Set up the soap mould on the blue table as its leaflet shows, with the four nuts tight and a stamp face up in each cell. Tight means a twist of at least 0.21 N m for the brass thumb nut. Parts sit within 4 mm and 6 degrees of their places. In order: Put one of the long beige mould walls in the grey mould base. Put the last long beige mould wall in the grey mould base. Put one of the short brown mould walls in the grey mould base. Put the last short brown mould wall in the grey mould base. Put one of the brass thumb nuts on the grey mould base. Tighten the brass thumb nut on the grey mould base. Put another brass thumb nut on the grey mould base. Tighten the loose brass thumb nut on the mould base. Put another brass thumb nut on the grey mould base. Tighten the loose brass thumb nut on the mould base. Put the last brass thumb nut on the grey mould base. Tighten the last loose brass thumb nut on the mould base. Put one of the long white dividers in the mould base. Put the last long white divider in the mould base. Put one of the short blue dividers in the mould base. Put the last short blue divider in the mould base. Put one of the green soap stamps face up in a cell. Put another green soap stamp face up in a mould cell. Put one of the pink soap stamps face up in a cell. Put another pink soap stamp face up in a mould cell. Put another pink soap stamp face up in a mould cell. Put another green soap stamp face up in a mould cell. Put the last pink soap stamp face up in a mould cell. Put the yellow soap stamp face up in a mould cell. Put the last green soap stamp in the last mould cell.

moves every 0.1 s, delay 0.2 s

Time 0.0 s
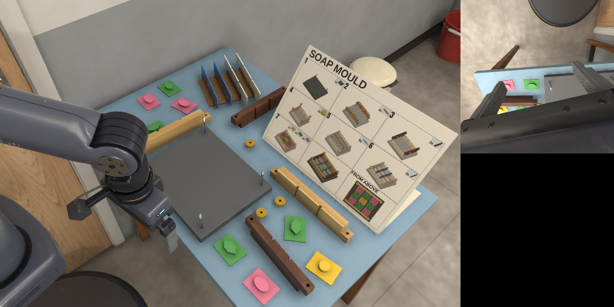C550 R463651335500600500420500560110e387556337

hold
B504501498
B513503493
B526506487
B538508480
B548510475
B554512472
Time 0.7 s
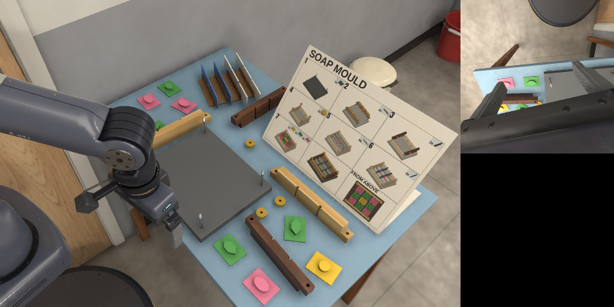C550 R466651339501600501422500563110e390556341

B559513469
B560513468
B558512470
B552511472
B544509476
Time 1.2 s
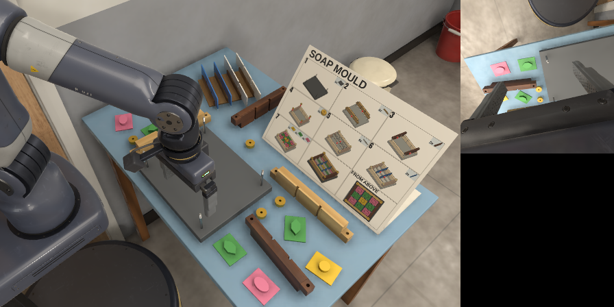C550 R482651356500600500430500571110e405556366

B535507482
B523505488
B510503495
hold
hold
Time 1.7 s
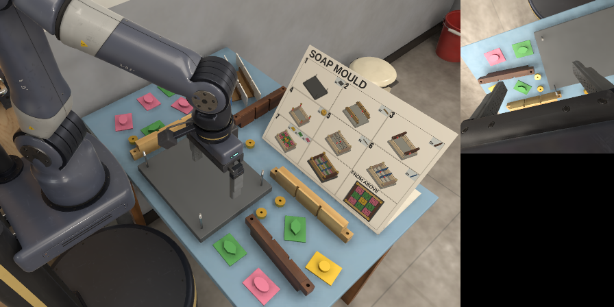C550 R493651366500600500435500576110e418556382

hold
hold
R497494507500500500460
R492489517500500500460
R486492531500501500460
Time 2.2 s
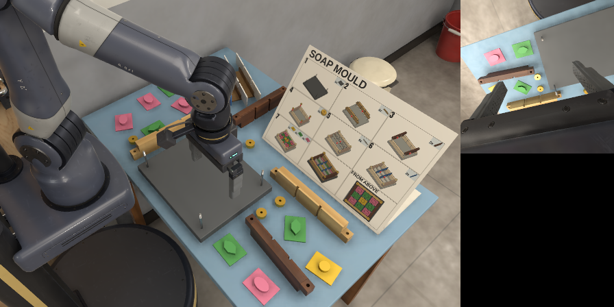C550 R492651366500600500435500576110e418556383

R481497542500501500460
R478499548500501500460
R478499548501501500460
R478500549501501500500
R478500549
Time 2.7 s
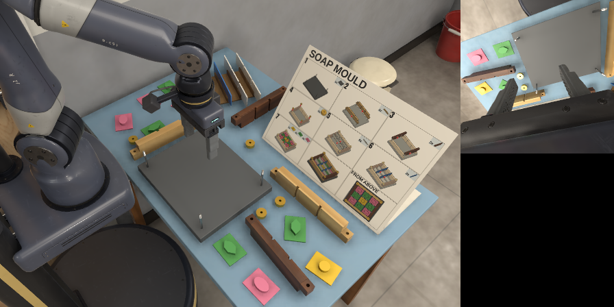C550 R483648386501600500436501577066e407555386

R479500549501501501500
R479500549
R479500549501501500500
R478500549501502500500
R478500549
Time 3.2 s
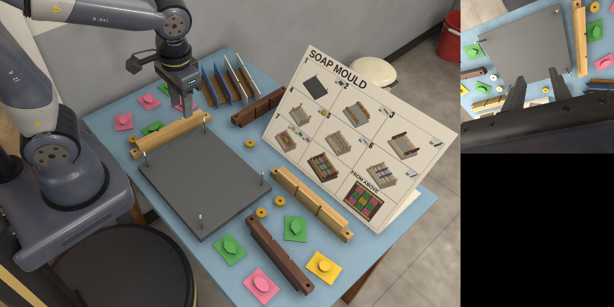C550 R471648413500600500437500578040e399555384

R479502549
R480510546501501501500
R482520541
R488534529501501500500
R494546516
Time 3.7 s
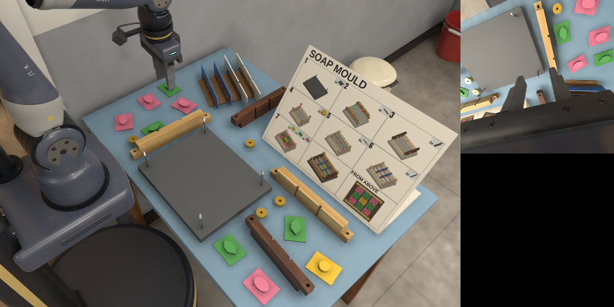C550 R458651438500600500439500579040e403555385

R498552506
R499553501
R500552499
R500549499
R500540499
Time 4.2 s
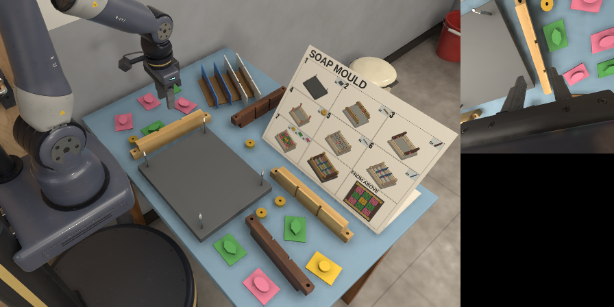C550 R456677445500600500440500580040e416557400

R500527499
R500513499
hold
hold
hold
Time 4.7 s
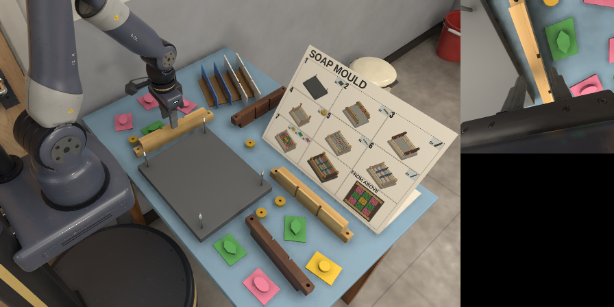C550 R456693445500600500440500580040e428562412

hold
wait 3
R507499506500500500510
R514499513
R515500515500499500500
R513501513
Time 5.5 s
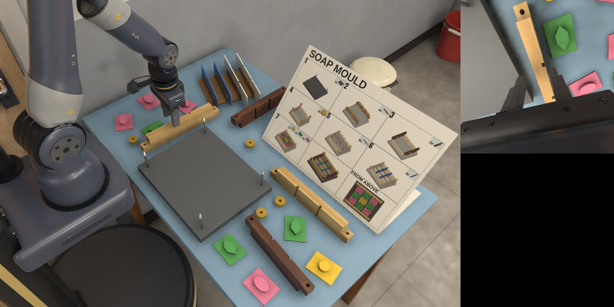C550 R458693447500600501440500580045e428562413

R508500507
hold
hold
hold
R499508500
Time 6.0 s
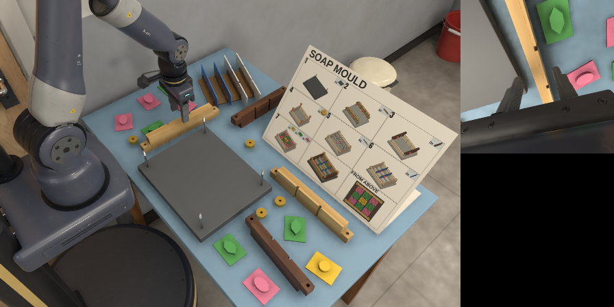C550 R462693452500600500439500579050e431564416

R499518500
R500525499
R500527499
R500523499
R499516499500500500460
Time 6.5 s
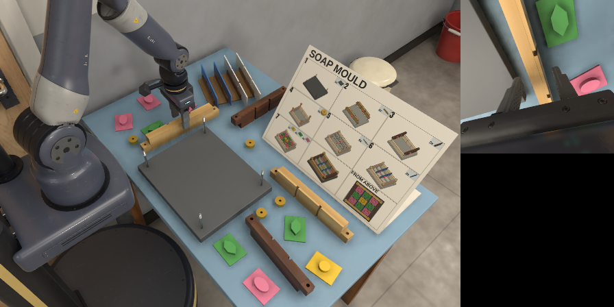C550 R462701452500600500439500579050e435567421

R500507499500500500460
R500502499500500500460
R500500499500500500460
hold
hold
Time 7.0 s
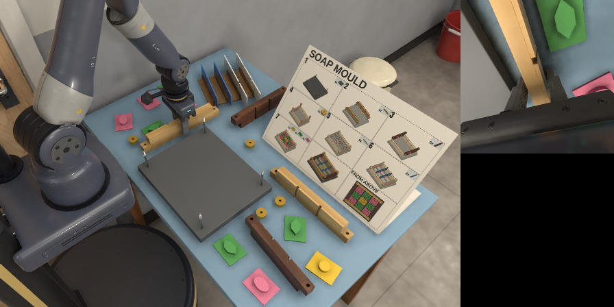C550 R462708452500600500439500579027e440572426

R500498499
R500488499
R500476500
R500460500
R500449498500501500500
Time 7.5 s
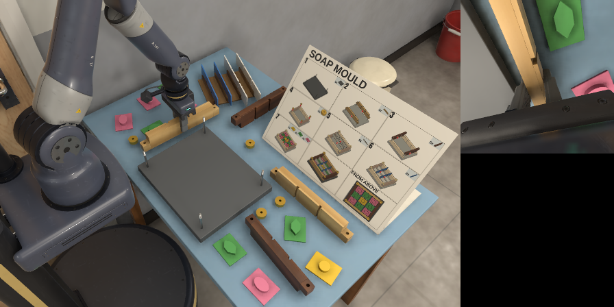C550 R462704452500600500439500579022e439571425

R500446489501507500500
R500451478501515500500
R500467464501525500500
R499484453501532500500
R500494448501536501500
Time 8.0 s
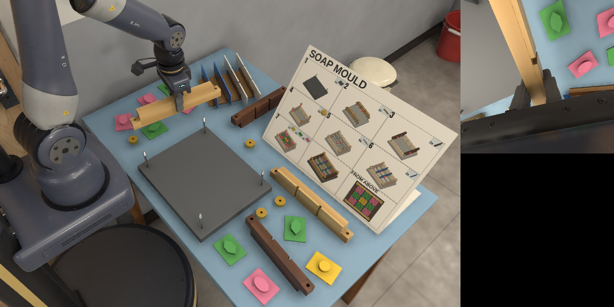C550 R462678445501600502452499588022e423559405

R500499448500536501500
R500500448500536501500
R499500447501537500500
R500500447501537500500
R500500449500535501500
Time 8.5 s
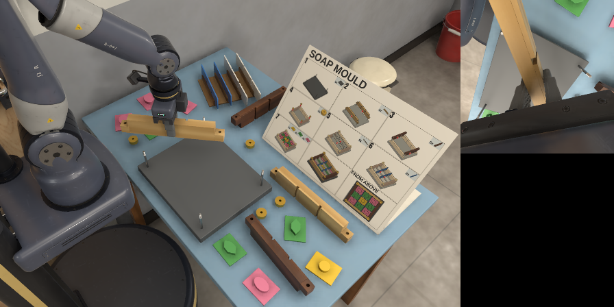C550 R463676417500600504518496598022e413555391

R500503450500535501500
R500507455500532501500
R500513469500521501500
R500517485500509501500
R501512495499503500500
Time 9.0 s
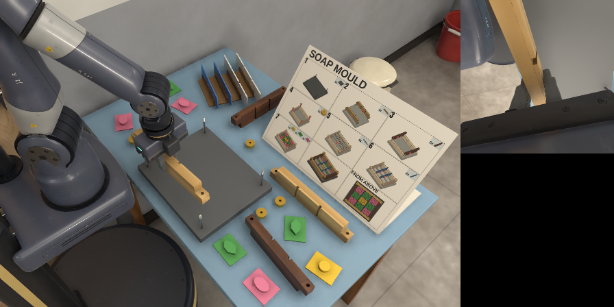C550 R463678391502600506573495568022e407555386

hold
hold
hold
hold
R500501499
R500502498
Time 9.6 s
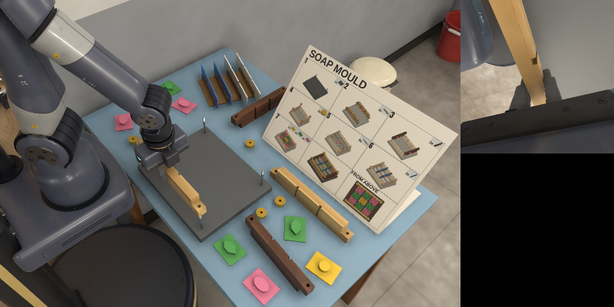C550 R463682389502600505576495565022e413555386

R500503499
R500504499
R500505500
R500506500
R500505500
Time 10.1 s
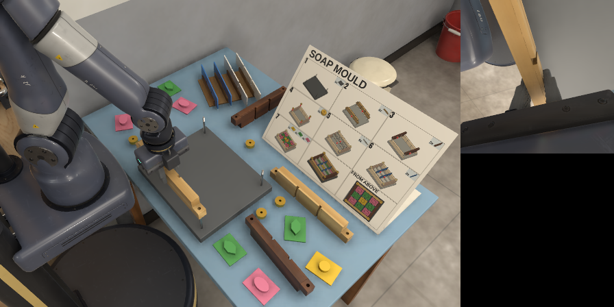C550 R463684388502600505576495565022e415556386

R500505499
R500505499
R500505500
R500505500
R500505500
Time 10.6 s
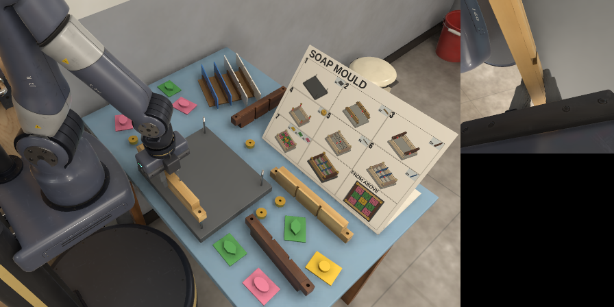C550 R463688388502600505576495565022e420556386

R500505499
R500504499
R499505500
R500505500499500501500
R500505500498500501500
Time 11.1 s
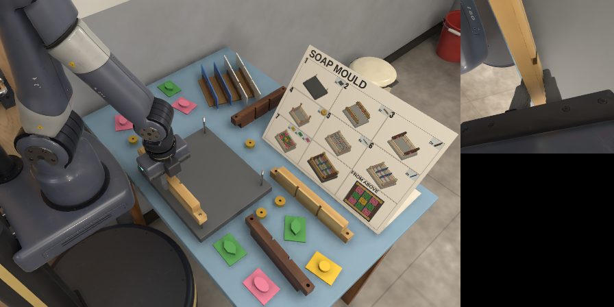C550 R463691388502600505576495565022e424557386

R500505500497500501500
R500505501
R500505501498499500500
R500504500
R500504500
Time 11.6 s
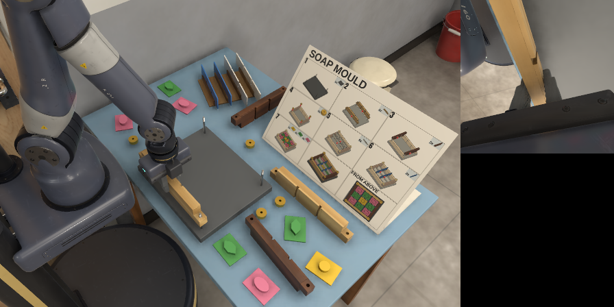C550 R463694388500600501576499565022e429558387

R500505500
R499505500
R500505499
R500505499
R500505500
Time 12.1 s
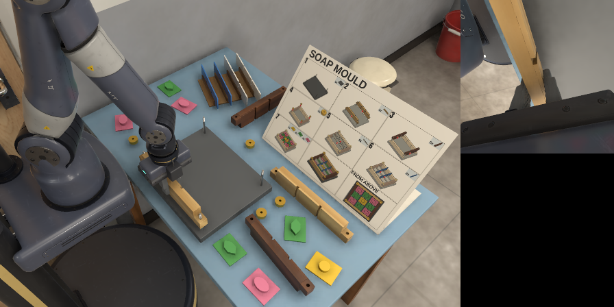C550 R463697388501600500576499565022e433559387

R499505500
R499505500
R499505499
R500505499
R499504499
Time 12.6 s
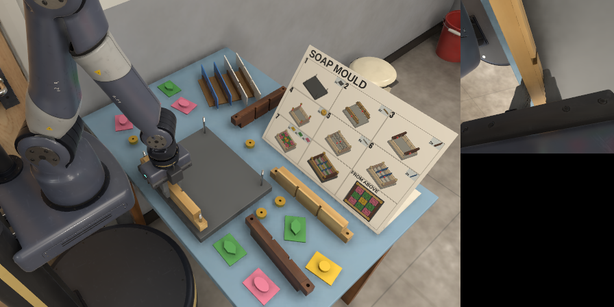C550 R463700388501600501576499565022e437561387

R499503499
hold
R499501500
hold
hold
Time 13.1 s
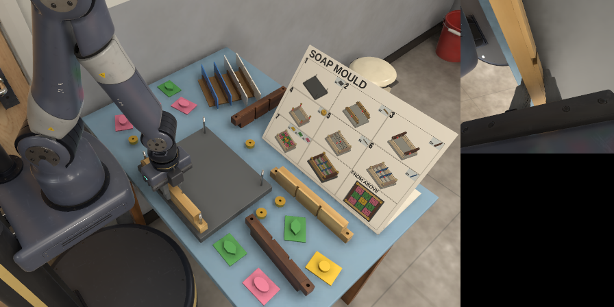C550 R463702388501600500576499565022e440562387

R500499500
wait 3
R500500499500500500515
R500500499500500500508
hold
hold
R500495500
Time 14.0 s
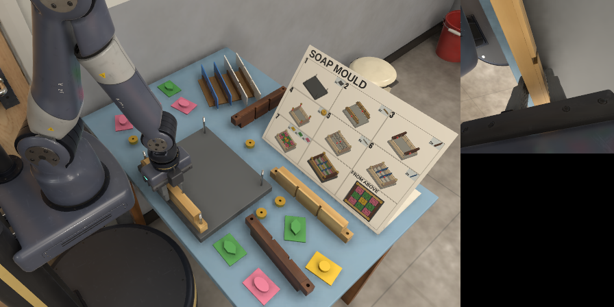C550 R463702388501600500576499565030e440562387

R500484500
R501471500
R501459500
R508456499
R526468498
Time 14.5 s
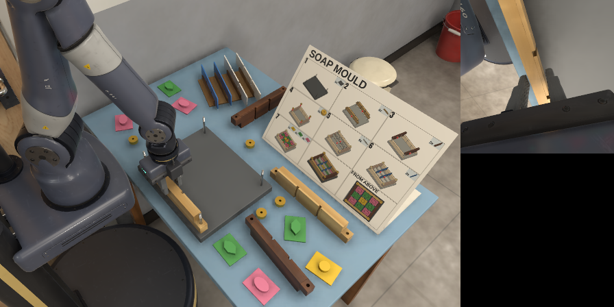C550 R464693388501600500576499565030e430559387

R543483498500500500510
R552494498
R554499498
R555500498
R554500498500500500500
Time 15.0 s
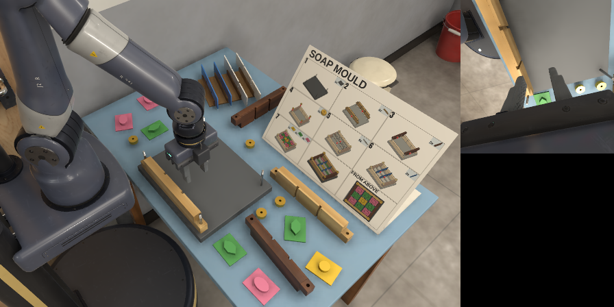C550 R483680388501600501576499565040e425557386

R554500497
R553500497
R553500498
R553500498
R553500497
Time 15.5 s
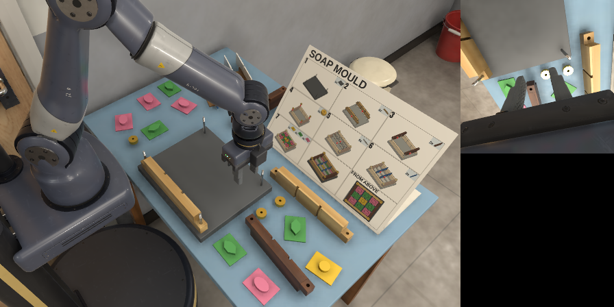C550 R512680387500600501576500566040e447565386

R554500497
R553500498
R549505498
R540519498
R527529499
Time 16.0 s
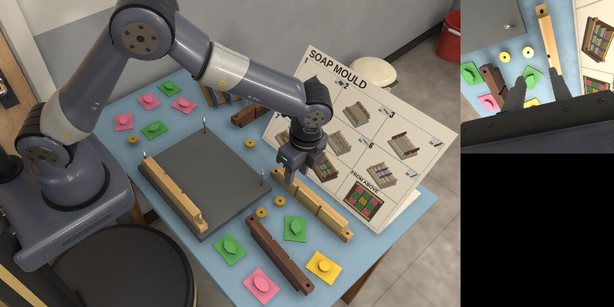C550 R542680386500600501576500566040e466579386

R512529500
R502520500
R499510500
R499502500500501500500
hold
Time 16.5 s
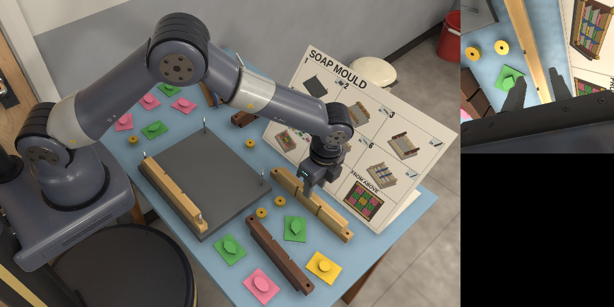C550 R552693386500600501576499566040e478592386

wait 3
R498499500
hold
hold
R498507499
R498517499
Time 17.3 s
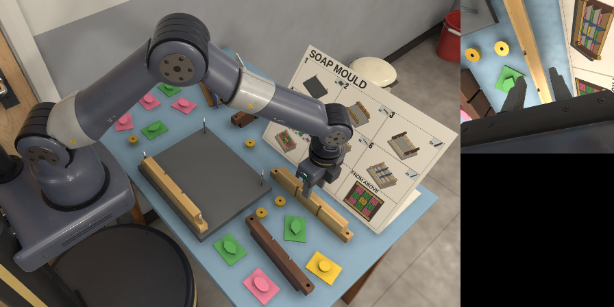C550 R551693386500600501576500565040e478592386

R499525500
R499526500
R499523500
R499515500
R499507500
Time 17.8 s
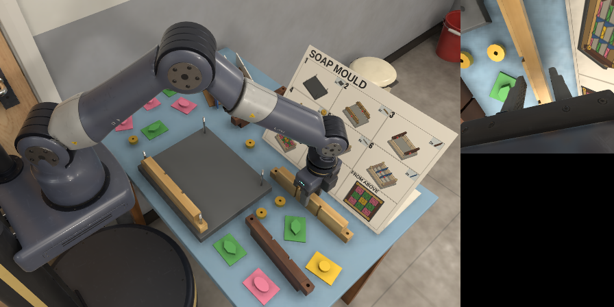C550 R551703386500600501576500565040e481597386

hold
hold
R499499500500500500460
hold
hold
hold
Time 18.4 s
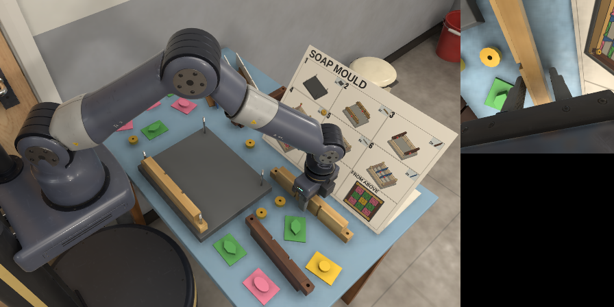C550 R551707386500600501576500565039e483599386

hold
hold
R499497499
R500487499
R500473500
R498458501
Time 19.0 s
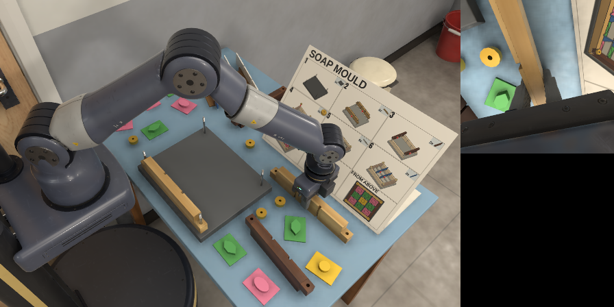C550 R551707386500600501576500565022e483599386

R495449503
R485450510
R474459518499500500500
R464475526
R457489531499500501500
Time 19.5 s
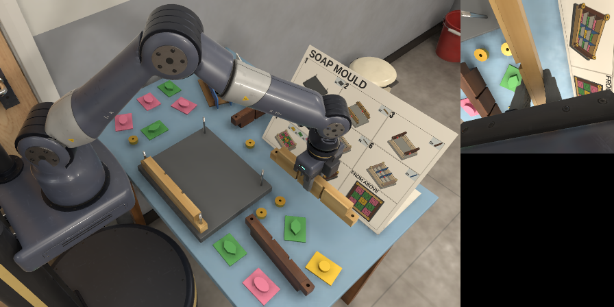C550 R548686388500600501576500565022e474587387

R454497532498499501500
R453499532
R454499532499500500500
R454499532
R455499532499500501500
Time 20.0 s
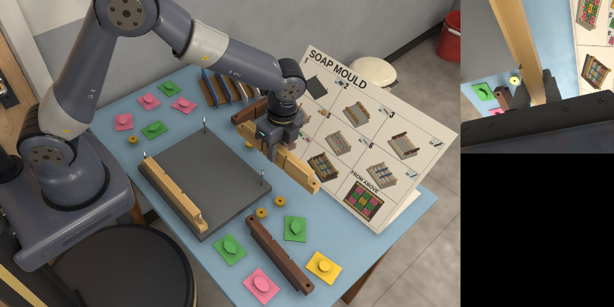C550 R525679404500600497576502565022e457572394

R457499530
R468504523499500501500
R481509513
R491507506
hold
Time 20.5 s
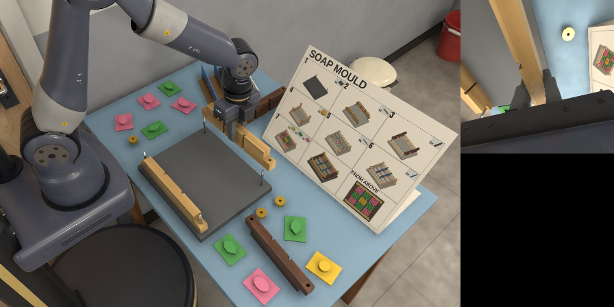C550 R502680420500600495576503565022e444565401

R500499499
hold
hold
hold
R500500500
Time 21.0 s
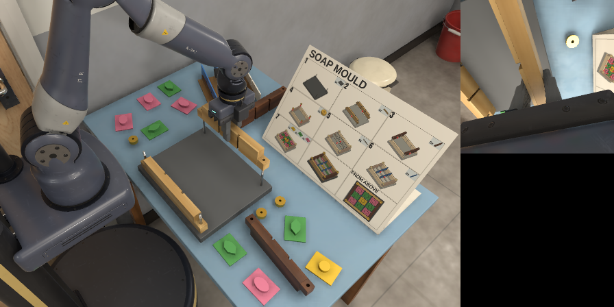C550 R500682421499600495576504565022e444565402

R501500500
hold
R500499499
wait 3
R499500500
R499502500
R499504499
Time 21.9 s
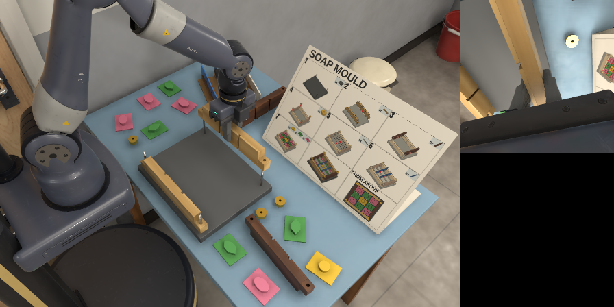C550 R501683421499600495576504565022e445566402

R499505499
R500505500
R500505500501500500500
R500504500
R499504499
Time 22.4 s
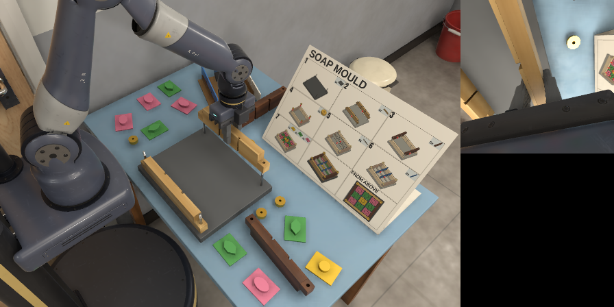C550 R501685421499600495576504565022e446566402

R499505500
R500505500
R500505500
R499504500
R499504500500500500500
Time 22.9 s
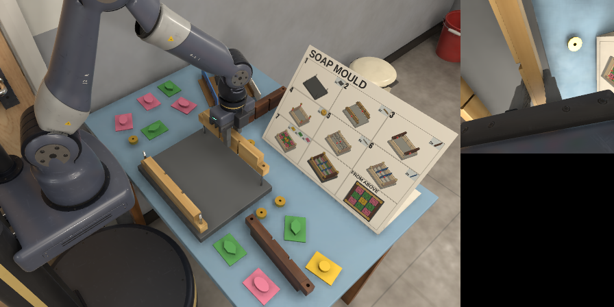C550 R501688421499600496576504565022e448568403

R500505499
R500505499501500500500
R500504499502500499500
R500504499503500499500
R499505500
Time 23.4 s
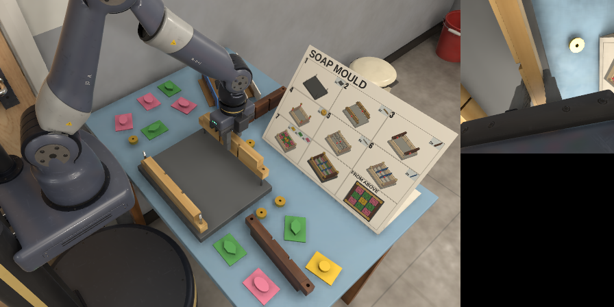C550 R501692421499600497576503565022e450569404

R499505499502500500500
R499505499
R500504499
R500504500
R499505500
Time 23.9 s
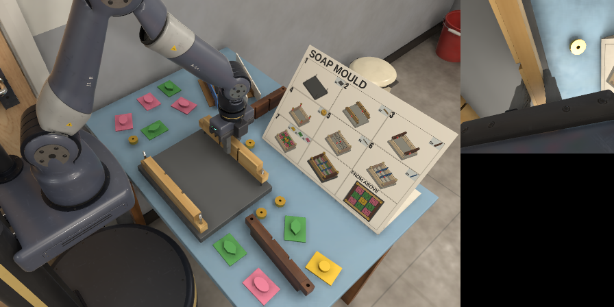C550 R501695421500600500576500565022e452570403

R499505500
R499505499
R500504499
R500504499
R500504500
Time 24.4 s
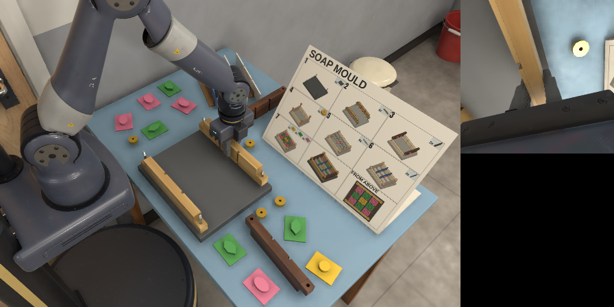C550 R500698421500600500576500565022e454571404

R499505500
R500505500
R500505500
R500503500
R500502500
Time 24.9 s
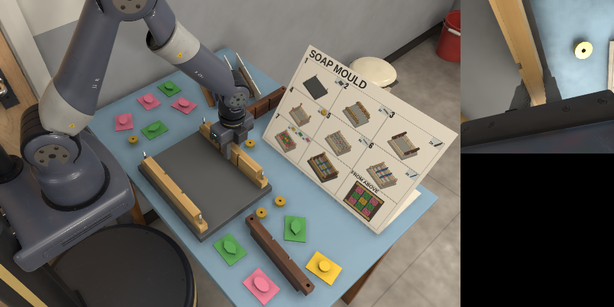C550 R501701421500600500576500565022e456573405

hold
hold
R500499500
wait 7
R500500500500500500514
R500500500500500500508
hold
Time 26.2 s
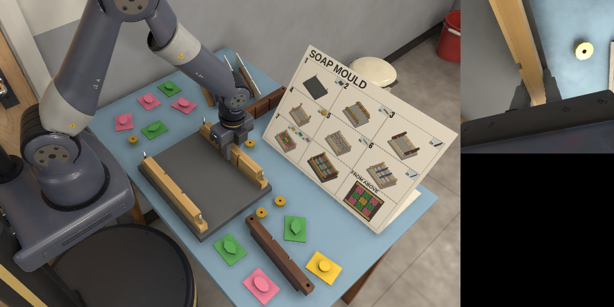C550 R501702421499600500576500565022e456573405

R499499499
R499497499
R499487499
R500475498
R501463496
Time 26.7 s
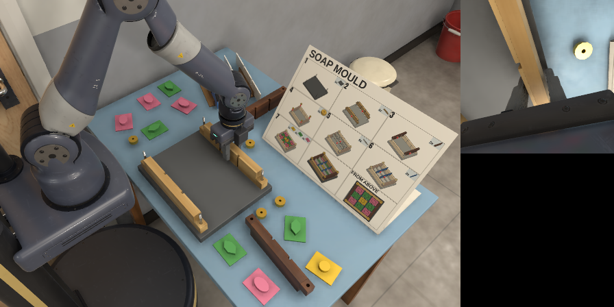C550 R501701421499600500576500565030e456573405

R503457490
R508464475500501500500
R514476462500502500520
R516489454
R517497452500501500500
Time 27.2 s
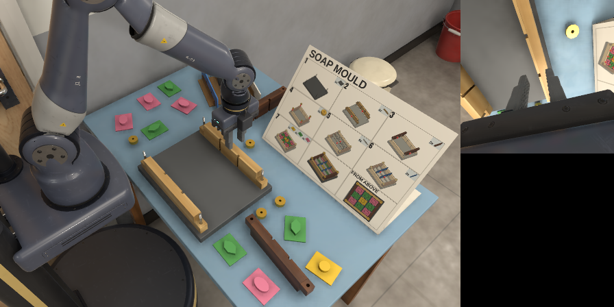C550 R504682413500600500577500564030e445565398

R517500451500502500500
R517500450
R517500450499501499500
R517500451499502499500
R517500451
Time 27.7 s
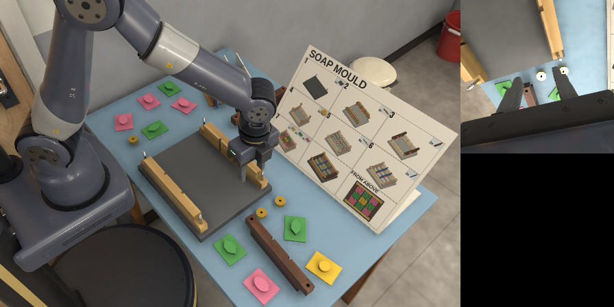C550 R513680387500600501578500562050e449566387

R517500451499501500500
R517501451499502500500
R516505452
R514517459500501500500
R511527468
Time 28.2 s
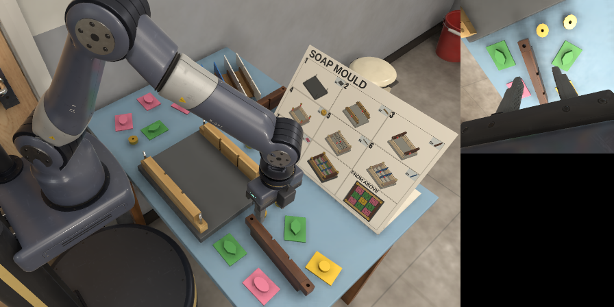C550 R524680360500600500580500560050e456572376

R506528482
R502522493499501499500
R500511499
R499502501
hold
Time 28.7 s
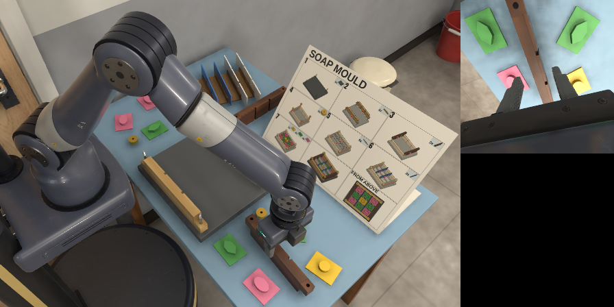C550 R528693348500600500581500559050e465581367

hold
hold
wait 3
R499508501
R500518501
R500525500
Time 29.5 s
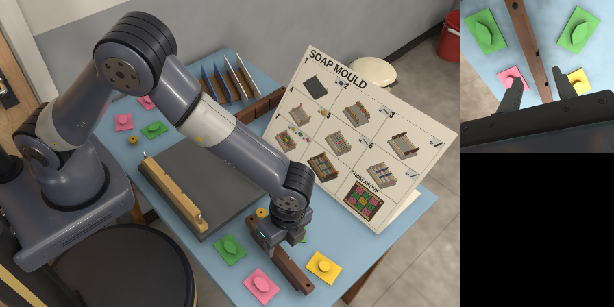C550 R528693348500600500581500559050e465581367

R500526500
R499523500
R499516500500500500460
R499507500500500500460
R500502500500500499460
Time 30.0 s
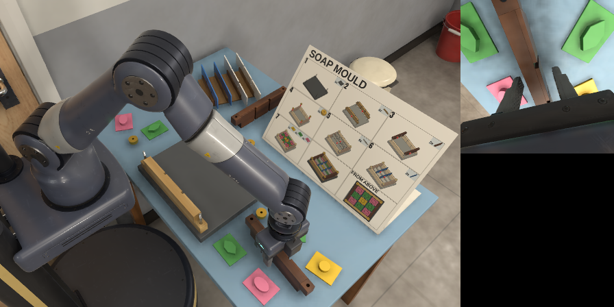C550 R528706348500600500581500559050e471587366

R500499500500500499463
R499499500
hold
R499497501
R499488501
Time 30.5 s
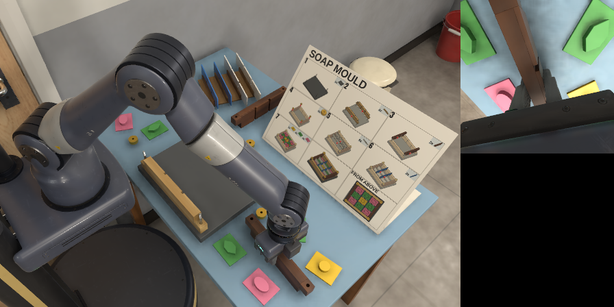C550 R528708348501600500581499559022e472588365

R500477500
R500462500
R499450501500499500500
R496446504500495501500
R493450508500489501500
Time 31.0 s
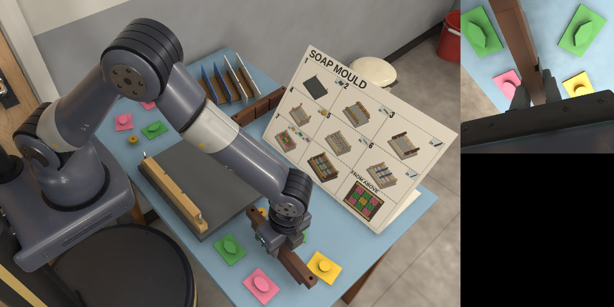C550 R528695348501600500581499559022e467583367

R488468515500479501500
R483487522501469501500
R481498525501465501500
R481499525501465501500
R480499525501465501500
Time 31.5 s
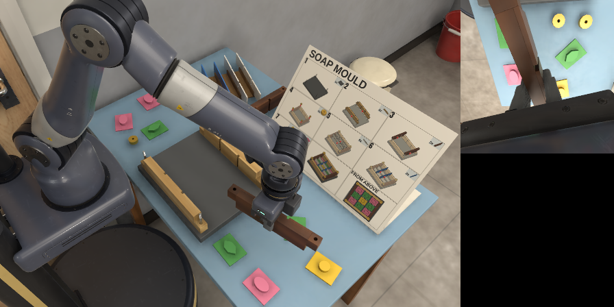C550 R522678356499600501553500585022e456572372

R480499525501466501500
R480499525501465501500
R481499525501465501500
R481499525502465501500
R481501524502466501500
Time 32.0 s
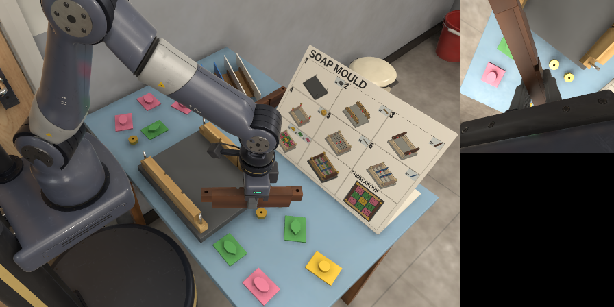C550 R511678370497600501489499599022e449567379

R482509522502468501500
R485518519502473501500
R491522511501484501500
R497520503
R499512500500499500500
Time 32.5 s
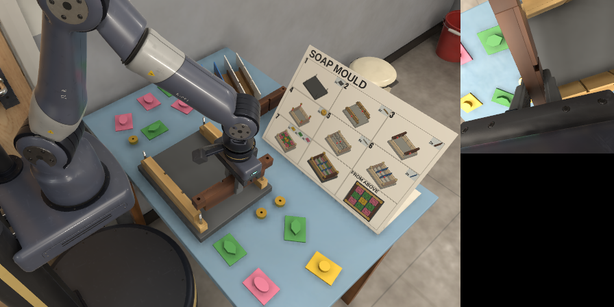C550 R502683381495600502437496577022e445564384

hold
hold
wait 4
R500499499
hold
hold
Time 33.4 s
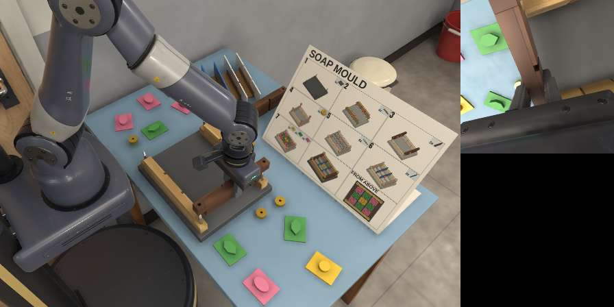C550 R502688381495600501435496576022e449566384

hold
R500500500
R500501501
R500502501
R500504500
R500505500
R499505500
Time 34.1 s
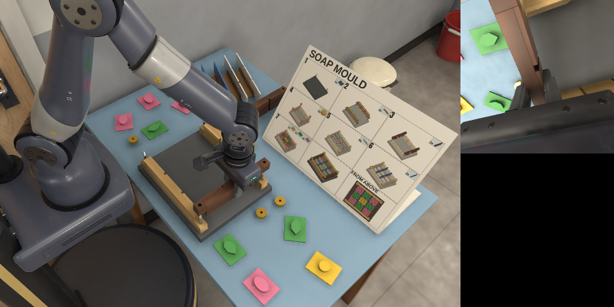C550 R502688381495600501435496576022e449567384

R499505500
R499505500
R500505500
R500504500
R500504500
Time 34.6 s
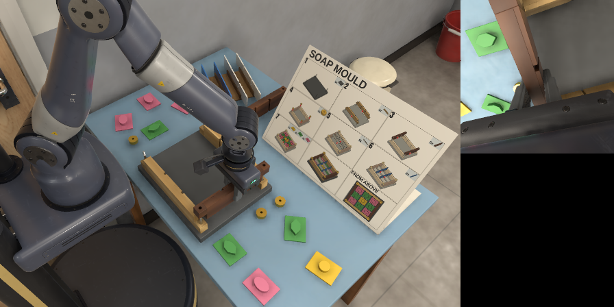C550 R502692381495600501435496576022e452568384

R500505500
R500505500
R500505499
R500505499
R500505499500500499500
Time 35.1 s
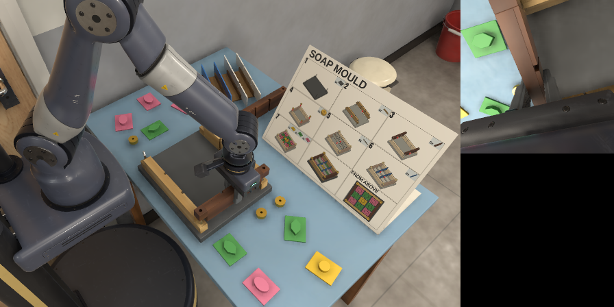C550 R502695382495600501435496576022e454569384

R500505499500500498500
R500505499499500497500
R500505499499500497500
R500505500500500497500
R500505500500500498500
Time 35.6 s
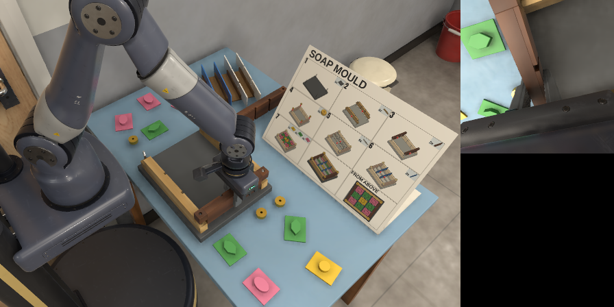C550 R502698381497600501435498576022e455570384

R500505500
R500504500
R499504500
R499504500
hold
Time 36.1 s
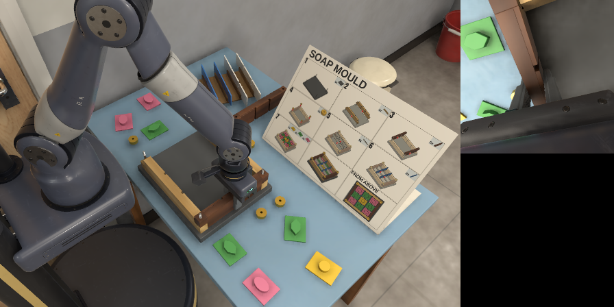C550 R502701381500600500435500576022e457571384

hold
R500499500
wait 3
R499500500500500500514
R499500500500500500508
hold
hold
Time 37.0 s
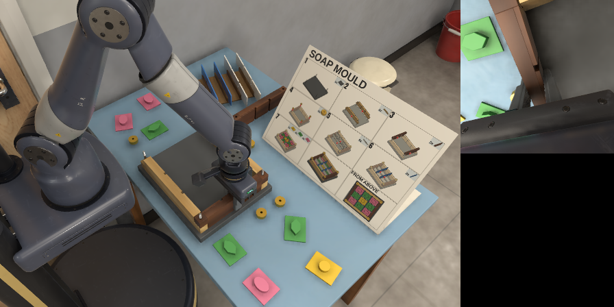C550 R502702381500600500435500576025e457572384

R500496500
R500485499
R500471500
R500457501
R501454508
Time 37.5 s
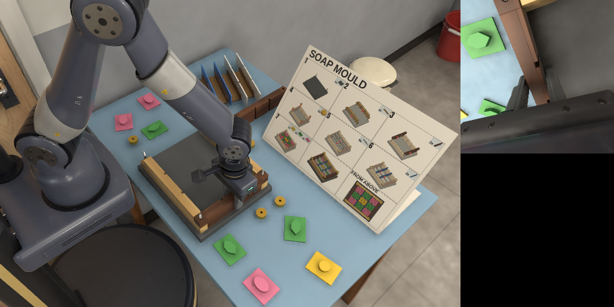C550 R502697381500600500435500576030e455570384

R506467526
R511482543500500500511
R513494551
R513499553
R513500554
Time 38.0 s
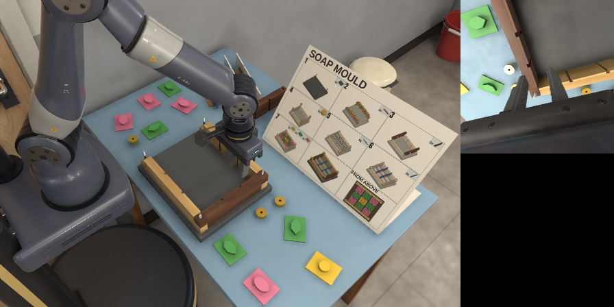C550 R505680395501600500435500576037e443564388

R513500554
R513500554
R513501553
R513500554
R513500553
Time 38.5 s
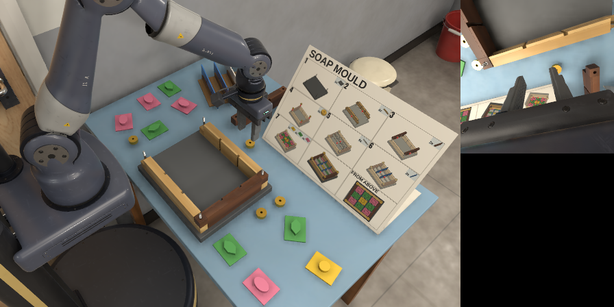C550 R512680425500600500435500576041e449568401

R513500553
R513500553
R513500553
R512504551
R510516542
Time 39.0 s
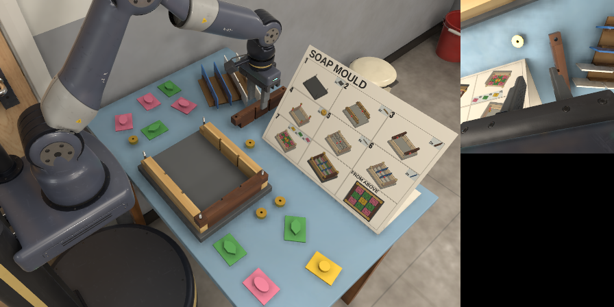C550 R519680455500600500435500576041e456577416

R507526530
R503528514
R500523503
R500512498
hold
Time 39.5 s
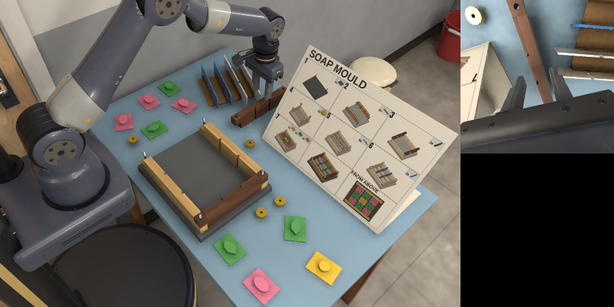C550 R522691472500600500435500576041e463590428

hold
hold
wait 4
R499507499
R498517499
R498525499
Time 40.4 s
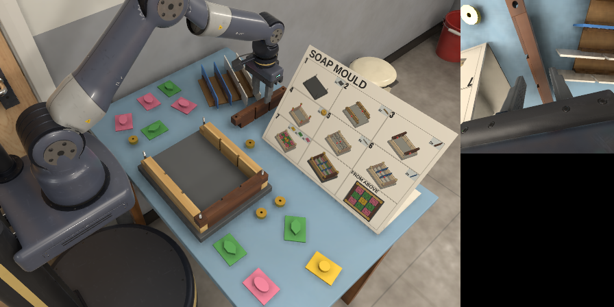C550 R523693472500600500435500576041e464591429

R499527499
R500522499
R500515499
R499508499
hold
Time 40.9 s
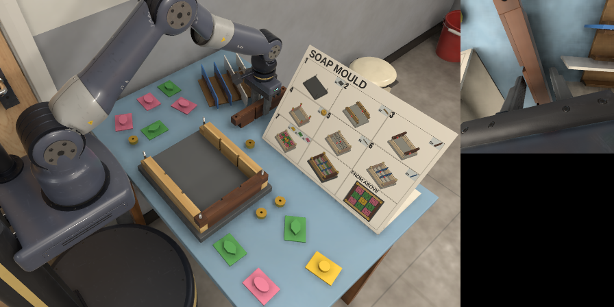C550 R522706472500600500435500576041e467597431

hold
R500498499500500500460
hold
hold
hold
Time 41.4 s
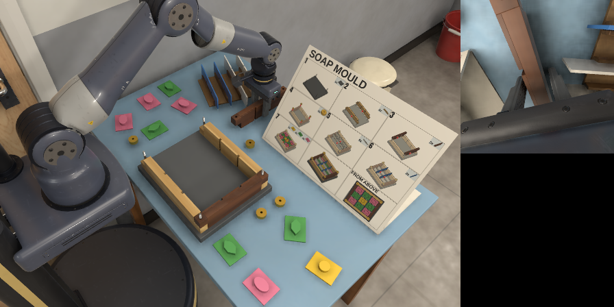C550 R522707472500600500435500576033e468598432

hold
R499500500
R499498500
R499488500
R500475499
R500461499
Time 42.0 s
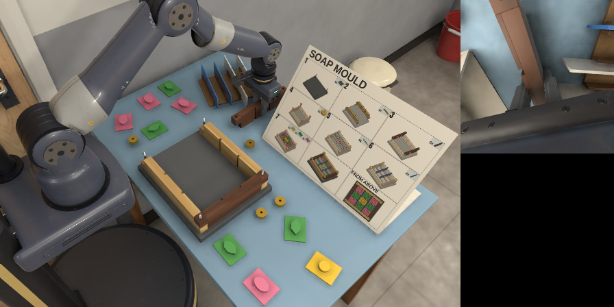C550 R522707472500600500435500576022e467598432

R498451498
R490449493
R481455487
R470469479
R462484473500500499500
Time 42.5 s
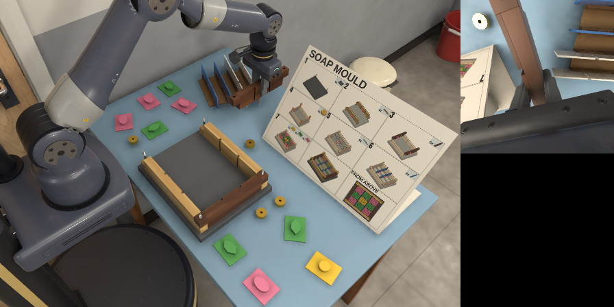C550 R519684470500600501435500576022e461586427

R458494470
R456497469499500499500
R455498469
R455499469
R456499469500500500500
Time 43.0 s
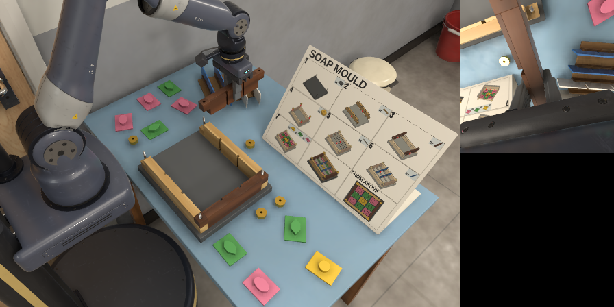C550 R498678454503600500435502576022e444569415

R456499469499500499500
R456499470
R456501470
R459508471500500499500
R465516475
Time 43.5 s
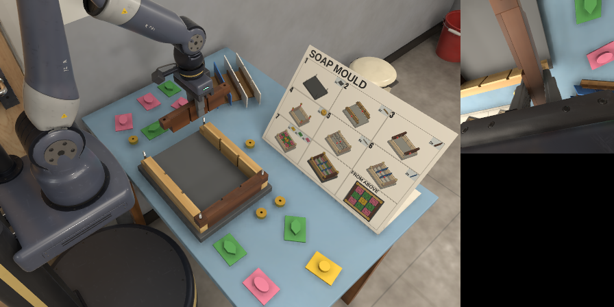C550 R474678438504600499435503576022e427559403

R478521485
R491521494
R498513498
R499504499
hold
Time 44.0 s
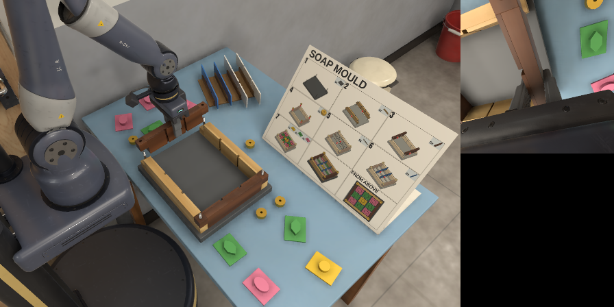C550 R462688429505600499435504576022e422558400

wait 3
R501499500
R501500500
hold
hold
R500499500
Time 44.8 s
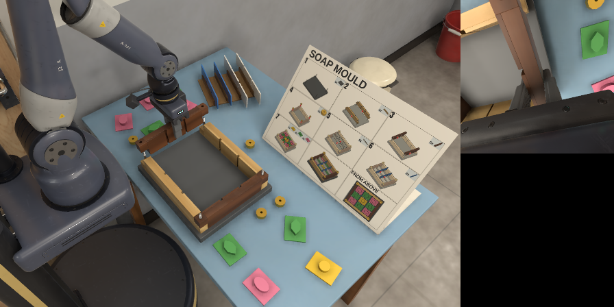C550 R462688429505600499435504576022e424558401

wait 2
R500501499
R500502499
R500504500
R500505500
R500505499
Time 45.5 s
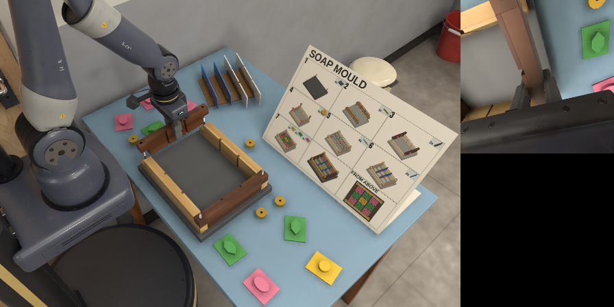C550 R462689429505600499435504576022e424558401

R500504499
R500505500
R500505500
R500505499
R499505499
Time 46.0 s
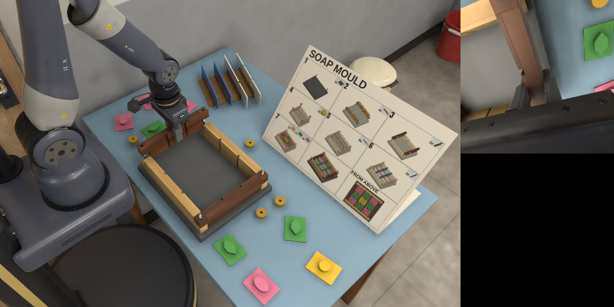C550 R462692429505600499435504576022e427559404

R499505500
R500505500
R500505500
R500504499
R499504499
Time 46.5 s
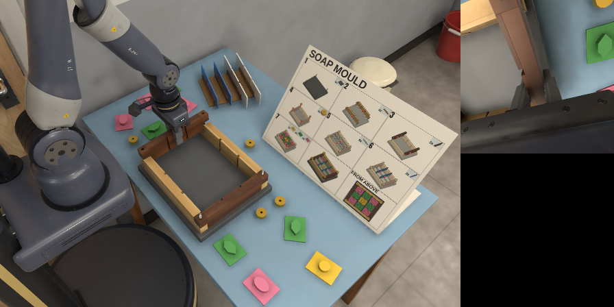C550 R462695429505600499435504576022e430561406

R499505500500500501500
R500506500501500502500
R500505500501500503500
R500505500501500503500
R500505500
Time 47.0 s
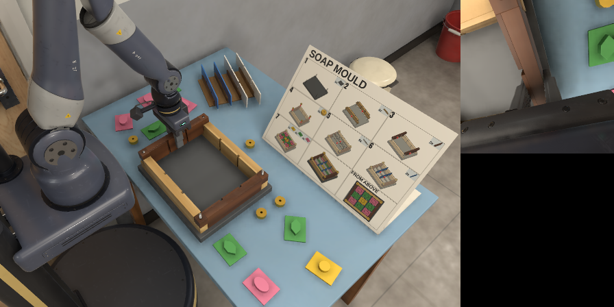C550 R462698429503600500435502576022e433562408

R500505500
R500505499
R500505499
hold
hold
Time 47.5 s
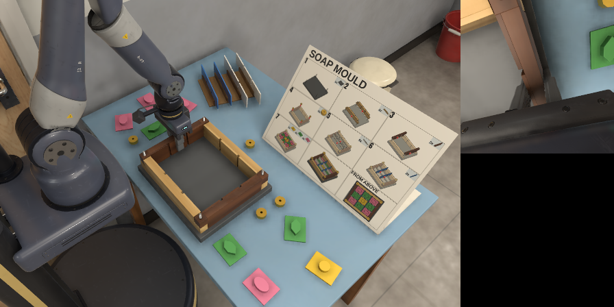C550 R462701429501600501435500576022e437564410

R500500500500500500500
hold
R500500499500500500514
R500501499500500500508
hold
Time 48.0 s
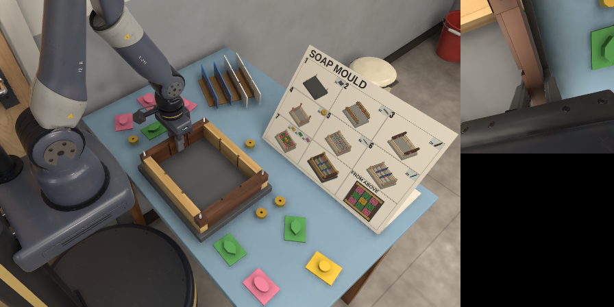C550 R462702429500600500435500576022e437565411

hold
R499499500
R500492500
R500481500
R501468500
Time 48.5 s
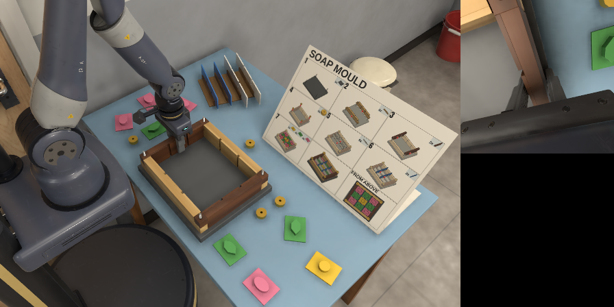C550 R462702429500600500435500576030e438565411

R501457500
R511459501500497500500
R528470503500493500518
R542483505500489501500
R549493507500487501500
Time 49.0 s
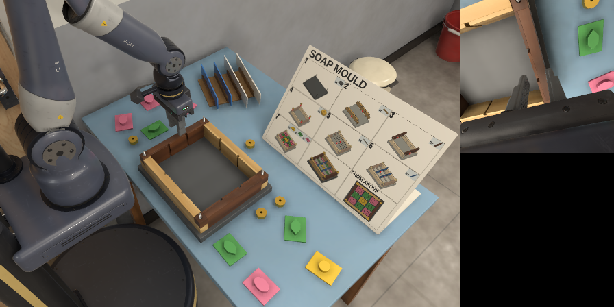C550 R465683429501600501432500574030e423558400

R551499507500487500500
R551501507500487499500
R551501507500487499500
R551500507500487500500
R548504506500488500500
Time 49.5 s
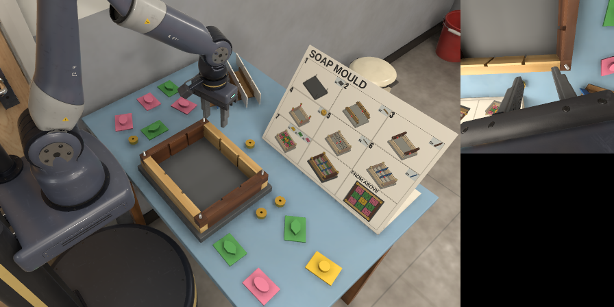C550 R492680434500600501417499555048e437562404

R544512506500489499500
R531525504500492499500
R514539501500496499500
R503540500
R499531500
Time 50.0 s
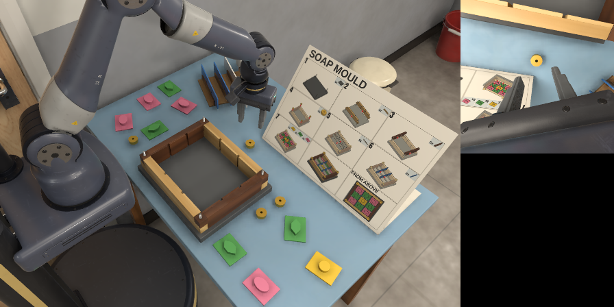C550 R514688437499600500408499538048e455574409

R498518500
R499507499
R499500499
hold
hold
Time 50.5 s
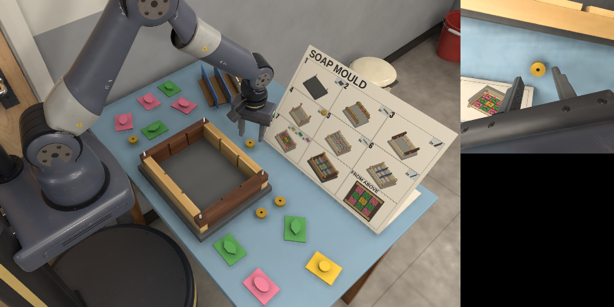C550 R515700437500600500407500538048e462580413

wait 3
R499499499
hold
hold
R499501500
R499509500
R499517500
R499519500
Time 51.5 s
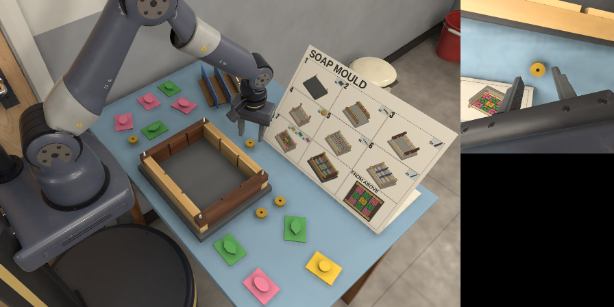C550 R514700437500600500407500538048e462580413

R499516500
R500509499
R500503499
hold
R499499500500500500460
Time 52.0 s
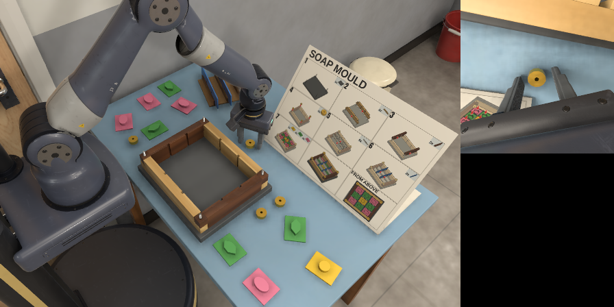C550 R514709437500600500407500538048e466585415

R499499500500500500460
R500499499500500500460
R500499499500500500462
hold
hold
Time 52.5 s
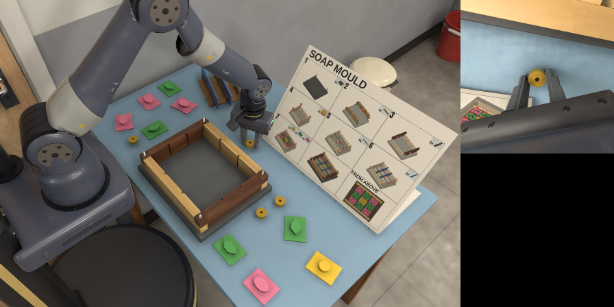C550 R514709437500600500407500538026e466585415

R499498500
R499489500
R500478499
R500466498
R500457497500499500500
R501455489500497500500
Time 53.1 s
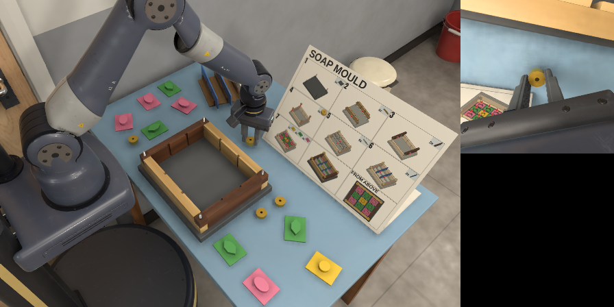C550 R514704437500600500407500538025e464582414

R502459479500495500500
R504472466500493500500
R506484456500491500500
R506494452500490501500
R506498451499489500500
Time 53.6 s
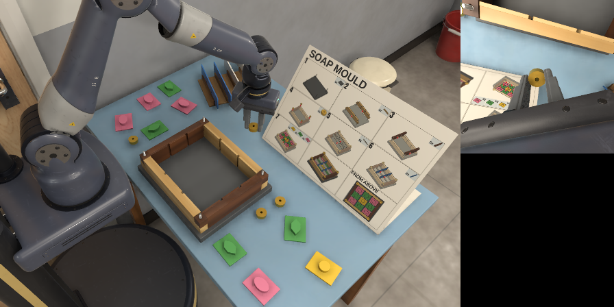C550 R516683428501600501405500531025e454572405

R506500452499489500500
R506500456500490500500
R504505469500493500500
R502510482499496500500
R501508492
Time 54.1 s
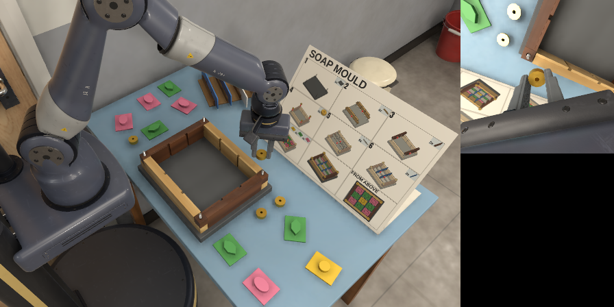C550 R520682403500600501401500511025e455570393

R500502498
R499499500500500499500
hold
hold
hold
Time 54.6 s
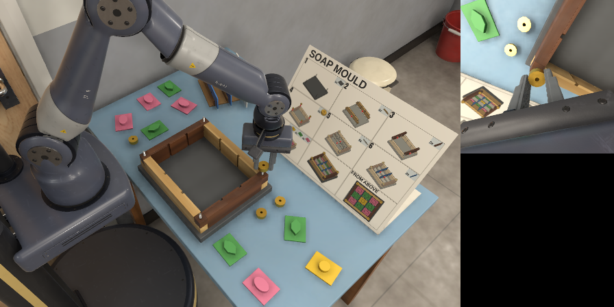C550 R521685398500600500400500508025e457571391

hold
R500501500
R500503500
R499504500
R499505500
R499505500
R499505500
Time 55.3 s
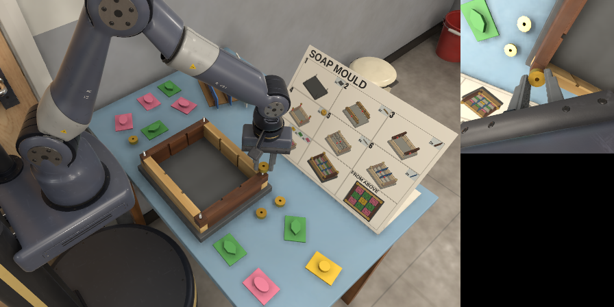C550 R521686398500600500400500508025e457572391

R499505500
R500505500
hold
R499499500
hold
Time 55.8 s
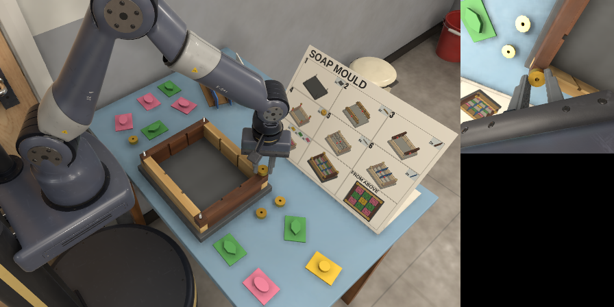C550 R521689398500600500400500508025e459573392

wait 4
R500499500500521500500
R500499500500542500500
R500499500500550500500
R499499500500550500500
R499499500500550500500
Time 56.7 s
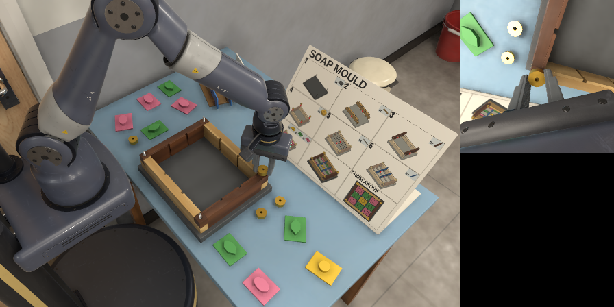C550 R521689398500600500407500538025e459573392

R499500500500549500500
R499500500500550500500
R499500500500550500500
R499500500500550500500
R499500500500550500500
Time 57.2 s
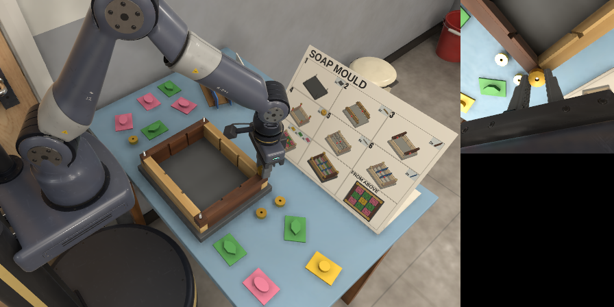C550 R521689398500600500477500597025e459573392

R499500500500550500500
R499500501500551500500
R499500501500550500500
R499500501500550500500
R499500501500550500500
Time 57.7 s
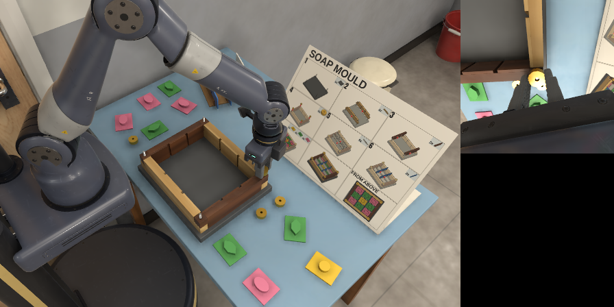C550 R521689398500600500566499575025e459573391

R500500501500549500500
R500500501500549500500
R500500501500550500500
R500500501500550500500
R500500501500550500500
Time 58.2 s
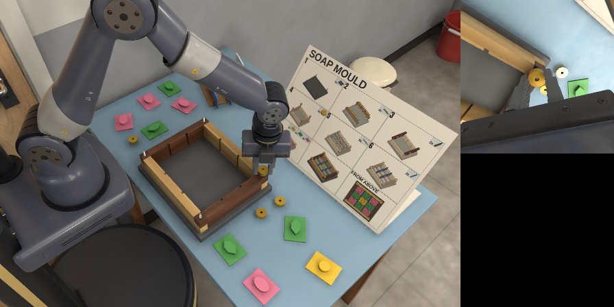C550 R520689397500600500600500490025e459573391

R500500501500550500500
R500500501500547500500
R500500501500529500500
R500500501500510500500
hold
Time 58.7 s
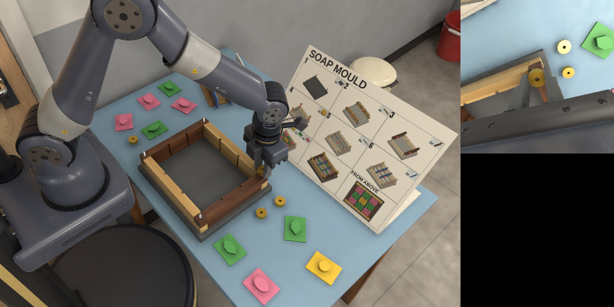C550 R520689398500600500551500414025e459573391

hold
R500499500500500500500
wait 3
R500500500500476500514
R500500500500453500509
R500500501500445500500
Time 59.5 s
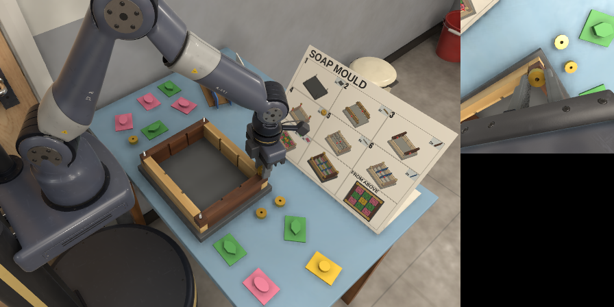C550 R520689398500600500543500410025e459573391

R500499500500445500500
R500499500500445500500
R499500499500445500500
R499500500500445500500
R499499500500446500500
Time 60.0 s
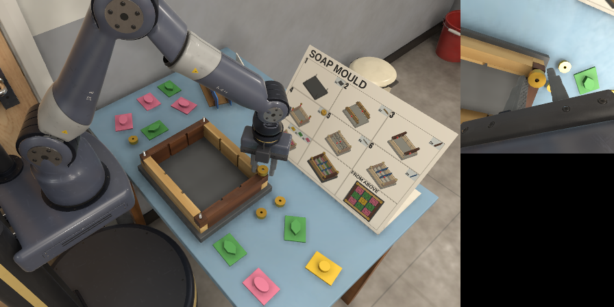C550 R521689398500600500599500485034e459573392

R500499500500445500500
R500499499500446500500
R499500499500445500500
R499500500500445500500
R499499500500446500500
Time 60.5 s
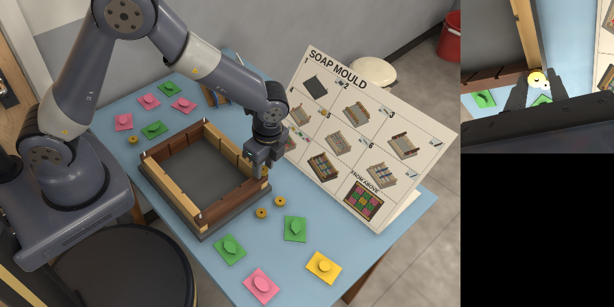C550 R521689398501600500563499578034e459573392

R500499500500445500500
R500499500500444500500
R499500500500445500500
R499500500500446500500
R499500499500445500500
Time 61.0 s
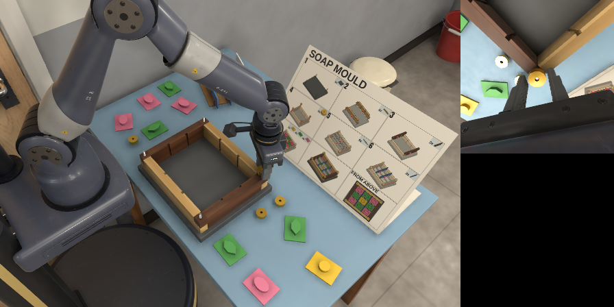C550 R521689398500600501463500593034e459573391

R500499499500444500500
R500499500500446500500
R499500500500446500500
R499500500500445500500
R499499500500445500500
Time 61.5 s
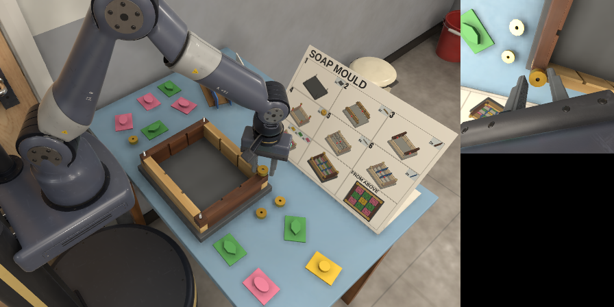C550 R521689398500600501401500515034e459573391

R499499500500453500466
R499500500500491499500
R500500500500533499500
R500500500500552500500
R500500500500556500500
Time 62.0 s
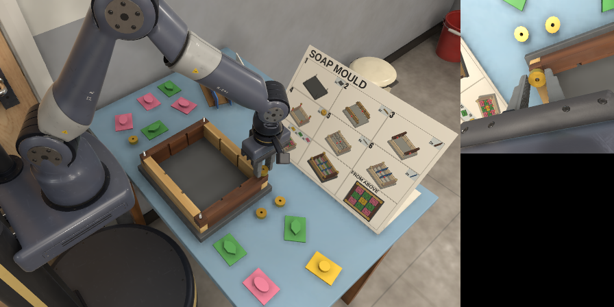C550 R520689398500600500417500444026e459573392

R500500500500556500500
R500500500500552500500
R500500500500539500500
R500500500500526500500
R499500500500520500500
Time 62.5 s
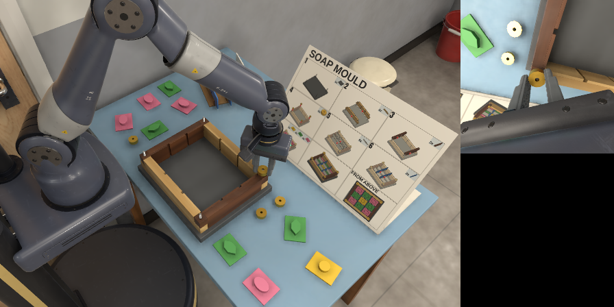C550 R521689398500600500408500540025e459573392

R499500500500518500500
R499500500500518500500
R499500500500521500500
R499500500500533500500
R499500500500547500500
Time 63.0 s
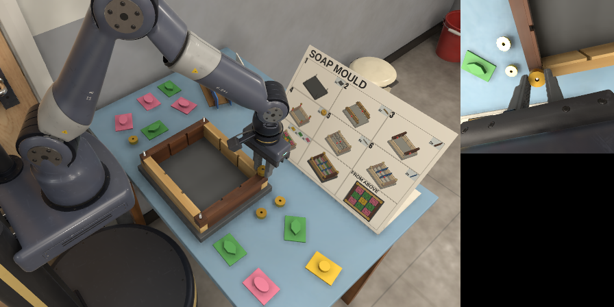C550 R521689398500600500432500573025e459573392

R499500500500554500500
R499500500500554500500
R499500500500555500500
R499500500500556500500
R499500500500555500500
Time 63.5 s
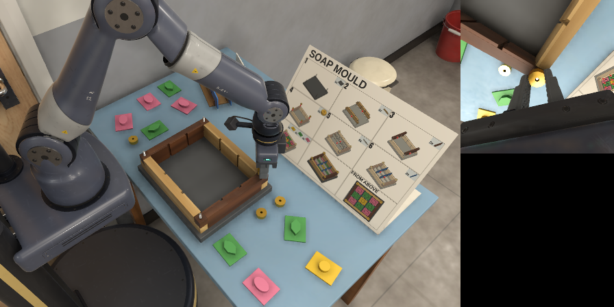C550 R521689398500600500510500599025e459573392

R499500500500554500500
R499500500500555500500
R500500500500556500500
R500500500500556500500
R500500500500555500500
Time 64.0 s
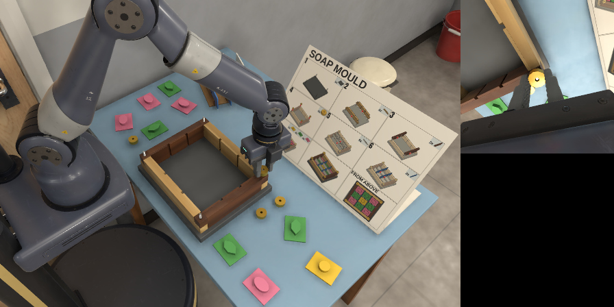C550 R521689398500600500591500541025e459573392

R500500500500555500500
R500500501500555500500
R500500500500555500500
R500500500500551500500
R500500500500532500500
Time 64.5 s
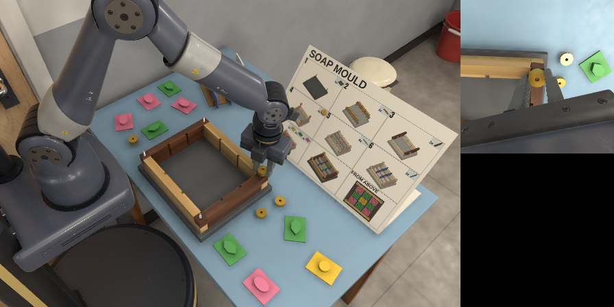C550 R520689398500600500581500441025e459573391

R500500500500511500500
hold
hold
R500500500500477500514
R500500500500454500509
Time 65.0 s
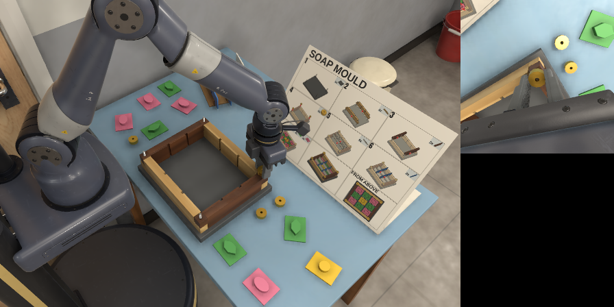C550 R520689398500600500543500410025e459573391

R500500500500445500500
R499499500500445500500
R499499500500445500500
R499500500500445500500
R500500500500445500500
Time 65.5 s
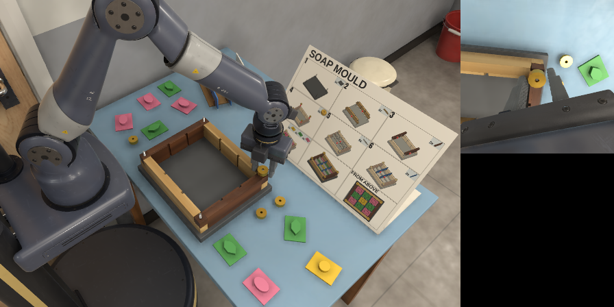C550 R521689398500600500594500465034e459573392

R500499500500446500500
R499499500500445500500
R499499499500445500500
R500499499500445500500
R500499500500445500500
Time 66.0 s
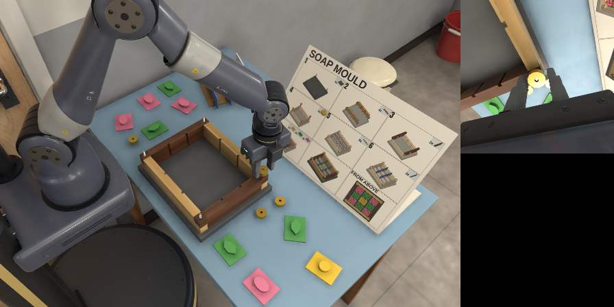C550 R521689398500600500578500563034e459573392

R499500500500445501500
R499500500500446501500
R499500500500445500500
R499500500500445500500
R500499499500445500500
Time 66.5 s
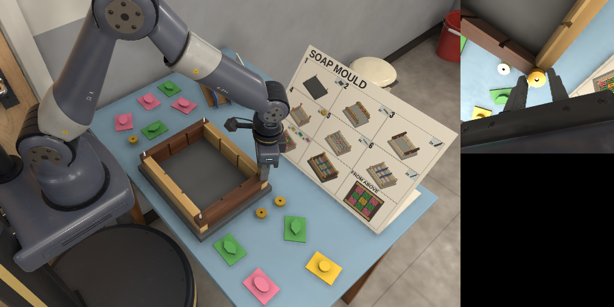C550 R521689398500600500484500599034e459573392

R500499499500445500500
R499499500500446500500
R499500500500446500500
R499500500500445500500
R499500500500445500500
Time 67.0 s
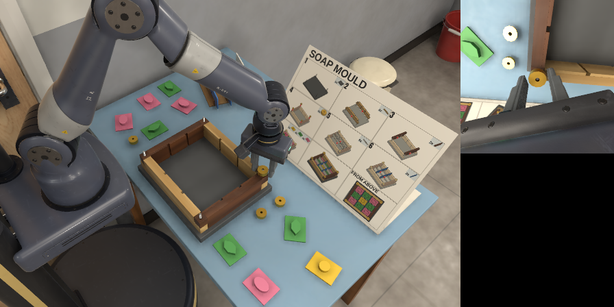C550 R521689398500600500407500536034e459573392

R500499500500445500500
R500499500500453500466
R500500499500491500500
R499500499500533500500
R500500500500552500500
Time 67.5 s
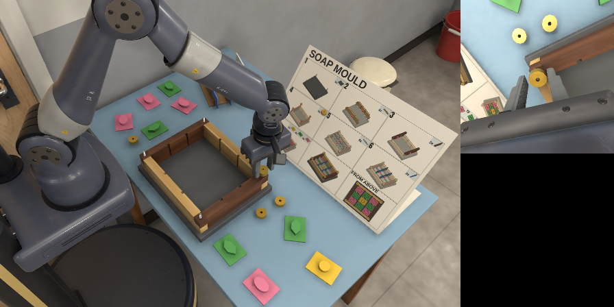C550 R521689398500600500420500441033e459573392

R500500501500555500500
R500500501500555500500
R500500500500555500500
R500500500500556500500
R500500500500555500500
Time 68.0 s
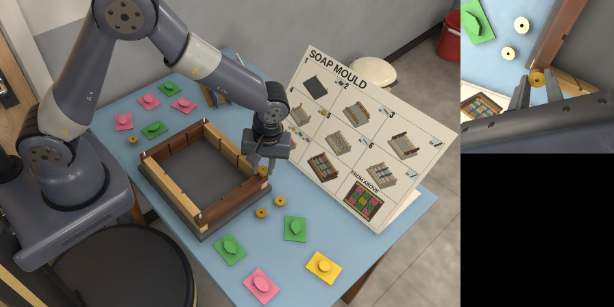C550 R520689398500600500402500521025e459573392

R500500500500554500500
R500500500500555500500
R500500500500555500500
R500500500500555500500
R500500500500555500500
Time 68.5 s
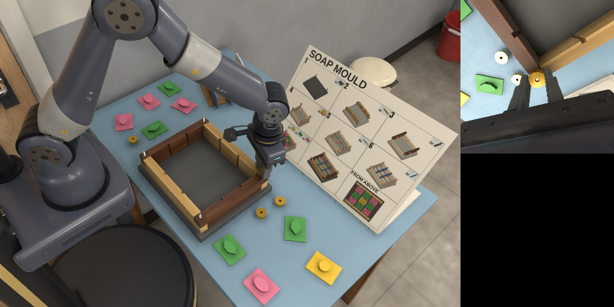C550 R520689398500600501470499595025e459573391

R500500500500555500500
R500500500499555500500
R500500500499555500500
R500500500500555500500
R500500500500555500500
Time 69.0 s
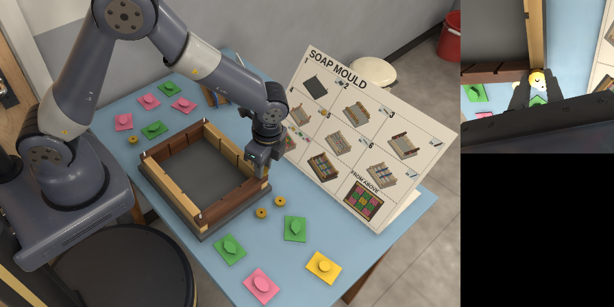C550 R520689398500600500567499574025e459573391

R500500500500555500500
R500500500500555500500
R500500500500555500500
R500500500500555500500
R500500500500555500500
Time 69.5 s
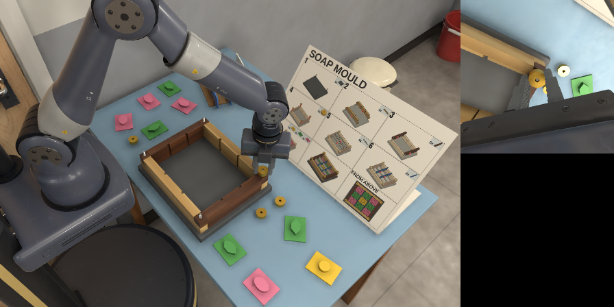C550 R521690398500600500598500479025e459573392

R499500500500551500500
R499500500500531500500
R499500500500511500500
hold
hold
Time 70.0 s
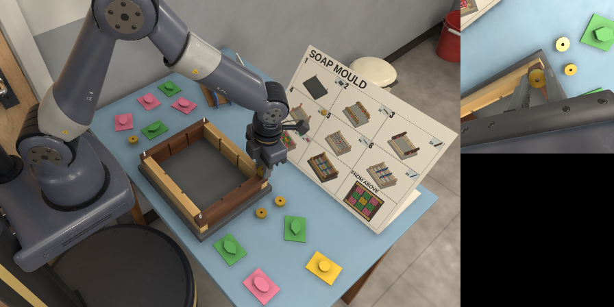C550 R521690398500600500545500411025e459573392

R499500500500477500515
R499500500500453500509
R500499500500445500500
R500499500500446500500
R500499499500446500500
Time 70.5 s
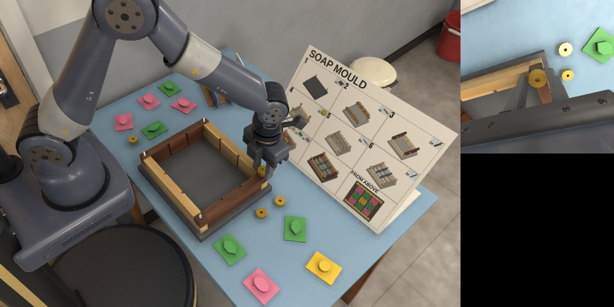C550 R520690398500600500571500430038e459573392

R499500499500445500500
R499500500500444500500
R499499500500445500500
R500499500500445500500
R500499500500445500500
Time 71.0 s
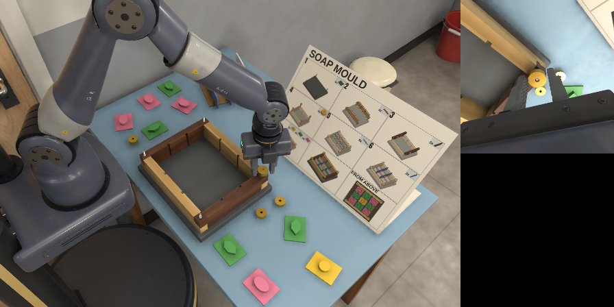C550 R521690398500600500597500526034e459573392

R499499500500445500500
R499499499500445500500
R500500499500445500500
R500500500500445500500
R499500500500445500500
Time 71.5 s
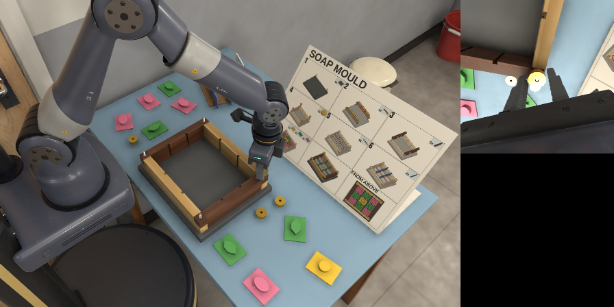C550 R520689398500600500526500597034e459573392

R499499500500445500500
R500499500500445500500
R500499500500445500500
R499500500500445500500
R499500499500445500500
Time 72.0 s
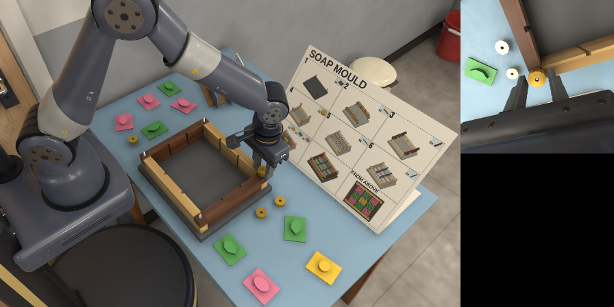C550 R521689398500600500429500571034e459573391

R499500499500445500500
R499499500500445500500
R499499500500445500500
R500499500500452500466
R500500500500491500500
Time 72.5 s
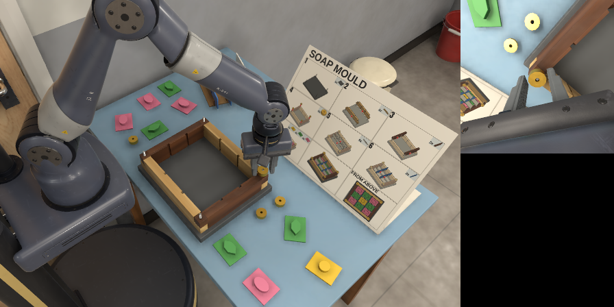C550 R520690398500600500403500474034e459573391

R499500500500533500500
R500500500500552499500
R500500500500556499500
R500500500500555500500
R500500500500555500500
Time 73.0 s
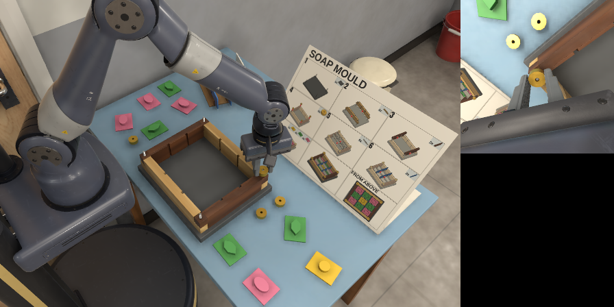C550 R521689398500600500402500480025e459573392

R500500500500555500500
R500500500500555500500
R500500500500555500500
R500500500500554500500
R500500500500555500500
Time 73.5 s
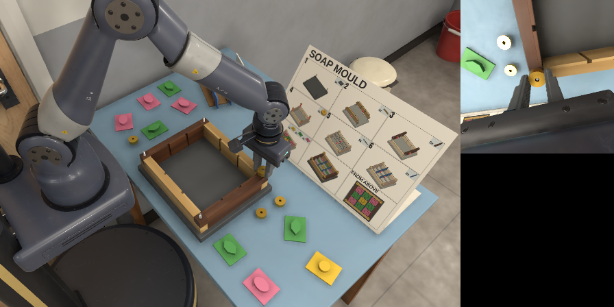C550 R521689398500600500434500575025e459573391

R500500500500555500500
R500500500500555500500
R500500500500555500500
R500500500500555500500
R500500500500555500500
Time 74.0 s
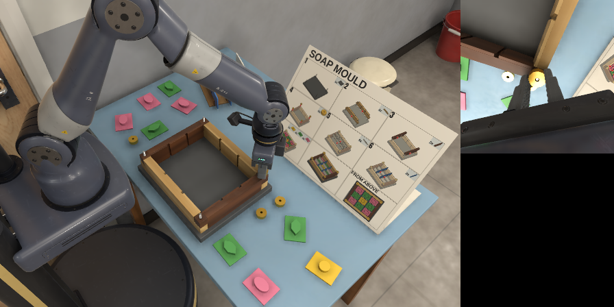C550 R521690398500600500531499595025e459573391

R500500500500556500500
R500500500500555500500
R500500500500554500500
R500500500500555500500
R500500500500555500500
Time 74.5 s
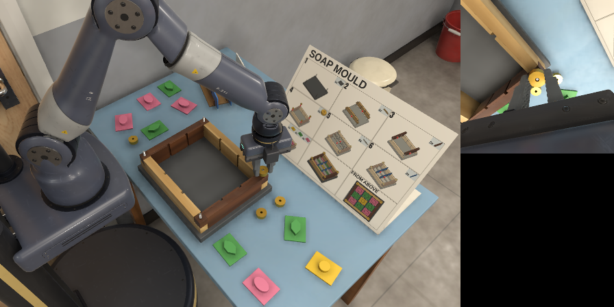C550 R521690398500600500598500521025e459573391

R500500500500555500500
R500500500500555500500
R500500500500550500500
R500500500500532500500
hold
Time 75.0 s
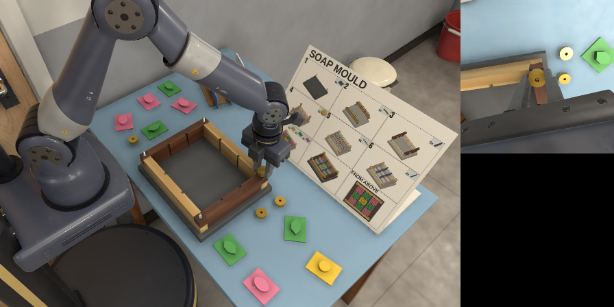C550 R521690398500600500567500426025e459573392

hold
R500500500500500500500
R500500500500496500514
R500500500500477500509
R499500500500456500500
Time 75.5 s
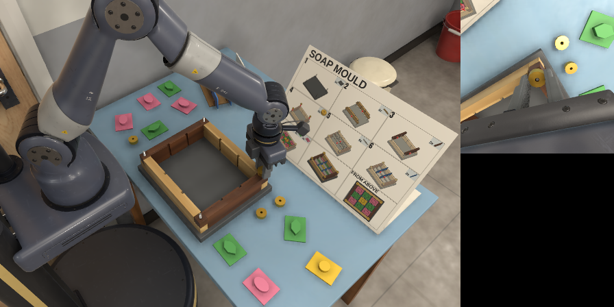C550 R521690398500600500543500410025e459573392

R499500500500446500500
R499500500500446500500
R500500500500445500500
R499499500500445500500
R499499499500445500500
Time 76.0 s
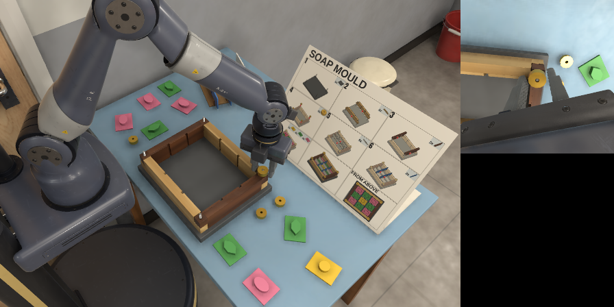C550 R521690398500600500594500465034e459573392

R499499499500445500500
R500500500500446500500
R500500500500446500500
R499500500500445500500
R499499500500445500500
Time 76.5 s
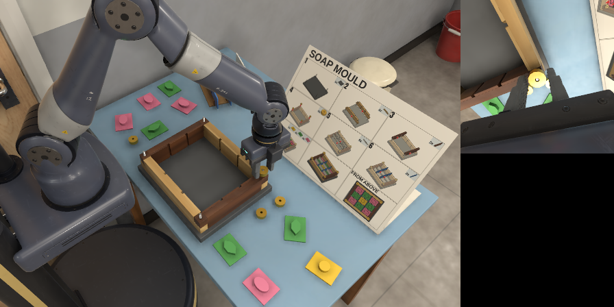C550 R521690398500600500577499563034e459573392

R500499500500445500500
R500499499500446500500
R499500499500445500500
R499500500500445500500
R499500500500445500500
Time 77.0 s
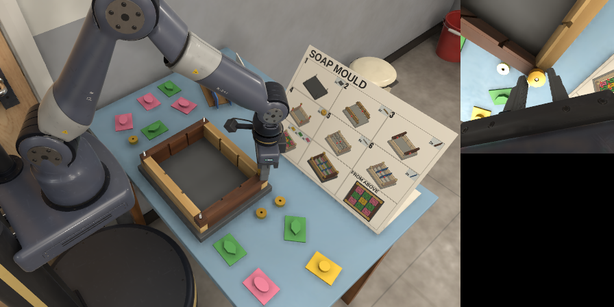C550 R521690398500600500484500599034e459573391

R500499500500445500500
R500499500500446500500
R499500500500445500500
R499500500500444500500
R499499499500445500500
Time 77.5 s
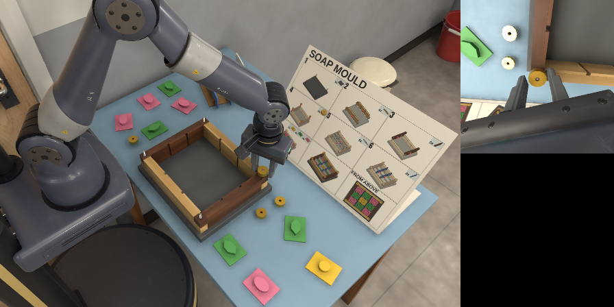C550 R521690398500600501407500536034e459573391

R499499499500445500500
R499500500500452500466
R500500500500491499500
R500500500500533499500
R500499500500552500500
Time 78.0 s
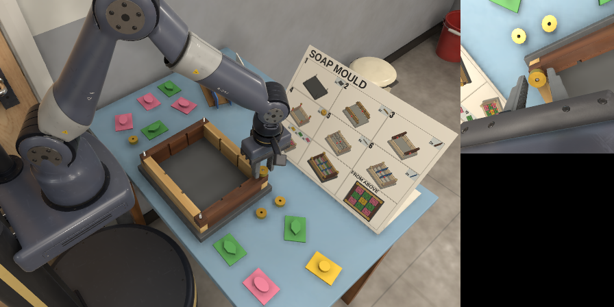C550 R520690398500600500420500440032e460573392

R500499500500556500500
R500499500500555500500
R500499500500555500500
R500499500500555500500
R500499500500556500500
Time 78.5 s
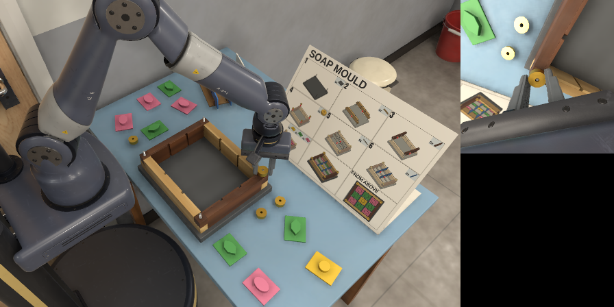C550 R521690398500600500402500521026e459573392

R500500500500556500500
R500500500500555500500
R500500500500554500500
R500500500500555500500
R500500500500556499500
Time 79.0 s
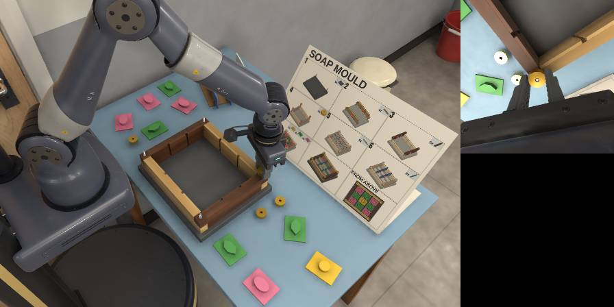C550 R521690398500600500470500595026e460574392

R500500500500555499500
R500500500500554500500
R500500500500555500500
R500500500500555500500
R500500500500555500500
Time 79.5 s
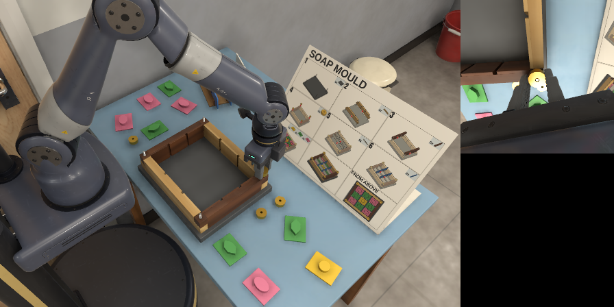C550 R521690398500600501567499574026e459573391

R500500500500555500500
R500500500500555500500
R500500500500555500500
R500500500500555500500
R500500500500555500500
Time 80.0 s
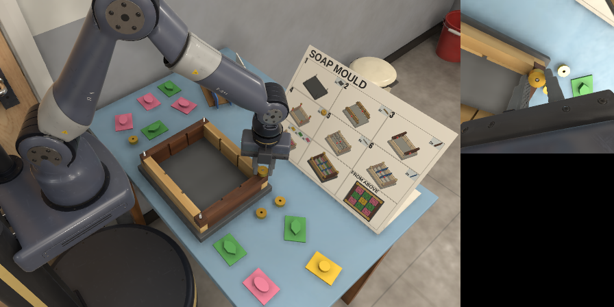C550 R521690398500600501598500479026e459573391

R500500500500552500500
R500500500500532500500
hold
hold
R500500500500500500500
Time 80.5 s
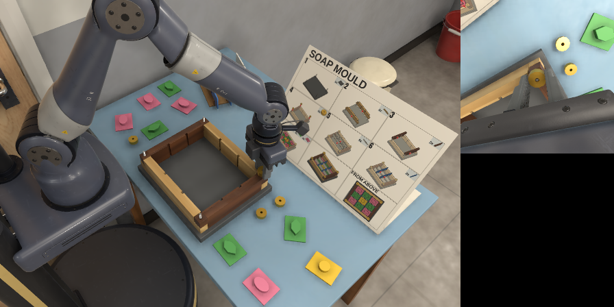C550 R520690398501600500544500410026e459573392

R500500500500497500514
R500500500500479500508
R500499500500459500500
R499499500500451500500
R499499500500450500500
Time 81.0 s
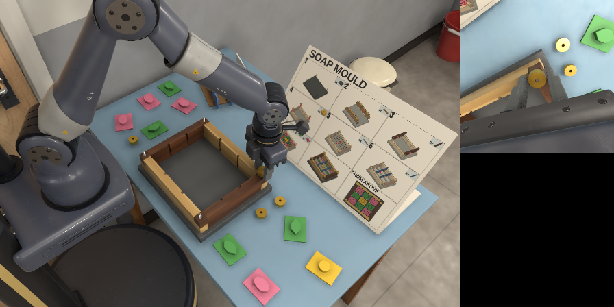C550 R521690398501600500555500417034e460573392

R499500500500450500500
R499499500500449500500
R499499500500449500500
R500499499500450500500
R500500499500450500500
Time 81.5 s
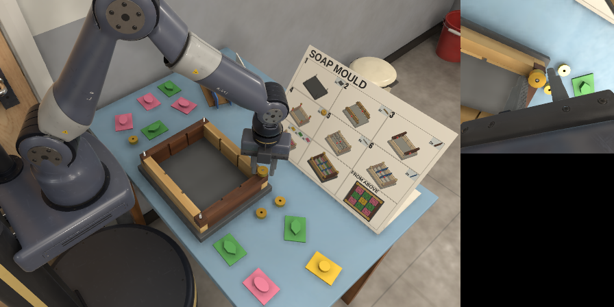C550 R521690398500600500600500496034e459573392

R499500500500450500500
R499499500500450500500
R499499500500450500500
R500499500500449500500
R500500500500450500500
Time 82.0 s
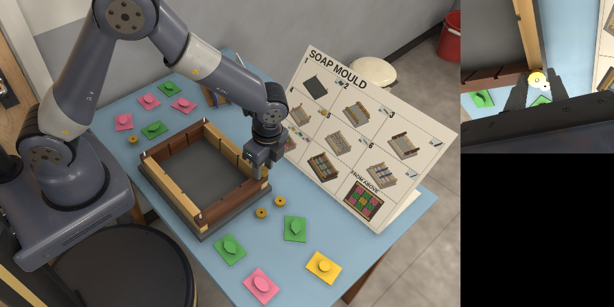C550 R521690398501600500561499579034e459573392

R499500499500450500500
R499500499500450500500
R500499500500450500500
R500499500500457500466
R499500500500492500500
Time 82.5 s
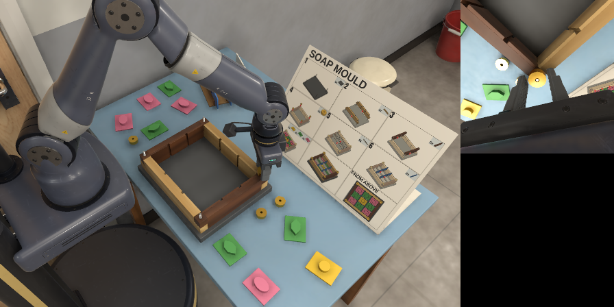C550 R521690398500600501470500595034e459573391

R499500500500528500500
R499500500500544500500
R499500500500547500500
R499500500500547500500
R499500500500547500500
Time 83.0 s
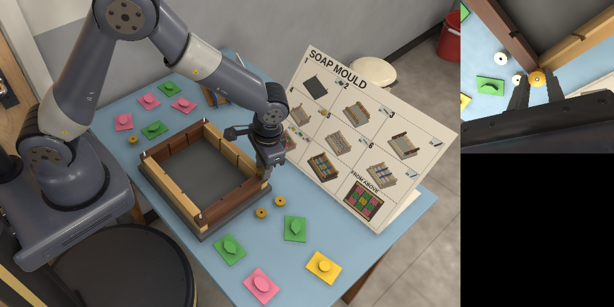C550 R521690398500600501472499596027e459573391

R499500500500547500500
R499500500500547500500
R499500500500547500500
R499500500500547500500
R499500501500547500500
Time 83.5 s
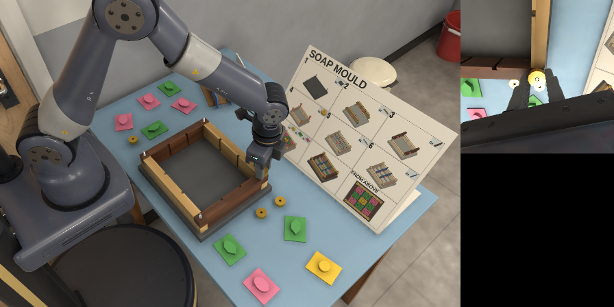C550 R521690398501600500558499582027e459573391

R499500501500543500500
R499500501500528500500
hold
hold
hold
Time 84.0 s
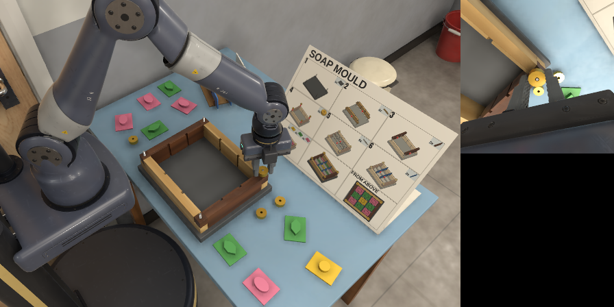C550 R521690398501600500598499519027e459573392

R500500501500505500500
R500500501500511500500
R500500501500514500500
R500500501500514500500
R500500501500513500500
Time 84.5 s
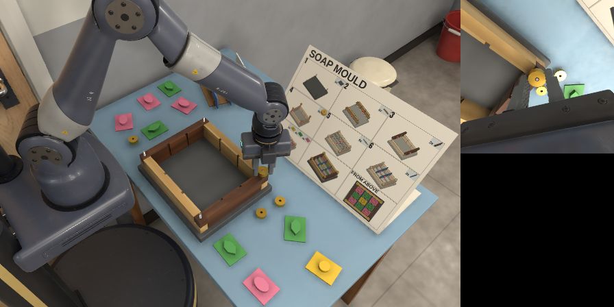C550 R521690398501600500600499510027e459573392

R500500501500513500500
R500500501501513500500
R500500501501513500500
R500500501500510500500
R500500501500507500500
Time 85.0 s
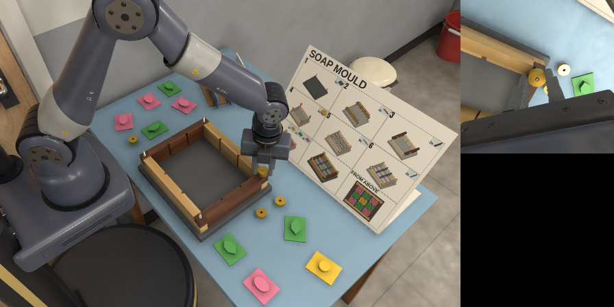C550 R521690398500600500599500484027e459573392

R500500501500505500500
R500500500500499500500
hold
hold
hold
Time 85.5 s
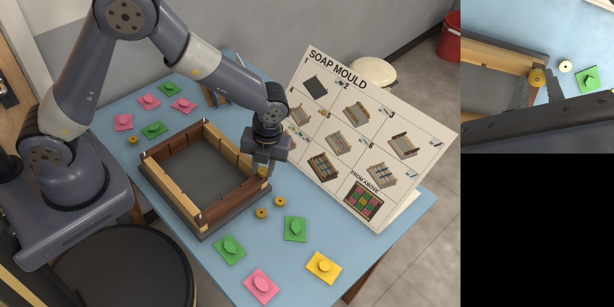C550 R520690398500600500596500474027e459573392

hold
R499500500500505500500
R499500500500510500500
R499500500500508500500
hold
hold
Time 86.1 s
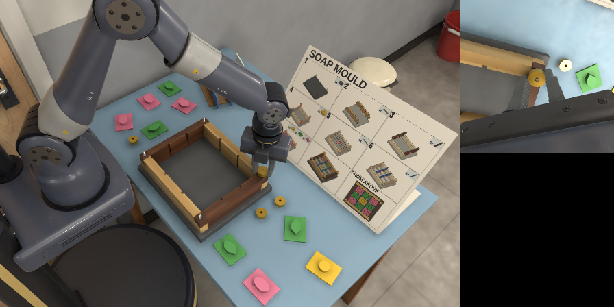C550 R520690398500600500595500468027e459573392

R500500500500507500500
R500500500500512500500
R499500500500509500500
hold
hold
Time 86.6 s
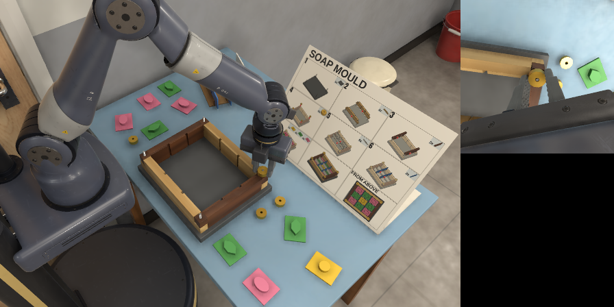C550 R521690398500600500591500458027e460573392

R499500499500506500500
R499500500500511500500
R500500500500513500500
R500500500500513500500
R500500500500514499500
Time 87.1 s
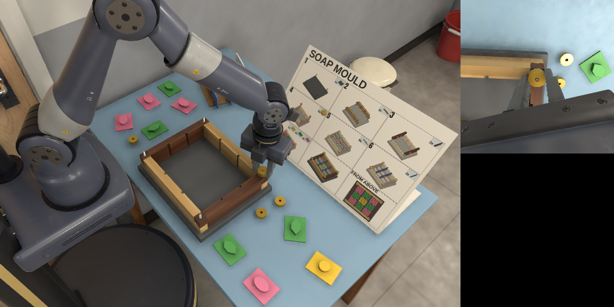C550 R520690398500600500586500448026e459573392

R500500500500513499500
R500500500500514500500
R499500500500497500500
hold
hold
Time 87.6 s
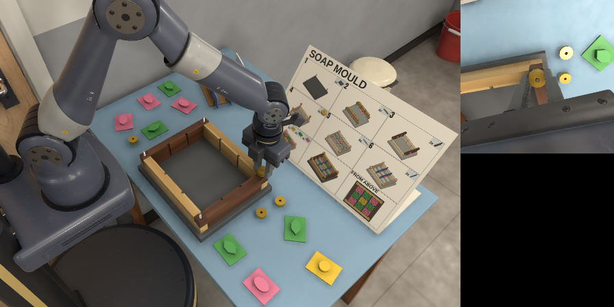C550 R521690398500600500570500429025e460574392

hold
hold
R499500500500504500500
R499500500500509500500
R499500500500509500500
hold
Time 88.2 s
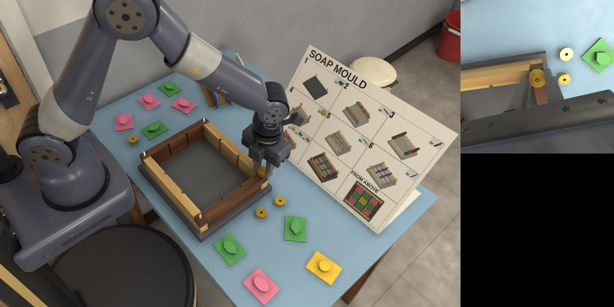C550 R521690398500600500574500433025e459573392

hold
R499500500500501500514
R499500500500501500510
R500499500
hold
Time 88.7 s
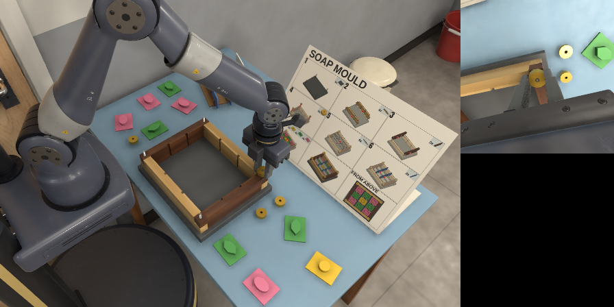C550 R520690398500600500569500428028e460573392

hold
hold
hold
hold
R499498499
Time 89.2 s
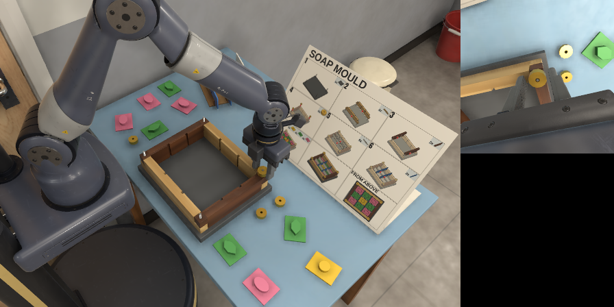C550 R521690398500600500569500427035e459573392

R500488499500498500500
R501477498500495500500
R505475495500489500500
R509481491500484500513
R511490489500481500500
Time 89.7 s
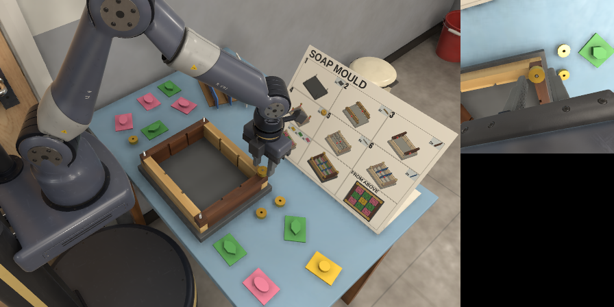C550 R521685397500600500571500430035e457572391

R511497489500481500500
R511500489500481500500
R512502489500481500500
R511508490500481500500
R510515490500482500500
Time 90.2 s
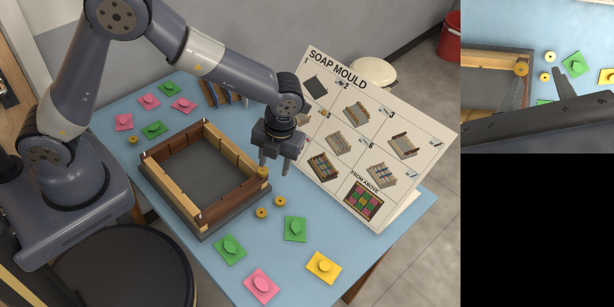C550 R527680392500600500591499458048e458572389

R509528491500485500500
R507540493500489500500
R503538497500494500500
R500528499
R499514500
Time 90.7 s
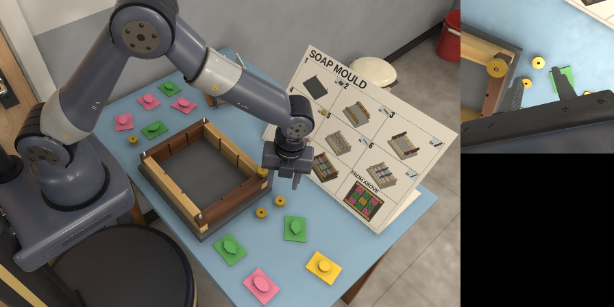C550 R532692387500600500599500487048e467580387

hold
hold
hold
hold
R499494500501496500500
R499490500501492500500
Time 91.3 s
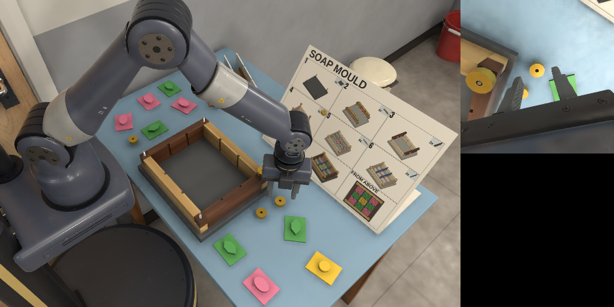C550 R533700387500600500599500488048e471584387

R499492499500488499500
R499498499500485499500
R499504499500487500500
R499509500500491500500
R499506500
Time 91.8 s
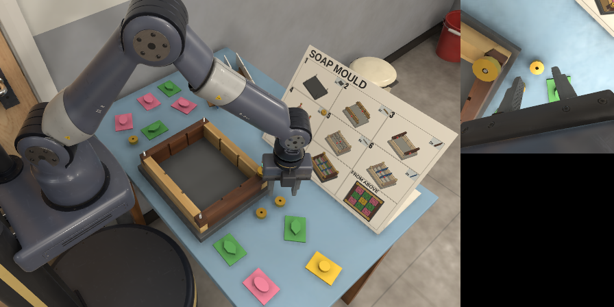C550 R533697387501600500600499506048e470582386

R499502500500499500500
hold
hold
R500509500
R500518500
R499520500
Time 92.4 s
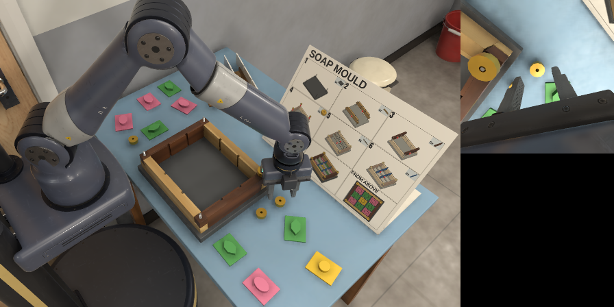C550 R533700387501600500599499514048e471583386

R499516500
R499509499
hold
hold
R499499500500500500460
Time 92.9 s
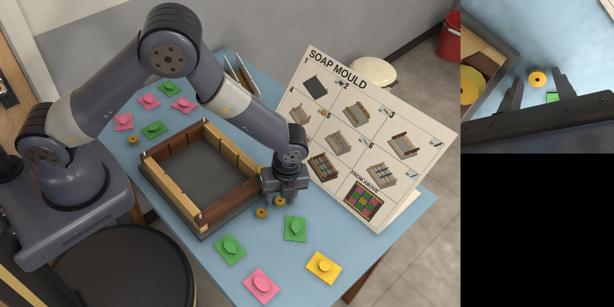C550 R533709387500600500599499514048e475588386

R499500500500500500460
R500500500500500500460
R500499500500500500463
hold
R499499500
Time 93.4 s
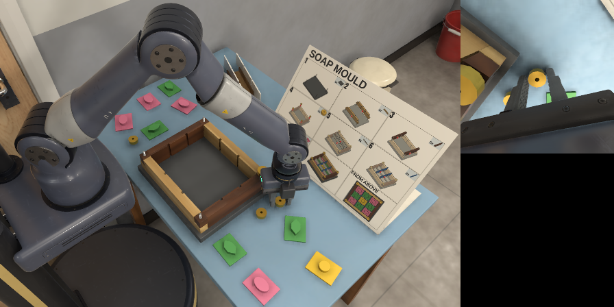C550 R533709387500600500599499514028e475588386

R499498500
R499488500
R499476500
R499463500
R496455499500499500500
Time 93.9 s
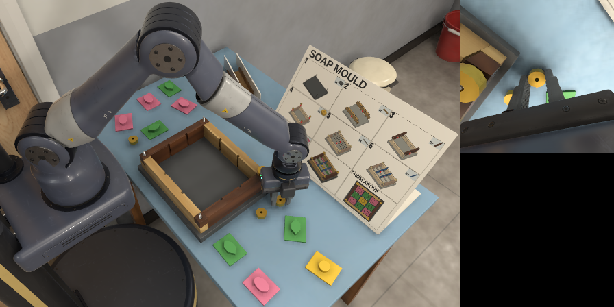C550 R533707387501600500599499514026e474587386

R487454495500496500500
R476460490500493501500
R465473485500489500500
R457487482500486500500
R454495481500485501500
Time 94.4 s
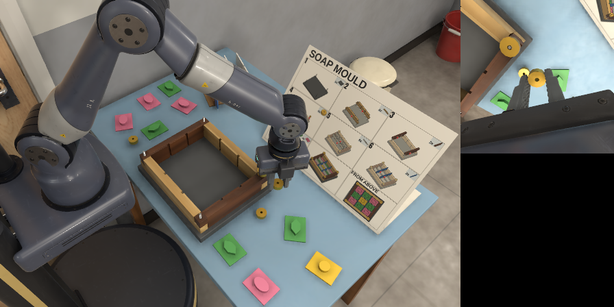C550 R527685384501600500598499520026e461574385

R453498481500484501500
R452500480500484500500
R452500480500485500500
R453499481500485501500
R456500482499486501500
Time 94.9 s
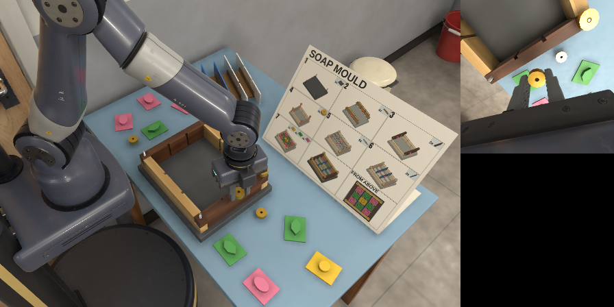C550 R503682374501600501588499547026e443564381

R469505487499490500500
R482510492500494500500
R492508496500497501500
hold
hold
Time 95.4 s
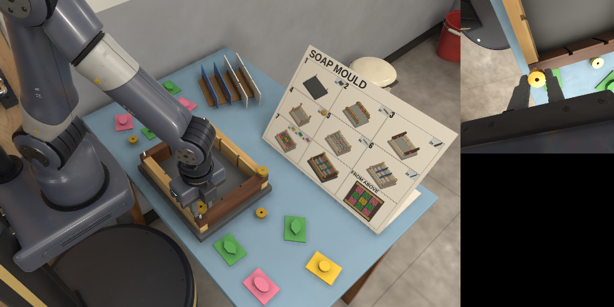C550 R484684365501600501576499565026e432560379

R500499501
hold
hold
R500500500
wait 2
R500500501
R500501501
R500502500
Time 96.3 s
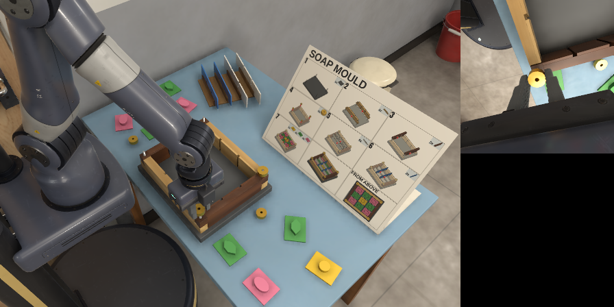C550 R483685365500600501576500565026e433560378

R501504500
R500505500
R500505500
R500505500
R500506500
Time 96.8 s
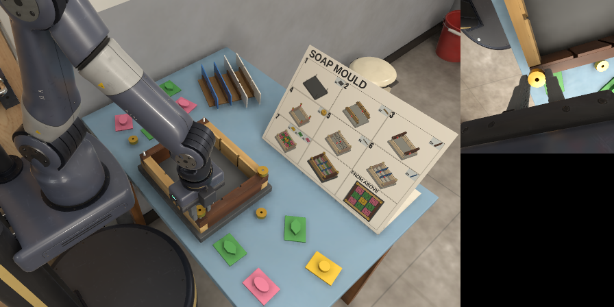C550 R483687365500600500576500565026e435560378

R500505500
R499505500
hold
R500500500
hold
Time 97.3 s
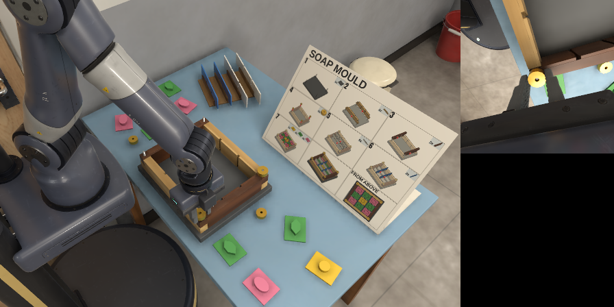C550 R483690365500600500576500565026e437561377

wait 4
R500500501500520500500
R499500501500541500500
R499500501500548500500
R500500501500548500500
R500500501500548500500
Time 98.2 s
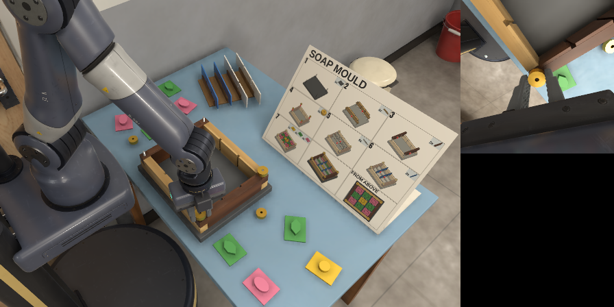C550 R483690365500600500595500531026e437561377

R500500501500549500500
R500500501500549500500
R500500501500548500500
R500500501500548500500
R500500501500549500500
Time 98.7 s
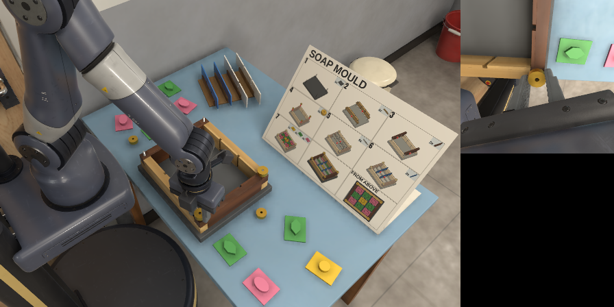C550 R483690365500600500583500444026e437561377

R500500501500549500500
R500500501500545500500
R501500501500528500500
R501500500500510500500
hold
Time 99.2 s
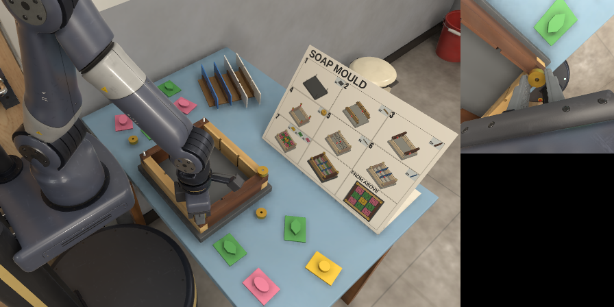C550 R483690365500600500511500401026e437561377

hold
R501500500500476500515
R501500500500453500508
R501500501500445500500
R500500501500444500500
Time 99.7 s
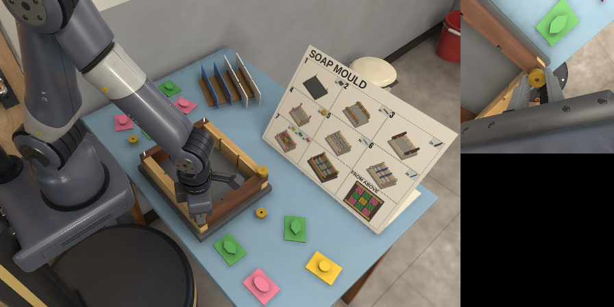C550 R483690365500600500530500405031e437561377

R500499500500445499500
R500499500500445500500
R500500500500445500500
R500500500501445500500
R499500500500445500500
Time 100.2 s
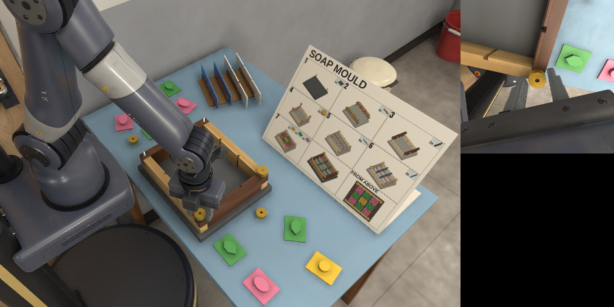C550 R483690365500600500598500479034e437561378

R500500500500445500500
R500499500500445500500
R500499499500445500500
R499500500500445500500
R500500500500445500500
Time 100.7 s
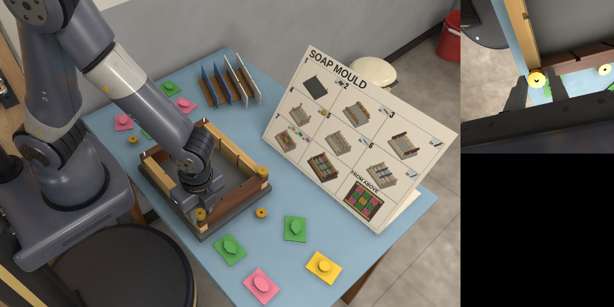C550 R483690365500600500567500574034e437561377

R500500500500445500500
R500500500500445500500
R500500500500445500500
R500500500500445500500
R500499500500445500500
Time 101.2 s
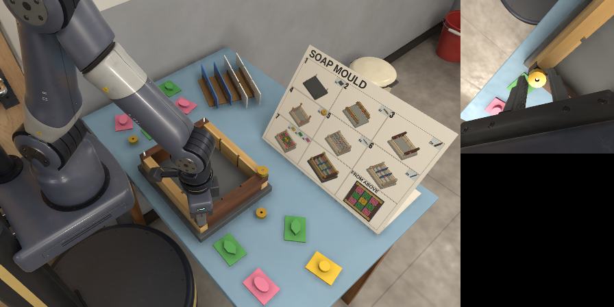C550 R483690365500600500469500595034e437561377

R500499500500445500500
R499500500500445500500
R499500500500445500500
R500500500500445500500
R500500500500452500466
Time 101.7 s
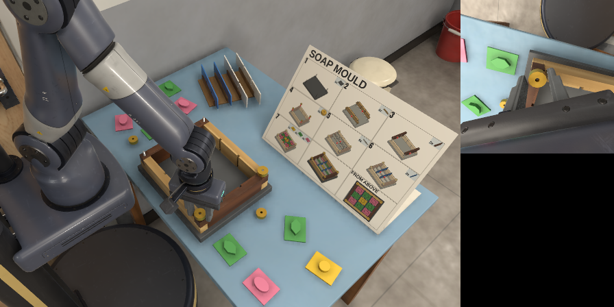C550 R483690365500600500402500521034e437561377

R500500500500491500500
R500500500500533500500
R500500500500552500500
R500500500500555500500
R500500500500554500500
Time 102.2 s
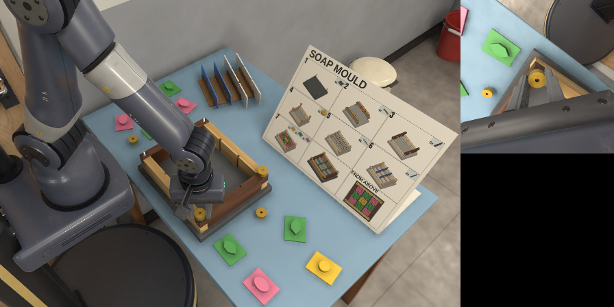C550 R483690365500600500400500507027e437561377

R500500500500555500500
R500500500500555500500
R500500500500555500500
R500500500500555500500
R500500500500555500500
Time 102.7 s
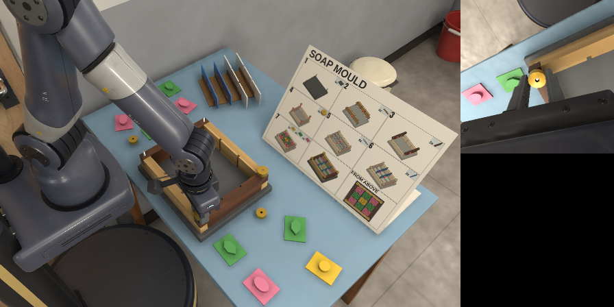C550 R483690365500600501455499589027e437561377

R500500500500555501500
R500500500500555501500
R500500501500555500500
R500500501500554500500
R500500500500554500500
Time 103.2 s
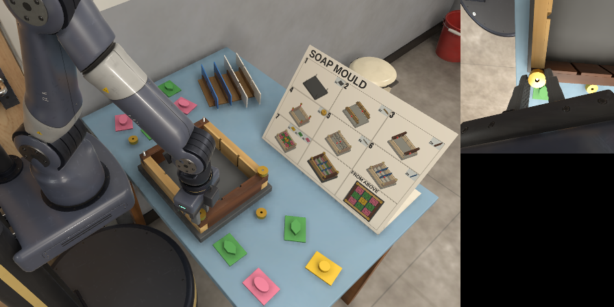C550 R483690365500600501555499583027e437562377

R500500500500555500500
R500500500500555500500
R500500500500555500500
R500500501500555501500
R500500501500555501500
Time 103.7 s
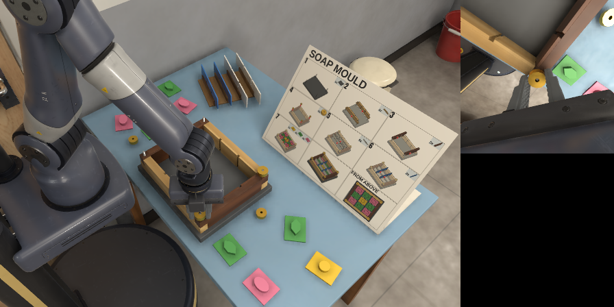C550 R483690365501600501600499495027e437561377

R500500500500555500500
R500500500500555500500
R500500500500555500500
R500500500500552500500
R500500500500532500500
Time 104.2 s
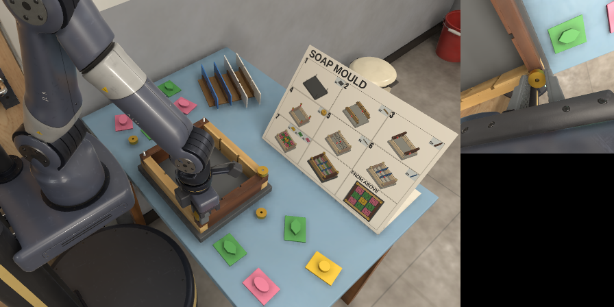C550 R483690365501600500546500411027e437561377

R500500500500511500500
hold
hold
R500500500500477500515
R500500500500454500507
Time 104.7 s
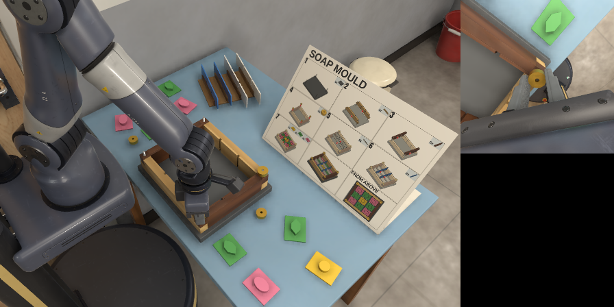C550 R483690365501600500509500400027e437561377

R500500500500446500500
R500499501500445500500
R500499501500445500500
R500500500500445500500
R500500500500446500500
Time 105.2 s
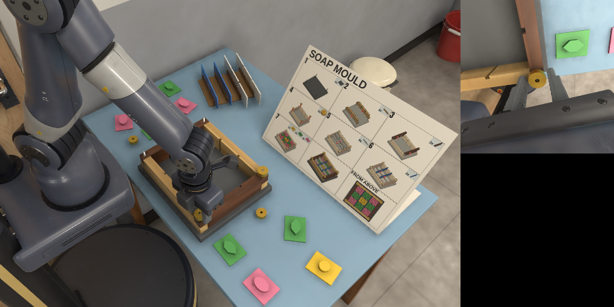C550 R483690365501600500582499442034e437561377

R500500500500445500500
R500499500500444500500
R500500500500445500500
R499500500500446500500
R499500500500445500500
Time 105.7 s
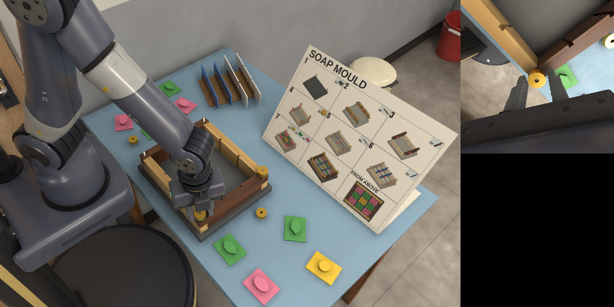C550 R483690365501600500591499542034e437561377

R500499500500445500500
R500499500500445500500
R500500500500445500500
R500500500500446500500
R500500500500446500500
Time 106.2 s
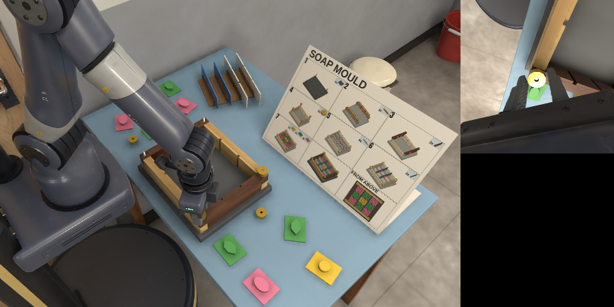C550 R483690365500600501509499600034e437561377

R500500500500445500500
R499500500500445500500
R499499500500445500500
R500499500500445500500
R500500500500446500500
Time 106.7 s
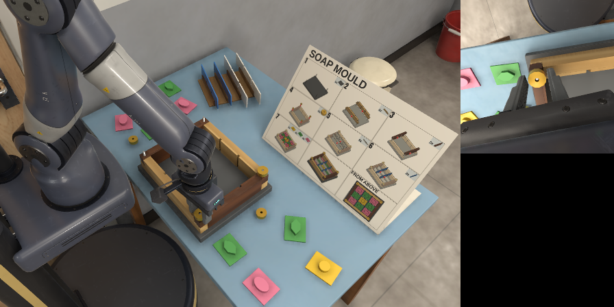C550 R483690365500600501419500558034e438562377

R500500500500445500500
R500500500500453499466
R500500500500492499500
R499500500500532500500
R500500500500551500500
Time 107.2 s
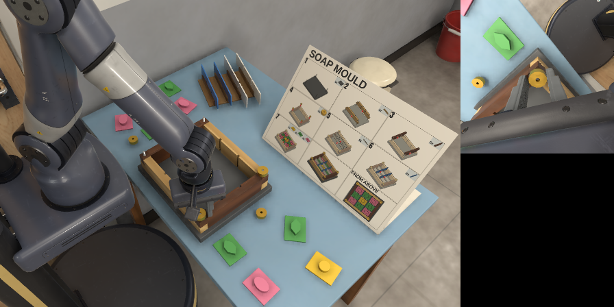C550 R483690365500600500404500472028e437561377

R500500500500556500500
R500500500500556500500
R500500500500555500500
R500500500500555500500
R500500500500554501500
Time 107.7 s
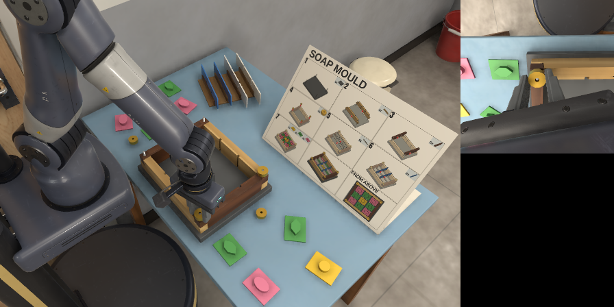C550 R483690365500600500423500563027e437561377

R500500500500555501500
R500500500500555500500
R500500500500555500500
R500500501500555500500
R500500501500555500500
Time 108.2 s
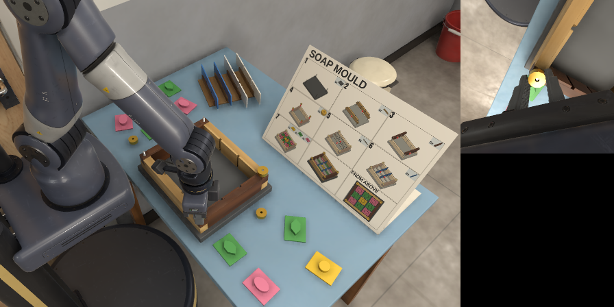C550 R483690365500600500515500599027e438562377

R500500501500554500500
R500500501500555500500
R500500501500555500500
R500500501500555500500
R500500501500555500500
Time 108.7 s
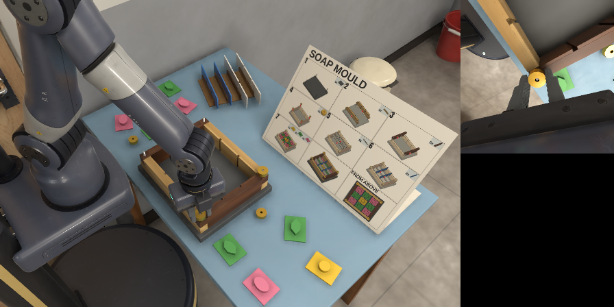C550 R483690365500600500593499536027e437561377

R500500501500555500500
R500500501500555500500
R500500501500555500500
R501500501500555500500
R501500501500555500500
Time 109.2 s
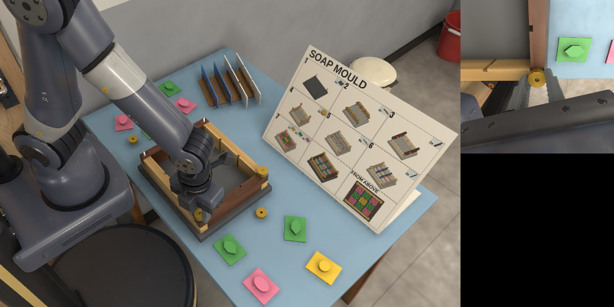C550 R483690365501600500578500437027e437561377

R501500501500552500500
R501500501500532500500
R501500500500511500500
hold
hold
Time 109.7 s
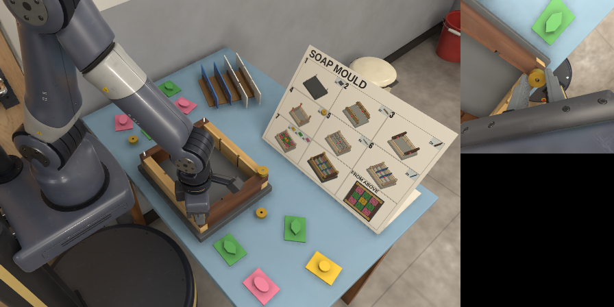C550 R483690365500600500509500400027e437561377

R501500501500476500514
R501500501500453500507
R500500500500446500500
R500500500501445500500
R500500500501444500500
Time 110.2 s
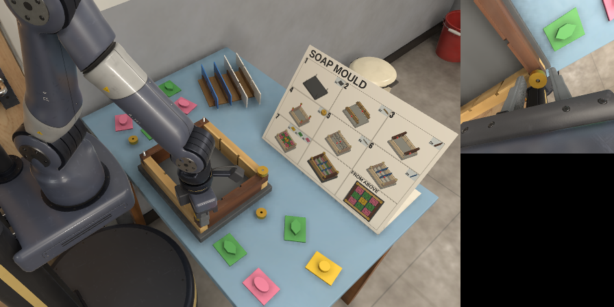C550 R483690365501600500550500414034e438561378

R500500500500445500500
R499499500500445500500
R499499500500446500500
R500500500500445500500
R500500500500445500500
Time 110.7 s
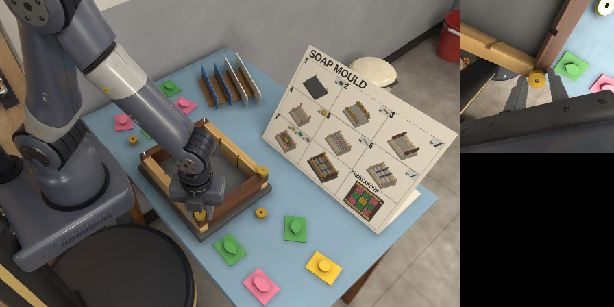C550 R483690365500600501600500501034e438562377

R500500500500445500500
R500500500500445500500
R500500500500445500500
R500499500500445500500
R499499500500445500500
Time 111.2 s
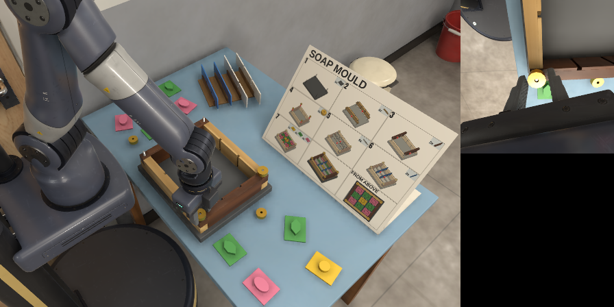C550 R483690365500600500549500587034e438562377

R499500500500445500500
R500500500500445500500
R500500500500445500500
R500500500500446500500
R500500500500445500500
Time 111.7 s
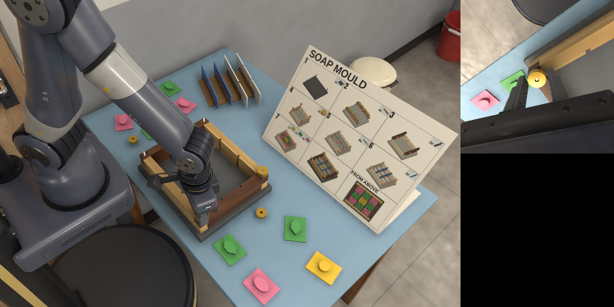C550 R483690365500600500449500586034e438562377

R500500500500444500500
R500500500500446500500
R500499500500445500500
R500499500500452500466
R499500500500492500500
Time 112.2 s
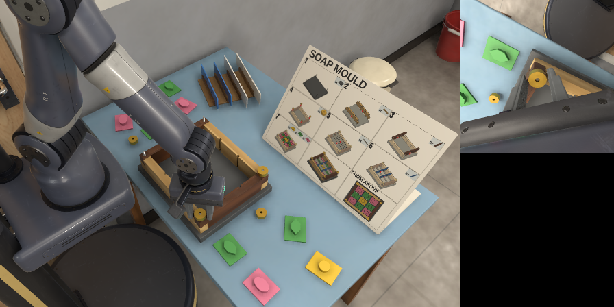C550 R483690365500600500400500499034e438562377

R499500500500533500500
R500500500500552500500
R500500500500555500500
R500500500500555500500
R500500500500555500500
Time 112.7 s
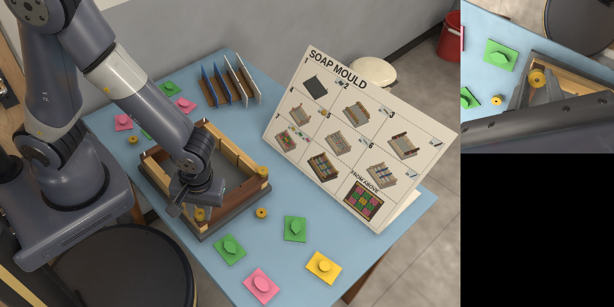C550 R483690365500600500403500526027e438562377

R500500500500555500500
R500500500500555500500
R500500500500555500500
R500500500500555500500
R500500500500554500500
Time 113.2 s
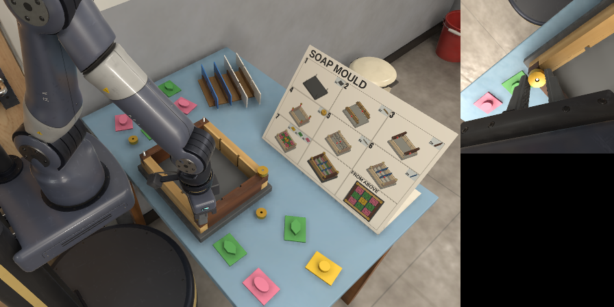C550 R483690365500600501474500597027e438562377

R500500500500555500500
R500500501500555501500
R500500501500555501500
R500500501500555500500
R500500501500555500500
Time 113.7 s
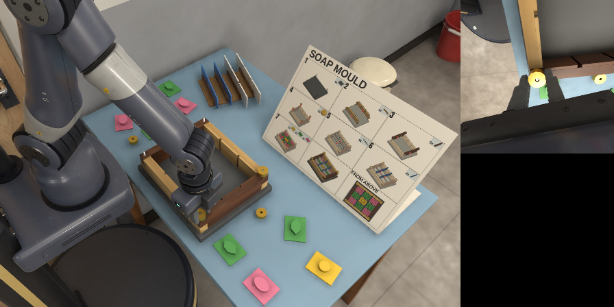C550 R483690365500600501571499571027e438562377

R500500501500555500500
R500500501500554500500
R500500501500555500500
R500500501500555500500
R500500501500555500500
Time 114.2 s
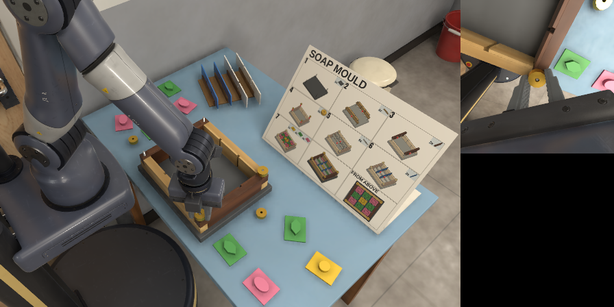C550 R483690365501600500597499475027e438562377

R500500501500555500500
R501500501500555500500
R501500501500552500500
R501500501500531500500
R501500500500511500500
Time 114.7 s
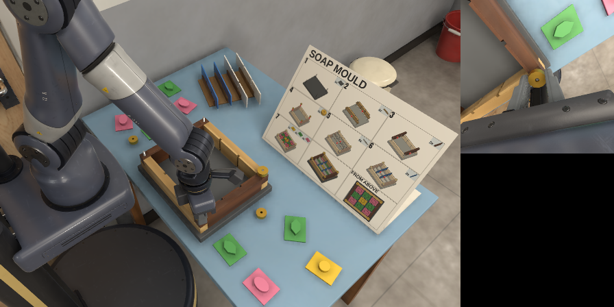C550 R483690365501600500527500404027e437561377

hold
hold
R501500501500476500514
R501500501500453500507
R500500500500445500500
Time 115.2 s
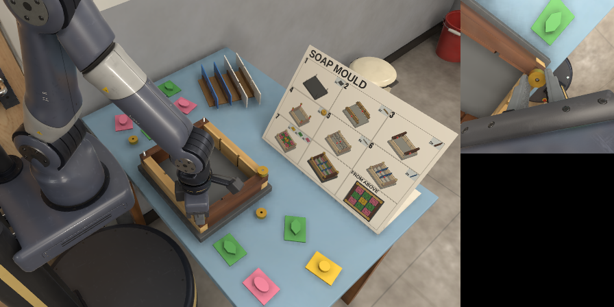C550 R483690365501600500513500401027e438562377

R499500500500445500500
R499500500500445500500
R500500500500445500500
R500500500500445501500
R500500500500445501500
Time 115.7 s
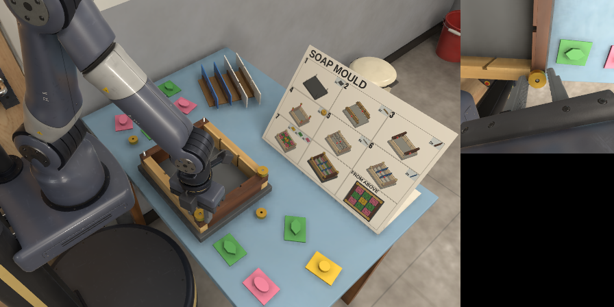C550 R483690365501600500592499460034e438562377

R500500500500445500500
R500500500501445500500
R500499500501445500500
R500499500500445500500
R499500500500445500500
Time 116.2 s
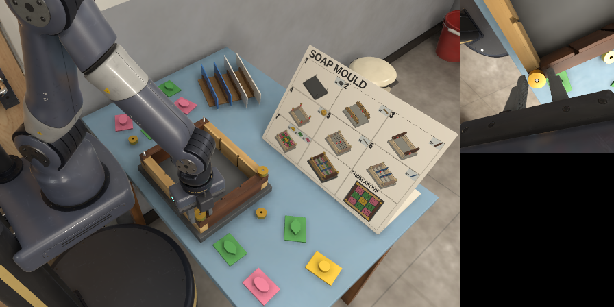C550 R483690365500600501580500560034e438562377

R499500500500445500500
R500500500500445500500
R500500500500445500500
R500500500500445500500
R500499500500445500500
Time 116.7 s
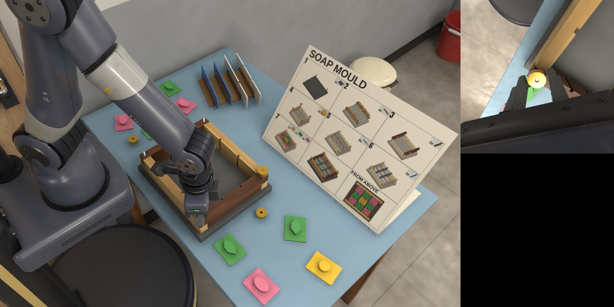C550 R483690365500600500489500599034e438562377

R500499500500445500500
R500500500500446500500
R500500500501446500500
R500500500501445500500
R500500500500444499500
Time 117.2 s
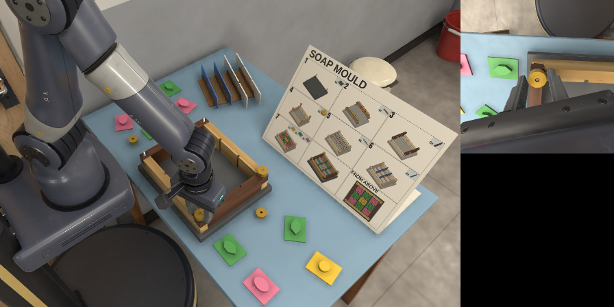C550 R483690365500600500408500540034e438562377

R499500500500452499466
R499499500500492500500
R500500500500533500500
R500500500500552500500
R500500500500555500500
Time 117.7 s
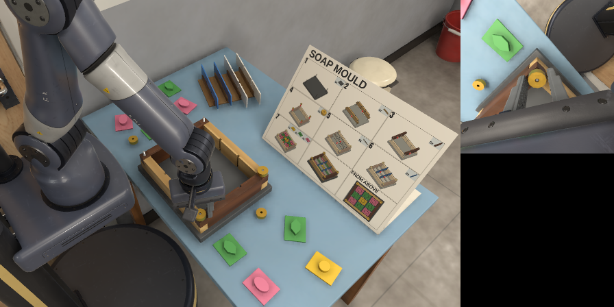C550 R483690365500600500401500485034e438562377

R500500500500554500500
R500500500500555501500
R500500500500555501500
R500500500500555500500
R500500500500555500500
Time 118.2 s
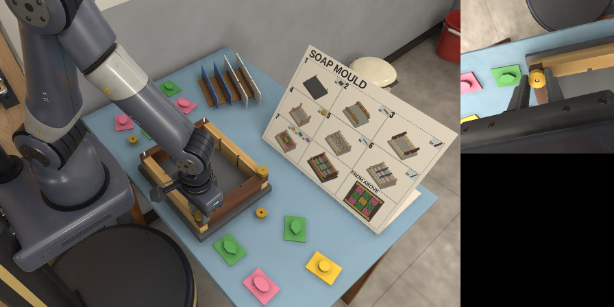C550 R483690365500600500437500577026e438562377

R500500500500554500500
R500500500500555500500
R500500500500555500500
R500500501500555500500
R500500501500555500500
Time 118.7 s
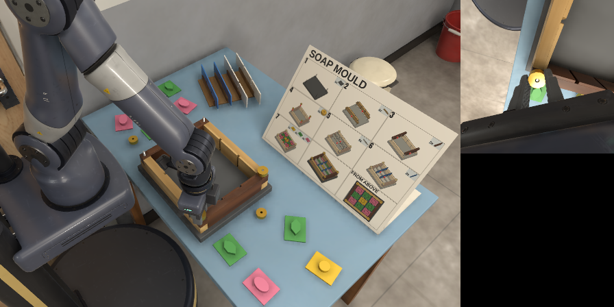C550 R483690365500600501535499594025e438562377

R500500501500555500500
R500500500500555500500
R500500500500556500500
R500500501500556500500
R500500501500554500500
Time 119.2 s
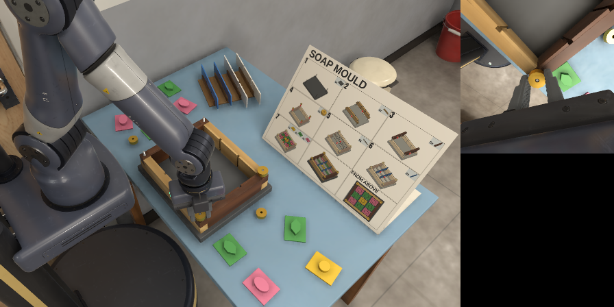C550 R483691365501600501599499516025e438562377

R500500501500555501500
R500500501500555501500
R500500500500555500500
R500500500500555500500
R500500500500551500500
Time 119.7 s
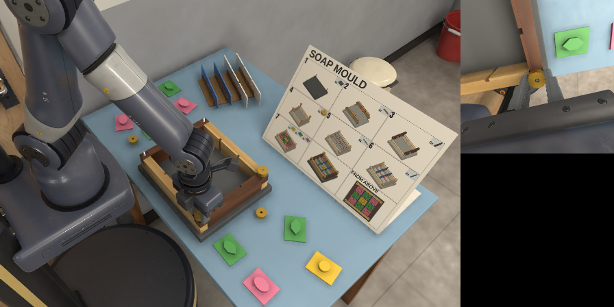C550 R483691365501600500564500423025e438562377

R500500501500532500500
hold
hold
hold
R500500500500478500515
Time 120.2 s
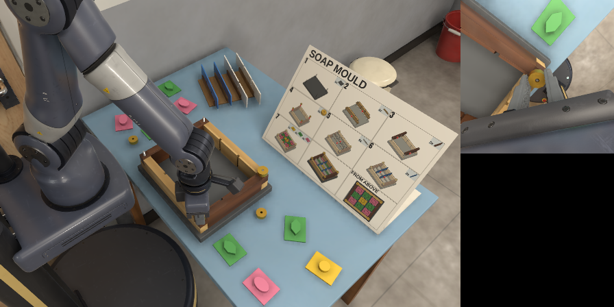C550 R483691365501600500509500400025e438562377

R500500500500455500509
R500500500500447500500
R500500501500446500500
R500500500500447500500
R500499500500447500500
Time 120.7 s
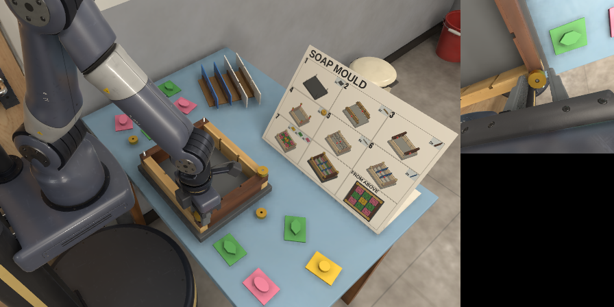C550 R483691365501600500567499425034e438562377

R500499500500447500500
R500500500500447500500
R499500500500446501500
R499500500500446500500
R500499500500446500500
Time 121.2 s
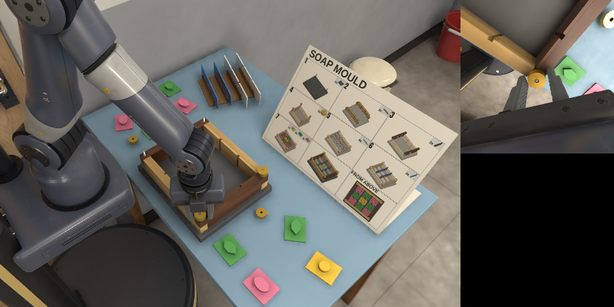C550 R483691365501600500599499517034e438562377

R500499500500446500500
R500500500500446500500
R500500500500447500500
R500500500500447500500
R500500500500446500500
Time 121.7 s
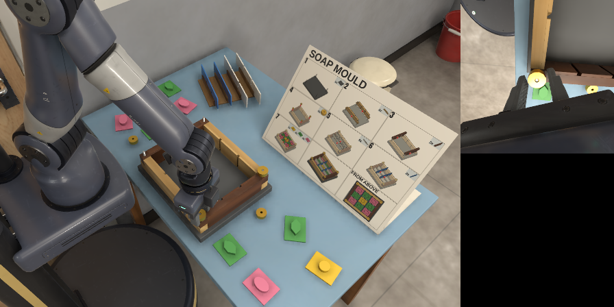C550 R483691365500600500537500593034e438562377

R500500500500446500500
R500499500500446500500
R500499500500447500500
R500500500500446500500
R500500500500447500500
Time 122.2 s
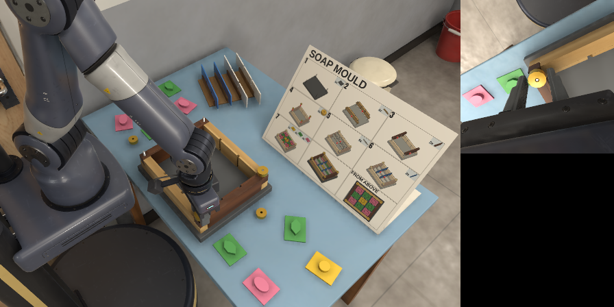C550 R483690365500600500440500580034e438562377

R500500500500447500500
R499500500500446500500
R499500500500447500500
R500499500500447500500
R500499500500447500500
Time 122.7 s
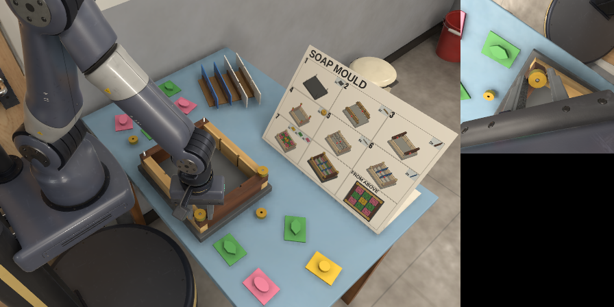C550 R483691365500600500400500490034e438562377

R500500500500447499500
R500500500500454499466
R500500500500492500500
R499500500500532500500
R500500501500551500500
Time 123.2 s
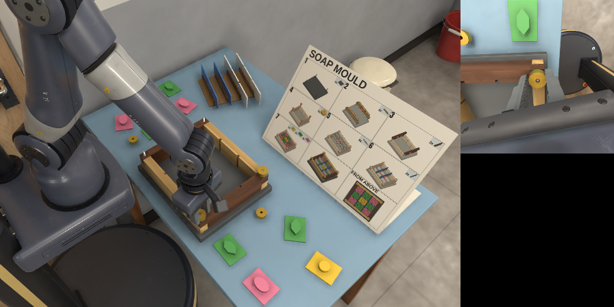C550 R483690365501600500444500417026e438562377

R500500501500555500500
R500500501500555500500
R500500501500555500500
R500500501500554500500
R500500501500555500500
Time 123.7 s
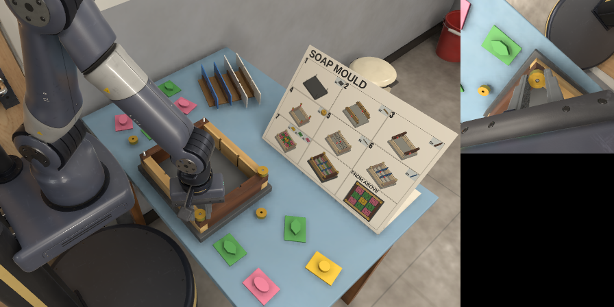C550 R483691365500600500400500498025e438562377

R500500501500554500500
R500500501500555500500
R500500501500555500500
R501500501500554500500
R501500501500555500500
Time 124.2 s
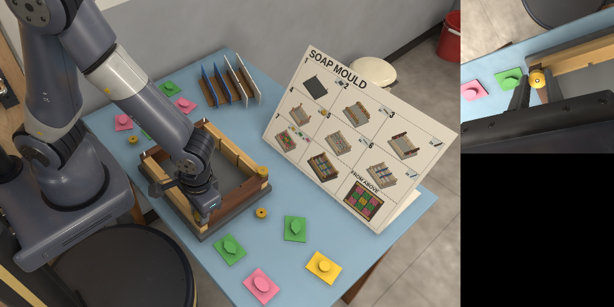C550 R483691365500600500447500585025e438562377

R501500501500555500500
R501500501500554500500
R501500500500555500500
R501500500500556500500
R501500500500555500500
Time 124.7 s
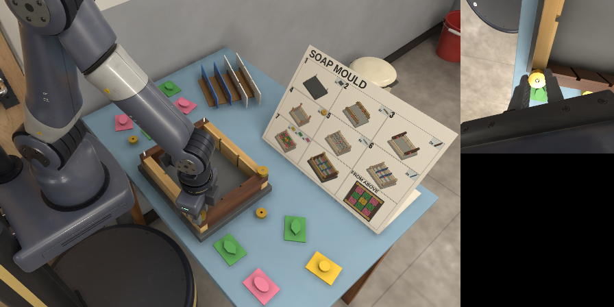C550 R483691365500600500544500590025e438562377

R501500500500554500500
R501500500500551500500
R500500500500532500500
R500500500500511500500
hold
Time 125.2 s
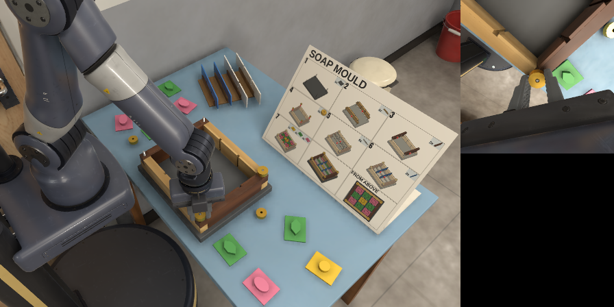C550 R483691365500600501599500514025e438562377

hold
R500500500500506500500
R500500500500511500500
R500500500500513500500
R500500500500514500500
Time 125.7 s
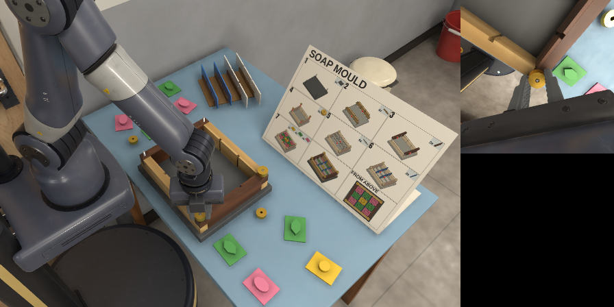C550 R483691365500600501600500503025e438562377

R500500500500514500500
R500500500500513500500
R500500500500513500500
R500500500500514500500
R500500500500514500500
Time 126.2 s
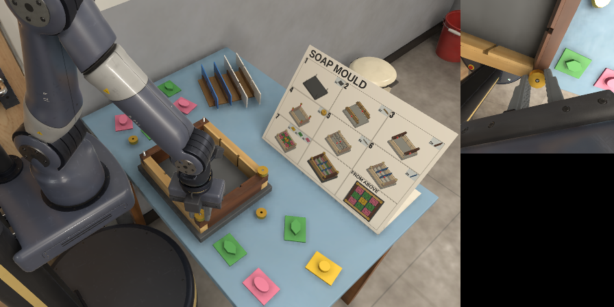C550 R483691365501600501598500478025e438562377

R500500500500513500500
R500500500500513500500
R500500500500514500500
R500500500500514500500
R500500500500513500500
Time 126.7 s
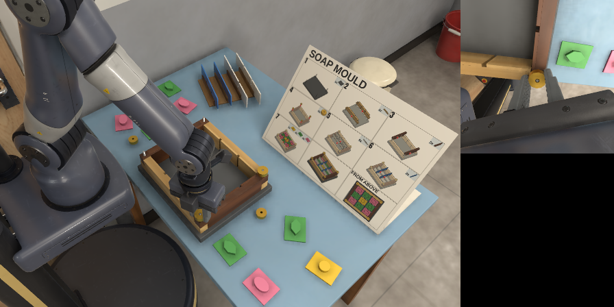C550 R483691365501600501589500454025e438562377

R500500500500510500500
R500500500500499500500
R500500500500495500500
hold
hold
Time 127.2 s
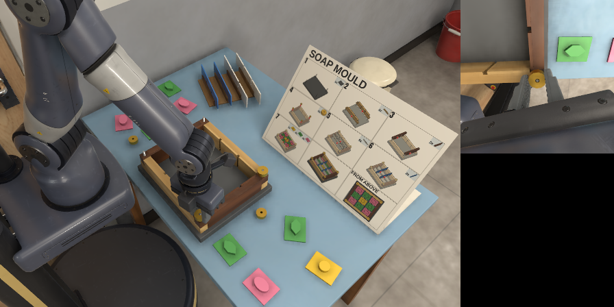C550 R483691365501600501583500444025e438562377

hold
R500500500500505500500
R500500500500510500500
R500500500500509500500
hold
hold
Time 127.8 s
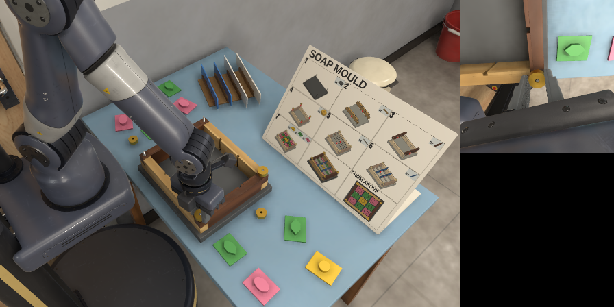C550 R483691365501600501580500440025e438562377

R500500500500501500515
R500500500500501500510
hold
hold
R500498500
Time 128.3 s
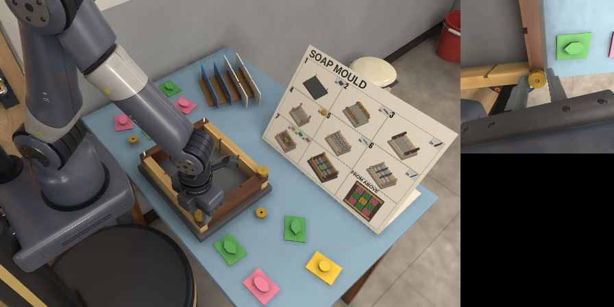C550 R483691365501600500578500437035e438562377

R501488501500498500500
R504480501500496500500
R513483504500490500500
R523491508500485500513
R529497510500483500500
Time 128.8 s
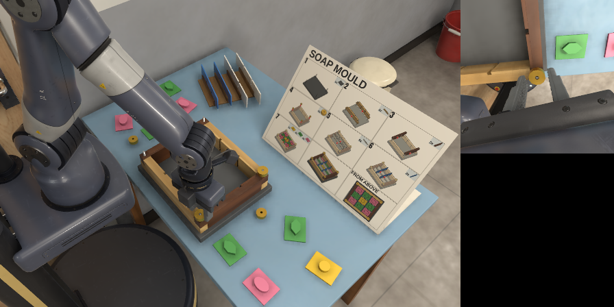C550 R484686365501600500579500439035e434560378

R530499509500482500500
R529500509500482500500
R528500509500482500500
R529500510500481500500
R529501509500482500500
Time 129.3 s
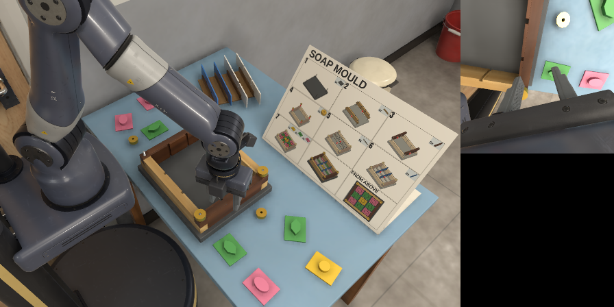C550 R499684370500600500594500467048e442563380

R529504509500482499500
R527510509500483499500
R525523508500484500500
R520534506500487500500
R511532504500493500500
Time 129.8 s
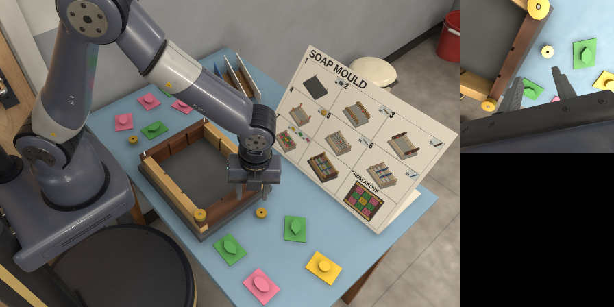C550 R514686376500600500600500501048e453569382

R504524502
R500513500
R499504500500500499500
hold
hold
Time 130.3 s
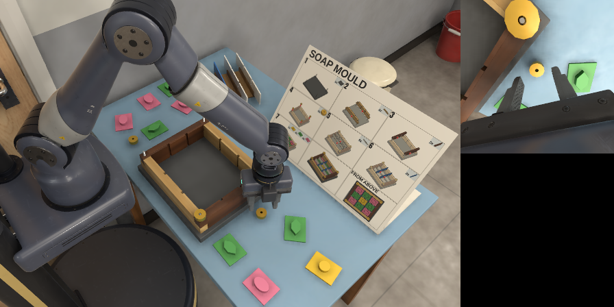C550 R520700378500600500599500513048e465578382

hold
hold
R499499499
hold
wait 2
R500509500501500500500
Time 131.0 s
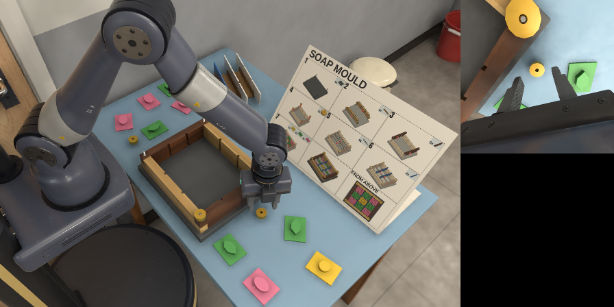C550 R520700378500600500599500514048e465578382

R500518500
R499520500
R499516500
R499509500
hold
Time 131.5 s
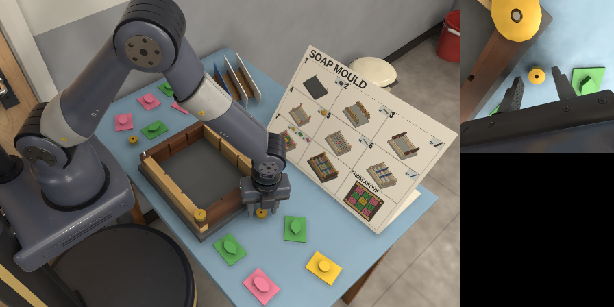C550 R520707378500600501599500513048e469581381

hold
R499499500500500500460
R500500500500500500460
R500500500500500500460
R499499500500500500463
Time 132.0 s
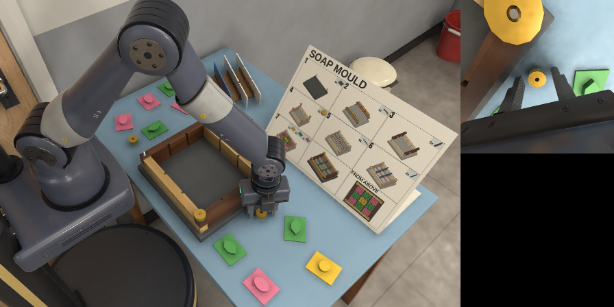C550 R520709378500600501599500513041e470583381

R499499500
hold
R500498500
R500488500
R499476500
R499463501
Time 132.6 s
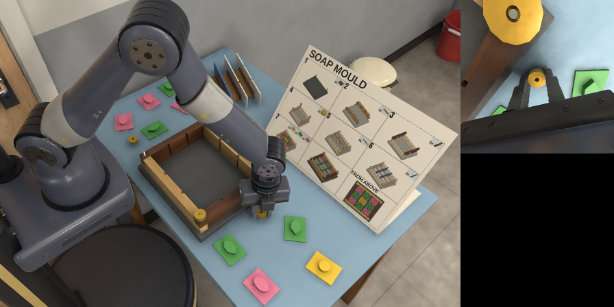C550 R520709378500600501599500513027e470583381

R498455503500499500500
R493454511500496500500
R487460522500492500500
R480474533500488500500
R476488540500486501500
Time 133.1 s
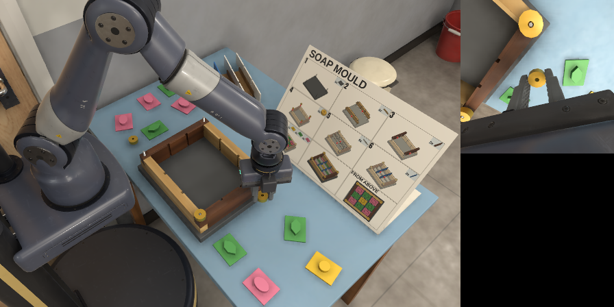C550 R519689380501600501599499516027e458572383

R475496544500484501500
R475499544501484500500
R474500545501484500500
R474499545501484500500
R474500544501484500500
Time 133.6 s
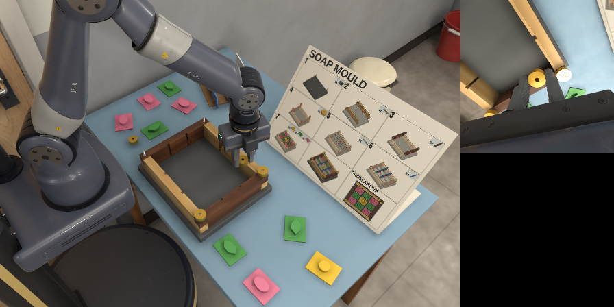C550 R506682401500600500591500542027e446565392

R474500544500484500500
R474500544500484501500
R475499544501484501500
R475499544501485500500
R476501541501486500500
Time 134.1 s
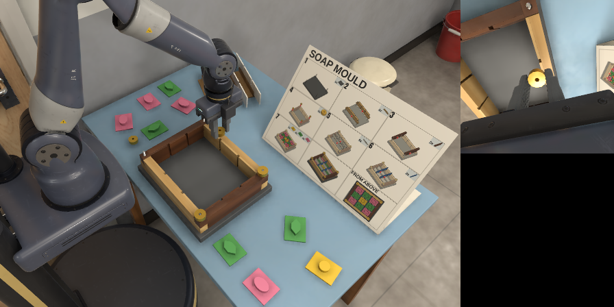C550 R491682426500600500574500568027e438563402

R482506530501489500500
R491510516501494501500
R497507507
R499502502500499500500
hold
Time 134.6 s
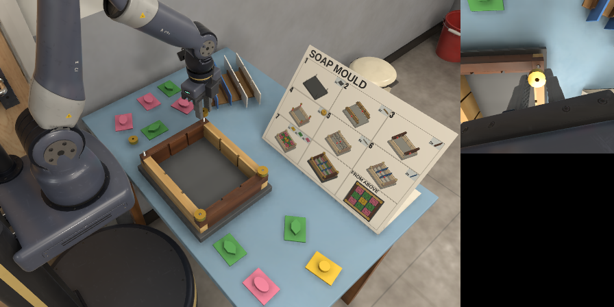C550 R480684444500600501557500582027e435563409

hold
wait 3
R501500499
hold
hold
hold
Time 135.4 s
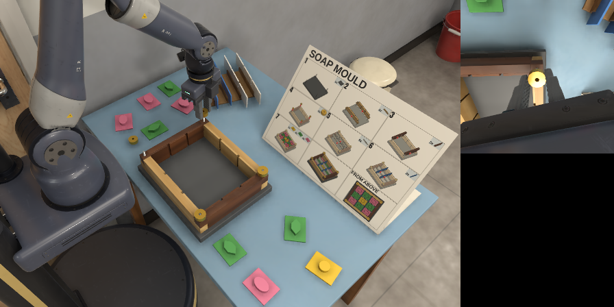C550 R480685445500600500556500583027e436564410

hold
R499500499
R499501499
R499503499
R500505500
R500506500
R500505499
R500505499
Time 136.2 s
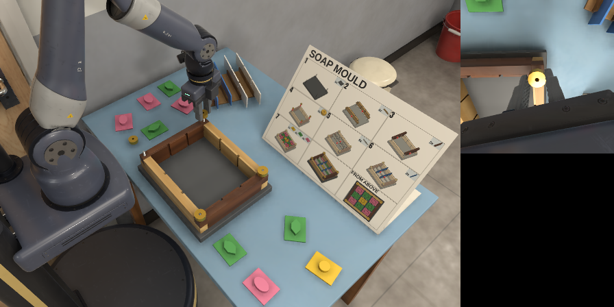C550 R480687445500600500556500583027e437564411

R500505499
R500504500
hold
R500499499
hold
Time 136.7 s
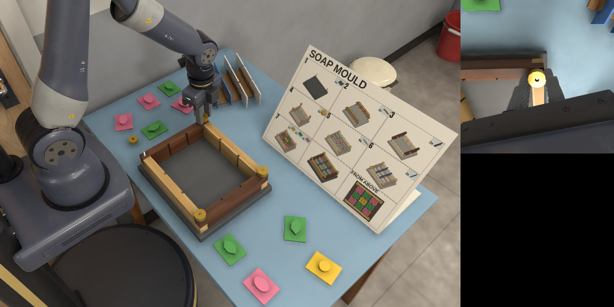C550 R480689445499600500556500583027e438565412

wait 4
R500499500500522500500
R500499500500543500500
R500499500500550500500
R500499500500551500500
R500499500500551500500
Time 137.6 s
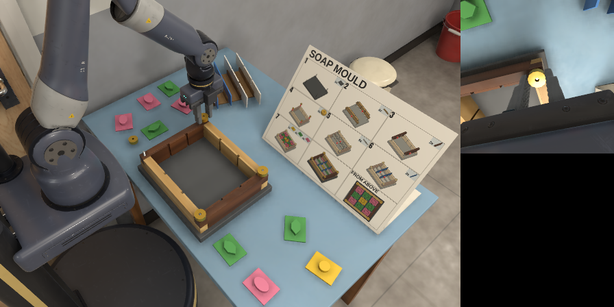C550 R480689444499600501580500561027e438565412

R500500500500551500500
R500500500500551500500
R501500500499547500500
R501500500499530500500
hold
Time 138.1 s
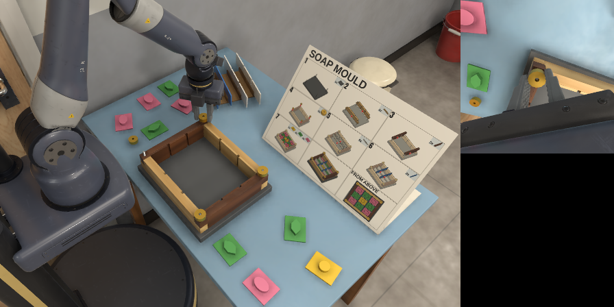C550 R480690444500600501595500469027e438565412

hold
R501499500500500499500
hold
hold
R501500500501476500514
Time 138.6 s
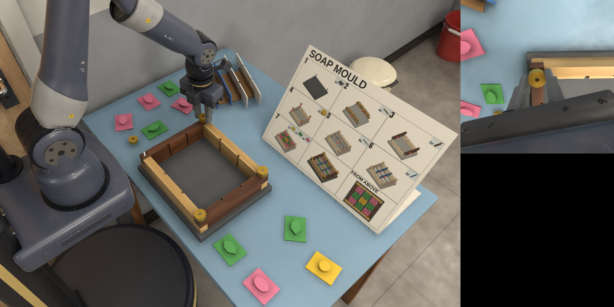C550 R480690444500600500583500445027e438565412

R501500500501453500507
R500500500500446499500
R500499500500445499500
R499499499500445500500
R500499499500445500500
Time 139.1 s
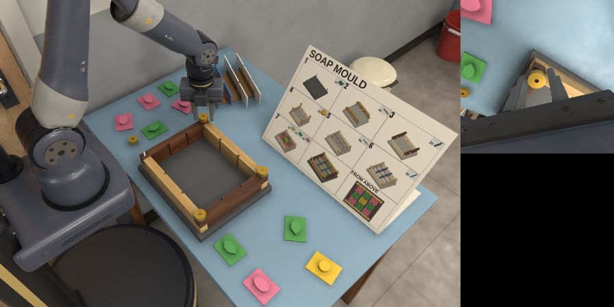C550 R480690445500600501600500507034e438565412

R500500499500445500500
R500500499500445500500
R499499499500445500500
R499499499501445500500
R500499500501445501500
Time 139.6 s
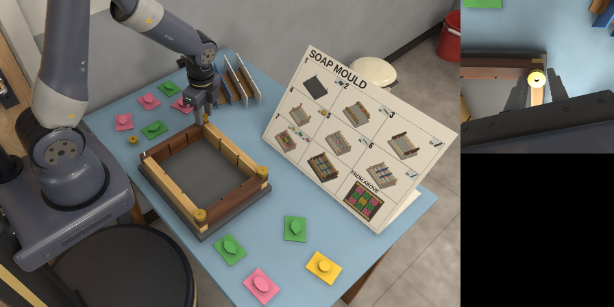C550 R480690445500600500544500590034e438565412

R500500500500446500500
R500500499500445500500
R500499499500445500500
R500499499500446500500
R500500500500445500500
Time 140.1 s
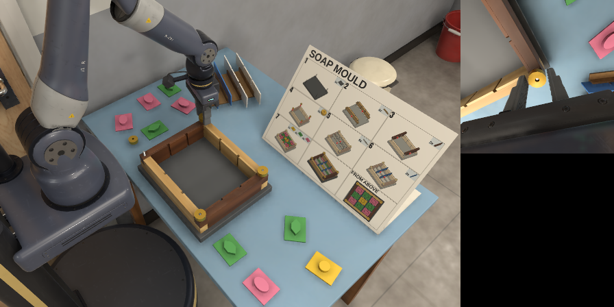C550 R480689445499600501444499583034e438565412

R500500500500445500500
R500500499501445500500
R499499499501445500500
R500499499500445500500
R500500499500445499500
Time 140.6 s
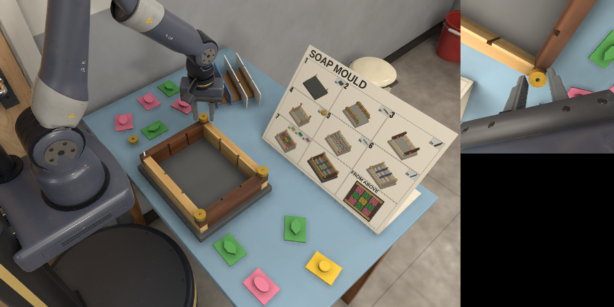C550 R480689445499600500400499492034e439565412

R500500500500445500500
R499499500500445500500
R500499499501452500466
R500500499501492500500
R500500499500533500500
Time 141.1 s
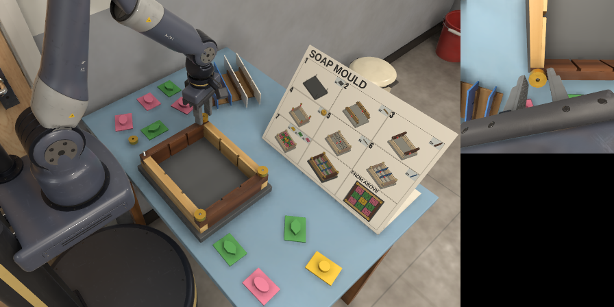C550 R480689445500600500456500410034e438565412

R500500500499551500500
R500500500500555500500
R500500500500555500500
R500500500500552500500
R500500500500540500500
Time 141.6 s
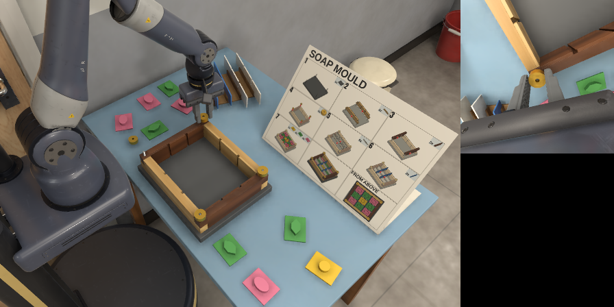C550 R480689444500600500409500458026e438565412

R500500500500526500500
R500500500500520500500
R500500500500518500500
R500500500500518500500
R500500500500520500500
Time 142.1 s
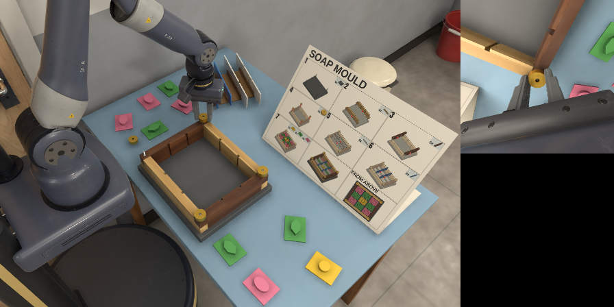C550 R480689444499600500402499518026e438565412

R501500500500533500500
R501500500500548500500
R501500500500554500500
R501500500500555499500
R501500500500554499500
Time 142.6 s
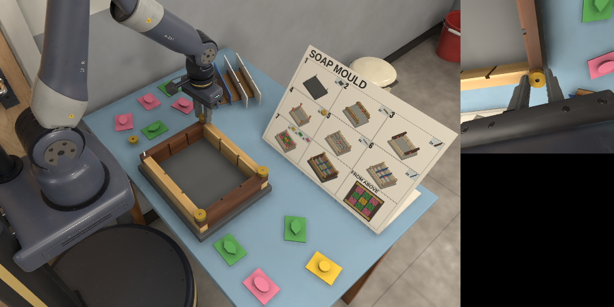C550 R480689445499600500432499573026e438565412

R501500500500554500500
R501500500500555500500
R501500500500555500500
R501500499500555500500
R501500499499554500500
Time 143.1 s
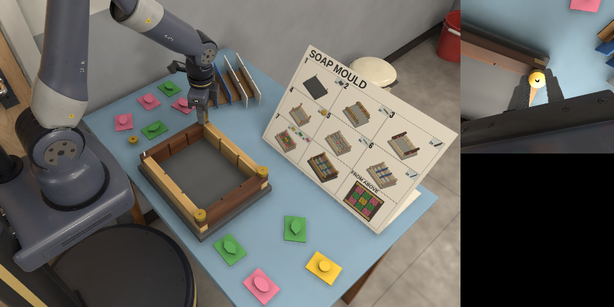C550 R480689445499600501529499596026e438565412

R501500499499554500500
R500500499500555500500
R500500499500555500500
R500500499499555500500
R500500499499555500500
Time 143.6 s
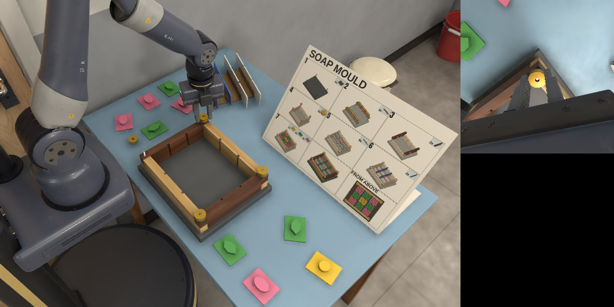C550 R480689445500600501597500524025e438565412

R500500499500551500500
R500500499500532500500
R500500499499511500500
R500500499500502500500
hold
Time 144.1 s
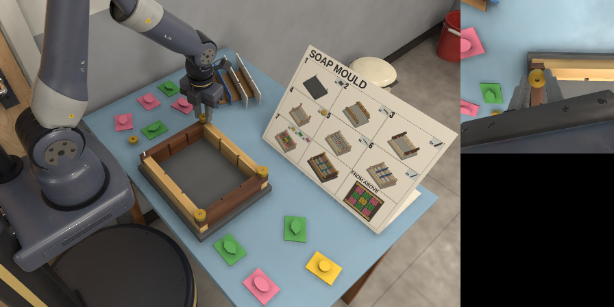C550 R480690445500600501585501447025e438565412

hold
R500500499500477500515
R500500499500453500509
R500500500500446500500
R500500500500446500500
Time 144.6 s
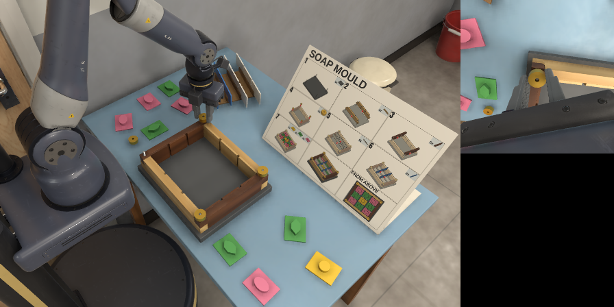C550 R480690445500600501595500468032e438565412

R500500499500445500500
R500500499501445500500
R500500500501445500500
R500500500500446500500
R500500499500445500500
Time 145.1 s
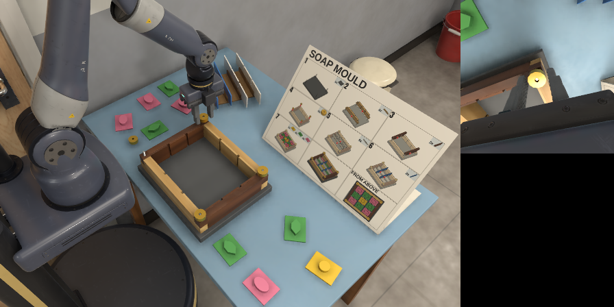C550 R480690445500600501575500566034e439566412

R500499499500445500500
R499499499501445500500
R499500500501444500500
R500500499500445500500
R500500499500445500500
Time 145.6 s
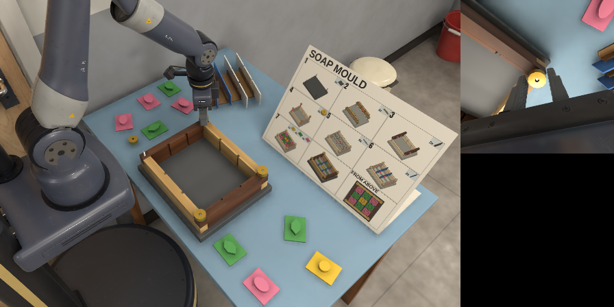C550 R480690445499600501481499598034e439565412

R500499499500446500500
R500499500500445500500
R500499500500445500500
R500500499500446500500
R500500499501445500500
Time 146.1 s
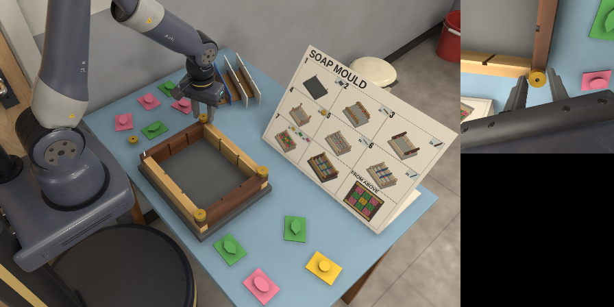C550 R480690445499600500405499532034e439566412

R500500499501445500500
R500499499500445500500
R500499500500445499500
R500500500501445500500
R499500499500453500466
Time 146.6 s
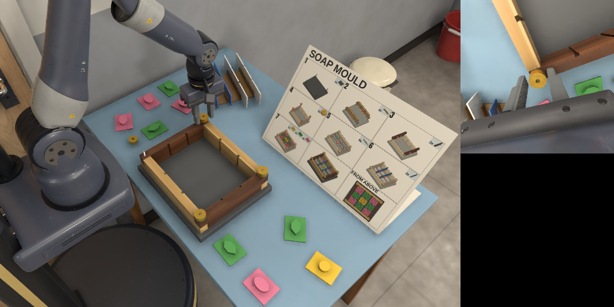C550 R480690445500600500424500435034e439566412

R500500499500492500500
R500499500500532500500
R500500500500551500500
R500500500500553500500
R500500500500541500500
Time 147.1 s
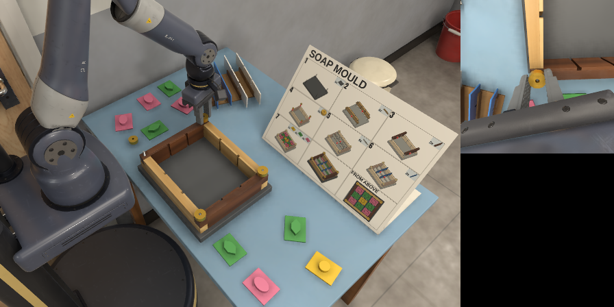C550 R480690445500600500436500423025e439566412

R500500500500526500500
R500500500500520500500
R500500500500519500500
R500500500500518500500
R500500500500521500500
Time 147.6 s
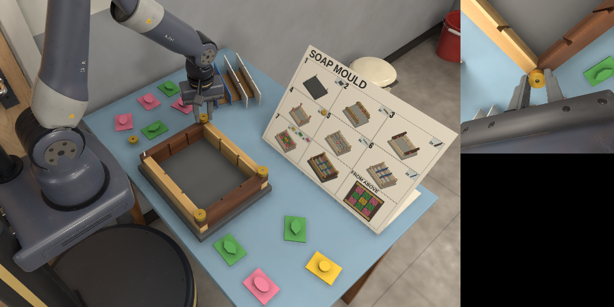C550 R480690445500600500403500475025e439566412

R500500500500534500500
R500500500500548500500
R500500500500554500500
R500500500500555500500
R501500500500555500500
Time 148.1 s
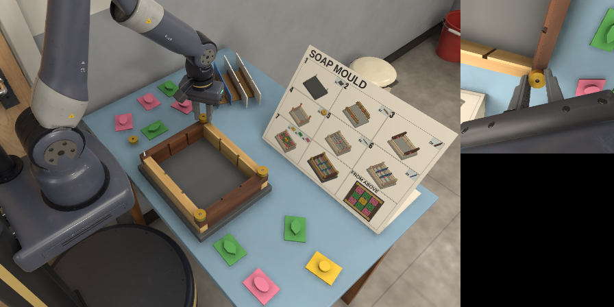C550 R480690445500600501408500538025e439566412

R501500500500555501500
R501500500500556501500
R501500500500556500500
R501500500500556500500
R501500500500554500500
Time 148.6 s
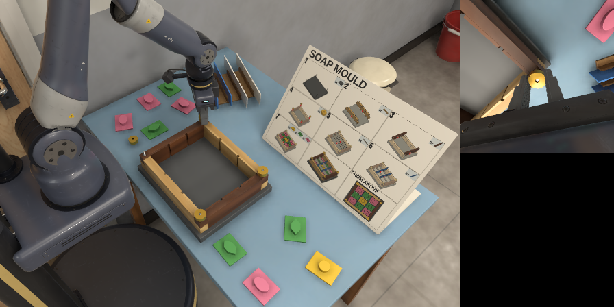C550 R480690445500600501487499599025e439566412

R501500499500555500500
R501500499500556500500
R501500499500556500500
R501500499500555501500
R501500499500555501500
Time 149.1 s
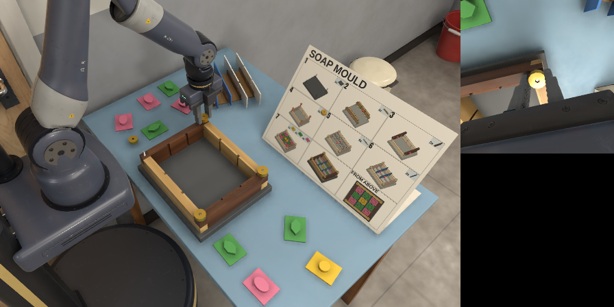C550 R480690445500600501579499561025e438565412

R500500499500555500500
R500500499499554500500
R500500499500551501500
R500500499500532501500
R500500499500511500500
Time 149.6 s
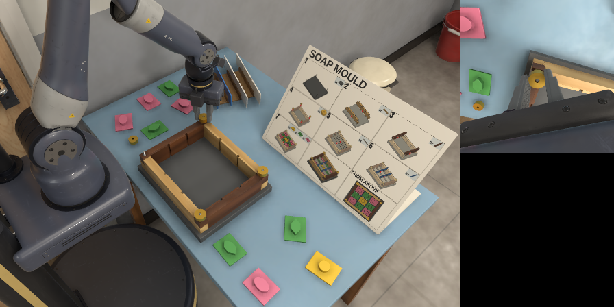C550 R480690445500600501593500463025e438566412

hold
hold
R500500499500477500514
R500500499500454500509
R500499499500446500500
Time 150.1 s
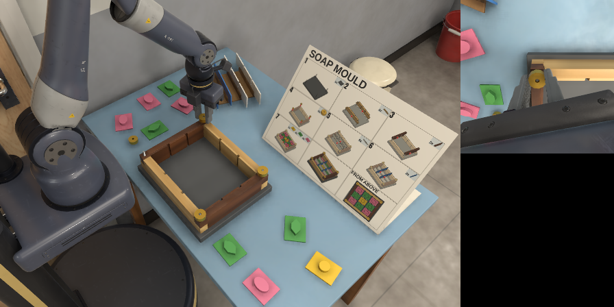C550 R480690445500600501587500450027e438566412

R500499499500445500500
R500499500500445500500
R500499500500446500500
R499499499500445500500
R499500499500445500500
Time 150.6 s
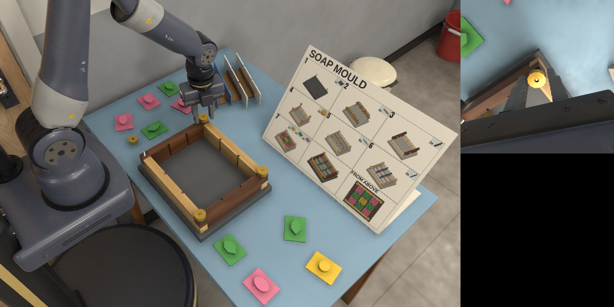C550 R480690445500600501587500549034e439566412

R500500500500445500500
R500499500500445500500
R500499499500445501500
R500499499500445501500
R500500499501446500500
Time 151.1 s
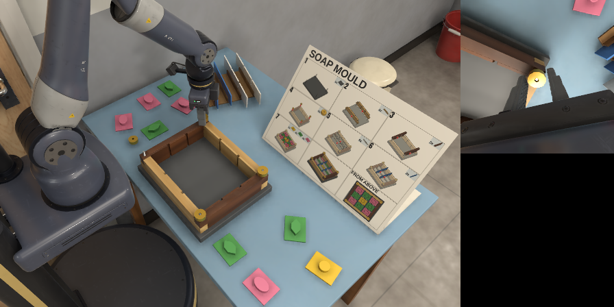C550 R480690445500600500501500600034e438566412

R500500499501445500500
R500500499500445500500
R500499500500446500500
R500499500500445500500
R500500499501445500500
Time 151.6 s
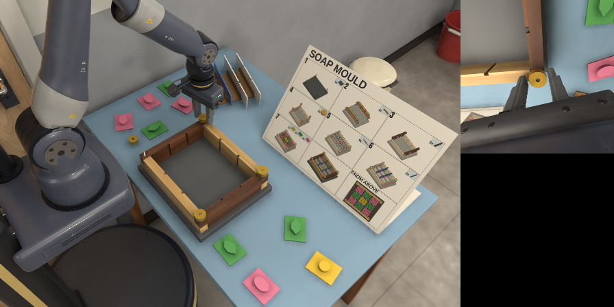C550 R480690445499600500414499552034e439566412

R499500499501445500500
R499500499500445499500
R500499500500445499500
R500499500500445500500
R500499499500446500500
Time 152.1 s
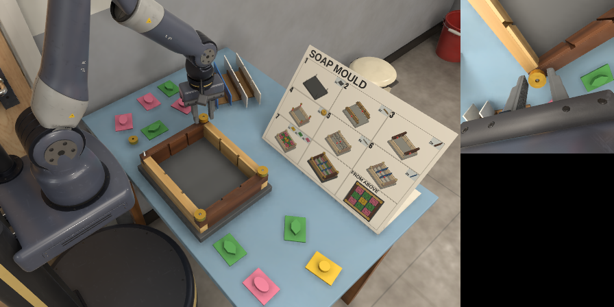C550 R480690445500600500413500451034e439566412

R500500499500453500466
R500500499500492500500
R500500500500533500500
R500500500500551500500
R500500500500553500500
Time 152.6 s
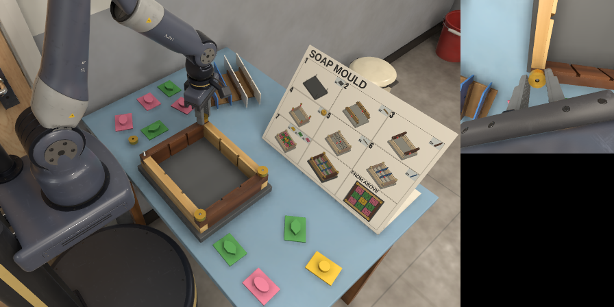C550 R480690445500600500452500412026e439566412

R500500500500540500500
R500500500500526500500
R500500500500520500500
R500500500500518500500
R500500500500518500500
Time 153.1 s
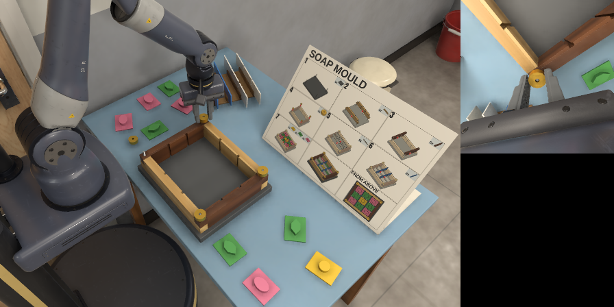C550 R480690445500600500405500469026e439566412

R500500500500520500500
R500500500500533500500
R500500500500547500500
R500500500500554500500
R500500500500555500500
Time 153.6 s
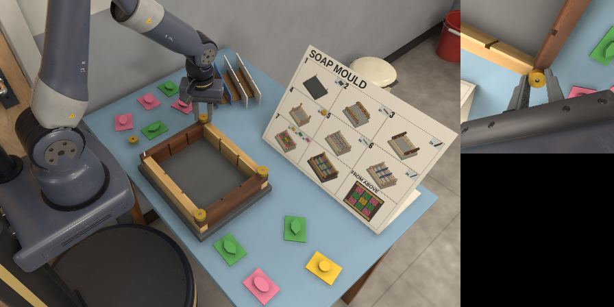C550 R480690445500600500402499518026e439566412

R501500500500555500500
R501500500500555500500
R501500500500554500500
R501500500500555500500
R501500500500555500500
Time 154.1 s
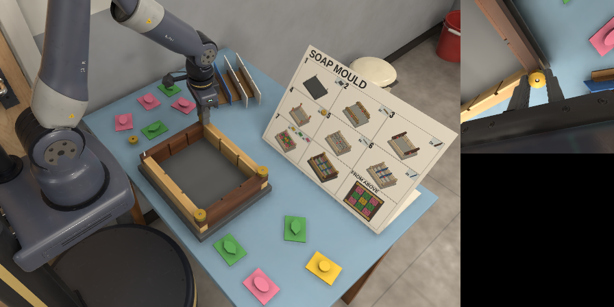C550 R480690445499600500466499594026e439566412

R501500500500554499500
R501500499500555499500
R501500499500555500500
R501500499500554500500
R500500499499555500500
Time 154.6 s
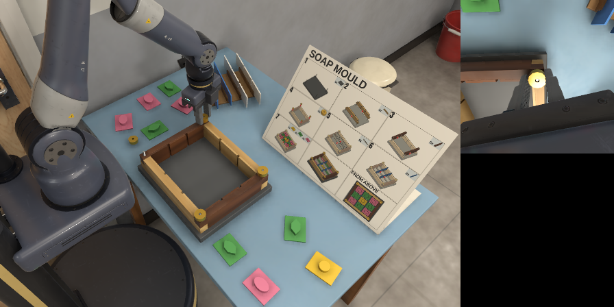C550 R480690445500600501565499576026e439566412

R500500500500556500500
R500500500500555500500
R500500500500554500500
R500500500499550500500
R501500500499532500500
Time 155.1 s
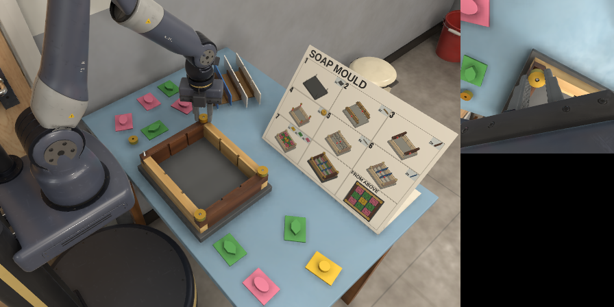C550 R480690445500600501598500482025e439565412

R501500500500512500500
hold
hold
R500500500500500500500
hold
hold
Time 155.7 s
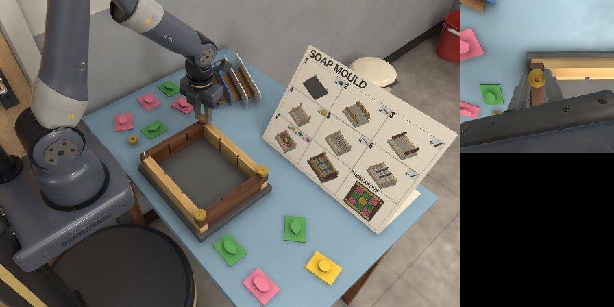C550 R480690445500600500584500446025e439566412

hold
R500500500500475500515
R501500500501452500509
R501500500501444500500
R500499499500444500500
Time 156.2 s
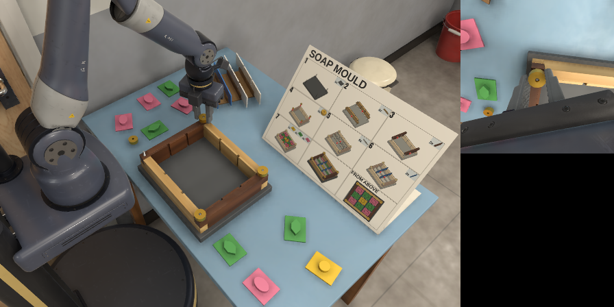C550 R480690445500600500594500467031e438566412

R499499499500446500500
R499500499500445500500
R499500499500445500500
R500499499500445500500
R500499500500445500500
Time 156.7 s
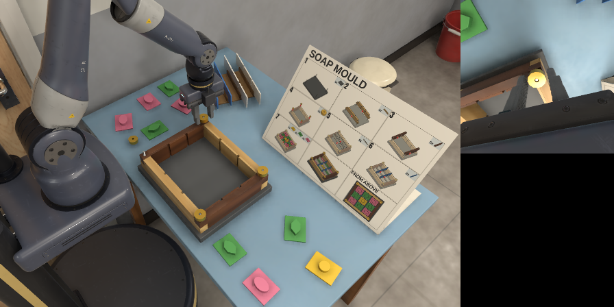C550 R480690445500600501575499566034e439566412

R500500500500444500500
R500500499500445500500
R500499499500446500500
R499499499500445500500
R500500500500445500500
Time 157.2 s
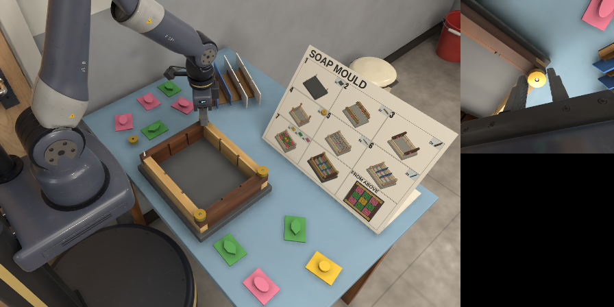C550 R480690445500600500481500598034e439566412

R500500500500445500500
R500500499500445500500
R500499499500445500500
R500499499500445500500
R500499499500446500500
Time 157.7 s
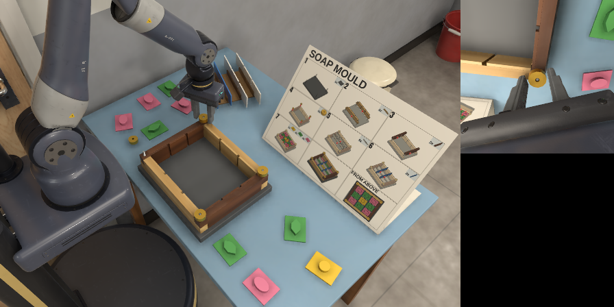C550 R480690445500600500405500532034e439566412

R499500499500445500500
R500500500500445500500
R500500500500445500500
R500500499500445500500
R500499499501453500466
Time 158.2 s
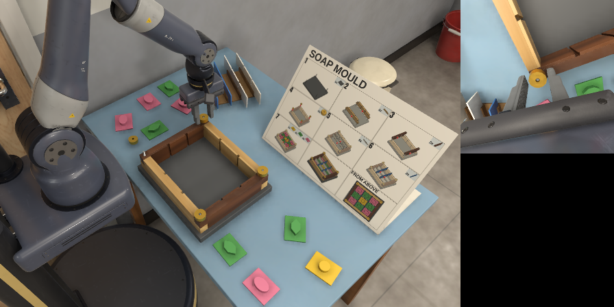C550 R480690445500600500425500434034e439566412

R500499499500491500500
R499500499500533500500
R499500500500552500500
R500500500500555500500
R500500500500555500500
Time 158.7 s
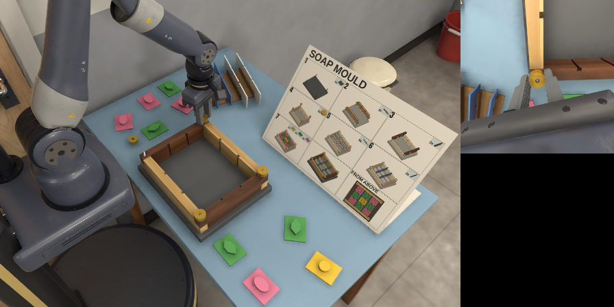C550 R480690444500600500435500424025e439566412

R500500500500553500500
R500500500500540500500
R500500500500526500500
R500500500500520500500
R500500500500518500500
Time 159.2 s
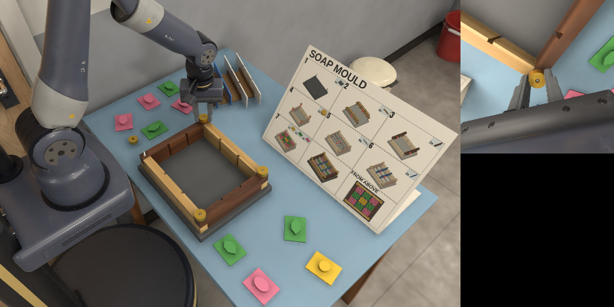C550 R480690444500600500400500502025e439566412

R500500500500518500500
R500500500500520500500
R501500500500533500500
R501500500500547500500
R501500500500554500500
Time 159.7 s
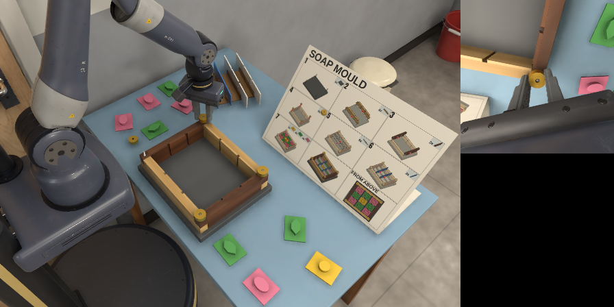C550 R480690444500600500409500541025e439566412

R501500500500555500500
R501500500500555500500
R501500500500555500500
R501500500500555500500
R501500500500555500500
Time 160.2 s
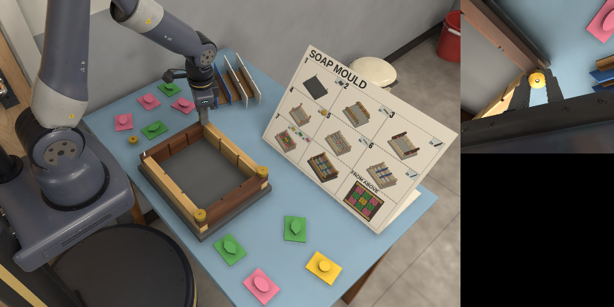C550 R480690445500600501486499599025e439566412

R501500499500555500500
R501500499500555500500
R501500499500555500500
R501500499500555501500
R501500499500555501500
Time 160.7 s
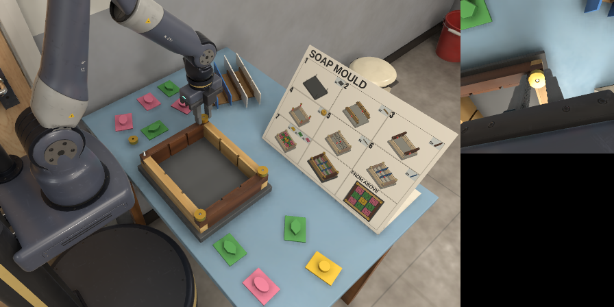C550 R480690445500600501579499561025e439566412

R501500499500555500500
R500500499499554500500
R500500498499551501500
R500500498500532501500
R500500499500512500500
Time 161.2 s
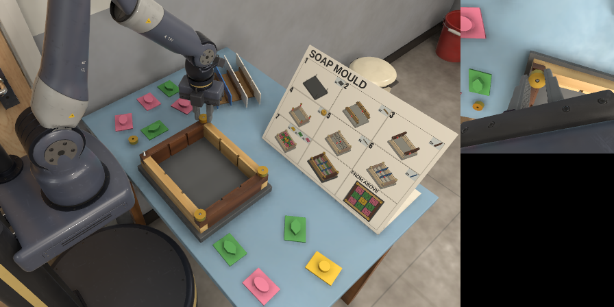C550 R480690445500600501593500464025e439566412

hold
hold
R500500499500476500515
R500500499500453500509
R500500499500446500500
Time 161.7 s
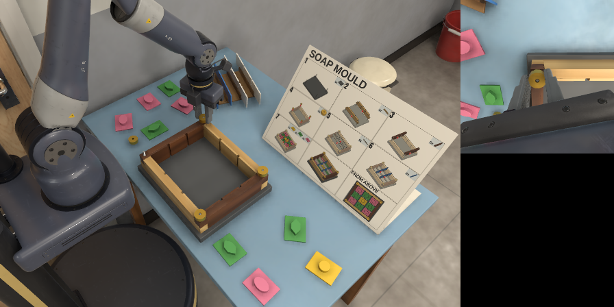C550 R480690445500600501587500450026e439566412

R500500499500445500500
R499499499500445500500
R499499499500445500500
R500500500500445500500
R500500500500445500500
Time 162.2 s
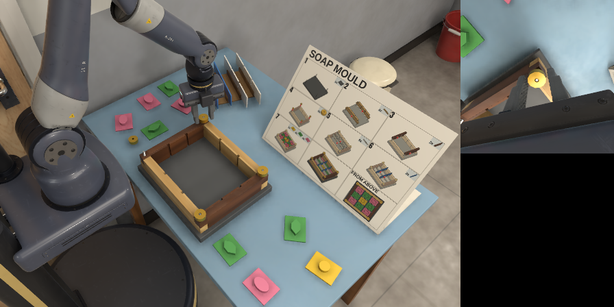C550 R480690445500600501587500549034e439566412

R500499499500445500500
R500499499500445501500
R500500499500445501500
R500500500501445500500
R499500500501446500500
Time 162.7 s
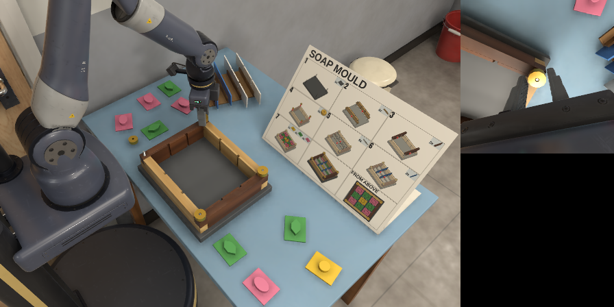C550 R480690445499600500501500600034e439566412

R499499499500446500500
R500499499500445500500
R500500499500445500500
R500500499500445500500
R500500500501445500500
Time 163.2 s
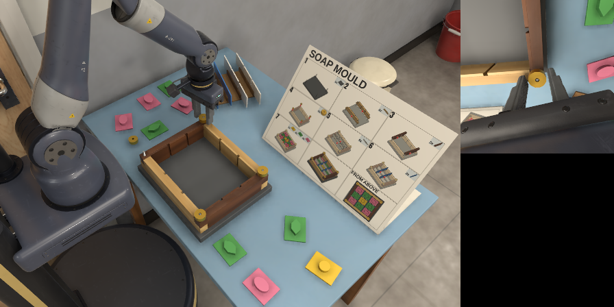C550 R480690445499600500414499551034e439566412

R500499500501445500500
R500499499500446499500
R500500499500445499500
R500500499500444500500
R500500499500445500500
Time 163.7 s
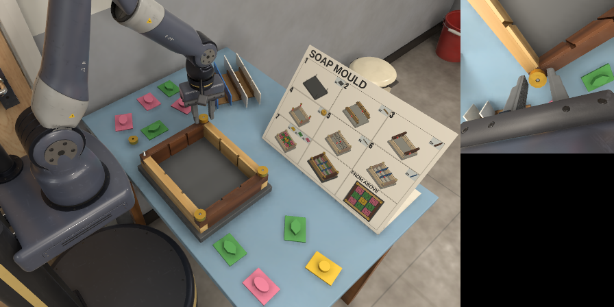C550 R480690445500600500412500452034e439566412

R500499500500453500466
R499499500500491500500
R499500499500533500500
R500500499500551500500
R500500499500555500500
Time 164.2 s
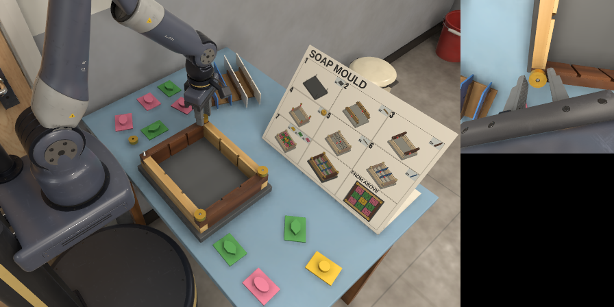C550 R480690445500600500452500412034e439566413

R500500499500555500500
R500500500500556500500
R500500500500555500500
R500500500500554500500
R500500500500554500500
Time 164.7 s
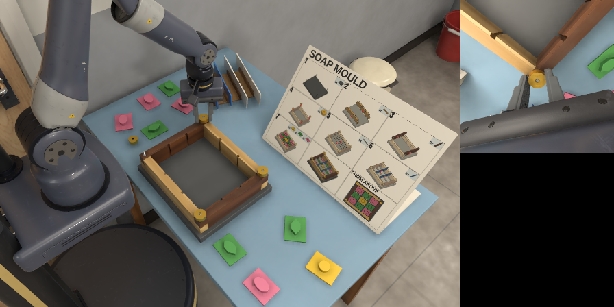C550 R480690445500600500400500497027e439566413

R500500500500555500500
R501500500500555500500
R501500500500556500500
R501500500500555500500
R501500500500555500500
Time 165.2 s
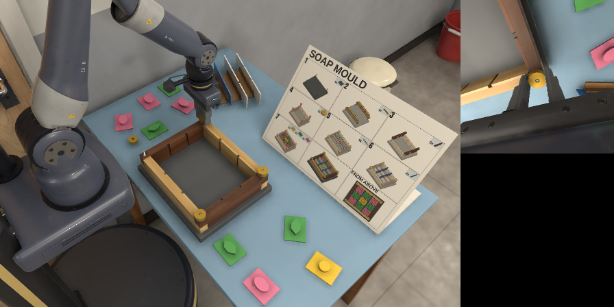C550 R480690445500600501447499585027e439566412

R501500500500556500500
R501500500500556500500
R501500499500555500500
R501500499500555500500
R501500499499554500500
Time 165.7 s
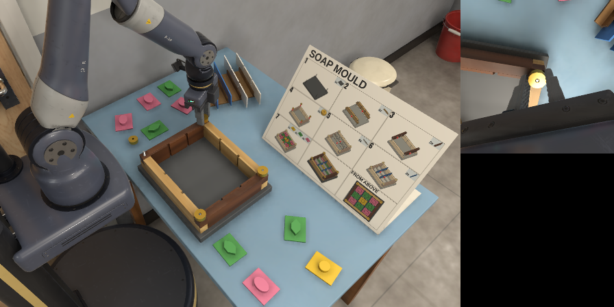C550 R480690445500600501548499588027e439566412

R501500499500555501500
R501500499500555501500
R500500499499555500500
R500500499499555500500
R500500499500551500500
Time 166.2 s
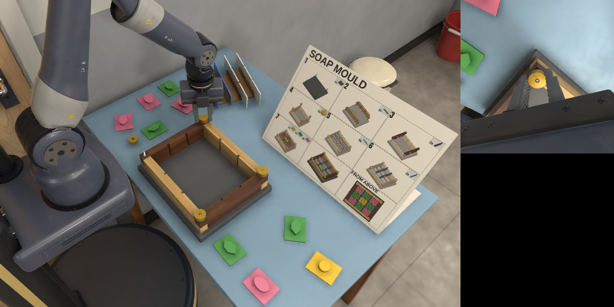C550 R480691445500600501600500503027e439566412

R500500499500531500500
R500500499500511500500
hold
hold
R500500499500479500515
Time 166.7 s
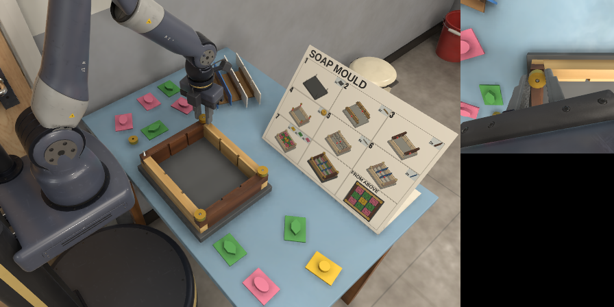C550 R480691445500600501584500446027e439566412

R500499499500458500507
R500499499500451500500
R500499500500451500500
R500500500500450500500
R500500499500450500500
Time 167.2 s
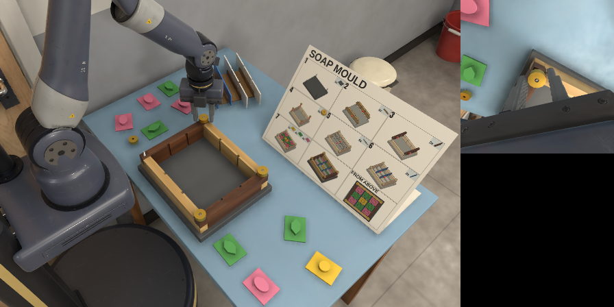C550 R480690445500600501600500502034e439566412

R500499499500451500500
R499499499500451500500
R499499500501451500500
R500500500501456500466
R500500499
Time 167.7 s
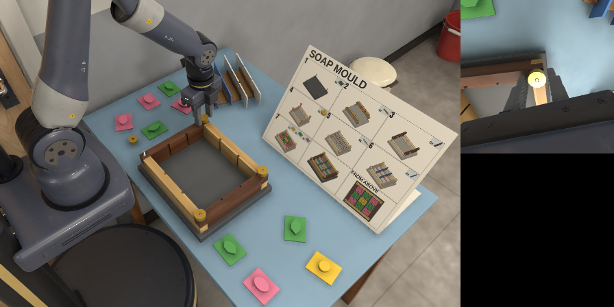C550 R480690445500600501557500582034e439566412

R500500499499501500500
R500500499500512500500
R500500499500514500500
R500499499500514500500
R500499499500514500500
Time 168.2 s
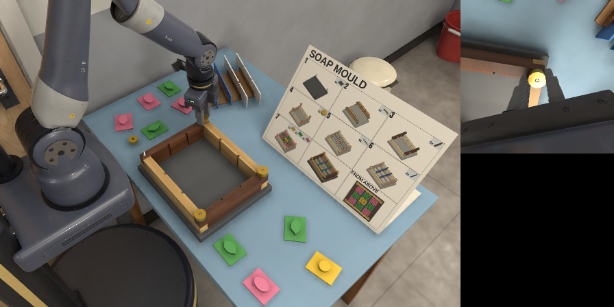C550 R480690445500600501541499591027e439566412

R500499499500514500500
R500499499500513500500
R500499499500514500500
R500499499500514500500
R500499499500514500500
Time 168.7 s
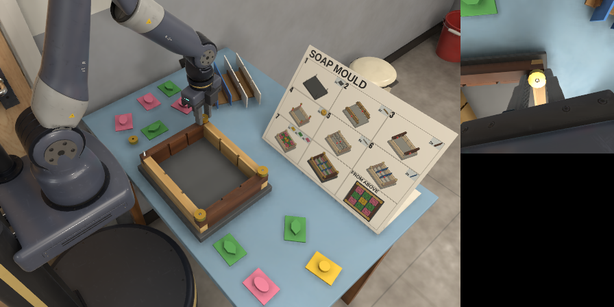C550 R480690445500600501563499578027e439566412

R500499499500514500500
R500499499500514500500
R500499499500513500500
R500499499500510500500
R500499499500507500500
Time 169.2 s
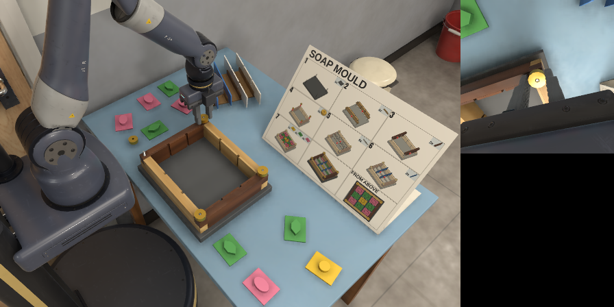C550 R480690445500600501581499559027e439566412

R500499499500506500500
R500500499500499500500
hold
hold
hold
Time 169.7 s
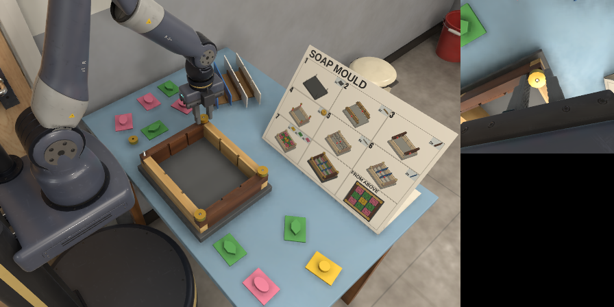C550 R480690445500600501585500553027e439566412

hold
R500500499500505500500
R500500499500510500500
R500500499500508500500
R500500499500504500500
hold
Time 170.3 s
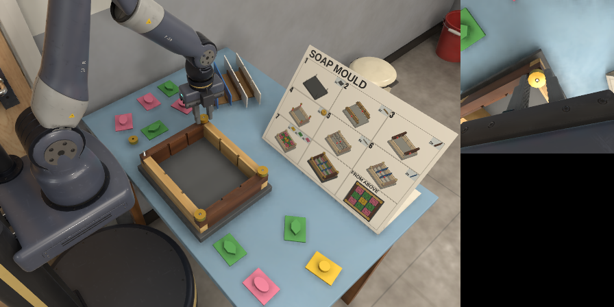C550 R480690445500600501588500547027e439566412

hold
R500500499500500500500
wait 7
R500500499500500500514
R500500499500500500508
hold
hold
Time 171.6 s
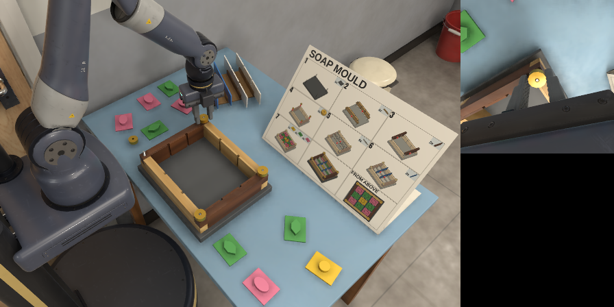C550 R480691445500600501589500546033e439566412

R500496500
R499486500
R496476499500497500500
R485468498500489500500
R472468498500481500513
R458481497500472500500
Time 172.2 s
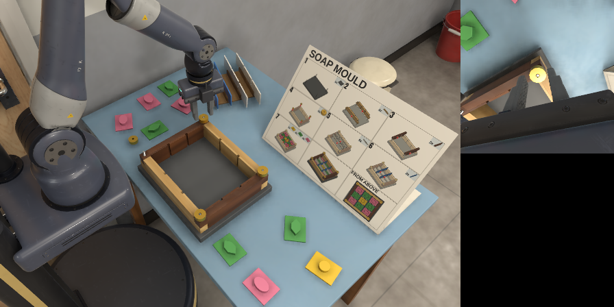C550 R480685444500600501588500547035e435563410

R449495496500465500500
R445500495500463500500
R444500495500463500500
R444500496500463501500
R445502496500463501500
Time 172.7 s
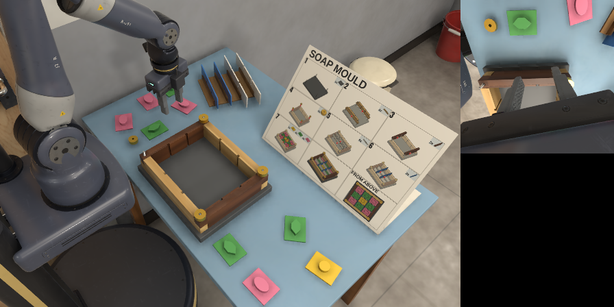C550 R456676443501600501551499586048e417557399

R450512496500467501500
R460525497500473501500
R478541498500484501500
R493549499
R499541500
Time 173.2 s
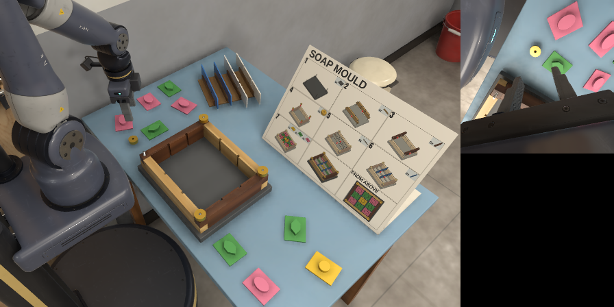C550 R429682440501600500489500599048e408555394

R500527500
R500513499
hold
hold
R500501499
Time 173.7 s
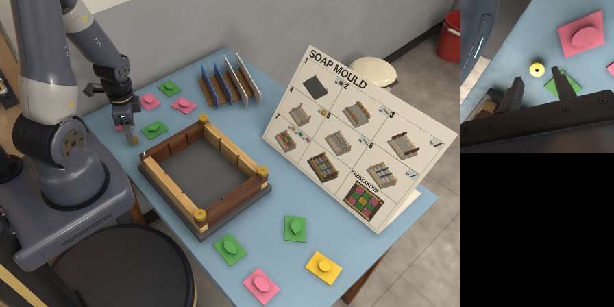C550 R427700440500600500485500599048e417561417

R501509499500501500500
R501517500
R501519500
R500516499
R500509499
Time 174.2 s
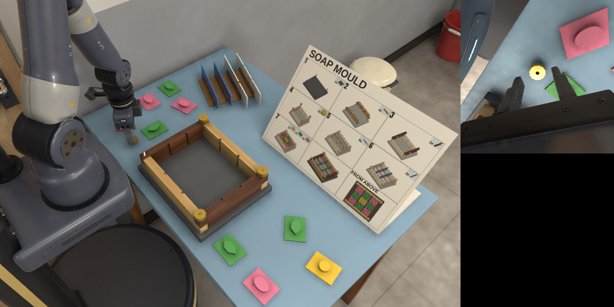C550 R427705440500600500486500599048e420564422

hold
hold
R500499499500500500460
R500500499500500500460
R500500500500500500460
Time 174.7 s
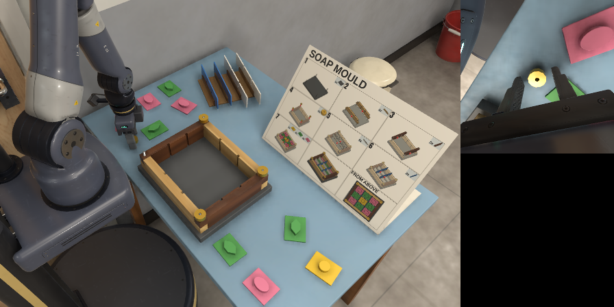C550 R427709440500600500486500599048e422567428

R501500500500500500466
hold
R500499499
R500498499
R500489499
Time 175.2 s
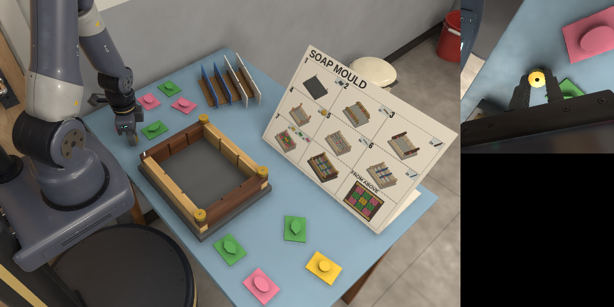C550 R427709440500600500486500599025e422567428

R500477499
R500464498
R502455497
R507454488500497500500
R512460477500493500500
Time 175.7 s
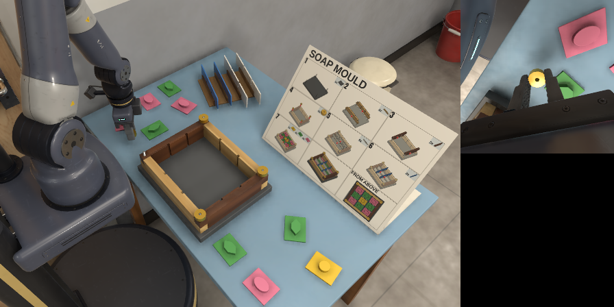C550 R427700440500600500486500599025e417561416

R518474466499489500500
R522488458499487500500
R524496456499486500500
R523500458499486500500
R517506468499490499500
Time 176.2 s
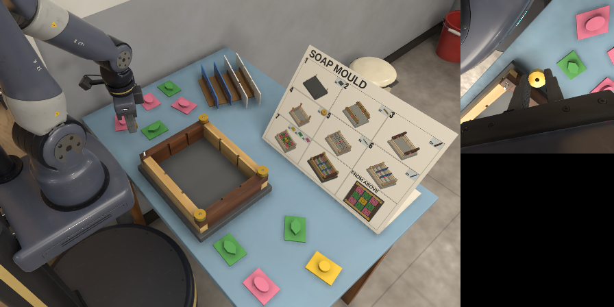C550 R435682426500600501472499596025e405555387

R510511481499494499500
R505508492
R502503497
hold
hold
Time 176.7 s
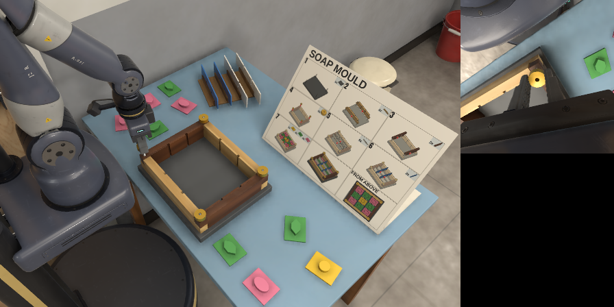C550 R443685412500600500457500590025e406555387

hold
hold
R501500500
R501500501
hold
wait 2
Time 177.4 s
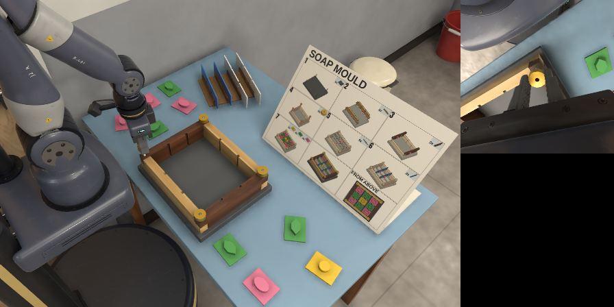C550 R443685413500600500457500590025e406555387

R500501499
hold
R499502499
R499504499
R500506500
R501506500
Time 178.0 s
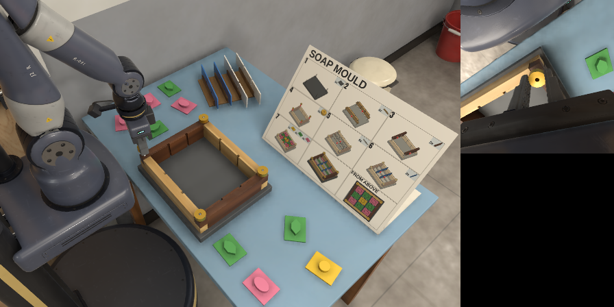C550 R443686412500600500457500590025e407555388

R500505500
R500505499
R500505500
R500504500
hold
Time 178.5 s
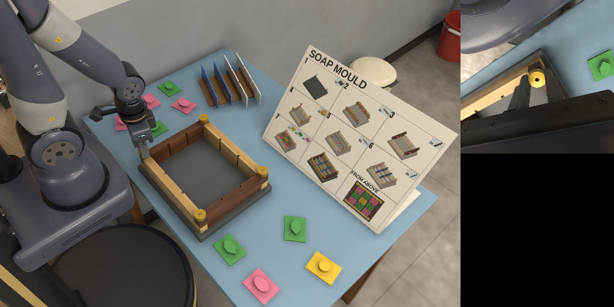C550 R443689412500600500457500590025e411555390

R500500500
hold
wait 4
R500500500500521500500
R500500500500542500500
R500500500500549500500
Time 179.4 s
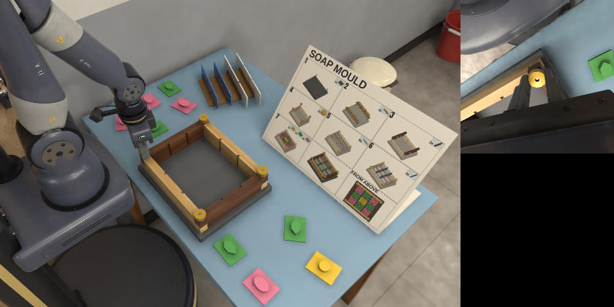C550 R443690412500600500461500592025e412555391

R500500500500549500500
R500500500500550500500
R501500500500549500500
R501500500500549500500
R501500500500550500500
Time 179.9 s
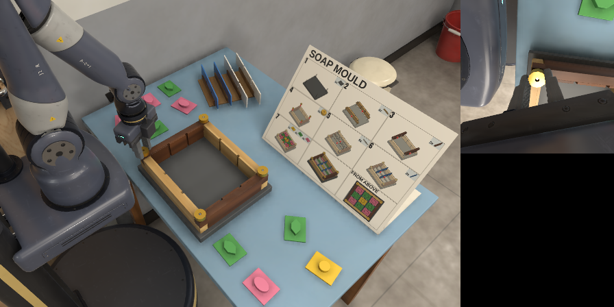C550 R443690412500600500550500587025e412555391

R501500500500550500500
R501500500500549500500
R501500500500549500500
R501500500500549500500
R501500500500550500500
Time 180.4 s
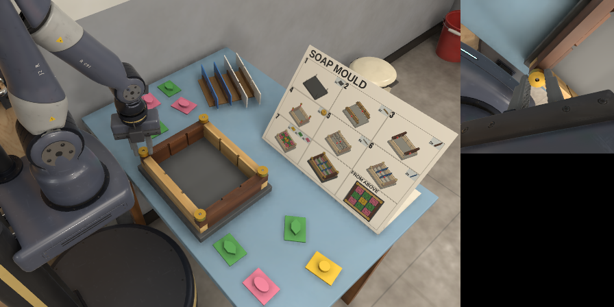C550 R443690412500600500599500510025e412555391

R501500500500547500500
R501500500500529500500
hold
hold
hold
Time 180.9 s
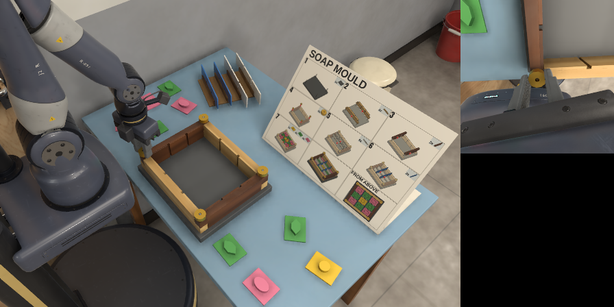C550 R443690412500600501581500441025e412555391

R501500500500477500515
R501500500500453500509
R500500500500445500500
R500500499500445500500
R500500499500445500500
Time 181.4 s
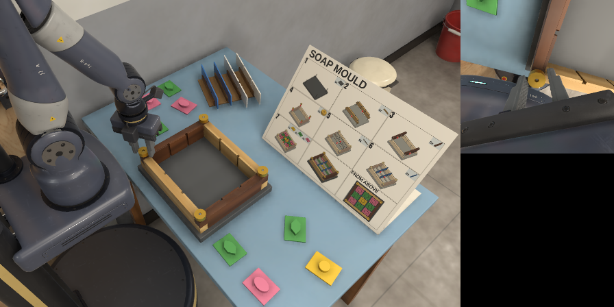C550 R443690412500600500598500482034e412555391

R500500500500446500500
R500499500500445500500
R500499500500445500500
R500500500500445500500
R500500499500445500500
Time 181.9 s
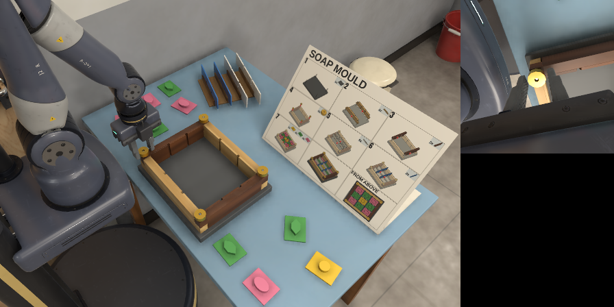C550 R443689412500600500565499576034e412555391

R500500499500445500500
R500500500500445500500
R501500500500445500500
R501500500500445500500
R500500499500445500500
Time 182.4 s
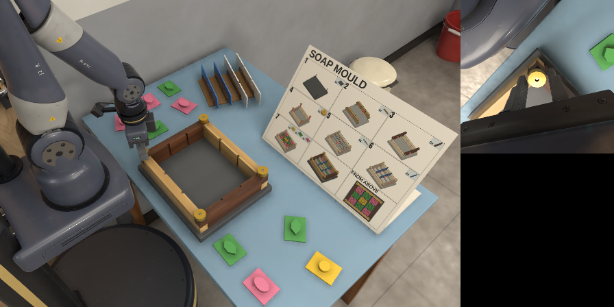C550 R443690413500600501466500594034e412555391

R500499499500445500500
R500499500499446500500
R500500500499445500500
R500500500500445500500
R501500499501445500500
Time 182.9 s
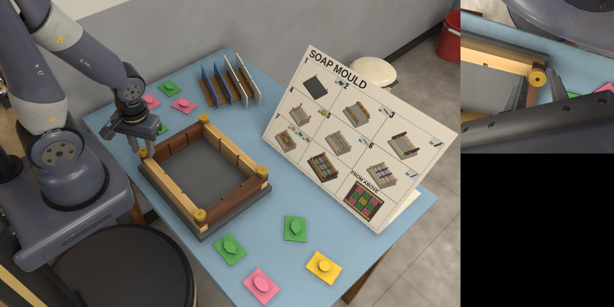C550 R443689412500600500402500518034e412555391

R501500499500445500500
R500500500500445500500
R500500500500445500500
R500500500500453500466
R500500500500491500500
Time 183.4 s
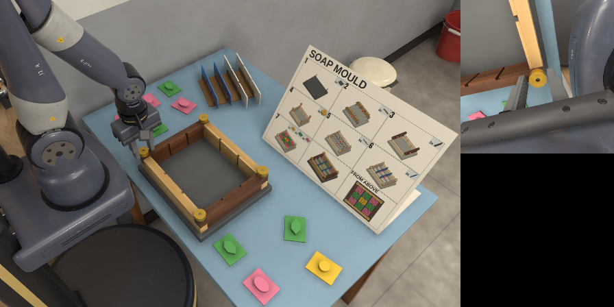C550 R443690412500600500435500424034e412555391

R500500500500533500500
R501500500500552500500
R501500500500555500500
R501500500500555500500
R501500500500556500500
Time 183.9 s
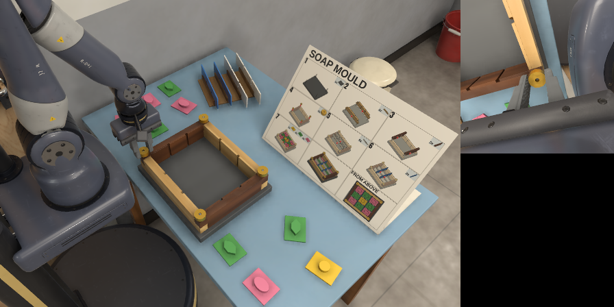C550 R443690412500600500417500444026e412555391

R501500500500556500500
R501500500500554500500
R501500500500555500500
R501500500500555500500
R501500500500555500500
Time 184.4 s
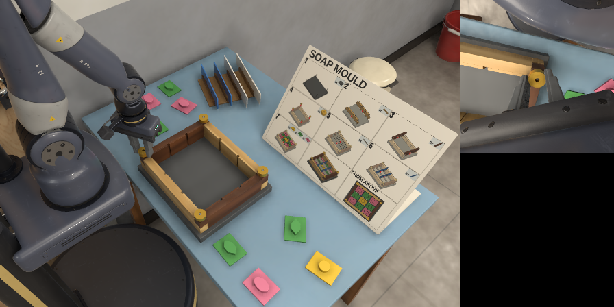C550 R443690412500600501410500543026e412555391

R501500500500556500500
R501500500500555500500
R501500500500555500500
R501500500500555500500
R501500500500555500500
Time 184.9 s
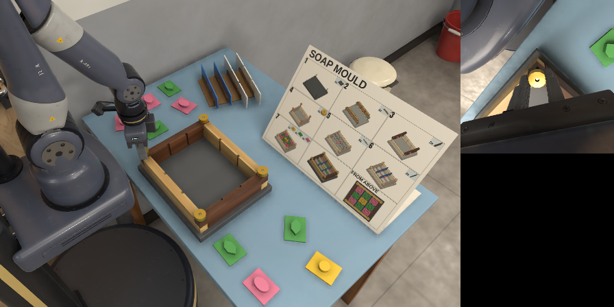C550 R443690412500600501492499600026e412555391

R501500500500554500500
R501500500500555500500
R501500500500555500500
R501500500500555500500
R501500500500555500500
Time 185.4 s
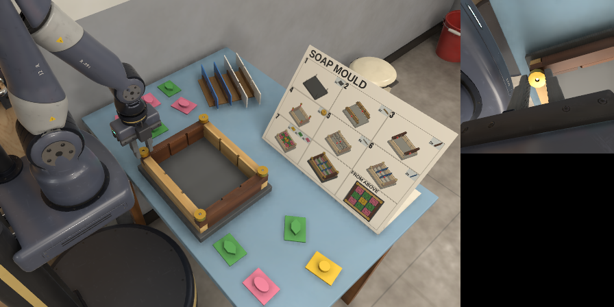C550 R443690412500600501583500556026e412555391

R501500500500555500500
R501500500500555500500
R501500500500551500500
R501500500500531500500
R501500500500511500500
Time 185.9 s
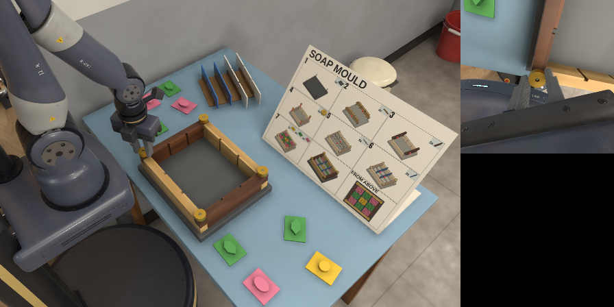C550 R443690412500600501590500457026e412555391

hold
hold
R501500500500476500515
R501500500500453500508
R500500499500445500500
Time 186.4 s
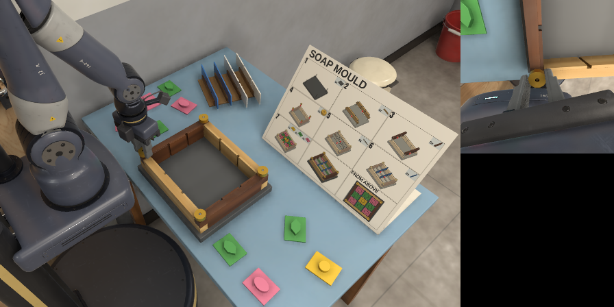C550 R443690412500600500583500445026e412555391

R500500499500445500500
R500500499500445500500
R500499500500445500500
R500499500500445500500
R500500500500445500500
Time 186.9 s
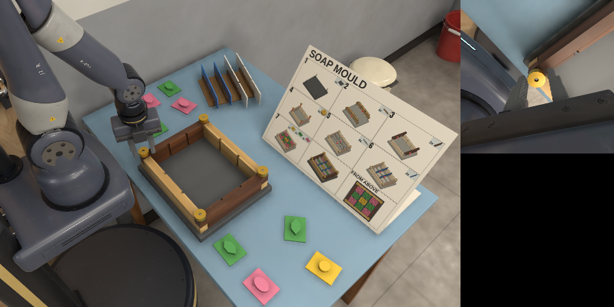C550 R443690412501600501590499543034e412555391

R500500499499445500500
R500500499499445500500
R500500500500446500500
R500500500500446501500
R500500500500445501500
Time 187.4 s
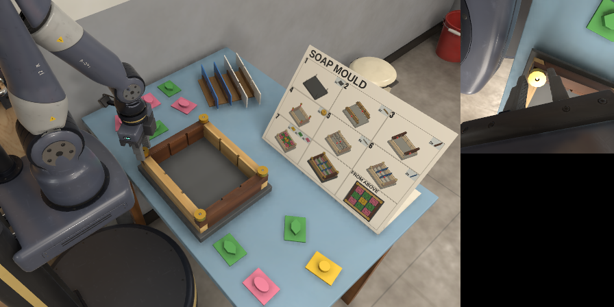C550 R443690412501600500507500600034e412555391

R501500500500445500500
R501499500500445500500
R500499499500445500500
R500500499500446500500
R500500500500446500500
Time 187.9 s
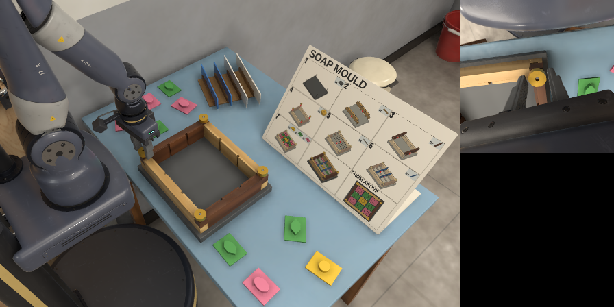C550 R443690413500600500417500556034e412555391

R500500500500445500500
R500500500500445500500
R500500499500445500500
R501500499500445500500
R501500500500445500500
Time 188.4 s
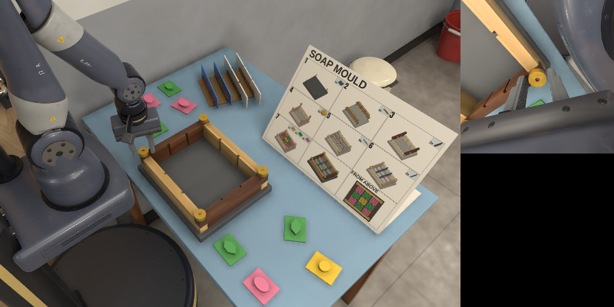C550 R443690412500600500410500457034e412555391

R500500500500453500466
R500500500500491500500
R500500499500533500500
R501500500500551500500
R501500500500553500500
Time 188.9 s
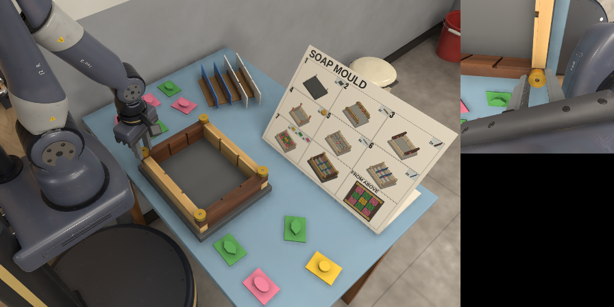C550 R443690412500600500447500415027e412555391

R501500500500540500500
R501500500500526500500
R501500500500519500500
R501500500500518500500
R501500500500518500500
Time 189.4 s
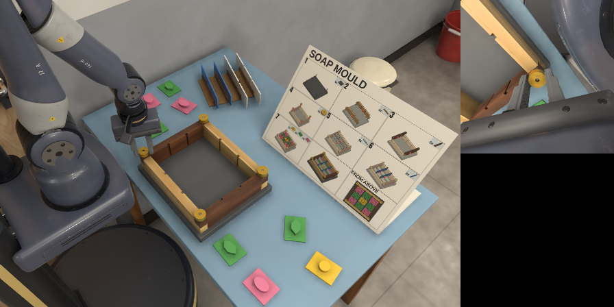C550 R443690412500600500403500474027e412555392

R501500500500521500500
R501500500500534500500
R501500500500547500500
R501500500500553500500
R501500500500555500500
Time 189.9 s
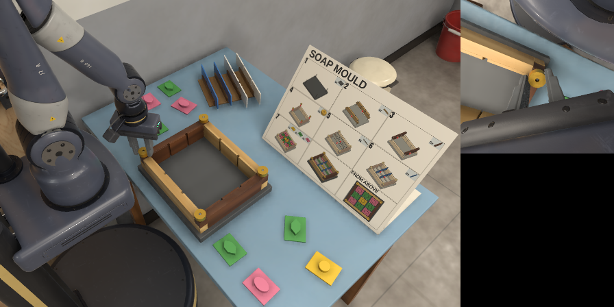C550 R443690412500600500403500524027e412555392

R501500500500555500500
R501500500500554500500
R501500500500554500500
R501500500500555500500
R502500500500555500500
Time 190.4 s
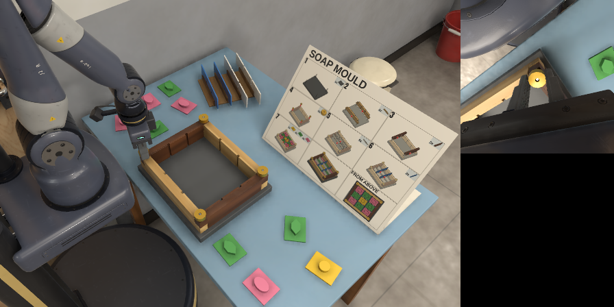C550 R443690412500600501472499596027e412555391

R502500500500555500500
R502500500499555500500
R501500500499554500500
R501500500500554500500
R501500499500555500500
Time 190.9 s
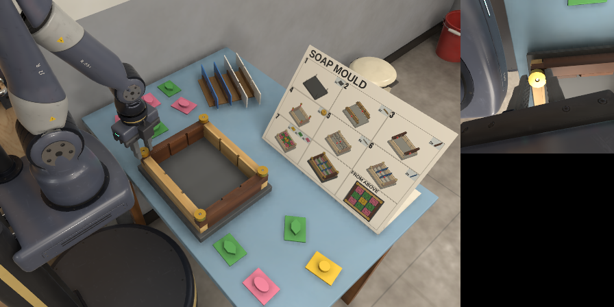C550 R443690412500600500569500572027e413555392

R501500499499555500500
R501500499499555500500
R501500499500555500500
R501500499500552500500
R501500499500531500500
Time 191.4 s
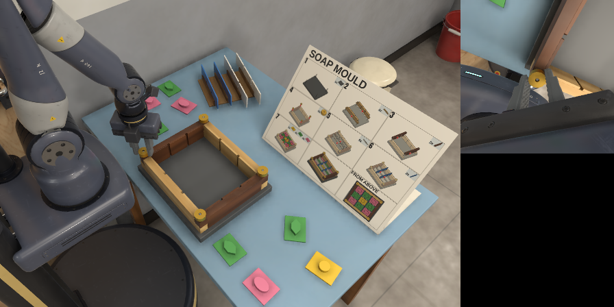C550 R443690412500600500597500477027e413555392

R501500499500511500500
hold
hold
R500500500500500500500
hold
hold
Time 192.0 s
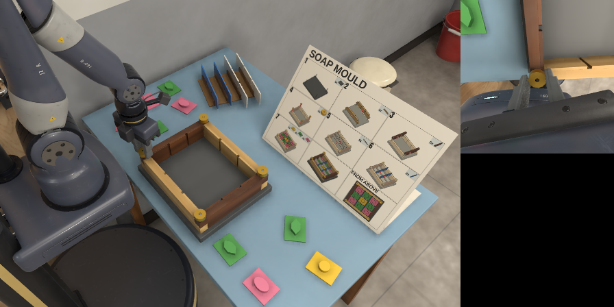C550 R443690412500600500581500441027e413555392

hold
R501500499500476500514
R501500499500452500507
R501500499500445500500
R500500500500446500500
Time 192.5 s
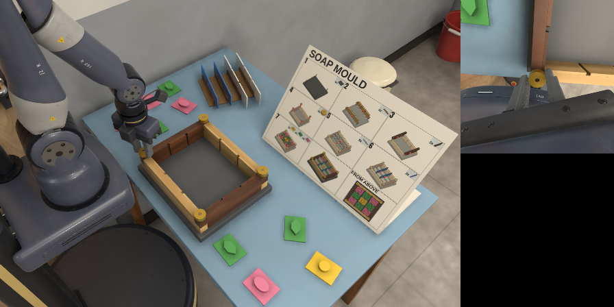C550 R443690412500600500593500463032e413555392

R500500500500445500500
R500500500500445500500
R500500499500445500500
R500499499500445500500
R500499500500445500500
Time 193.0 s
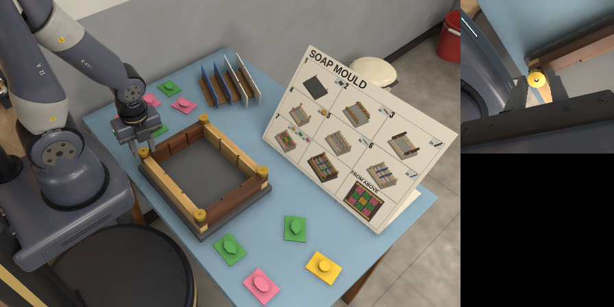C550 R443690412500600500579500562034e413555392

R500500500500445500500
R500500500500445500500
R500500500500446500500
R500500499500446500500
R500500499500445500500
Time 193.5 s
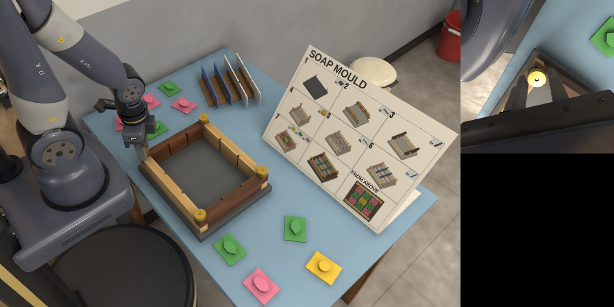C550 R443690412501600501486500599034e412555391

R501500500500445500500
R501500500499445500500
R500500500499446500500
R500500500500446500500
R500500499500445500500
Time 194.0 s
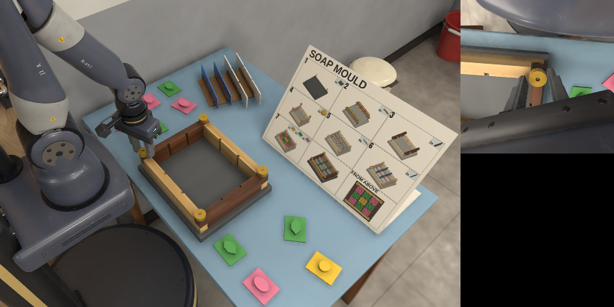C550 R443690412500600500407500538034e413555392

R500500499500445500500
R500499500500444500500
R500499500500445500500
R500500500500446500500
R500500499500450500466
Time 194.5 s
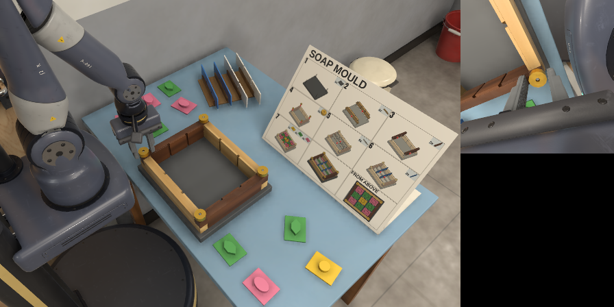C550 R443690412500600500421500438034e412555392

R501500499500476500500
R500500500500504500500
R500500500500516500500
R500500500500519500500
R501500500500519500500
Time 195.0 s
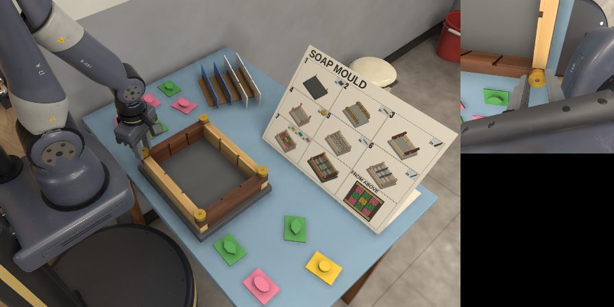C550 R443690412500600500456500410027e412555392

R501500500500521500500
R501500500500534500500
R501500500500548500500
R501500500500554500500
R501500500500552500500
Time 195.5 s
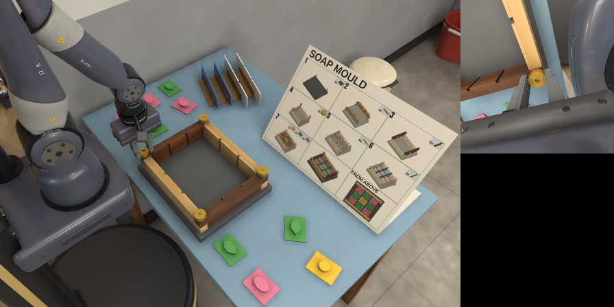C550 R443690412500600500417500444027e413555392

R501500500500539500500
R501500500500526500500
R501500500500520500500
R501500500500519500500
R501500500500519500500
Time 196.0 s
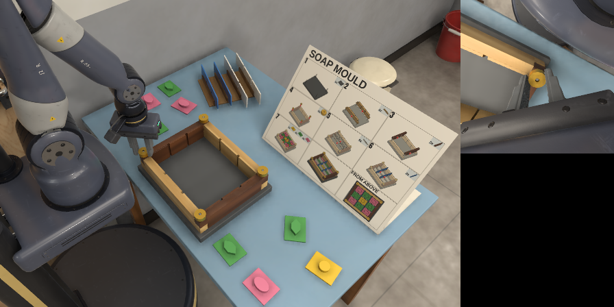C550 R443690412500600500401500514027e413555392

R501500500500521500500
R501500500500533500500
R501500500500547500500
R501500500500554500500
R501500500500555500500
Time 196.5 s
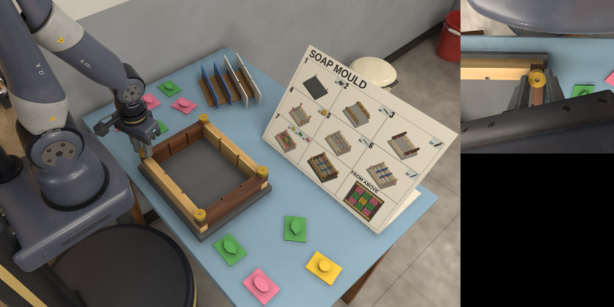C550 R443690412500600500420500561027e413555392

R501500500500556500500
R502500500500555500500
R502500500500555500500
R502500500500555500500
R502500500500555500500
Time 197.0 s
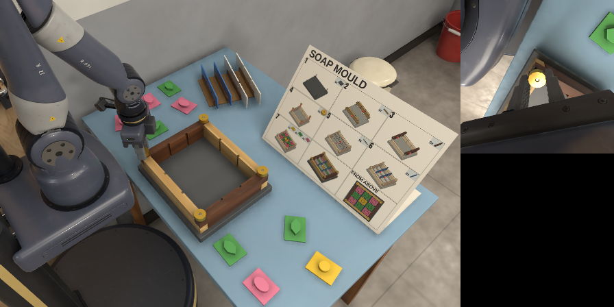C550 R443690412500600500512500599027e413555392

R502500500500556500500
R501500499500555500500
R501500499499555500500
R501500499499555500500
R501500499500555500500
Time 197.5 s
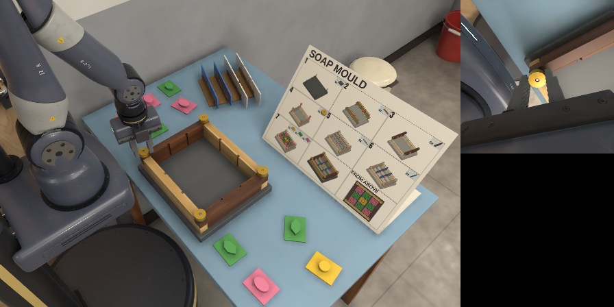C550 R443690413500600501592500539027e413555392

R501500499500556500500
R501500499500551500500
R501500499500532500500
hold
hold
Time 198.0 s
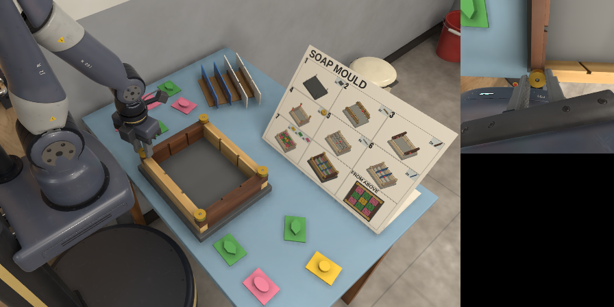C550 R443690412500600500584500445027e413555392

R501500499500500500500
R501500499500496500515
R501500499500477500507
R501500499500456500500
R500500500500447500500
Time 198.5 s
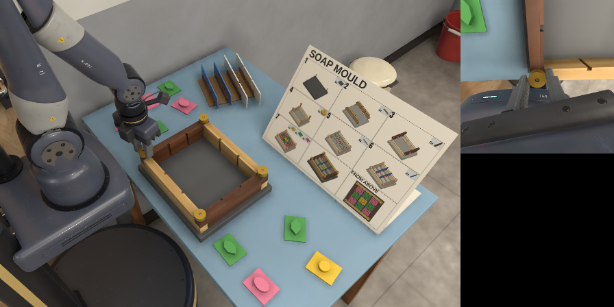C550 R443690412500600500585500448033e413555392

R500500500500444500500
R500500500500444500500
R500500500500445500500
R500500500500445500500
R500500499500446500500
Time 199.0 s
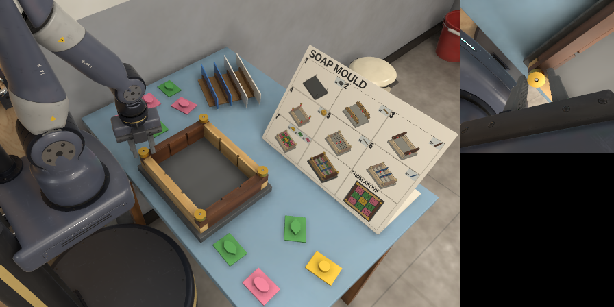C550 R443690412500600500590500544034e413555392

R500500499500445500500
R500500500500445500500
R500500500500446500500
R500500500500446500500
R500500499500445500500
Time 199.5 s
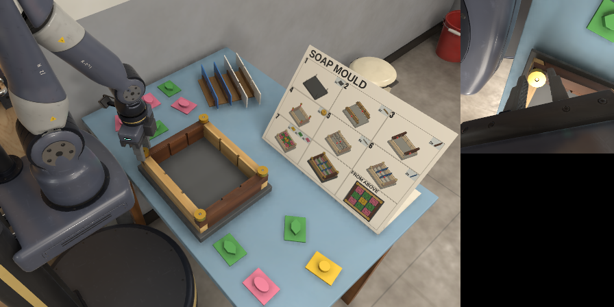C550 R443690412500600500507500600034e413555392

R500500499500444500500
R501499500500445500500
R501499500500445500500
R500500500500445500500
R500500500500445500500
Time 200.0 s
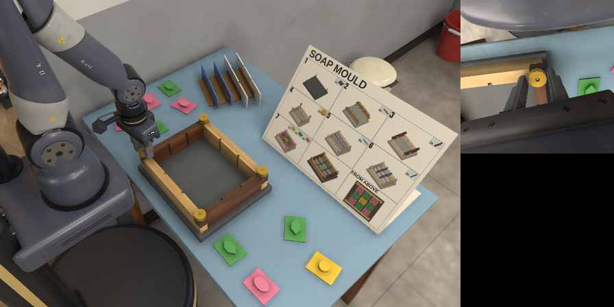C550 R443690412500600501417500556034e413555392

R500500499500445500500
R500500499500445500500
R500500500500445500500
R500500500500445500500
R500500499500446500500
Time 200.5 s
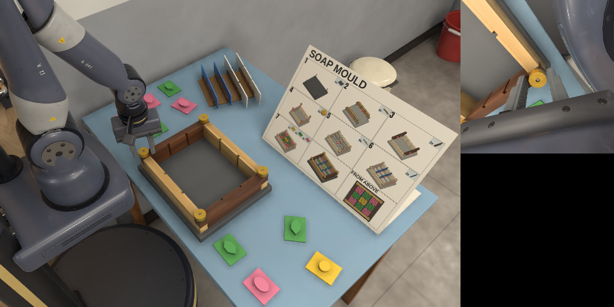C550 R443690412500600501410500456034e413555392

R500500499500453500466
R500500500500491500500
R500500500500532499500
R500500500500552499500
R500500500500556500500
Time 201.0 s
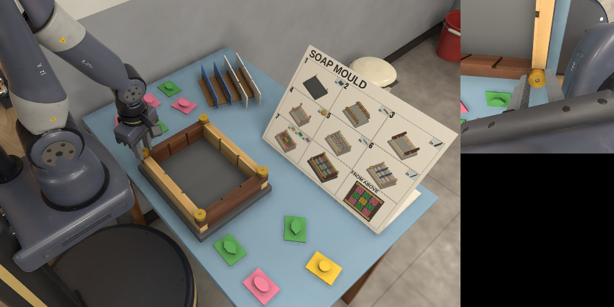C550 R443690412500600500448500415026e413556392

R501500500500555500500
R501500500500555500500
R501500500500555500500
R501500500500555500500
R501500500500555500500
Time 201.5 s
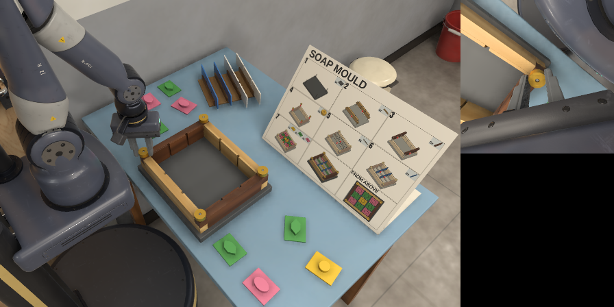C550 R443690412500600500400500502026e413555392

R501500500500556500500
R501500500500555500500
R501500500500555499500
R502500500500555499500
R502500500500555500500
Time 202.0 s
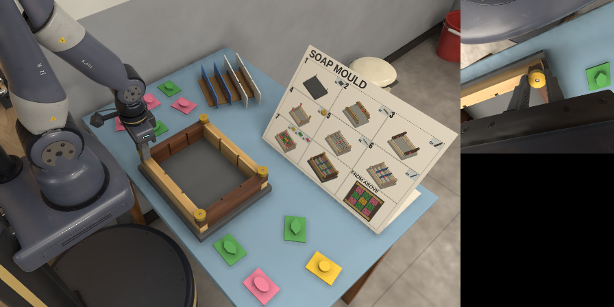C550 R443690412500600500452500588026e413556392

R502500500500555500500
R501500500500555500500
R501500500500555500500
R501500500500555500500
R501500500500555500500
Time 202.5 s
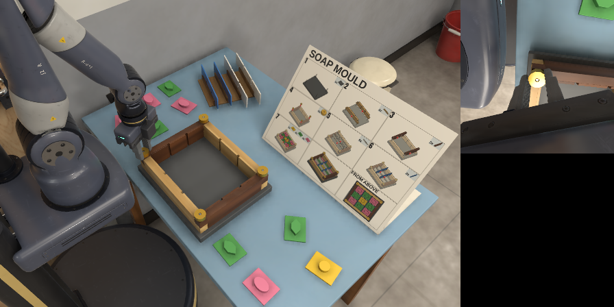C550 R443690412500600500552500585025e413556392

R501500500500556500500
R501500500500555500500
R501500500499555500500
R501500500499555500500
R501500500500551500500
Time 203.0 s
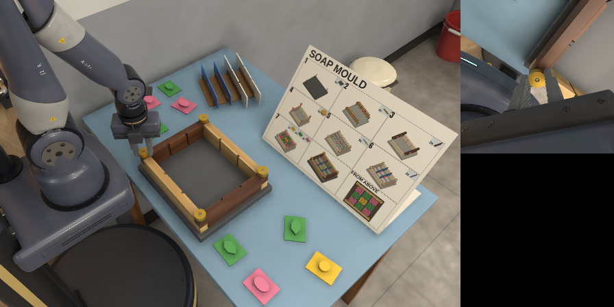C550 R443690412500600501600500498025e413556392

R501500500500532500500
hold
hold
R501500500500500500500
hold
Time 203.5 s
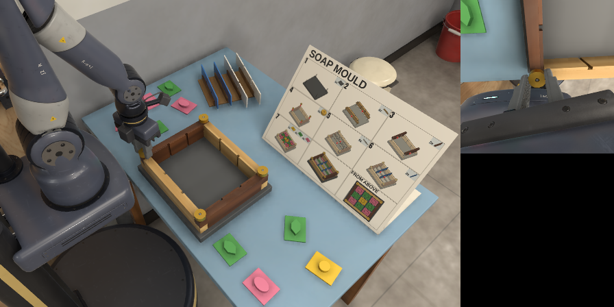C550 R443691412500600500581500442025e413556392

R501500500500496499514
R501500500500476499509
R500500499500455500500
R500500499500447500500
R500499500500446500500
R500499500500445500500
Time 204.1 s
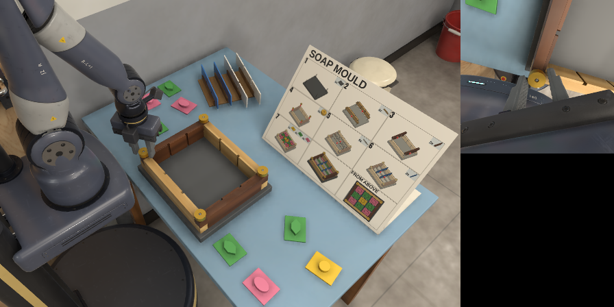C550 R443691412500600500599500483034e413556392

R501500500500445500500
R500500500500445500500
R500500500500445500500
R500500499500445500500
R500499499500445500500
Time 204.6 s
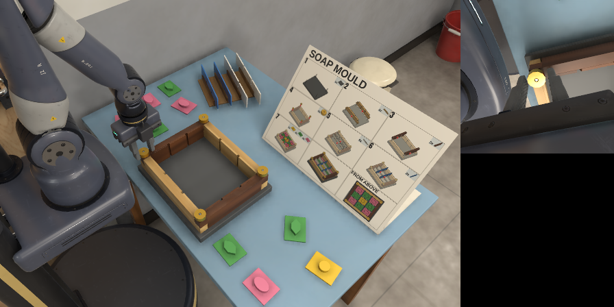C550 R443690413501600500564499577034e413555392

R500499500500446500500
R500500500500445500500
R501500500500445500500
R500500499499445500500
R500500499499445500500
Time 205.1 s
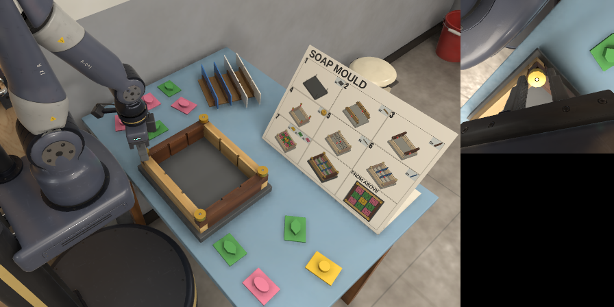C550 R443690412500600501466499594034e413555392

R500500500500445500500
R501500500500445500500
R500500499500445500500
R500499499500445500500
R500499500500445500500
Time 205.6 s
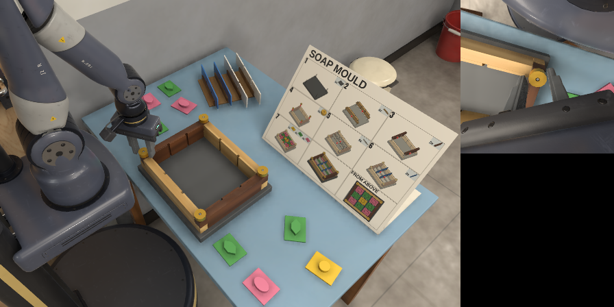C550 R443690412500600500402500518034e413555392

R500500500500445500500
R500500500500445500500
R500500499500445500500
R501500500500453500466
R500500500500491500500
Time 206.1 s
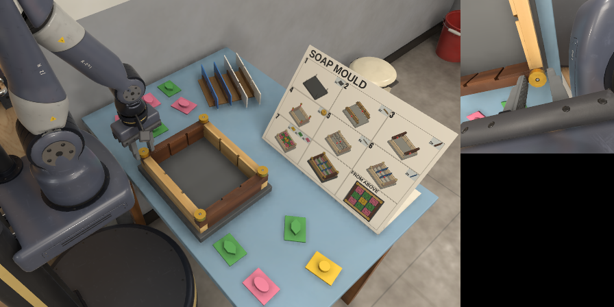C550 R443690412500600500436501423034e413555392

R500500500500532500500
R500500500500551500500
R501500500500555500500
R501500500500555500500
R501500500500555500500
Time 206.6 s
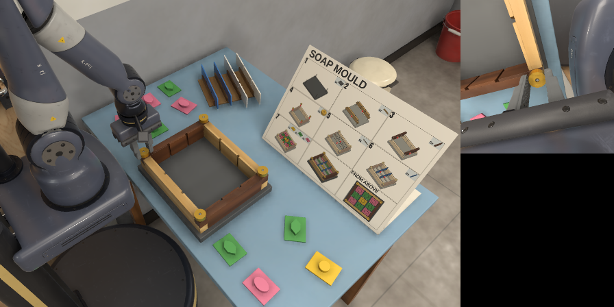C550 R443690412500600500419500442026e413555392

R501500500500554500500
R501500500500554500500
R501500500500554500500
R501500500500554500500
R501500500500554500500
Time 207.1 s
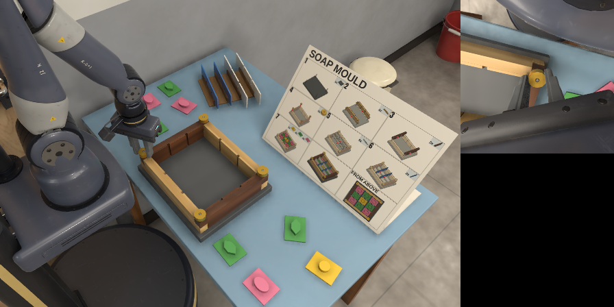C550 R443690412500600500409500541026e413555392

R501500500500555500500
R501500500500555500500
R502500500500554500500
R501500500500554500500
R501500500500554500500
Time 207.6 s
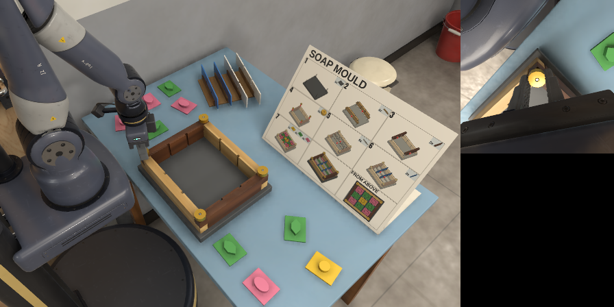C550 R443690412500600500488500599025e413556392

R501500500500554500500
R501500500500551500500
R501500500500532499500
hold
R500500500500493500500
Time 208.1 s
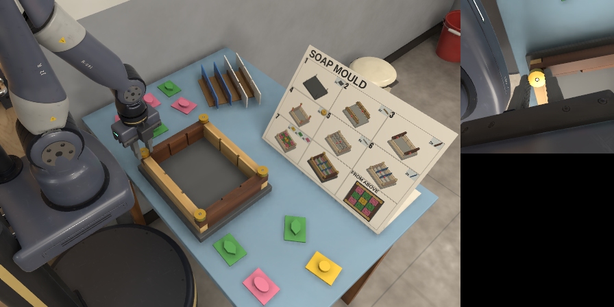C550 R443690412500600500574500568025e413556392

hold
hold
hold
hold
R500500500500504501500
R500500500500509501500
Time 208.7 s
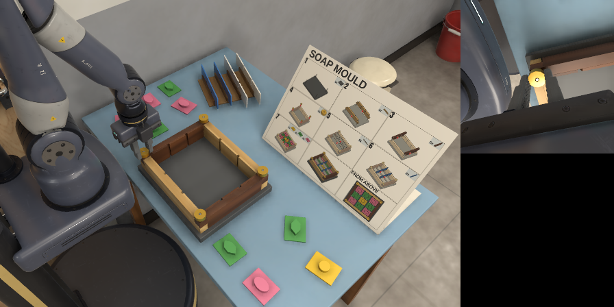C550 R443690412500600500572500570025e413555392

R500500500500509500500
hold
hold
R501500500500502500515
R501500500500502500510
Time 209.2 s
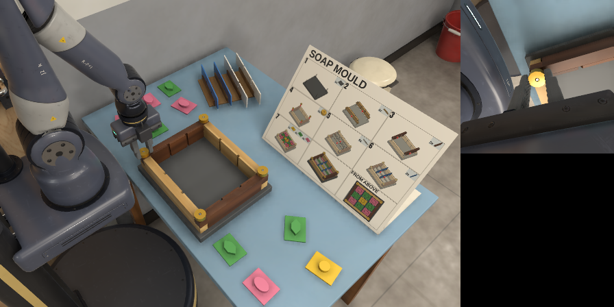C550 R443690412500600500577500564025e413556392

hold
hold
R500498499
R500489500500498500500
R502479503500497500500
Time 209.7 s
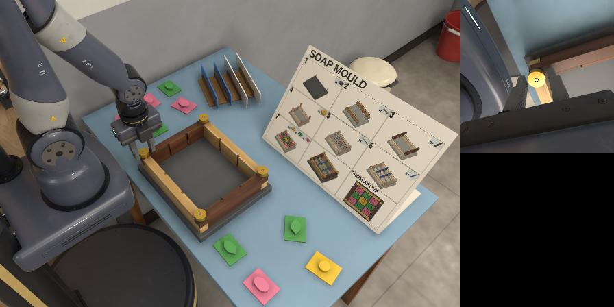C550 R443690412500600500578500563035e414556392

R510477515500500500500
R520480528500503501491
R526489538500504501500
R528496542500504500500
R529500543501504500500
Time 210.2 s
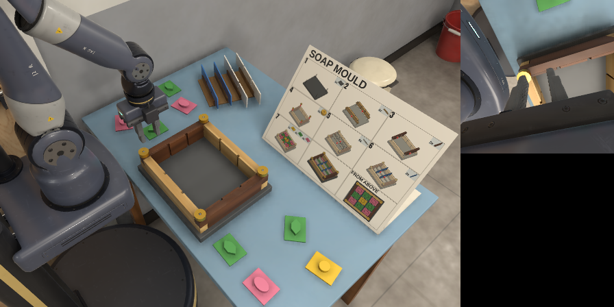C550 R449680421499600500578501562028e407555388

R529500543501505500500
R529500543500505500500
R530500542500505499500
R529500542501505499500
R529500542501505500500
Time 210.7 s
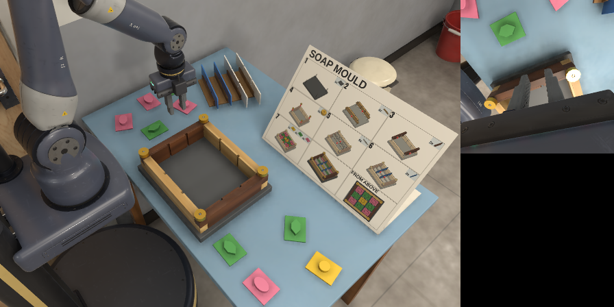C550 R464680445499600500583501555026e423558404

R529500542501505500500
R529500542501505500500
R528500542501505499500
R529500543500504499500
R529499542500504500500
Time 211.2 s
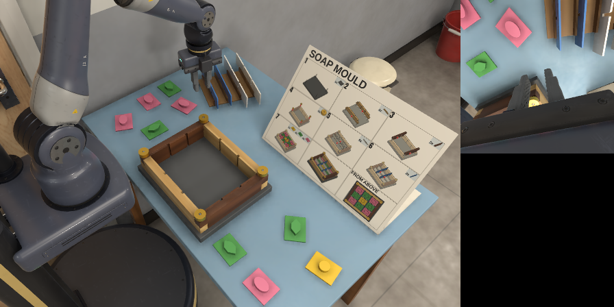C550 R480680469499600500588501547026e435567419

R529500542501505500500
R529500542501505499500
R528502541501505499500
R525512537501504500500
R521523530500503500500
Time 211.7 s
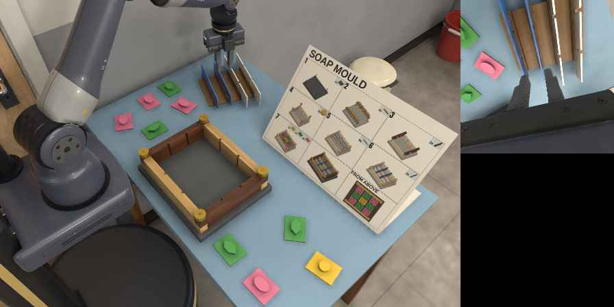C550 R495680493499600500592500539026e446581434

R513526518500502499500
R505522507501501499500
R501512501
R500503499
hold
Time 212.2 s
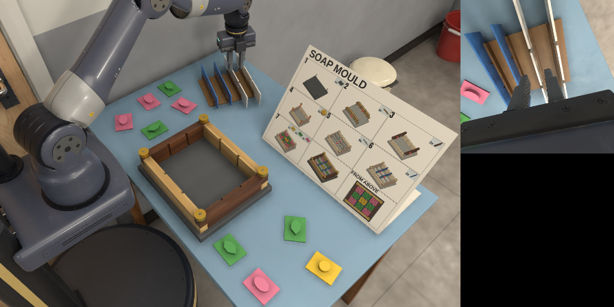C550 R502691505499600500594500535026e454597445

hold
hold
hold
R499499498
R499498498
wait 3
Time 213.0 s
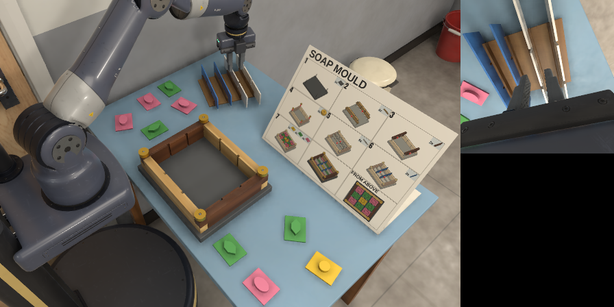C550 R502691505500600501594500535026e454597445

R499506498500501500500
R499513498
R499519498
R500520499
R500516499
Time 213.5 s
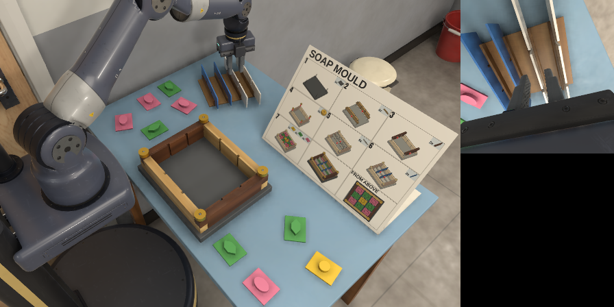C550 R502695504500600501594500534026e454598446

R500511499
R500505499
hold
hold
R499499499500500500474
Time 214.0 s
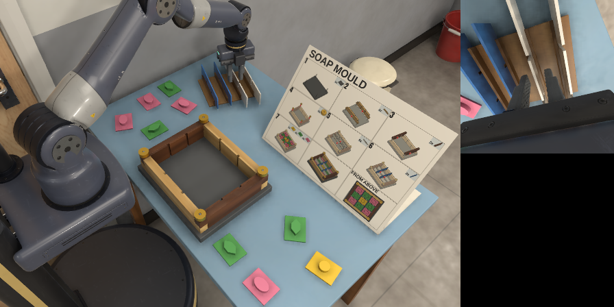C550 R502702504500600501594500534026e456602447

hold
R500499499
hold
hold
hold
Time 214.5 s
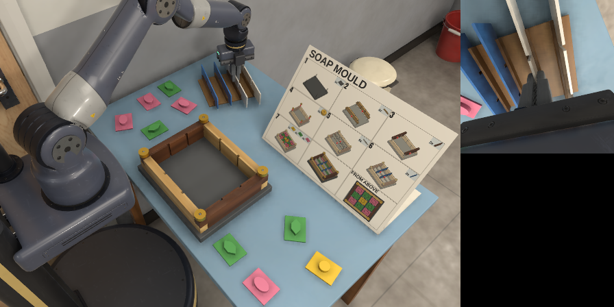C550 R502702504500600500594500534003e456602447

R500497499
R500487499
R499474499
R499460496
R497453491
R494457478500498500500
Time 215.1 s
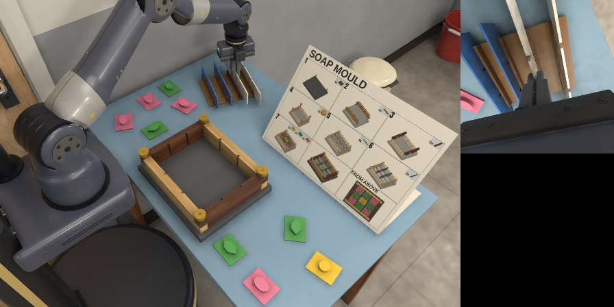C550 R502697504500600501594500534002e455599446

R490467464500496500500
R487480453500495500500
R486492449499495500500
R486499447499495501500
R486499446500495501500
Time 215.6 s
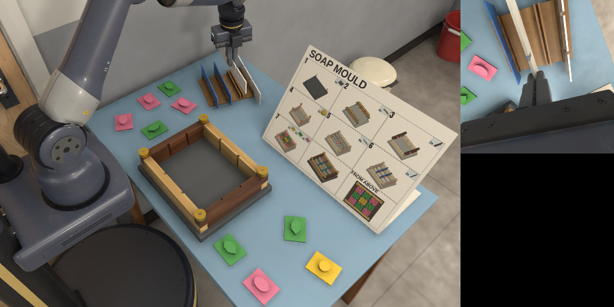C550 R498678490500600501592499538002e448581433

R485499446500495500500
R485499447499494500500
R485499447499494500500
R485499447500495500500
R485499447500495500500
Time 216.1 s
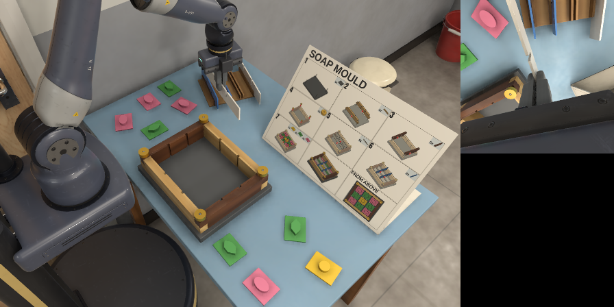C550 R491678461500600501588500548002e440568417

R486499448499495500500
R486500447499495500500
R485500447499495500500
R485499447499494500500
R486499448500494500500
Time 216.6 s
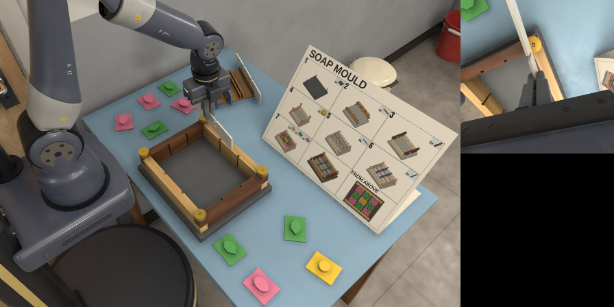C550 R484678432500600501583499556002e431560401

R486502448500495501500
R487506452499496500500
R492512468499497500500
R496517484499498500500
R499513495
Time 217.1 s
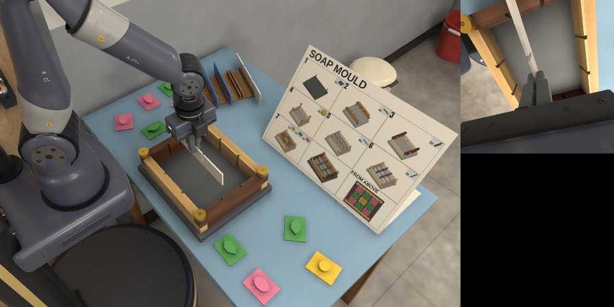C550 R477679404500600501577499564002e423557390

hold
hold
hold
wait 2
R501500500
hold
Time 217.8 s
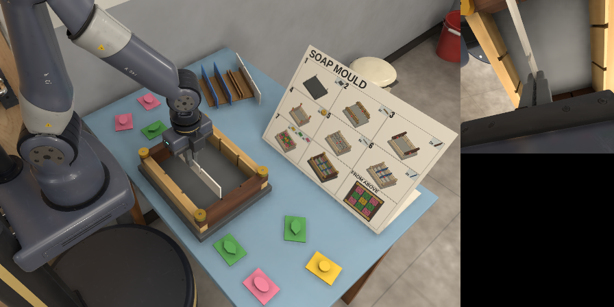C550 R476684400500600500576500565002e426558390

hold
R500500500
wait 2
R500500500
R500501500
R500503500
R500504500
R500505500
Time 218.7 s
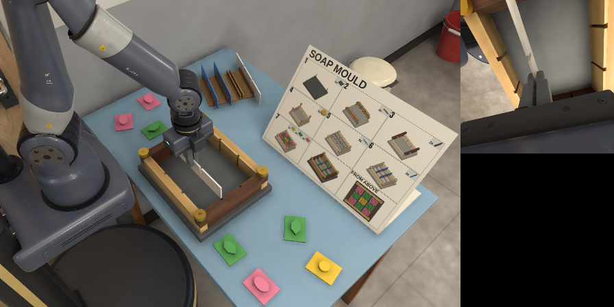C550 R476684400500600500576500565002e427558390

R500505500
R500505500
R500505500
R500505500
R500505500
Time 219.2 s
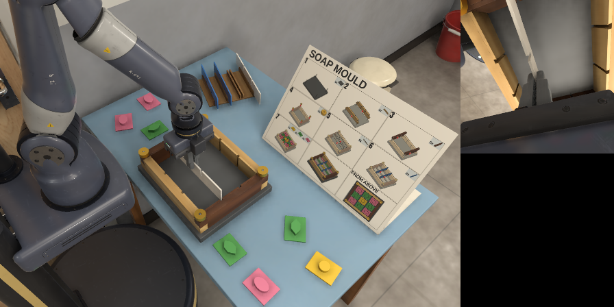C550 R476687400500600500576500565002e430559391

R499506500
R499506499
R500505499
R500505500
R500505500
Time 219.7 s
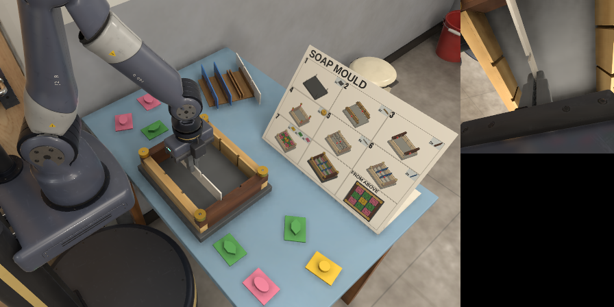C550 R476690400500600500576500565002e433560392

R500505500
R500505500
R499505500
R500505499
R500505499
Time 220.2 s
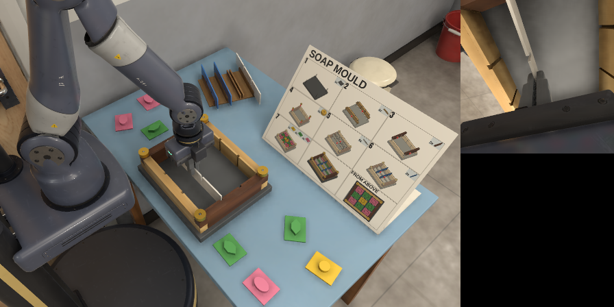C550 R476693400500600500576500565002e436561392

R500505500
R500506500
R500505500
R499505500
R499505500
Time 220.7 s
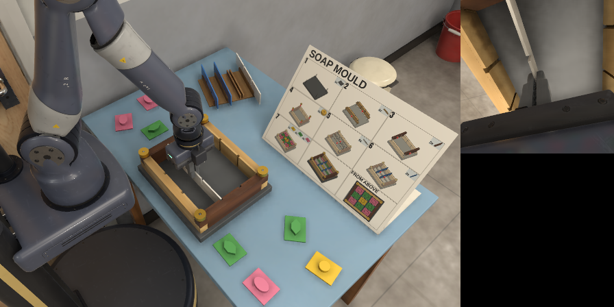C550 R476697400500600500576500565002e440562393

hold
R500500500
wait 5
R500500499500500500515
R500500499500500500510
hold
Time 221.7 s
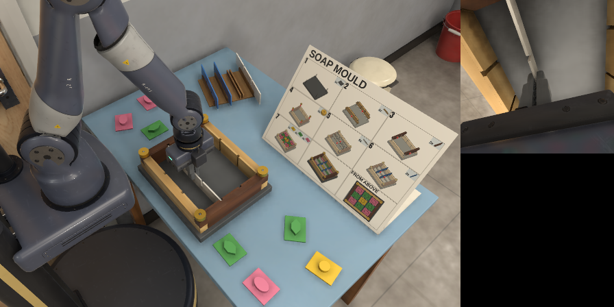C550 R476698400500600500576500565002e442563393

hold
R500499500
R500492500
R500481500
R501469504
R503460510500501500500
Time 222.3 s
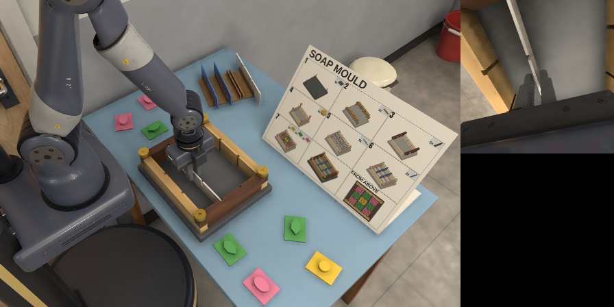C550 R476697400500600500576500565012e440562393

R508469523500503500500
R514485538500504500514
R517497547500504501500
R518500549500504501500
R518500549501505500500
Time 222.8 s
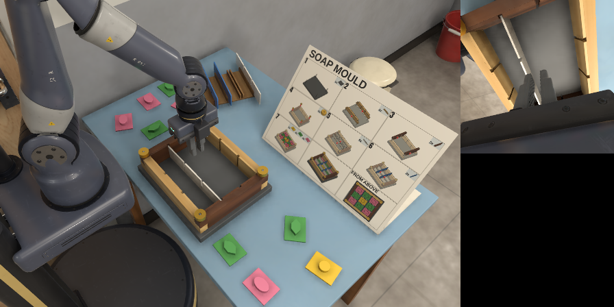C550 R479682410501600500578499562017e428558394

R518500548501505500500
R518501549501505500500
R517501548501505500500
R517500548500505500500
R518500547500505500500
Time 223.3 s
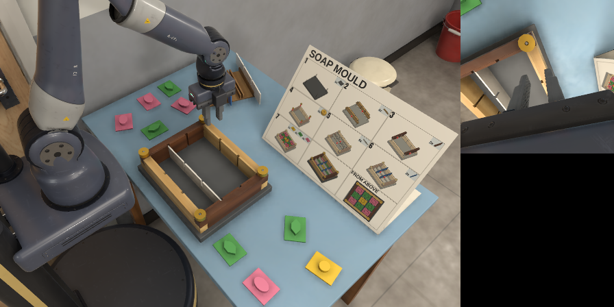C550 R489681437500600500583500555026e438564406

R518500549501505499500
R517500548501505499500
R517500548501505500500
R518500547501504500500
R518500547501504500500
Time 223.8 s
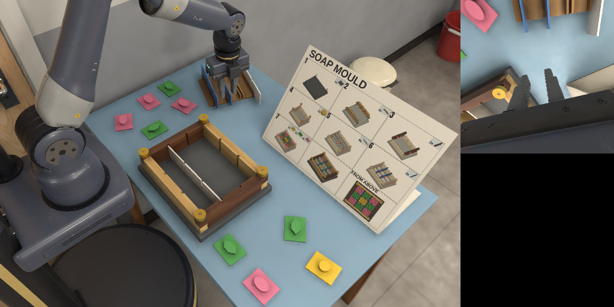C550 R498681465500600500588500547026e446573421

R518500548500505500500
R517500547500505500500
R517500547501505499500
R516506544501504499500
R514515538501504500500
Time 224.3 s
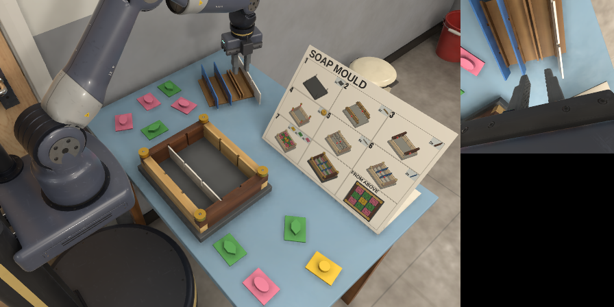C550 R507682491499600500592501539026e454588437

R509521524
R504522510
R501514501
R500505499
R500500498500500499500
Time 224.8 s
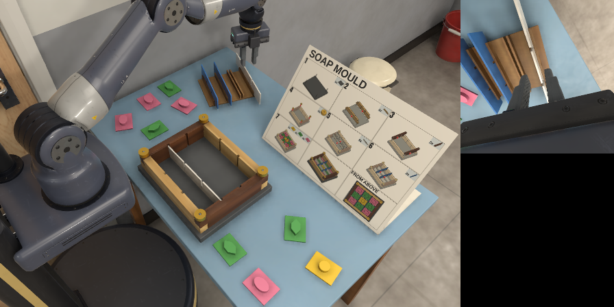C550 R513690508499600500594501534026e459607448

hold
hold
R499504499
R499510499
R499516499
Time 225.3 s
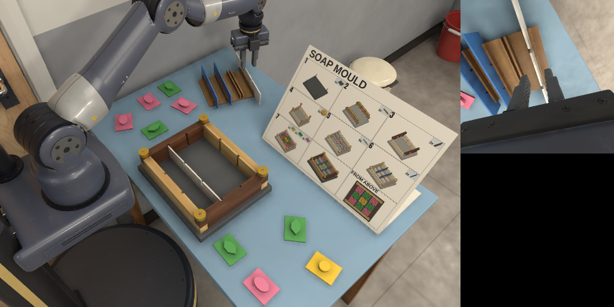C550 R513691508500600500594500534026e459607448

R500520498
R500518498
R500513499
R500506499
hold
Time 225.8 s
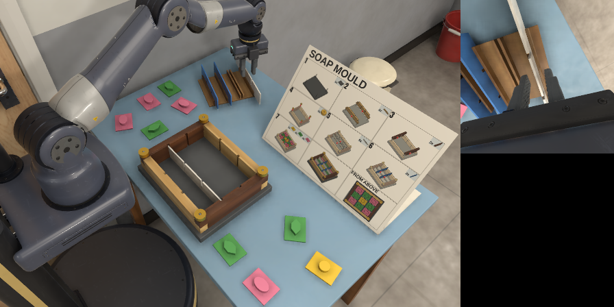C550 R513700508500600500594500534026e461611449

hold
R499499499500500500474
hold
hold
hold
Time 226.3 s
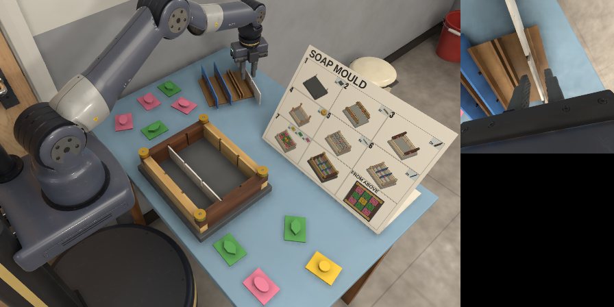C550 R513702508500600500594500534022e461612449

hold
hold
hold
R500491499
R500480499
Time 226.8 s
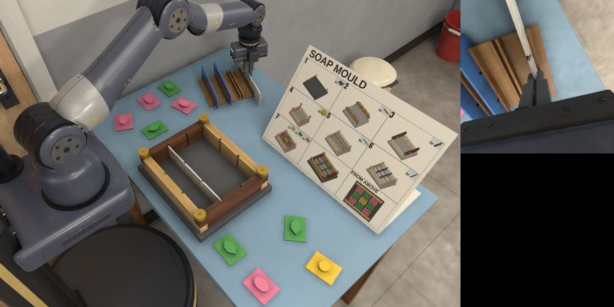C550 R513702508500600500594500534002e461612449

R500466498
R499455496
R496454485500499500500
R491462471500497500500
R488475460500496500500
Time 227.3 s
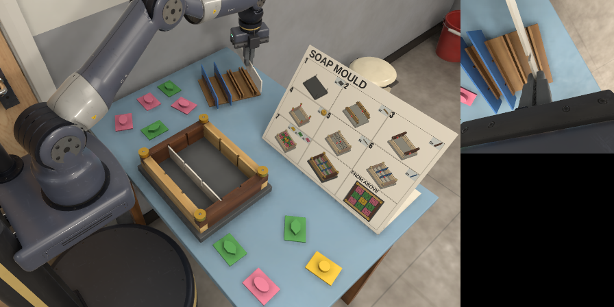C550 R513686507500600500594500534002e459605447

R486488453500495501500
R486496449500494501500
R486498449500494500500
R485499449500495500500
R485499449499495500500
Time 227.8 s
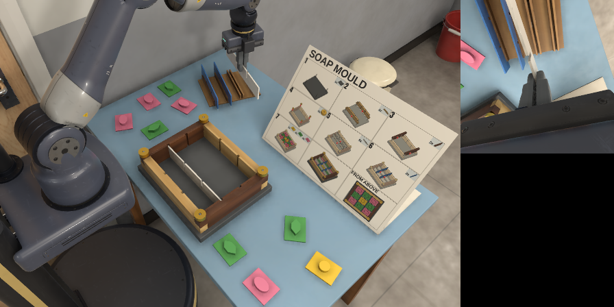C550 R506677483500600501591500542002e452583432

R486499449499495500500
R486499449500494500500
R485499450500494500500
R485499450499495500500
R486499450499495501500
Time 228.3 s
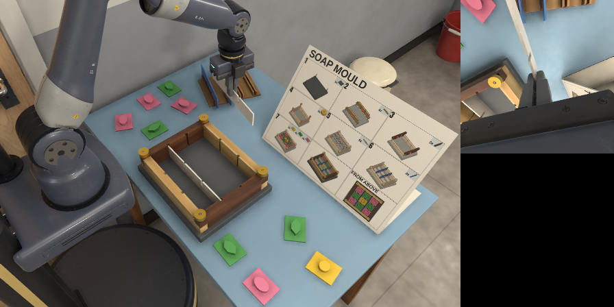C550 R499678455500600501586499552002e445570416

R486499450500495501500
R486499449500495500500
R485499450499495500500
R486501451499495500500
R487505453499495500500
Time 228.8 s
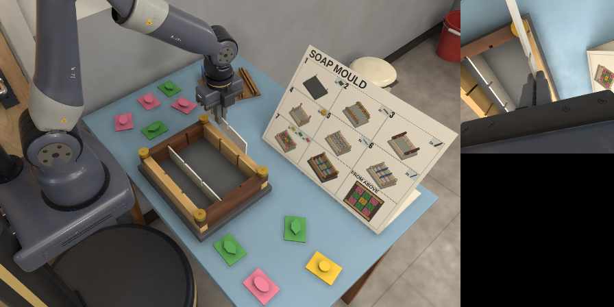C550 R492678428500600501580499560002e437562402

R490511465499496500500
R495516482
R498514493500499500500
hold
hold
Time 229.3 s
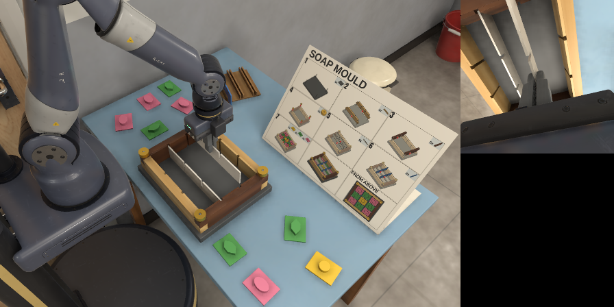C550 R487683410500600500576500565002e434560395

hold
hold
R501500500
R501501501
R501503500
R500505500
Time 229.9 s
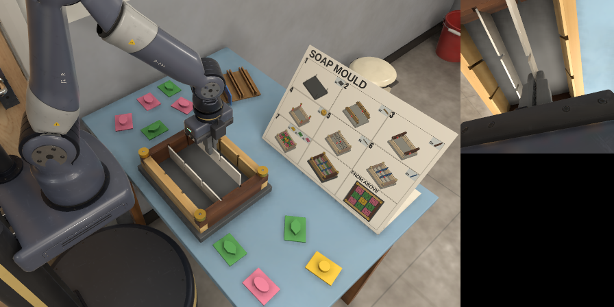C550 R488684410500600501576499565002e435561395

R500505500
R499505500
R499505499
R500506500500500500500
R500505500
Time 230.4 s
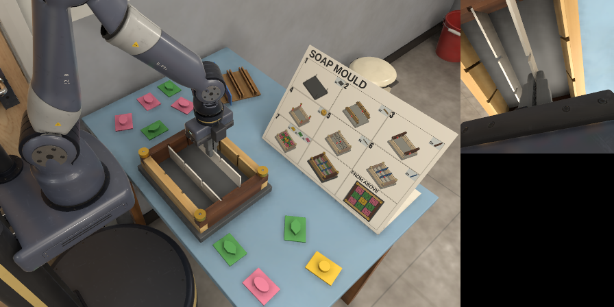C550 R487687410500600501576499565002e437561395

R500505500
R500505499
R500505499
R499505500
R499505500
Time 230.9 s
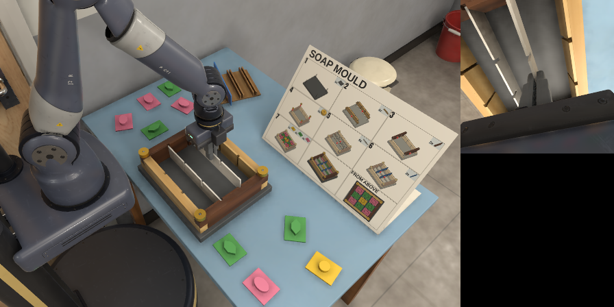C550 R488690410500600500576500565002e440563396

R500505500
R500505499
R500505499
R499505500
R499505500
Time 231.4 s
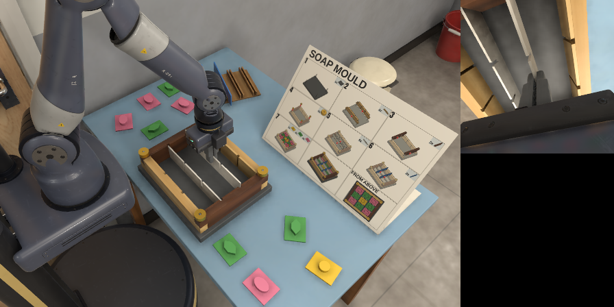C550 R488693410500600500576500565002e443564397

R500505500
R500506500
R500506500
R499505499
R499505499
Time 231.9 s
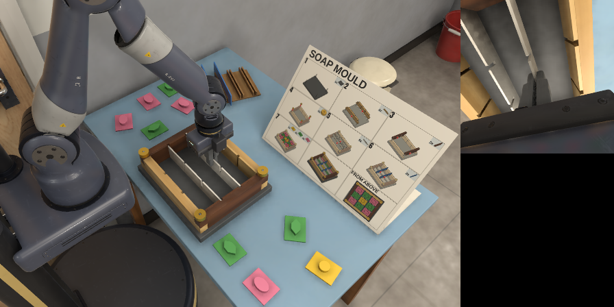C550 R488696410500600500576500565002e445565398

R500504500
R500502500
hold
hold
R499500500500500501515
R499500500500500501510
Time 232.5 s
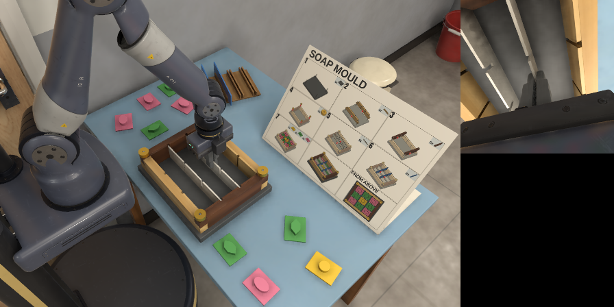C550 R488698410501600500576499565002e447566398

R500500500501500500500
R500500499
R500495499
R500483500
R500471503
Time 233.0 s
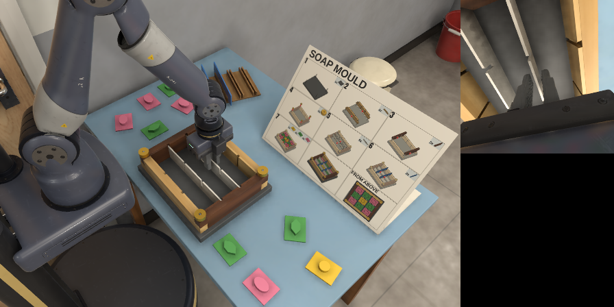C550 R488698410500600501576499565017e447566398

R499462511499501500500
R499464523499503500514
R498480539500505500500
R497495550501506500500
R497500555500507500500
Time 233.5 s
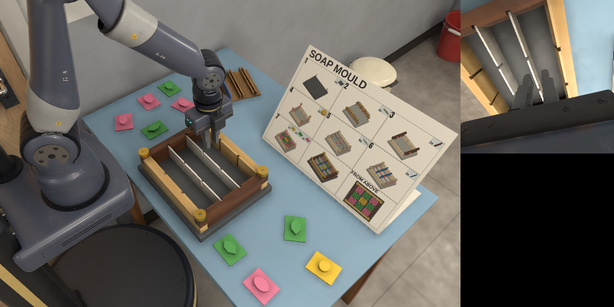C550 R487682417501600500578500563021e435561397

R497500555500507500500
R497500555501507500500
R497500554501507500500
R497501555501506501500
R497501555501506501500
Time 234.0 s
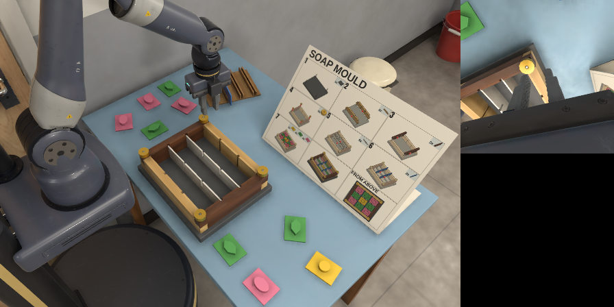C550 R485681447501600500585499552026e436564409

R497500554501507500500
R497500554501507500500
R497500554501507500500
R497503552501506500500
R497510548501506500500
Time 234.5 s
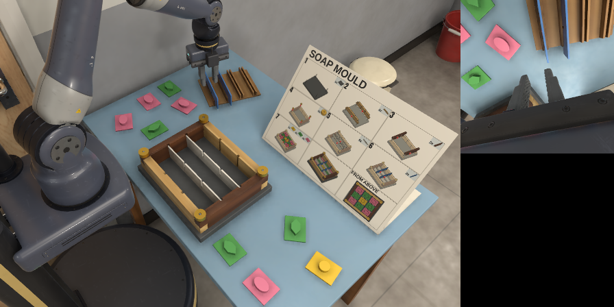C550 R482682478500600500591500541026e439571425

R498518537500505500500
R499523520
R499520505
R500510498
R500502498
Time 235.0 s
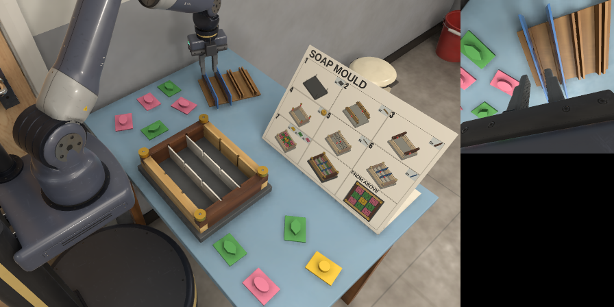C550 R481690497500600499594501533026e442582440

R500499498501500500500
hold
hold
hold
hold
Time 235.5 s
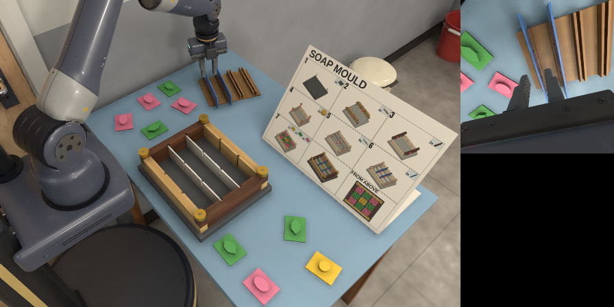C550 R481691497500600500594500533026e442583441

hold
R499499498
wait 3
R500505499
R500512499
R500519499
R500520499
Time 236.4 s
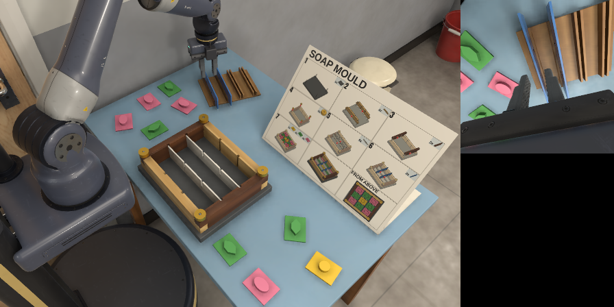C550 R481692497500600500594500533026e442583441

R500516499
R499511499
hold
R500501499
R500499499
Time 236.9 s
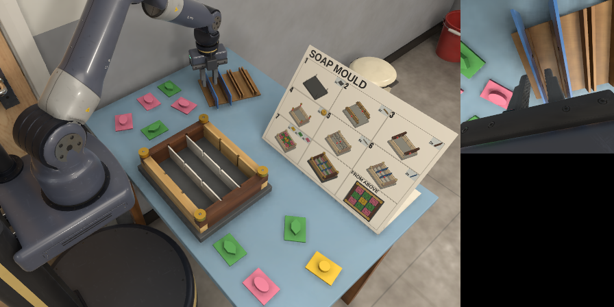C550 R481702497500600500594500533026e445588444

R500499499500500500474
hold
hold
hold
hold
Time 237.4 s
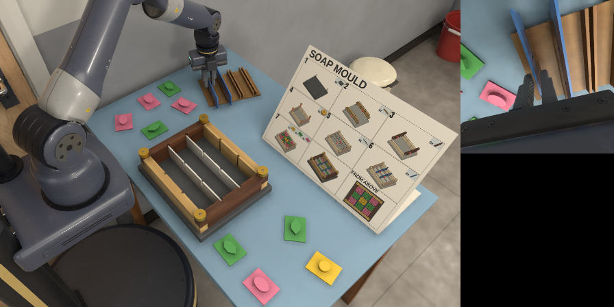C550 R481702497500600500594500533009e445588444

hold
R500492499
R500480499
R500466497
R500453494500502500500
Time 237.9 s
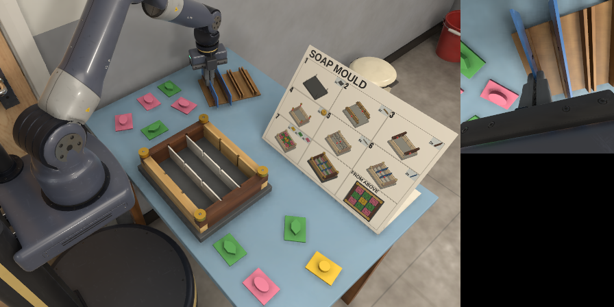C550 R481700497500600500594500533002e445588444

R500452483500506500500
R501463466500511500500
R502477453500516500500
R502489447500518500500
R502497444499519500500
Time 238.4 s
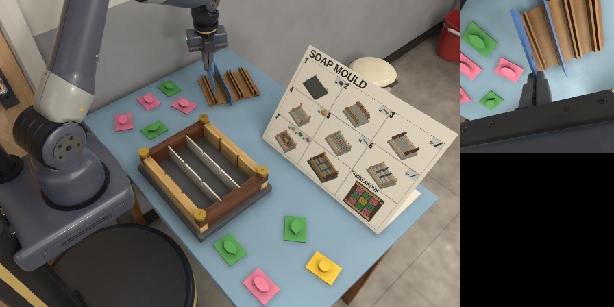C550 R482679487500600501598500522002e439575432

R503499444499519500500
R503499444500519500500
R502499444500519500500
R502500444499519500500
R502500444499519500500
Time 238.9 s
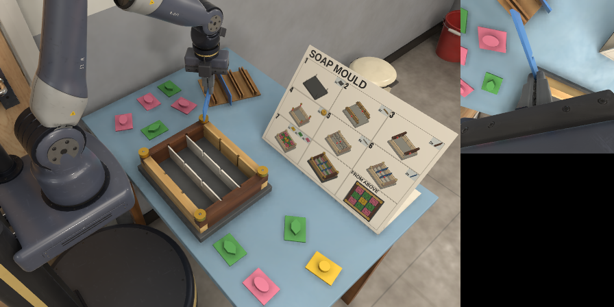C550 R484677456500600501599500485002e436565415

R503499445499519500500
R503499444499519500500
R503500444499519500500
R502500444500519500500
R502500445500519500500
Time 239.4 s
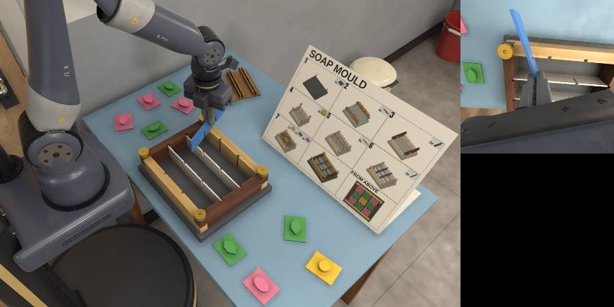C550 R486677426500600501587500451002e432560400

R503502445499519500500
R503508456499515500500
R502517475499509500500
R501517489
hold
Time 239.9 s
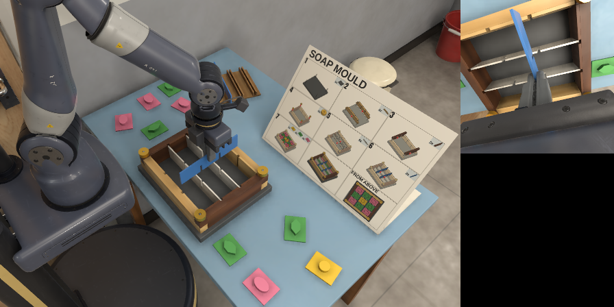C550 R487680399500600501566501425002e431559390

R500501499
hold
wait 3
R500500501
hold
hold
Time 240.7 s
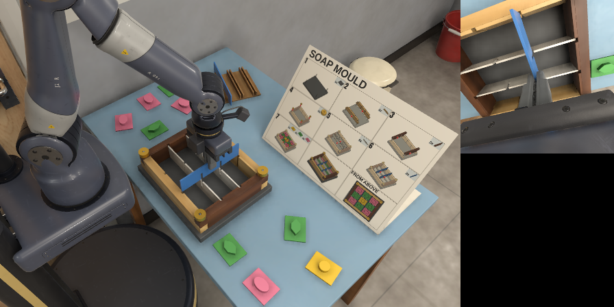C550 R488684397500600500566500424002e435560390

R500500500
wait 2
R500501500
R500502499500501500500
R500503499
R499504500
R499505500
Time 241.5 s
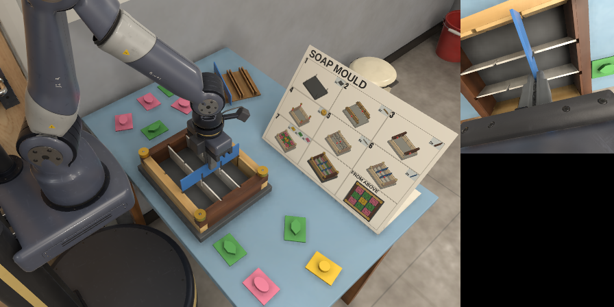C550 R488684398500600500565500424002e435560390

R500505500
R500505500
R500505500
R499506500
R499505500
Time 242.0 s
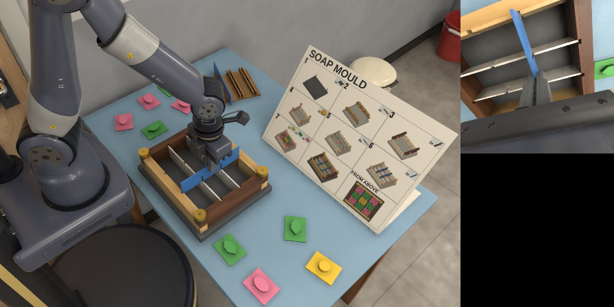C550 R488687398500600500565500424002e438561391

R500505500
R500505500
R500505499
R500505499
R500505500
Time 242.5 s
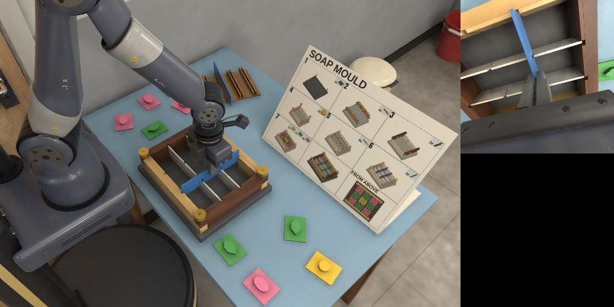C550 R488690398500600500565500424002e440562391

R500505500
R499505500
R499506500
R500506500
R500505500
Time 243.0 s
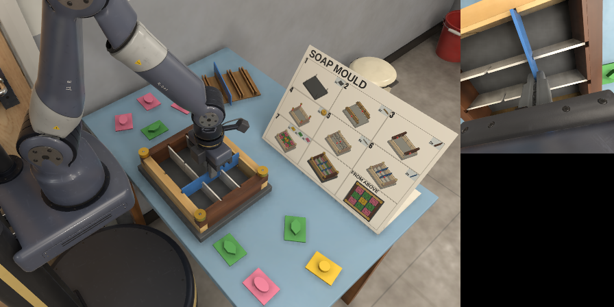C550 R488693398500600500565500424002e443564391

R499505499
R499505499
R500505500
R500505500
R500503500
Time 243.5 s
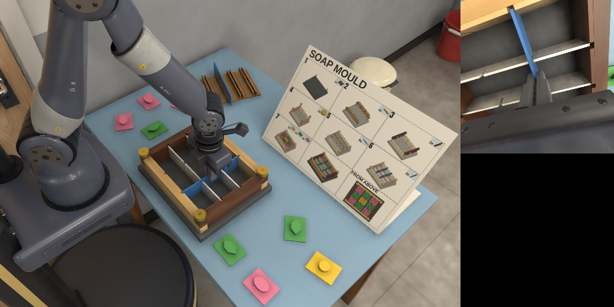C550 R488697398500600500565500424002e446565392

R499501500
hold
hold
R499501500500500500515
R500501500500500500510
hold
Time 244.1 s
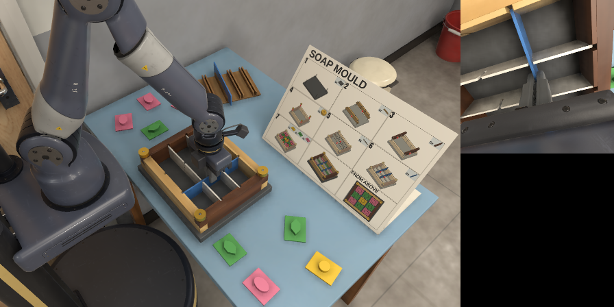C550 R488698398500600500565500424002e447566392

hold
R499497500
R499487500
R500475501
R501464506500498500500
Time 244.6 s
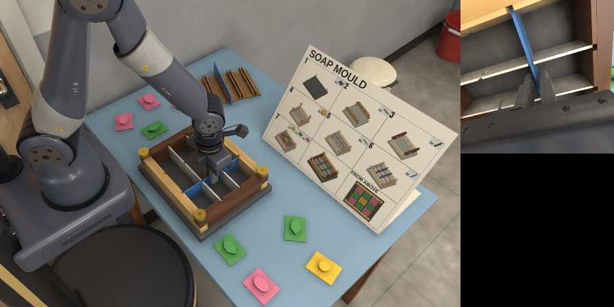C550 R488697398500600500565500424012e447566392

R501461515500495500500
R501475531500489500500
R502491545500484500514
R504499551500483500500
R503500552500483500500
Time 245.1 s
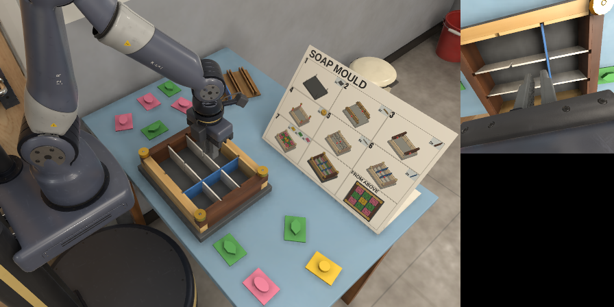C550 R488682408501600500574500432012e434560393

R502501551501483501500
R503501552501482501500
R503500551501482500500
R503500551501483500500
R503500552501483500500
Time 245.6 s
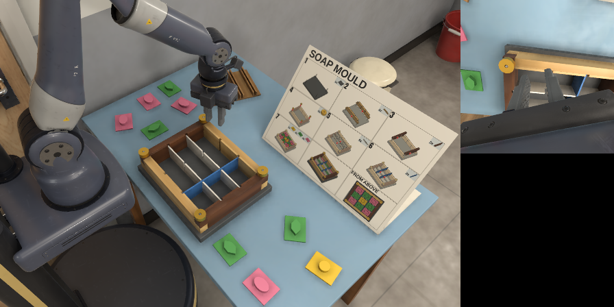C550 R489681437500600500592500460026e437563405

R503501551501483500500
R503500551500482500500
R503500551500482500500
R503500550501483500500
R503500550501483500500
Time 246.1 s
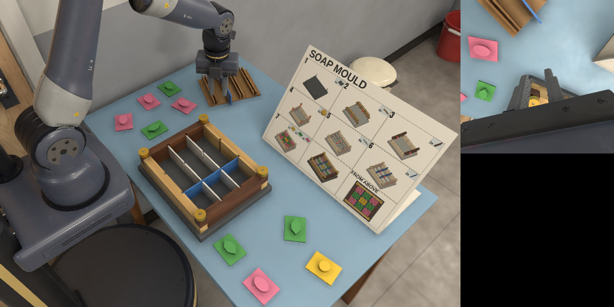C550 R490681465500600499600500493026e442569419

R503500550501483500500
R502502550501483500500
R502510544501485500500
R502518535501488500500
R501522519501493500500
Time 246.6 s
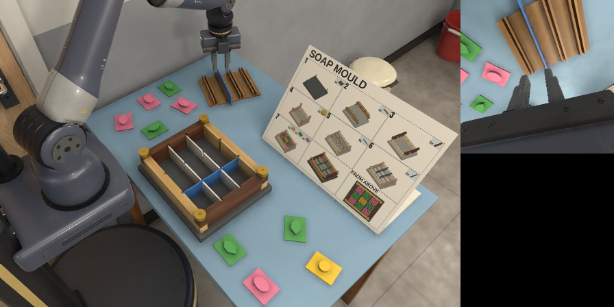C550 R491682493500600500597500525026e445580435

R500520505
R500511499
hold
hold
hold
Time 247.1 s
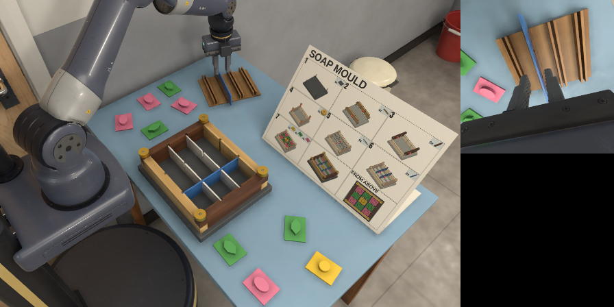C550 R491692501500600500594500533026e448589443

hold
hold
R500498498
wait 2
R499500499
R499506499
R500512498
R500517498
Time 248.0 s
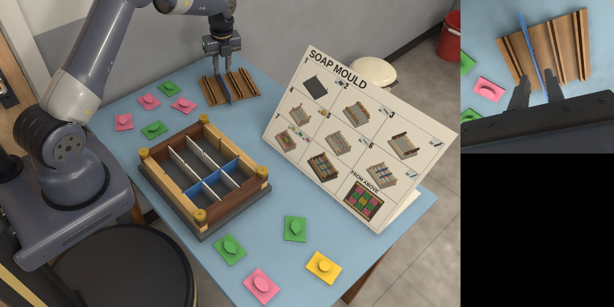C550 R492691501500600501594500533026e448589443

R500520499
R499517499
R499511499
R499505499
R500501499
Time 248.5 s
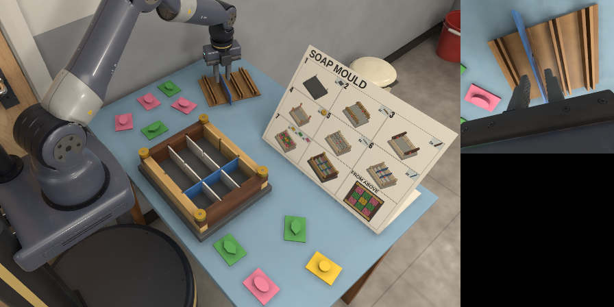C550 R492701501500600501594500533026e450593445

hold
R500499499500500500474
hold
hold
hold
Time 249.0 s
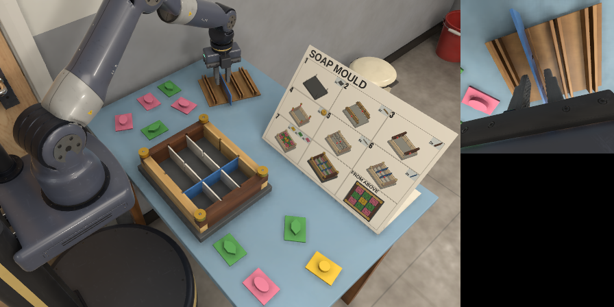C550 R492702501500600500594500533020e450594446

hold
hold
R500492499
R500480499
R499466497
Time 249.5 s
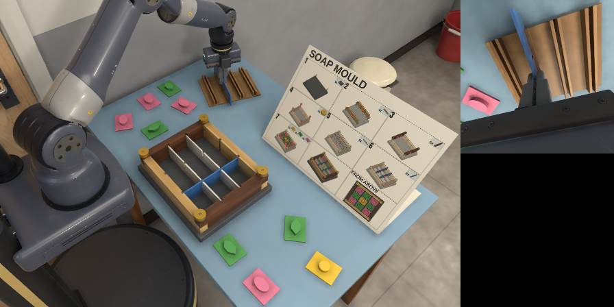C550 R492702501500600500594500533002e450594446

R499454494500501500500
R497452484500506500500
R494462469500512500500
R491475457500516500500
R490489452499518500500
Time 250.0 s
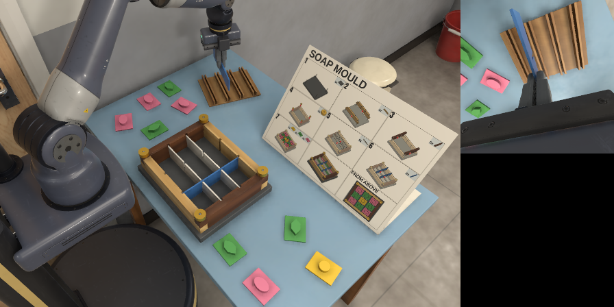C550 R491682496500600501596500527002e446584439

R490497451499519500500
R490499451500519500500
R490499451500519500500
R489499450499519501500
R489499450499519501500
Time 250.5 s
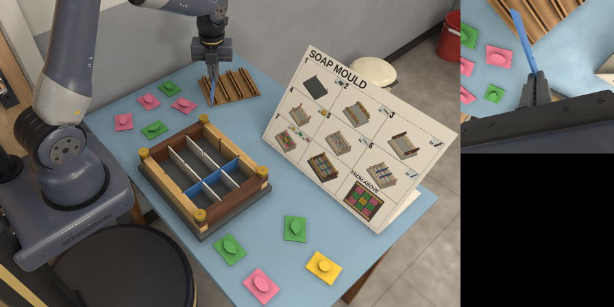C550 R486677470500600501600500492002e439570422

R490500450500519500500
R490500450500519500500
R490499451499519500500
R490499452499519500500
R490499451499519500500
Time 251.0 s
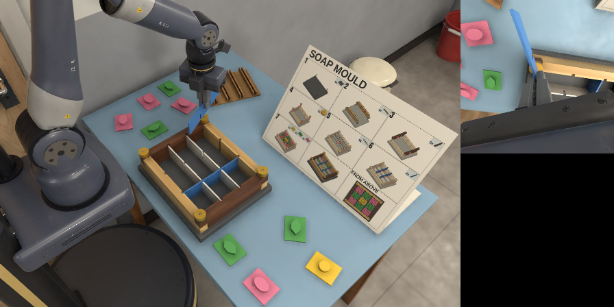C550 R481677442500600501590501457002e432562407

R490501451499519500500
R490503452500518500500
R492508461500515500500
R495516477499509500500
R498516490499504500500
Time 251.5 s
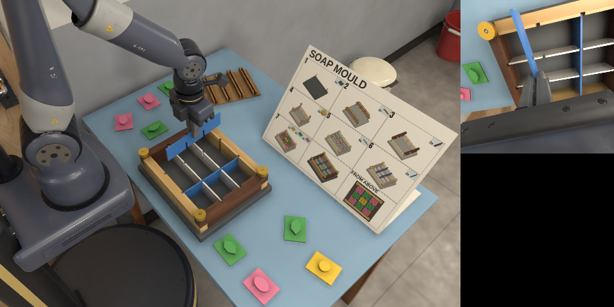C550 R476679416500600501569501428002e424557395

R500508497
hold
R500500500
hold
hold
R501501500
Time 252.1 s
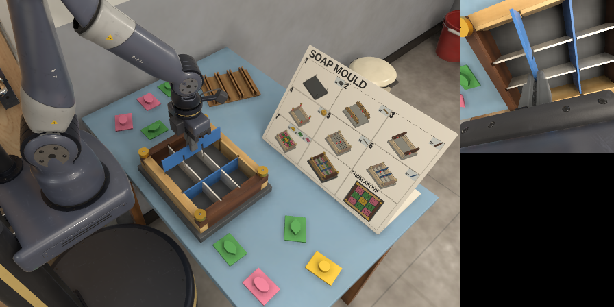C550 R475684412500600500565500424002e427558394

R501503500
R500504500
R499505500
R500505499
R500505499
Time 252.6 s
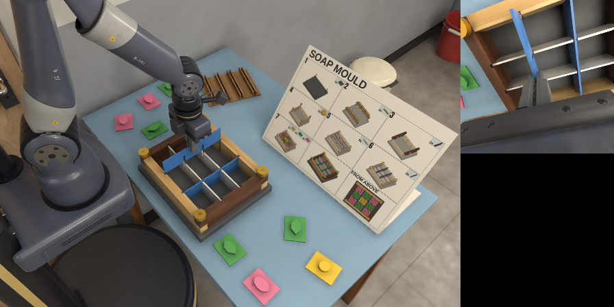C550 R475685412500600500565500424002e428558395

R500505500
R500505500
R500505500
R499506499
R499506499
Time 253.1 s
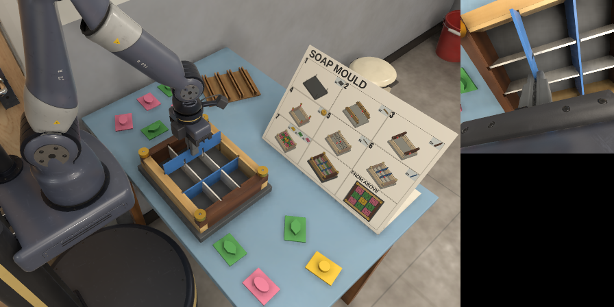C550 R476688412500600500565500424002e431559396

R500505500
R500505500
R500505500
R500505499
R500505499
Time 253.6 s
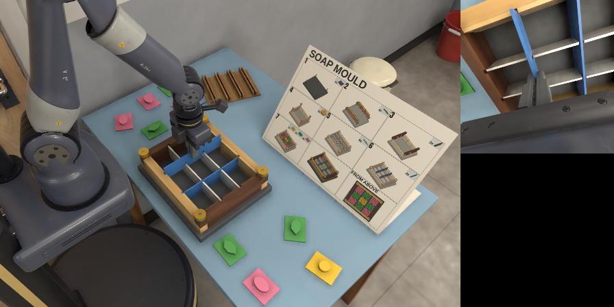C550 R475692412500600500565500424002e434561397

R499505500
R500505500
R500505500
R500505500
R500505499
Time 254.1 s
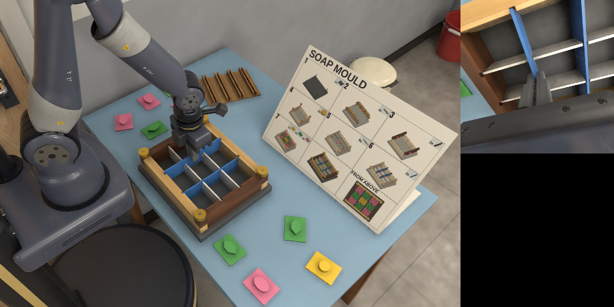C550 R475695412500600500565500424002e437562398

R500506499
R499506500
R500504500
R500502500
hold
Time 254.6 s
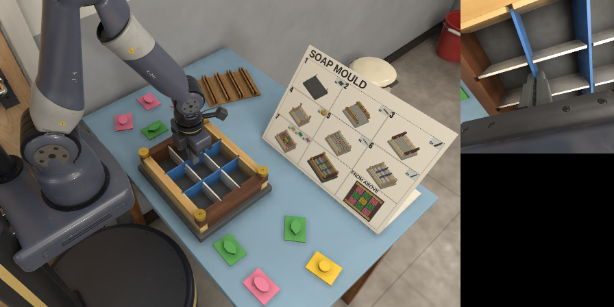C550 R475698412500600500565500424002e441563399

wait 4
R500501500
hold
hold
R500500500
hold
hold
hold
R500500499500500500514
R500500499500500500510
hold
hold
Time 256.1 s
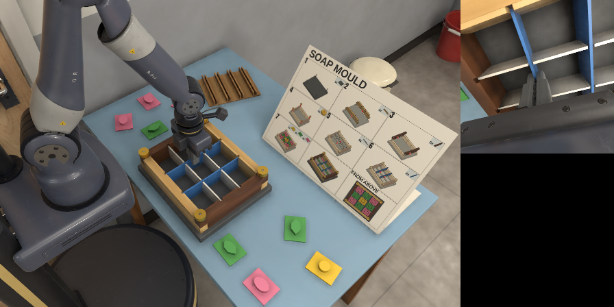C550 R476698412500600501565500424005e441564399

hold
hold
hold
hold
R500498500
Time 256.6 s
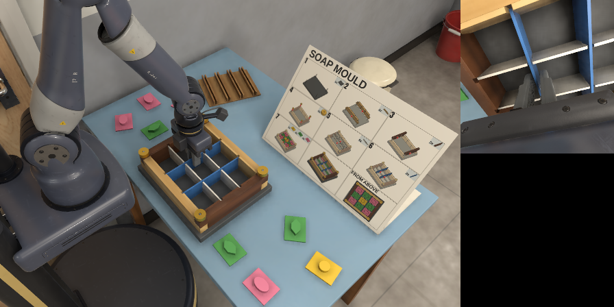C550 R476698412500600500565500424012e441564399

R499489500
R500477499
R506466495500498500500
R515461490500495500534
R527473481500491500500
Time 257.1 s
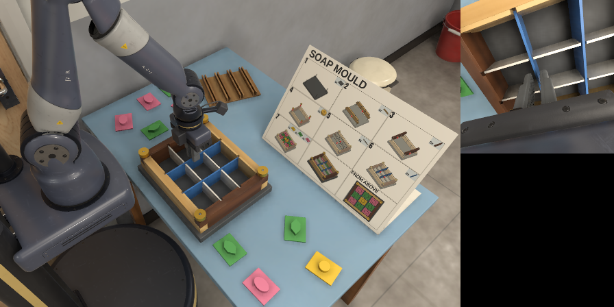C550 R476691412500600500565500424012e436561398

R538490473500487500500
R545500469499485500500
R546501468499485500500
R545500468500485500500
R545500469500485500500
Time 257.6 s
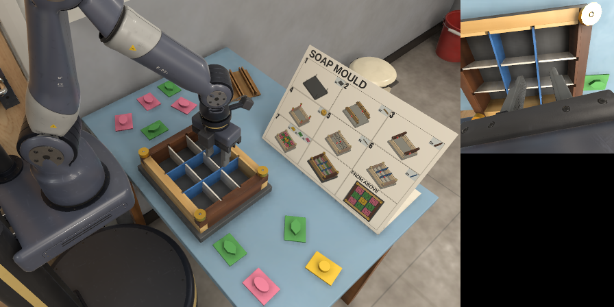C550 R495682399500600500580500440045e436561391

R545501469499485499500
R545501469499485499500
R545500469500485500500
R545500469500485500500
R544502469500485499500
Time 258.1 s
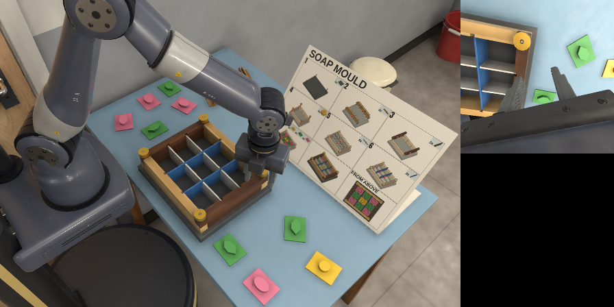C550 R520682382500600500594500466046e453569385

R541507471500486499500
R528524480499491499500
R514540490499496499500
R504540497
R500529500
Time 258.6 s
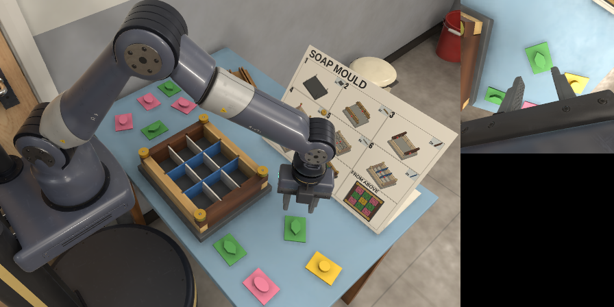C550 R540689369500600500599500488046e469582378

R499515501
R499505500500500500500
hold
hold
hold
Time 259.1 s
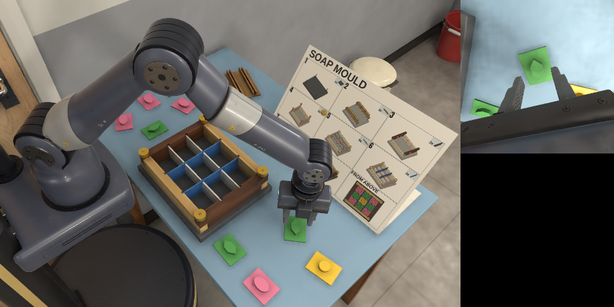C550 R541700368500600500599500488046e475589377

hold
hold
R499498501
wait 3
R499509500
R499518500
R499520500
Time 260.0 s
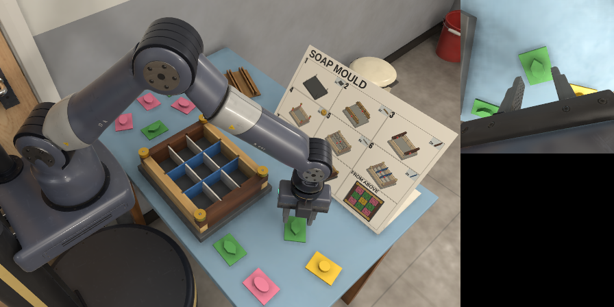C550 R541700369500600500599500488046e475589377

R500515500
R500508500
hold
R499499500
R499499500500500500460
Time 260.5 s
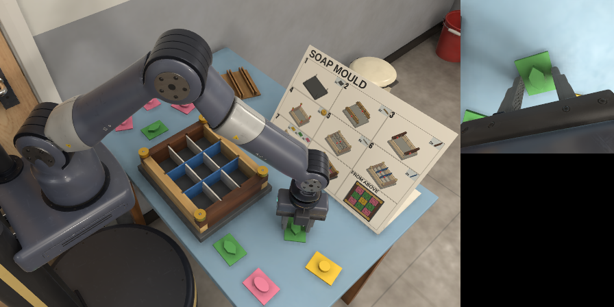C550 R541708368500600500599500488046e479594377

R499499500500500500460
R499500500500500500460
R499499500500500499465
hold
hold
R499498500
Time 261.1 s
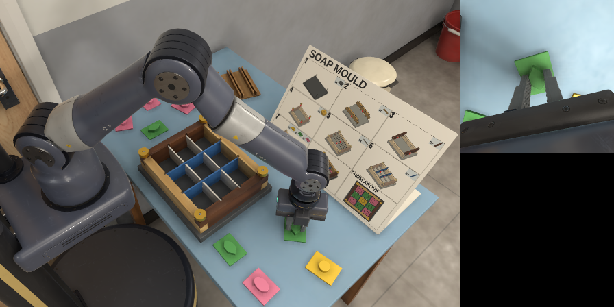C550 R541708368500600500599500488023e478593377

R499488500
R499475500
R498462501500499500500
R496453504500498501500
R487454512500494501500
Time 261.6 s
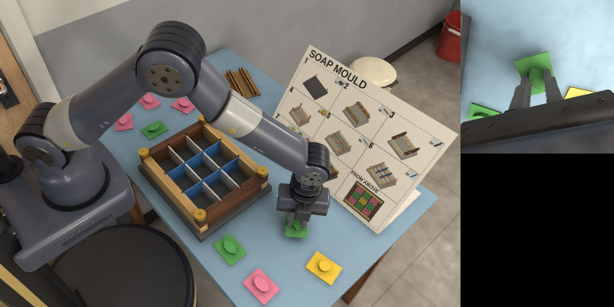C550 R541701368501600500599499489023e476590377

R477464522500489500500
R469478530500485500500
R465490535500482500500
R464497536500482501500
R463499536500482501500
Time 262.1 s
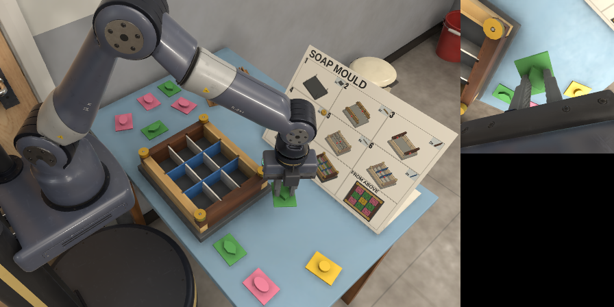C550 R530683379501600500600499508023e462576382

R463500536501482500500
R463500536501482500500
R464499536500482501500
R464500536500482501500
R464502535501482500500
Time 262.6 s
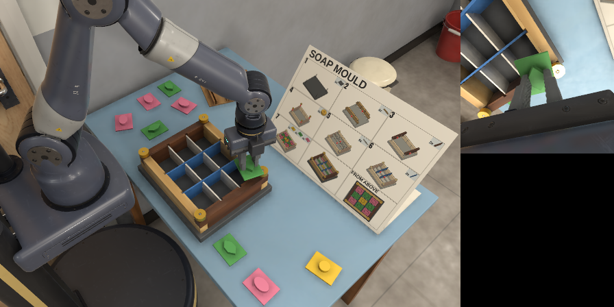C550 R509682399501600500591499541023e449567391

R466506532501483500500
R478512521501489500500
R489517510500495501500
R497512503
hold
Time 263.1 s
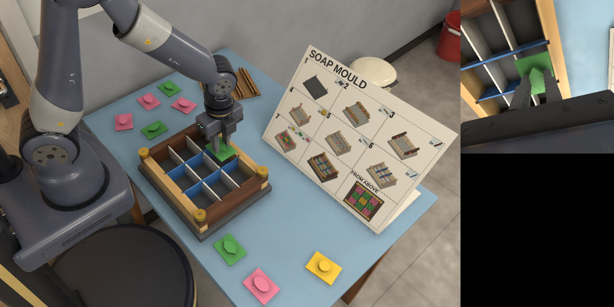C550 R493687414501600500576499565023e441563397

R500499499501500499500
hold
R500500500500500500500
R500500500
hold
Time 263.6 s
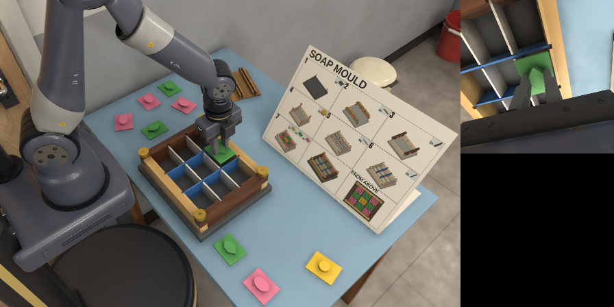C550 R493689415501600501576499565023e443564398

R500501500
R500502500
R500503500500501500500
R499505499
R499506499
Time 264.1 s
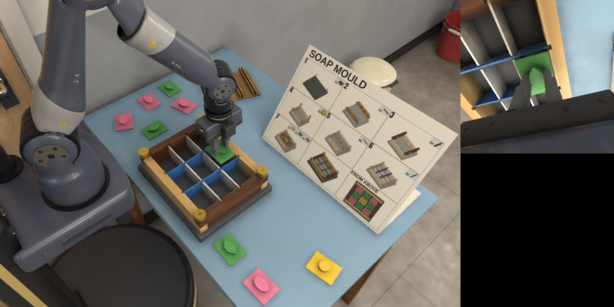C550 R493689415500600500576500565023e443564399

R500505500
R500505500
R500505500
R499505499
R499505499
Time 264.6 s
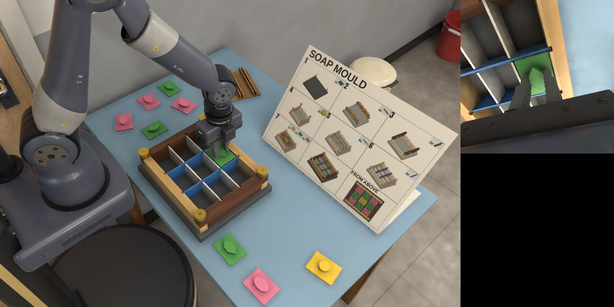C550 R493693415500600500576500565023e446566399

R500505500
R500505500
R500505500
R499505499
R499505499
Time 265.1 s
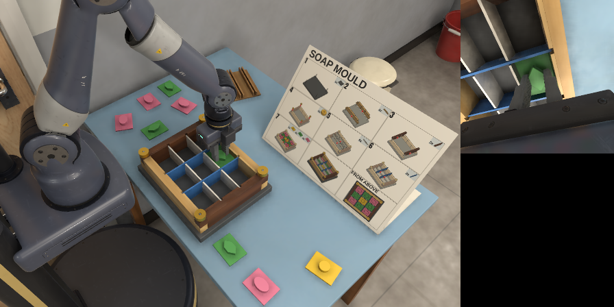C550 R493696415500600500576500565023e448567400

R500505500
R500505500
R500505500
R499505500
R499505500
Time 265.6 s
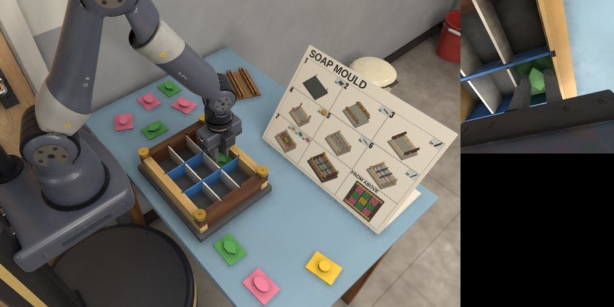C550 R493699415500600500576500565023e450568401

R500505499
R500505499
R500505500
R499505500
hold
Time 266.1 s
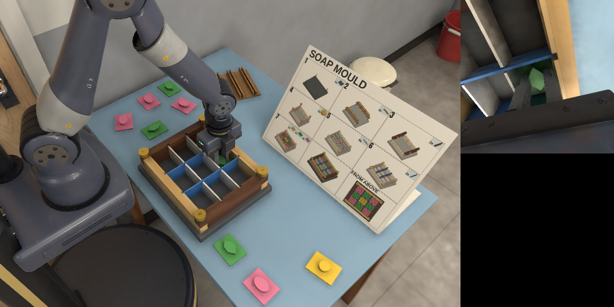C550 R493702415500600500576500565023e453570402

hold
R500500500
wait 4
R500500499500500500514
R500500499500500500503
hold
R499492500
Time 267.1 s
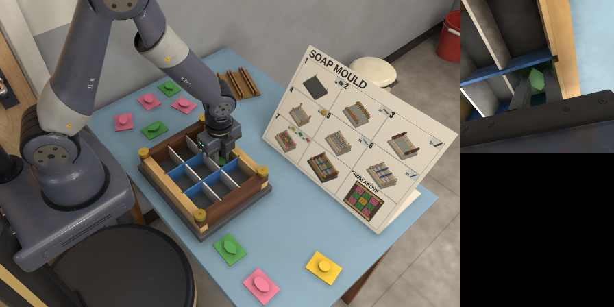C550 R493703415500600500576500565023e453571402

R499479500
R500466495
R501458487
R502466473
R504482456500501500520
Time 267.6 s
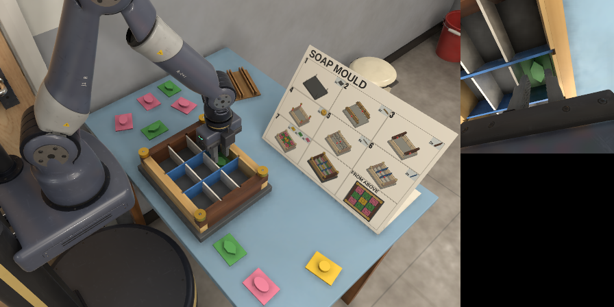C550 R493694414500600500576500565026e447566400

R506495446
R506499445
R505501445
R505501444499501500500
R506502444
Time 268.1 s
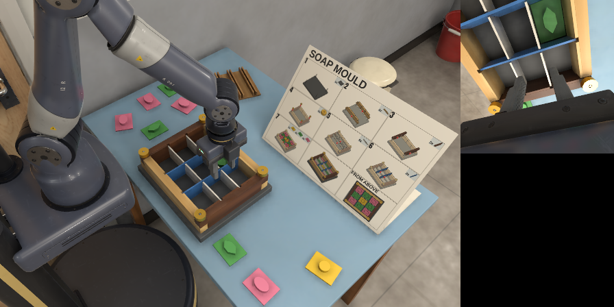C550 R496685391500600501577499564046e440562388

R506503444
R505514449500501500500
R504528459
R503534472499500500500
R501531487
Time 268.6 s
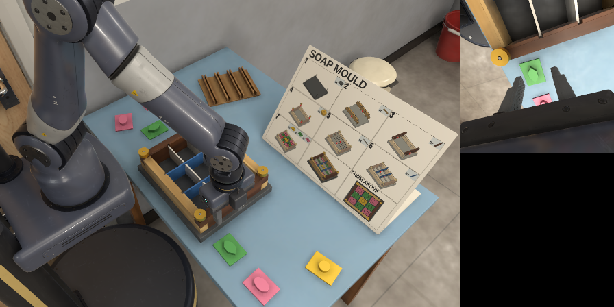C550 R499687362501600501578499563046e445565375

R500520497
R500508500
hold
hold
hold
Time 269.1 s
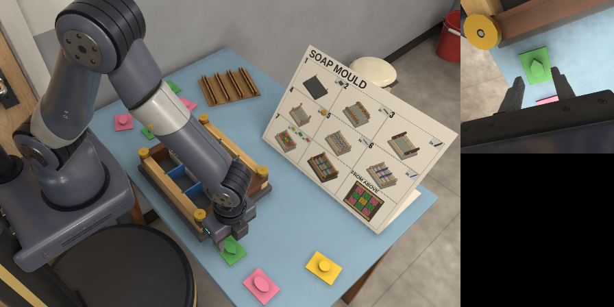C550 R500700354500600500578499563046e455572369

hold
hold
R500500501
hold
R500500500
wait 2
R499506500
R499515500
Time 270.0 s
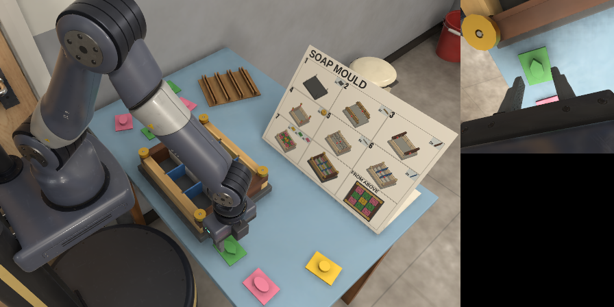C550 R501700354500600500578500563046e455572369

R500519500
R500517500
R500512500
hold
hold
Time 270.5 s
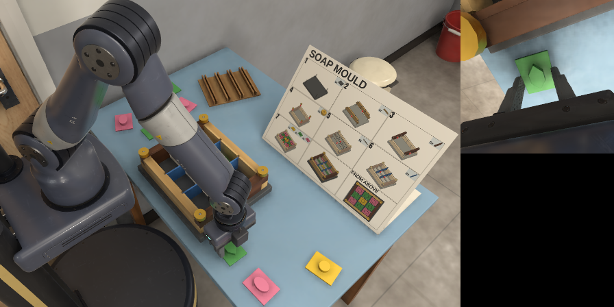C550 R500708354500600500578500563046e460576367

R499499500500500500460
R499499500500500500460
R500499500500500500460
hold
hold
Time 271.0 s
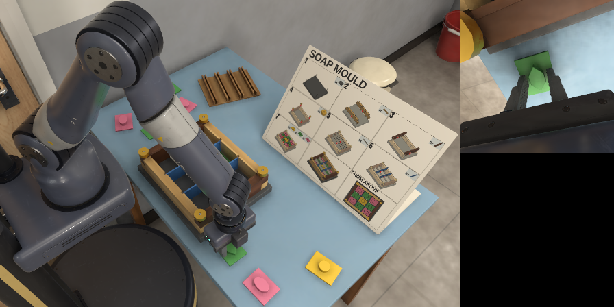C550 R501709354500600500578500563028e461577367

hold
hold
R499493500
R499482501
R500468501
R499457501
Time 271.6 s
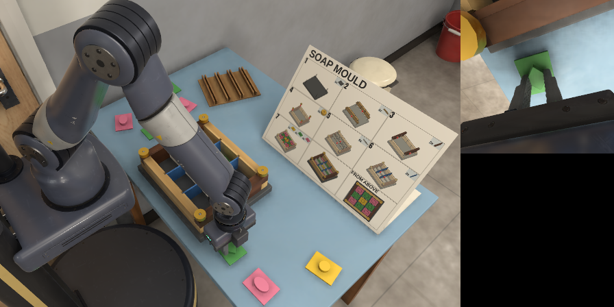C550 R501707354500600500578500563023e460576367

R498452505
R497453514
R496463527
R494477540500499500500
R493489548500498500500
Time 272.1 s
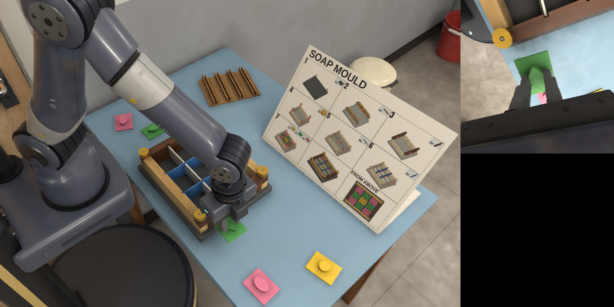C550 R500683358501600500578499563023e444565374

R492497550
R492506548501499501500
R493516543
R495522532501499500500
R497523516
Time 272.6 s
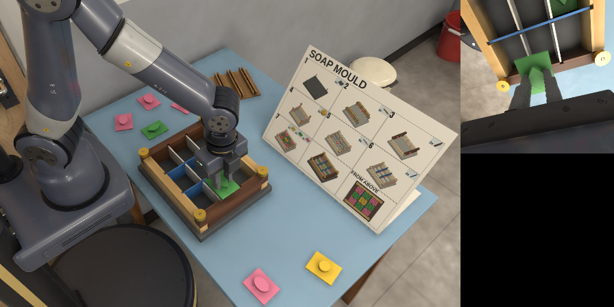C550 R495681384500600500576500565023e437561385

R500517504
hold
R499501500
hold
hold
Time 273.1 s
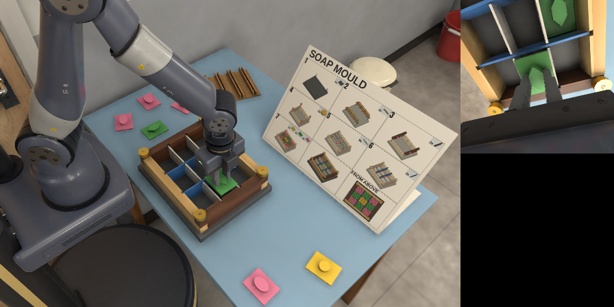C550 R494689390500600500576500565023e443563388

R500500500
R500501500
R500503499
R499504499
R499505500
R499505500
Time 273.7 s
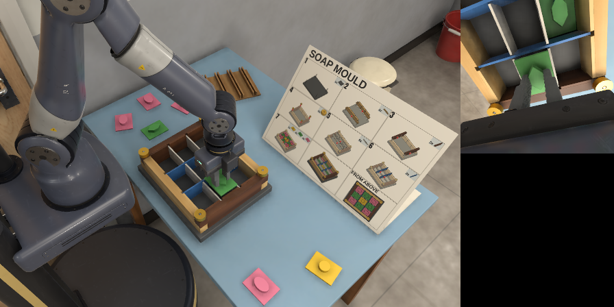C550 R494690390500600500576500565023e444564388

R500505500
R500505500
R500505500
R499505500
R500505500
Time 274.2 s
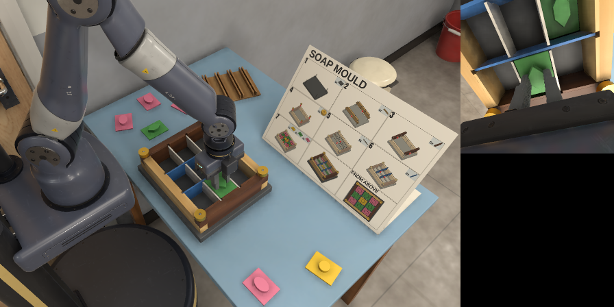C550 R494693390500600500576500565023e446565388

R500505500
R500505500
R499506500
R499506500
R500505499
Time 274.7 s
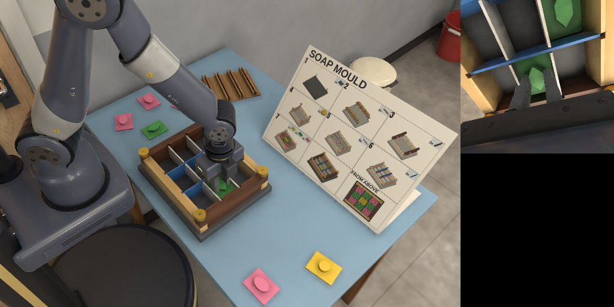C550 R494696390500600500576500565023e449566388

R500505499
R500505500
R499505500
R499505500
R500505500
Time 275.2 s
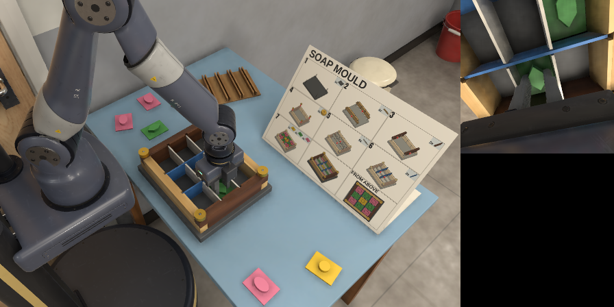C550 R494699390500600500576500565023e451568388

R500505500
R500505500
R499505500
R499503500
R500500500
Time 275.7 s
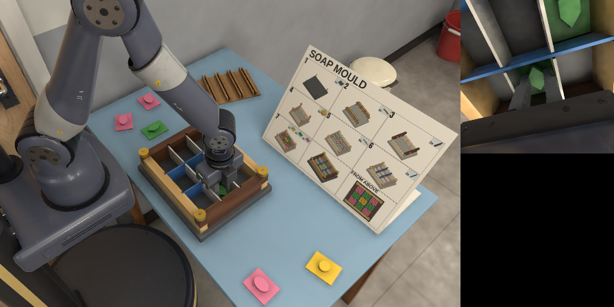C550 R494702390500600500576500565023e454569388

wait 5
R499500500500500500514
R499500500500500500503
hold
R500491499
R500479500
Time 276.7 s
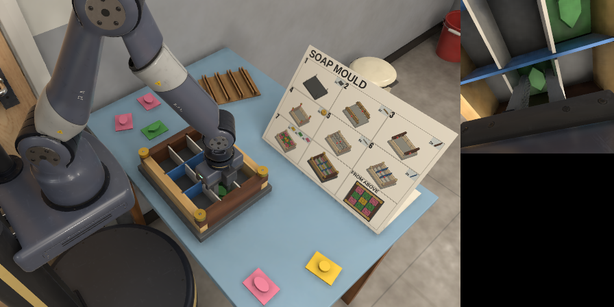C550 R494703390500600500576500565026e454570388

R502468495
R506461486
R511468471500499500500
R516485457500499500520
R520497449500499500500
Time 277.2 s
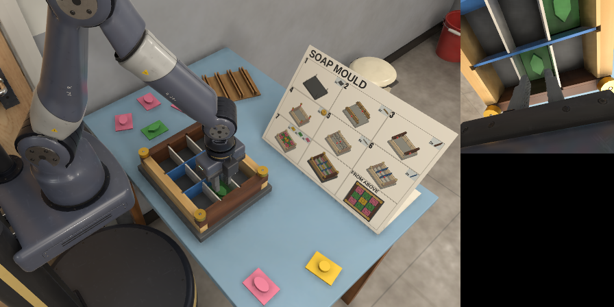C550 R495690388500600500576499565026e444564387

R521500447
R520500448499498500500
R520500448
R520501448499499500500
R520502449500499500500
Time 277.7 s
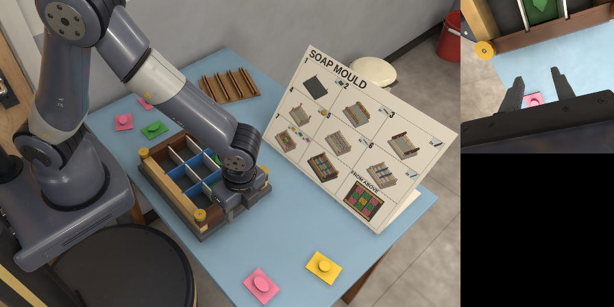C550 R506686362501600501574499567046e449567375

R518511453500499500500
R515525460499499500500
R510531473
R505529488
R501520497
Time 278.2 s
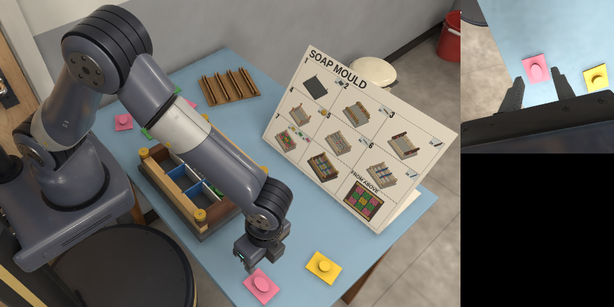C550 R517691335500600501573499568046e459577361

R500508500
hold
hold
R499501501
R499508501
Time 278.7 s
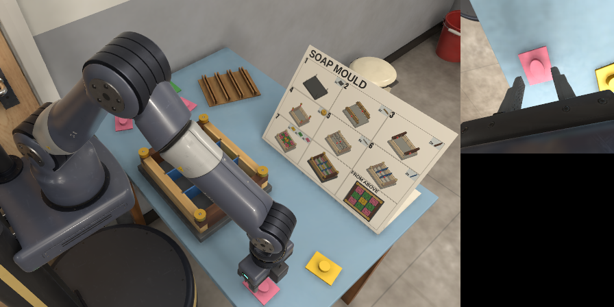C550 R518700332500600500573500569046e464583358

R500516501
R500519500
R500516500
R499508500
hold
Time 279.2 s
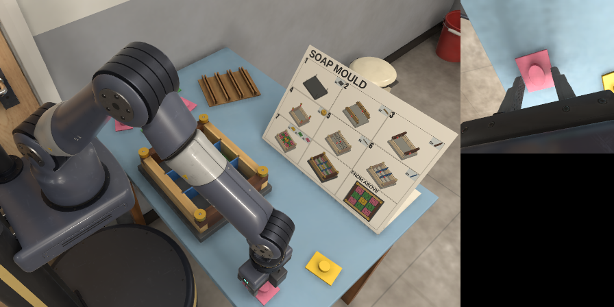C550 R518707332500600500573500569046e466586357

hold
R499499501500499500460
R500500501500499500460
R500500500500500500460
R499499500500500500464
hold
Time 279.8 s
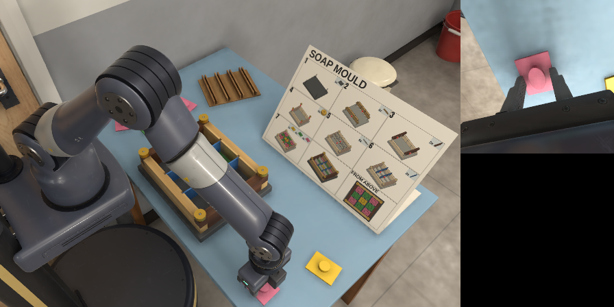C550 R518708332500600500572500569036e467587356

hold
R500498500
R500488500
R500474501
R499460501
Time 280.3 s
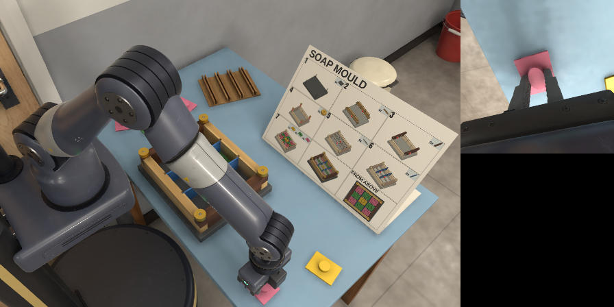C550 R518708332500600500572500569024e467587356

R498451501
R496448504
R492452511500501500500
R482470526
R473488538500501500500
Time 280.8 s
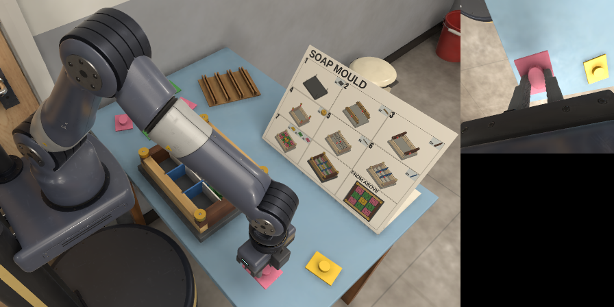C550 R517684333501600500572500569024e457576361

R470497544500501500500
R468499545
R468500545501501500500
R468500544501502500500
R469499544
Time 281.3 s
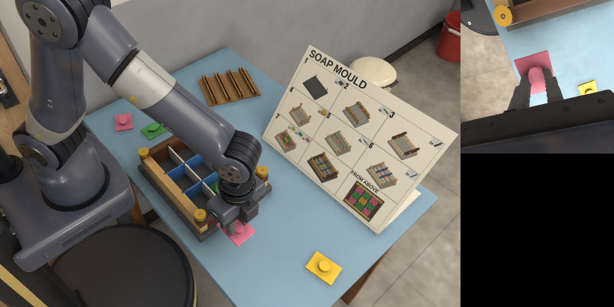C550 R502679354501600500574500568024e443565373

R469501544500501501500
R471508541
R476516534501501500500
R486521519
R495523507
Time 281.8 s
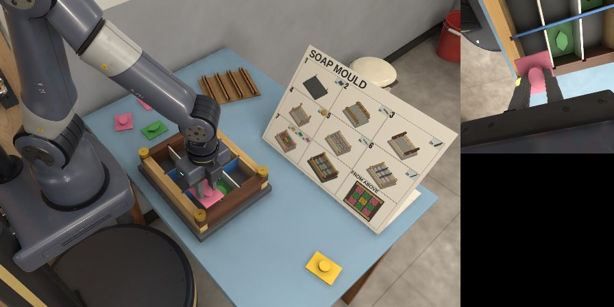C550 R485681377501600499575500566024e431559383

R500514501
R500504500
hold
hold
hold
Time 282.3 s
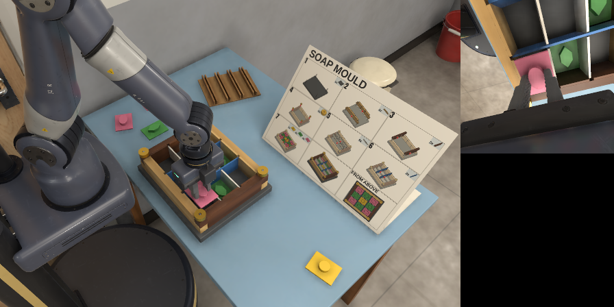C550 R483689381501600500576499565024e435560384

R500501499
R500502498500501500500
R500504499
R500505500
R500505500
R499505500
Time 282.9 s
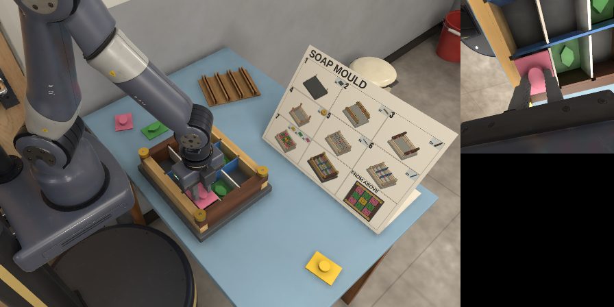C550 R483690380501600500576499565024e436561384

R499505500
R500505500
R500506500
R500505500
R500505500
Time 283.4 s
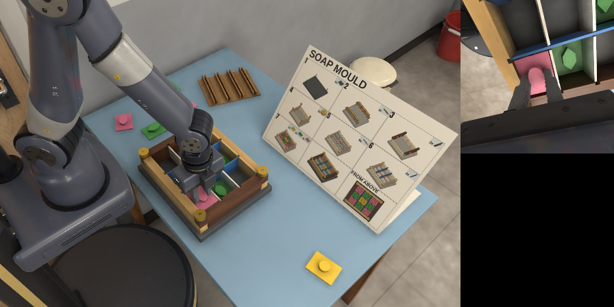C550 R483693380501600500576499565024e439562383

R500505500
R499506500
R499505500
R500505500
R500505500
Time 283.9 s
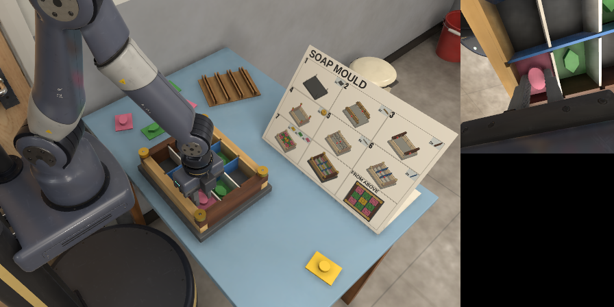C550 R483696380501600500576499565024e443563383

R500505500
R500505500
R500505500
R500505500
R500505500
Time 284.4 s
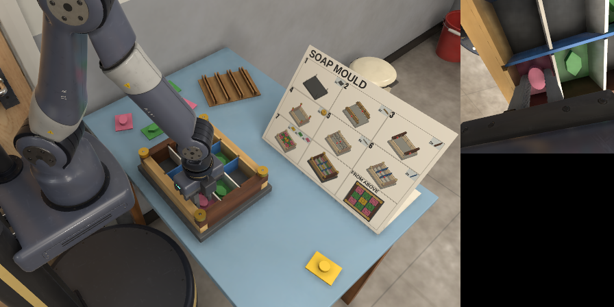C550 R483699380501600500576499565024e446565383

R500505500
R499505500
R499505500
R500503500
hold
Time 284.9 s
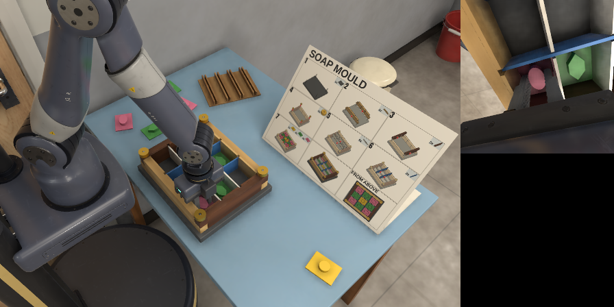C550 R483702380501600500576499565024e449566383

R500500500
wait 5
R500500500500500500514
R500500500500500500503
R499493499
R499482500
R498468503
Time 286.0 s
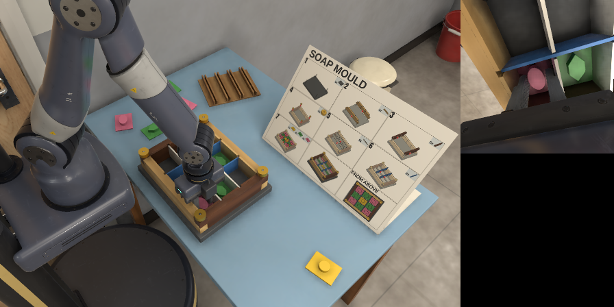C550 R483703381500600500576500565027e449567383

R498456507500499500500
R496458518500498500500
R493471534500497500500
R491484547500497500518
R490494552500496501500
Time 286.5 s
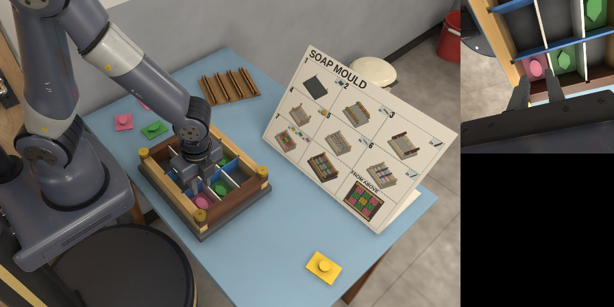C550 R482685384501600500575499566027e431559386

R489499553500496501500
R490501554501496500500
R489501554501496500500
R489500554501496500500
R490500553501495501500
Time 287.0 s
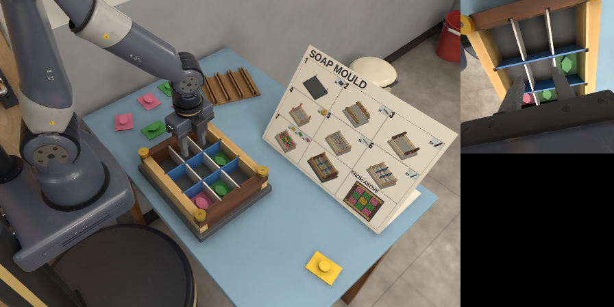C550 R476681412501600499570500571045e425558394

R490501553501495501500
R490501554501496500500
R489500554501496500500
R489501554501496500500
R490501554501496500500
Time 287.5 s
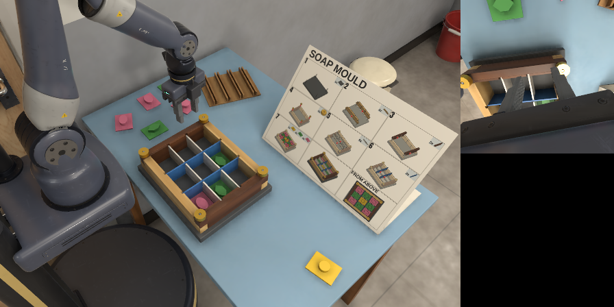C550 R469681442501600500564500577045e426560405

R490504553501496501500
R490509552501496501500
R491521544501496500500
R494536531
R497540516
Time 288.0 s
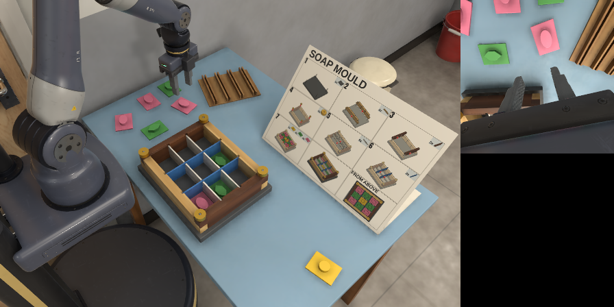C550 R463683471500600500558500581045e429565421

R499534506
R499521501500499500500
R500509499
R500501499501500500500
hold
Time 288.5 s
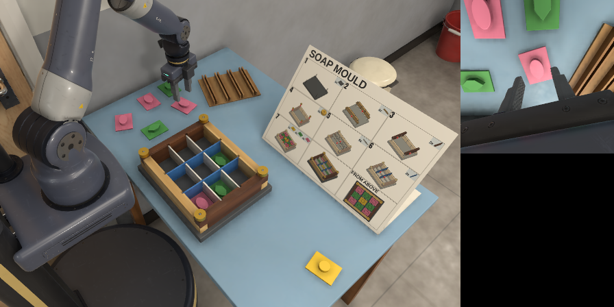C550 R461700480500600500556500583045e434575435

hold
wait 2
R500500498
hold
R501499498
hold
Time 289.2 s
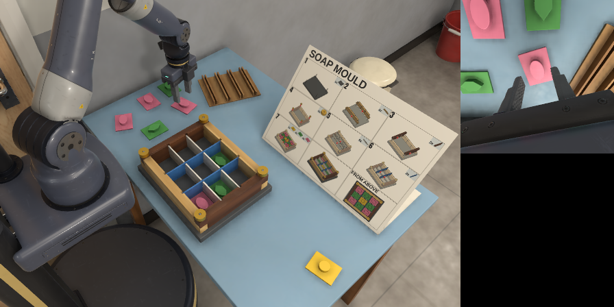C550 R461700480500600500556500583045e434575435

R500499499
R499501500
R500509500
R500517499
R500518498
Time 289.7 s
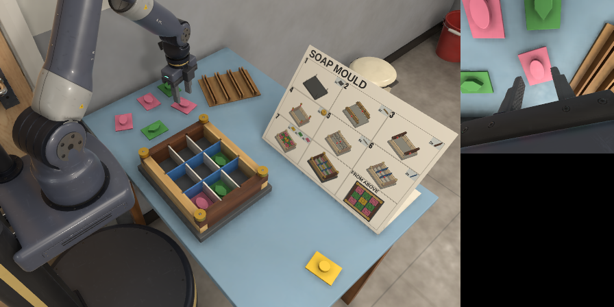C550 R461701480500600501556499583045e434575435

R500515499
R500508499
R500502499500500500500
hold
R500500499500500500460
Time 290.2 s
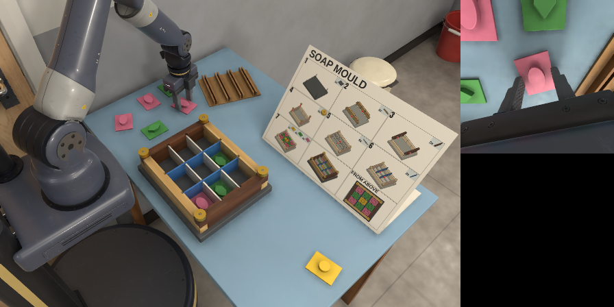C550 R461708480500600500556500583045e437580440

R500499499500500500460
R500499499500500500460
R500499499500500500466
hold
hold
R500494500
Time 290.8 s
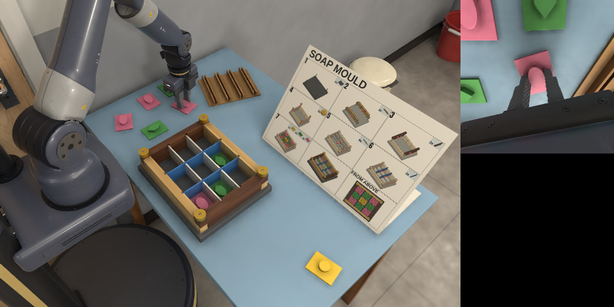C550 R461708480500600500556500583025e437580440

R500483499
R499470499
R499458499
R500451498
R502450496
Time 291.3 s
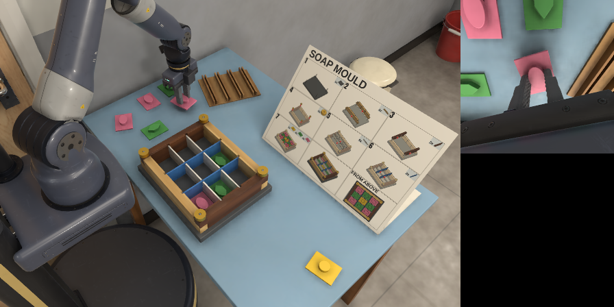C550 R461701480500600500556500583024e435576436

R506459485500502500500
R511476468500505500500
R516490456500507500500
R517497452500507500500
R517499451500507500500
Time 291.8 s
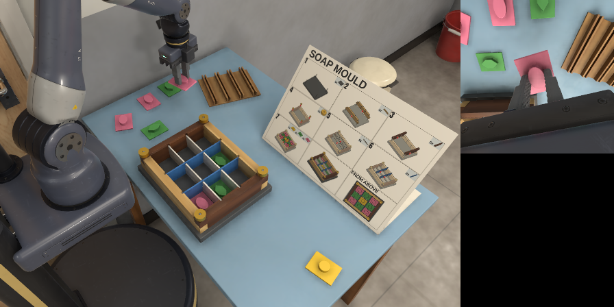C550 R464679473500600500559499581024e428565420

R517499451499507500500
R518500451499507500500
R518500451499508500500
R516505455499507500500
R514515460499506499500
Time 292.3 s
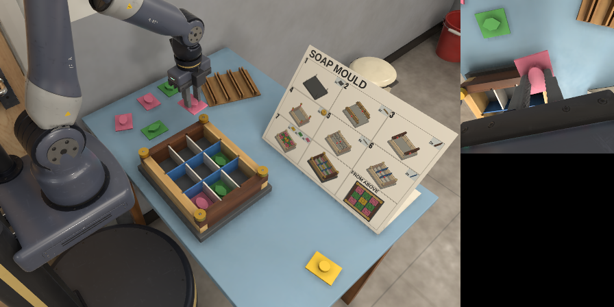C550 R474679446500600501569500572024e429561407

R511521471500504499500
R505523486
R501517497
R500508500499500500500
hold
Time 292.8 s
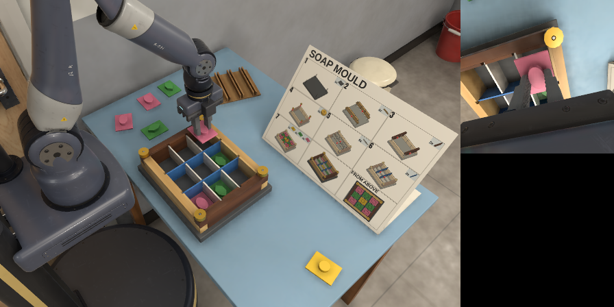C550 R481687429500600501576499565024e435562403

hold
hold
R499501500
R500502500500501500500
R500503499
R500504499
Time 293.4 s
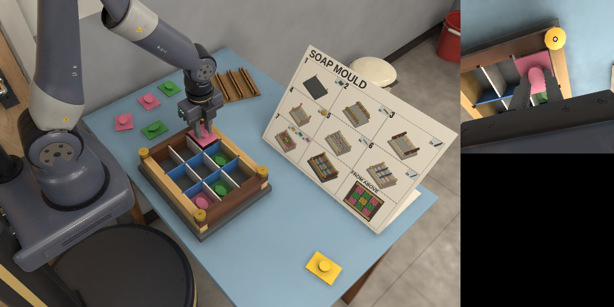C550 R481689429500600500576500565024e437563404

R499505499
R499505500
R500505500
R500505500
R500505499
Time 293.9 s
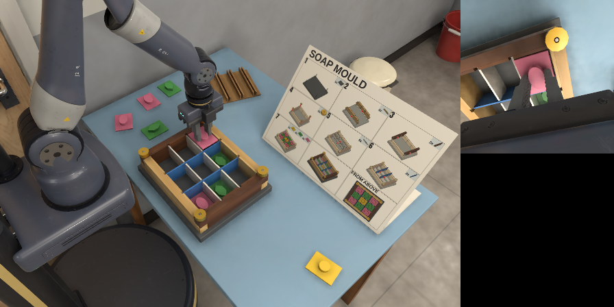C550 R481691429500600500576500565024e439564405

R500505499
R500506500
R500506500
R499505499
R500504499
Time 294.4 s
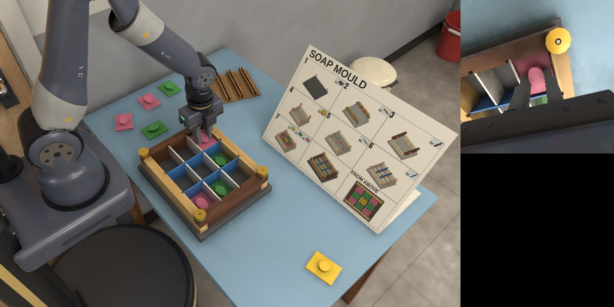C550 R481695429500600500576500565024e441565407

R500505500
R500505500
R499505499
R500505499
R500505500
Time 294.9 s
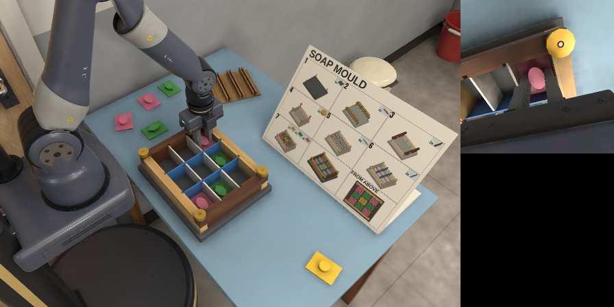C550 R481698429500600500576500565024e443567408

R500505500
R499505499
R499505499
R500505500
R500505500
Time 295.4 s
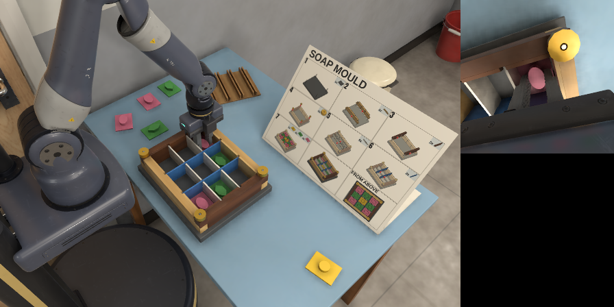C550 R481701429500600500576500565024e446568409

hold
R500500499
hold
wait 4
R499500500500500500514
R499500500500500500503
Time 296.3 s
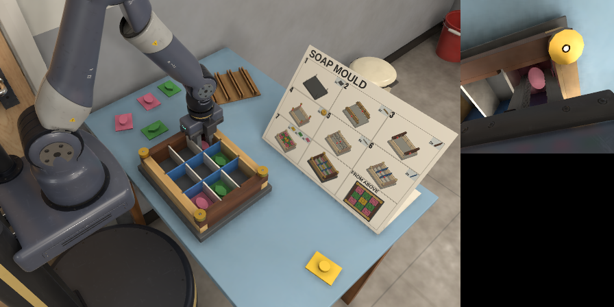C550 R481703429500600500576500565024e447569410

R500499499
R500490499
R500479499
R498461500
R493451503500502500500
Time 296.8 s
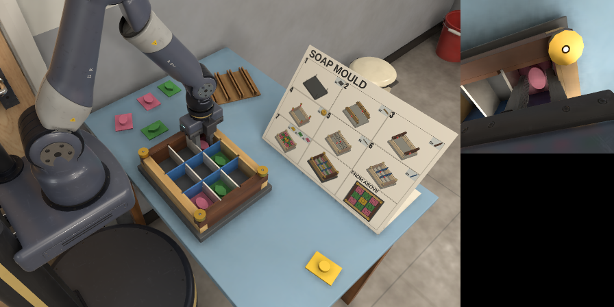C550 R481701429499600500576501565029e447569410

R481460509500504500500
R468472516500507500518
R458486521500509500500
R454496522500509500500
R453500523500510501500
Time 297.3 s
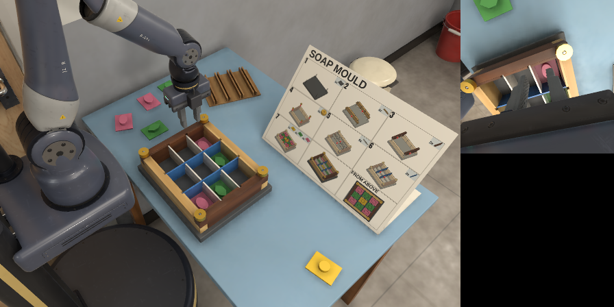C550 R470681434501600500581500559035e427559402

R453500523501510501500
R452500523501510501500
R453500523501510501500
R453501523500510501500
R453501523500510500500
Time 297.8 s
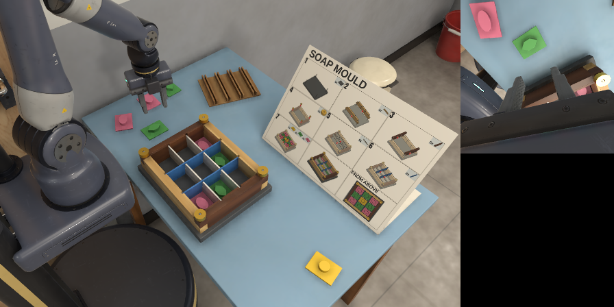C550 R444681447500600500590500543045e416557402

R454506523501510500500
R457514522501509501500
R467527517500507501500
R479539510501504501500
R490538504501502501500
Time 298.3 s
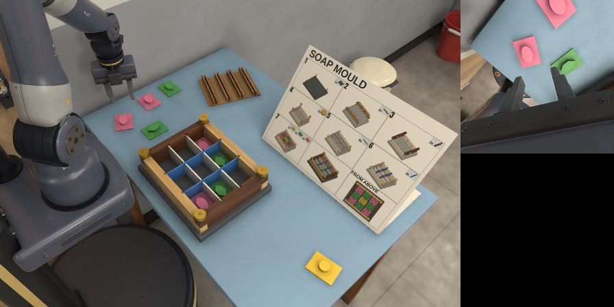C550 R419685459501600500597499526045e410558408

R497529501
R500516500
hold
hold
R500509499
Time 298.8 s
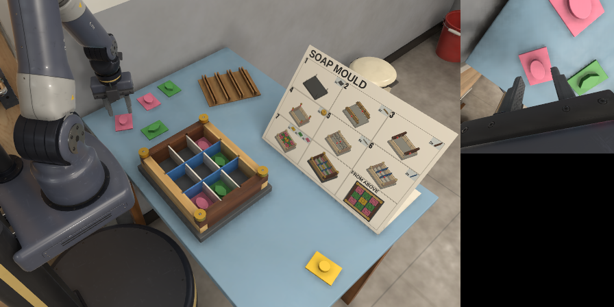C550 R415700461500600500597500523045e410564426

R501518499
R501520499
R500516499
R500509499
hold
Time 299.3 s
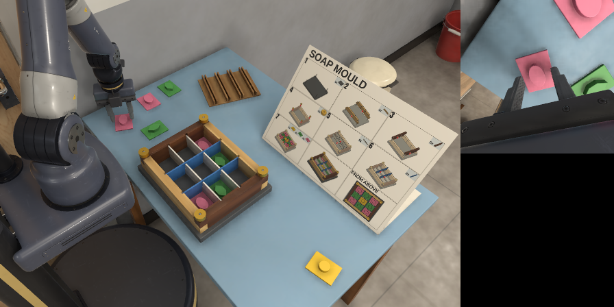C550 R415707461500600500597500523045e411568433

hold
R500499499500500500460
R500499499500500500460
R500499499500500500461
hold
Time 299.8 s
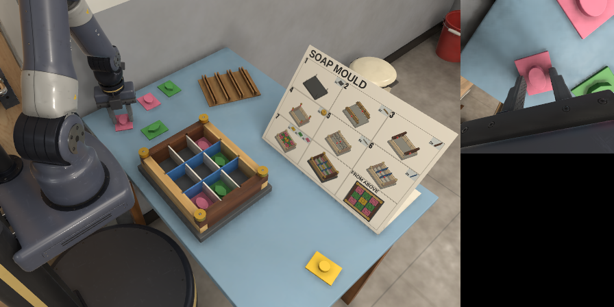C550 R415709461500600500597500523035e412570435

hold
hold
R501498500
R501489500
R500477499
R500464498
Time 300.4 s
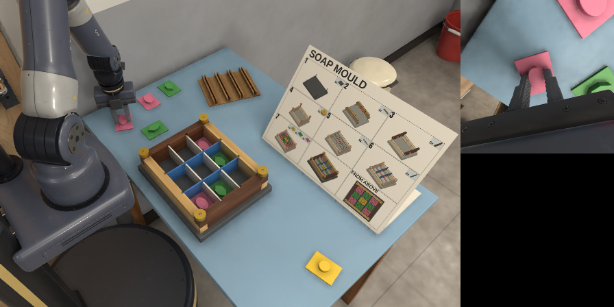C550 R415708461500600500597500523024e412569435

R500454499
R502450497
R505453493500498501500
R516468480500495501500
R526484467500492500500
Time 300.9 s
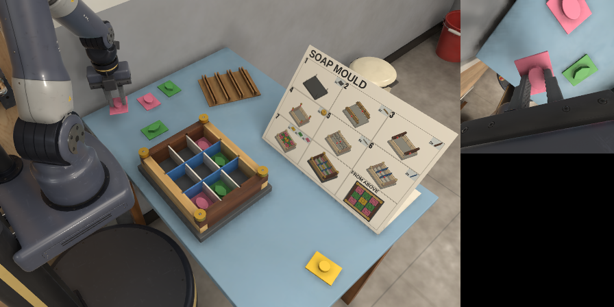C550 R415688460500600501597500523024e409559413

R532495461500490499500
R533499459499489499500
R533500459499489500500
R533500459499489499500
R533501459499489499500
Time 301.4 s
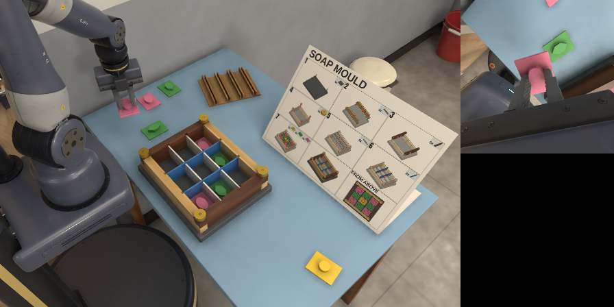C550 R429679444499600501593500538024e408555394

R533501459499489499500
R533500459499489499500
R532502459499489499500
R529510463499491499500
R525519469499492500500
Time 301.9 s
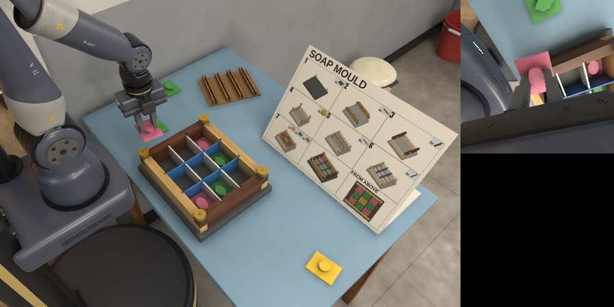C550 R447679422499600501583500556024e406555388

R514523482499495500500
R505522493
R501513499
R500505500
hold
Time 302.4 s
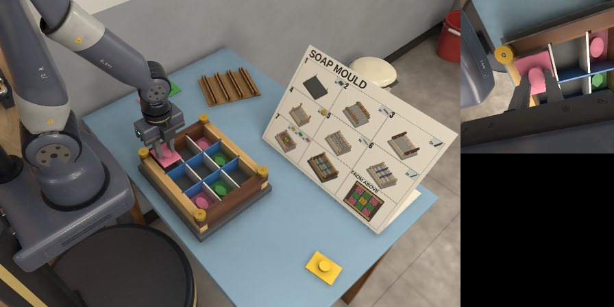C550 R458688409500600500576500565024e419556392

R500500499
hold
R500501500
R500502500
R500503500
R500505500
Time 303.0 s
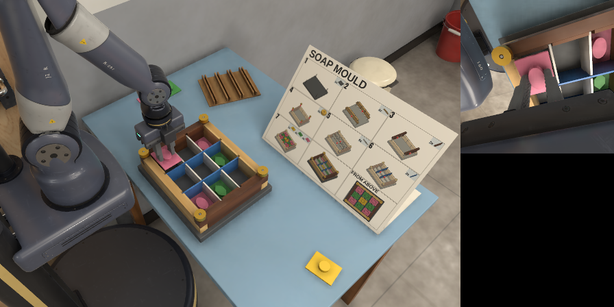C550 R458689410500600500576500565024e421557393

R500505500
R500505499
R500505499
R500506500
R500506500
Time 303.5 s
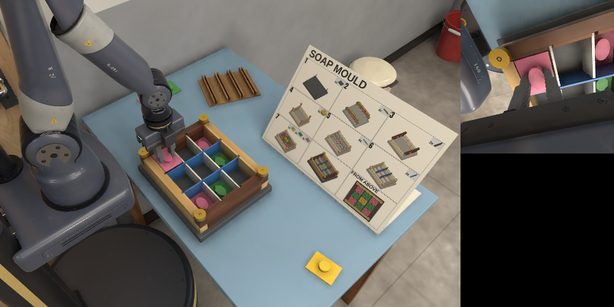C550 R458692410500600500576500565024e424557395

R500505500
R500505499
R500505499
R500505500
R500505500
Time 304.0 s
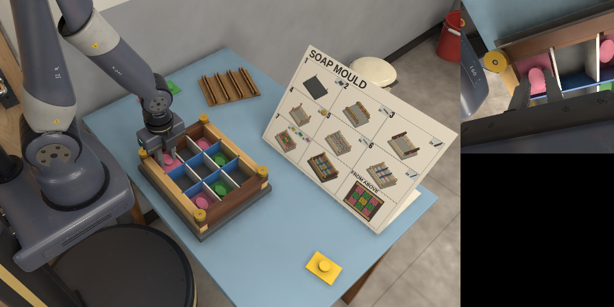C550 R458695410500600500576500565024e428559396

R500505500
R500505500
R499505499
R499506499
R500506500
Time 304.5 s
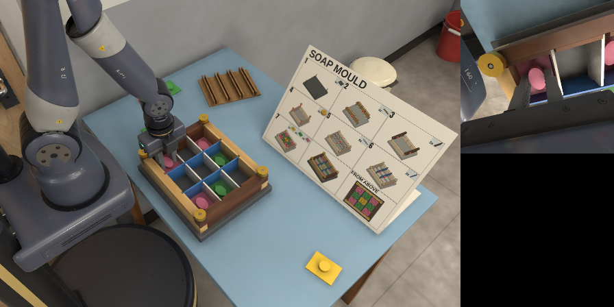C550 R458698410500600500576500565024e432560398

R500505500
R500505500
R500505500
R500505500
R500505499
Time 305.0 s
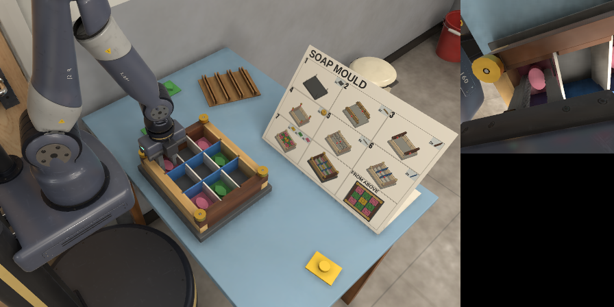C550 R458701410500600500576500565024e436562400

R500503499
R500500500
hold
hold
hold
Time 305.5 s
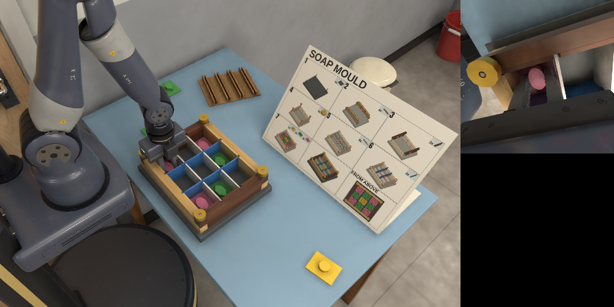C550 R458703410500600500576500565024e438563401

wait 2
R500500499500500500515
R500500499500500500503
R499499499
R499491499
R499479499
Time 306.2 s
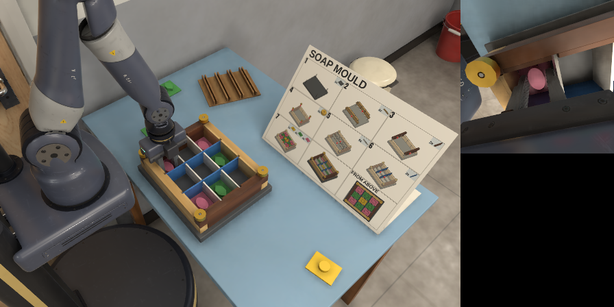C550 R458703410500600500576500565027e438563401

R498465502500497500500
R497454506500493500500
R494460517500482500500
R490474528500471500518
R488488533500465501500
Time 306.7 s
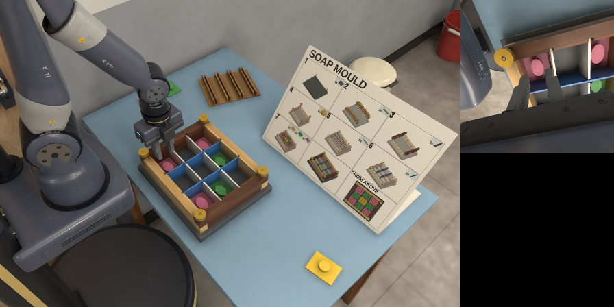C550 R457686412501600500570499571027e419556393

R488495535500463501500
R488500535500463501500
R487501535501464500500
R487501535501464500500
R487501535501463501500
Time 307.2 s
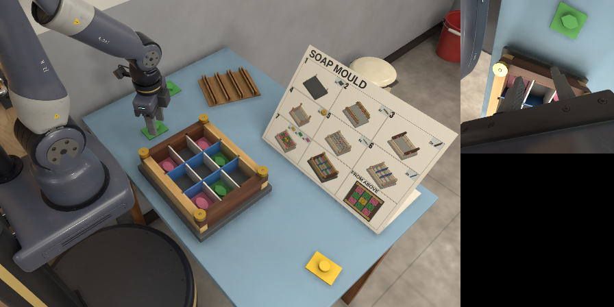C550 R450681430500600500512500599045e412556393

R487505535500463501500
R488512534500464500500
R490527528501471500500
R493541519501479501500
R496540510501489501500
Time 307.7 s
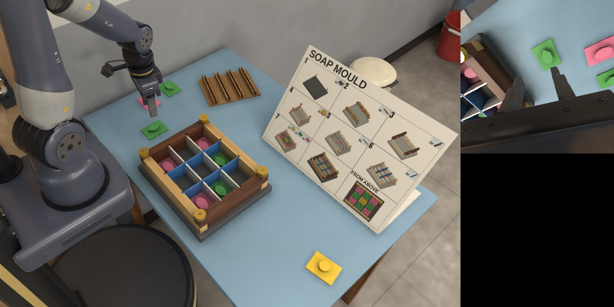C550 R442685449501600500447501585045e416557404

R499529503501496500500
R500516499
hold
hold
hold
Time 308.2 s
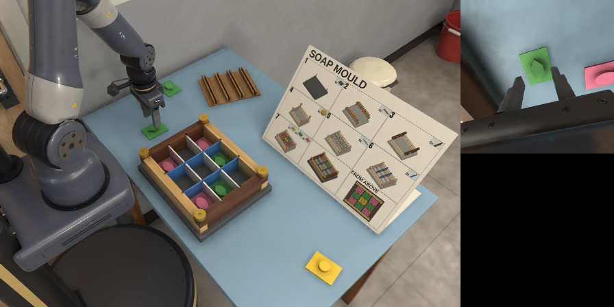C550 R441700452500600500436500577045e424565422

R500509500
R500518500
R500520500
R500516500500500500460
R500508500500500500460
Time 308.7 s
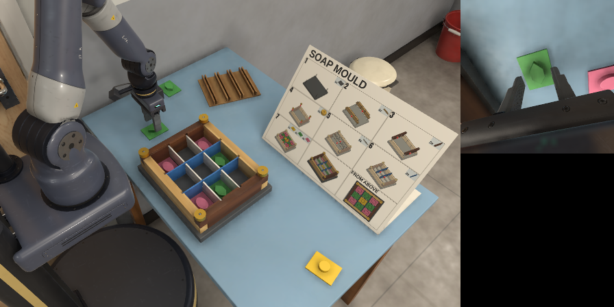C550 R441706453500600500436500577045e426567426

R500502499500500500460
R501499499500500500467
hold
hold
R500498499
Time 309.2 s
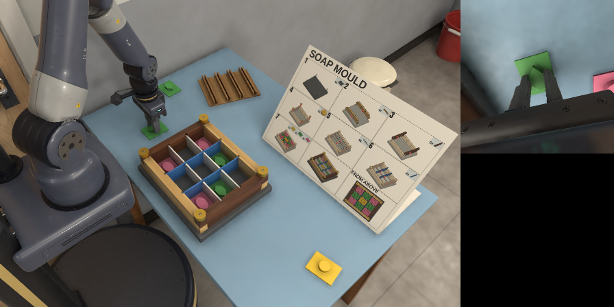C550 R441709453500600500436500577023e429570430

R500488499
R500476499501501500500
R502461496500505500500
R506452491500511500500
R514459483500521500500
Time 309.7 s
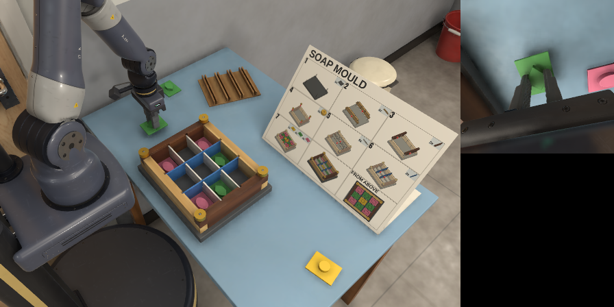C550 R441701452500600501437500578023e426566425

R520475476500531500500
R523488472499537500500
R523496471499538500500
R523500472500537500500
R523501472500537500500
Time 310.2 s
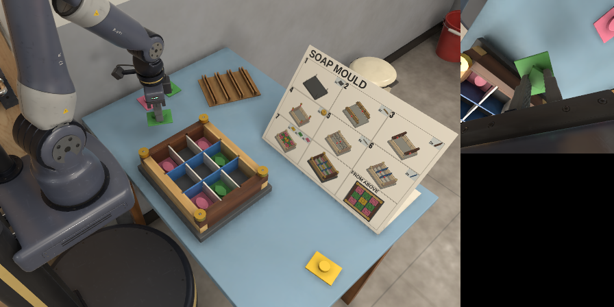C550 R450686441500600501483499599023e419558405

R523501471499537500500
R523500472499537500500
R522500473499536500500
R520501475499533499500
R515506481499524499500
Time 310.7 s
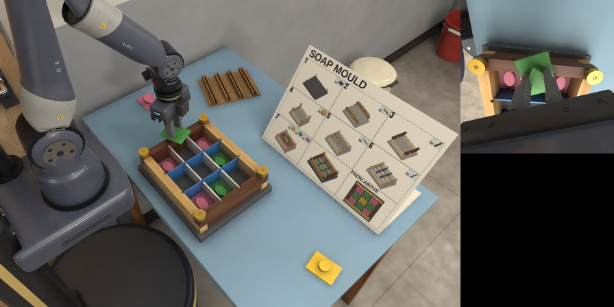C550 R463686427499600501551499586023e423558399

R509511488500515500500
R504508495500507500500
hold
hold
R500500499
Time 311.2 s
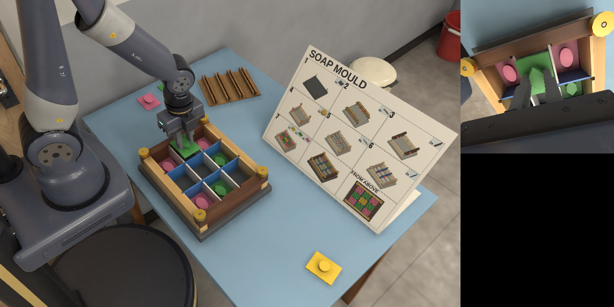C550 R469689420500600501576500565023e429559399

hold
R500501500
hold
R500502501
R500504500
R500506500
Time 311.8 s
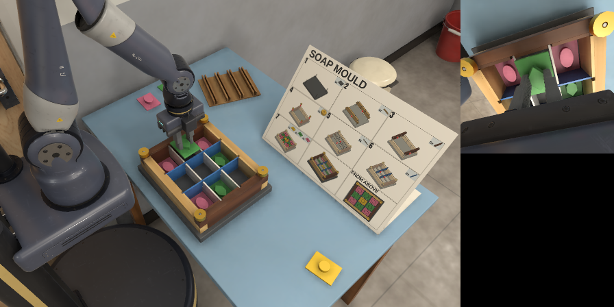C550 R469689420500600500576500565023e429559399

R500505499
R500505499
R500505499
R500505500
R500505500
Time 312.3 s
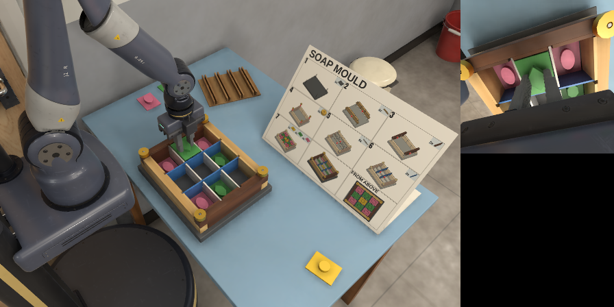C550 R469692420500600500576500565023e432560400

R500505500
R500505500
R499505499
R499506499
R500506500
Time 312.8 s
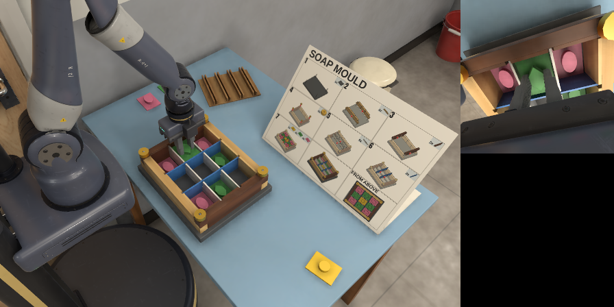C550 R469695420500600500576500565023e435562402

R500505500
R500505500
R500505499
R500505499
R500505500
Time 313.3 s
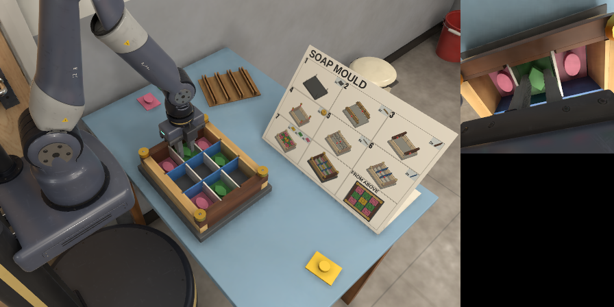C550 R469698420500600500576500565023e438563403

R500505500
R500505500
R500505499
R500505499
R500504499
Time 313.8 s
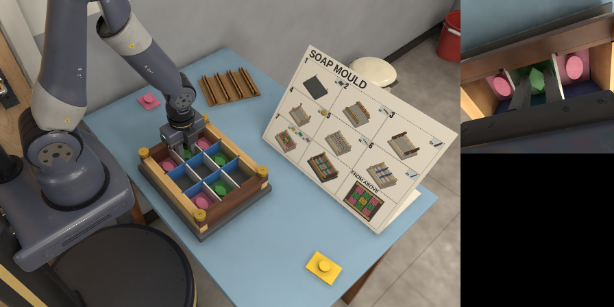C550 R469701420500600500576500565023e441565405

hold
R500500500
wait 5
R500500500500500500514
R500500500500500500503
R500495499
R500484499
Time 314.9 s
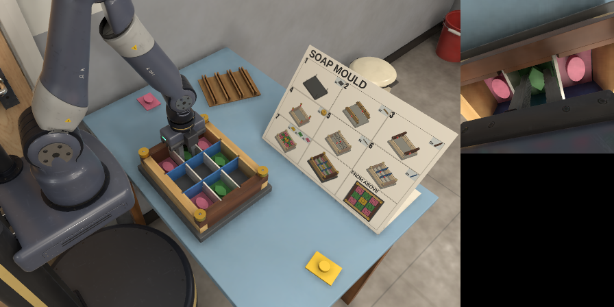C550 R469703420500600500576500565023e443565406

R498472502
R494463510
R488464521501500501500
R480479534502500502500
R475494544502501502520
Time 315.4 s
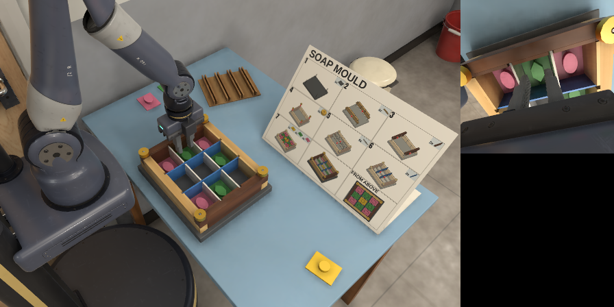C550 R468692422500600500576500565026e431560401

R473500549502501502500
R473501549502501502500
R472501548503500502500
R472500549503500502500
R473500548503501502500
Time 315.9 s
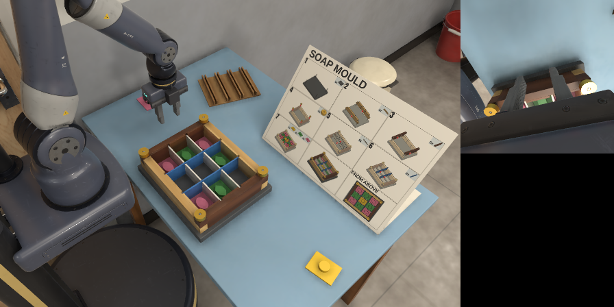C550 R455686445497600503577500564045e423559406

R473501548503501503500
R473502548
R475508546503500502500
R478521540
R484530529502501502500
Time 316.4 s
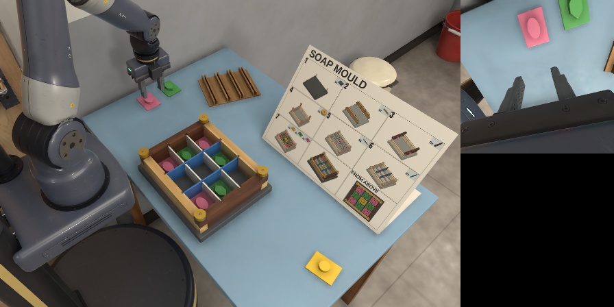C550 R439686471494600507577500564046e420562419

R491530515
R497523505
R500511500
R500503499
hold
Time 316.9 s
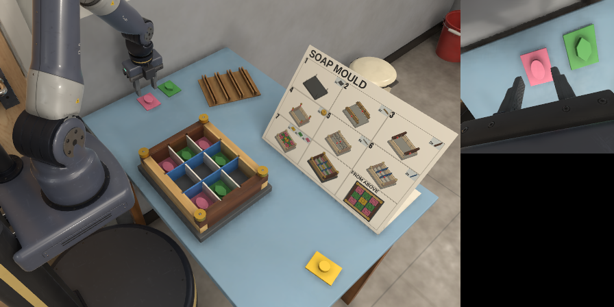C550 R431699484492599509578500563046e421571435

hold
R500509499
R500518499
R500519500
R500515499
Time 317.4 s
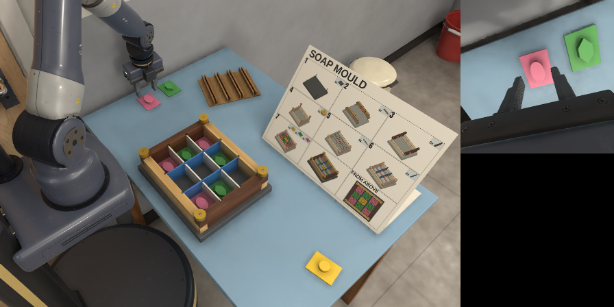C550 R431701484492599510578500563046e422572436

R500508499
R500502499
hold
R500500499500500500460
R500499499500500500460
R500499499500500500460
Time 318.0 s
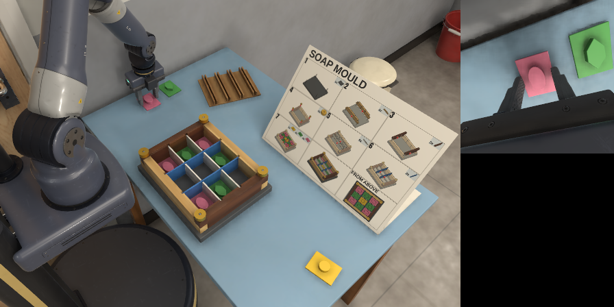C550 R431708485492599510578500563046e423576441

R500499499500500500464
hold
hold
R501498499
R501487499
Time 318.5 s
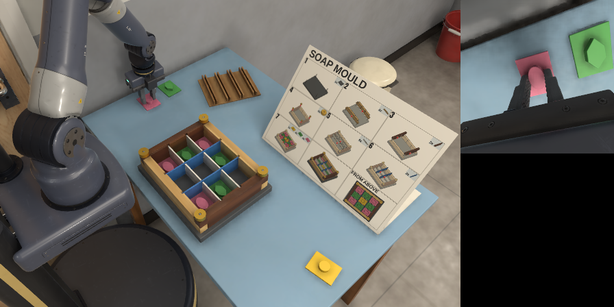C550 R431708485492599510578500563025e423576441

R500473499
R501459497
R505451493
R514455482
R524466471500499500500
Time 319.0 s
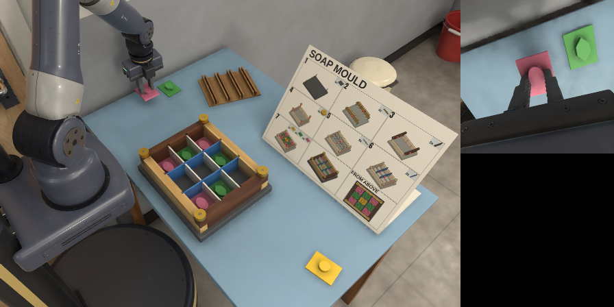C550 R432695484492599510578500563024e421570433

R532480463
R535493458
R536499456
R537500456
R537500456
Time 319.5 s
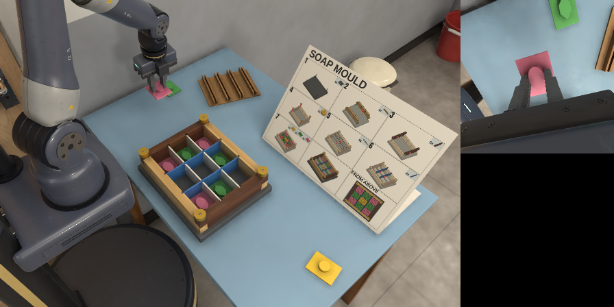C550 R447682466492599510577500564024e422561414

R537501456
R537501456499499499500
R536501456
R537501456
R537501457
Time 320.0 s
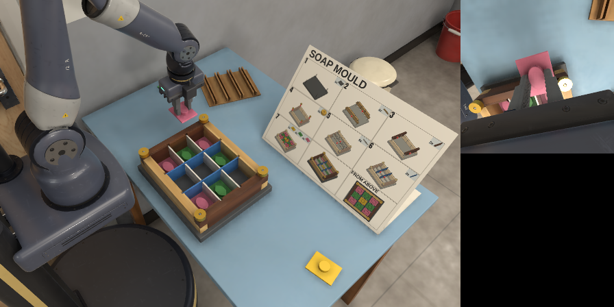C550 R468682443492599510576500564024e428560405

R537501456
R537500456500499500500
R537500457
R537501457
R536503457
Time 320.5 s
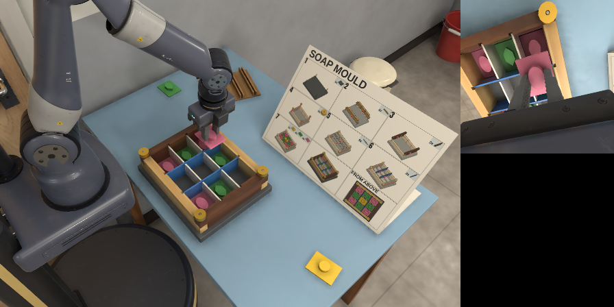C550 R488682419492599511576499565024e437562397

R534506460
R523514472
R511519486
R504513495
R501505499
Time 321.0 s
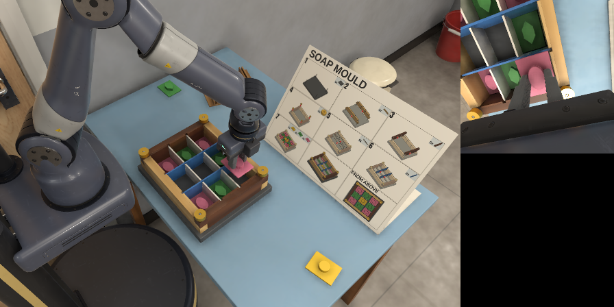C550 R505686401492599510576500565024e450567390

hold
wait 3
R499500501
hold
hold
hold
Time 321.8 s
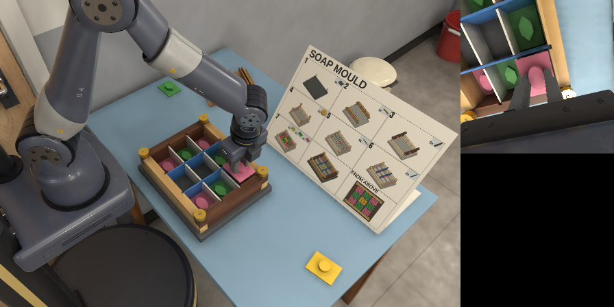C550 R505689400492599510576500565024e453569390

R500500500
R500501500
R500502500
R500504500
R500505500
R500505500
R499505500
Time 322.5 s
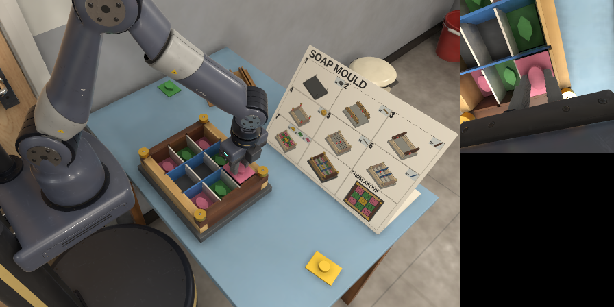C550 R506690400492599510576500565024e454569390

R499505500
R500505499
R500505499
R500505500
R499505500
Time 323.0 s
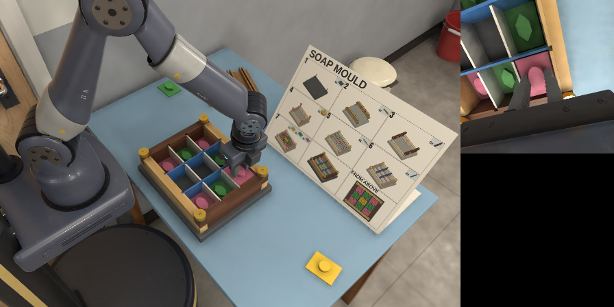C550 R506693400492599510576500565024e456571390

R499505500
R499505500
R500505500
R500505500
R500505499
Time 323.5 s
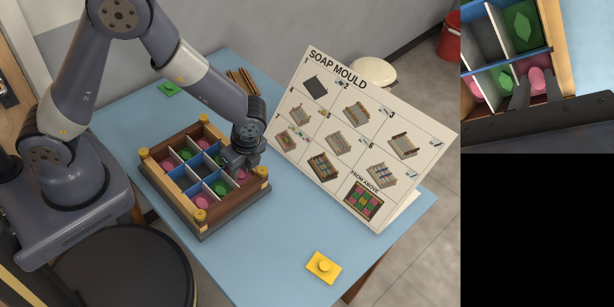C550 R505696401492599510576500565024e458572390

R499505499
R499505500
R499505500
R500505500
R500505500
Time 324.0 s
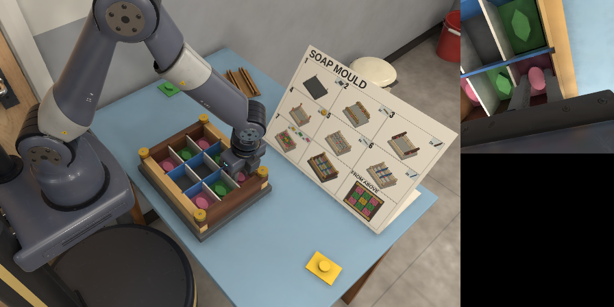C550 R506700400492599510576500565024e460574391

R500505500
R499505500
R499503500
R499499500
hold
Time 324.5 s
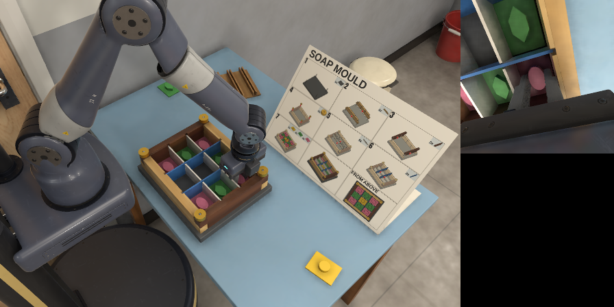C550 R506702400492599510576500565024e462575391

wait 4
R500500499500500500515
R500500499500500500503
R500499500
R500492500
R499481501
R500466500
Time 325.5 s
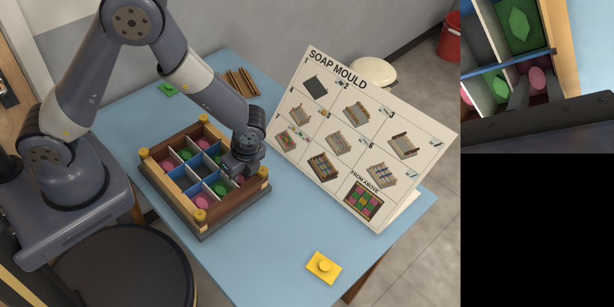C550 R506702400492599510576500565027e462575391

R501454499500501500500
R510458487499508500500
R522473472497519501519
R532486461496526501500
R536496456496529501500
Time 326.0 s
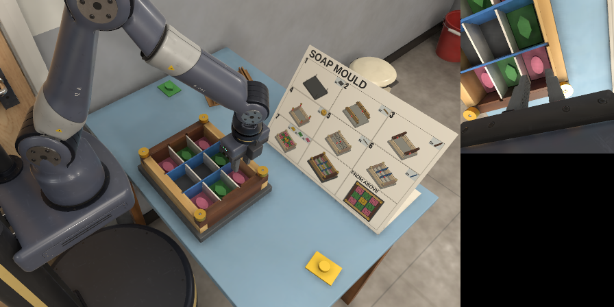C550 R507684398493599510579500561027e451568389

R538499454496531500500
R537500455496531500500
R537500455496530500500
R537501455496530499500
R538500455497531499500
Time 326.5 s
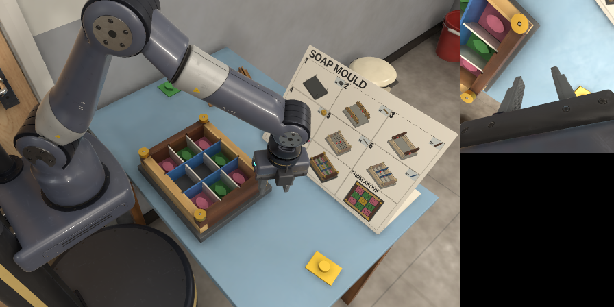C550 R527680375495600506599504510046e461574380

R537500455497530499500
R536504456497529498500
R534510459497528498500
R524525471498520498500
R510541487499509499500
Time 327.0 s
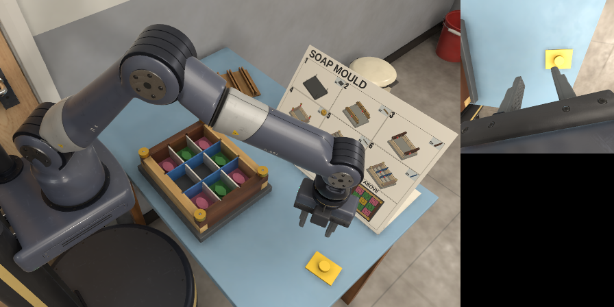C550 R548681351499600502589502454046e474589369

R502540498
R500530501499500499500
R499516501
hold
hold
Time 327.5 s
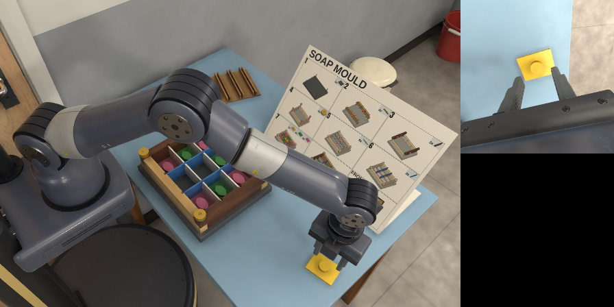C550 R555698343500600500579500438046e482603364

hold
hold
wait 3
R499508501
R498517501
R498519500
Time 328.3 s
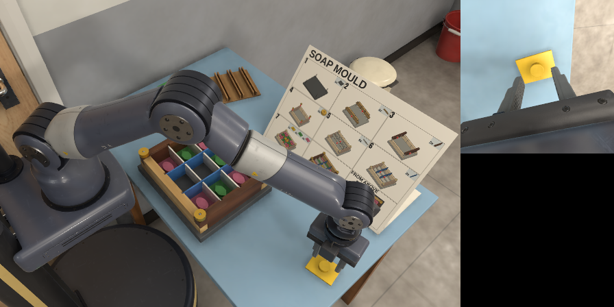C550 R555700343501600500579500438046e482604364

R499515500
R500508500
hold
hold
R499499500500500500460
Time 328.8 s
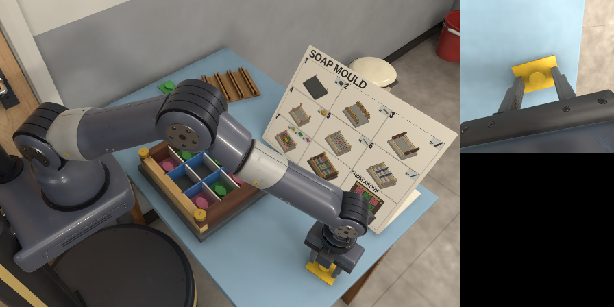C550 R555708343500600500579500438046e484608363

R499499500500500500460
R499499500500500500460
R499499500500500500467
hold
hold
R499497501
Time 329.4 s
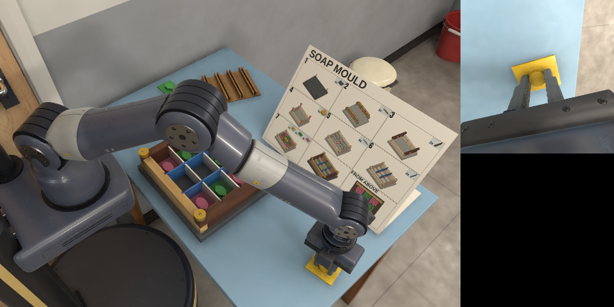C550 R555708343500600500579500438025e484608363

R499488501
R499476501
R496462503
R491454507
R481460516500502500500
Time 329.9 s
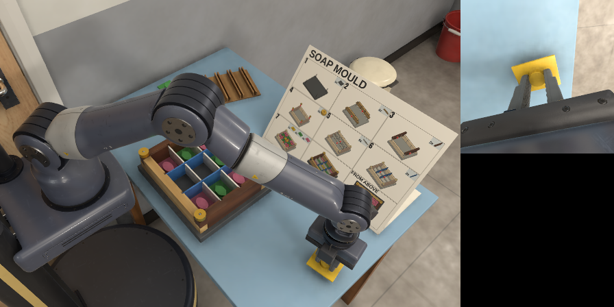C550 R555701343500600500579500438024e483605364

R471470525
R464484531500502500500
R461494533500503500500
R459499535500504501500
R459499535500503501500
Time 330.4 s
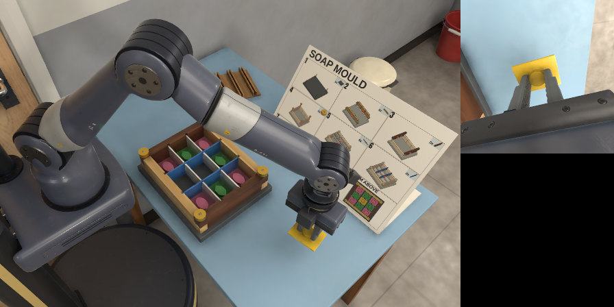C550 R541686355501600500577499436024e471586370

R460499535501503500500
R460499534501503500500
R459499534500503501500
R460499534500503501500
R460499535500503500500
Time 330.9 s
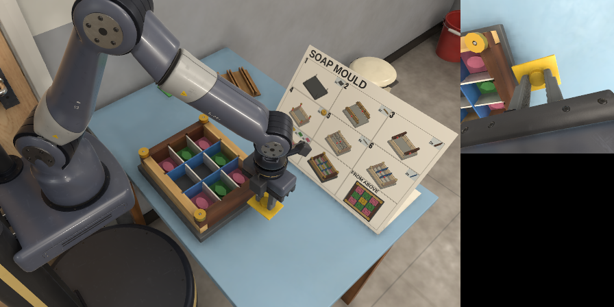C550 R518686374501600500573500431024e457572380

R460500535501503500500
R461500534501503501500
R460499534500503501500
R461499534500503500500
R463501531501503500500
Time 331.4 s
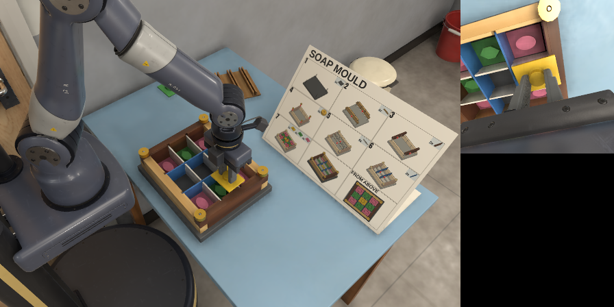C550 R496686393500600500568500427024e443563388

R473505523
R485509514
R494507505500501501500
R498503501
hold
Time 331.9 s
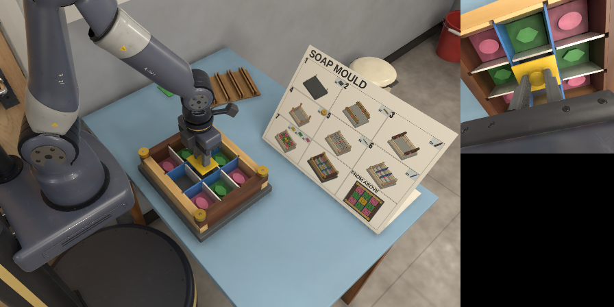C550 R482688405500600500566500425024e435560393

hold
hold
hold
hold
R501500499
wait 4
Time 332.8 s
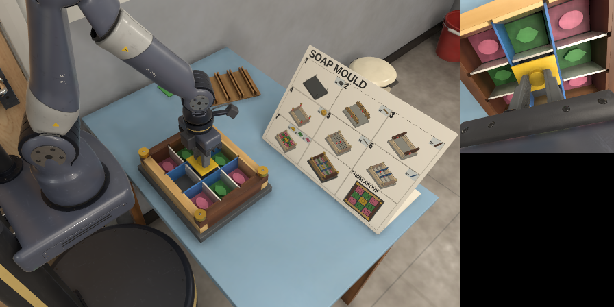C550 R482689405500600500565500424024e436561394

R499501499
R499503499
R500504500
R500505500
R500506500
R500506500
R500505500
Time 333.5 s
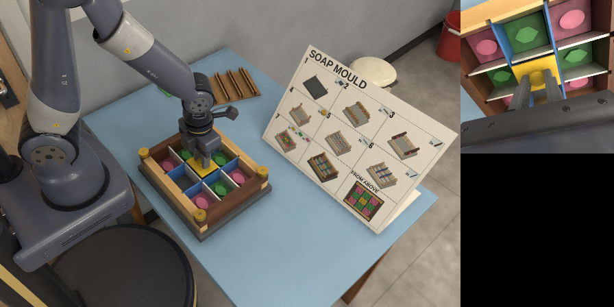C550 R482691405500600500565500424024e437561394

R500505500
R499505499
R499505499
R500505500
R500505500
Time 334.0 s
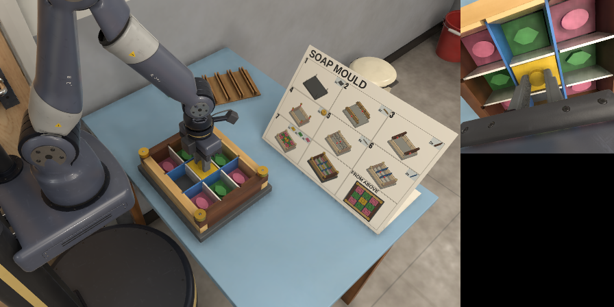C550 R482694405500600500565500424024e440563395

R500505500
R499505500
R499505500
R500505499
R500505499
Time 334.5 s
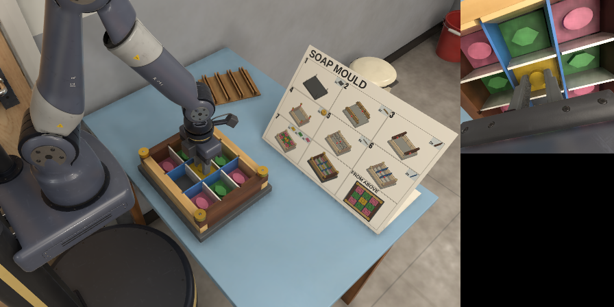C550 R482697405500600500565500424024e443564396

R500506500
R499506500
R500505500
R500505500
R500505500
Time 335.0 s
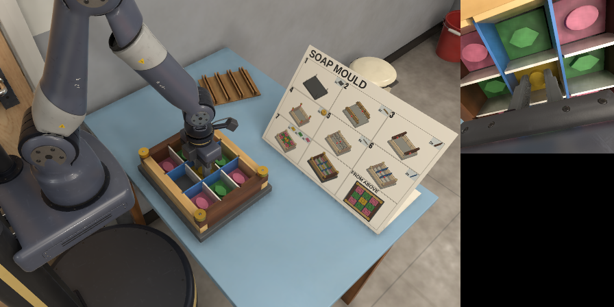C550 R482700405500600500565500424024e446566396

R499505499
R499504499
hold
R500500500
hold
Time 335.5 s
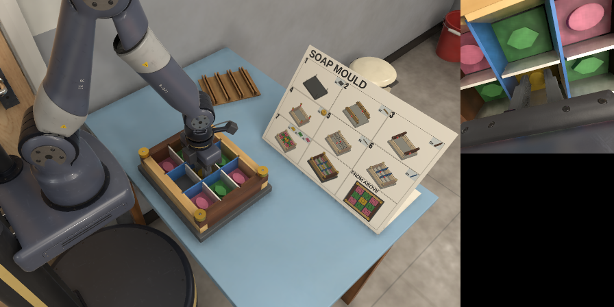C550 R482703405500600500565500424024e449567397

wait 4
R500500500500500500514
R500500500500500500506
hold
hold
R499495499
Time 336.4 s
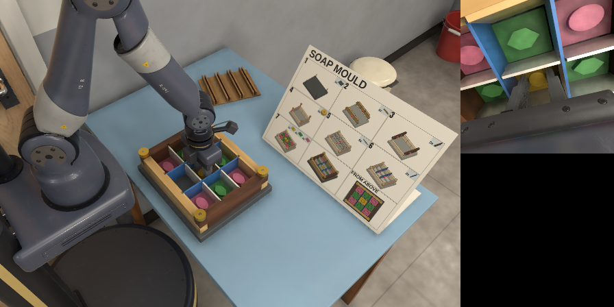C550 R482703405500600500565500424030e449567397

R499484499
R499471502500499500500
R498457506500497500500
R495454517501492501500
R488467535503483502500
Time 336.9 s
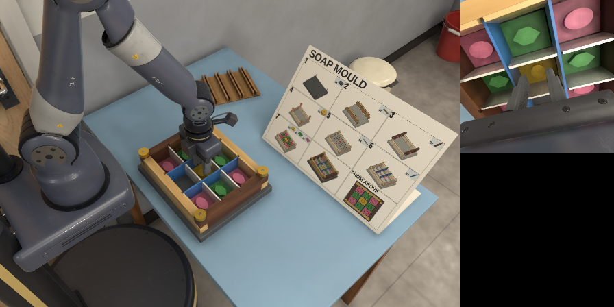C550 R481694406500600500566500425030e442563395

R483483550504476502516
R481494557504473502500
R480499558504472502500
R479501559505471502500
R479500560506471502500
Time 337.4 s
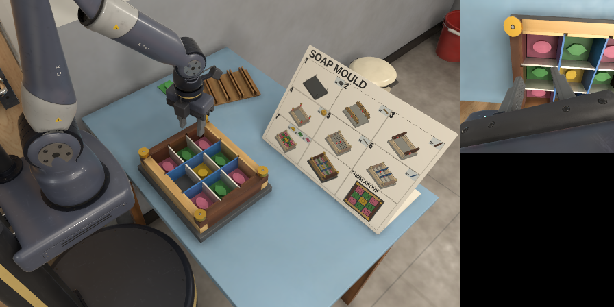C550 R473681429497600504589505455046e427558398

R479500559506472501500
R480501559507473501500
R480501560507472501500
R480500559507472500500
R479500559508472500500
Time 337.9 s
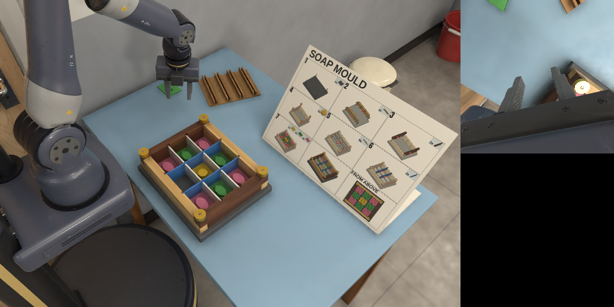C550 R461681461491599510599509508046e428561410

R480502558508472499500
R480507558508473499500
R482517551507476499500
R488534537505483499500
R493542522504490499500
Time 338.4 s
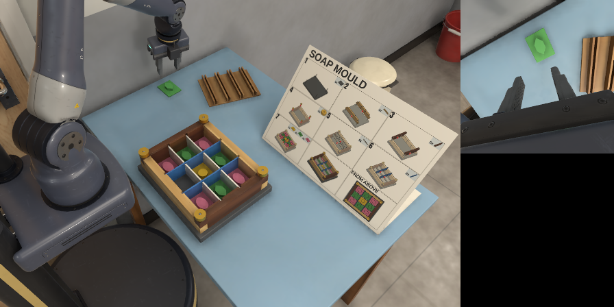C550 R449682492485597516582503557046e428567426

R497536509503495500500
R499524501
R500511499
hold
hold
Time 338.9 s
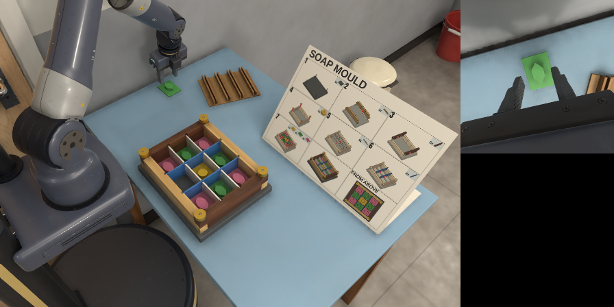C550 R446699501483597518574500568046e432578441

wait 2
R500509498
R500518498
R500519499
R500515499
R500509499
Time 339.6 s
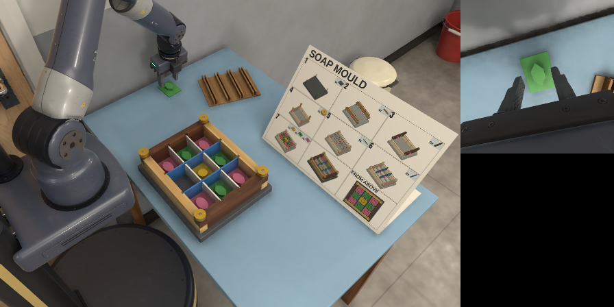C550 R446704501483597519574500568046e433581443

hold
hold
R500499499500500500460
R500499499500500500460
R500499499500500500460
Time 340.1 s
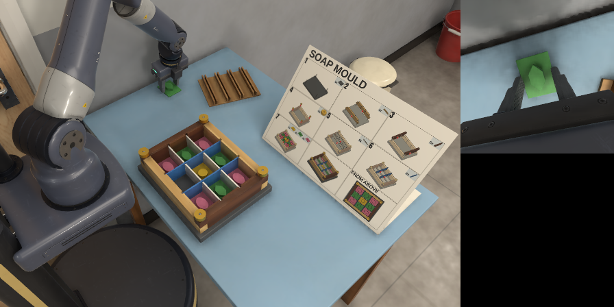C550 R446708501483597519574500568046e434583445

R500499498500500500466
hold
R500499499
R500497499
R500488499
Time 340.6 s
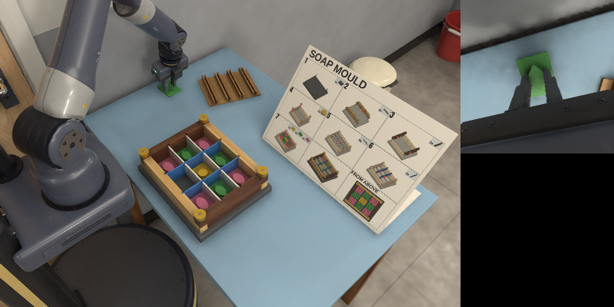C550 R446708501483597519574500568023e434583445

R500476498
R501462495
R502455489
R505459476
R507472462
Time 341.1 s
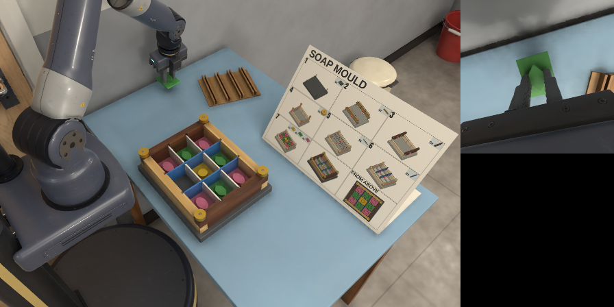C550 R447696499483597519574500568023e432577440

R509485453499501500500
R510494449
R510499448
R510500448500500500500
R511500448
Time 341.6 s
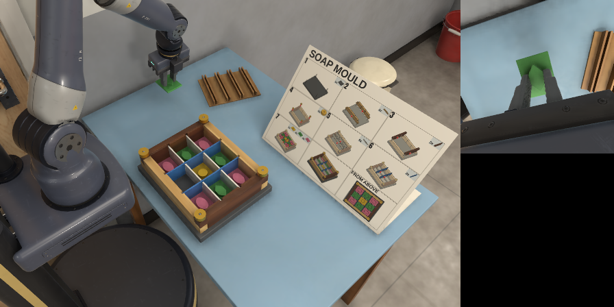C550 R452685477484597519574500567023e429566422

R511500447
R510500448
R511500447
R511500447499501500500
R511501448
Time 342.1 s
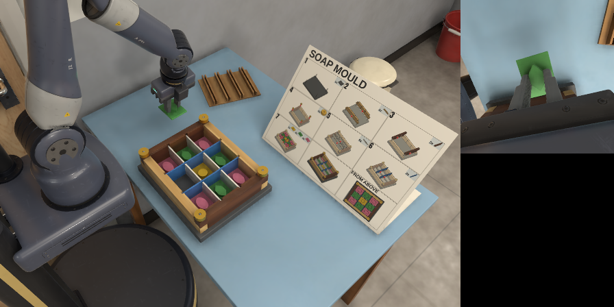C550 R458685449484597519574499567023e429561407

R511501448
R511500447
R510500448
R511500449
R511500449499501500500
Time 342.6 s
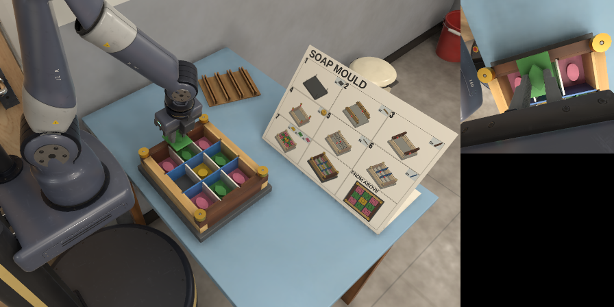C550 R465685420484597520575499566023e429559395

R510501452
R508506464
R505511478
R503508490
hold
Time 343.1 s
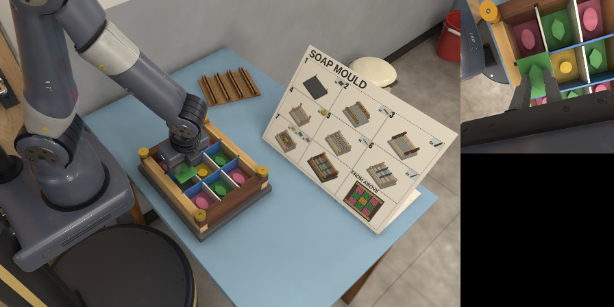C550 R470687396484597519576499565023e432559386

R500500500
hold
hold
R500501500
R500502500
R500503500
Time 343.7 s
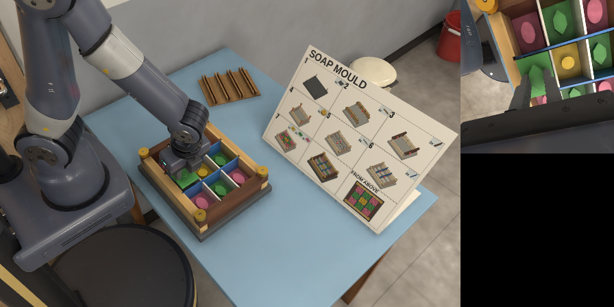C550 R470688395484597519576500565023e435560385

R500505500
R500505500
R500505499
R500505499
R499506500
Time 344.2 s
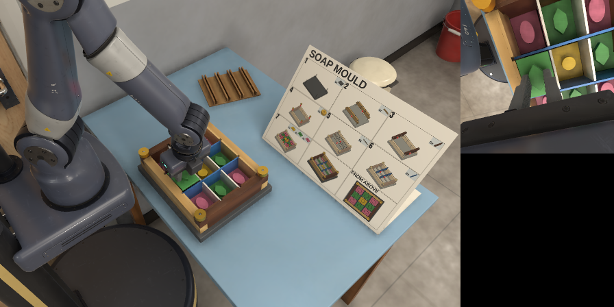C550 R470691395484597519576500565023e437561385

R499505500
R500505500
R500505500
R500505500
R500505500
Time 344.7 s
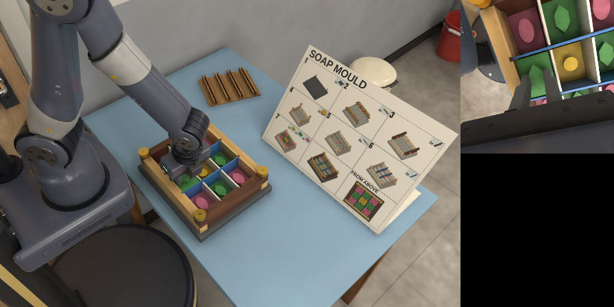C550 R470694395484597519576500565023e440562385

R500505500
R500505500
R500506500
R500506500
R500505499
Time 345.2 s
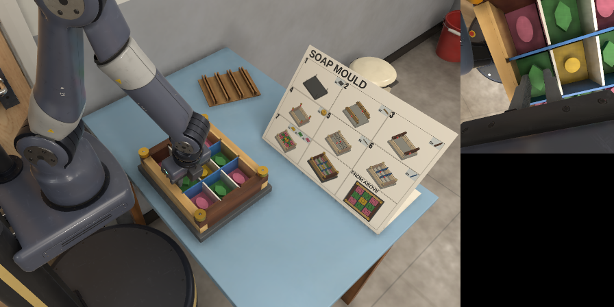C550 R470697395484597519576500565023e444564385

R499505499
R499505500
R500505500
R500505500
R500505500
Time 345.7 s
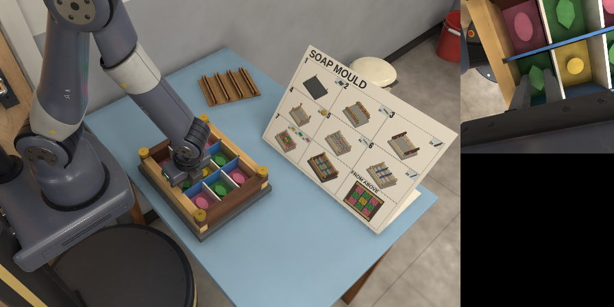C550 R470700395484597519576500565023e447565385

R499505500
hold
R500500500
hold
hold
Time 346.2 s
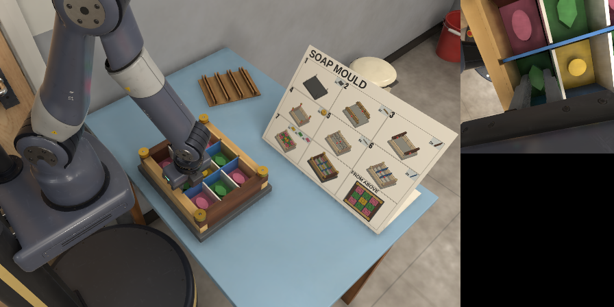C550 R470702395484597519576500565023e450567385

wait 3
R500500500500500500515
R500500500500500499503
hold
R499493499500500500500
R499483499
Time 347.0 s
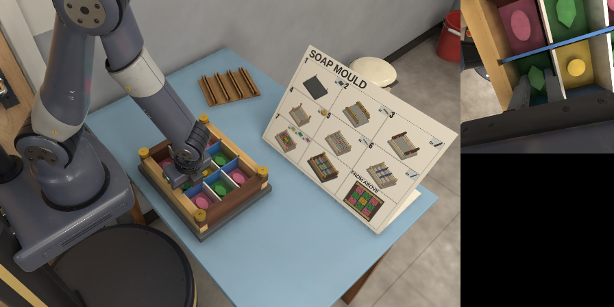C550 R471703395485597519576499565026e450567385

R500470499
R499458500
R499452500
R500452500500500501534
R503452503
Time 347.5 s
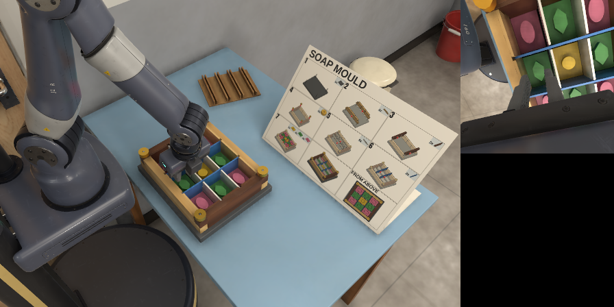C550 R470687395485597519576499565026e436561385

R507454508
R511466511
R513481513
R510492511
hold
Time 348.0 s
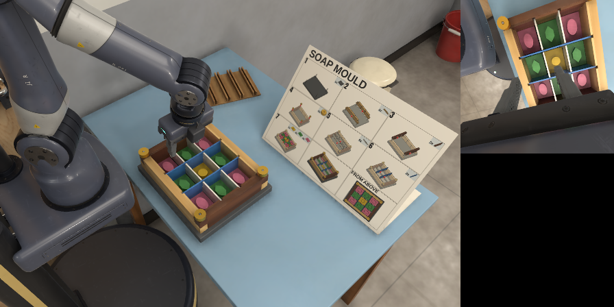C550 R473665398484597519576500565060e416556386

R501500501
hold
hold
hold
hold
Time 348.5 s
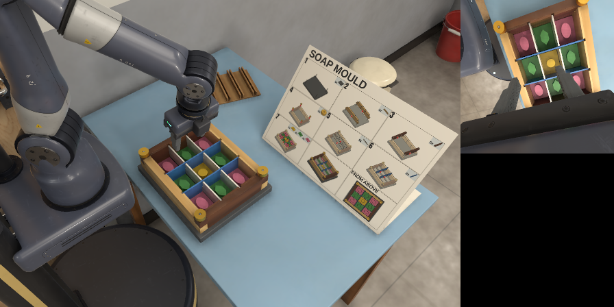C550 R475664401484597519576500565060e418556387

hold
hold
hold
hold
hold
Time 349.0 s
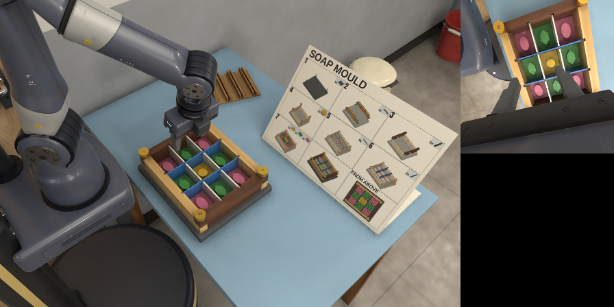C550 R475664401484597519576500565060e418556387

done
